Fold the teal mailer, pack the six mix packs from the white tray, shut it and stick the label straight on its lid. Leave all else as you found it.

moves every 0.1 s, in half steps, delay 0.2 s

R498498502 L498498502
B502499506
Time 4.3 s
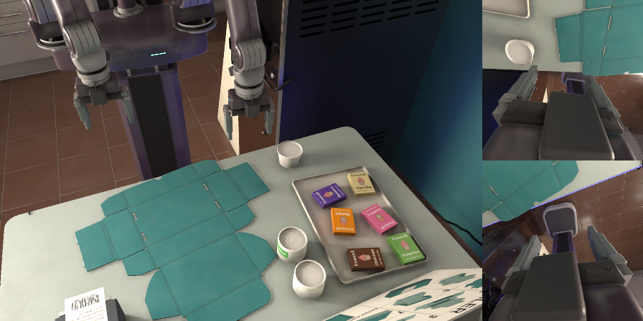C545 R415659443500600500402500478094e395541471 L502670445500600500402500479094e488552475

B505497521
B510494538
B513492548
B512492547
R498500500 B509494535
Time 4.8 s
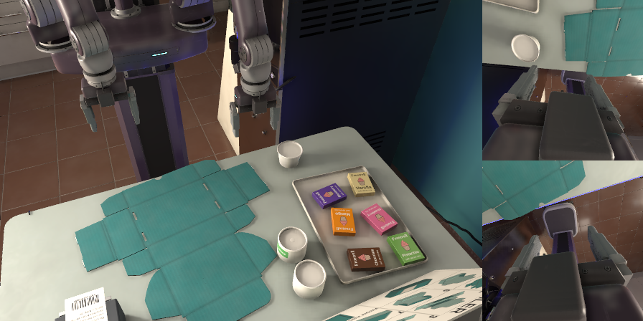C545 R423659438500600500405500468094e399541466 L510670450500600500405500468094e491552478

B504497517
hold
hold
hold
hold
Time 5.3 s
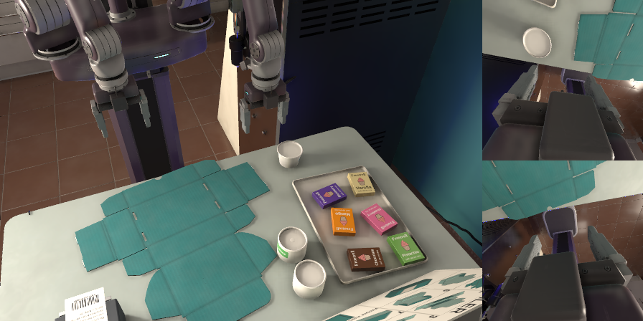C545 R426658438500600500407500463094e402541463 L512670453500600500407500464094e493552481

hold
E508492
E527475
E544458
E546456
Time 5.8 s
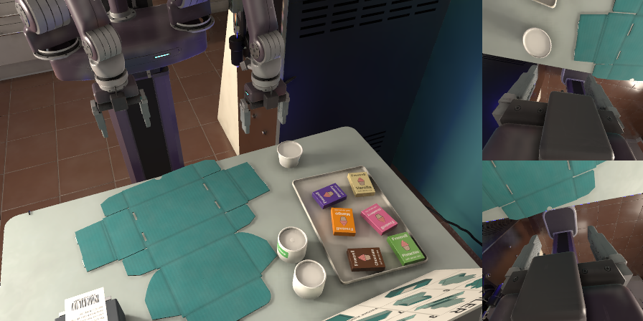C545 R426659437500600500407500463094e402541462 L513670453500600500407500464094e493552481

hold
hold
hold
hold
hold
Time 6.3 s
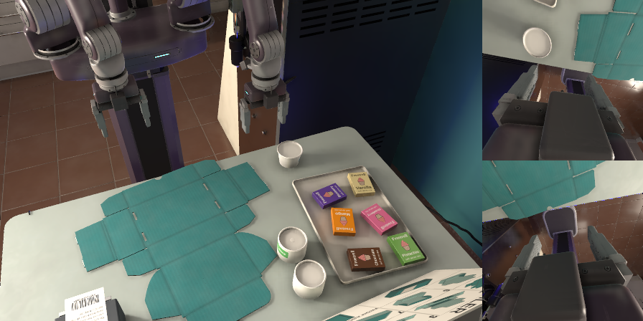C545 R426659437500600500407500463094e402541462 L513670453500600500407500464094e493552481

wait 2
R488498458499496497500 L491490486497496501500
R477498414497494496500 L485482472496494500500
R469502390496494495500 L480478460494494499500
R469506385494494495500 L478480459494492499500
R472506389494492495500 L478480459493492501500
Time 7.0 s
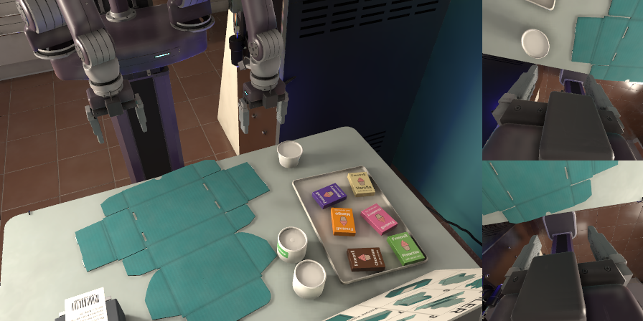C545 R424658426502600500408501461094e400543455 L511668449500600498408499461094e491551480

R471502395494492495500 L479480462493492501500
R471500399493494496500 L482480461493492501500
R470498401493494496500 L482478461493492501500
R473498400493492496500 L483480464493494501500
R475498408496494495500 L483482468493494501500
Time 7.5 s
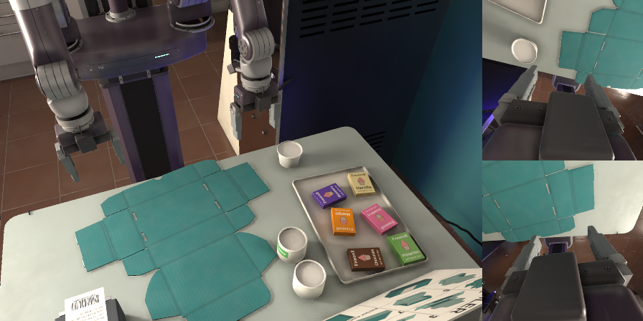C545 R417660398506600496411504455094e394551441 L506663438500600492411497454094e486550479

R481498436495496497500 L489488478
R490500468 L495492488
hold
R500498500
hold
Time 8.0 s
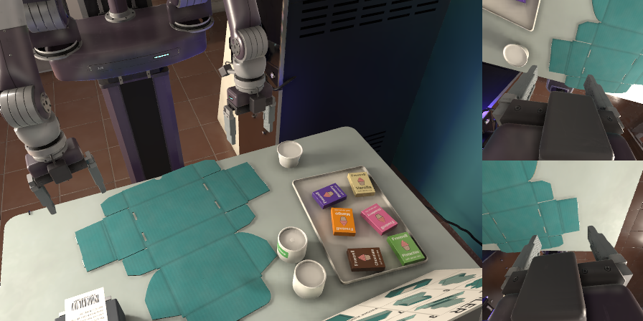C545 R412660381509599494413505451094e391556434 L503660431500599489413495451094e484549478

hold
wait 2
L498498504
R498496504 L497496505
hold
hold
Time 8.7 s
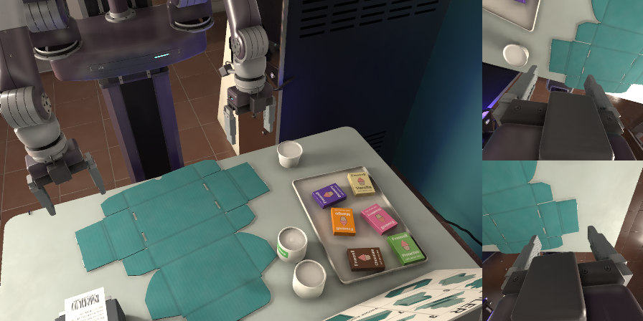C545 R412660381509599493413505451094e391556434 L503660432500599489413495451094e484549478

hold
L502500501
R501506503e501510498 L501506503e501510498
R501518503e501522498 L499518502e501522498
R499534502e499536497 L499532502e499536497
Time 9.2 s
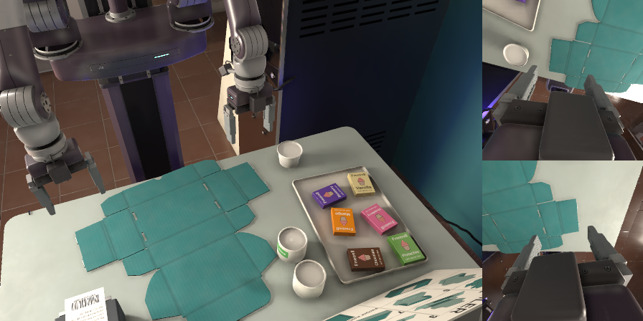C545 R412660381509599493413505451094e391556434 L503661432500599489413495451094e484549478

R499544502e500546496 L499546502e503546495
R499552502e501550494 L499552502e504550493
R499546502e500546496 L499546502e503546495
R499538502e499542497 L499538502e500540500
R499534502e500540500 L498536504e500540500
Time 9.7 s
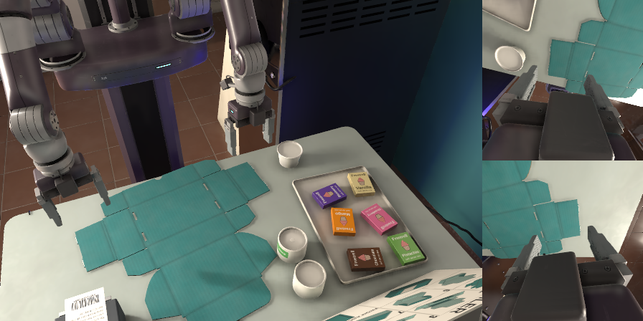C545 R412672381509599493413505451094e392567433 L503672432500599489413495451094e485560477

R498536504e501542498 L498538504e500542500
R499538502e501542498 L499538502e500542500
R499540502e501544498 L499538502e501542498
R499540502e501544498 L501538503e501540498
R499538502e501542498 L501538503e501542498
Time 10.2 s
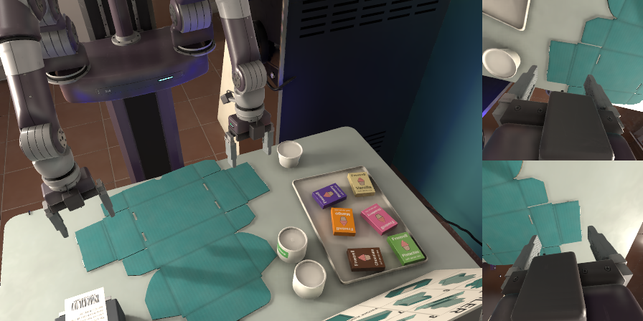C545 R412682381509599493413505451094e392578434 L503683432500599489413495451094e485571478

R499534502e500540500 L499536502e500540500
R501528503e499536502 L499528502e496536503
R499516502e499526502 L499516502e498524504
hold
R499498502
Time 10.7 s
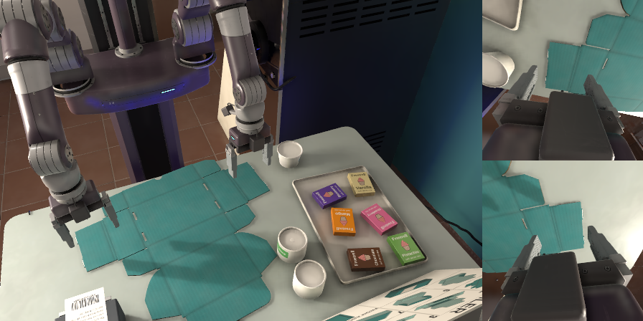C545 R412691381509599493413505451094e391587434 L503691432500599489413495451094e484580478

hold
hold
R499506502 L499506502
R490540502 L493538501
R483574502501500498500 L488568501
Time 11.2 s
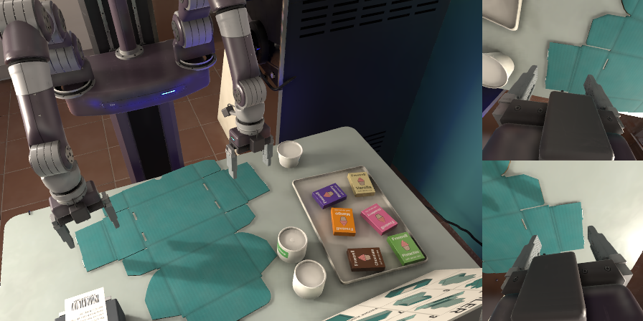C545 R412691381509599493413505451094e391587434 L503692432500599489413495451094e485580478

R488572501 L489568499
R498548504 L495544497498500499500
R509520509 L488518496
R516504517 L480500494
R515496515 L483492493
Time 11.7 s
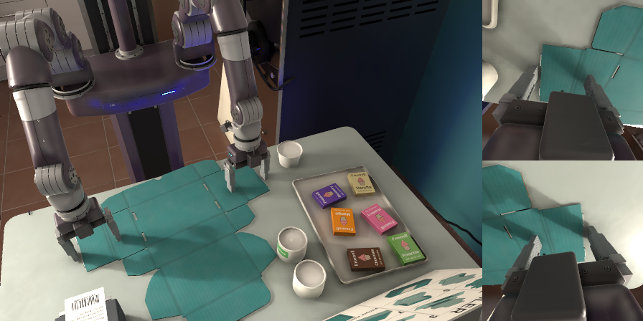C545 R411704382509599493413505451094e392595429 L500704431501599489413495452094e486588472

R508488515 L491484500
R498484539501504498500 L487486516499504502500
R485490569502508496500 L483492534499508502500
R479494584502510496500 L479496545499508502500
R479498584504510497500 L478498547498508504500
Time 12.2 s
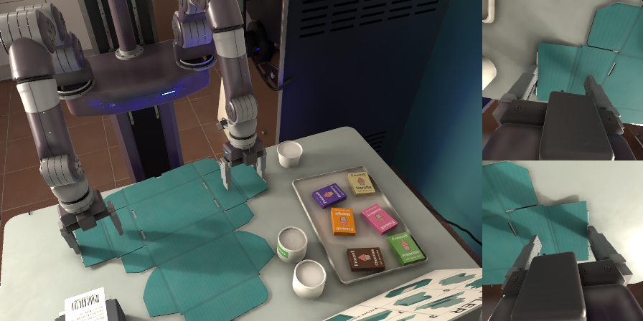C545 R409702388508599492412504453094e392590434 L498702434502599489411497454094e484585474

R480500582504510497500 L479500545498508504500
R481504580506510497500 L479502545498510504500
R480502582505510498500 L479500545500510504500
R480500578504510497500 L478500543500508504500
R487504552 L485502528
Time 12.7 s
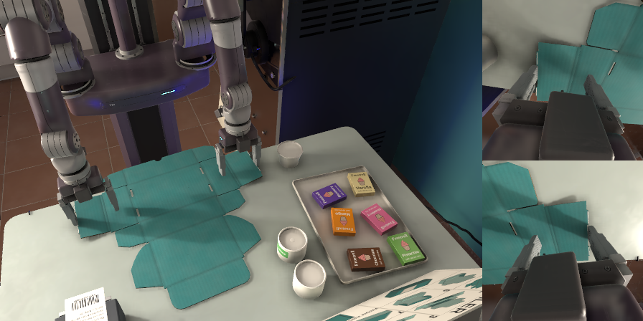C545 R402702408508599491408503461094e389582442 L495702446501599488407497462094e483581479

R491510522 L495506513
R487506503 L509504505
R482492495504502497500 L516494504501500503500
R487454495 L505460507
R497418496 L485434508502500501500
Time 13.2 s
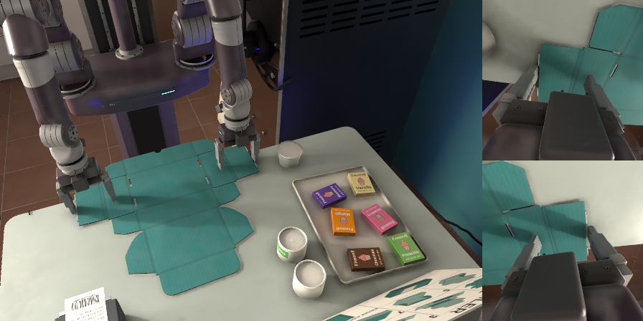C545 R398703413509599492407505464094e386582444 L495703450499599489407495464094e484582481

R515412483498500490500 L444448516508500502500
R538428461498502478500 L409478523514500503500
R562454437496502469500 L396496523516500504500
R577472425493502461500 L397500521516502504500
R581480422493500456500 L397498521515502506500
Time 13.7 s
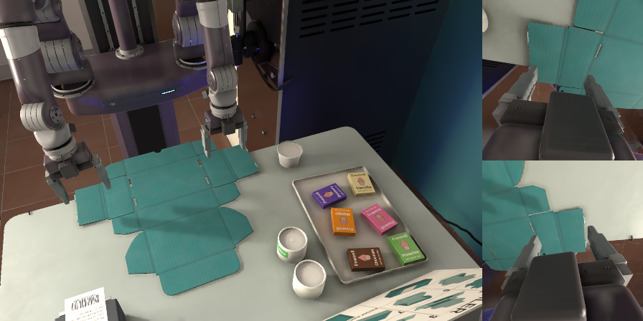C545 R405686405522597490408517465094e383574451 L480694454498600496407497464094e473573485

R579480422492502455500 L393498523515500506500
R577476421491502457500 L392498525515500506500
R575472420491502457500 L392500525515500506500
R576470422492502455500 L393498523515500506500
R577474425492502455500 L396504523515500506500
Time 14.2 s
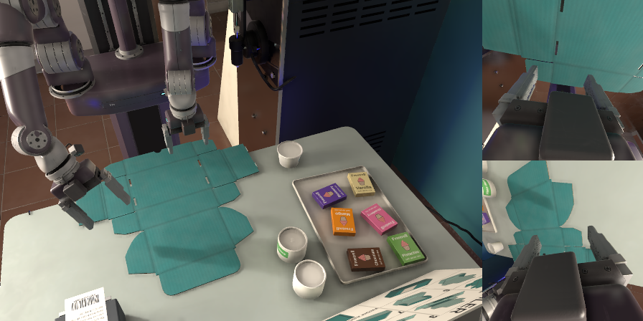C545 R426680384555582485420547464094e384583441 L453694460496599510407500464094e458573483

R575482424493504458500 L416530519513500505500
R572490422493504462500 L443554513509500505500
R568510425495502475500 L471542508504500505500
R565530432496502487500 L491516504
R559548447
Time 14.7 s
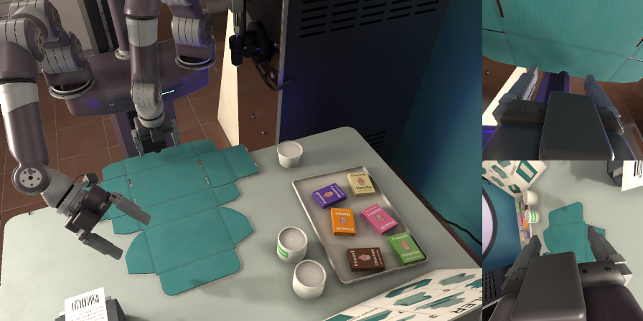C545 R446679362578559480438569462094e387600428 L434702463494598519407501464094e446581477

R549554462
R532542478
R516524490
hold
hold
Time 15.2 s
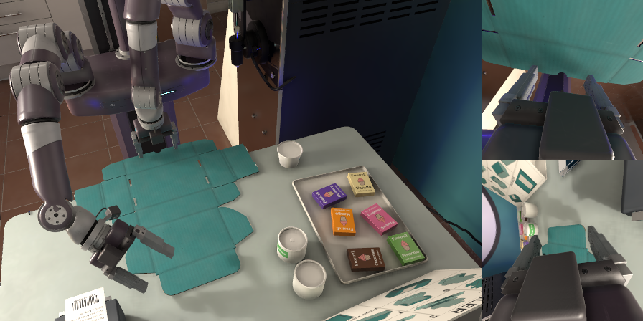C545 R455688354579558479439570462094e393616421 L434702463493598519407500464094e446581477

hold
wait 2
L502500501
R503498504
hold
hold
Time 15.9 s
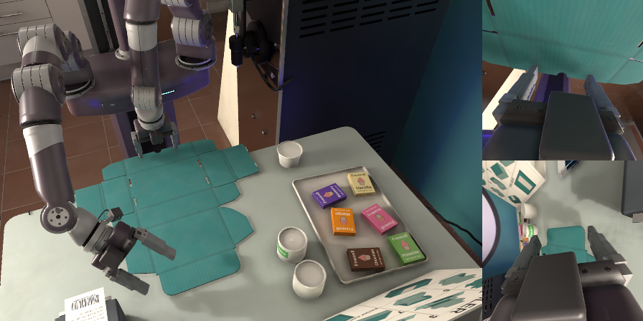C545 R455689354579557479439570462094e393616422 L434702463493598519407500464094e446581477

hold
R502500505500498500472 L496506503
R503500506500496500500 L495514502500498500500
L495520502
L499520502
L501518503
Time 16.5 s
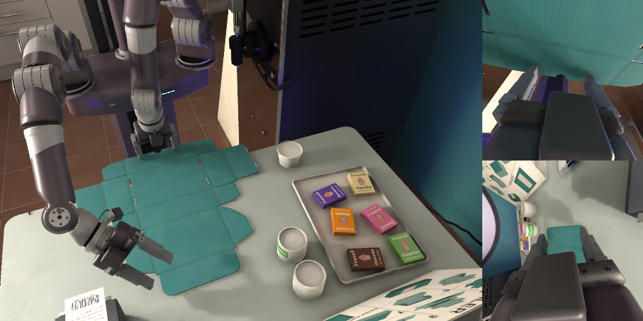C545 R456689355579557480440570461066e394617421 L433705463493598519407500463094e445583475

L501516503
L499512502
L498510504
hold
hold
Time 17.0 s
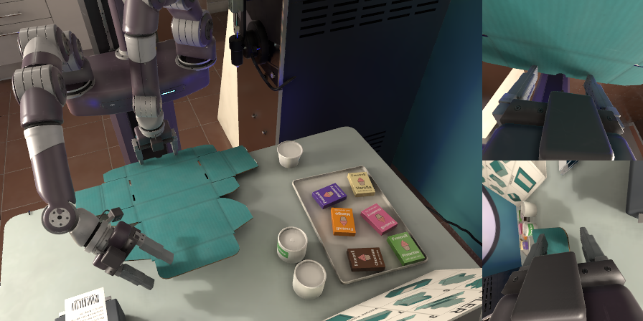C545 R456689355579557480440570461066e394617421 L433709463493598519407500463094e444586473

hold
R513504509
R527508514
R533510515
R530508511
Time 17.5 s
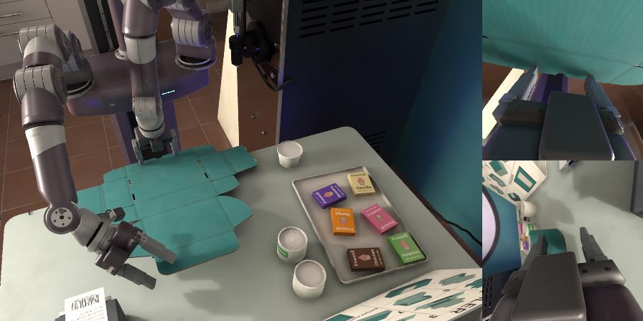C545 R459691357579557480440570461066e395617422 L433709463493598519407500463094e444586473

R519504507 L502490501
R507498504 L502478501
L501470503
L503468499
L518464473495500497500
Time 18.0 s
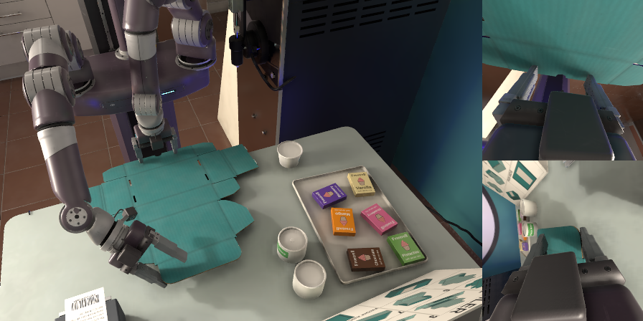C545 R462692357579557480440570461066e398618422 L433705463492598519407500463094e445583475

L537464445488500494500
L552474421480500492500
L560488410478500491500
L566498399477500488500
L563508400477500488500
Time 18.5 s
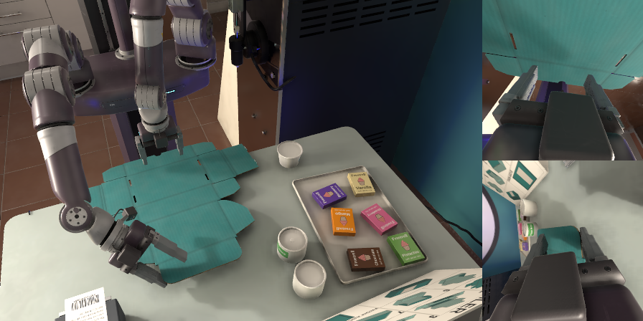C545 R462692357579557480440570461066e398618422 L443698448497600507407500463094e451579476

L543524434482500491500
L520538474
L505534496
L501522503
L500514504
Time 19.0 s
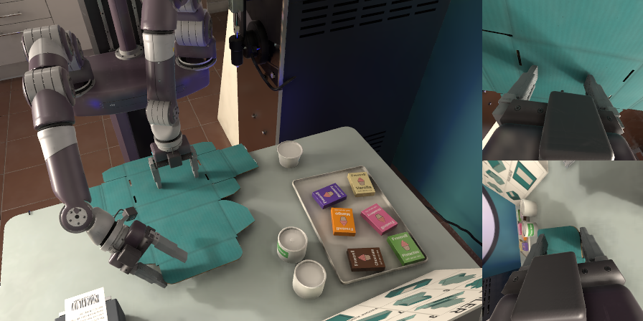C545 R462692357579557480440570461066e398618422 L452704434503600496407501463094e455586469

hold
hold
R506492510504490493500
R510480521506478489500
R500458530496474495500
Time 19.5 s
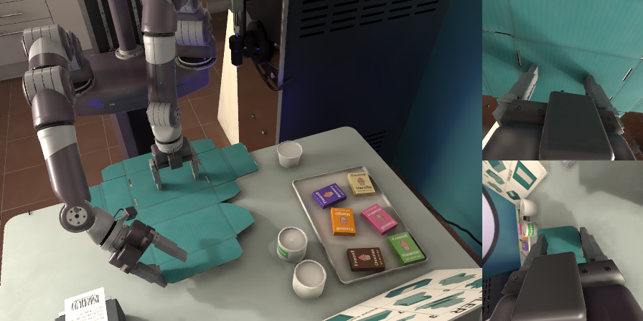C545 R463691358581556483442571460066e397619422 L452705434502600496407500463094e455586469

R491434536482476504500
R485420542475478509500
R485420546472478510500
R480422552472476510500e488408541 Le496510495
R473424560472474510500
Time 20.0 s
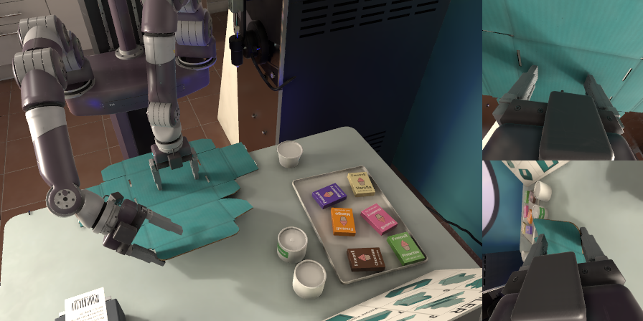C545 R460675367582557491450562439066e395605427 L452705434502600496407500463094e455586469

R467430568474474511500
R465440572476472512500
R464448574477472510500
R464454574478470511500
R467462573478470511500
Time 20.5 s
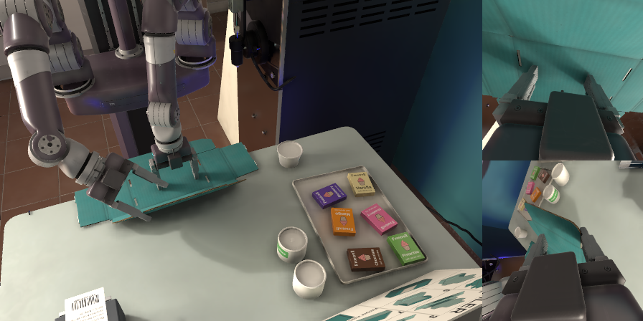C545 R451658386577563495464538415066e390584441 L452705434502600496407500463094e455586469

R469470572478470511500
R469476569478468509500
R467482568478468509500
R466488566478470507500 L500512504
R469492565478470507500
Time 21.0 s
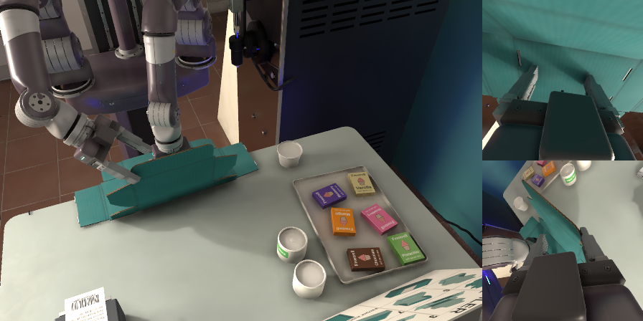C545 R443651402573569501484518403066e385573456 L452705434502600496407500463094e455586469

R469498560478468507500
R471502557478468507500
R472504553478468504500
R474508550478470504500
R477510549476470503500
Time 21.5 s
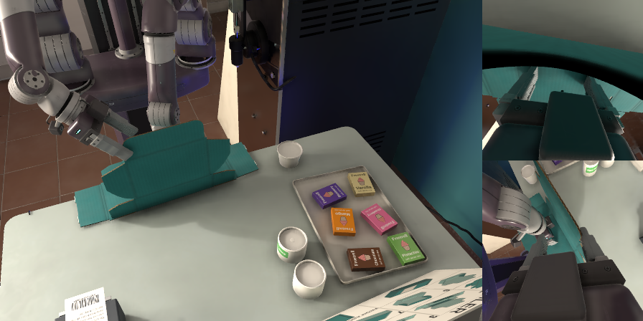C545 R434650416569572504509497400067e380568467 L452705434502600496407500463094e455586469

R478510547478470502500
R492508529488482501500
R505502507500496500500
R521500486512510499500
R529498470521522499500
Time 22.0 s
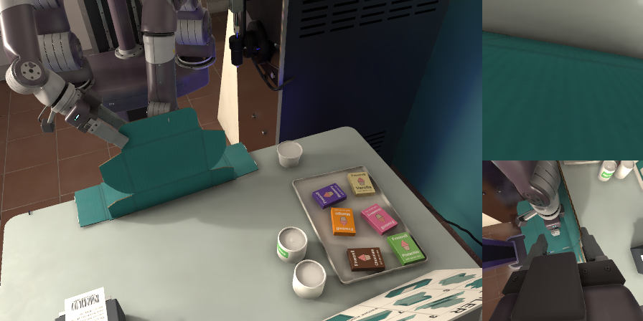C545 R430652423568573505525483405066e378568473 L452705434502600495407500463094e455586469

R533498463525526499500
R532498460526528498500
R527496456524528497500
R527494453524530497500
R529496452522530496500
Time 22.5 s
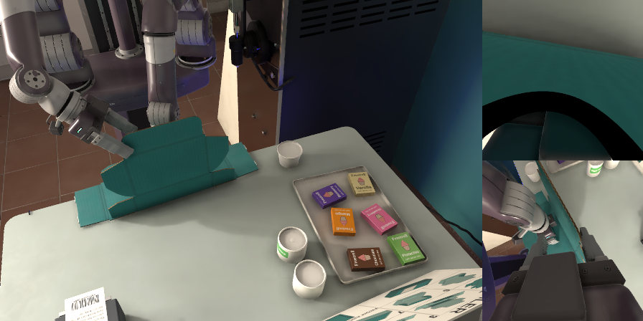C545 R437651413570571504503504400066e381570464 L452705434502600495407500463094e455586469

R534502452522530496500
R536508444523530494500
R537514438522530491500
R536520435522530491500
R532522438522530491500
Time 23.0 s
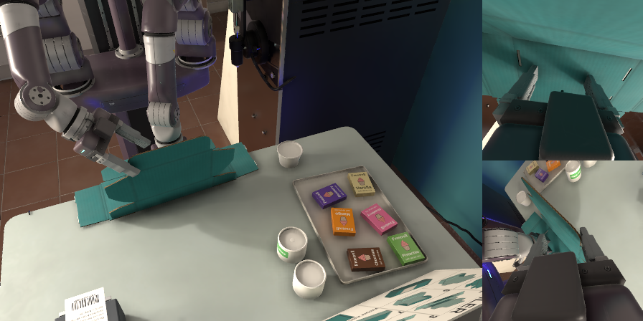C545 R446652399574568501478525406066e386575453 L452705434502600496407500463094e455586469

R531524435522530489500
R526524432522530489500
R507518434521528490500
R489512438521526490500
R485506456513518493500
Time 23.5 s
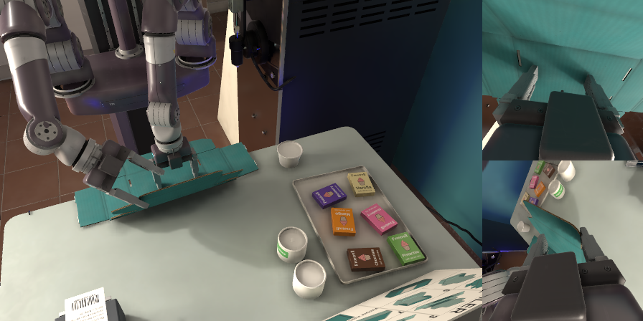C545 R452658382578562496459546421066e389585440 L452705434502600496407500463094e455586469

R489504478506510497500
R495500493
hold
Re502488488
R500500500
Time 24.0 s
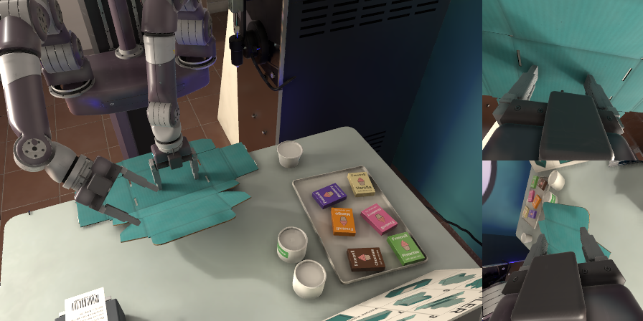C545 R450659376580560493454553428066e388588436 L452705434502600495407500463094e455586469

hold
R500498500500500500460 L502508505501502498485
R500498500500500500460 L508490506498510499500
R499498502500500500460 L517472511497520501500
R500498504500500500470 L530466516495534504500
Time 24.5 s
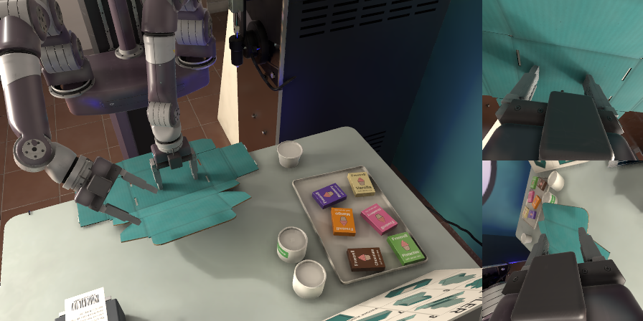C545 R450659375580560493454553429030e388588436 L453704434502600496406500465079e455585470

L541476526495544506500
L545486530495550506500
R501502498500502500500 L544488527495550506500
R500520482510510503500 L543490529494552508500
R497540467521520504500 L543490529494552508500
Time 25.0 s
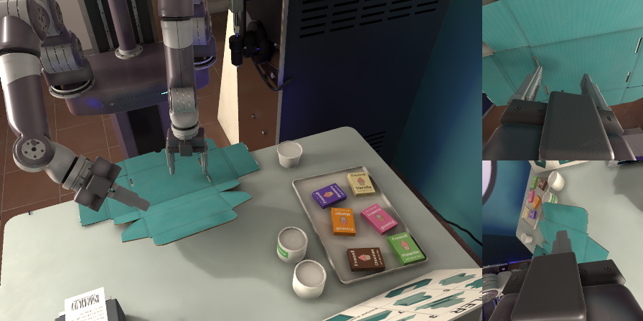C545 R450659375580560493454553429000e388588436 L462698440494599491400494503079e465579477

R494552459525526504500 L543492529495552506500
R493554456524528506500 L543492527495550506500
R496554455524528506500 L543496525493550505500
R499552454525528504500 L546502519490550506500
R499556454525528504500 L546508515487550504500
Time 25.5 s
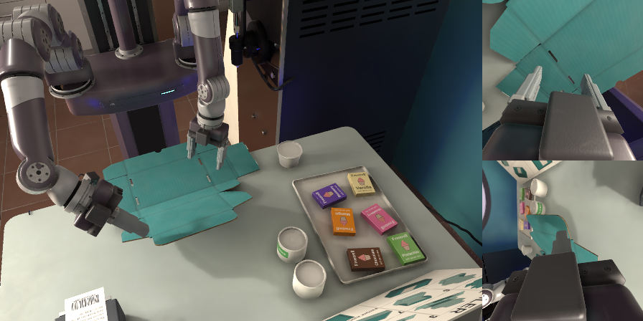C545 R449672365575565490439563452000e390598428 L474696446482598490413489547079e475579484

R498560456522528505500 L548512511485550503500
R507564456520524506500 L549514510485550503500
R520564461514518503500 L549514510485548503500
R536542483508512502500 L546516511483546502500
R546514508 L540520510485542503500
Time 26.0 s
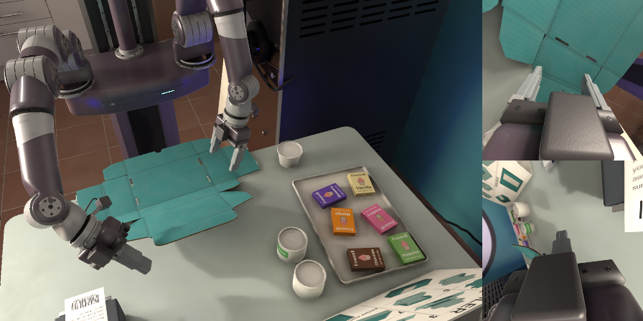C545 R451688353570571488429567479000e393616419 L487699449473595488443494582079e485585487

R549496523 L525524508490526502500
R545496526 L509526505
R527498516 L499518502
R510500507 L497516501501500498500
hold
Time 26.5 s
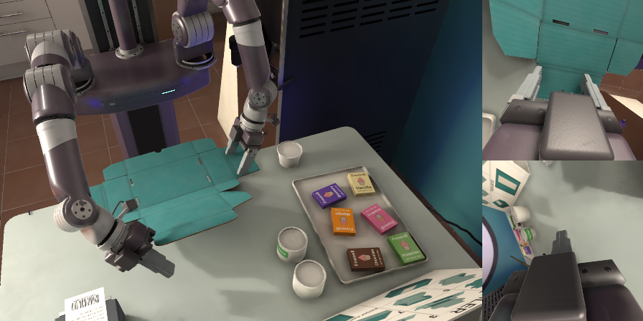C545 R461690357569571487428567482000e400616421 L493704450468594486460500592079e491590486

hold
hold
hold
R501500498
hold
hold
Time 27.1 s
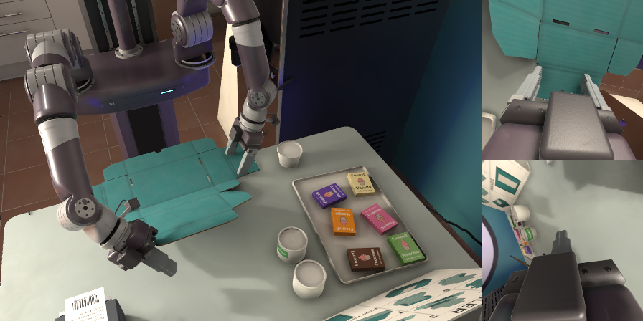C545 R462690357569571487428567482000e400617421 L493704450469594486460500592079e491590486

hold
R493458517500498500500
R484418535
R479400550500498500500
R476408560500496500500
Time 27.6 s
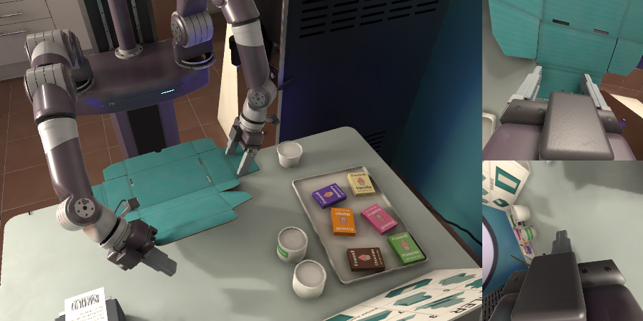C545 R460682359570571487428567481000e399608424 L493704450469594486460500592079e491590486

R474412563
R473416565502494501500
R472424571504492502500
R468434580503490504500
R462444586502488505500
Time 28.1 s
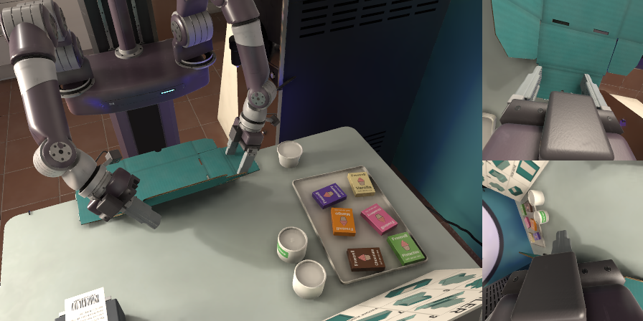C545 R453662374570570489429567479000e392585438 L493704450469594486460500592079e491590486

R456454590503488506500
R455466591504488509500
R457480597509486514500
R458498598512482520500
R457516592515480523500
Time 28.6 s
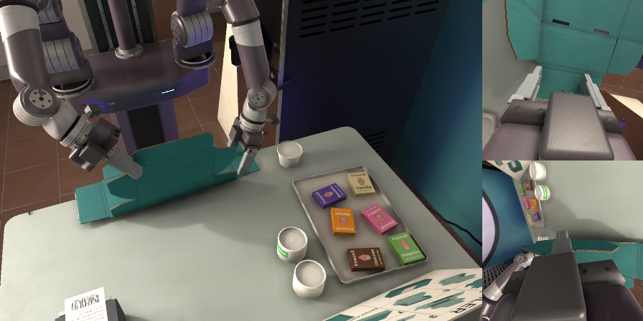C545 R442650396567574495428564474000e385570456 L493704450469594486460500592079e491590486

R460538585516480526500
R464558578516478526500
R474574572514474521500
R485584569510472512500
R496584561505478507500
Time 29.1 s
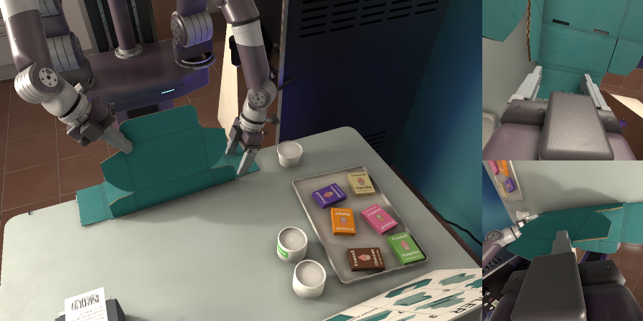C545 R432658419550585515421552467000e385568460 L493704450469594486460500592079e491590486

R502580553503486504500
R508568540500492500500
R509550527
R501492494
R495436461500506500500
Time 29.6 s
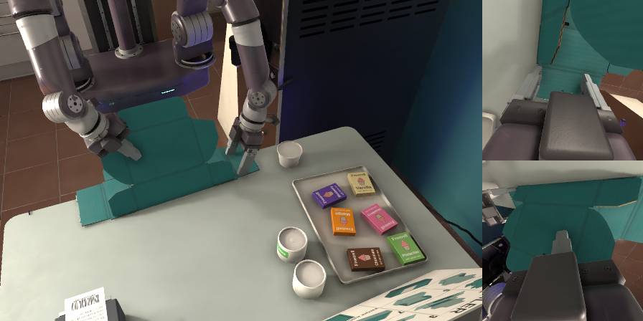C545 R431679433544586525425550457000e390574455 L493704450469594486460500592079e491590486

R496408442500514500500
R504408437498522499500
R517412432494524490500
R528418429489524483500
R537436425485522477500
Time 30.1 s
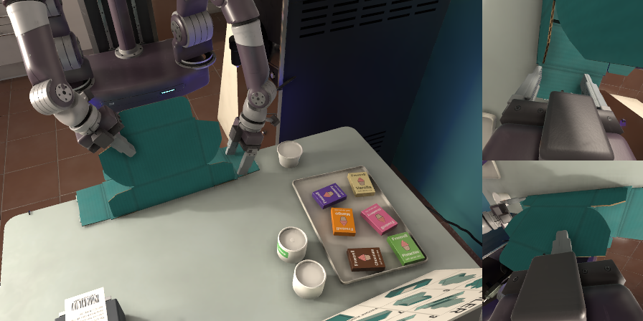C545 R432660419549585516421552466000e385568460 L493704450469594486460500592079e491590486

R544458419486522475500
R551478407488520476500
R554492400490516479500
R548510403492512485500
R538522418496510491500
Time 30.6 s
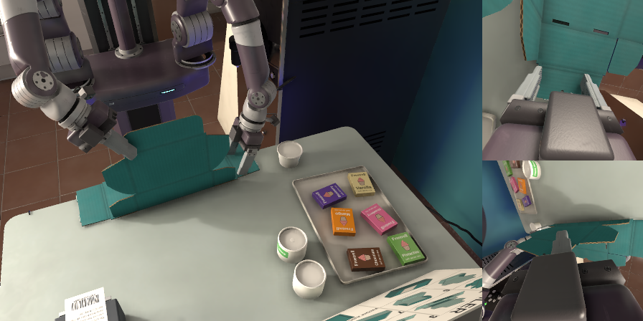C545 R442650400565576499427563473000e386571454 L493704450469594486460500592079e491590486

R524520445498508495500
R513510471
R506502488
hold
hold
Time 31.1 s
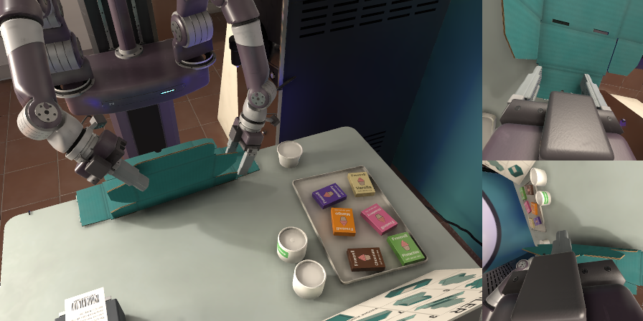C545 R449654384569572494429566476000e390578444 L493704450469594486460500592079e491590486

hold
R457498482498500499540 L493484505503488504510
R415498469499500502540 L486458509508474506500
R395500490500500504540 L478456509512462511500
R398502528498498508540 L472474510515454515500
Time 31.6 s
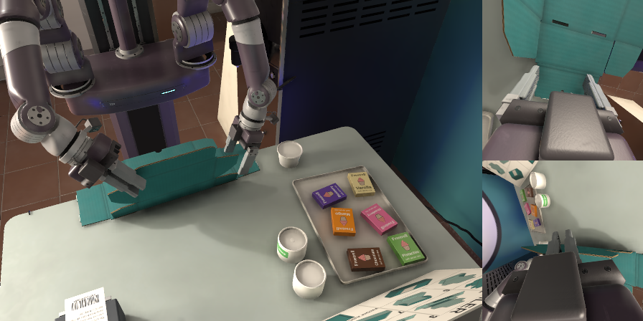C545 R441654381569572493429566476040e386578443 L492700451468594486453497588089e490587488

R405502557497498510540 L471490512515448515500
R411504571500498513514 L474496511515448515500
R423516584499496520500 L474498511514448516500
R437530591498494526500 L472498510514450516500
R458540598498494530500 L472498510517450515500
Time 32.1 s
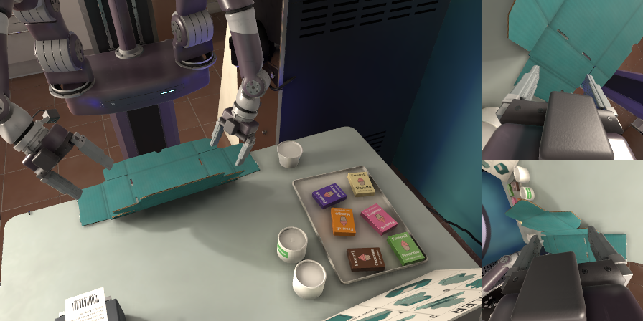C545 R417655394562578492423558474094e376570454 L485697453463591483421478557089e488583490

R478546603499492536500 L471498512517450515500
R496554604498492539500 L473498513514448516500
R513560597497492541500e528484537 L476496512514448516500e495498509
R537564576497492537500e520492513 L476496512515450515500e495492504
R560566549497492532500 L477496510515450515500
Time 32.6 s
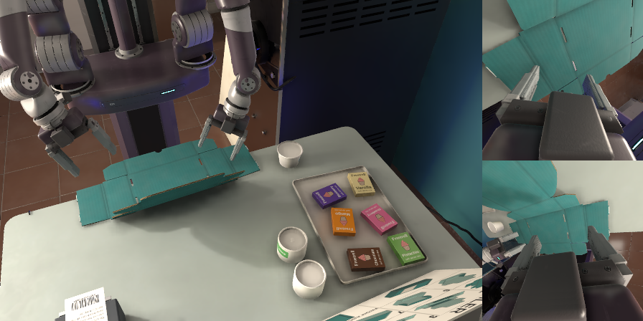C545 R412668419535593492411531468094e380565470 L478696456459588477409461511089e486582492

R575564530497494528500 L475496509514450516500
R584556521499494524500 L475494509514450516500
R585554519498494521500 L474496511515450515500
R579560516498496521500 L476496512515450515500
R562574510497496514500 L477494513514450516500
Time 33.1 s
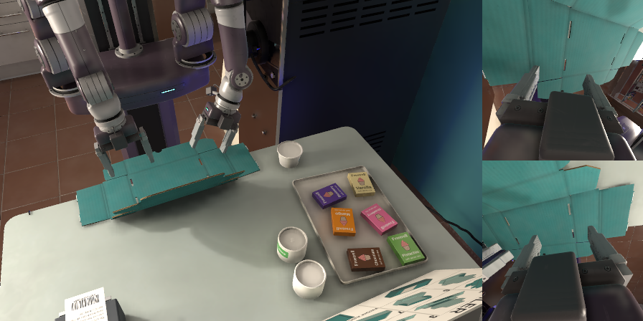C545 R432685427511599491408507462094e399570463 L471695458460587470421451464089e483580494

R544586502498498508500 L477496515516450517500
R525580499 L475496514514450516500
R512562499 L473498513515450515500
R502538501 L473496513515450515500
R497520501 L475496514515450515500
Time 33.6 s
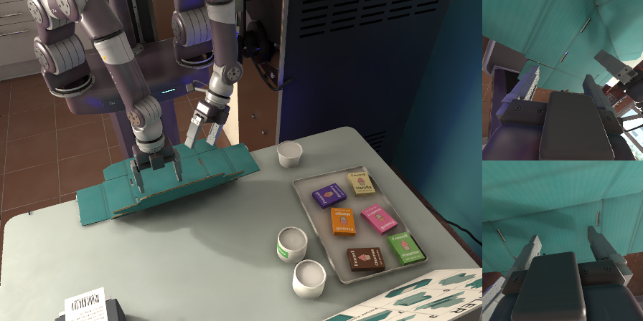C545 R443704428502599490408498460094e416585456 L465695461463586464454450427089e478578497

L476496512515450515500
L477498510516450517500
L478498509514448516500
L477498510515450515500
L474500511515450515500
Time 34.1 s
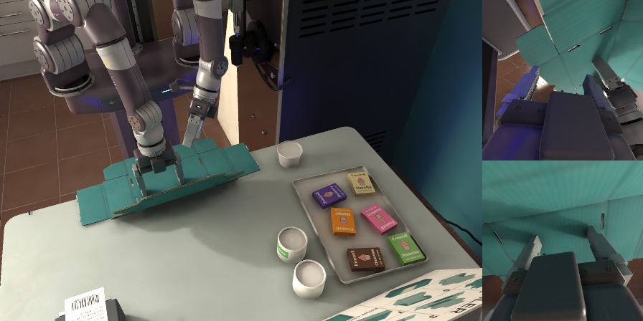C545 R443704428504599490408500460094e416586455 L459694464469587460500458409089e472576500

L474510507515452515500
L471536499510466512500
L472560492505482507500
L481550493503492504500
L493526496
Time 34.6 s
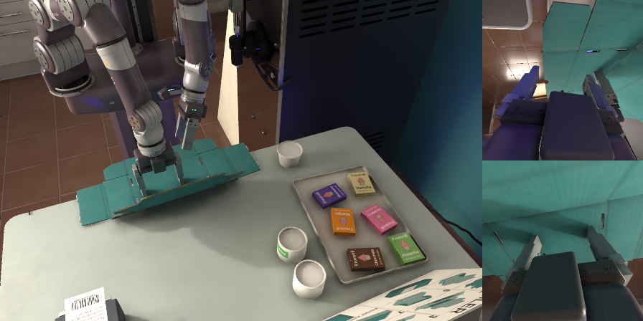C545 R443704428504599490408500460094e416586455 L452701465474588460536470412089e466582498

L498508499
Le502498452
Le502496454
Le502496454
Le502496454
Le502496454
L499500497
Le500496453
L499500497
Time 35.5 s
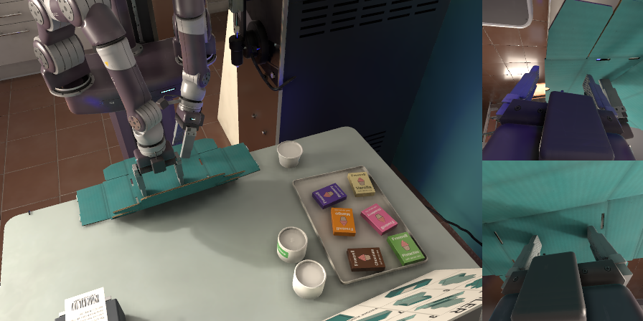C545 R443704428504599490408500460094e416586455 L451705465474588460538471412089e465585496

hold
hold
Le502496454
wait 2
L508500488e506498489
Re506510497 L514498478e511498474
Re504512497 L514488473502502501500e515488476
L510476476503502504500
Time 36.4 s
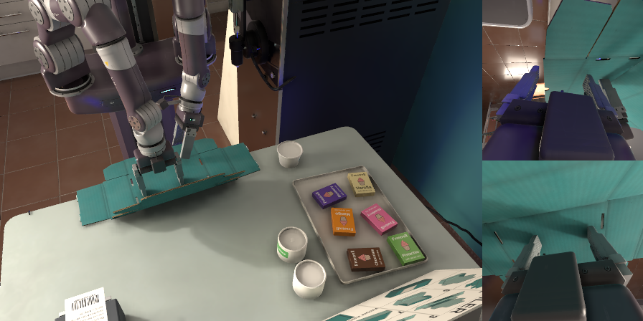C545 R443704428504599490408500460094e416586455 L452705463474588460538471412089e466585493

R496518500 L511460470501502507500
L512452464499500511500
L513452457498500512500
L514456451498500512500
L517464446497500510500
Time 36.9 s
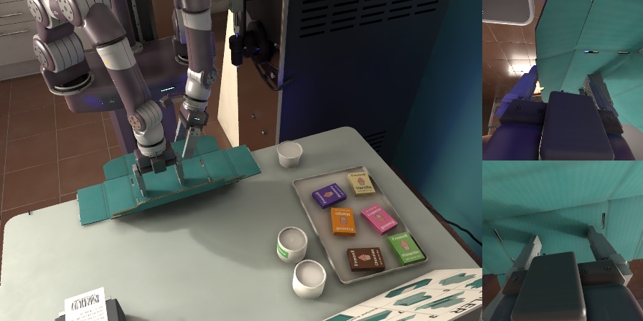C545 R443704428504599489408500461094e416586455 L454696459468588464536476410090e471577490

L519472447498500508500
L521480446500498509500
L524490445501498507500
L526500446500500504500
L528508447501500503500
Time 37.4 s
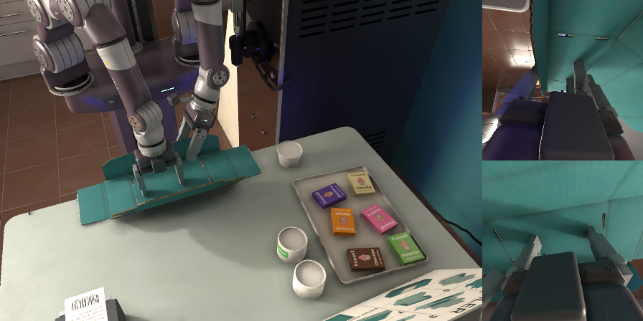C545 R443704428504599489408500461094e416586455 L459689446460585466538481409089e477574484

L525514452
L520518461
L510514476
L504504493
L488490523
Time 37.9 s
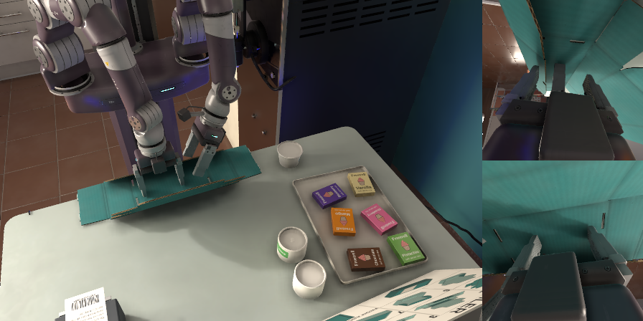C545 R443704428504599489408500461094e416586455 L464692436457584468538484409090e481579477

L471476555494498495500
L468474583493498492500
L482474592494500490500
L514464582
L542454567501504498500
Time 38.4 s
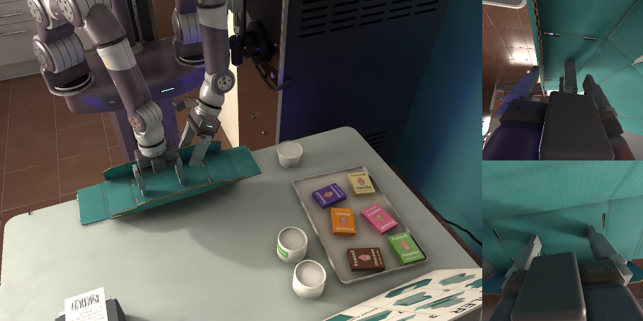C545 R443704428504599490408500461094e416586455 L459688448461585464538479410089e475572490

L555472567504514502500
L555498576506524505500
L552514579505528507500
L543518574505526507500
L528514550504520505500
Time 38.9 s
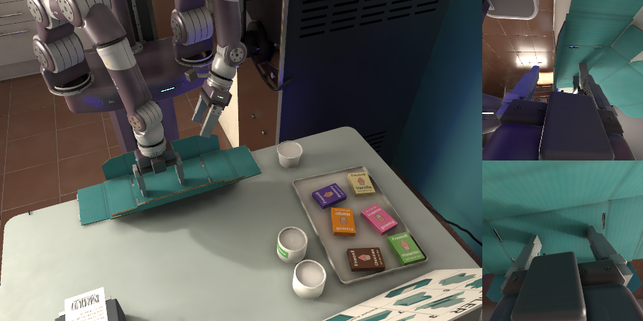C545 R443704428504599490408500461094e416586455 L471682468456584469528480406089e486567500

L513508527
L503502511503504499500
L500500504503502499500
hold
hold
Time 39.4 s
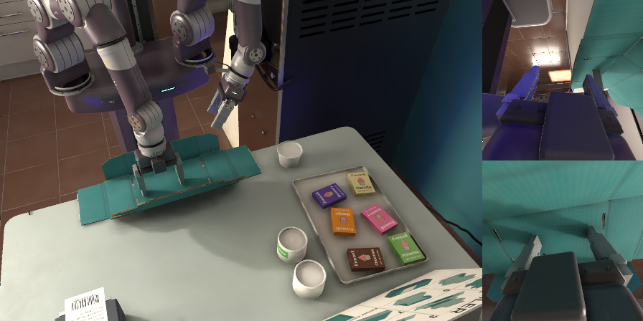C545 R443704428504599490408500461094e416586455 L476685477451584476517482403089e493569502

L510492458500502500460
L519486424500502500460
L512490438500502500460
L499498479500502500460
L482512522500502500469
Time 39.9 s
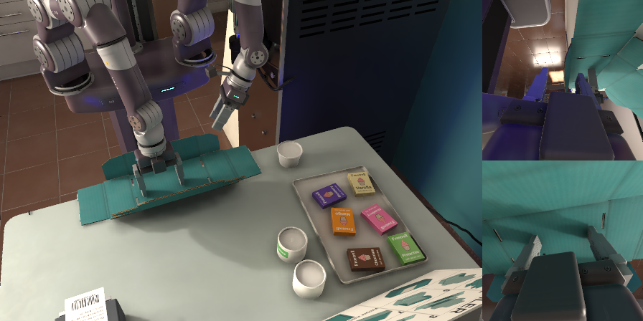C545 R443704428504599490408500461094e416586455 L479683467451584477516483403034e491570497

L468530544
L469554529
L479568501
L494558472500500500500
L506536454
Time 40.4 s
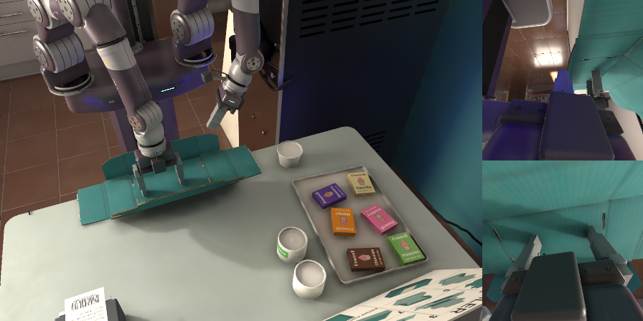C545 R443704428504599489408500461094e416586455 L473691472450584478515483403000e495577492

L516512434
L515500422
L490500418
L462500426
L436502446
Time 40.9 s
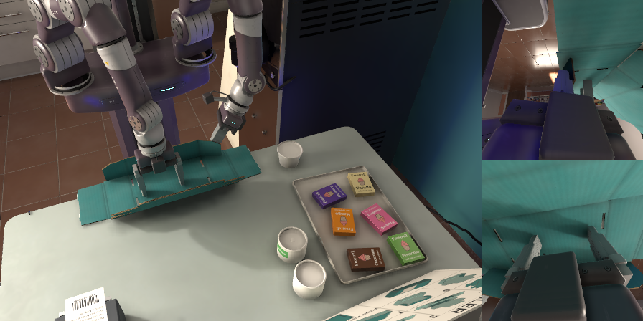C545 R443704428505599489408500461094e416586455 L476698458450584479514484402000e494582482

L428506469
L430508495
L443510511
L467506512
L491498504
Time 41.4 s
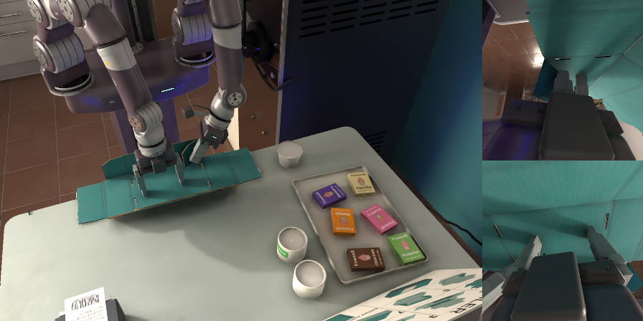C545 R443704428504599490408500461094e416586455 L460699449450584478515483402000e482584476

L524484492
L550472486
L557460494
L551452506
L545442517
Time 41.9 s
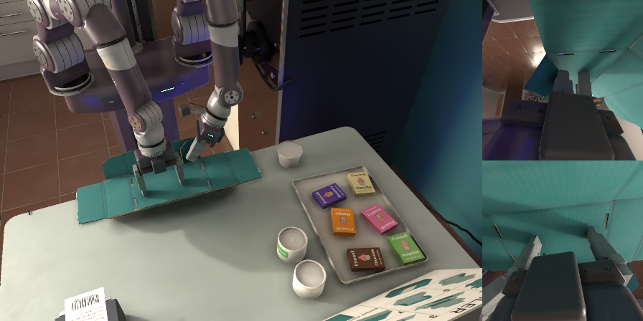C545 R443704428504599490408500461094e416586455 L464696448450584477515483403000e486580480

L545442517497502496500
L546468506488508485500
L548498494478514473500
L549512487473518466500
L549512487472520463500
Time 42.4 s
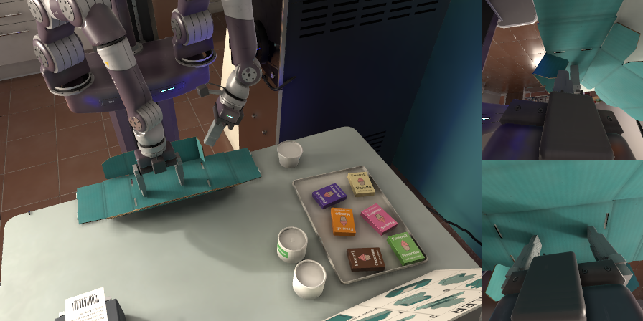C545 R443704428504599489408500461094e416586455 L477685451455585473510475404000e487572490

L549512485470520462500
L548514477471518465500
L549524458474516468500
L548534437478514473500
L544540419486508484500
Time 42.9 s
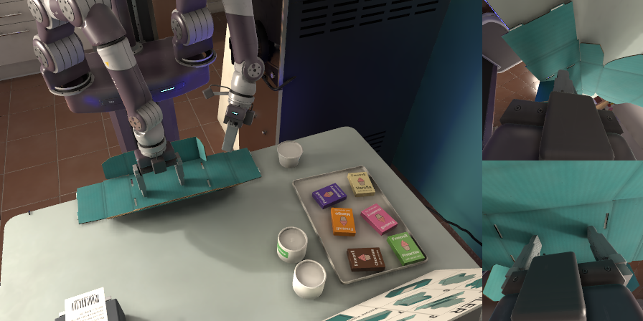C545 R443704428504599489408500461094e416586455 L491690444478587455480451415000e487577493

L538540409
L530540407496500503500
L516538416494504511500
L487526442490510524500
L461510471485516533500
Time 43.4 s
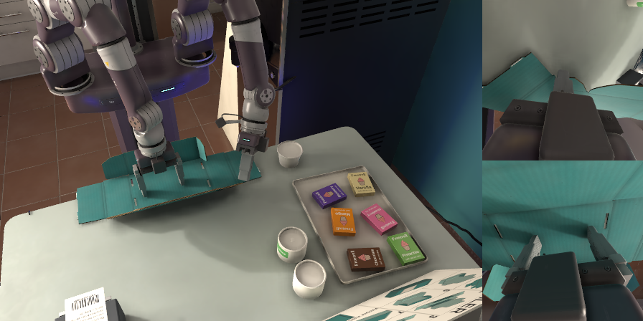C545 R443704428504599490408500461094e416586455 L500700424480585451474447419000e494592479

L454492515486514527500
L456482549491508518500
L447482572497504510500
L439486574
L430484552
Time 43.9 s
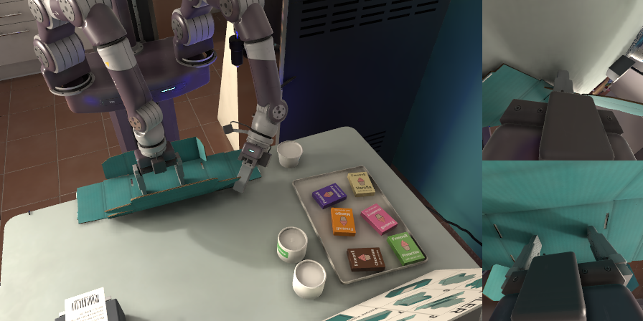C545 R443704428504599490408500461094e416586455 L493699425459573446479435427000e497594481

L423482528
L420488494
L427496471
L454500476
hold
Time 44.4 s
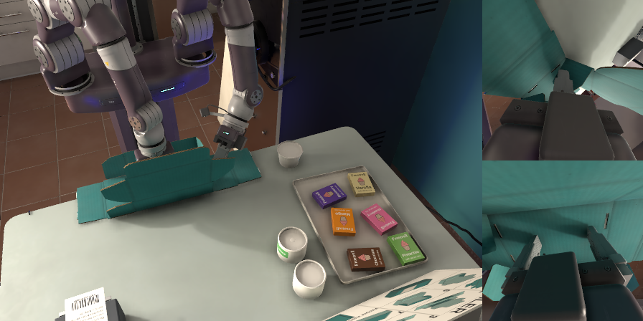C545 R443704428504599490408500461094e416586455 L474696432458574446479435427000e485589483

L498498499
hold
hold
L487514477
L476526460
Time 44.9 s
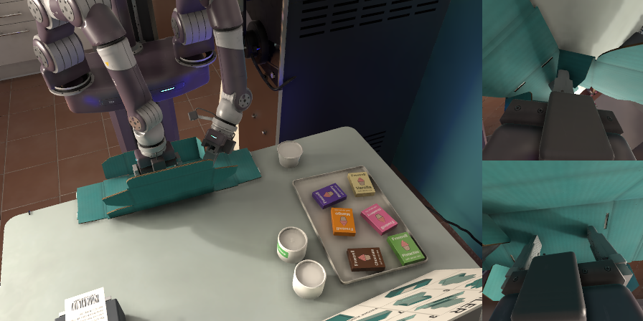C545 R443704428504599490408500461094e416586455 L470696430458573447479435427000e484589482

L480520469
L495504493
L512482520
L524464541
L529452549
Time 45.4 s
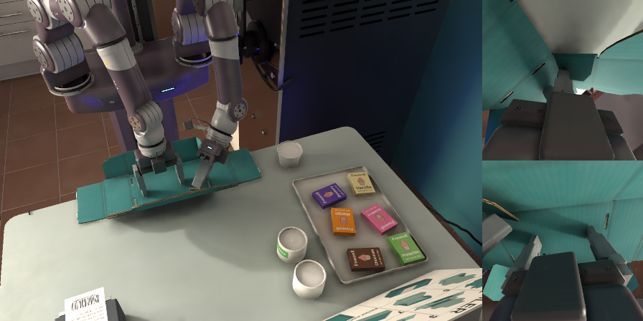C545 R443704428504599490408500461094e416586455 L467699425458573447479435427000e483591479

R492516503 L532448548
R493506501 L534444547
R495492502 L533444549504498500500
R495468502 L516450542522482500500
R495450502 L498456535538468500500
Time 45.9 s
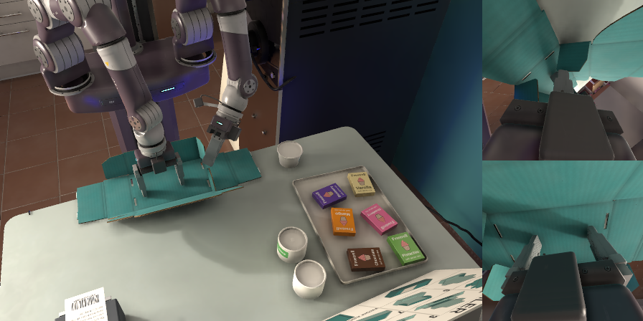C545 R443704428504599490408500461094e416586456 L476686437458573446479435427000e485579493

R493458501 L491470522532472499500
R494478499 L496484512519484498500
R498492499
hold
hold
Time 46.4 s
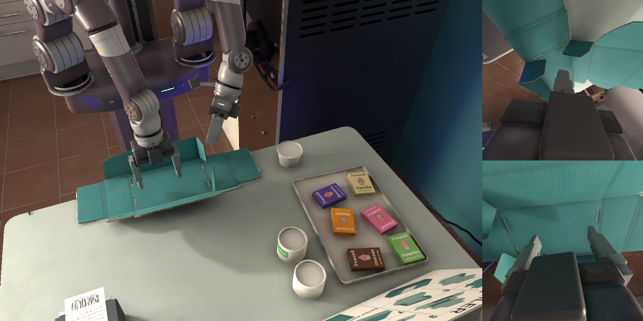C545 R442696428503599490408499460094e412580458 L477678443468584456494452412000e479569497

hold
hold
hold
R497500501 L496500503
R495500502
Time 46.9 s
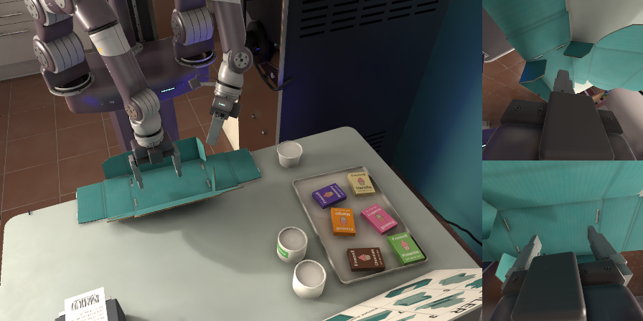C545 R442696428503599490408499460094e412580458 L477678443468584457494452412000e479569497

L496498503
hold
hold
hold
R498454504500500500460 L490500497518486500540
R491412504499504497460 L480502492537472499540
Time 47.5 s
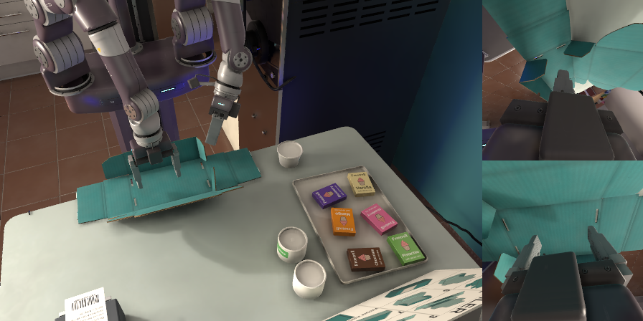C545 R442696428503599490408499460094e412580458 L477678444468584457494452412000e479568498

R461418505502518488460 L472502490544466498540
R429450506505534478460 L466502487544466498528
R415470503505542473460 L460504482544464498500
R414478501503544472478 L451510477542466497500
R420488494503546472500 L439528470529476497500
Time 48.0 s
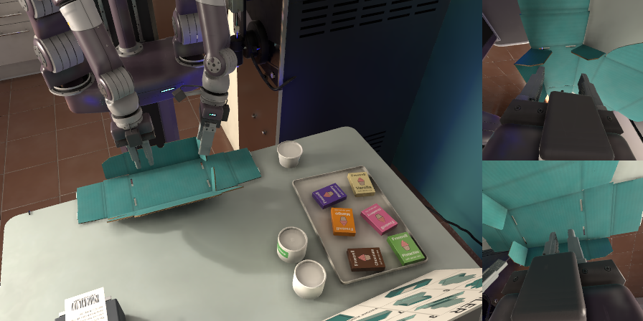C545 R430681429515598490403513480012e396568466 L469679440477596483520487403068e473566487

R423498487504546471500 L433550468513488498500
R431514476504546471500e452522506 L457580475
R440526464503546472500 L484598487499498502500
R450536454505546473500 L503588495
R457538444502544474500e477542454 L505562498
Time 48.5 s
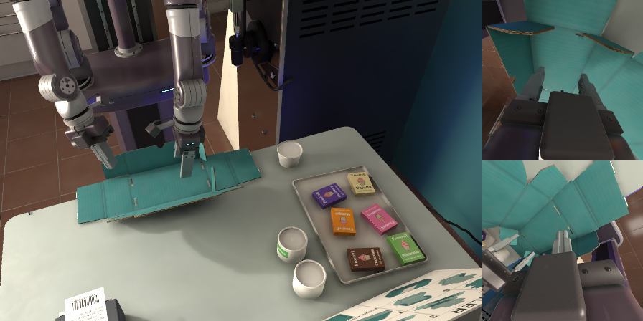C545 R410683422537591482412541524000e380571470 L457698433480598494531501405068e466579471

R469544430502538479500 L502538501
R482546417502530483500 L501522503
R505546408500516491500 L500510500
R522544406
R528540406497502501500
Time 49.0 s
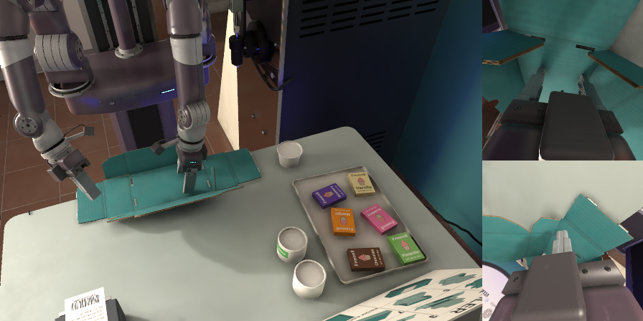C545 R406694404545585474428552545000e377584453 L458704433480598493531500405068e467585466

R527534413
R520520440
R512506472
R506498492
hold
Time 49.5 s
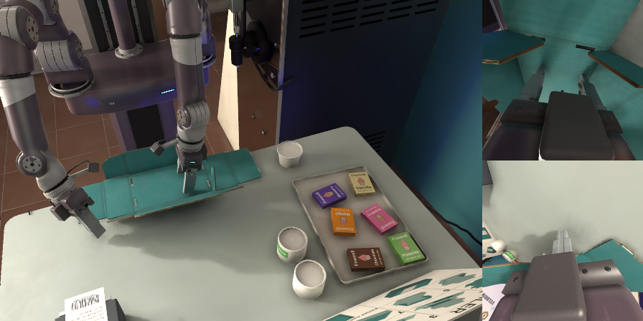C545 R411701387545585474428552546000e380594439 L458704433480598494531500405068e467585466

hold
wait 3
R503498499
hold
hold
hold
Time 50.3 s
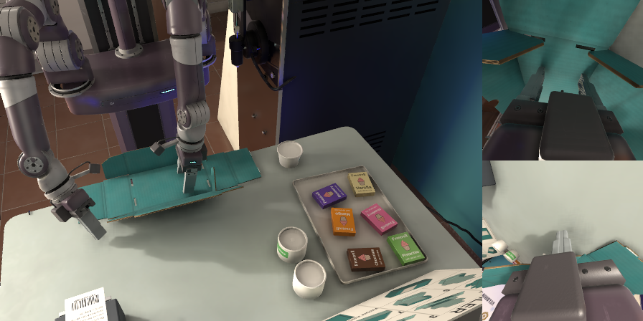C545 R412701386545585473428552545000e381594439 L458704433480598494531500405068e467585466

R522502509507492483500
R540504518509484469500
R538502526511482465500
R524496540508486471500
R502488557505490482500
R487484572 L500510500
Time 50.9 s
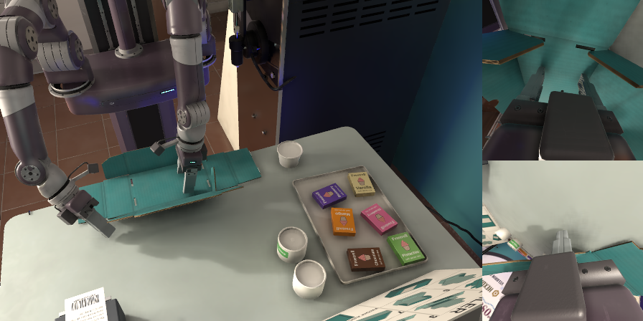C545 R418702390562576484435563543000e378599436 L458704433480598494531500405068e467585466

R490484580
R504482579
R529484567
R552486552
R569494531
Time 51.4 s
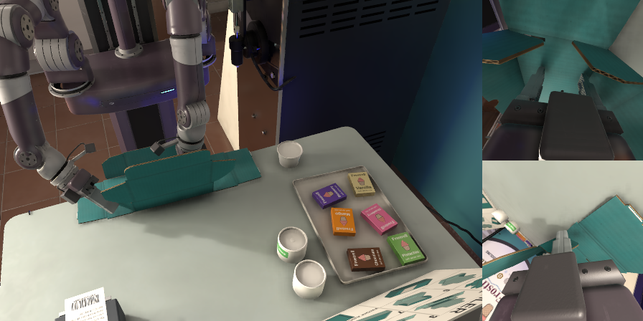C545 R418697408567573486437566541000e378592447 L458704433480598494531500405068e467585466

R575504516
R567516501
R553524494
R531516492501500498500
R506502497
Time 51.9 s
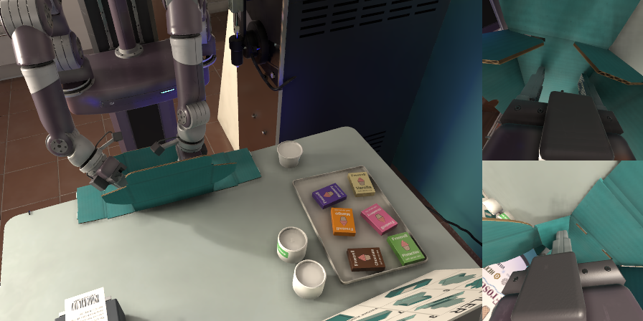C545 R435698414566573486436565541000e388594449 L458704433480598494531500405068e467585466

R477480506
R452460514
R440450516e462450521 Le503508495
R437448517
R441448514
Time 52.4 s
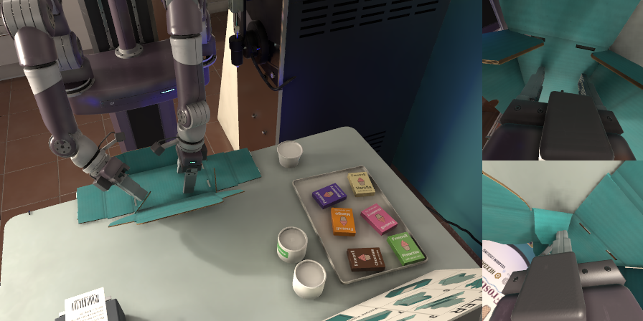C545 R431694415567573486437566542000e383589452 L458704433480598494531500405068e467585466

R446452513504500502500
R452470518519508507500
R457488527535516511500
R461498532543520513500
R461498532543522513500
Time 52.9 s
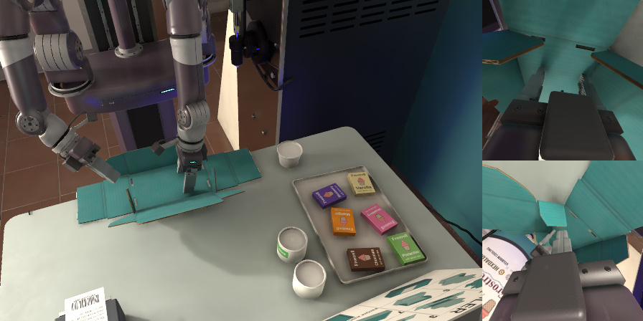C545 R416684419564576489437560549000e376578457 L458704433480598494531500405068e467585466

R462498534545522514500
R458498541545522514500
R456500558538518513500
R453504577531514509500
R460514590520508506500
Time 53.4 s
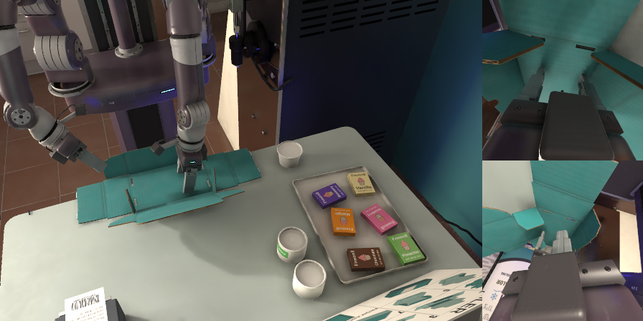C545 R405683429555583508445529578000e373573455 L458704433480598494531500405068e467585466

R471528586
R491552556
R511570517
R523564485
R526544464
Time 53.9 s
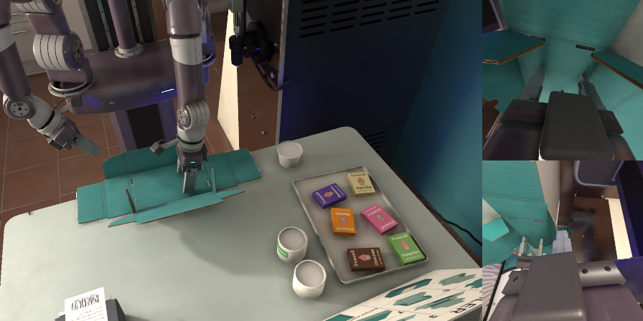C545 R399693447553583515448518584000e370578454 L458704433480598494531500405068e467585466

R532516442
R540494431
R559488443
R576492467
R581498499
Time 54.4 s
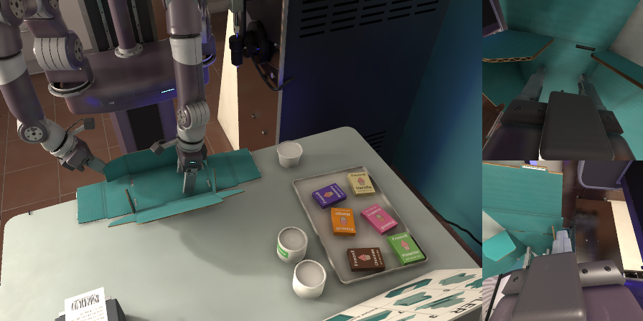C545 R409698434553584516448517584000e377583445 L458704433481598494531500405068e467585466

R577504524
R559510542
R538512544
R518508530
R503502508
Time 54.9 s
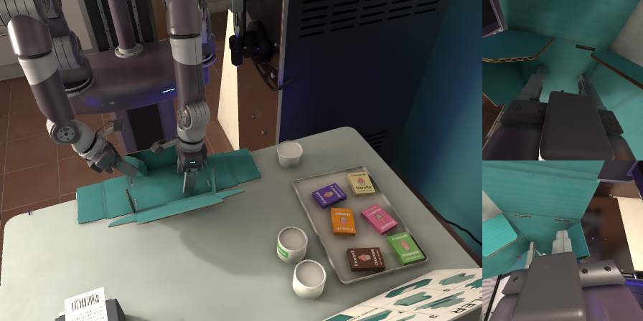C545 R426699439552584515448518584000e389585449 L458704433480598494531500405068e467585466

R485486477
R474474459
R479480467
hold
hold
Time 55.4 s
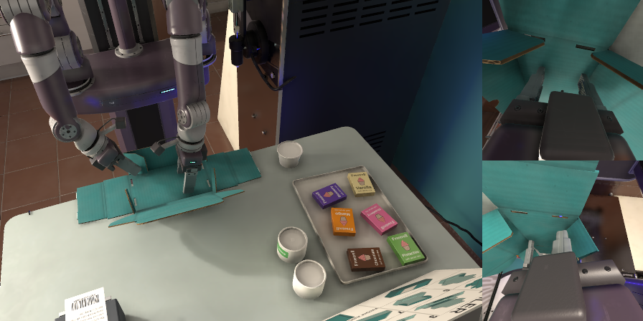C545 R423696435553583515448518584000e386583448 L458704433480598494531500405068e467585466

hold
hold
R481476493
R461452484
R452442480
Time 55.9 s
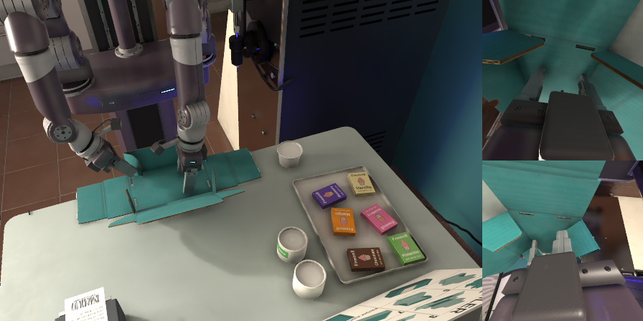C545 R423696434553584515448518584000e385581448 L458704433480598494531500405068e467585466

R451446481498496504500
R436460485482474509500
R424478490467452512500
R442490495471458512500
R469496500485476508500
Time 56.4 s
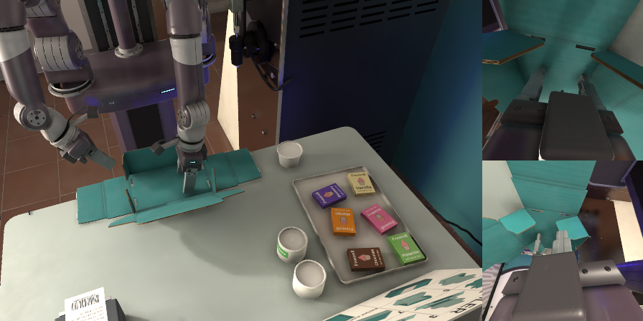C545 R408683430549586513438524575000e376572456 L458704433480598494531500405068e467585466

R488500501494490503500
R497500501499496502500
hold
hold
R487506504487478504540
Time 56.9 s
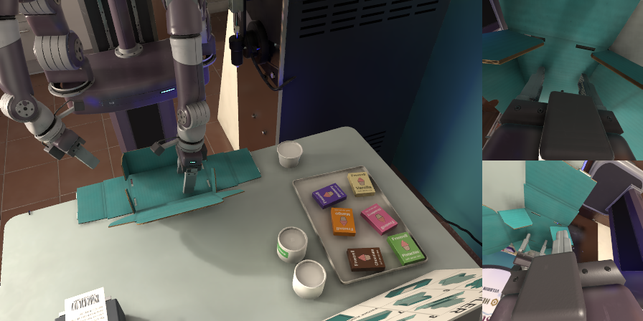C545 R402682430543590511426528561000e375571457 L458704433480598494531500405068e467585466

R472512506473454509540
R465514507468444510540
R468516506469444508540
R471520503471442508540
R478526500474440507515
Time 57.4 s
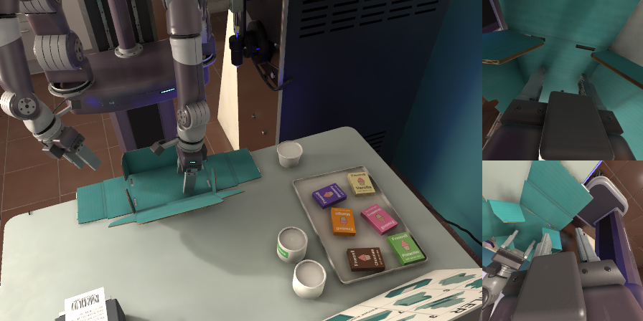C545 R396685431536593507410532530065e374571461 L458704433480598494531500405068e467585466

R483534498476440503500
R487544495478444502500
R495570497486462502500
R503588499493482501500
R515564506497494501500
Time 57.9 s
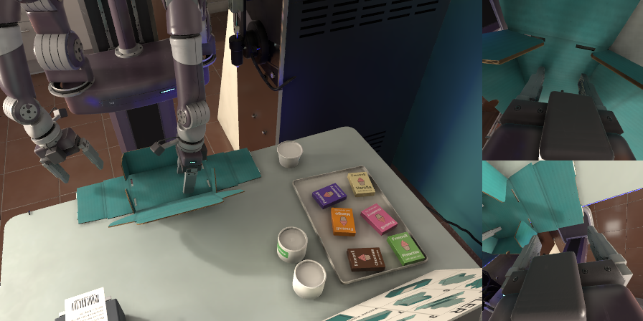C545 R391695430531595503408530474094e373579457 L458704433480598494531500405068e467585466

R525520508
R525486508498502504500
R518470505
R518460500498500504500
R524450497500498504500
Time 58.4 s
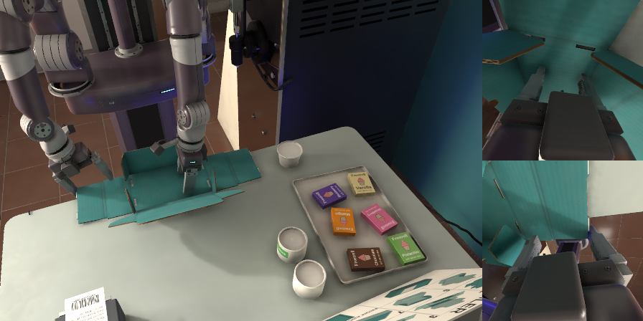C545 R395703431528596502409527469094e377583456 L458704433481598494531500405068e467585466

R531440493499498506500
R535432489498498508500
R551430484498498508500
R567432483498500508500 L499510502
R579436496
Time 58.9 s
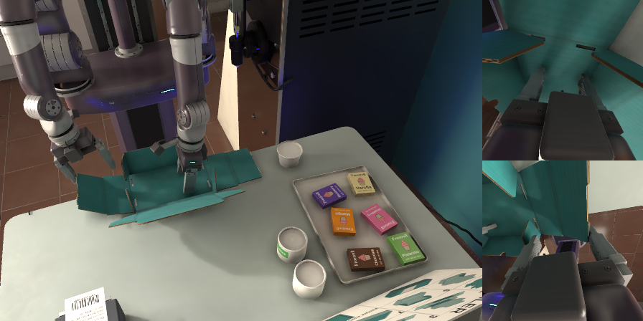C545 R401688430522598500407520468094e382570462 L458704433481598493531500405068e467585466

R585440515
R588450530
R578466532
R516498508
R445526480
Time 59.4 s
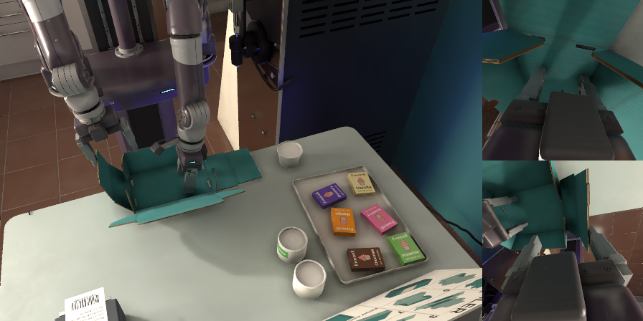C545 R422674432518598498407517468094e388564471 L458704433480598493531500405068e467585466

R406544474
R401544478501500498500
R414514475
R432480471
R457472478
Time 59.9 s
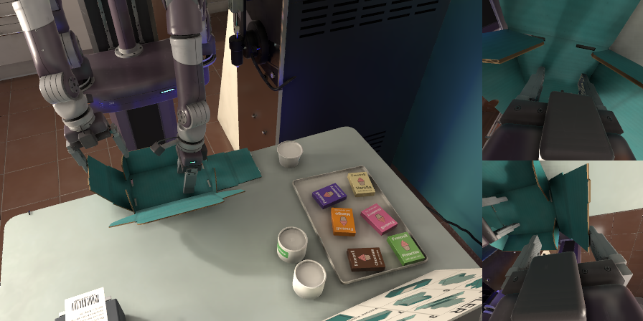C545 R406681428520598500407519468094e382567465 L458704433480598493531500405068e467585466

R480484487
R494494495
hold
R500498500500500500500
hold
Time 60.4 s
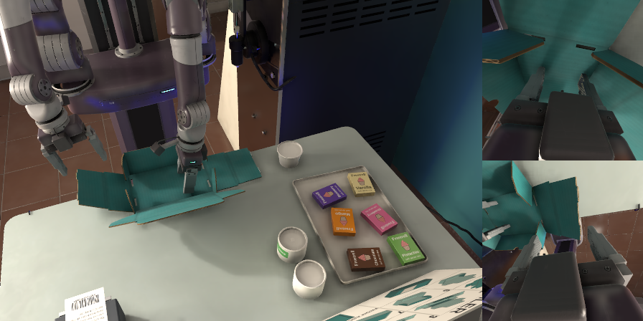C545 R398677424520598499407518468094e379565465 L458704433480598493531500405068e467585466

hold
L498470504
L495430504
L498402504
L505402507501500498500
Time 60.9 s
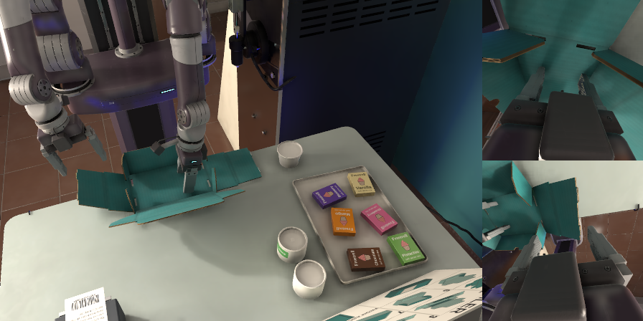C545 R398677423520598499407519468094e379565466 L457700433480598494531500405068e466580470

L535422520504500493500
L565450531505498487500
L580478528504498484500
L576494519499500484500
L548500511499500488500
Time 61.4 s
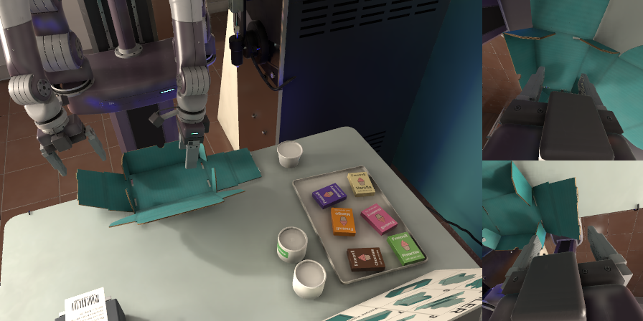C545 R398677424520598499407519468094e379565466 L468681437488599495531499405068e469569482

hold
hold
hold
hold
L502500501
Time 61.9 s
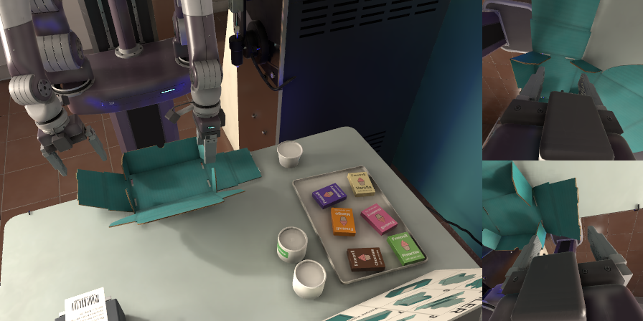C545 R398677424520598499407519468094e379565466 L474681438492600494531497405068e470569483

L502502501500500500526
L502506501
L502510501
L500512500
L500514500
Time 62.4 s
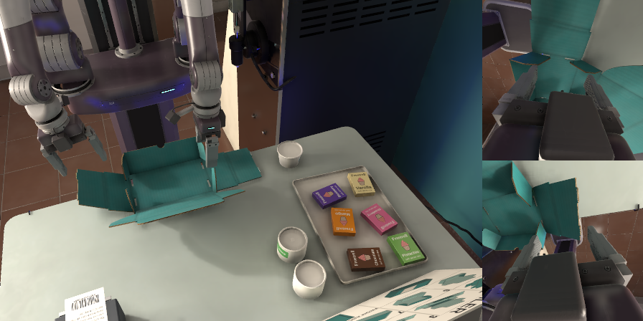C545 R398677424520598499407519468094e379565466 L474683438492600495531497405094e471569482

L502516501
L502514501
L501512503
L500514504
L497516505
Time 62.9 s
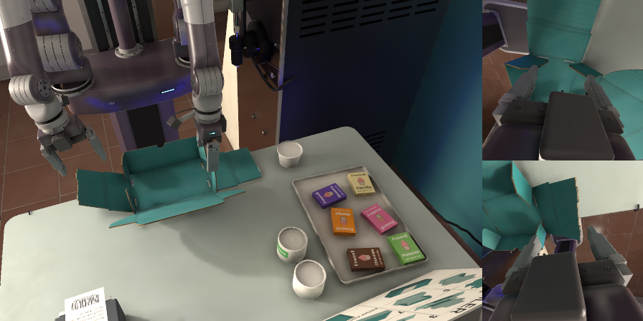C545 R398677424520598499407519468094e379565466 L475685437493600494531496405094e471571480

L498516504
hold
L497516505
hold
hold
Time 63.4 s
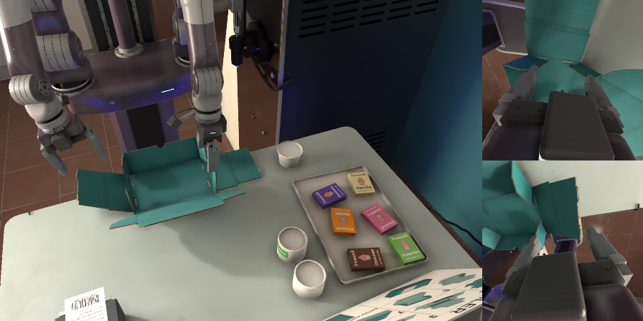C545 R398677424520598499407519468094e379565465 L475686437494599492532494405094e471571480

L494520515505500503465
L493524523
L493522517
L494516511504502502500
hold
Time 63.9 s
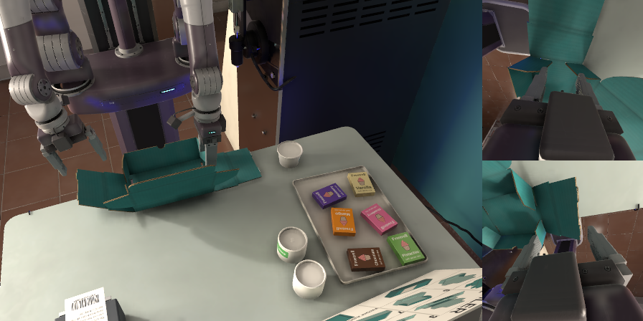C545 R398677424520598499407519468094e379565465 L474687439494599492532495405058e471571480

hold
hold
hold
L496518507501500503485
L496522507
L496522507502500501500
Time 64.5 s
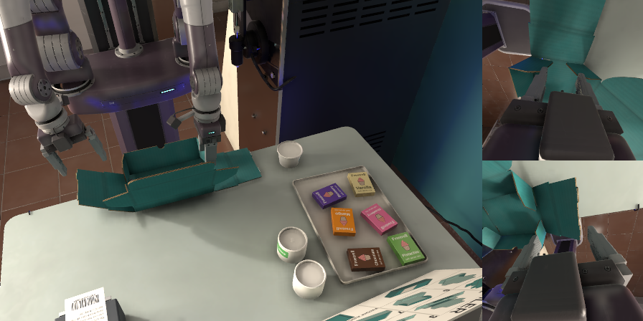C545 R398677424520598499407519468094e379565465 L474688440493600493531495405041e471571480

hold
hold
hold
hold
L497518505504500502488
L496522507
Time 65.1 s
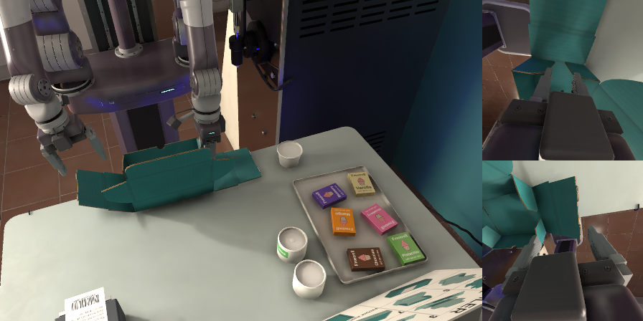C545 R398677424520598499407519468094e379565465 L474688440494600492531495405041e471571480

hold
hold
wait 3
L498518504504500502492
L498522504
hold
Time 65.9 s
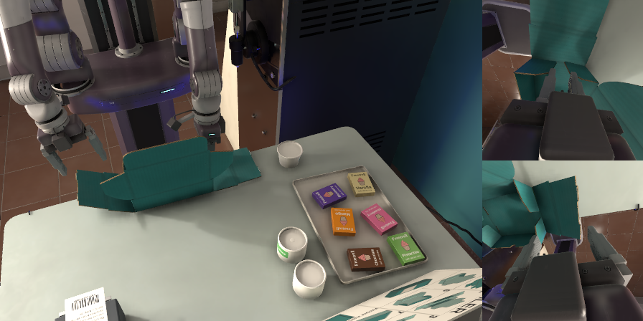C545 R398677424520598499407519468094e379565465 L474689440494600493531496405028e471572479

hold
hold
hold
L498514499503500504492
L498516499505500503500
L500506500504500502500
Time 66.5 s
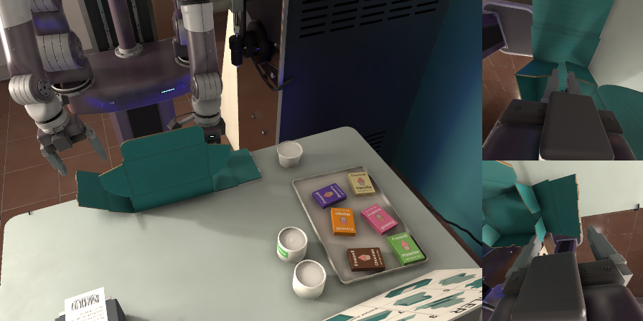C545 R398677424520598499407519468094e379565466 L474691441493600495531497405010e471574477

hold
hold
hold
L500500500504500502510
L499494497510500503500
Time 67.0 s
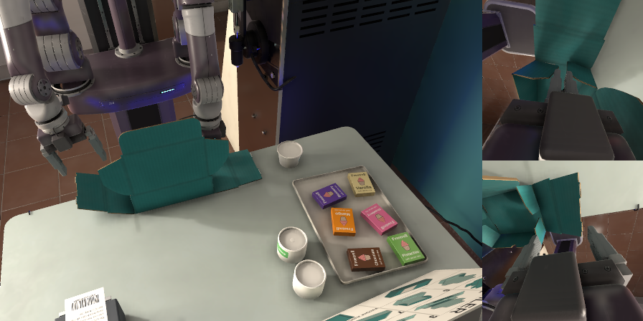C545 R398677424520598499407519468094e379565466 L474692441492600497531499405010e472574476

L502492492513500505500
L505488487513500505500
L506484485511500506500
L505484487510500503500
L505486487508500502500
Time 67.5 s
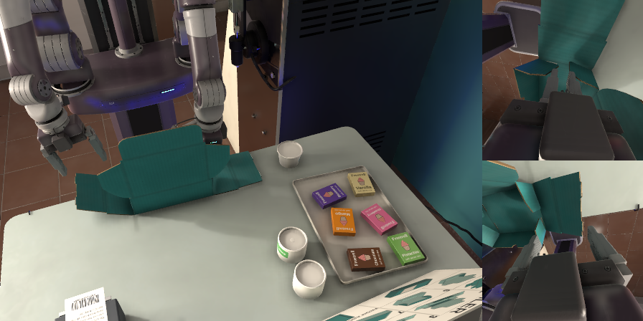C545 R398677423520598499407519468094e379565466 L474689438488599507531510406020e473576474

L506490488508500502500
L505494494
hold
hold
hold
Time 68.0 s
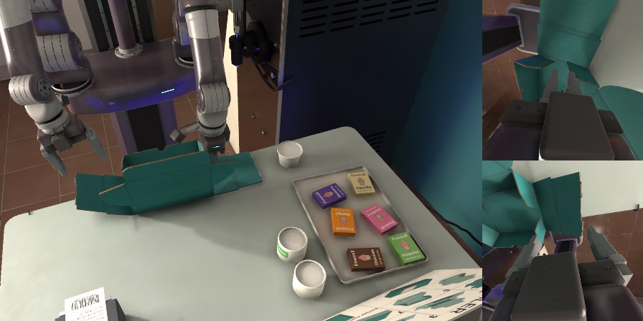C545 R398677423520598499407519468094e379565466 L475687435487598512531516406020e473577472

L496498512500500500524
L493498521
L493498519
hold
hold
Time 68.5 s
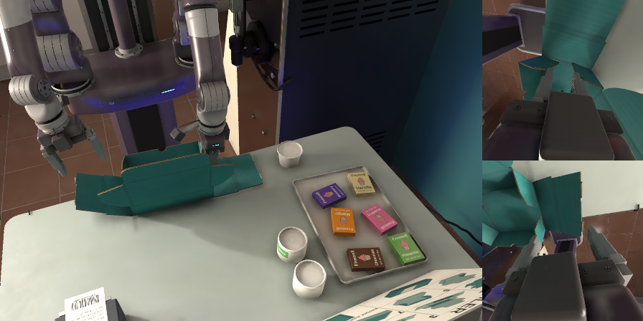C545 R398677424520598499407519468094e379565466 L474687438487598512531515406044e473576474

hold
L501498503
L501498503
hold
hold
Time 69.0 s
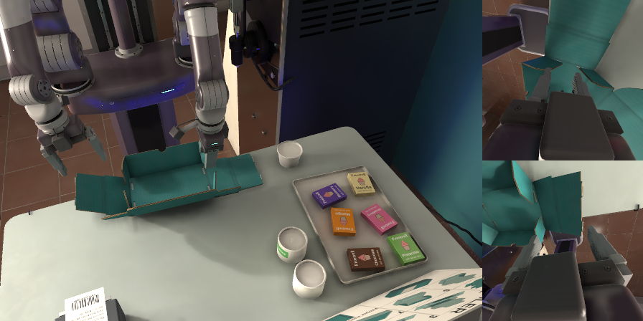C545 R398677424520598499407519468094e379565466 L474687438487598512531516406044e473576474

hold
hold
L502498501
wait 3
L497498514497500501522
L494498524
L495498518498500499500
L498498508498500499500
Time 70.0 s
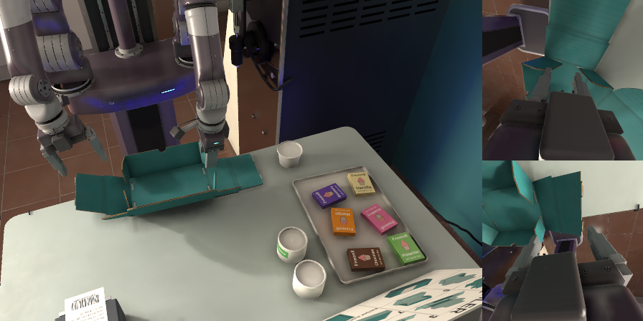C545 R398677423520598499407519468094e379565466 L474687440487598511531515406062e473575475

L499498502
hold
hold
hold
L499486502500500500528
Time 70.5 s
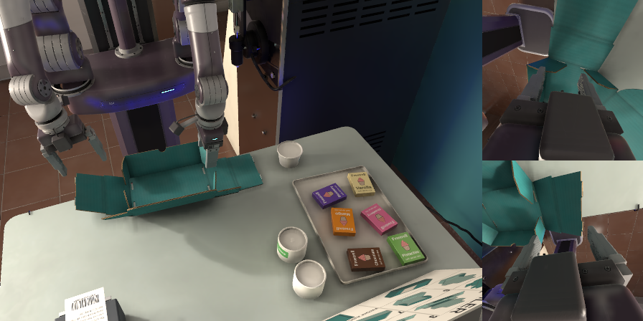C545 R398677423520598499407519468094e379565466 L474687441487599510531514406066e473574476

L500474500
L502472492495502497500
L504480484488504496500
L507492479484504496500
L510502476482504495500
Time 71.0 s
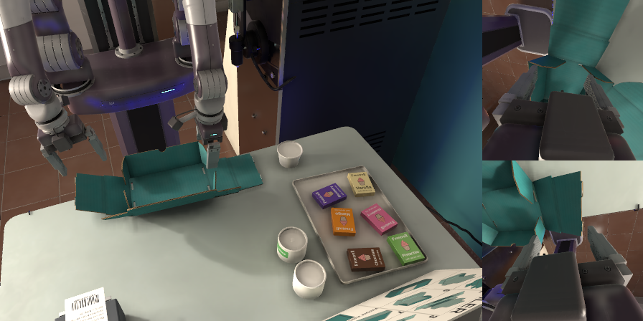C545 R398677424520598499407519468094e379565466 L474682439489599507530510405094e472572479

L508508480487502495500
L505510487490502497500
L502512492
L501514498496500498500
L502514501
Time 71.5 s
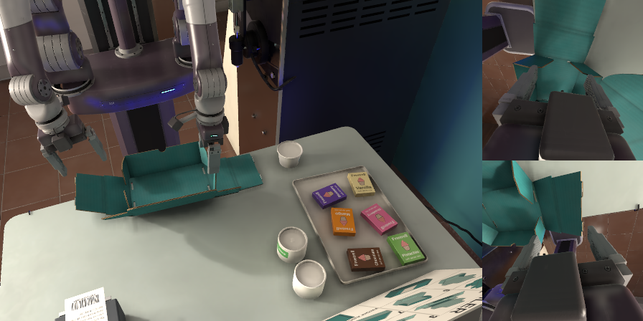C545 R398677423520598499407519468094e379565466 L476684434491600497528499404094e472572478

L501514503
L502512501
L501512503
L500512504
hold
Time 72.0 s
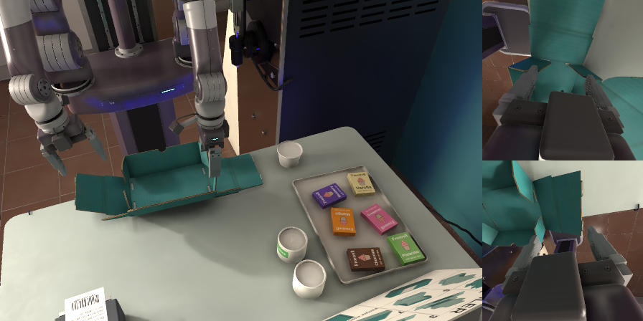C545 R398677424520598499407519468094e379565465 L476686434493600495528497404094e472573477

hold
hold
L497516510504502502470
L497520514
hold
hold
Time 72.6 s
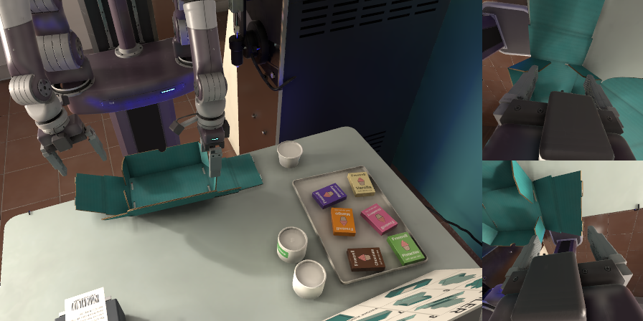C545 R398677424520598499407519468094e379565465 L476687435493600495528497404063e472574477

L497512505
hold
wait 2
L497516505502500501485
L497518505
L498514504
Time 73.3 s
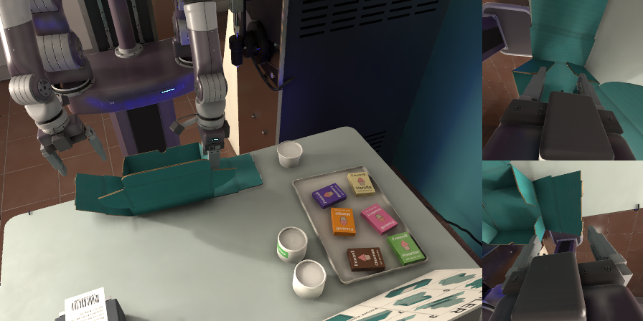C545 R398677424520598499407519468094e379565465 L476688435492600495528497404049e472574477

hold
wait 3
L495516504504500502489
L495520504
L496516503504500502500
hold
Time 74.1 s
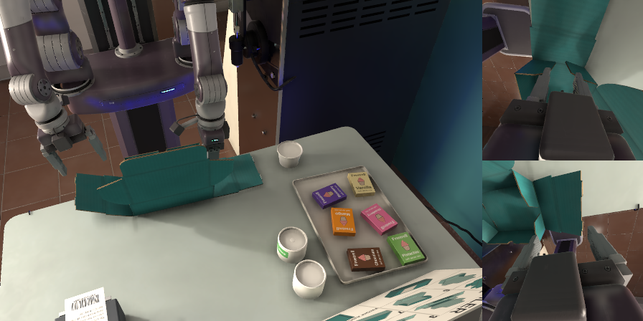C545 R398677424520598499407519468094e379565465 L476689435492600496528498404035e473575476

hold
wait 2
L496516503504500502491
L496518503
R500500500
hold
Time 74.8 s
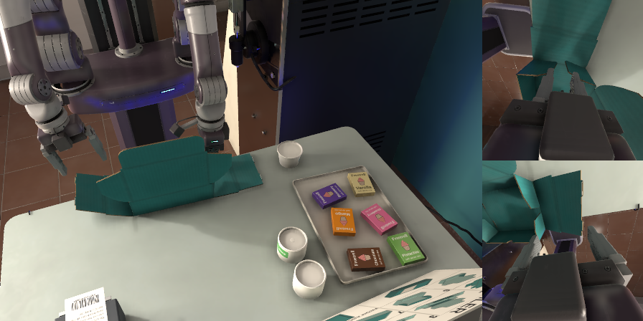C545 R398677424520598499407519468094e379565465 L476690436492600497527499404024e473575475

hold
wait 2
R475512474501502503461 L497514501502500501495
R448524448502504505500 L497516501
R434532436503504508500
R432534440500504509500
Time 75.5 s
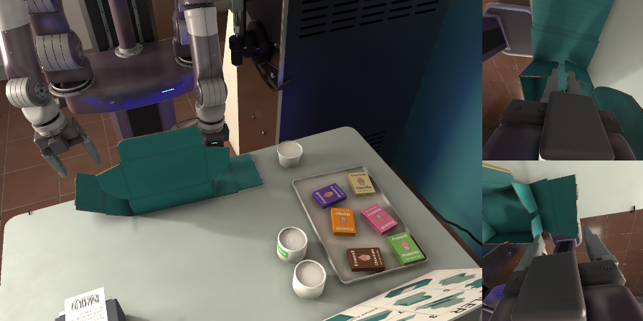C545 R393679419518598500406517469055e377568460 L476691436492600497527499404018e473576475

R443542454500502509500
R458552469499502506500 L499512502
R476560481
R495556493
R524516506
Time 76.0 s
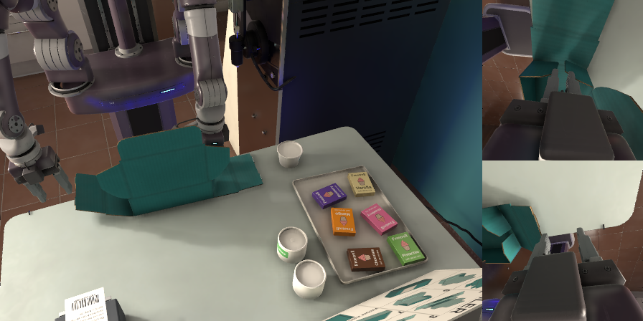C545 R380693408514599501405513472055e373577446 L476691436492600497528500404018e473576475

R549468514
R561442518500500500500
R563440521502500496500
R569450522
R574456523502500496500
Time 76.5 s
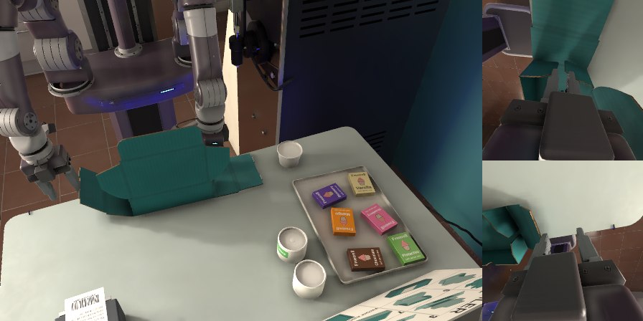C545 R393684412514599500405514472055e378572452 L476691436492600497528500404018e473576475

R581468526503500495500
R582480524503500495500
R570500521503498495500
R559516517
R550524517
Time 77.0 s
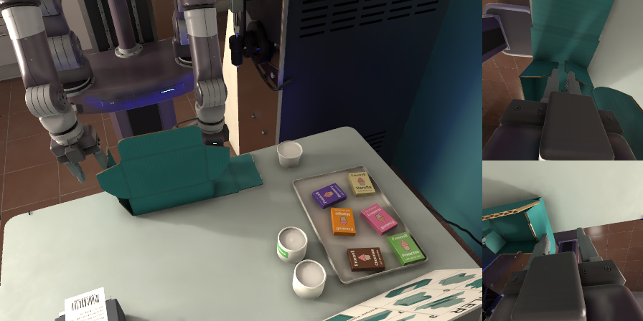C545 R412679418517599501406517472055e386569458 L476691436492600497527500404018e473576475

R544522516
R539522516
R536526514
R526530511
R519534507
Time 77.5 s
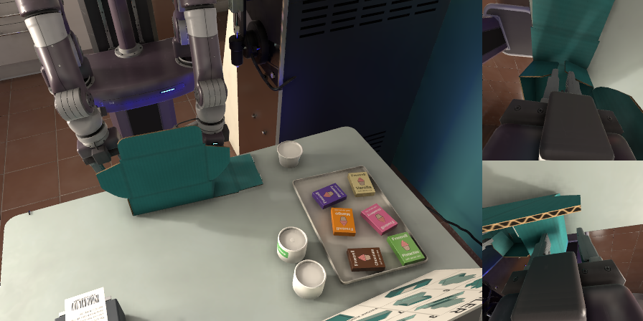C545 R422686421517598501406517472055e393572456 L476691436492600497527500404018e473576475

R518536505
R518534505500500500500
R513534505497500510500
R512530504493500517500
R508520502494500515500
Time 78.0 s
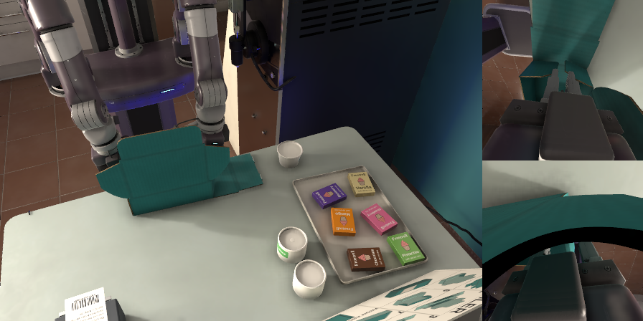C545 R426694422513599501405513471055e398577452 L476691436492600497527499404018e473576475

R504510500
R500504500498500504500
hold
hold
hold
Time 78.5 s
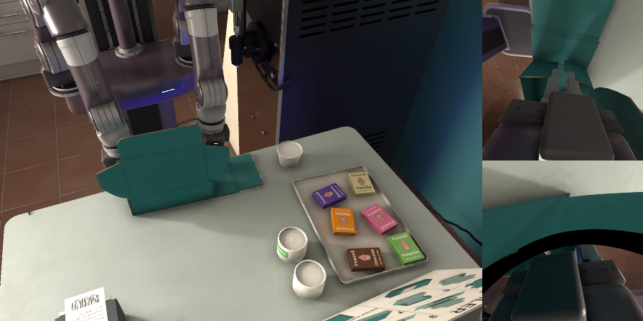C545 R427696423508600499404507471055e402579452 L476691436492600497527499404018e473576475

R489508490486500497485
R484516483470502493500
R489514483461502484500
R501504485458500476500
R504498484456500481500
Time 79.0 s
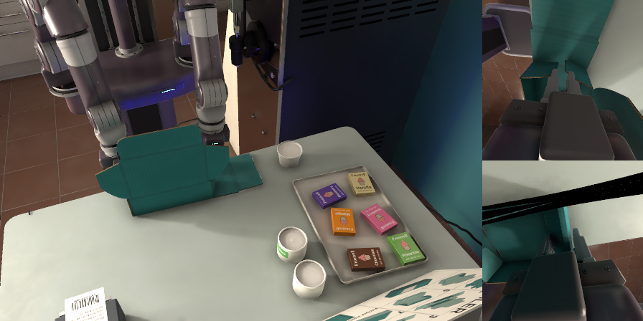C545 R425698420513597481405508471040e401579453 L476691436492600497527499404018e473576475

R502496479453502491500
R501494476454504506500
R503494477460504513500
R501496485471504512500
R500498491485504508500
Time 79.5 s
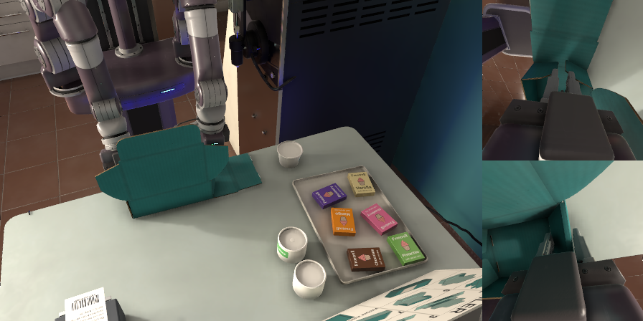C545 R427697415517582446405500470040e407582457 L476691436492600497527500404019e473576475

R500500496494502503500
hold
hold
R499502497499496502490
R497504496498492504490
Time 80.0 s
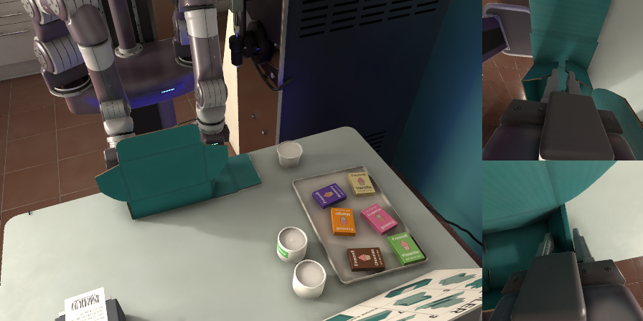C545 R427697414514579440404495471041e409584458 L476691436492600497527499404019e473576475

R497504496497494505468
R493502496
R501500498500500500500 L501500498500500500500
hold
hold
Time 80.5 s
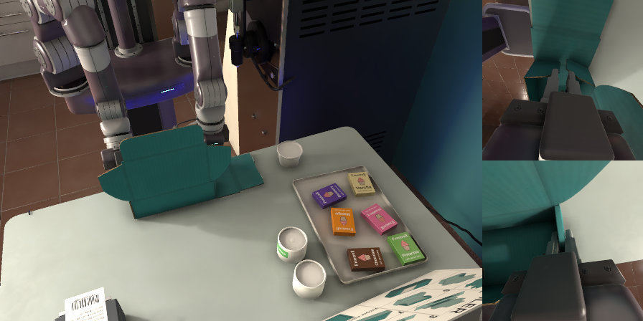C545 R426697413517578440406496468013e408584457 L476691435492600497528499404020e473576475

R498500504 L499500502
hold
hold
R492518503498500508500
R486532502497500514500
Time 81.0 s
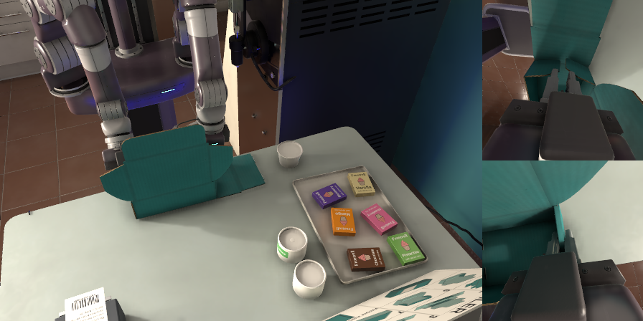C545 R427697413517578440405496468013e408583457 L476691435492600497528499404020e473576475

R486536502
R486542502
R486544502
R487544500
R487540500
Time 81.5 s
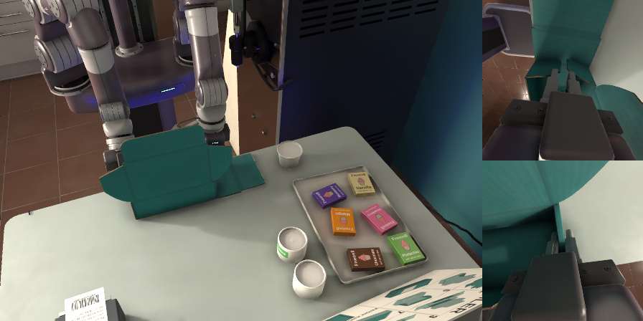C545 R426699413515578439406493468015e410585456 L476690436492600497528499404020e473576475

hold
hold
R485534499500502509514
hold
R495518493496502507488
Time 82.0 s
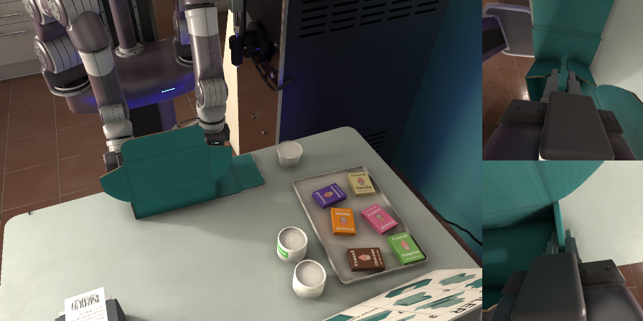C545 R425701414514579440406493468028e410587455 L476690436492600497528499404020e473576475

R497518494
R499518493
R497520494
R497522494
R495522493493502501500
R495524493
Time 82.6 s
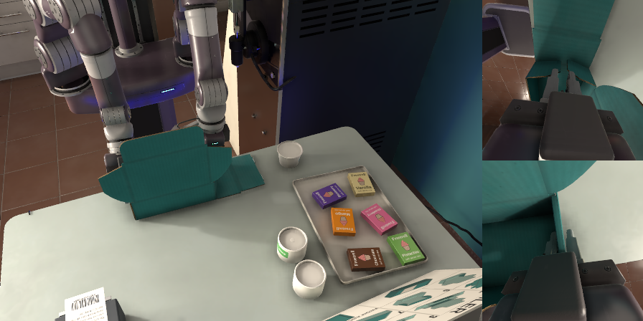C545 R425702414512580442406491467018e411587454 L476690435492600497528499404019e473576475

hold
hold
R497514496495502497491 L499462497500500500540
R499506497497502496500 L501428503500504500540
R500500500497500496500 L509438525492528503540
R500494500497500496500 L517472554485554503516
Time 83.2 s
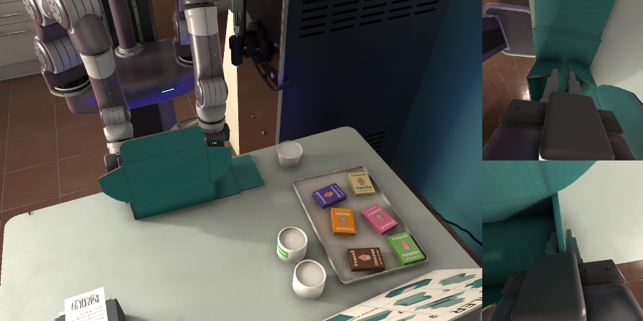C545 R425702414514581443406493467015e410587455 L476686435492600497527499404035e472572480

R499494502 L519492568480568503500
R499494502 L518498575480570503500
R498494504 L518502575480570503500
R498494504498498504500 L520506574479570505500
R493496510499496502500 L531514570478570504500
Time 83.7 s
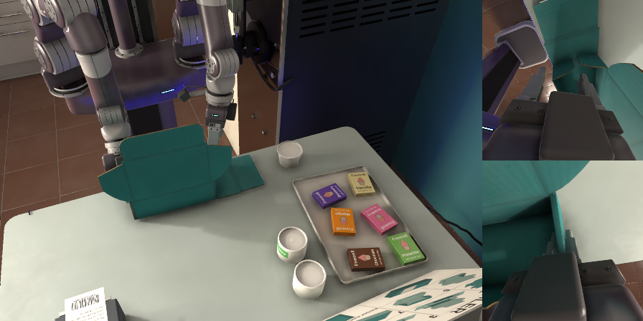C545 R425701414516581443405496468014e409586455 L480680450485598487477484404066e476565493

R490500515499496502500 L538520565480566503500
R490500520499496502500 L525516542487542503500
R490500520499496502500
R487502520499496502500
R486502518499496502500 L498498499501500498500
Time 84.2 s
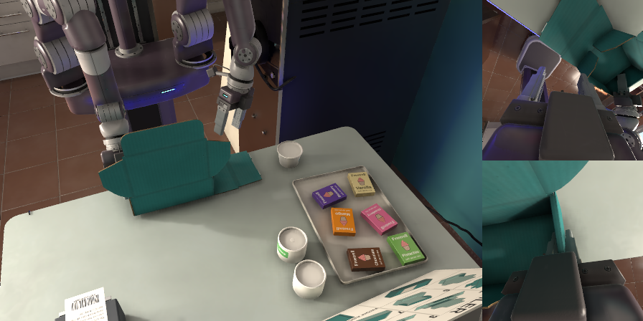C545 R424700417517581444406495465013e408585456 L487683464473595482436468430066e484567499

R490502511 L499498502
R495506506
R496506503
hold
hold
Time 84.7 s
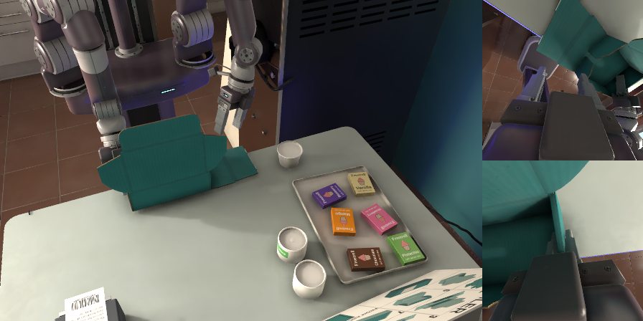C545 R422701420519581445407496463013e408585457 L487683464474595482436469430066e484567499

hold
hold
hold
L497500501
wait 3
L504500475492482503460
L511500449482466504460
L513500437477458506460
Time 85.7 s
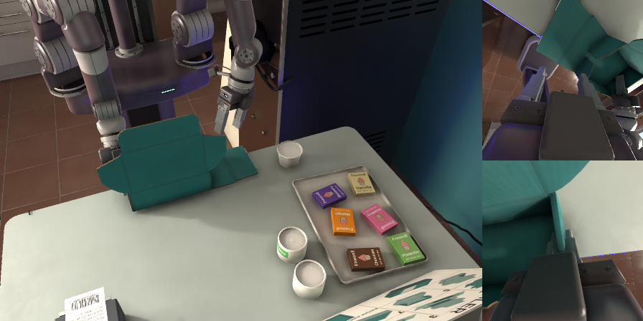C545 R422701420519581445407496463013e408585457 L488684461474594477442466426066e484567499

L513500435476456508500
L514514433477458506500
L514534433479464505461
L508560446486478506500
L499574459490494511500
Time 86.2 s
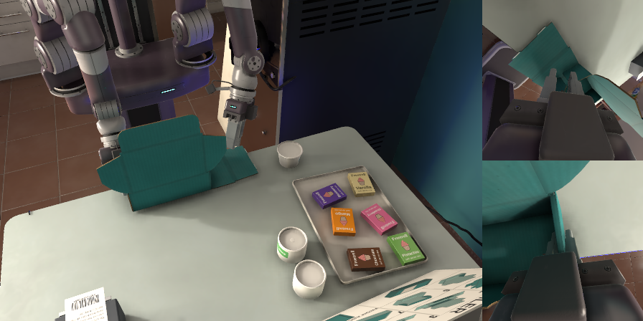C545 R422701420519581445407496463013e408585457 L491688445481587454470450419014e485575496

L475556469488508523500
L451524477485516533500
R497500501496500503500 L430508491487514529500
L417506500491510518500
L412508491495506509500e467516476
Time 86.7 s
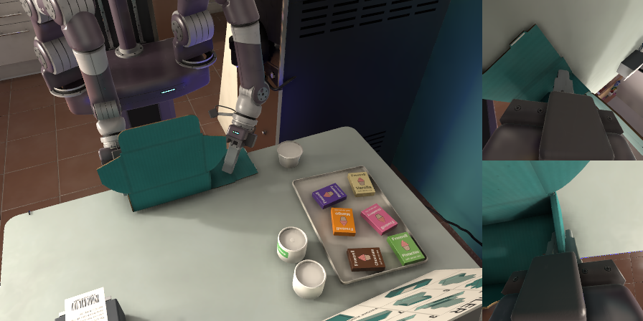C545 R422701420519581444407496463013e407585457 L481700437460575448478437426000e492590486

L419508474e458512469
L435508460499500502500e458512467
L452508457
L474502473
L493498496
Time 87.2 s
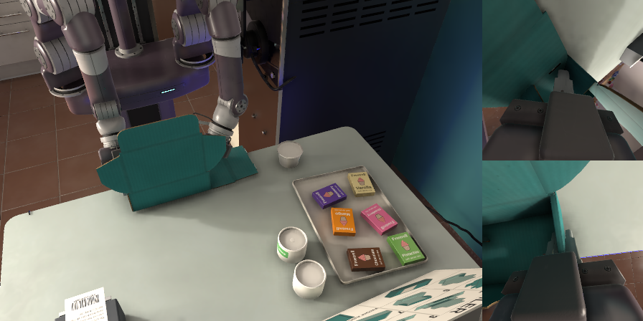C545 R422701420519581445407497463014e407586457 L465702430458574447478435427000e482593479

L516486526
L534472551
L543456561
L542444558
L539440554
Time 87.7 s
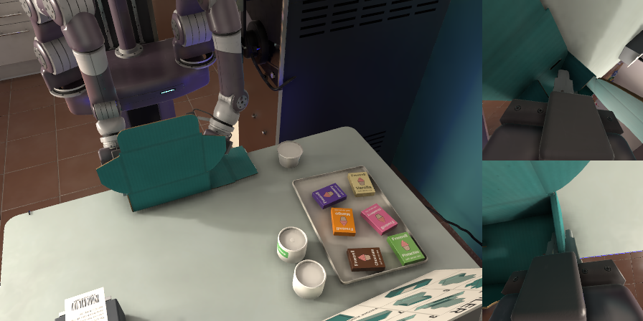C545 R422701420519581444407496463014e407586457 L470697437458573447478435427000e485588485

L537442551503502499500
L524454537517506489500
L509468525533510476500
L502476517540512471500
L504480518538514470500
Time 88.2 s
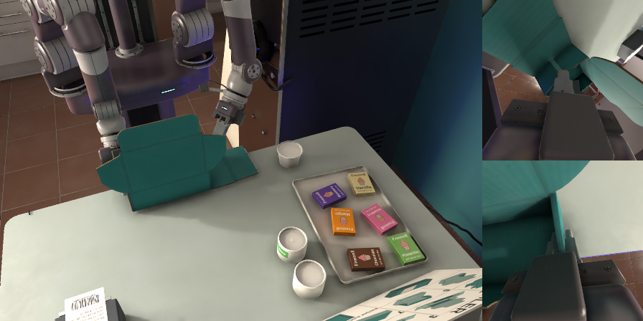C545 R422701420519581444407496463014e407586457 L478683448464584460469449420000e484574496

L516486531531522471500
L527492548522528475500
L535504563507534486500
L537514567496536495500
L528514551496526500500
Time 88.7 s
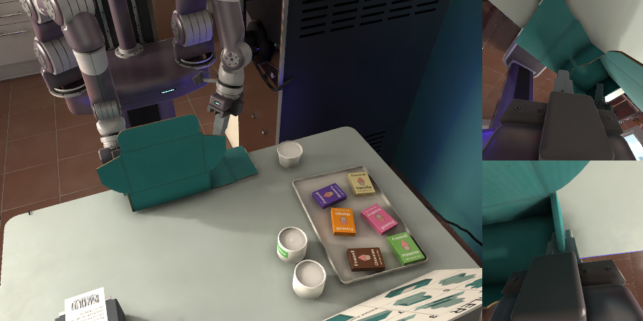C545 R422701420519581444407496463014e407586457 L483681457476595482445471421000e480566497

L515506528498514499500
hold
hold
hold
L508520511496520495540
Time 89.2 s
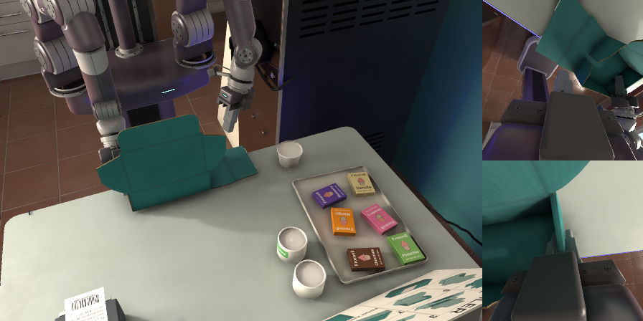C545 R422701420519581444407496463014e407586457 L487683464474595482436469430000e483567499

L516542517488540492540
L514552516486552488540
L511552510487554486540
L503570504491538491540
L496584500496516495521
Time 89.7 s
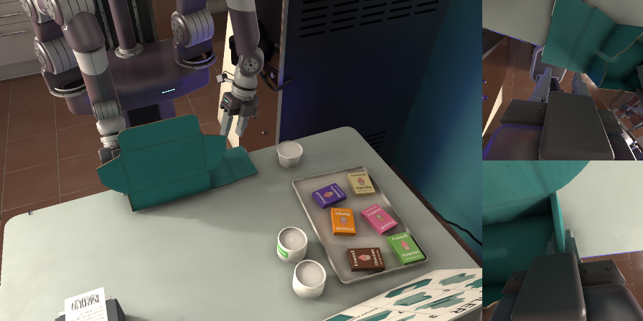C545 R422701420519581444407496463014e407586457 L490694467475595483414470458073e488574496

L483558498
L473518495499500497500
L474484493
L480468492500500496500
L484456487502500496500
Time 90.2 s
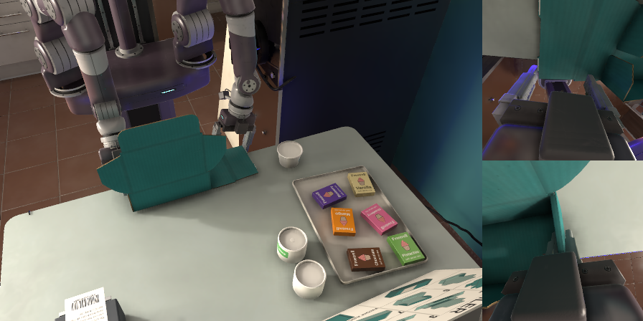C545 R422701420519581444407496463014e407586456 L486704465476596483411472465094e488583491

L482448482502500496500
L482440470503502495500
L479434462504502493500
L470432453504502493500
L461432448503500495500
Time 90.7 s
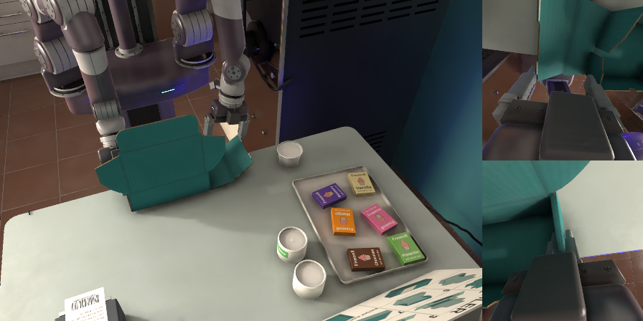C545 R422701420518581444407496464014e407586457 L483690460483598486409479464094e480570492

L447434455502500496500
L433440463
L420450468
L426464473
L489492494
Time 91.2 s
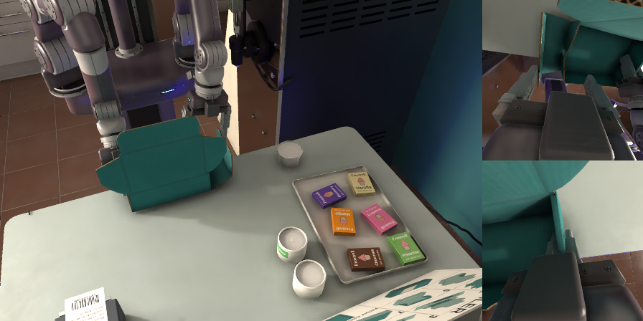C545 R422701420518581444407496464014e408586457 L468675449487598487408484464094e468562496

L559520521
L592540541
L591540547499500502500
L579512539
L566480525
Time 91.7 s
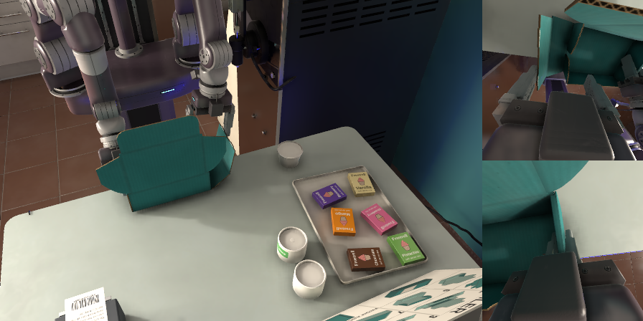C545 R422701420519581444407496463014e407586457 L479680453485598487408482465094e474564495

L545474514
L521486507
L507494504
L502498501500500500500
hold
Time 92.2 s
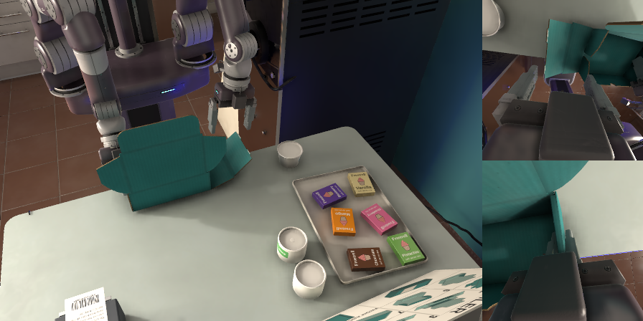C545 R422701420519581444407496463014e407586457 L489676457486598487408482464094e478563499

hold
L547510504504500497461
L596524507508500493500
L608538509508500493500
L588548508506500492500
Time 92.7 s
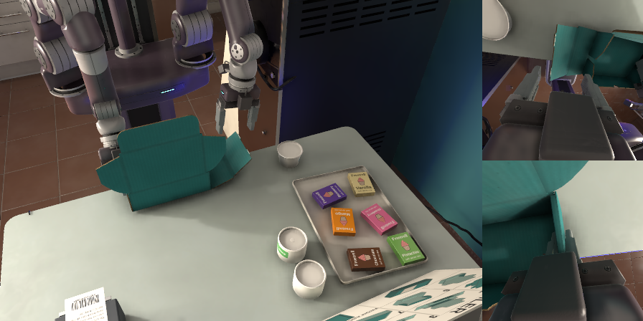C545 R422701420519581444407496463014e408586457 L502680457487599490408485464055e483566497

L549562505
L508566502
L472524492
L448472482500500500500
L437444479499500502500
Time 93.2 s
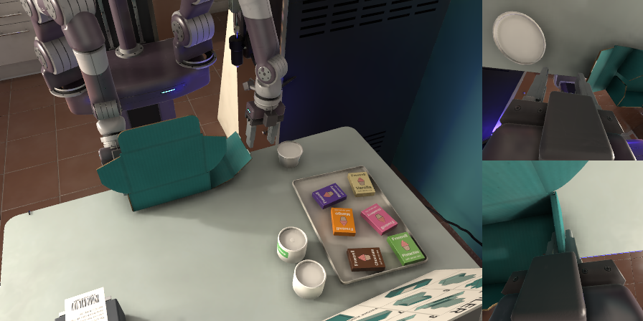C545 R422701420519581444407496463014e407586457 L509692457490599493408488464055e493574489

L433444477498500504500
L429450477498500504500
L423460474498500504500
L421474475499500506500
L425488475499500506500
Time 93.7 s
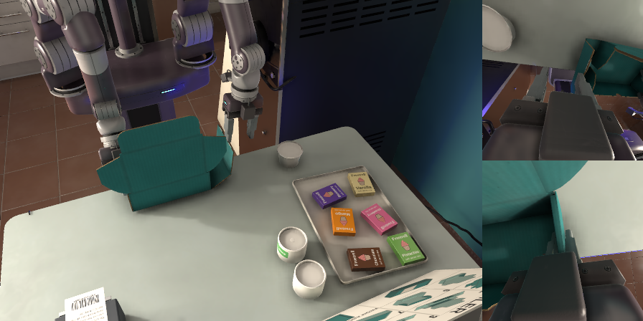C545 R422701420519581444407496463014e407586457 L492679451489599491408486464055e479566493

L439506479
L450520483498500504500
L455524483
L456522484e486510470
L463522485e488512471
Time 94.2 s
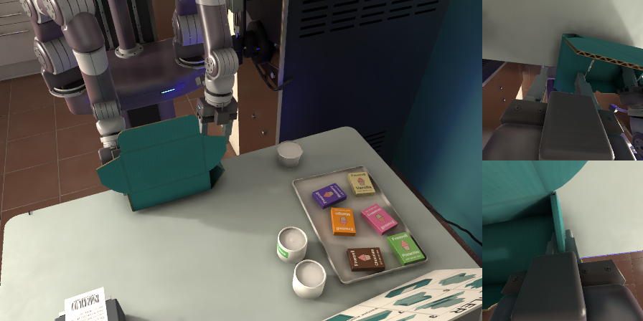C545 R422701420519581444407496463014e407586457 L476681445486599491408483464055e473567489

L468526488e491516470
L478530491e494520472
L482532495e497522471
L484534496e496522473
L480536499501500498500e492524471
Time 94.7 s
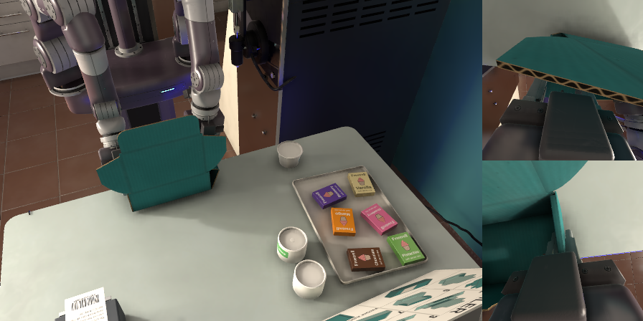C545 R422701420519581445407496463014e408585456 L469687442486599490408483464056e471571482

L479548498505500494500e484532462
R499500497500500500500 L499500497500500500503
hold
L502500496497500505500
hold
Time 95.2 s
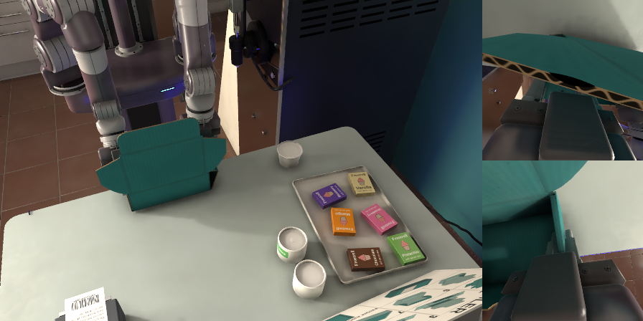C545 R422701421518582446407497464013e408585456 L469688441491599492407489464058e469571480

L500500496495500504497
L497500501
hold
L499502502
L507502508495498509500
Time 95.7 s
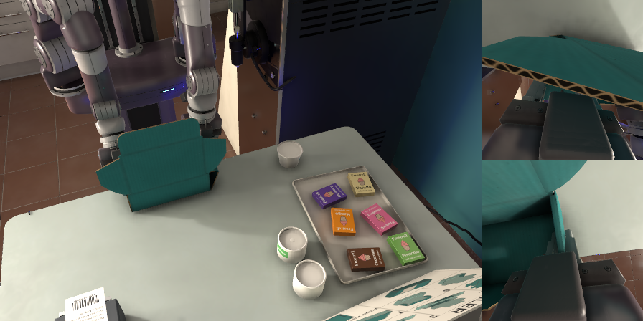C545 R422701420518582446407497464013e407585456 L469688441489599491407487465056e469571481

L514504512493498519500
L509512509493500519500
L495520504495500513503
L481520497
L470522493502500501500
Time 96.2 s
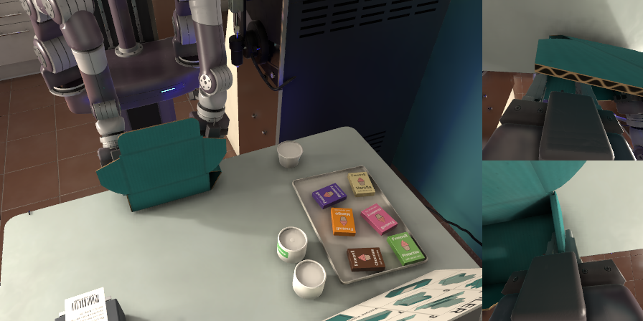C545 R422701420517582446407496464013e407585456 L471688442479597486410475465059e474572482

L468526492504500497495
L467534494505500496500
R499500497500500500500 L501500498499500502504
L511502501499500506500
hold
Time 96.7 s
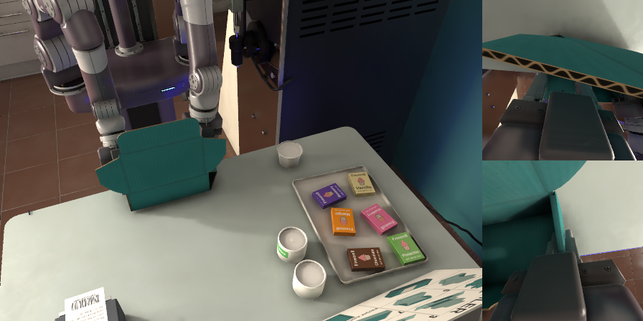C545 R421701420518582446407497464013e407585456 L470688441486598489408483465060e471571481

R499498502
hold
L497498501497500501524
L497494501
L501484503
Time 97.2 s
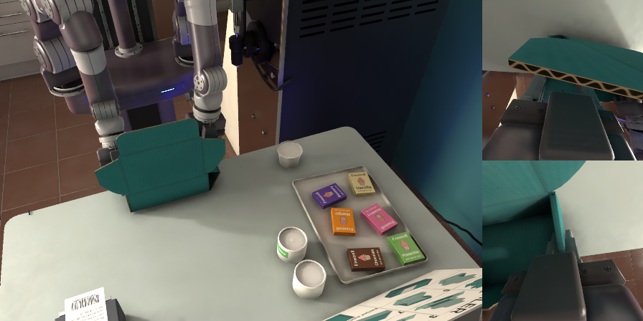C545 R421701420518582446406497465013e407585456 L470688441483598488409480465085e472572482

L505466507502498501500
L514448512503498499500
L526436520504500497500
L540436523503500495500
L560446527504500493500
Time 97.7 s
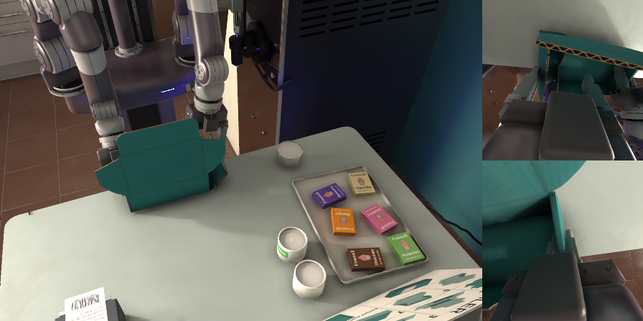C545 R421701420518582446406497465013e407585456 L473678443484598489409481464085e472566489

L576460531504500493500
L585476535503500495500
L585492540503500495500
L581508540
L566516534
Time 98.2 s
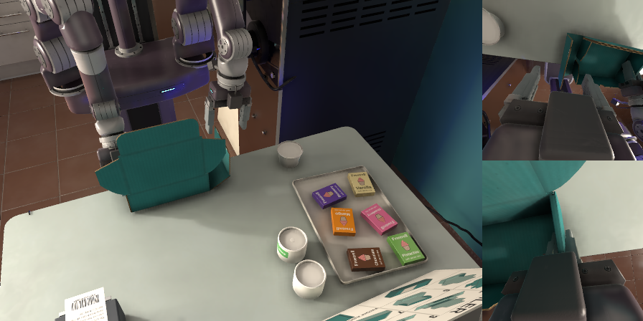C545 R421701420518582446407497465013e407585456 L494669451488599491408485464085e477562498

L543512522
L521506511
hold
hold
L499498502
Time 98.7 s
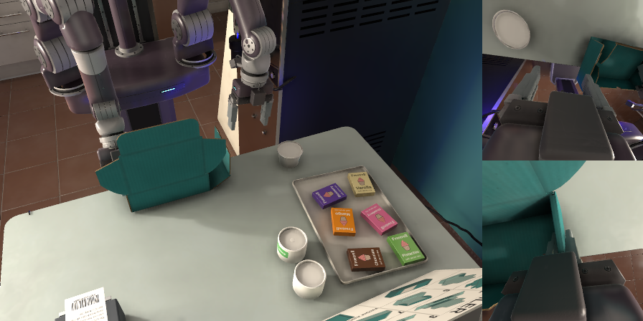C545 R421701420518582446407497465013e407585456 L502672455489599491408486464085e482563498

hold
hold
R499502502e496504507 L490516497499500502470e499518497
R499504502 L480534490498500504500
R497504501 L475544487498500504500
R496504500498500504500 L475544487498502504500
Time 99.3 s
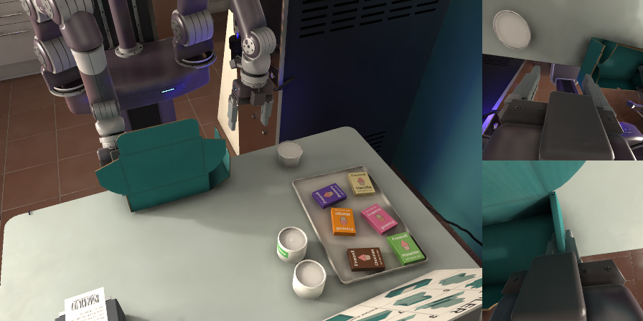C545 R421702420518582446406498465013e406585457 L500676454487599491408485464055e482566497

L473554491496502507500
L472558492495500509500
L467542490496500507500
L462518487497500505500
L452496484
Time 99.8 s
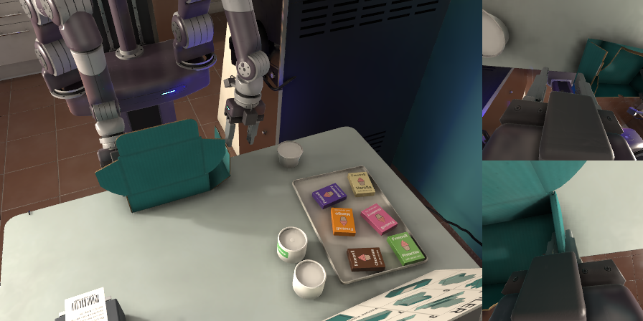C545 R421702420518582446407498465013e406586456 L494688451482598490409480465055e485573488

L448484482
L448480482
L450484483
L450494483
L449502485
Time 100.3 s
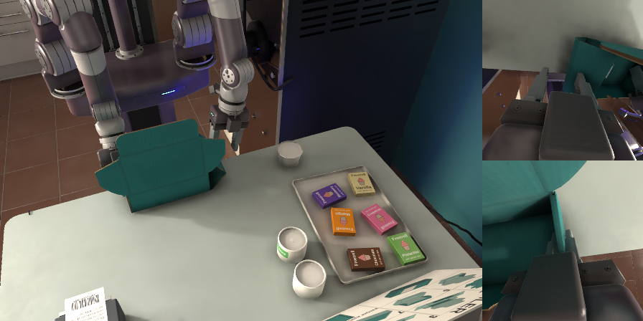C545 R421702420518582446407498465013e406586456 L482686447481598489409478465054e478571487

L454508485
L460510486
L475508492
hold
hold
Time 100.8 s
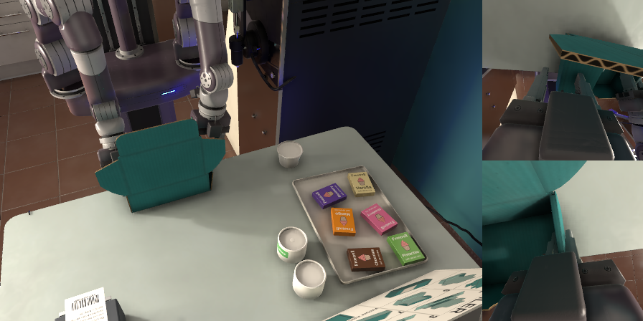C545 R421702420518582446406498465013e406586457 L471688442481598489409478465054e473572484

hold
L487506495499500497500
L475514492501500494500
L473520491
L480524492502500496500
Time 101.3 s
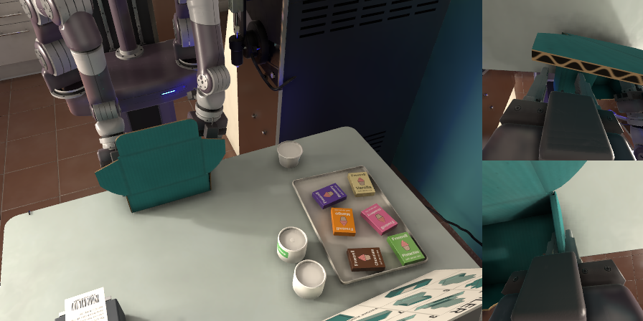C545 R421702420518582446406498465013e406586456 L468690441483598489409480465054e471573482

L486526493506500489500
L489526494507500483500
L493518496504500484500
L498510499
L499504502
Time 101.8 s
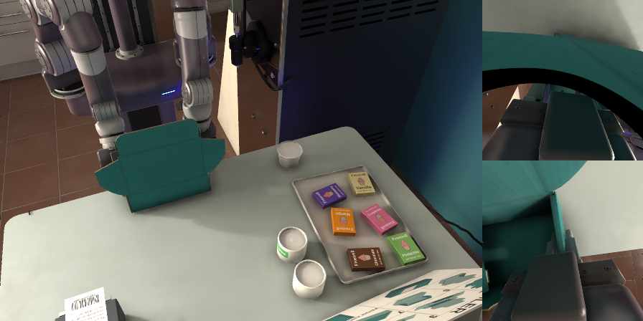C545 R421702420518582446406498465013e406586457 L464696439492599493407490464055e466577476

hold
L501502503501500498500
hold
hold
L513508500488500492486
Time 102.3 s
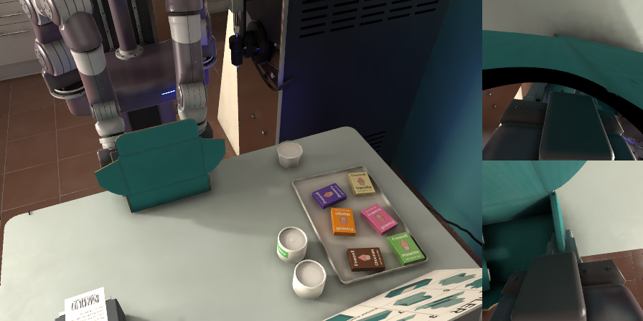C545 R421702420518582446406498465013e406586457 L464696439493600493407491464055e466577475

L523516499476498485500
L518512496472498488500
L509504496474500493500
L506500497477500497500
L505500498476500499500
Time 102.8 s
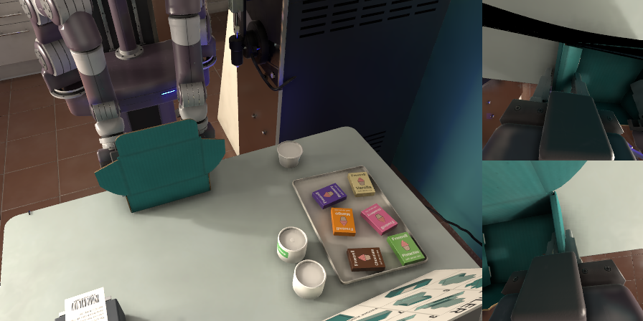C545 R421702420518582446406498465013e406586456 L467698438501598478407493465041e465578477

L507500495473500495500
L512498490465498484500
L510496485464498474500
L512494481470496466500
L511494483480494469500
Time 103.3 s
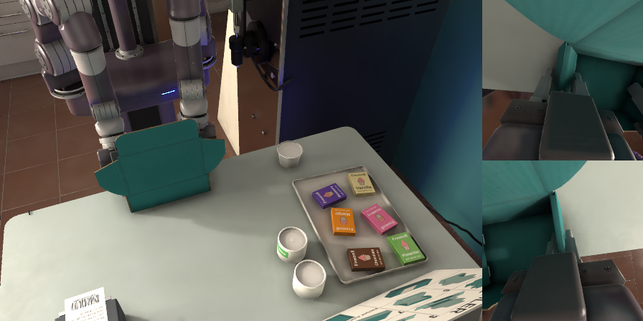C545 R421702420518582446406498465013e406586456 L469698436508588453406491466041e463581478

L508496488490496479500
L503498495497498489500
hold
hold
hold
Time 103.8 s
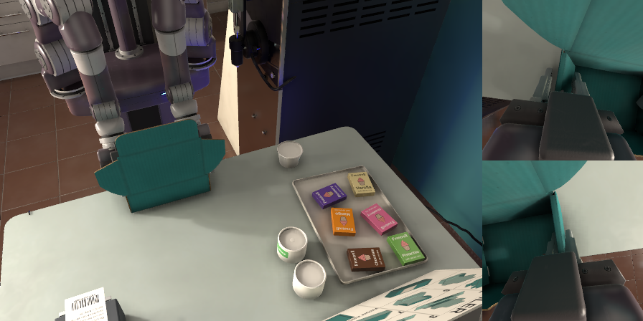C545 R421702420518583446406498465013e406586456 L471697433525579443407504464041e457584475

L504500502501500498460
L507500504500500496500
L509502505500498496500
L509506505504498493500
L505506503
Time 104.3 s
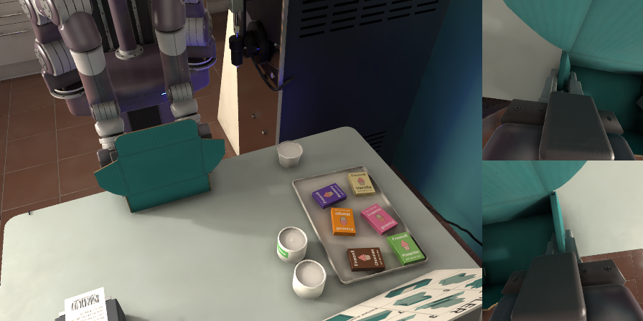C545 R421702420518583447406497465014e406586456 L472697434524578442406503465016e458583476

hold
L504506502
L503506504
L503510504
L504514505
L503518504
L503524504
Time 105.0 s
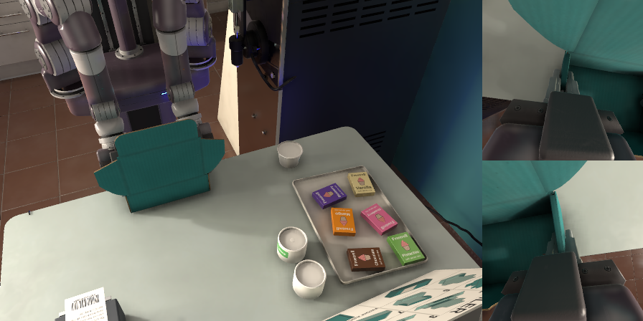C545 R421702420518583447406498465014e406586456 L472697434525578443406505465013e458583475

L503528504
L504532505
L504536505
L504540505
L504542505
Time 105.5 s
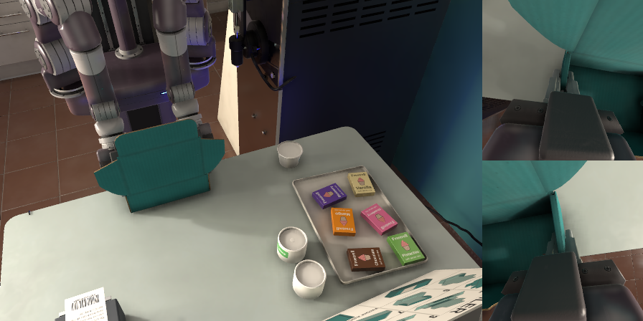C545 R421702420518583447406498465013e406586456 L472698434525578442406504465014e458584475

L505540503
hold
hold
hold
L505530503504496493514
L505530503504496493503
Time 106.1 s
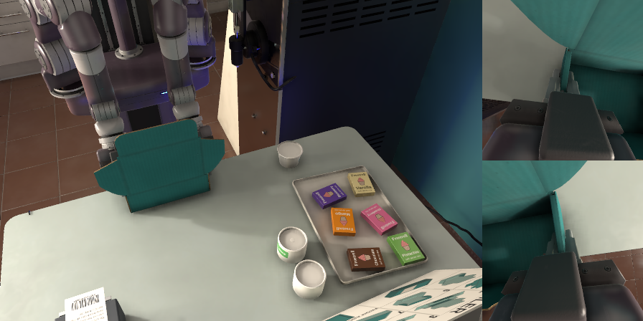C545 R421702420518583447406498465013e406586456 L472699434524578442406504466014e458586474

hold
L504518493
L504520493
L504522493
L506522492
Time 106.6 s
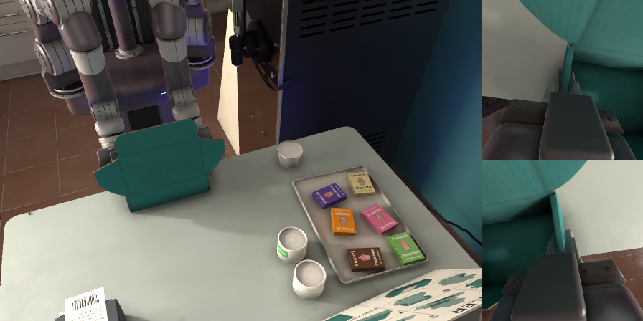C545 R421702420518582446406498465013e406586456 L472702435525580445406506466017e458587473

L506522492
L506522492
hold
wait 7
R501502498 L501514494494498499529
L497500496495500504500
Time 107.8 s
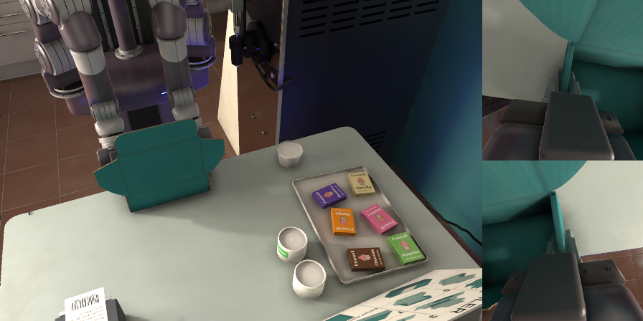C545 R421702420518582446406498465013e406586456 L472702435525581446406506466017e458587472

L494464495494500512500
R501500498 L492428498495498518500
L493422514506500523500
R500500500 L492436532515506528500
R508498484 L507446544527504521500
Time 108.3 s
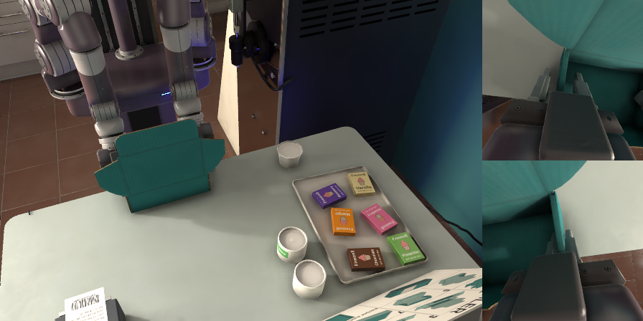C545 R421702420518583447407498464013e406585456 L470693435516583447406496465046e462576484

R520496461 L521448547539502511500
R532496442 L534452543540498505500
R539498433 L551456536534494504500
R543500430 L572460522523490503500
R542502432497498501500 L596464511512484499500
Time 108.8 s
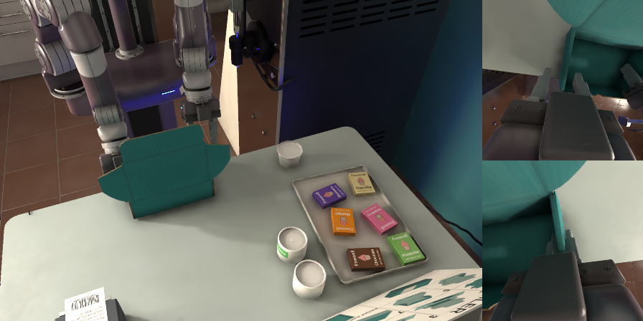C545 R426701411517583447407497465013e407586453 L474679446503596471407492464046e467564499

R531502453 L608468504504480497500
R513500480497500501500 L611470503500480496500
L612470506501480494500
L613470509501480494500
R497500501 L611468508500480496500
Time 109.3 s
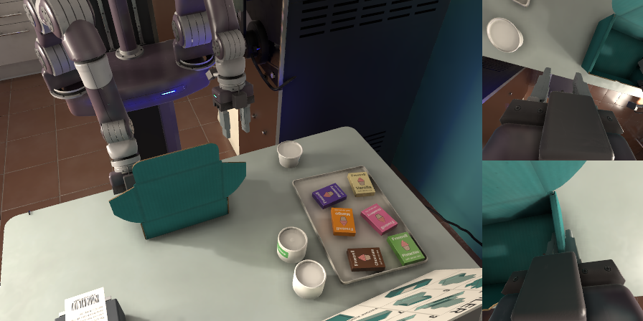C545 R434702399518583447407497464013e409589449 L503670447507597479414495449046e476563502

L608466504500480496500
L600468502501480494500
L594470501501482494500
L571478503500486496500
L540484501
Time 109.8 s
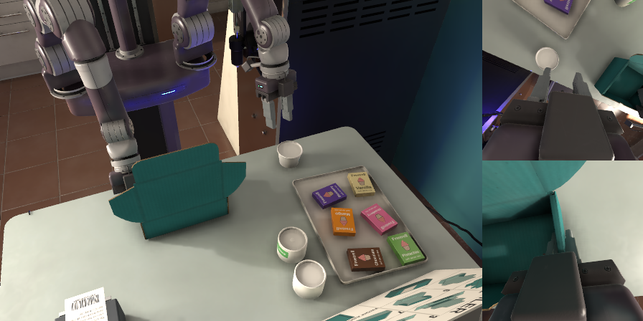C545 R434702399518583447407497464013e409589449 L527663448513597480423497436046e485565501

L515490501499496497500
hold
hold
hold
B502500500
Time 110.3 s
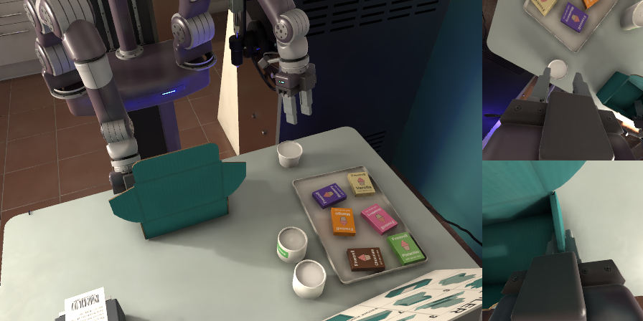C545 R434702399518583447407497464013e409589449 L535660448515597481426498432046e487566501

B512501500
B527503499
B540504499
L506506489 B547505498
B546504498
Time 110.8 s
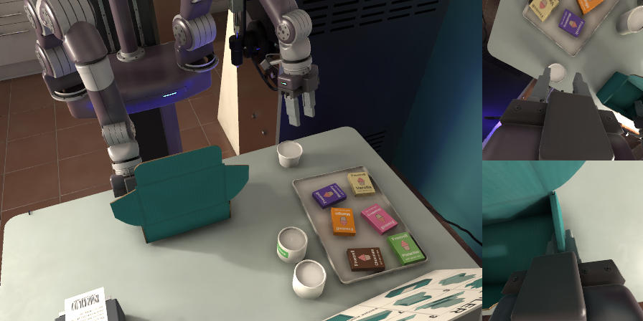C545 R438701391518582446407497464013e413589440 L539660440515597480426498433046e491566492

B537504499
B522502500
hold
hold
hold
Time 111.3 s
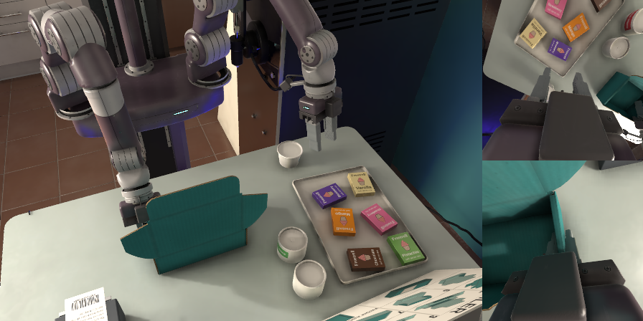C545 R445702376518583447407498464013e420588426 L547661424515597481426498433046e498565478

hold
hold
hold
hold
hold
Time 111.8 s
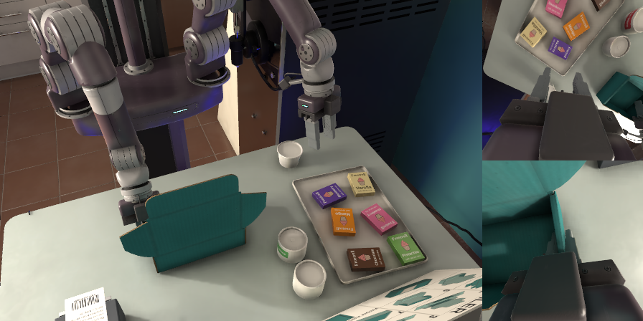C545 R445702376518583447407498464013e419589426 L546661425515597481426498433046e498566478

R499498502500500500500 L530520482499506497519
L563544460496512495500
L578558452496514495500
L578556457494514495500
L575554460492514494500
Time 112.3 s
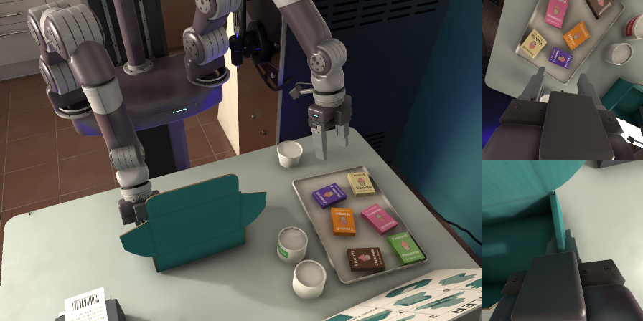C545 R445702376519583447407498464013e420589426 L557668418515596478422498438065e507573471

L572550460493514492500
L568546459495512493500
L562540462495512493500
L542528474
L521514486496504495500
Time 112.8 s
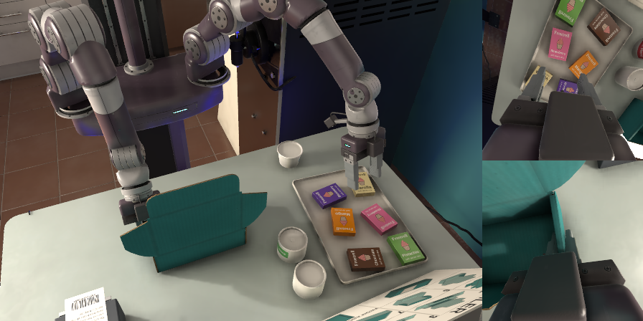C545 R445702377518583447407498464013e420589426 L575681407516595472415499448065e522590462

hold
L500496500498500499500
hold
R497500501
L501504498
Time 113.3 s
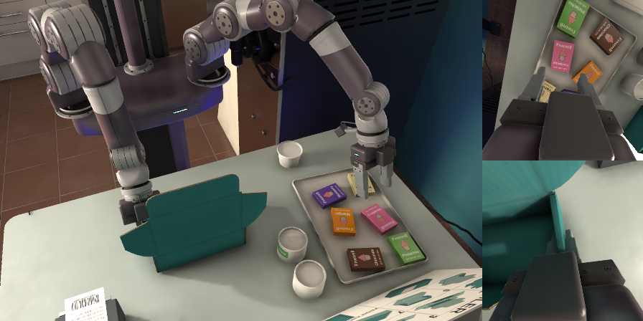C545 R445702377518583447407498464013e420589426 L578683405517594471414500449065e524593461

L509528482
L519552467
L520562465
L516560472
L509554482499500497500
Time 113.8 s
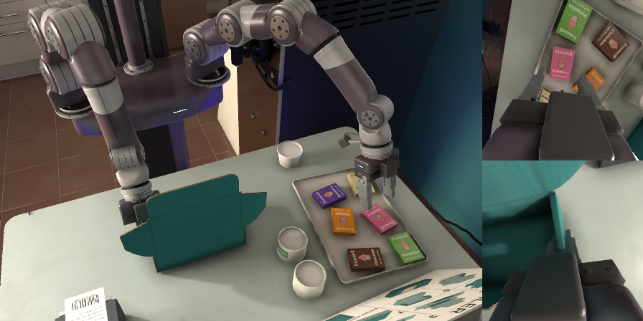C545 R445702377519583447407498464013e419589426 L582693400516594471414499449065e527603457

L504546488
L499528493
hold
hold
hold
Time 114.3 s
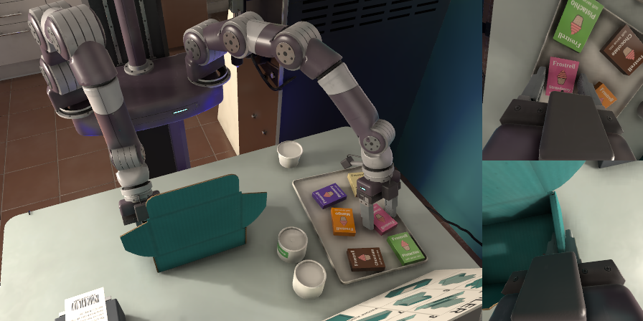C545 R445702377519583447407498464013e419589426 L584703397517594471414500449065e530612454

hold
hold
L497496501
hold
hold
hold
L497496501500500500480
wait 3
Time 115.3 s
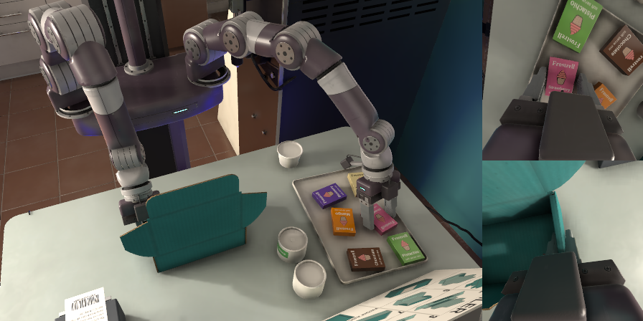C545 R445702377519583447407498464013e419589426 L584703397517594471414500449051e530612454

L499498502500500500493
hold
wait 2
L497490501
L497476501
L496458500
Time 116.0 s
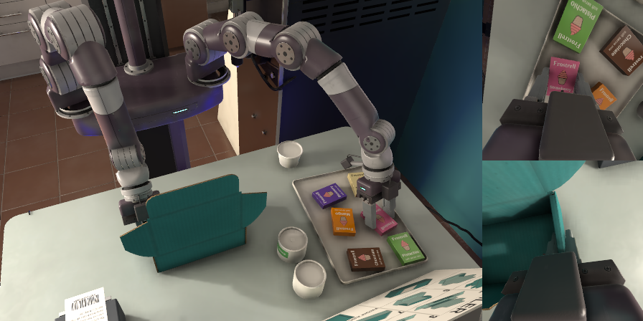C545 R445702377519583447407498464013e419589426 L584702397517594471414500449051e530612454

L496444500
L496450500
L497472501
hold
hold
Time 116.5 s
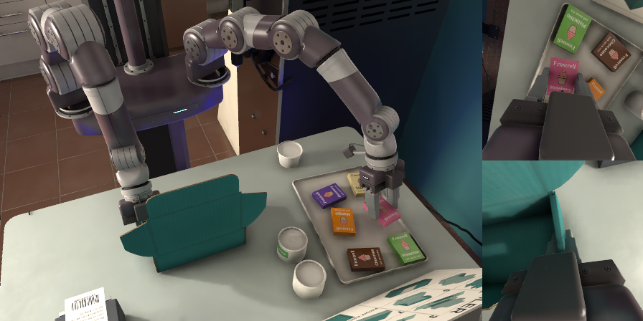C545 R445702377518583447407498464013e420589426 L583692397517594471414500449051e528606455

hold
R497498501500500500527 L470462510500502500500
R498492499498500499500 L442428517
R497454492495500497500 L420418524502504501500
R496414487490500493500 L408432527504504502500
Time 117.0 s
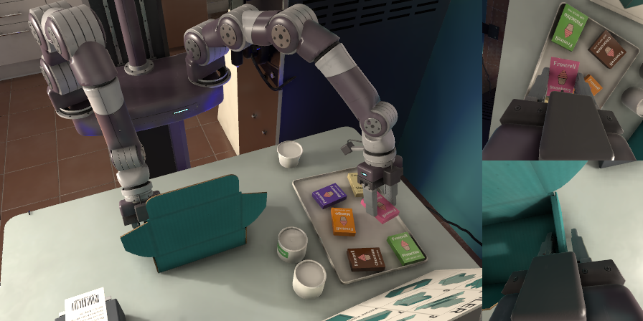C545 R446701376519583447407498464040e419588426 L578686398517594470413500450051e524597457

R481398488484496492500 L400454529505504503500
R462402496481492493500 L394474531505506503500
R443412502479488494500 L387488532504508505500
R430418505477486493500 L383494530504508505500
R420422506477484493500 L383494530505506503500
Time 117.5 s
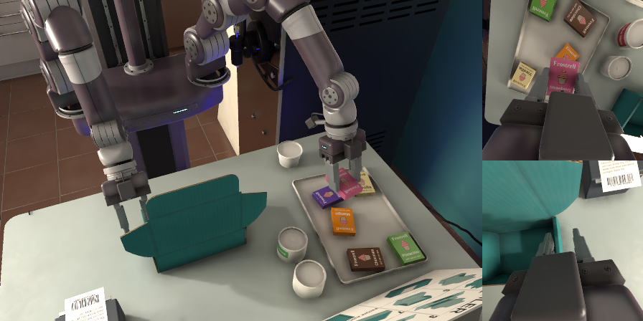C545 R437676375528572436409498458040e406574438 L550675406515595472411501455051e508578464

R421424505478480495500 L386492529505506503500
R444440496485468499500 L385496527504506505500
R469460486495458504500 L384502519503506504500
R485480481503454511500 L385506506503506504500
R490492479505454512500 L386506495503504504500
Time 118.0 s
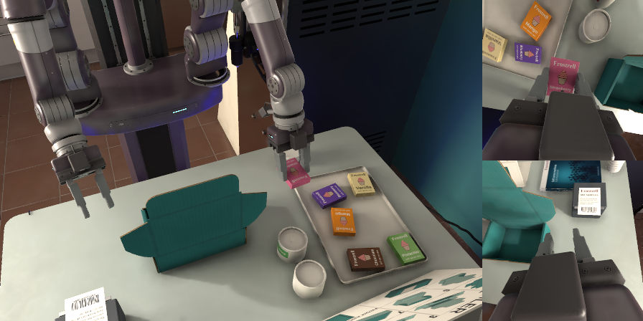C545 R423661374545563436422494438040e390566446 L523675412513596474409501459051e493570469

R493496478505454512500 L384508485503504504500
R496496478507454513500 L381508477503504504500
R500498478507452513500 L381510468503504504500
R503498477506452510500 L384510463
R506498476504452509500 L389512459501504503500
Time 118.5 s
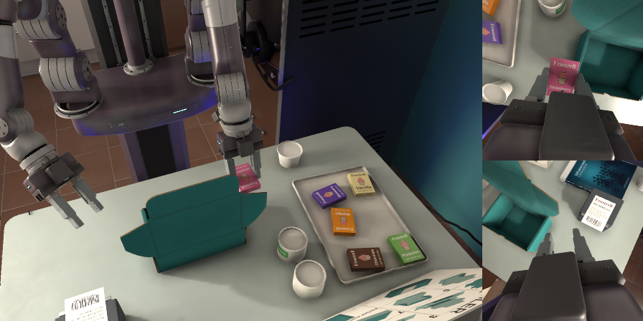C545 R422660367560572466459492409040e386566434 L491677406511597477408501462051e480569466

R507498474504452509500 L394512457
R511500474504452506500 L396512458
R513500475504452505500 L399514455501502503500
R514498473504452505500 L418520440
R515498472503452504500 L444534429
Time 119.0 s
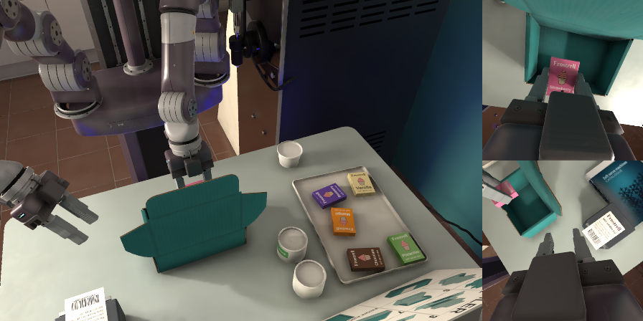C545 R424660360564577494498494400040e386575419 L466680395510597478407501463051e467575457

R515500474503452504500 L472564450499502502500
R514500478503456504500 L492590480
R510498489501472503500 L501586498
L504568502
L503538504
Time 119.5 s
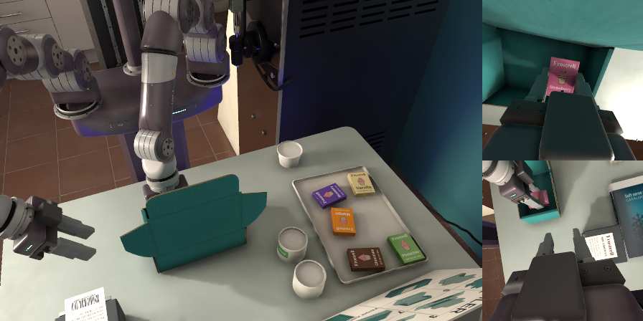C545 R426660353558579521535499407040e389588406 L459697385509597478407501464051e462589443

hold
L500502504
hold
R502498501 L501502503500500500514
hold
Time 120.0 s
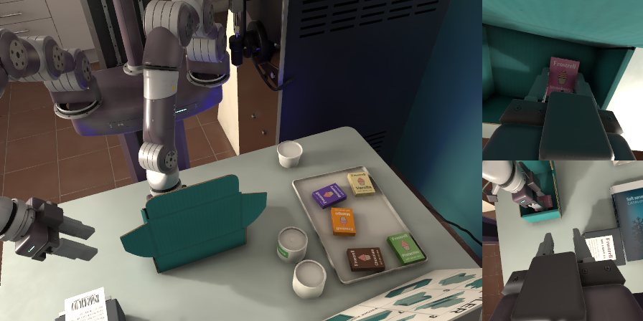C545 R427660354558579520536498407040e389589406 L459702385509597477407500464051e462592442

hold
hold
L501490503
L499452502
L499412502
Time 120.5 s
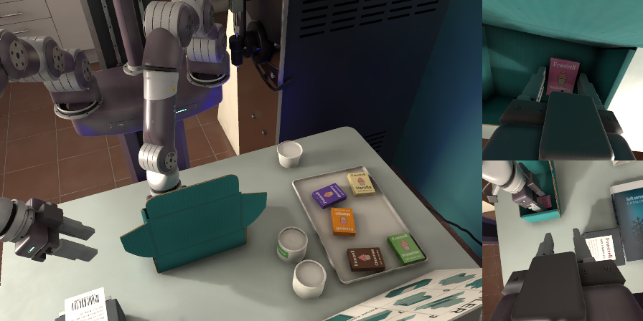C545 R427660354558579520536498407040e389589406 L459702385509597477407500464065e462592442

L503398517
L512408538
L539440556502500501500
L566470563504498502500
L589484559
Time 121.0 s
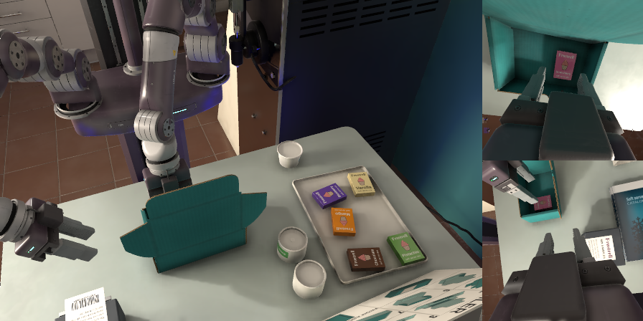C545 R426660354558579520536498407040e389589406 L462681391509597477407500464065e465577454

L600486551504498500500
L604488547504498500500
L602488546504498500500
L599486544504498500500
L597482543504498500500
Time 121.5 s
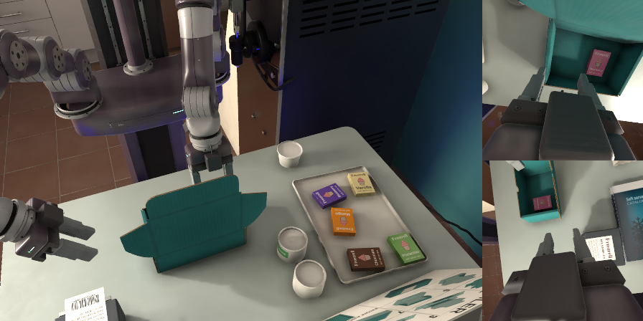C545 R427660354558579520536498407040e389589406 L487678404507598480407499463065e478571463

L601486540504496500500
L605490536504496500500
L607494532506496501500
L606496530510494503500
L608496526513492505500
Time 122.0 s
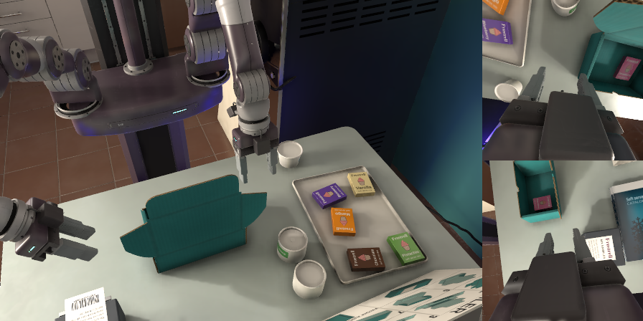C545 R427660354558579520536498407040e389589406 L513675413506599484408499461065e490570468

L611496521515490506500
L608504517516490504500
L604516513514492503500
L594530510510494503500
L583538509508496502500
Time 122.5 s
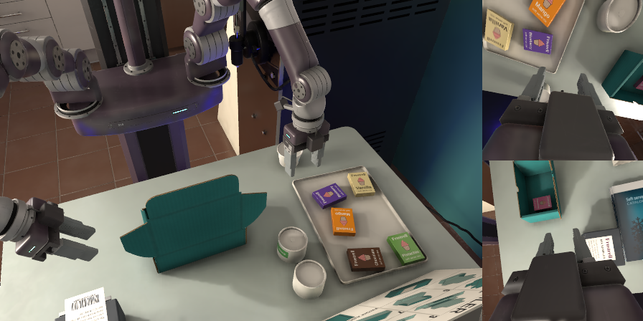C545 R427660354558579520536498407040e389589406 L540676417501600496411499454065e505577463

L557528507
L531514505501498498500
L512504504
hold
hold
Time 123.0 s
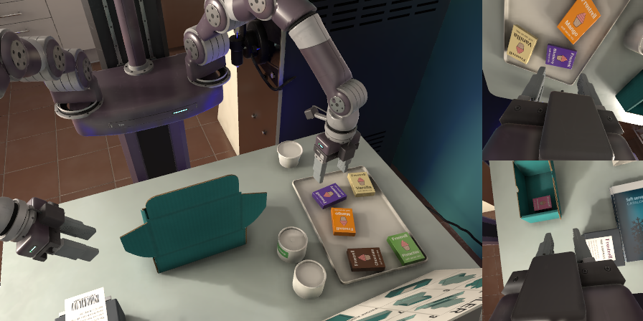C545 R427660354558579520536498407040e389588406 L553682418499600500412499452065e515585460

hold
hold
hold
L504534497500500500523
L510568494
L511580492
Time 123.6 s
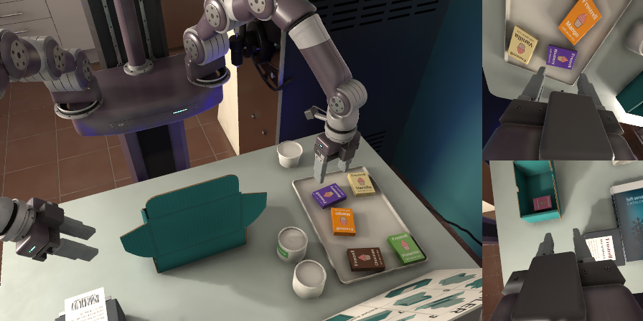C545 R427660354558579520536498407040e389588406 L554685418500600500412500452080e515587460

L505570494
L501558498
L497548501
L497528501
hold
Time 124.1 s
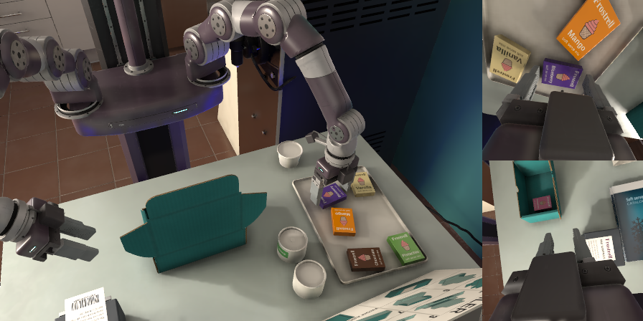C545 R427660354558579520536498407040e389588406 L555702417499600500412500452088e520598454

L499498502
hold
hold
hold
L499498502501500498481
hold
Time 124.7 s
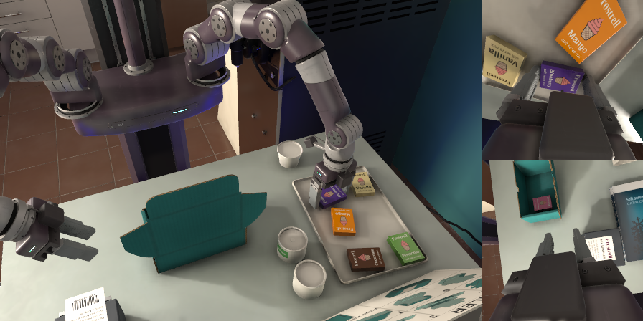C545 R427660354558579520536498407040e389588406 L555704417500600500412500452088e520599454

L499498502500500500500
hold
hold
L502498501500500500492
hold
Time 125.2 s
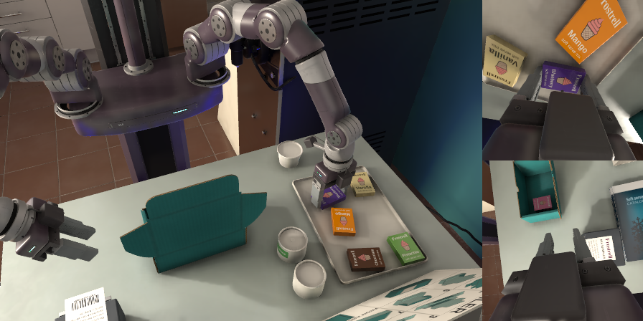C545 R427660354558579520536498407040e389588406 L555704417500600500412500452075e520599454

L501498503
L501492503
L499478502
L499460502
L499446502
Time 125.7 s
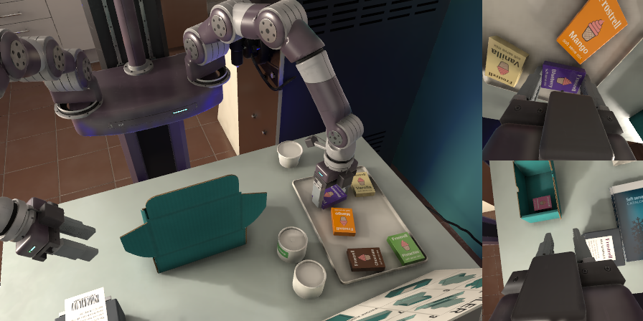C545 R427660354558579520536498407040e389588406 L556702417500600500412500452075e520598454

L501450503
L500474504
hold
hold
hold
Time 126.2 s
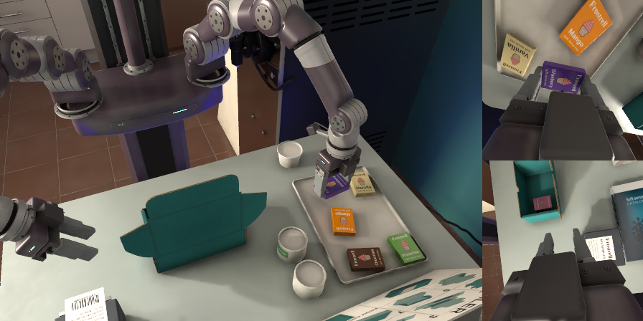C545 R427660354558579520536498407040e389589406 L556694417500600500412500452075e518593457

hold
L470458501496490498500
L442422499494480495500
L423414501494468495500
L419432504495460497500
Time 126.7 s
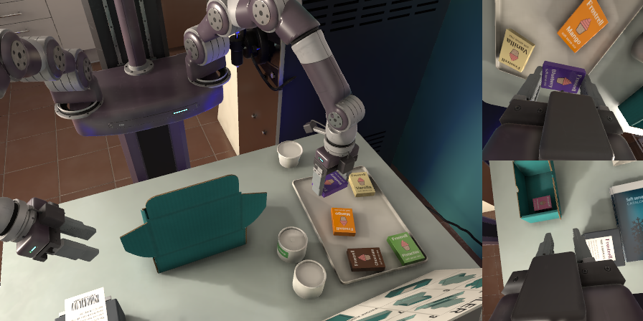C545 R427660354558579520536498407040e389588406 L551686417502600498416501446074e513586459

L428456501497452501500
L436476498500446504500
L439490500502444505500
Re501504498 L439496500502444505500e476484494
L438498502500446504500
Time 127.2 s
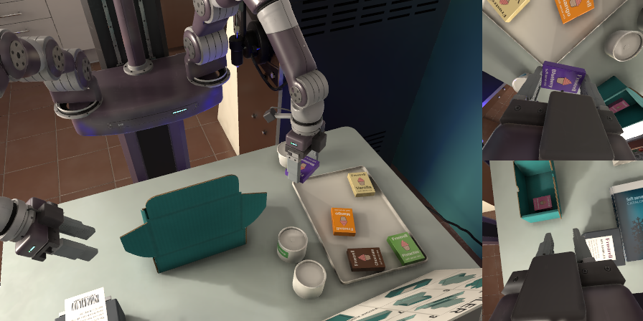C545 R427660354558579520536498407040e389589406 L531676416504600498451500413074e500575463

L435498500500446504500
L428498495502444505500
L420502486502446505500
L407508475501452503500
L397512468499456502500
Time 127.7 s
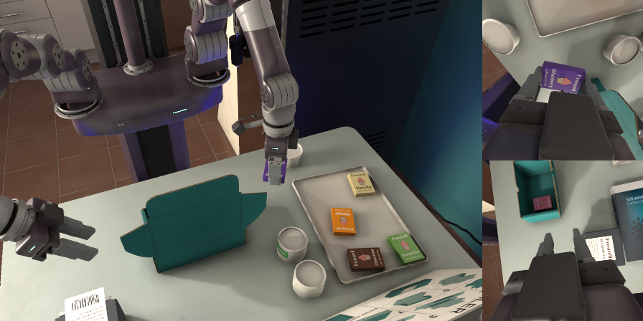C545 R427660354558579520536498407040e389589406 L515676415501600500495500400074e492572462

L396514467499464502500
L398516466499470502500
L400516462499472502500
L405518453498474504500
L432526436498482504500
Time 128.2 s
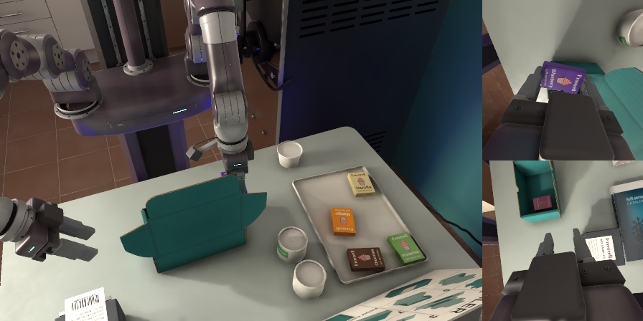C545 R427660354558579520536498407040e389589406 L488680405501600501527501404074e480575455

L466540422497490501500
L489570443
L497594476
L501590498
L503568504
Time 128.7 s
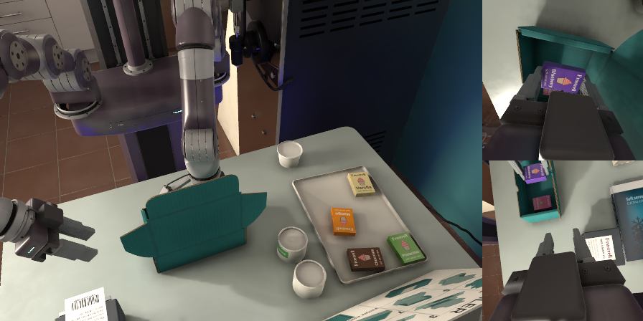C545 R427660353558579520536498407040e389589406 L478695391500600501536501407074e476589441

L503536504
L503512504
hold
hold
L504502502500500500514
hold
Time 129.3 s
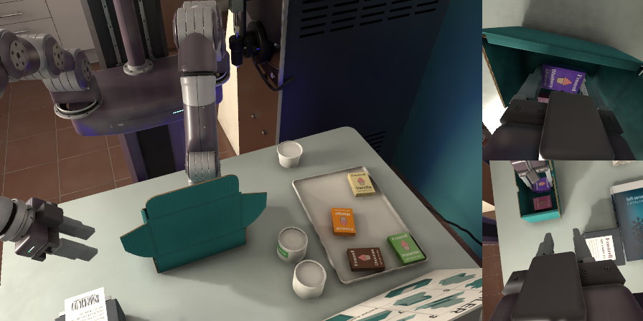C545 R427660354558579520536498407040e389589406 L478704392500600500536500407074e476594438

hold
hold
L500474500
L499430497
L500402509
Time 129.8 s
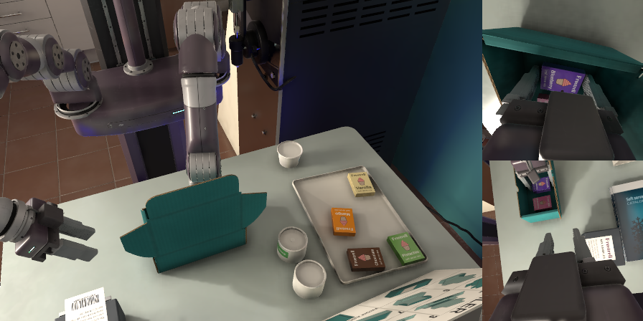C545 R427660354558579520536498407040e389589406 L479704392500600501536500407088e476594438

L500398531
L515418555500506500500
L543448569500518500500
L571472568501528498500
L591480555499536497500
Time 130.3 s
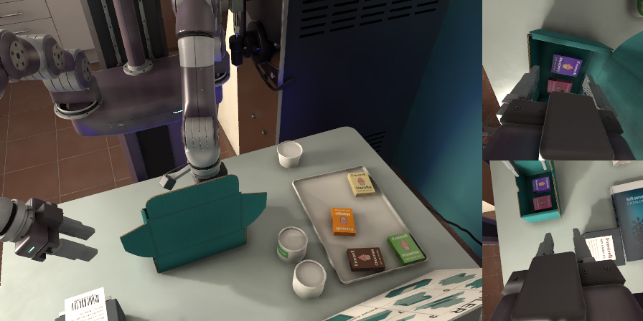C545 R426660354558579520536498407040e389589406 L480683398500600499533499406088e478577452

L602482546500542496500
L605480540500546496500
L601480536498550495500
L592482527498554495500
L582488515496556494500
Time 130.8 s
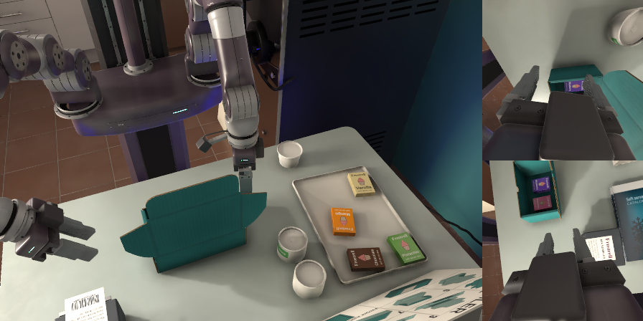C545 R427660354558579520536498407040e389589406 L505677411502600497498497400088e488572462

L576494505496556494500
L571498498497556492500
L564498493497556492500
L559498490498556495500
L556498488498554495500
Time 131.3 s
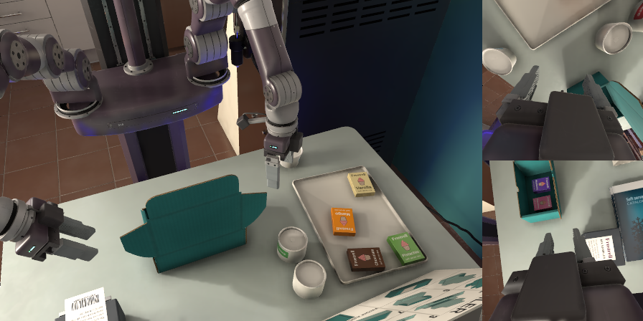C545 R427660354558579520536498407040e389589406 L526675412504600492445495416088e497573463

L554498487496554494500
L549498487496556495500
L548498486496556495500
L548500484496554495500
L551504484496554494500
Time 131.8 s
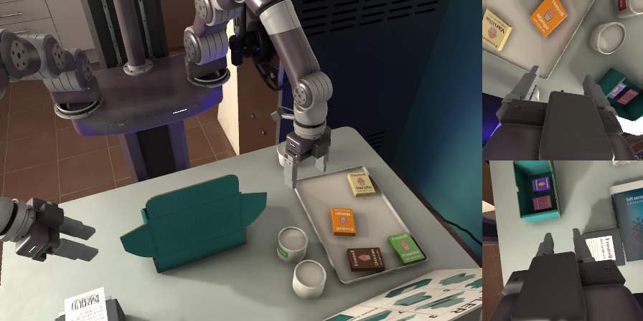C545 R427660354558579520536498407040e389589406 L539675409502599488414496450088e505578461

L557508482495556493500
L565518484496552495500
L574532484496546495500
L564534485496536495500
L539522491497520496500
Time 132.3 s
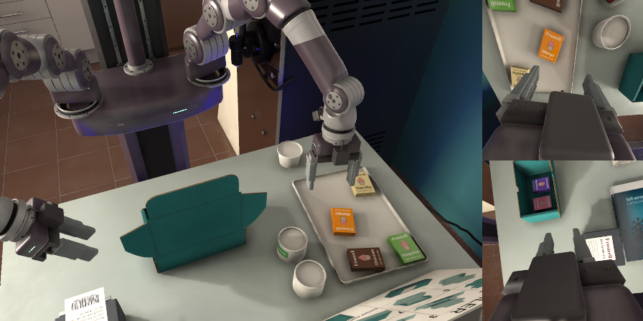C545 R427660354558579520536498407040e389589406 L554678404499599484400498496088e516589458

L516508495499508497500
hold
hold
hold
hold
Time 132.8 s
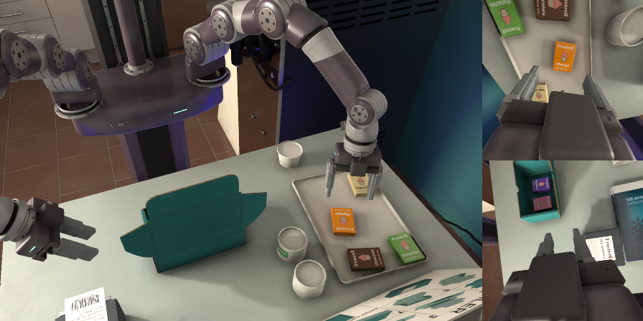C545 R427660354558579520536498407040e389589406 L562683402498599483401500510088e520594456

L494530486500498500477
L490560472498496499500
L490572472498496499500
L493566478
L496558487498498499500
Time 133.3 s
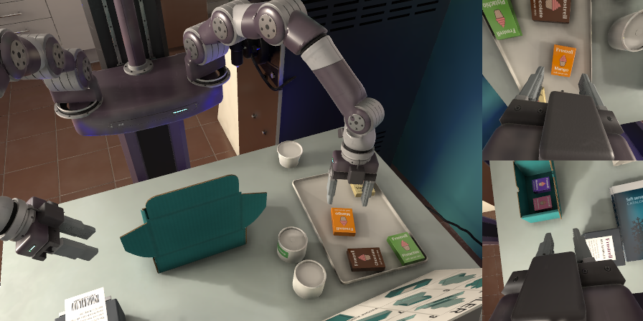C545 R427660354558579520536498407040e389589406 L560691398499599483400500508065e521601452

L496550494
L497528496
L498510499500500500500
hold
hold
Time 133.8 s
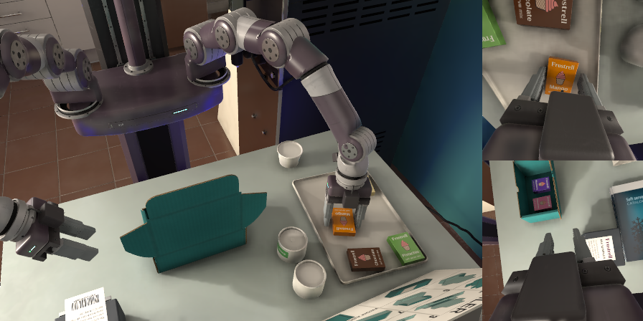C545 R427660354558579520536498407040e389589406 L560703395499598483400500507065e522608449

L499496502500500500480
hold
L499498502
hold
hold
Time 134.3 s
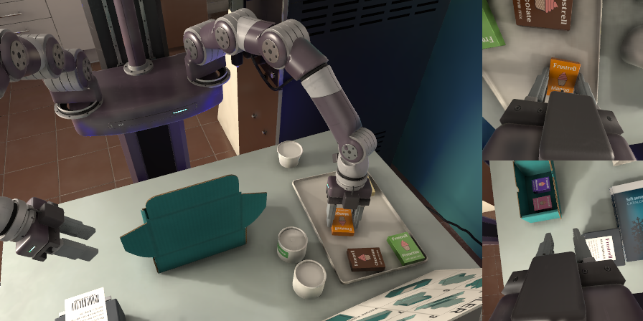C545 R427660354558579520536498407040e389589406 L560703395499599483400500507051e522608449

L499500502498500499493
L500500500
hold
L500498500
L498486499
L498470499
L497452501
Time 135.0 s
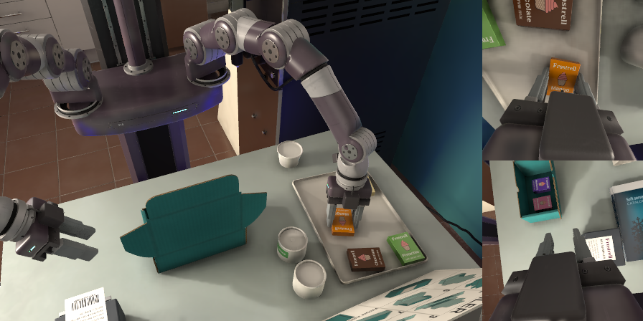C545 R427660354558579520536498407040e389589406 L560703395499598483400500507051e522608449

L497444501
L499460502
hold
L499498502
hold
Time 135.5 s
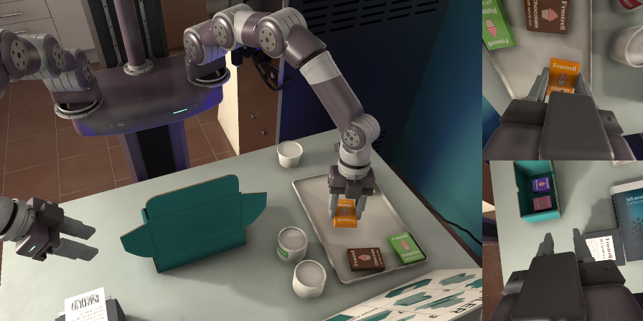C545 R427660354558579520536498407040e389589406 L560693395499598482400500507051e521602450

L494492504
L475462514500498500500
L451430525500494500500
L432418532502490501500
L420428538502486501500
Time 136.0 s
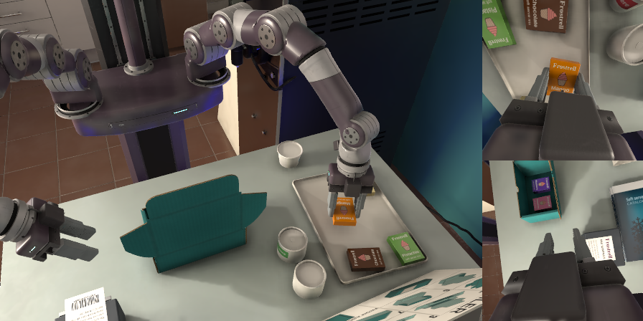C545 R427660354558579520536498407040e389589406 L557689396500598482400501506051e516594453

L410454539502482501500
L402476542501478503500
L395490543501476503500
L390498543501476503500
L388502530502478501500
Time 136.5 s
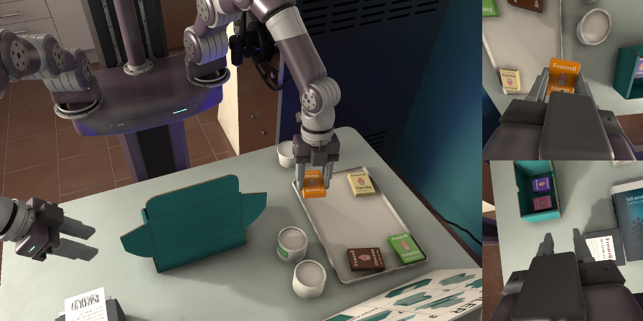C545 R427660354558579520536498407040e389589406 L534676406503598482400501490051e500576463

L388504512502482501500
Re501504498 L386506494501486503500e449486490
L385506479501488503500
L389506468501490503500
L393504463499494502500
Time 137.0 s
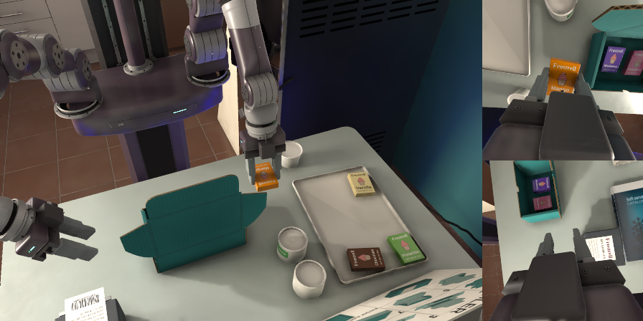C545 R427660354558579520536498407040e389589406 L505677409506598483404501473051e485570464

L396504462499494502500
L397508465499494502500
L398512466498494504500
L401514461498496504500
L411514445499496502500
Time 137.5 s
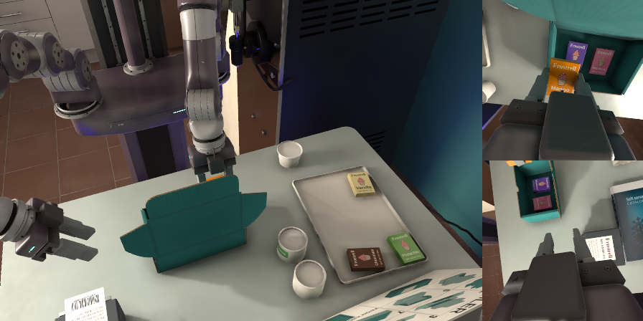C545 R427660354558579520536498407040e389589406 L475680398507599484406501466051e472574457

L426520433499496502500
L453546442
L480574460
L494580481
L498566495
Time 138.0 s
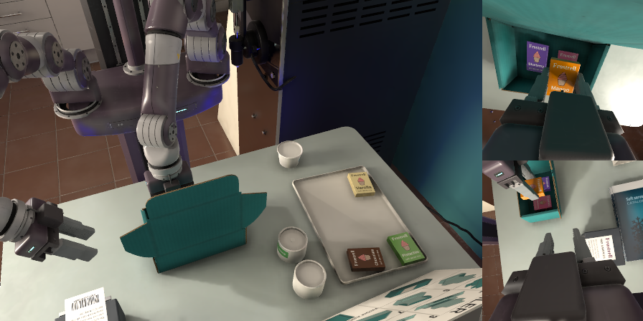C545 R426660354558579520536498407040e389589406 L460687385507599485407501464051e464586444

L497536501
L499512502
hold
hold
hold
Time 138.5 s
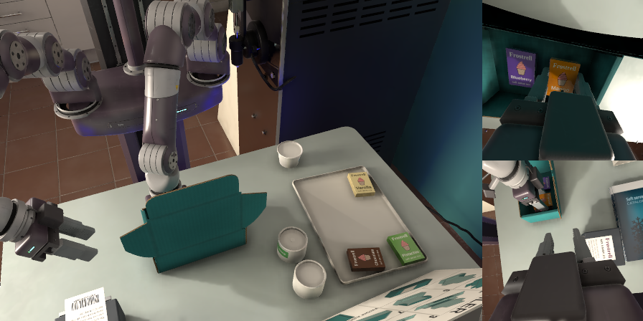C545 R426660354558579520536498407040e389589406 L459699383506599484407500464051e463592440

hold
L503498504
L504500505
hold
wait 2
L501498503500500500514
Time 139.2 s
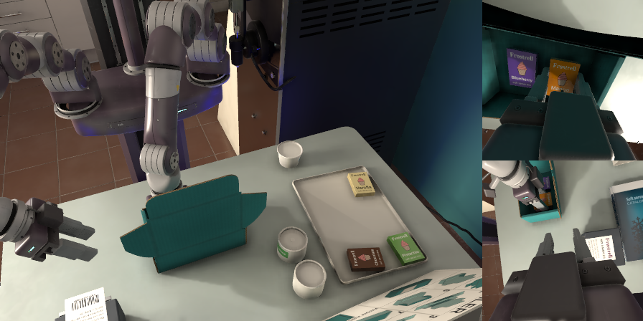C545 R427660354558579520536498407040e389589406 L460699383506599484407500464051e463592440

hold
hold
hold
L501472503
L501428503
L505408521
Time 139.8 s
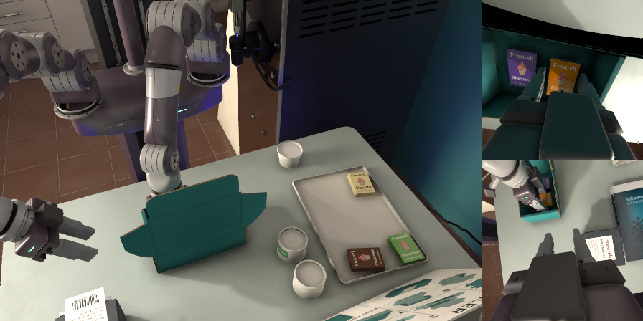C545 R427660354558579520536498407040e389589406 L460699383506599484407500464065e463591441

L515422555500498500500
L538450571500494500500
L569474567500488500500
L593484555501484498500
L603486548503484499500
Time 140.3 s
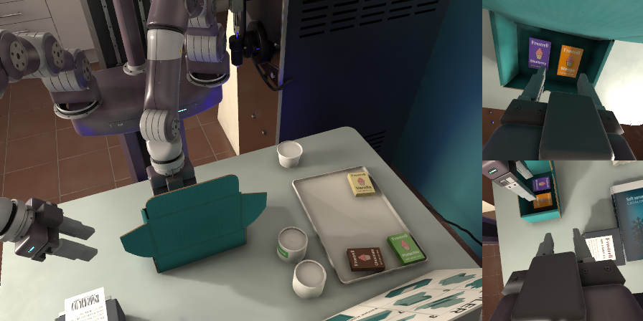C545 R426660354558579520536498407040e389589406 L465682393507598483408500462065e468576454

L605486545503484499500
L608488544501482498500
L610490545501480498500
L612490544501478498500
L613488542501476498500
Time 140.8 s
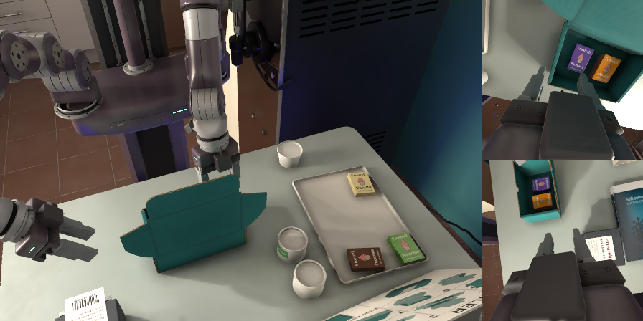C545 R427660354558579520536498407040e389589406 L491678405509598485414500448065e481571462

L610486543501470498500
L611486541501464498500
L614490536501458498500
L617494531501452498500
L615496525501448498500
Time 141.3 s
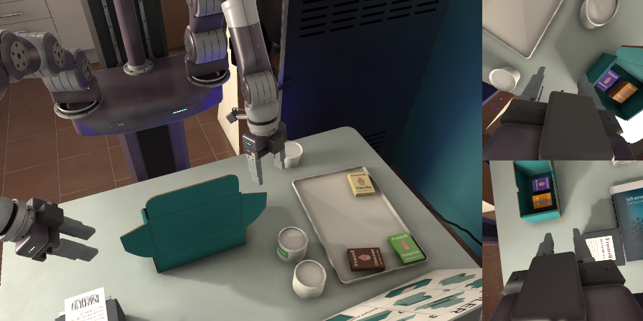C545 R427660354558579520536498407040e389589406 L523675416512599488434499425065e493570467

L612498523501446498500
L609498524501444498500
L609502524501444498500
L610508523499446497500
L604522520500452496500
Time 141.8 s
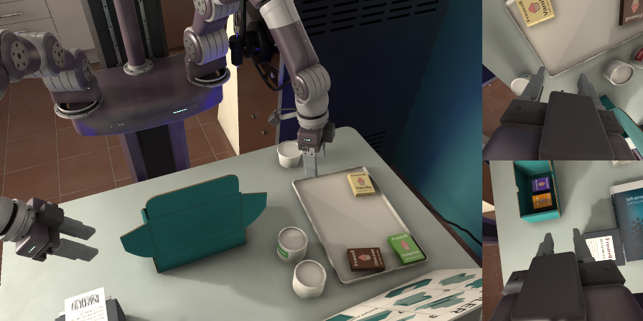C545 R427660354558579520536498407040e389589406 L549675421515599495471500404065e507576466

L594536514500462496500
L569538511501476498500
L541524508501486498500
L518510505499494497500
hold
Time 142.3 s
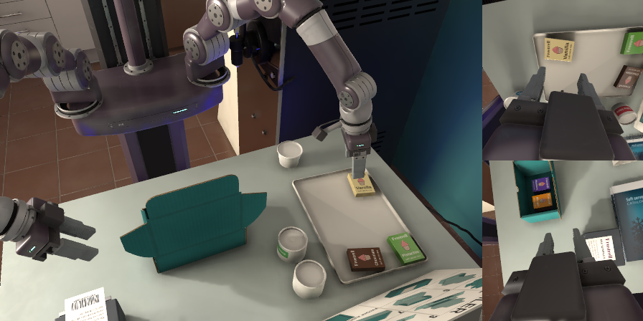C545 R427660354558579520536498407040e389589406 L572683424516599501505501400065e519588462

hold
L499498502
hold
hold
hold
L497498501
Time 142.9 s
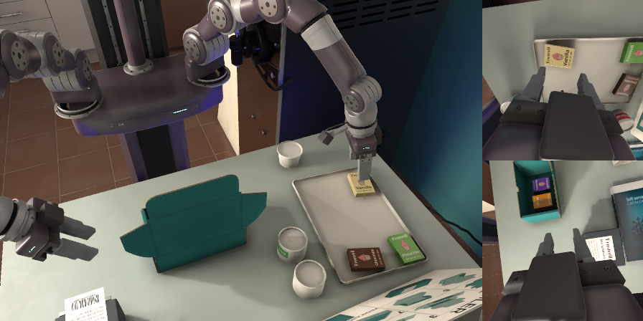C545 R427660354558579520536498407040e389589406 L573683424517598501506500400065e520588463

hold
L497498501
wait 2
L519528512500496500523
L536556518500492500500
L537570516500492500500
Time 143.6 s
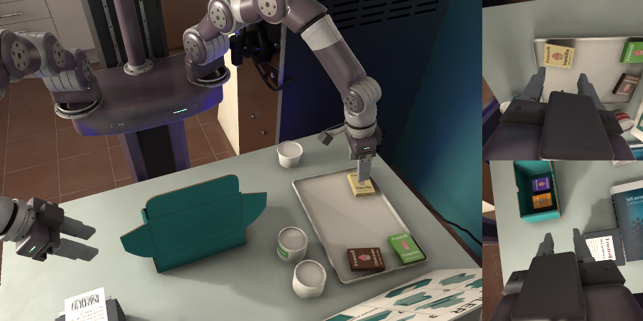C545 R427660354558579520536498407040e389589406 L573684424518598501506500400065e521590462

L526566511500494500500
L515560506
L508550502
L502530501
hold
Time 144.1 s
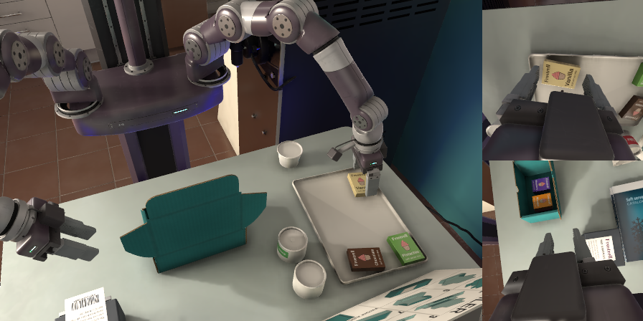C545 R427660354558579520536498407040e389589406 L581701427516599502511501401088e528602460

L500498500
hold
L499498502500500500481
hold
hold
hold
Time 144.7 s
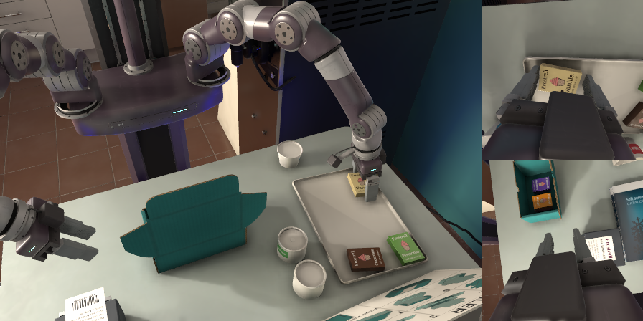C545 R427660354558579520536498407040e389589406 L581703427517599502511500401074e529603460

hold
L499498502498500499493
L501498503498500499504
hold
L499498502
L498486504
L498470504
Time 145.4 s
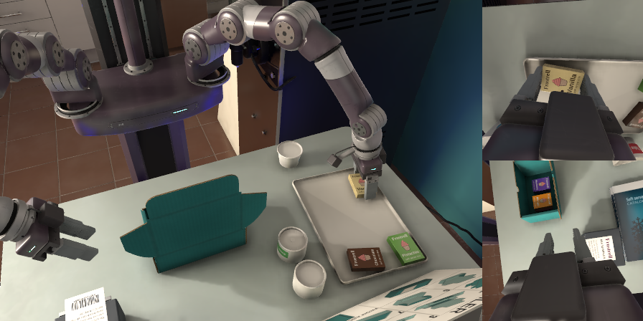C545 R427660354558579520536498407040e389589406 L581703427517599502511500401074e529603460

L498450504
L498442504
L499458502
L497484501
hold
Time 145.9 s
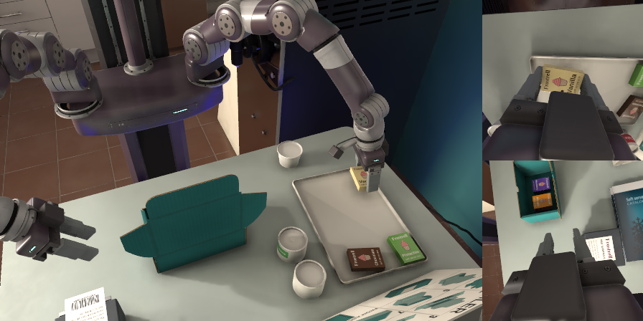C545 R427660354558579520536498407040e389589406 L581693427517598501511499401074e526596462

hold
L471460496500498500500
L442422490
L421412487500496500500
L411430486499494502500
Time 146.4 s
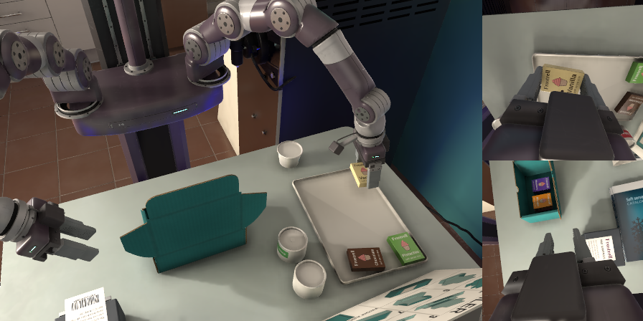C545 R427660354558579520536498407040e389589406 L578688426517598502512499401074e521590463

L402456486499492502500
L393480486497490501500
L387492485496490503500
L384494481496490503500
L384498481498490504500
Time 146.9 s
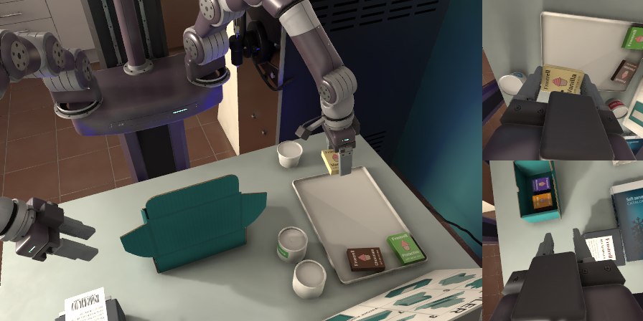C545 R427660354558579520536498407040e389589406 L553676422518598501519498402074e505577465

L385502484498490504500
L383504483496492503500
L382504480497492501500
L385506475497492501500
L389510470498494504500
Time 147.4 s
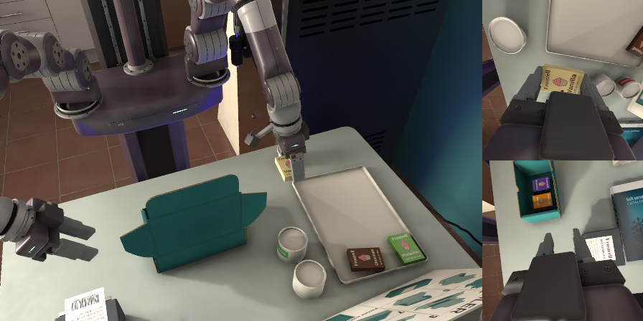C545 R427660354558579520536498407040e389589406 L523676417517598500527496404074e490572464

L393512468498494504500
L395512464496494503500
L393512459496494503500
L397516452
L415514438499498502500
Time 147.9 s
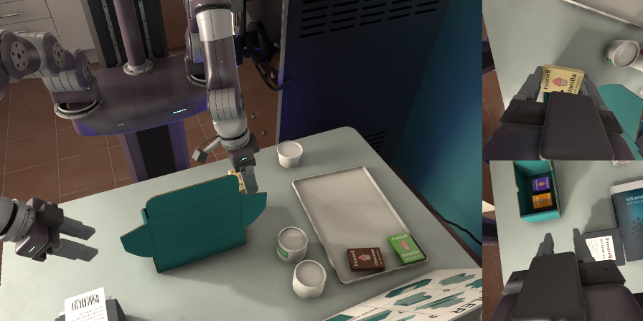C545 R427660354558579520536498407040e389589406 L495679408517599500533494406074e478575458

L438516428499498502500
L470544440504496502500
L493574461508496502500
L502582483506498501500
L499568497503500499500
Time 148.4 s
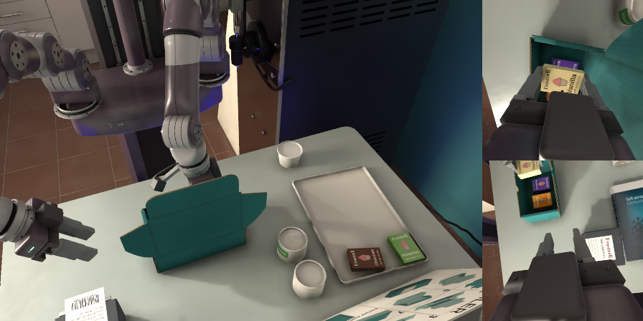C545 R426660354558579520536498407040e389589406 L479687393516599504536498407074e471588443

L498538504
L498514504
hold
hold
L502498501
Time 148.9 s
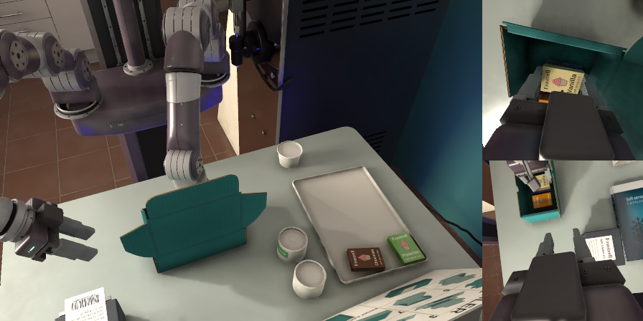C545 R426660354558579520536498407040e389589406 L479699392517598506536500407074e471595439

hold
L504498502
hold
hold
hold
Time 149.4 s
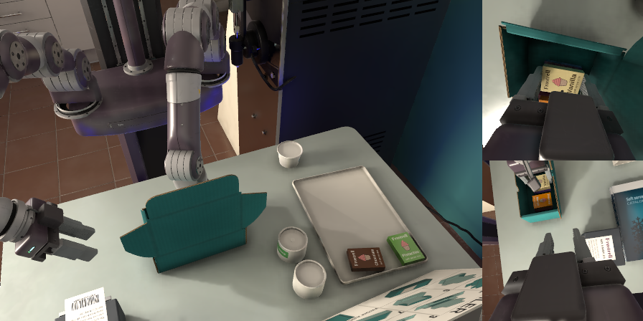C545 R427660354558579520536498407040e389589406 L479699391517598506536500407074e471595439

L501498503500500500514
hold
hold
hold
L500474500497500501500
L498432499493502501500
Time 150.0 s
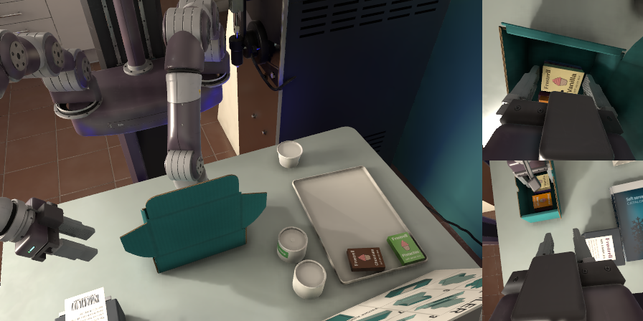C545 R427660354558579520536498407040e389589406 L479699392517598506536500407088e471595439

L501412516488502501500
L503424551491504500500
Re501506498 L527446570496510498500e513432558
L562464568499520497500
L591480555500528496500
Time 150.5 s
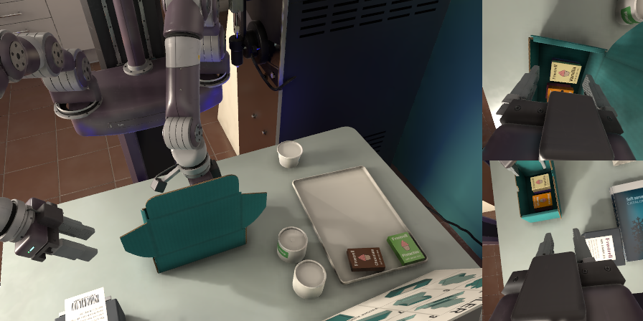C545 R426660354558579520536498407040e389589406 L481682399517599498532493406088e472579452

L604488547500534496500
L611488539500538496500
L612484531501542494500
L608484517500546491500
L602488503500552491500
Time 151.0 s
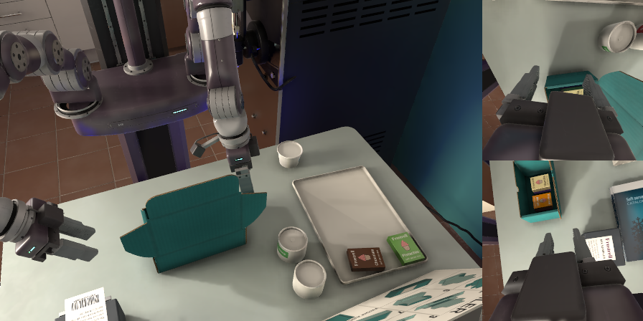C545 R427660354558579520536498407040e389589406 L507678410518598492501491400088e484572462

L595490490500554491500
L587492479498554490500
L579494469497554492500
L574498461497556492500
L570500460498556490500
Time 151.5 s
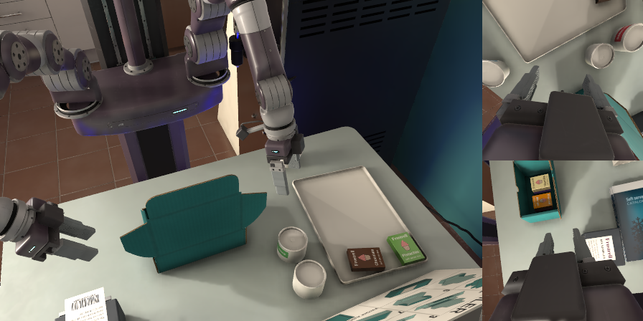C545 R427660354558579520536498407040e389589406 L530676406518597482454492412088e495573463

L567502460498554490500
L568502459497554492500
L567500458497556492500
L568502454496556491500
L572508452496554491500
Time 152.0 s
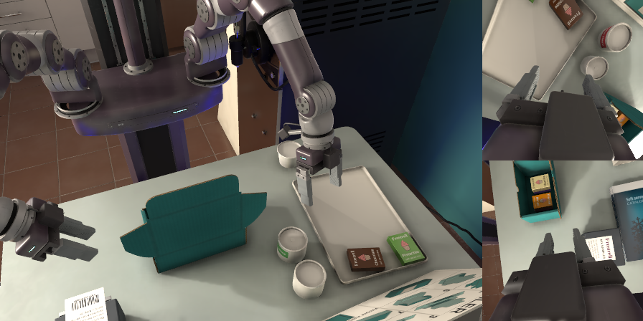C545 R427660354558579520536498407040e389589406 L548676395513595473417495445088e507582458

L574522452496550494500
L573540454496542494500
L557542464496530494500
L534528482497518496500
L514510494
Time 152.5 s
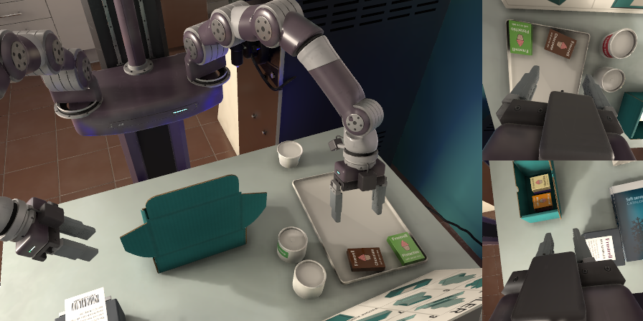C545 R427660354558579520536498407040e389589406 L565683383505594467402499483088e520601450

hold
hold
hold
hold
hold
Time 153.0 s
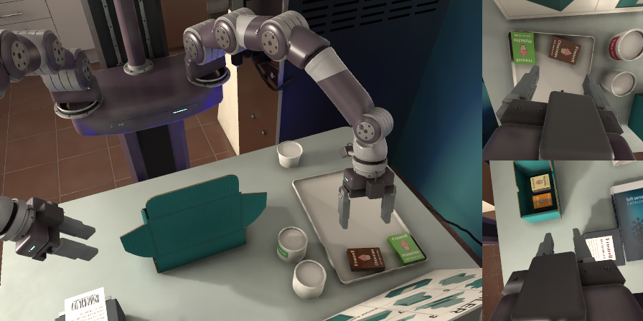C545 R427660354558579520536498407040e389589406 L567684382505594466401500486088e522604450

hold
L496498503
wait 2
L497498501
hold
L498502499
L500522478500504500500
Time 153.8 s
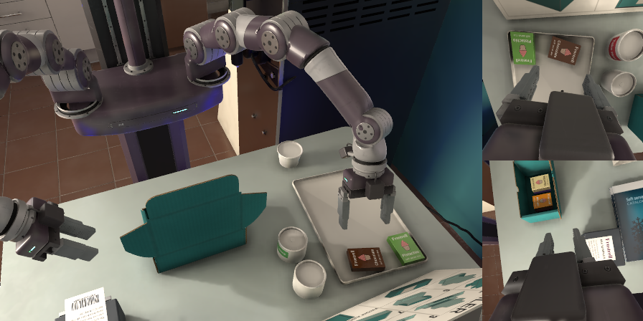C545 R427660354558579520536498407040e389589406 L567685382505594466401500486088e522604450

L502546456500506500500
L502560452
L502560461498502499500
L502552474
L500544487
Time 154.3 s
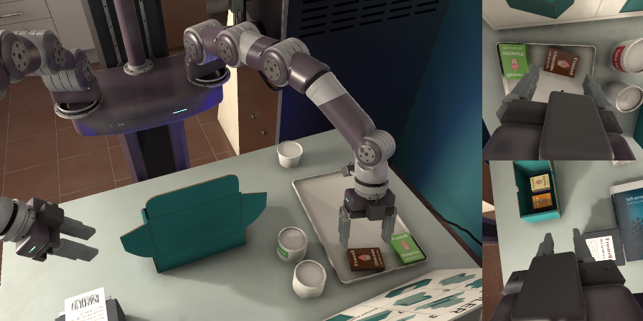C545 R427660354558579520536498407040e389589406 L567696373503594467401499489088e523621444

L498528495
hold
hold
hold
L498498504500500500481
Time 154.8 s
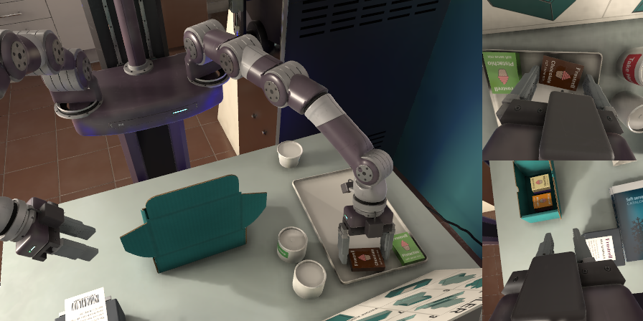C545 R427660354558579520536498407040e389589406 L568703371504594466401500489088e524630442

hold
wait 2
L498498504500500500493
L499498502
L499496502500500500504
hold
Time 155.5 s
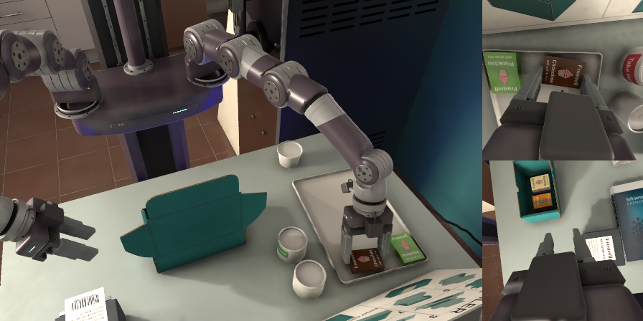C545 R427660354558579520536498407040e389589406 L568703371504594466401500489074e524630442

L496494503
L498484504
L501470503
L501452503
L498444504
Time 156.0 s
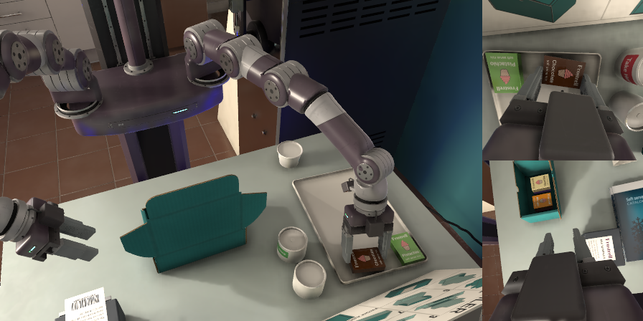C545 R427660354558579520536498407040e389589406 L568700370504594466401500489074e524629442

L495460504
L495482504
hold
hold
hold
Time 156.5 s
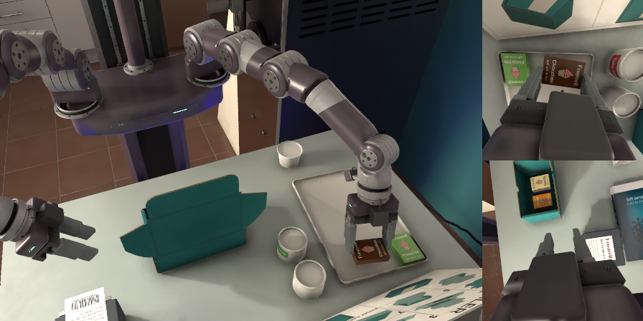C545 R427660354558579520536498407040e389589406 L568692371504594466401500489074e523624443

hold
L478458516497508496500
L457422532495516493500
L440410552495524493500
L431430564500530496500
L423458571504538497500
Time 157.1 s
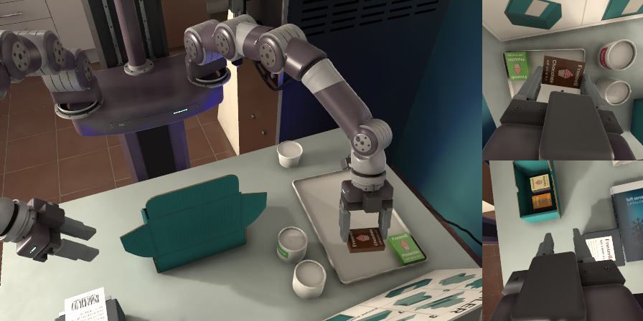C545 R427660354558579520536498407040e389589406 L561681376504593462400504499074e518601448

L413484573507546499500
L408498574509550500500
L405500575511550501500
L405502575511550501500
L404502574509552500500
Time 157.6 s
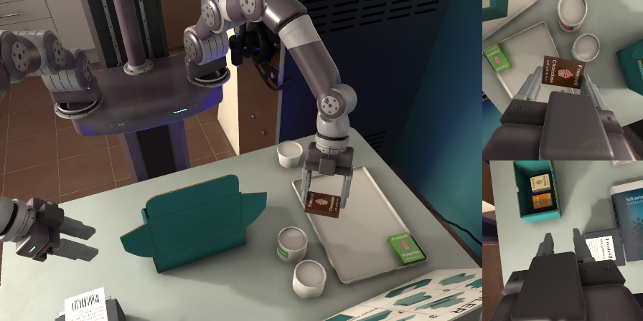C545 R427660354558579520536498407040e389589406 L537675396491594468409506542074e508582459

Re501504498 L398502567509550500500e462462517
L393502555509548500500
L388504535509544500500
L384506515506540501500
L388502494504532500500
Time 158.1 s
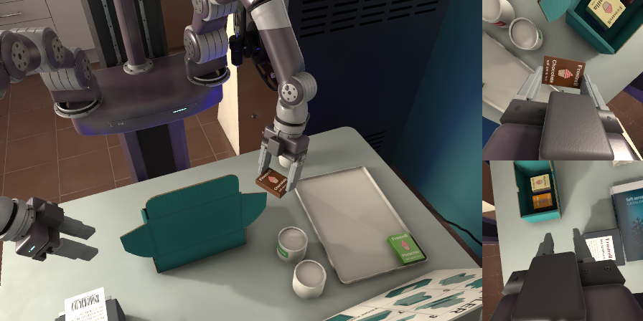C545 R427660354558579520536498407040e389589406 L512676409483596480432503573074e497573464

L392500483504528502500
L393506472504524502500
L397512465502520501500
L397516461500520500500
L398516459499520502500
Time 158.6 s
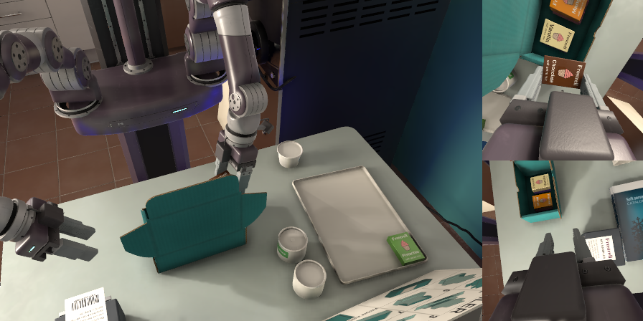C545 R427660354558579520536498407040e389589406 L485678404480597488451501587074e485573459

L401514452501518503500
L413514442501514503500
L443528435499508502500
L476548436
L496560460
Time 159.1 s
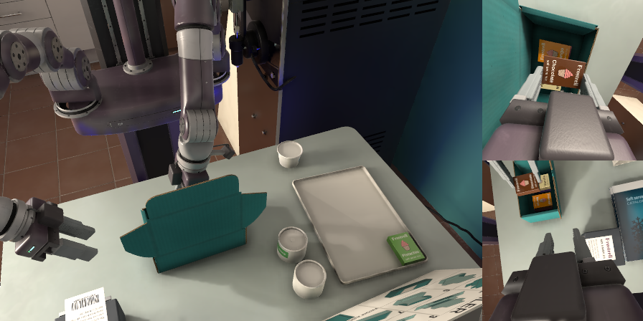C545 R426660354558579520536498407040e389589406 L462683390478597492464499593074e474582447

L501560485
L503538499498500499500
hold
hold
hold
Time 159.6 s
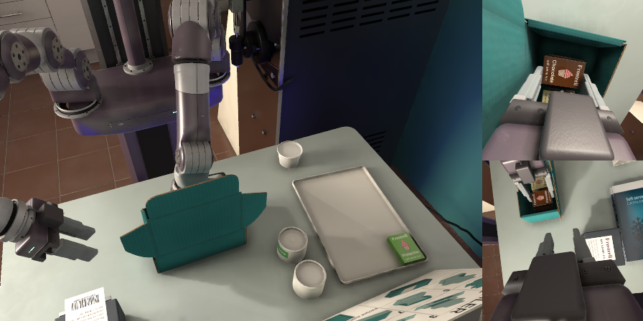C545 R427660354558579520536498407040e389589406 L461694385478597491464501593074e474590440

L501502503502500501514
hold
hold
hold
L501492503
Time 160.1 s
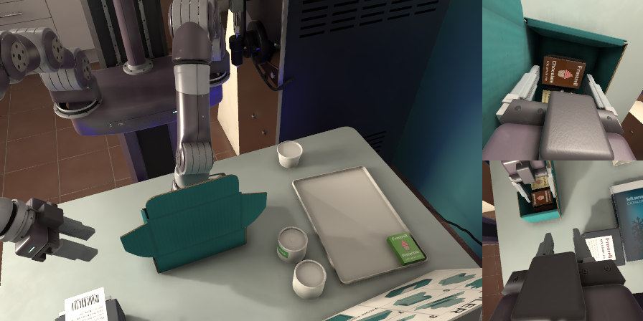C545 R427660354558579520536498407040e389589406 L461695385477597492464500593088e474591440

L500456509
L503422520
L516426551498498499500
L535452576498494499500
L565472574497486501500
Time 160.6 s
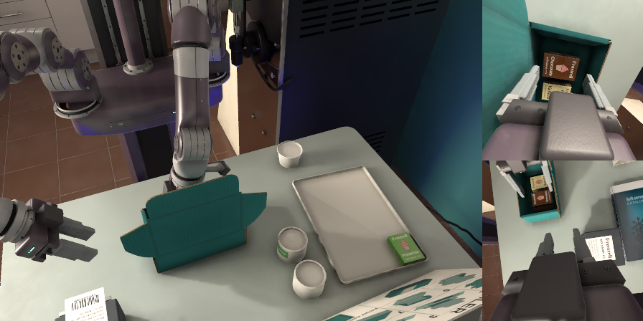C545 R426660354558579520536498407040e389589406 L463683389478597491464501593088e475582447

L592480556496482503500
L605484545498480504500
L607484541496478503500
L606486543496478503500
L604486542495478502500
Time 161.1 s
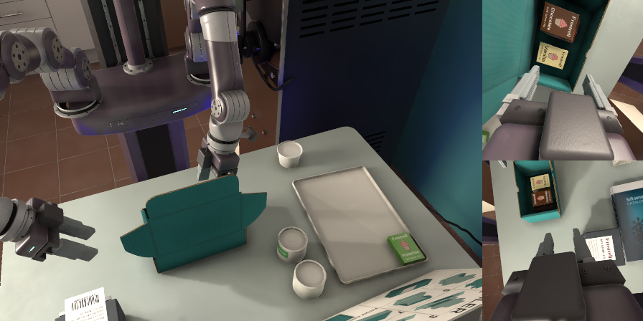C545 R427660354558579520536498407040e389590406 L485678403477596483450503586088e485573460

L604490533495474502500
L608492522495470502500
L613494511492466503500
L616496501491462504500
L616498488491458504500
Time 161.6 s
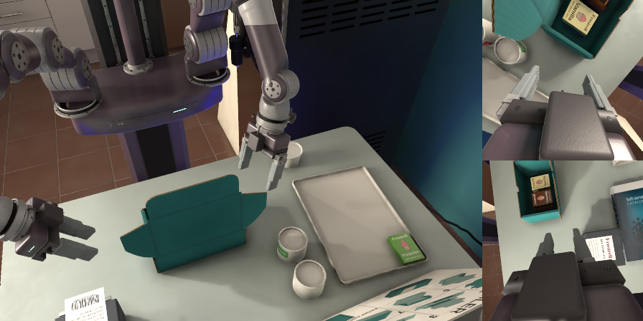C545 R427660354558579520536498407040e389589406 L513675410480594472430506571088e497572468

L615498473489456503500
L614498466487452503500
L615498464487450504500
L613498464487450504500
L610498464487450504500
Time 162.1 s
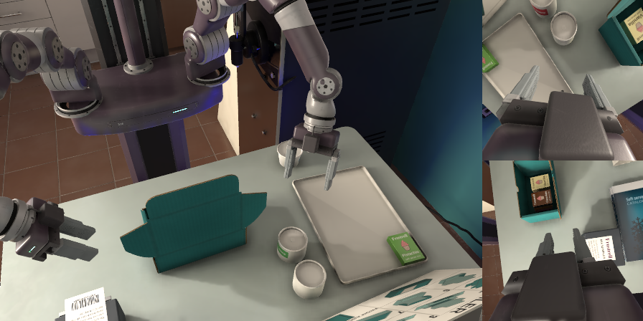C545 R427660354558579520536498407040e389589406 L542675403489590457407507537088e511579467

L612498465487450504500
L612500465487450504500
L612508465487452504500
L609516468487456503500
L598534471487462503500
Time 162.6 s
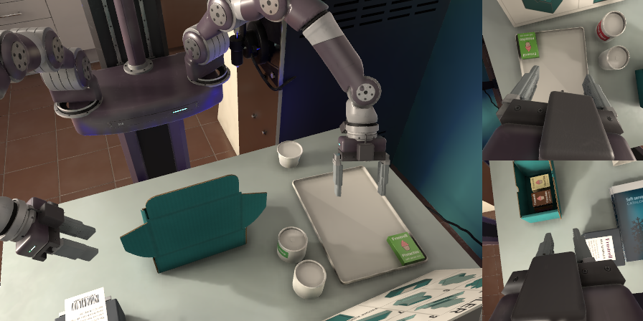C545 R427660354558579520536498407040e389589406 L571676394506584447400503494088e523591463

L583546478490470502500
L555538485494480499500
L527518491496490498500
L508502497
L500498500498498499500
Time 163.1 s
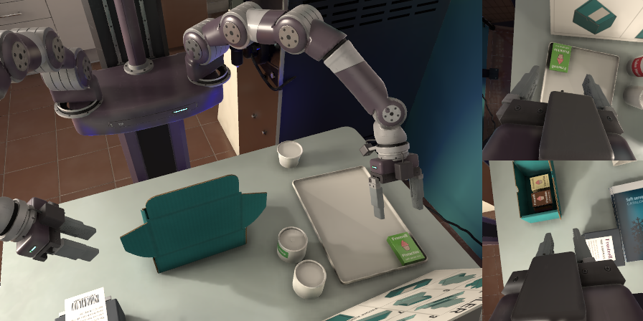C545 R427660354558579520536498407040e389589406 L589685388516581444404500472088e531606459

L499498502
hold
L501502498500500500477
L508518475500504500500
L517536455498508499500
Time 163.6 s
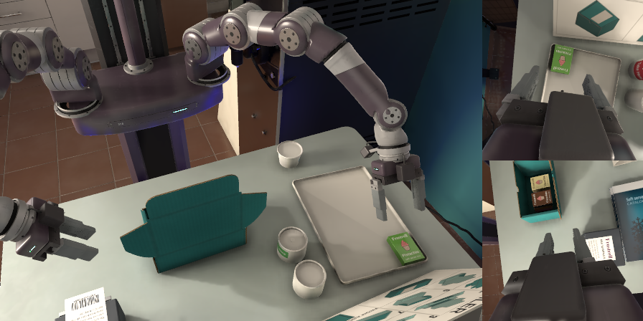C545 R427660354558579520536498407040e389589406 L590685388517581444404500471086e531607459

L519550454
L516552465498504499500
L507548474
L500542482
L498526490
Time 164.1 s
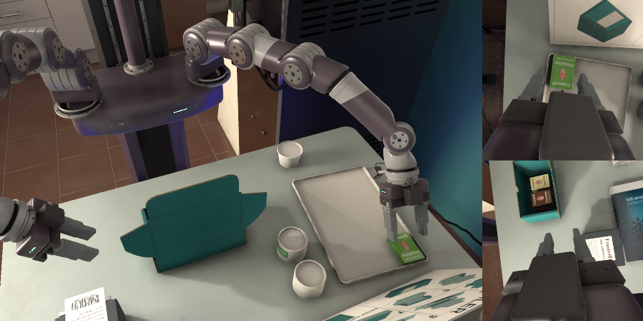C545 R427660354558579520536498407040e389589406 L594697378514581443403500476065e535629454

hold
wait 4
L496498503
hold
hold
L496498503500500500480
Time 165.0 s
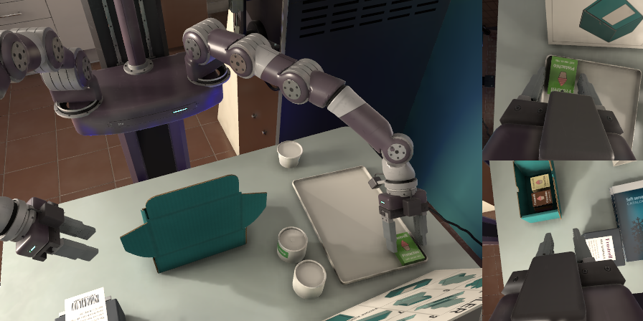C545 R427660354558579520536498407040e389589406 L594700376514581443403500476065e535635453

hold
hold
hold
hold
L495498502500500500493
hold
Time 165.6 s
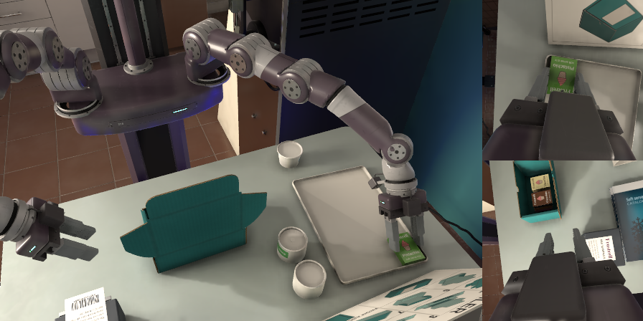C545 R427660354558579520536498407040e389589406 L594700376514581443403500476051e535635453

L495498502500500500504
L496490503
L496478503
L499458502
L498442504
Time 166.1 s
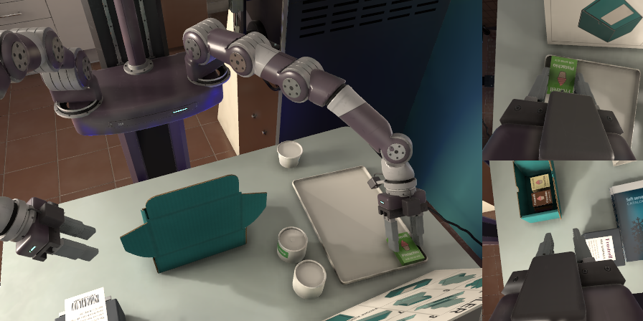C545 R427660354558579520536498407040e389589406 L593699376514581443403500476051e534633453

L498446504
L496470503
hold
hold
hold
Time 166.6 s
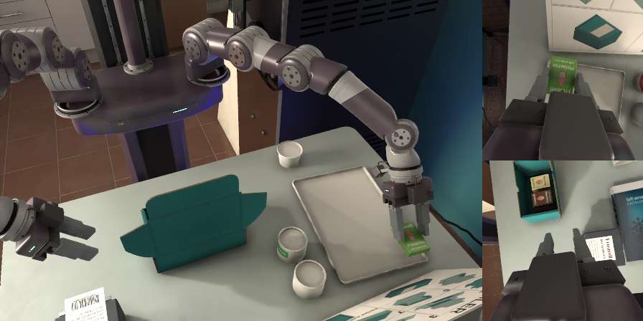C545 R427660354558579520536498407040e389589406 L593690376514581443403500476051e534626453

L474460516503500499500
L449428530506498501500
L425416540508498502500
L410434544509498505500
L400458546511498505500
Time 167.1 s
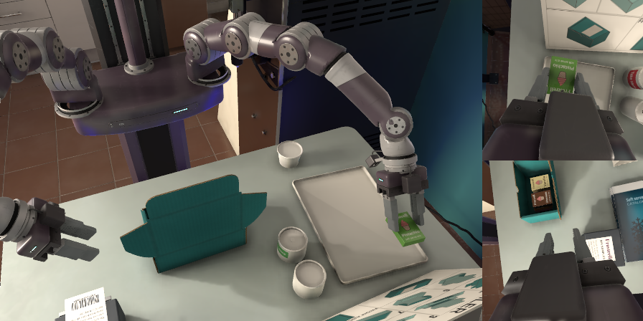C545 R427660354558579520536498407040e389589406 L585679381515582445403501474051e528605456

L397482548513498505500
L396496550513498505500
L395502552512498504500
L396502554511498505500
L397500557512498506500
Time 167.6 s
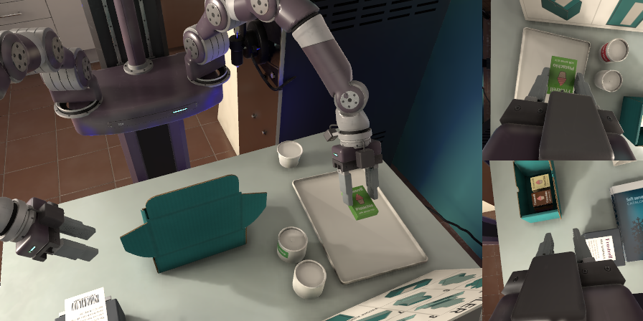C545 R427660354558579520536498407040e389589406 L559674393515587453404501472051e513583462

L397498557512498506500
L397500553513498505500
L395506547517498506500
L391508541520496508500
L387510532519496507500
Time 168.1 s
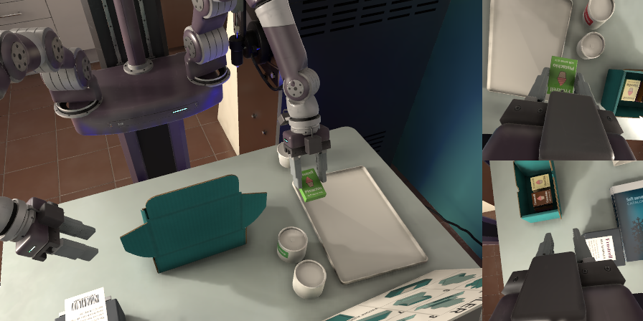C545 R427660354558579520536498407040e389589406 L533675406512592463405500469051e498572468

L384512521515498506500
L386510507512498504500
L391508494509498505500
L392512478509498505500
L390516469507498504500
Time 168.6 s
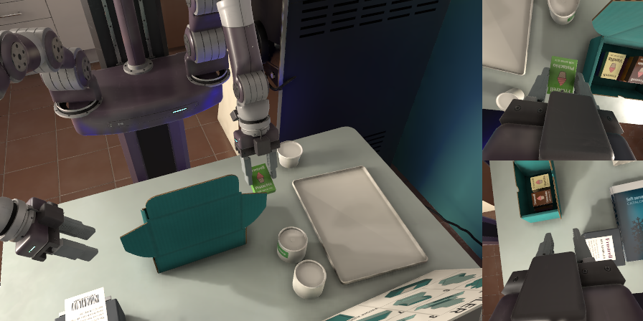C545 R427660354558579520536498407040e389589406 L504678410510596475406501466051e485568466

Re501504498 L393516459501498503500e452514457
L402518454497498501500
L425532448
L449550447
L474556462
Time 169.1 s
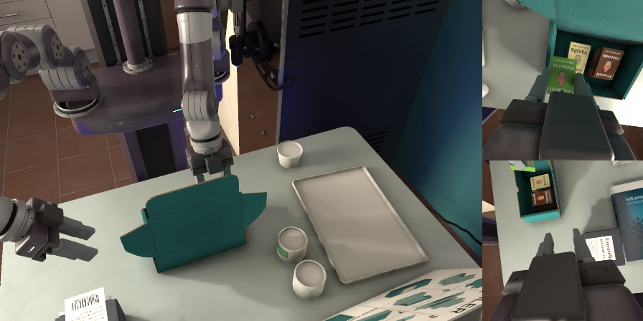C545 R426660354558579520536498407040e389590406 L479683399510597478407502464051e473574455

L494554486
L500532500
hold
L501508503
hold
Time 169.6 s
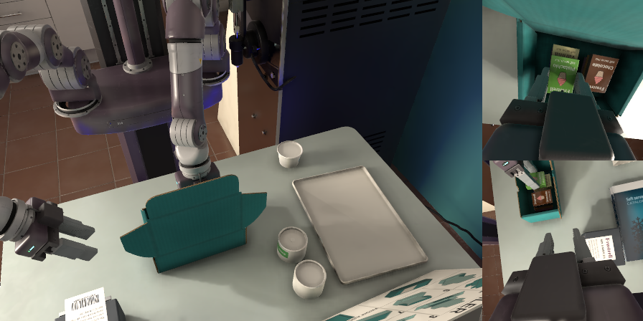C545 R426660354558579520536498407040e389590406 L476693394510597477407501464051e471581448

L501506503502500501515
L501506503502500501514
hold
hold
hold
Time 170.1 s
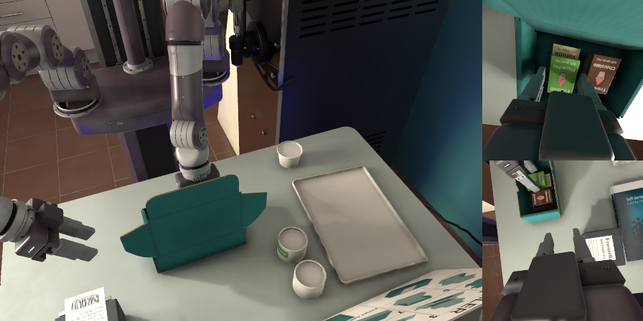C545 R427660354558579520536498407040e389590406 L476694393509597478407501464065e472582447

L501496503
Re501500498 Le502508510
hold
Re501500498 Le501516516
Re501498498 Le502516519
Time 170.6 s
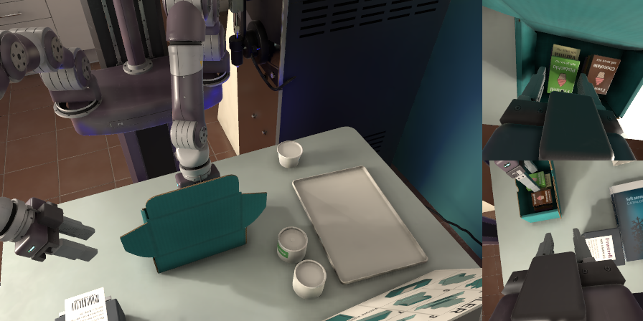C545 R427660354558579520536498407040e389589406 L476694393509597478407501464065e472583449

Re501500498 Le501518521
L503480504
L505442507
L525420517500504500500
L558430536502508501500
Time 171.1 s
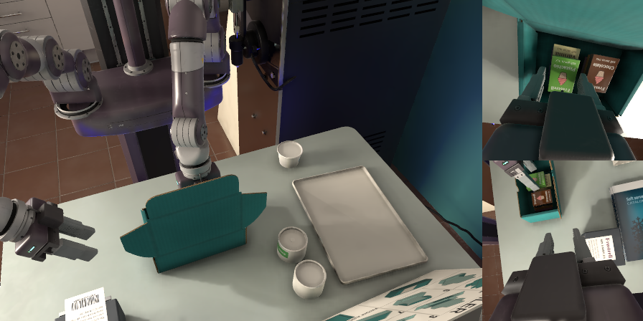C545 R427660354558579520536498407040e389589406 L476689394509597478407501464065e472582455

L584448552504510502500
L592458561505512503500
L578466549494510499500
L545478521467506490500
Re501500498 L517488502454500485500e491494556
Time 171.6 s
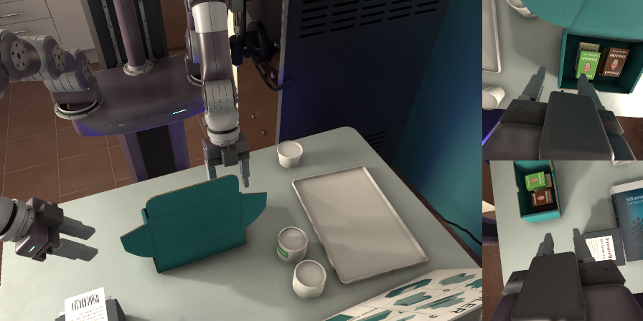C545 R427660354558579520536498407040e389589406 L494675405506597476404499473065e481572469

Re501498498 L504490497461500489500e490504542
Re501498498 L501492498472500493500e492514537
Re501498498 L497496496477502497500e493518530
L499498497477502497500e496510516
L506496501479498494500
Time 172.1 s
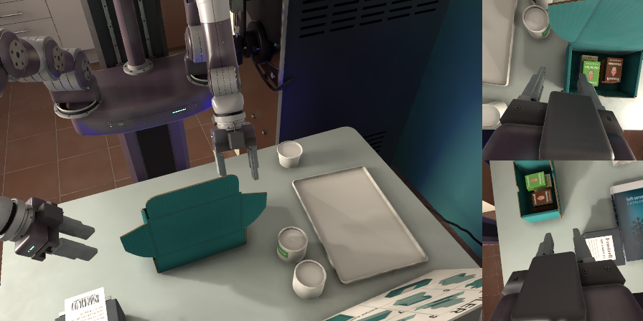C545 R427660354558579520536498407040e389588405 L496673404513584447403498474065e479573480

L507496499471498490500
Re500504500 L505494494455500486500e501516494
Re498504499 L518480505453504487500e512506486
Re502502501 L552456526472508488500e524476506
Re499500502 L570442534495520488500e537454519
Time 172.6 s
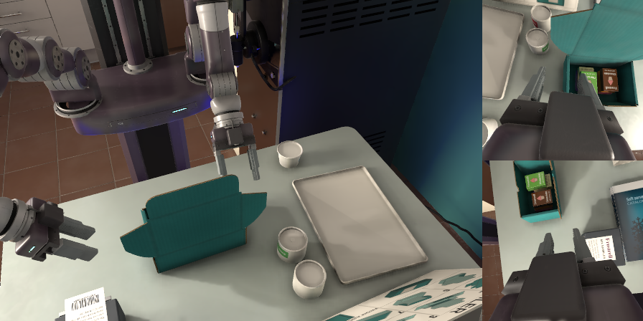C545 R427660354558579520536498407040e389588405 L500670404519561423403500476065e479575481

Re499502502 L567450523508538488500e548452507
Re500510500 L554466505516552490500e559464485
L541482490520560492500
L531494482520562492500
L526498480517564493500
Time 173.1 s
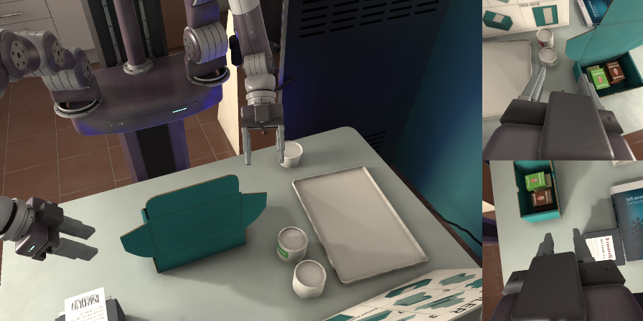C545 R427660354558579520536498407040e389589406 L513661407496566425401508511065e492565481

L523498478514564494500
L519496476513564496500
L517496471512564495500
L515496467509566496500
L511498465506564496500
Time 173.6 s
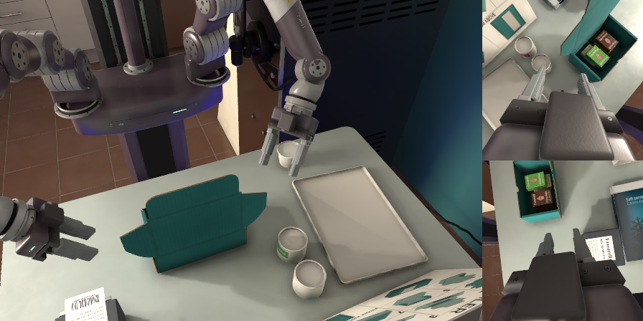C545 R427660354558579520536498407040e389589406 L519660400462576447425507565065e505572470

L510500467506560496500
L508500475504548497500
L503500486503530499500
L498500495500514500500
hold
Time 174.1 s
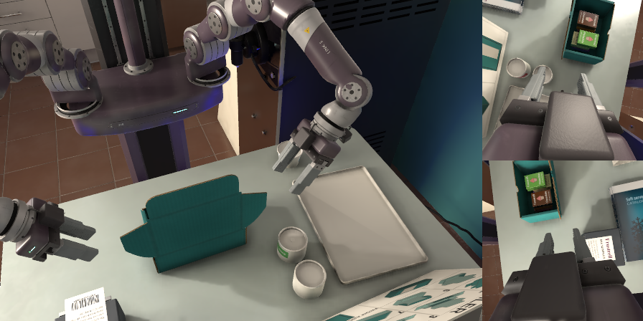C545 R427660354558579520536498407040e389589406 L522660392445579475463503593065e514586456

hold
hold
L500498500
R512506508500500500496 L488504494500500500471
R538518522 L460518477502500501500
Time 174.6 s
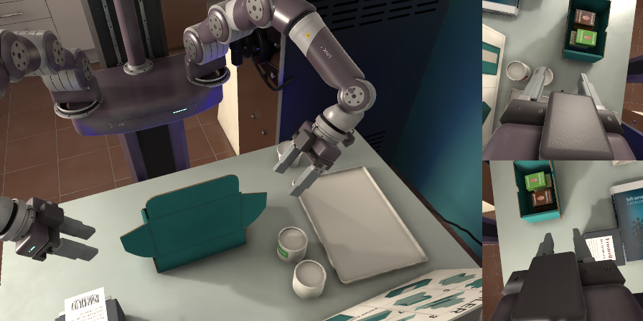C545 R427660354558579520536498407040e389589406 L522660392444579475465504593065e514587455

R556528531502502501500 L442530468504500502500
R555532528 L445536472
R544536525 L454540481502500501500
R533538519 L463542488
R520530515 L474534493
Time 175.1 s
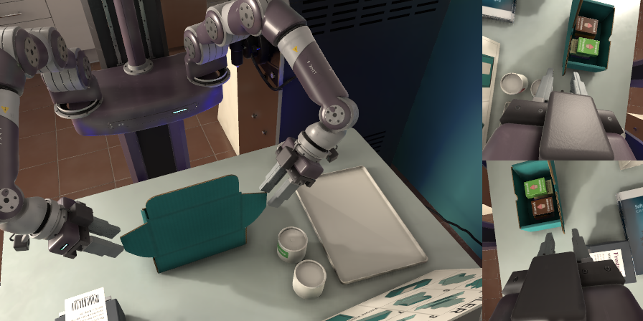C545 R439668360558579521535499406036e395589407 L510668385443579478465501594036e510590449

R507514508 L487516498
R503502504
R499498502
R499498502 L501498503
hold
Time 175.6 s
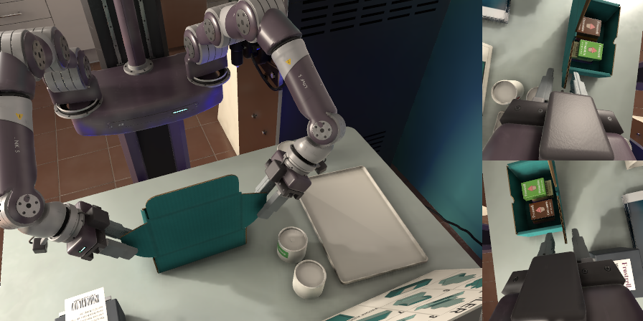C545 R441672361558579521535499406036e397590407 L507673384443579478465501594036e509592448

hold
L502500501
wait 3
R499498502500500500464 L499498502500500500464
hold
hold
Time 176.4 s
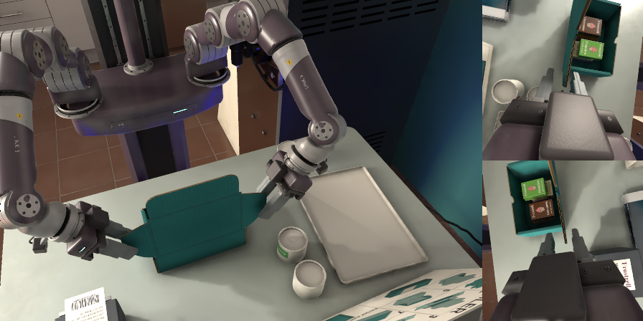C545 R441672361558579521535499406036e397590407 L507673384443579478465501594036e509592448

hold
hold
hold
R499500506500508500500 L497498505497492501500
R498500513498524499500 L496498512496476500500
R497500519496538495500 L494498517493460501500
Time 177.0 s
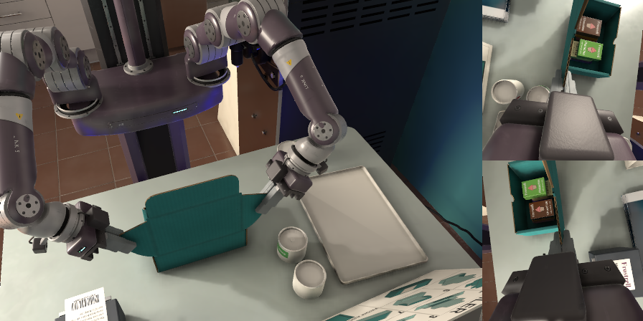C545 R441672361558579520534499406006e396589407 L507673384443579478465501594006e509591448

R497502523492546494500 L491498522489452499500
R499504529488552492500 L487498525485448499500
R499506533483554489500e496466570 L481500528480446499500e483470525
R500508536482556486500 L476504528478444500500
R501510537483556485500 L474506529477444502500
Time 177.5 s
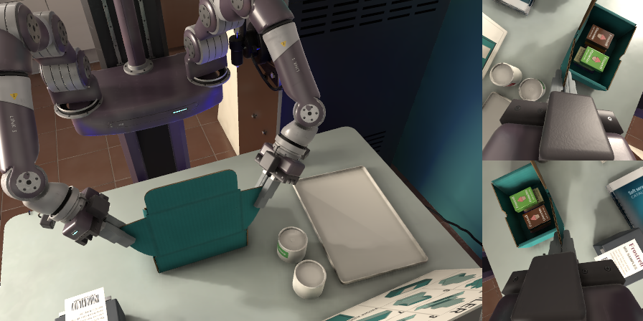C545 R441673366565575490495491401006e394579421 L505673389458575449431510572006e503578459

R501510532489556486500 L475506523482446504500
R504506522501554489500 L478504513494446508500
R511502517505554489500 L476502503498446513500
R517504520501554485500 L475504501492446512500
R518508523497554483500 L474504502486446511500
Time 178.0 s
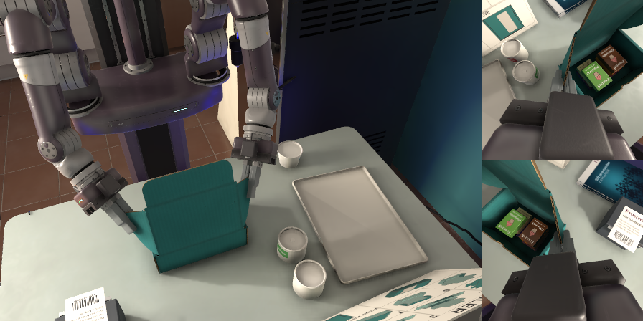C545 R442674373558566452446486417006e397578437 L500675394489566426405514527006e493574463

R515506519497554483500 L472504502486446511500
R517504515501554485500e562488489 L472500497489448512500e436516507
R517502511503552486500 L474500493493450514500e439514509
R519502507502548487500 L478498491493454514500e447510498
R519500507501542489500 L480500492492460512500
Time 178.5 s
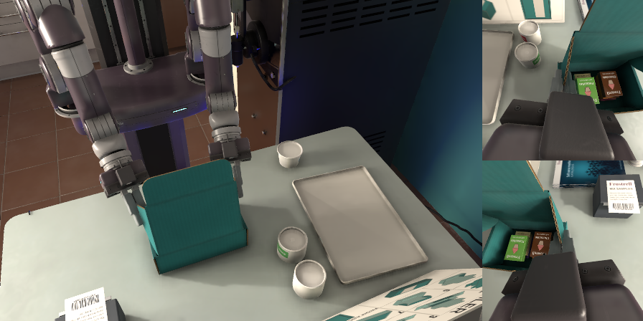C545 R445676378536559428411497454006e408579443 L494676395522559423403504476006e477577462

R516502508497532489500 L481500493487470507500
R511504505490520488500 L486504497484482501500
R504508506483510489500 L488506501479492496500
R498512508478502491500 L493510505475498492500
R497516510472496493500 L493512505474504489500
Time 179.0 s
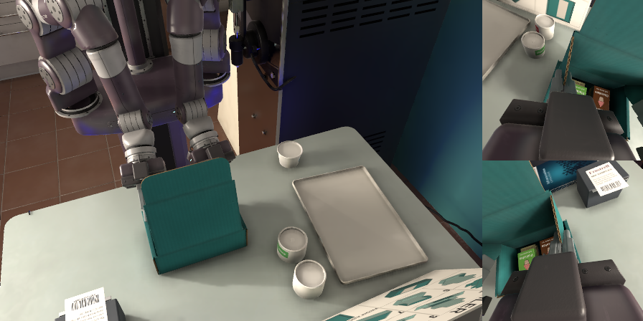C545 R448677379519554418402506482006e417584445 L490678394540553426414494449006e468582457

R497518510469494491500 L495514506471506487500
R497518510469494491500 L493516505471506487500
R497518510471496492500 L495516506471504487500
R496514507476496494500 L495512504477504488500
R499506506 L496506503
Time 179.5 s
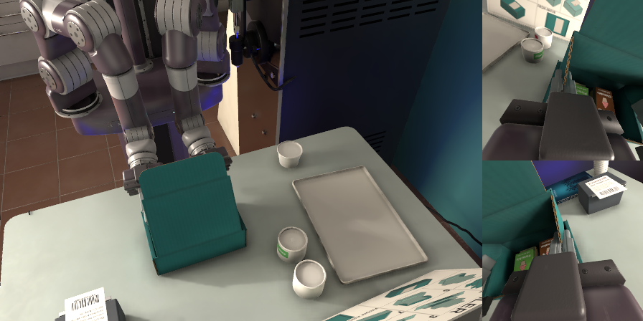C545 R447682381524529408403509477006e424599442 L489682396543530415412491453006e465598449

R500500504496498498500
hold
hold
hold
L497498501500500500540
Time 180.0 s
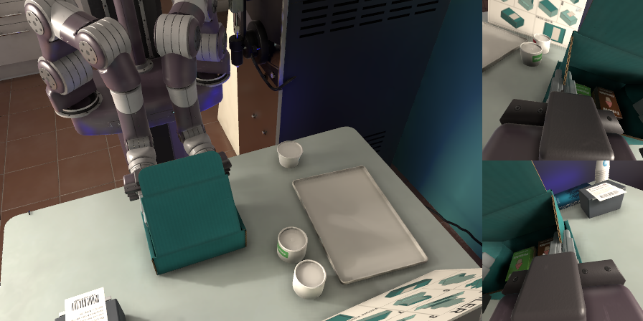C545 R447683382526521406403509475006e426603442 L489683396543521412411491455006e464602448

L497498501500500500540
L497498501500502500540
L499498502500502500518
hold
hold
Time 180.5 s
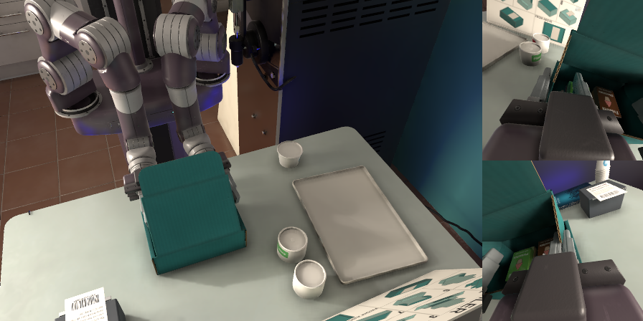C545 R447683382526522406404509475006e426603442 L489683396542522412411491455060e464602448

L497482514499502497500
L492452543501508494500
L500434565503512490500
R501498503 L526436567504514488500
L556454558503512490500
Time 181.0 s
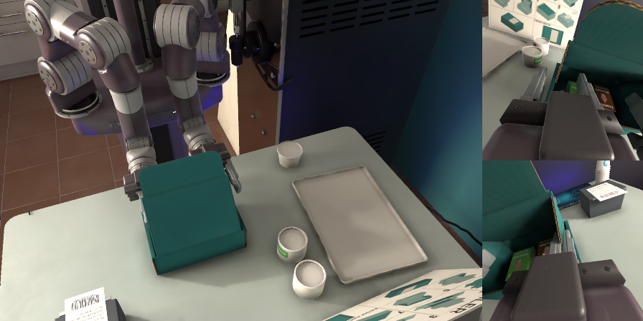C545 R447683382526521406404509475006e426603442 L488675404538521410409495460060e465595453

L581470548
L585472532503508490500
L566458511509520478500
L540444496516532463500
L513436484522538457500
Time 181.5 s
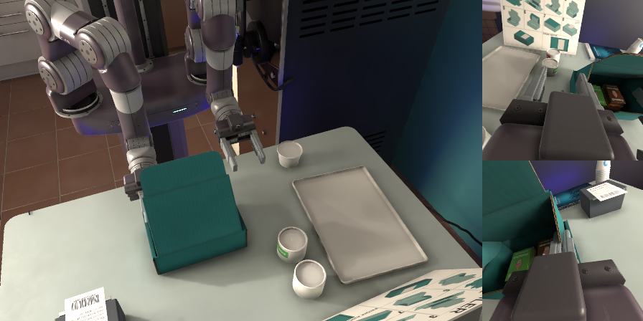C545 R447683382526521406404509475006e426603442 L507664413528522407404511474060e489584465

L497434476524540454500
L490436470524542454500
L485442472524542454500
L479450476524542454500
L468458479524542454500
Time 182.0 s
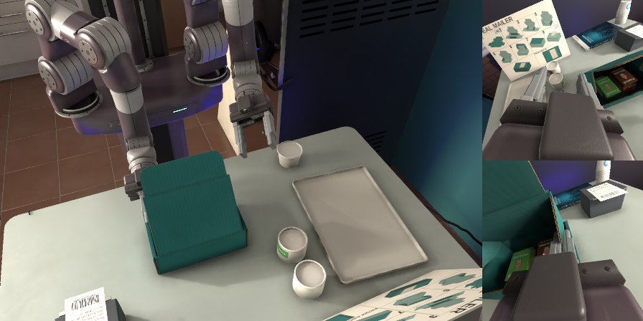C545 R447683382526521406404509475006e426603442 L506648407505536407416552516060e487566484

L455466482524542454500
L442472482524542454500
L431478481524542454500
L422486478521538459500
L408494473516528470500
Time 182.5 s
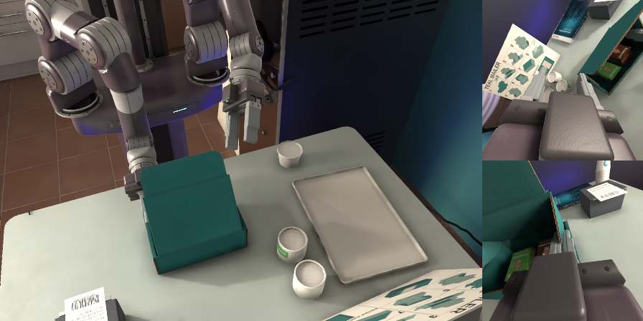C545 R447683382526521406404509475006e426603442 L492641401491556418457572554060e479560493

L399500469510520480500
L392506465506514488500
L410518470505508496500e485512468
L452534480e493512461
L485542494e500512464
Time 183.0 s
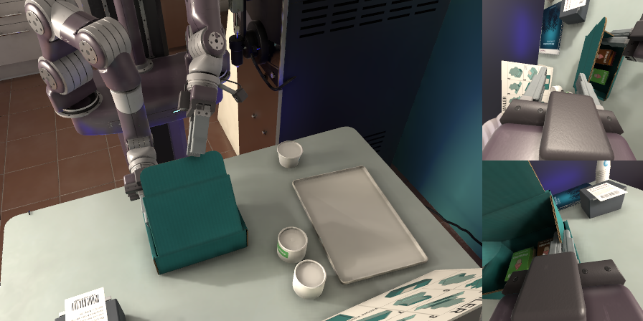C545 R447683382526521406404509475006e426603442 L470642393489564424476572565060e474560490

L495538511499500502500e501508480
L493532523e500504491
L493536528
L494542521
L495546513
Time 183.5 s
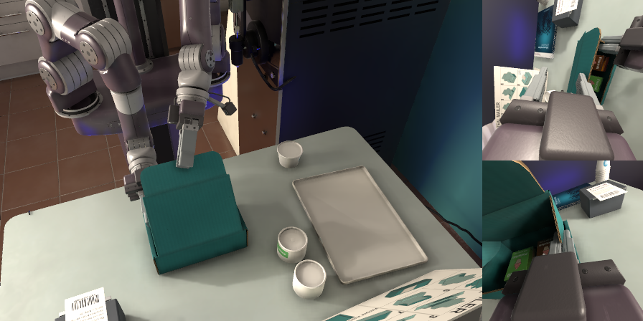C545 R447683382526521406404509475006e426603442 L467651395489564424476573564060e473562485

L497546505
L500546500
L503544495
L506542488504500502500
L511536483508500502500
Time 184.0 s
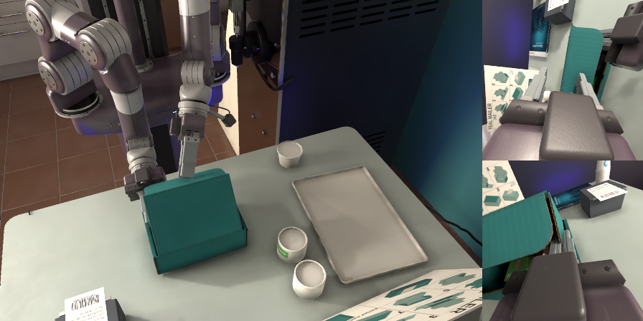C545 R447683382526521406404509475006e426603442 L467661395488564424476573564060e473566477

L513528480512498504500
L511522479512498504500
L508516480511500505500
L506510485507500504500
L502504492
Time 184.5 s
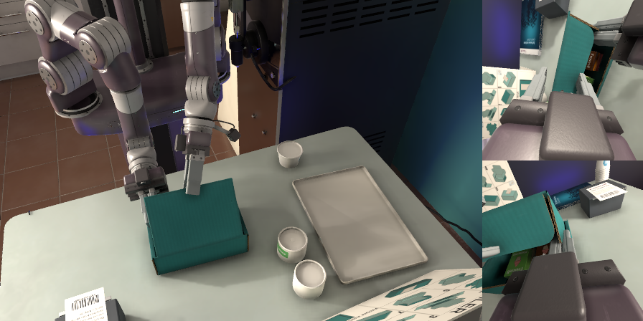C545 R447683382526522406403508476006e426603442 L470668390486571431474565571060e475569469

hold
hold
L499500497499500502460
L499502497499500502460
L499500497498500499460
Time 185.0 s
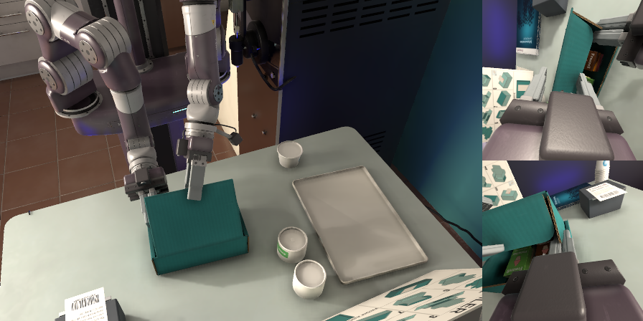C545 R447683382525522406403508476006e426603442 L470669389486571431473564572041e476570467

L499506502
L499508502
L500508500
L500508500
hold
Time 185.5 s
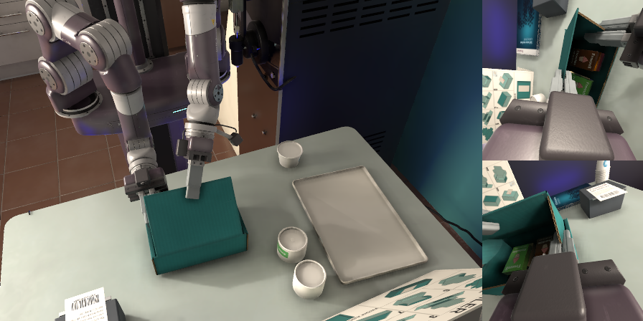C545 R447684382526521406404509475006e426604441 L470668389486571431474564572007e476570467

hold
R501494503502500501524
hold
hold
hold
R488480514499496502500
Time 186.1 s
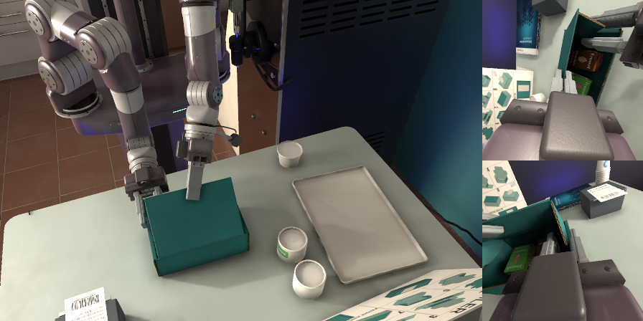C545 R447683382526521406403508475030e426603442 L470669388487571431474565572007e476570467

R473444540496490507500
R455428544496486512500
R434442524496486512500
R414462496495490509500e432464470
R400476476496496507500
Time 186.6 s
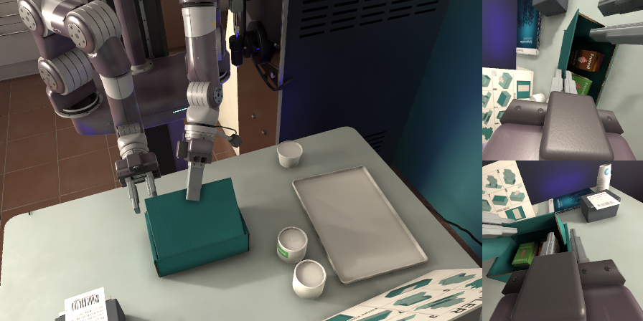C545 R441672389532522408405503468030e416591445 L470669388486571431474565572007e476570466

R409486458494494520500
R434494444488486541500
R461498435483480559500
R481502436483478568500
R491504439484478571500
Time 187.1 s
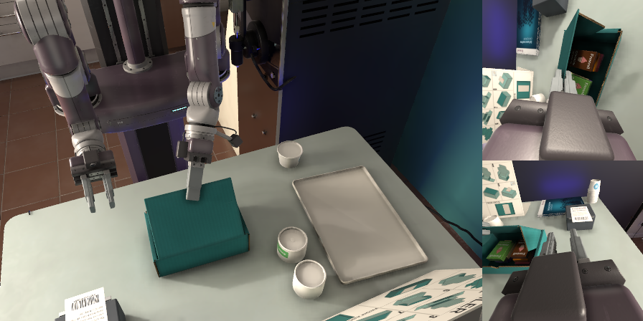C545 R420668379536523410411479459030e396586434 L470669388486571431474565572007e476570466

R493504443484476571500
R492508444484476571500
R492512444482476570500
R493516443482478570500
R495516444484478571500
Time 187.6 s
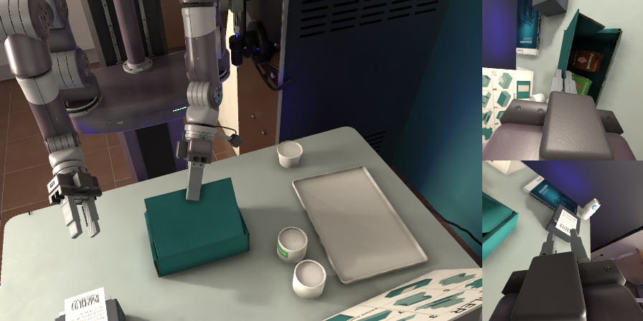C545 R417670362538533414453427451030e392585429 L470669388486571431474565572007e476570466

R497524449485480564500
R498538456487484552500
R500540469492488537500
R502528483496494521500
R502512496498498508500
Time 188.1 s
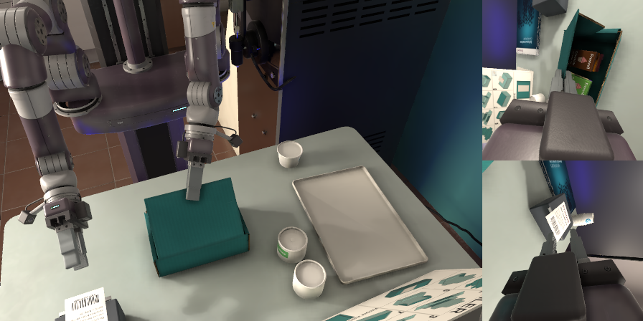C545 R416679347533542415511409460030e393590422 L470669388486571431474565572007e476570466

hold
hold
hold
hold
hold
hold
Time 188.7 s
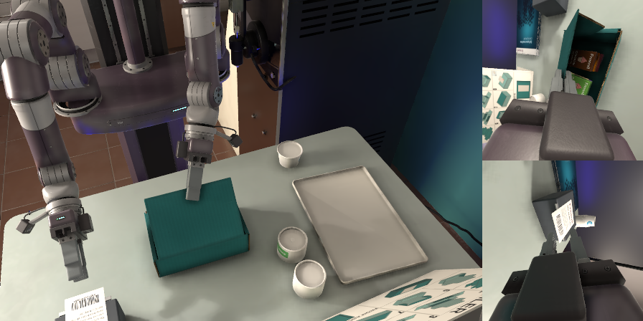C545 R416681347532542415515409460030e393592421 L470669388487571431474565572007e476570466

L497506501494500499500e497514501
Re500502504 L497512501488498496500e496522503
L499516502482498495500
L499518502479498494500
L499522502477496493500
L498522504477496493500
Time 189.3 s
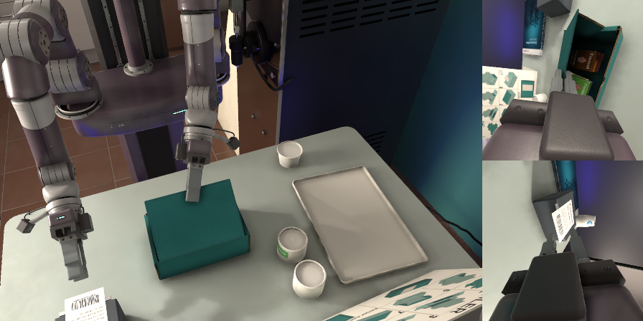C545 R416680347532542415514409460030e393592422 L470672388490562422476574562007e475575465

L498522504480496492500
L497520501481496493500
L497518501485498494500
L499516502488498496500
L500510500494500499500
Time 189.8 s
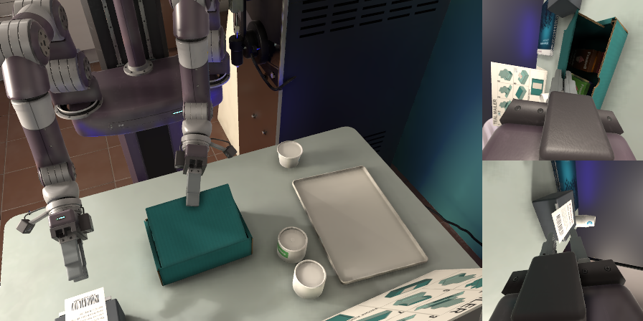C545 R416681347532542415514409460030e393592421 L469677389497546411480587546007e472584459

hold
L502502501
hold
L501504503500500500527
L499512502495504497500
L498520504494508495500
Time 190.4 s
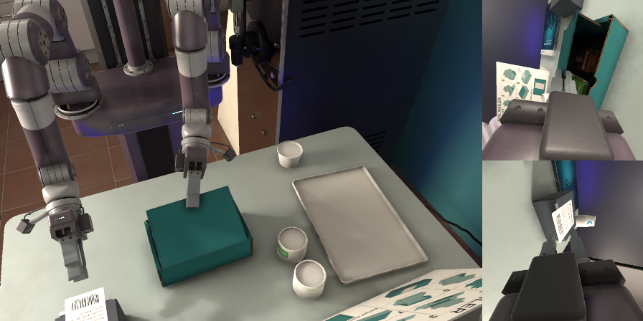C545 R416681347532542415514409460030e393592421 L469678389498543410481589542007e471586457

L495518504506506501500
L495514506524504510500
L495500506536502514500
L498496508537502515500
L498492508537502515500
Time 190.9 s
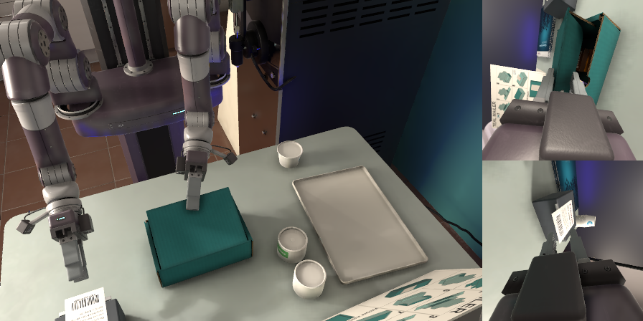C545 R416681346532542415514409460030e393592421 L469681390493551414480583552034e473585457

L497494505537500515500
L498492504536500514500
L500494504534500513500
L503496504521500506500
L503500504
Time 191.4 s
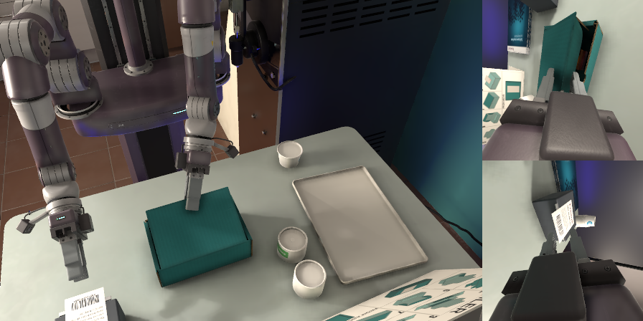C545 R416681347532542415514409460030e393592422 L468680391485575435471559575034e475576461

hold
hold
R501500503 L494510515505500503532
R500504500 L491520527511500505500
R504512488 L492524525509500505500
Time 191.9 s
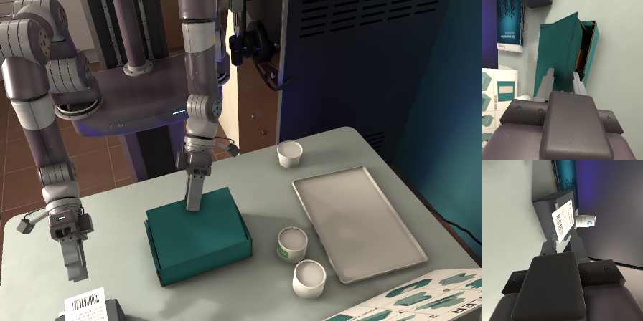C545 R416681347532542415514409460030e393592421 L468681393484578440470554578064e476575461

R507518477 L494526520507500504500
R510518471 L494528512
R510516471499500502500 L495528506
R510510476 L497526505
R509508482 L499524506
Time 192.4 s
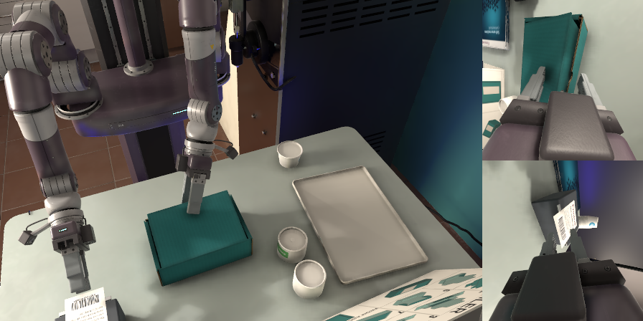C545 R418686340532542415515409460030e394597417 L466688396482580443468550580066e475578458

R505504489
L498506504
hold
hold
hold
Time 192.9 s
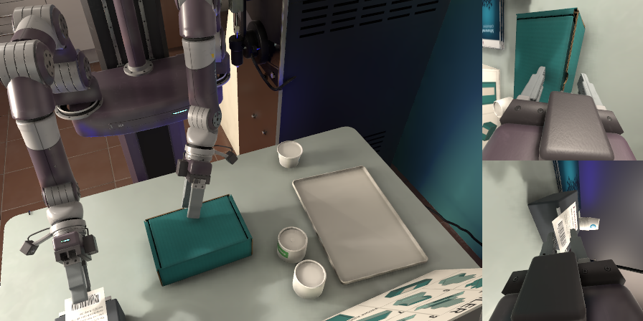C545 R419687337532542415515409461030e395599415 L466691396482580443468551580066e475580456

L501500503
R501498503500500500470 L501494503
L500484504
L501472507504500502500
L504464509512500504500
R499512506 L512464506519502507500
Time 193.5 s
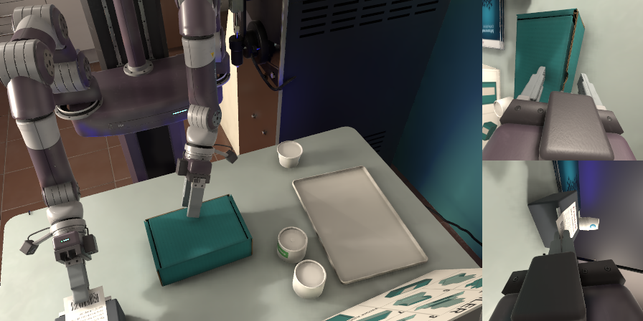C545 R419685337532541414515409462000e395599415 L466689397482580443468550581066e475578458

L522468500522502509500
R499510506 L530474498522500509500
R499496506 L540482491525500508500
R499476506 L550490485527500509500
R498452504 L559500481529500510500
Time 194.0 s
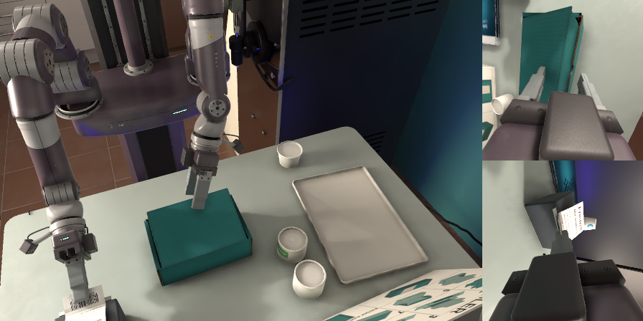C545 R419685337532540414514408462000e395598416 L471680397476587457466534588066e481572458

R498434504 L560506475530498511500
R499426506 L556512475529498510500
R503422504 L549516475523500507500
R504438502 L535520480513500505500
R502468501 L522524489506500501500
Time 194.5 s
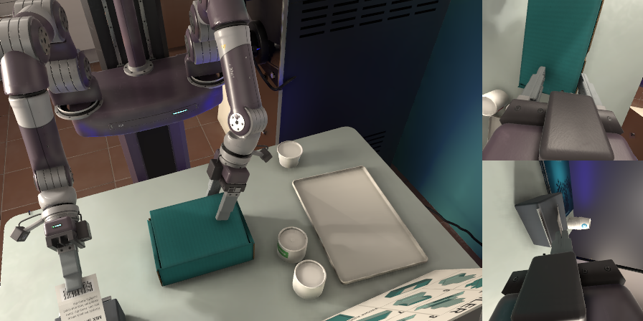C545 R419671338531542415515409461000e394586424 L485682390467592481464506593066e491582448

L511528497
L503528499
L500520500500498500500
L499514502
L501514503
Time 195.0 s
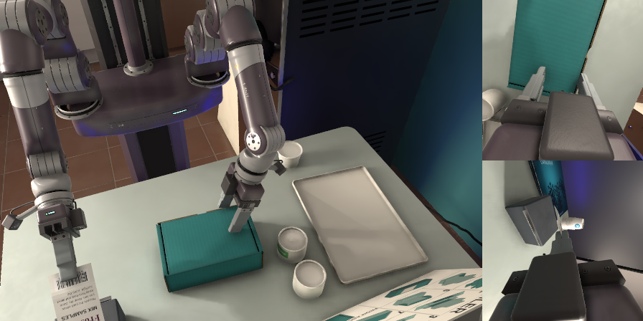C545 R419666338532542415515409460000e393584426 L490687388466593485464502593066e493587445

L499514502
L499514502
L499514502
hold
R502498501
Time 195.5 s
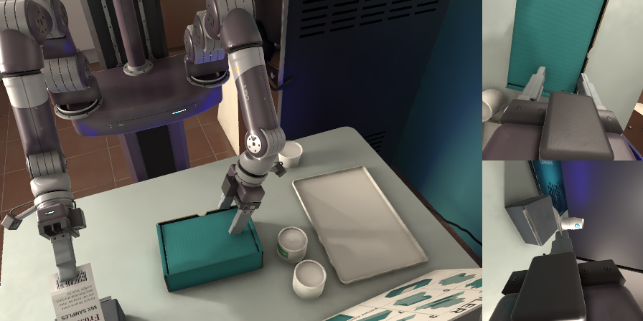C545 R419665338532542415515409461000e393584426 L490687388466593486464501593066e494587444

hold
R522498514 L499506502
R555500537500502500500 L500496500
R584498556500504500500 L501484498500500500500
R594496566500504500500 L505476494498502499500
R594496566500504500500 L513478484498506499500
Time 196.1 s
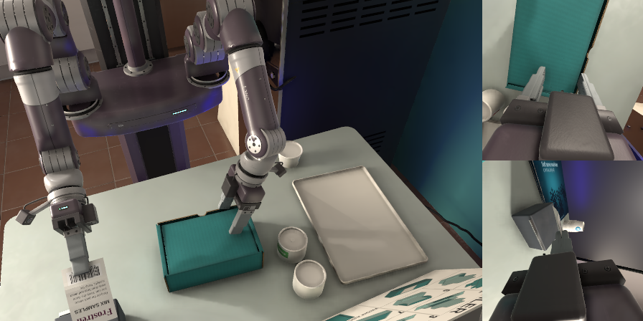C545 R429666344530542415514409460000e399583430 L490686387466593487464500593066e494587445

R594498566500504500500 L524486472497512501500
R592498565500504500500 L529496465497514501500
R592500565500504500500 L529504470498512499500
R592496565498504499500 L522508480498508499500
R589496568501504498500 L509512491
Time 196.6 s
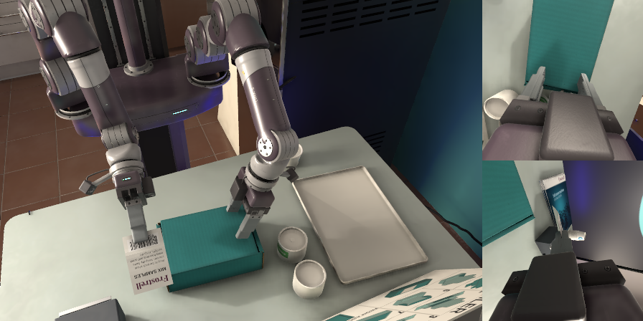C545 R453665361526542413513409460000e414582439 L496684381464593489473501596066e497593441

R589492568501504498500 L501516498
R588490565 L498518499
R568492551500502500500 L498516499498500499500
R535494524 L498514499
L498512499
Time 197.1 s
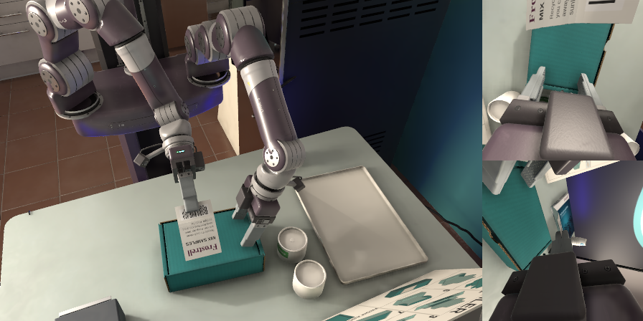C545 R476664378523542412511409459000e427583448 L498687379464593489474502597066e498596439

L496514498
hold
hold
hold
R498500499
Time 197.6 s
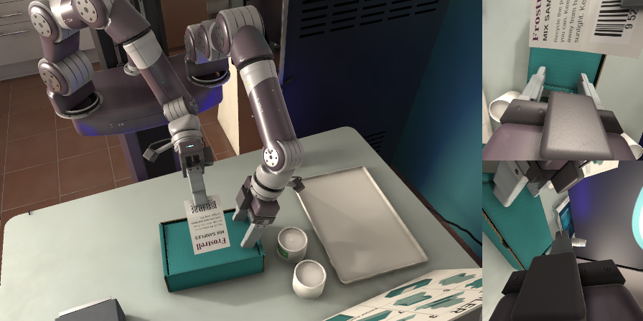C545 R477663379523542412511409459000e428583448 L498687379465593487474503597065e498596439

R497500496
R497500496
hold
hold
R508514493500504500500
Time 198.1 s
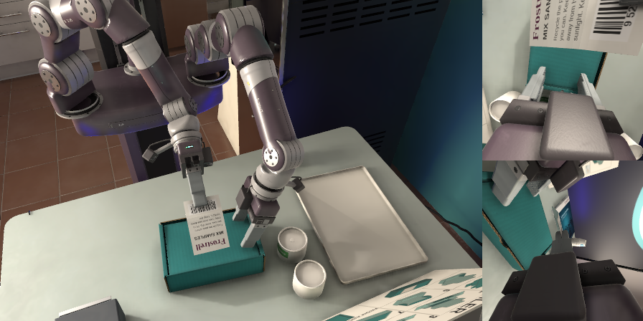C545 R477663378523542412511409459000e428583448 L498687379465593487474504597065e498596439

R515528488500508500500
R514534494
R505532503
R498528508
R498526508
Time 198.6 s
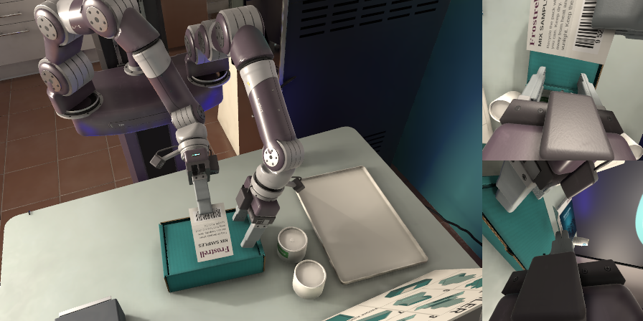C545 R479671378520542411510409459000e433588446 L498687379465593487474504597065e498596439

R499516506
hold
hold
hold
R495512509
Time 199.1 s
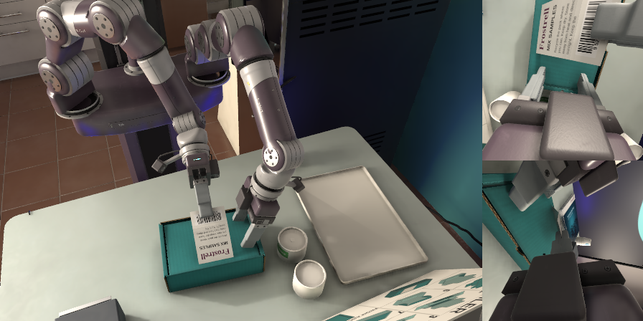C545 R479673379520542412510409459000e434591446 L498687379465593487474504597066e498596439

R492522516501500498500
R494530517
R496530512
R498528508
R499524506
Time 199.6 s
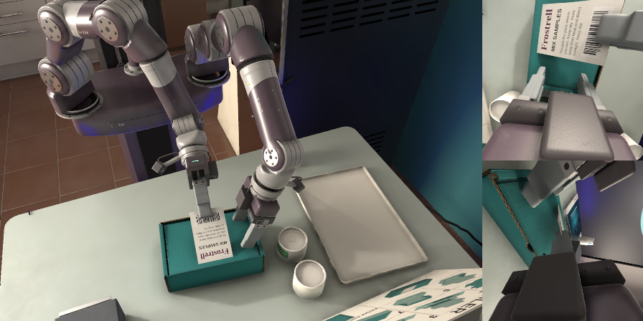C545 R478679382520542412509409459000e436594447 L498687379465593487474504597066e498596439

R500520504
R499514502
R500508500
hold
hold
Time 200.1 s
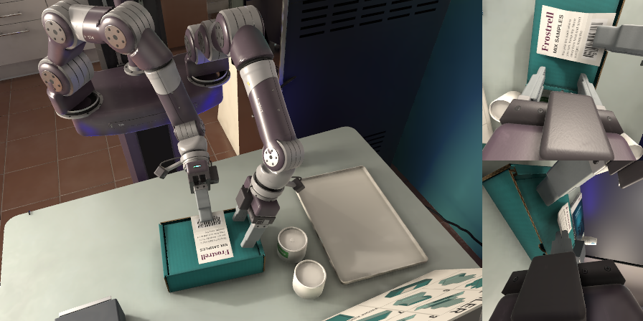C545 R478684383520542412509409459000e438597447 L498687379465593487474504597066e498596439

hold
R498498499500500500514
R497496501501500503512
R496496503504500502500
R497498505508500502500
R496496516513500502500
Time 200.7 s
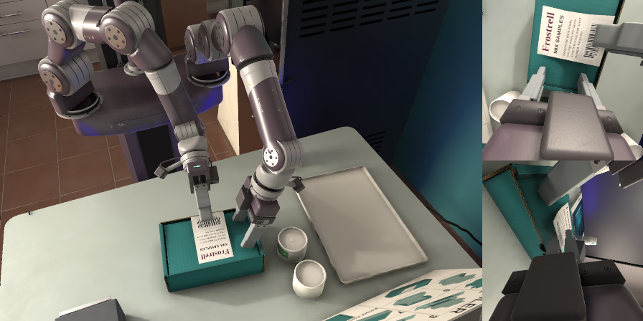C545 R478683384520543412510410459012e438596447 L498687379465593487474504597066e498596439

R493490526516500504500
R491488531518502505500
R493488528520500506500
R499484502522500505500
R505480469522500505500
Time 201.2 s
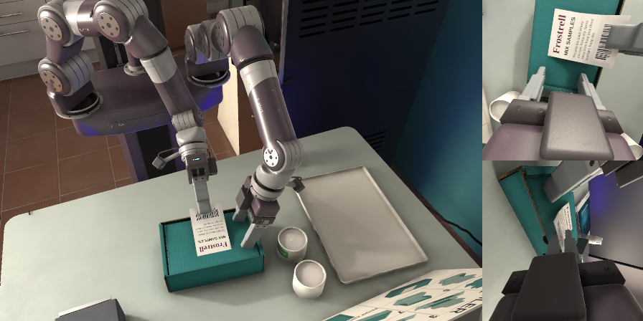C545 R476681389518554418512416448012e434589450 L498687379465593487474504597066e498596439

R511486438516500504500
R517496419
R521506407
R521514405
R518522417498500499500
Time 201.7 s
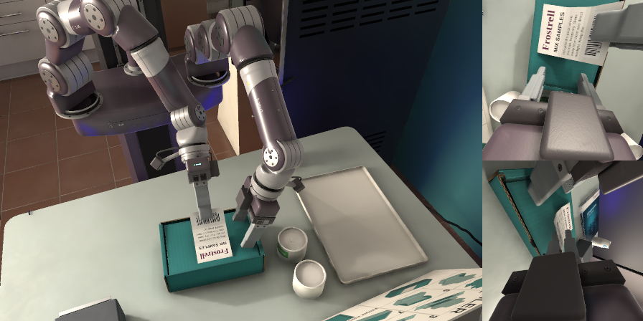C545 R479679377517565426515424437012e433588440 L498687379465593487474504597066e498596439

R514526433
R508526459
R501524485
R495514518 L496512503
R491506540
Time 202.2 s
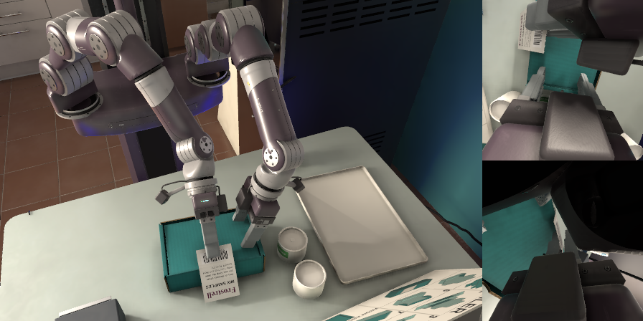C545 R483685360517565425515424437012e436596431 L498687379465593487474504597065e498596440

R487508556
R485508560
R484506562
R482506562
R483506563e493488535 Le501508494
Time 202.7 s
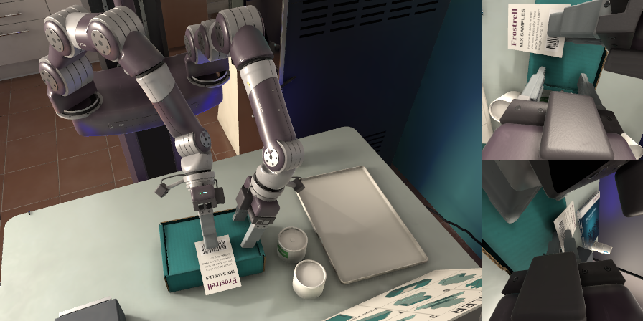C545 R481685370517563424514422438012e436593438 L498687379465593487474503597066e498596439

R485504560e494488533
R490490542e492482525
R494470521e485474520
R495446511
R495436504
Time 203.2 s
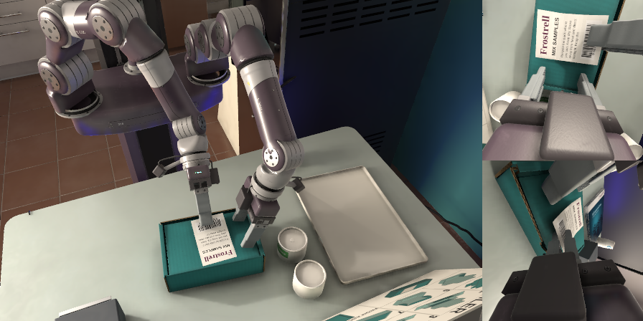C545 R478684384517564425514423438012e434589445 L498687379465593487474503597066e498596439

R497454501
hold
hold
hold
hold
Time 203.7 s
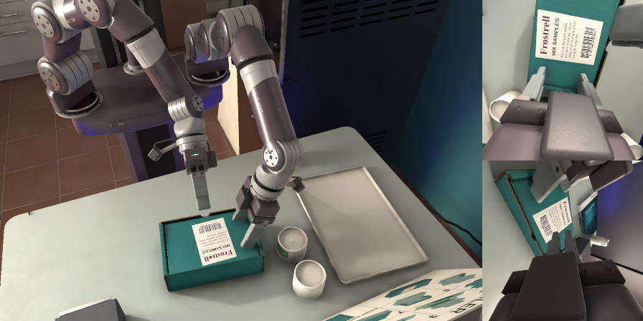C545 R477674385517564425515423437012e430582447 L498687379465593487474504597066e498596439

R507504481
R516512461
R520520438
R522526426
R524528422
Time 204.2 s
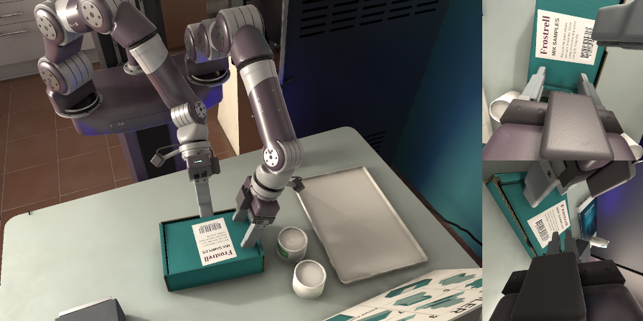C545 R480677378516564425514423437012e432586443 L498687379465593487474504597066e498596439

R526528428
R520522443
R511518461
R506512479
R504510488
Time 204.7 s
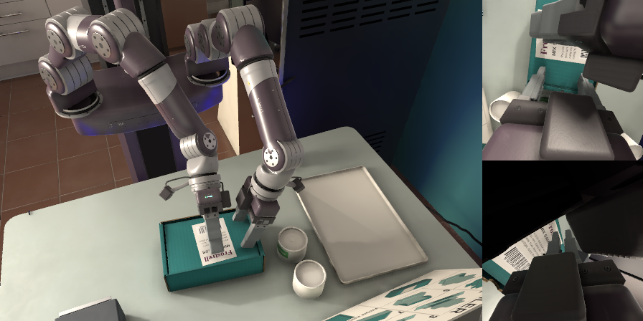C545 R485683361516565425515424437012e437596433 L498687379465593487474504597066e498595439

R500508496
R498506499
R498508499
hold
R498508499
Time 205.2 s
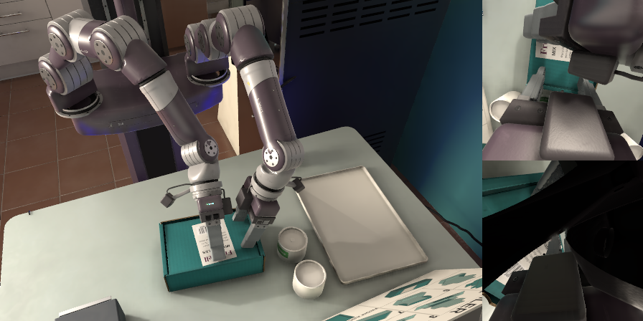C545 R485685360517564425514423438012e438598432 L498687379465593487474504597066e498596439

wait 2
R495506509
R493504519
R489504535
R486504545
R483506550
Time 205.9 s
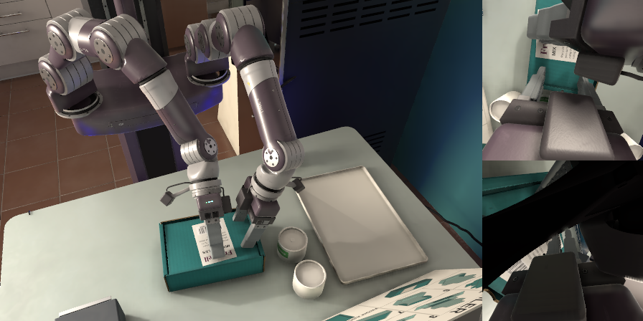C545 R485685363517564425514423438012e437596433 L498687379465593487474503597066e498595439

R484506553
R483504554
R482504556
R483504554
R484502548
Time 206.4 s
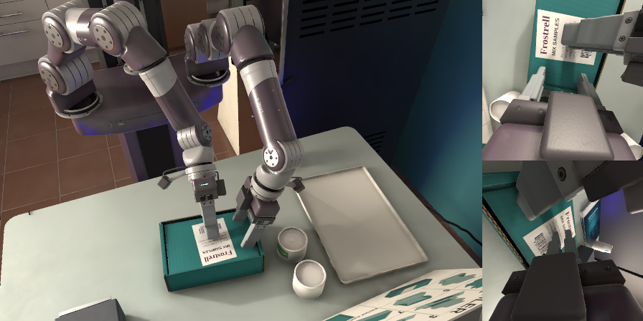C545 R481685376517563425514423438012e436593440 L498687379465593487474504597066e498596439

R490490533
R496472516
R498448508
R499436506
R498456504
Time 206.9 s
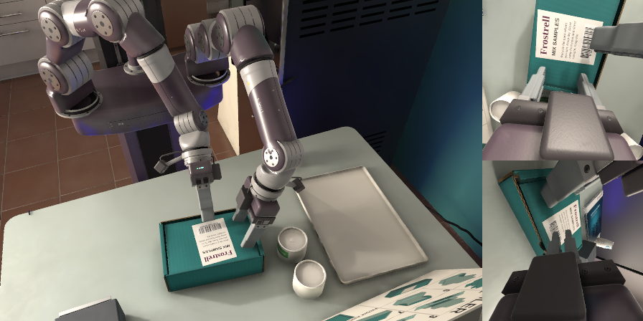C545 R479680384517564425514423438012e434586446 L498687379465593487474504597066e498596439

R500484500
hold
hold
R498498499
hold
R482488495500500500540 L496506503504500502528
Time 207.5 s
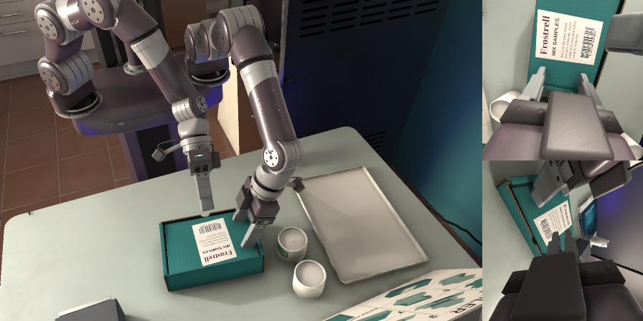C545 R479675385517564425514423437012e431583447 L498687379465593487474504597066e498596439

R454468490500500500540 L496492503
R428454483500500500540 L500472504
R416450480500500500540 L506446510
R413458478500502500540e428468508 L522436523e501480512
R411470477 L541438534e517468529
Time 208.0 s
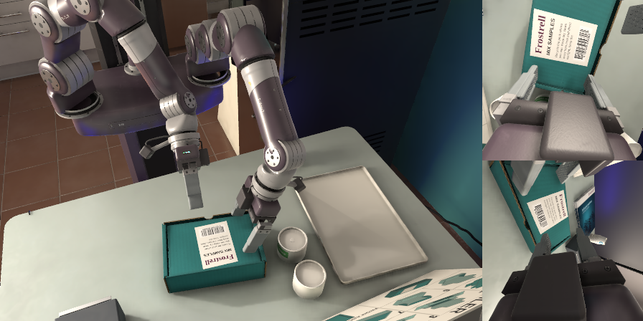C545 R469668382517564425515423437070e420575448 L498684379464593489474502597094e498593441

R407482475 L560448542
R404486473 L576456544
R404488473 L579472543
R409484476 L576482537
R426484482e462490508 L558492527
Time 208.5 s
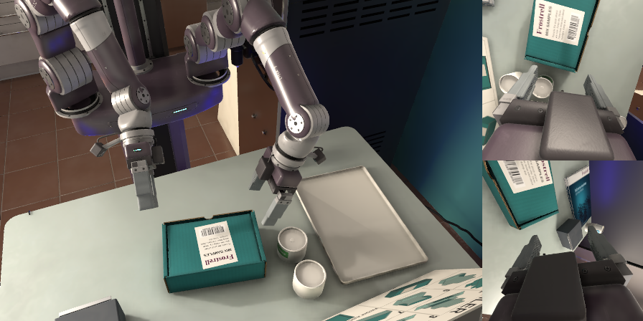C545 R445662375517564425514423437094e404570450 L513670388464593488474502597094e505586450

R456492489e482492500 L532496516
R480498494e497494492 L512498506e506504501
L504498502e500506500
hold
hold
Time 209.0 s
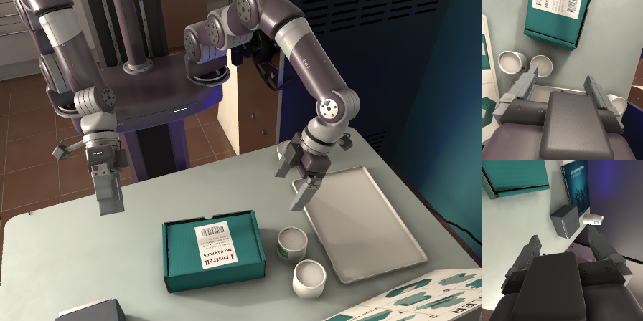C545 R432660371517564425514424437094e398568450 L523669393464593489474502597094e509587451

hold
hold
hold
R498498504 L497500501
hold
L496498503
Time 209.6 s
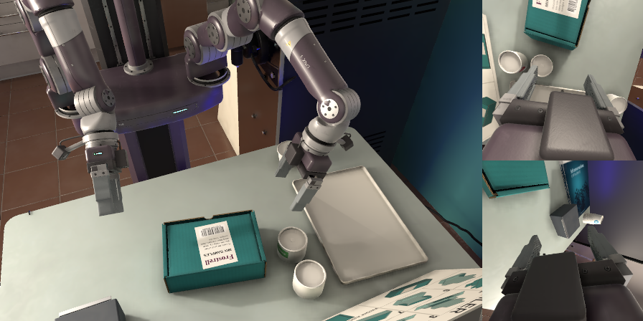C545 R432659371516564425514423437094e398568451 L523669393464593489474502597094e509587451

hold
L497498501
hold
hold
hold
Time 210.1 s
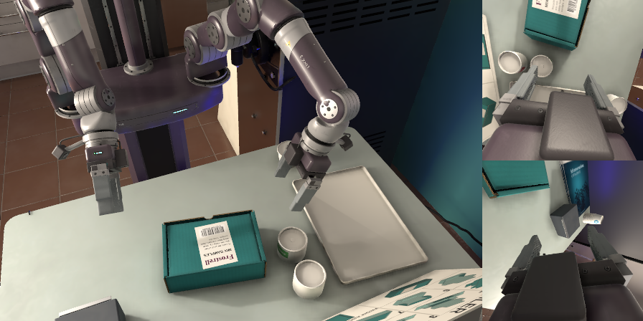C545 R432659372516564425514423437094e398568451 L523669392464593489474502597094e509587451

hold
hold
hold
hold
hold
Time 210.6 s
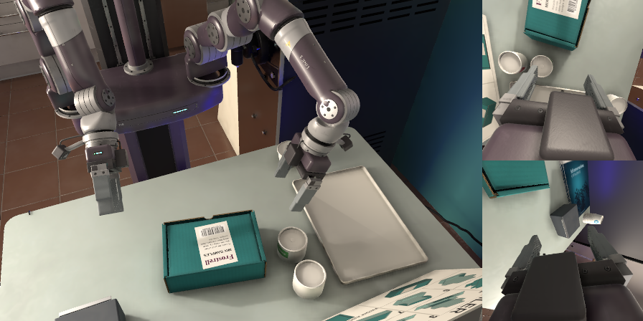C545 R432659372516564425514423437094e398568451 L523669392464593489474502597094e509587451

done
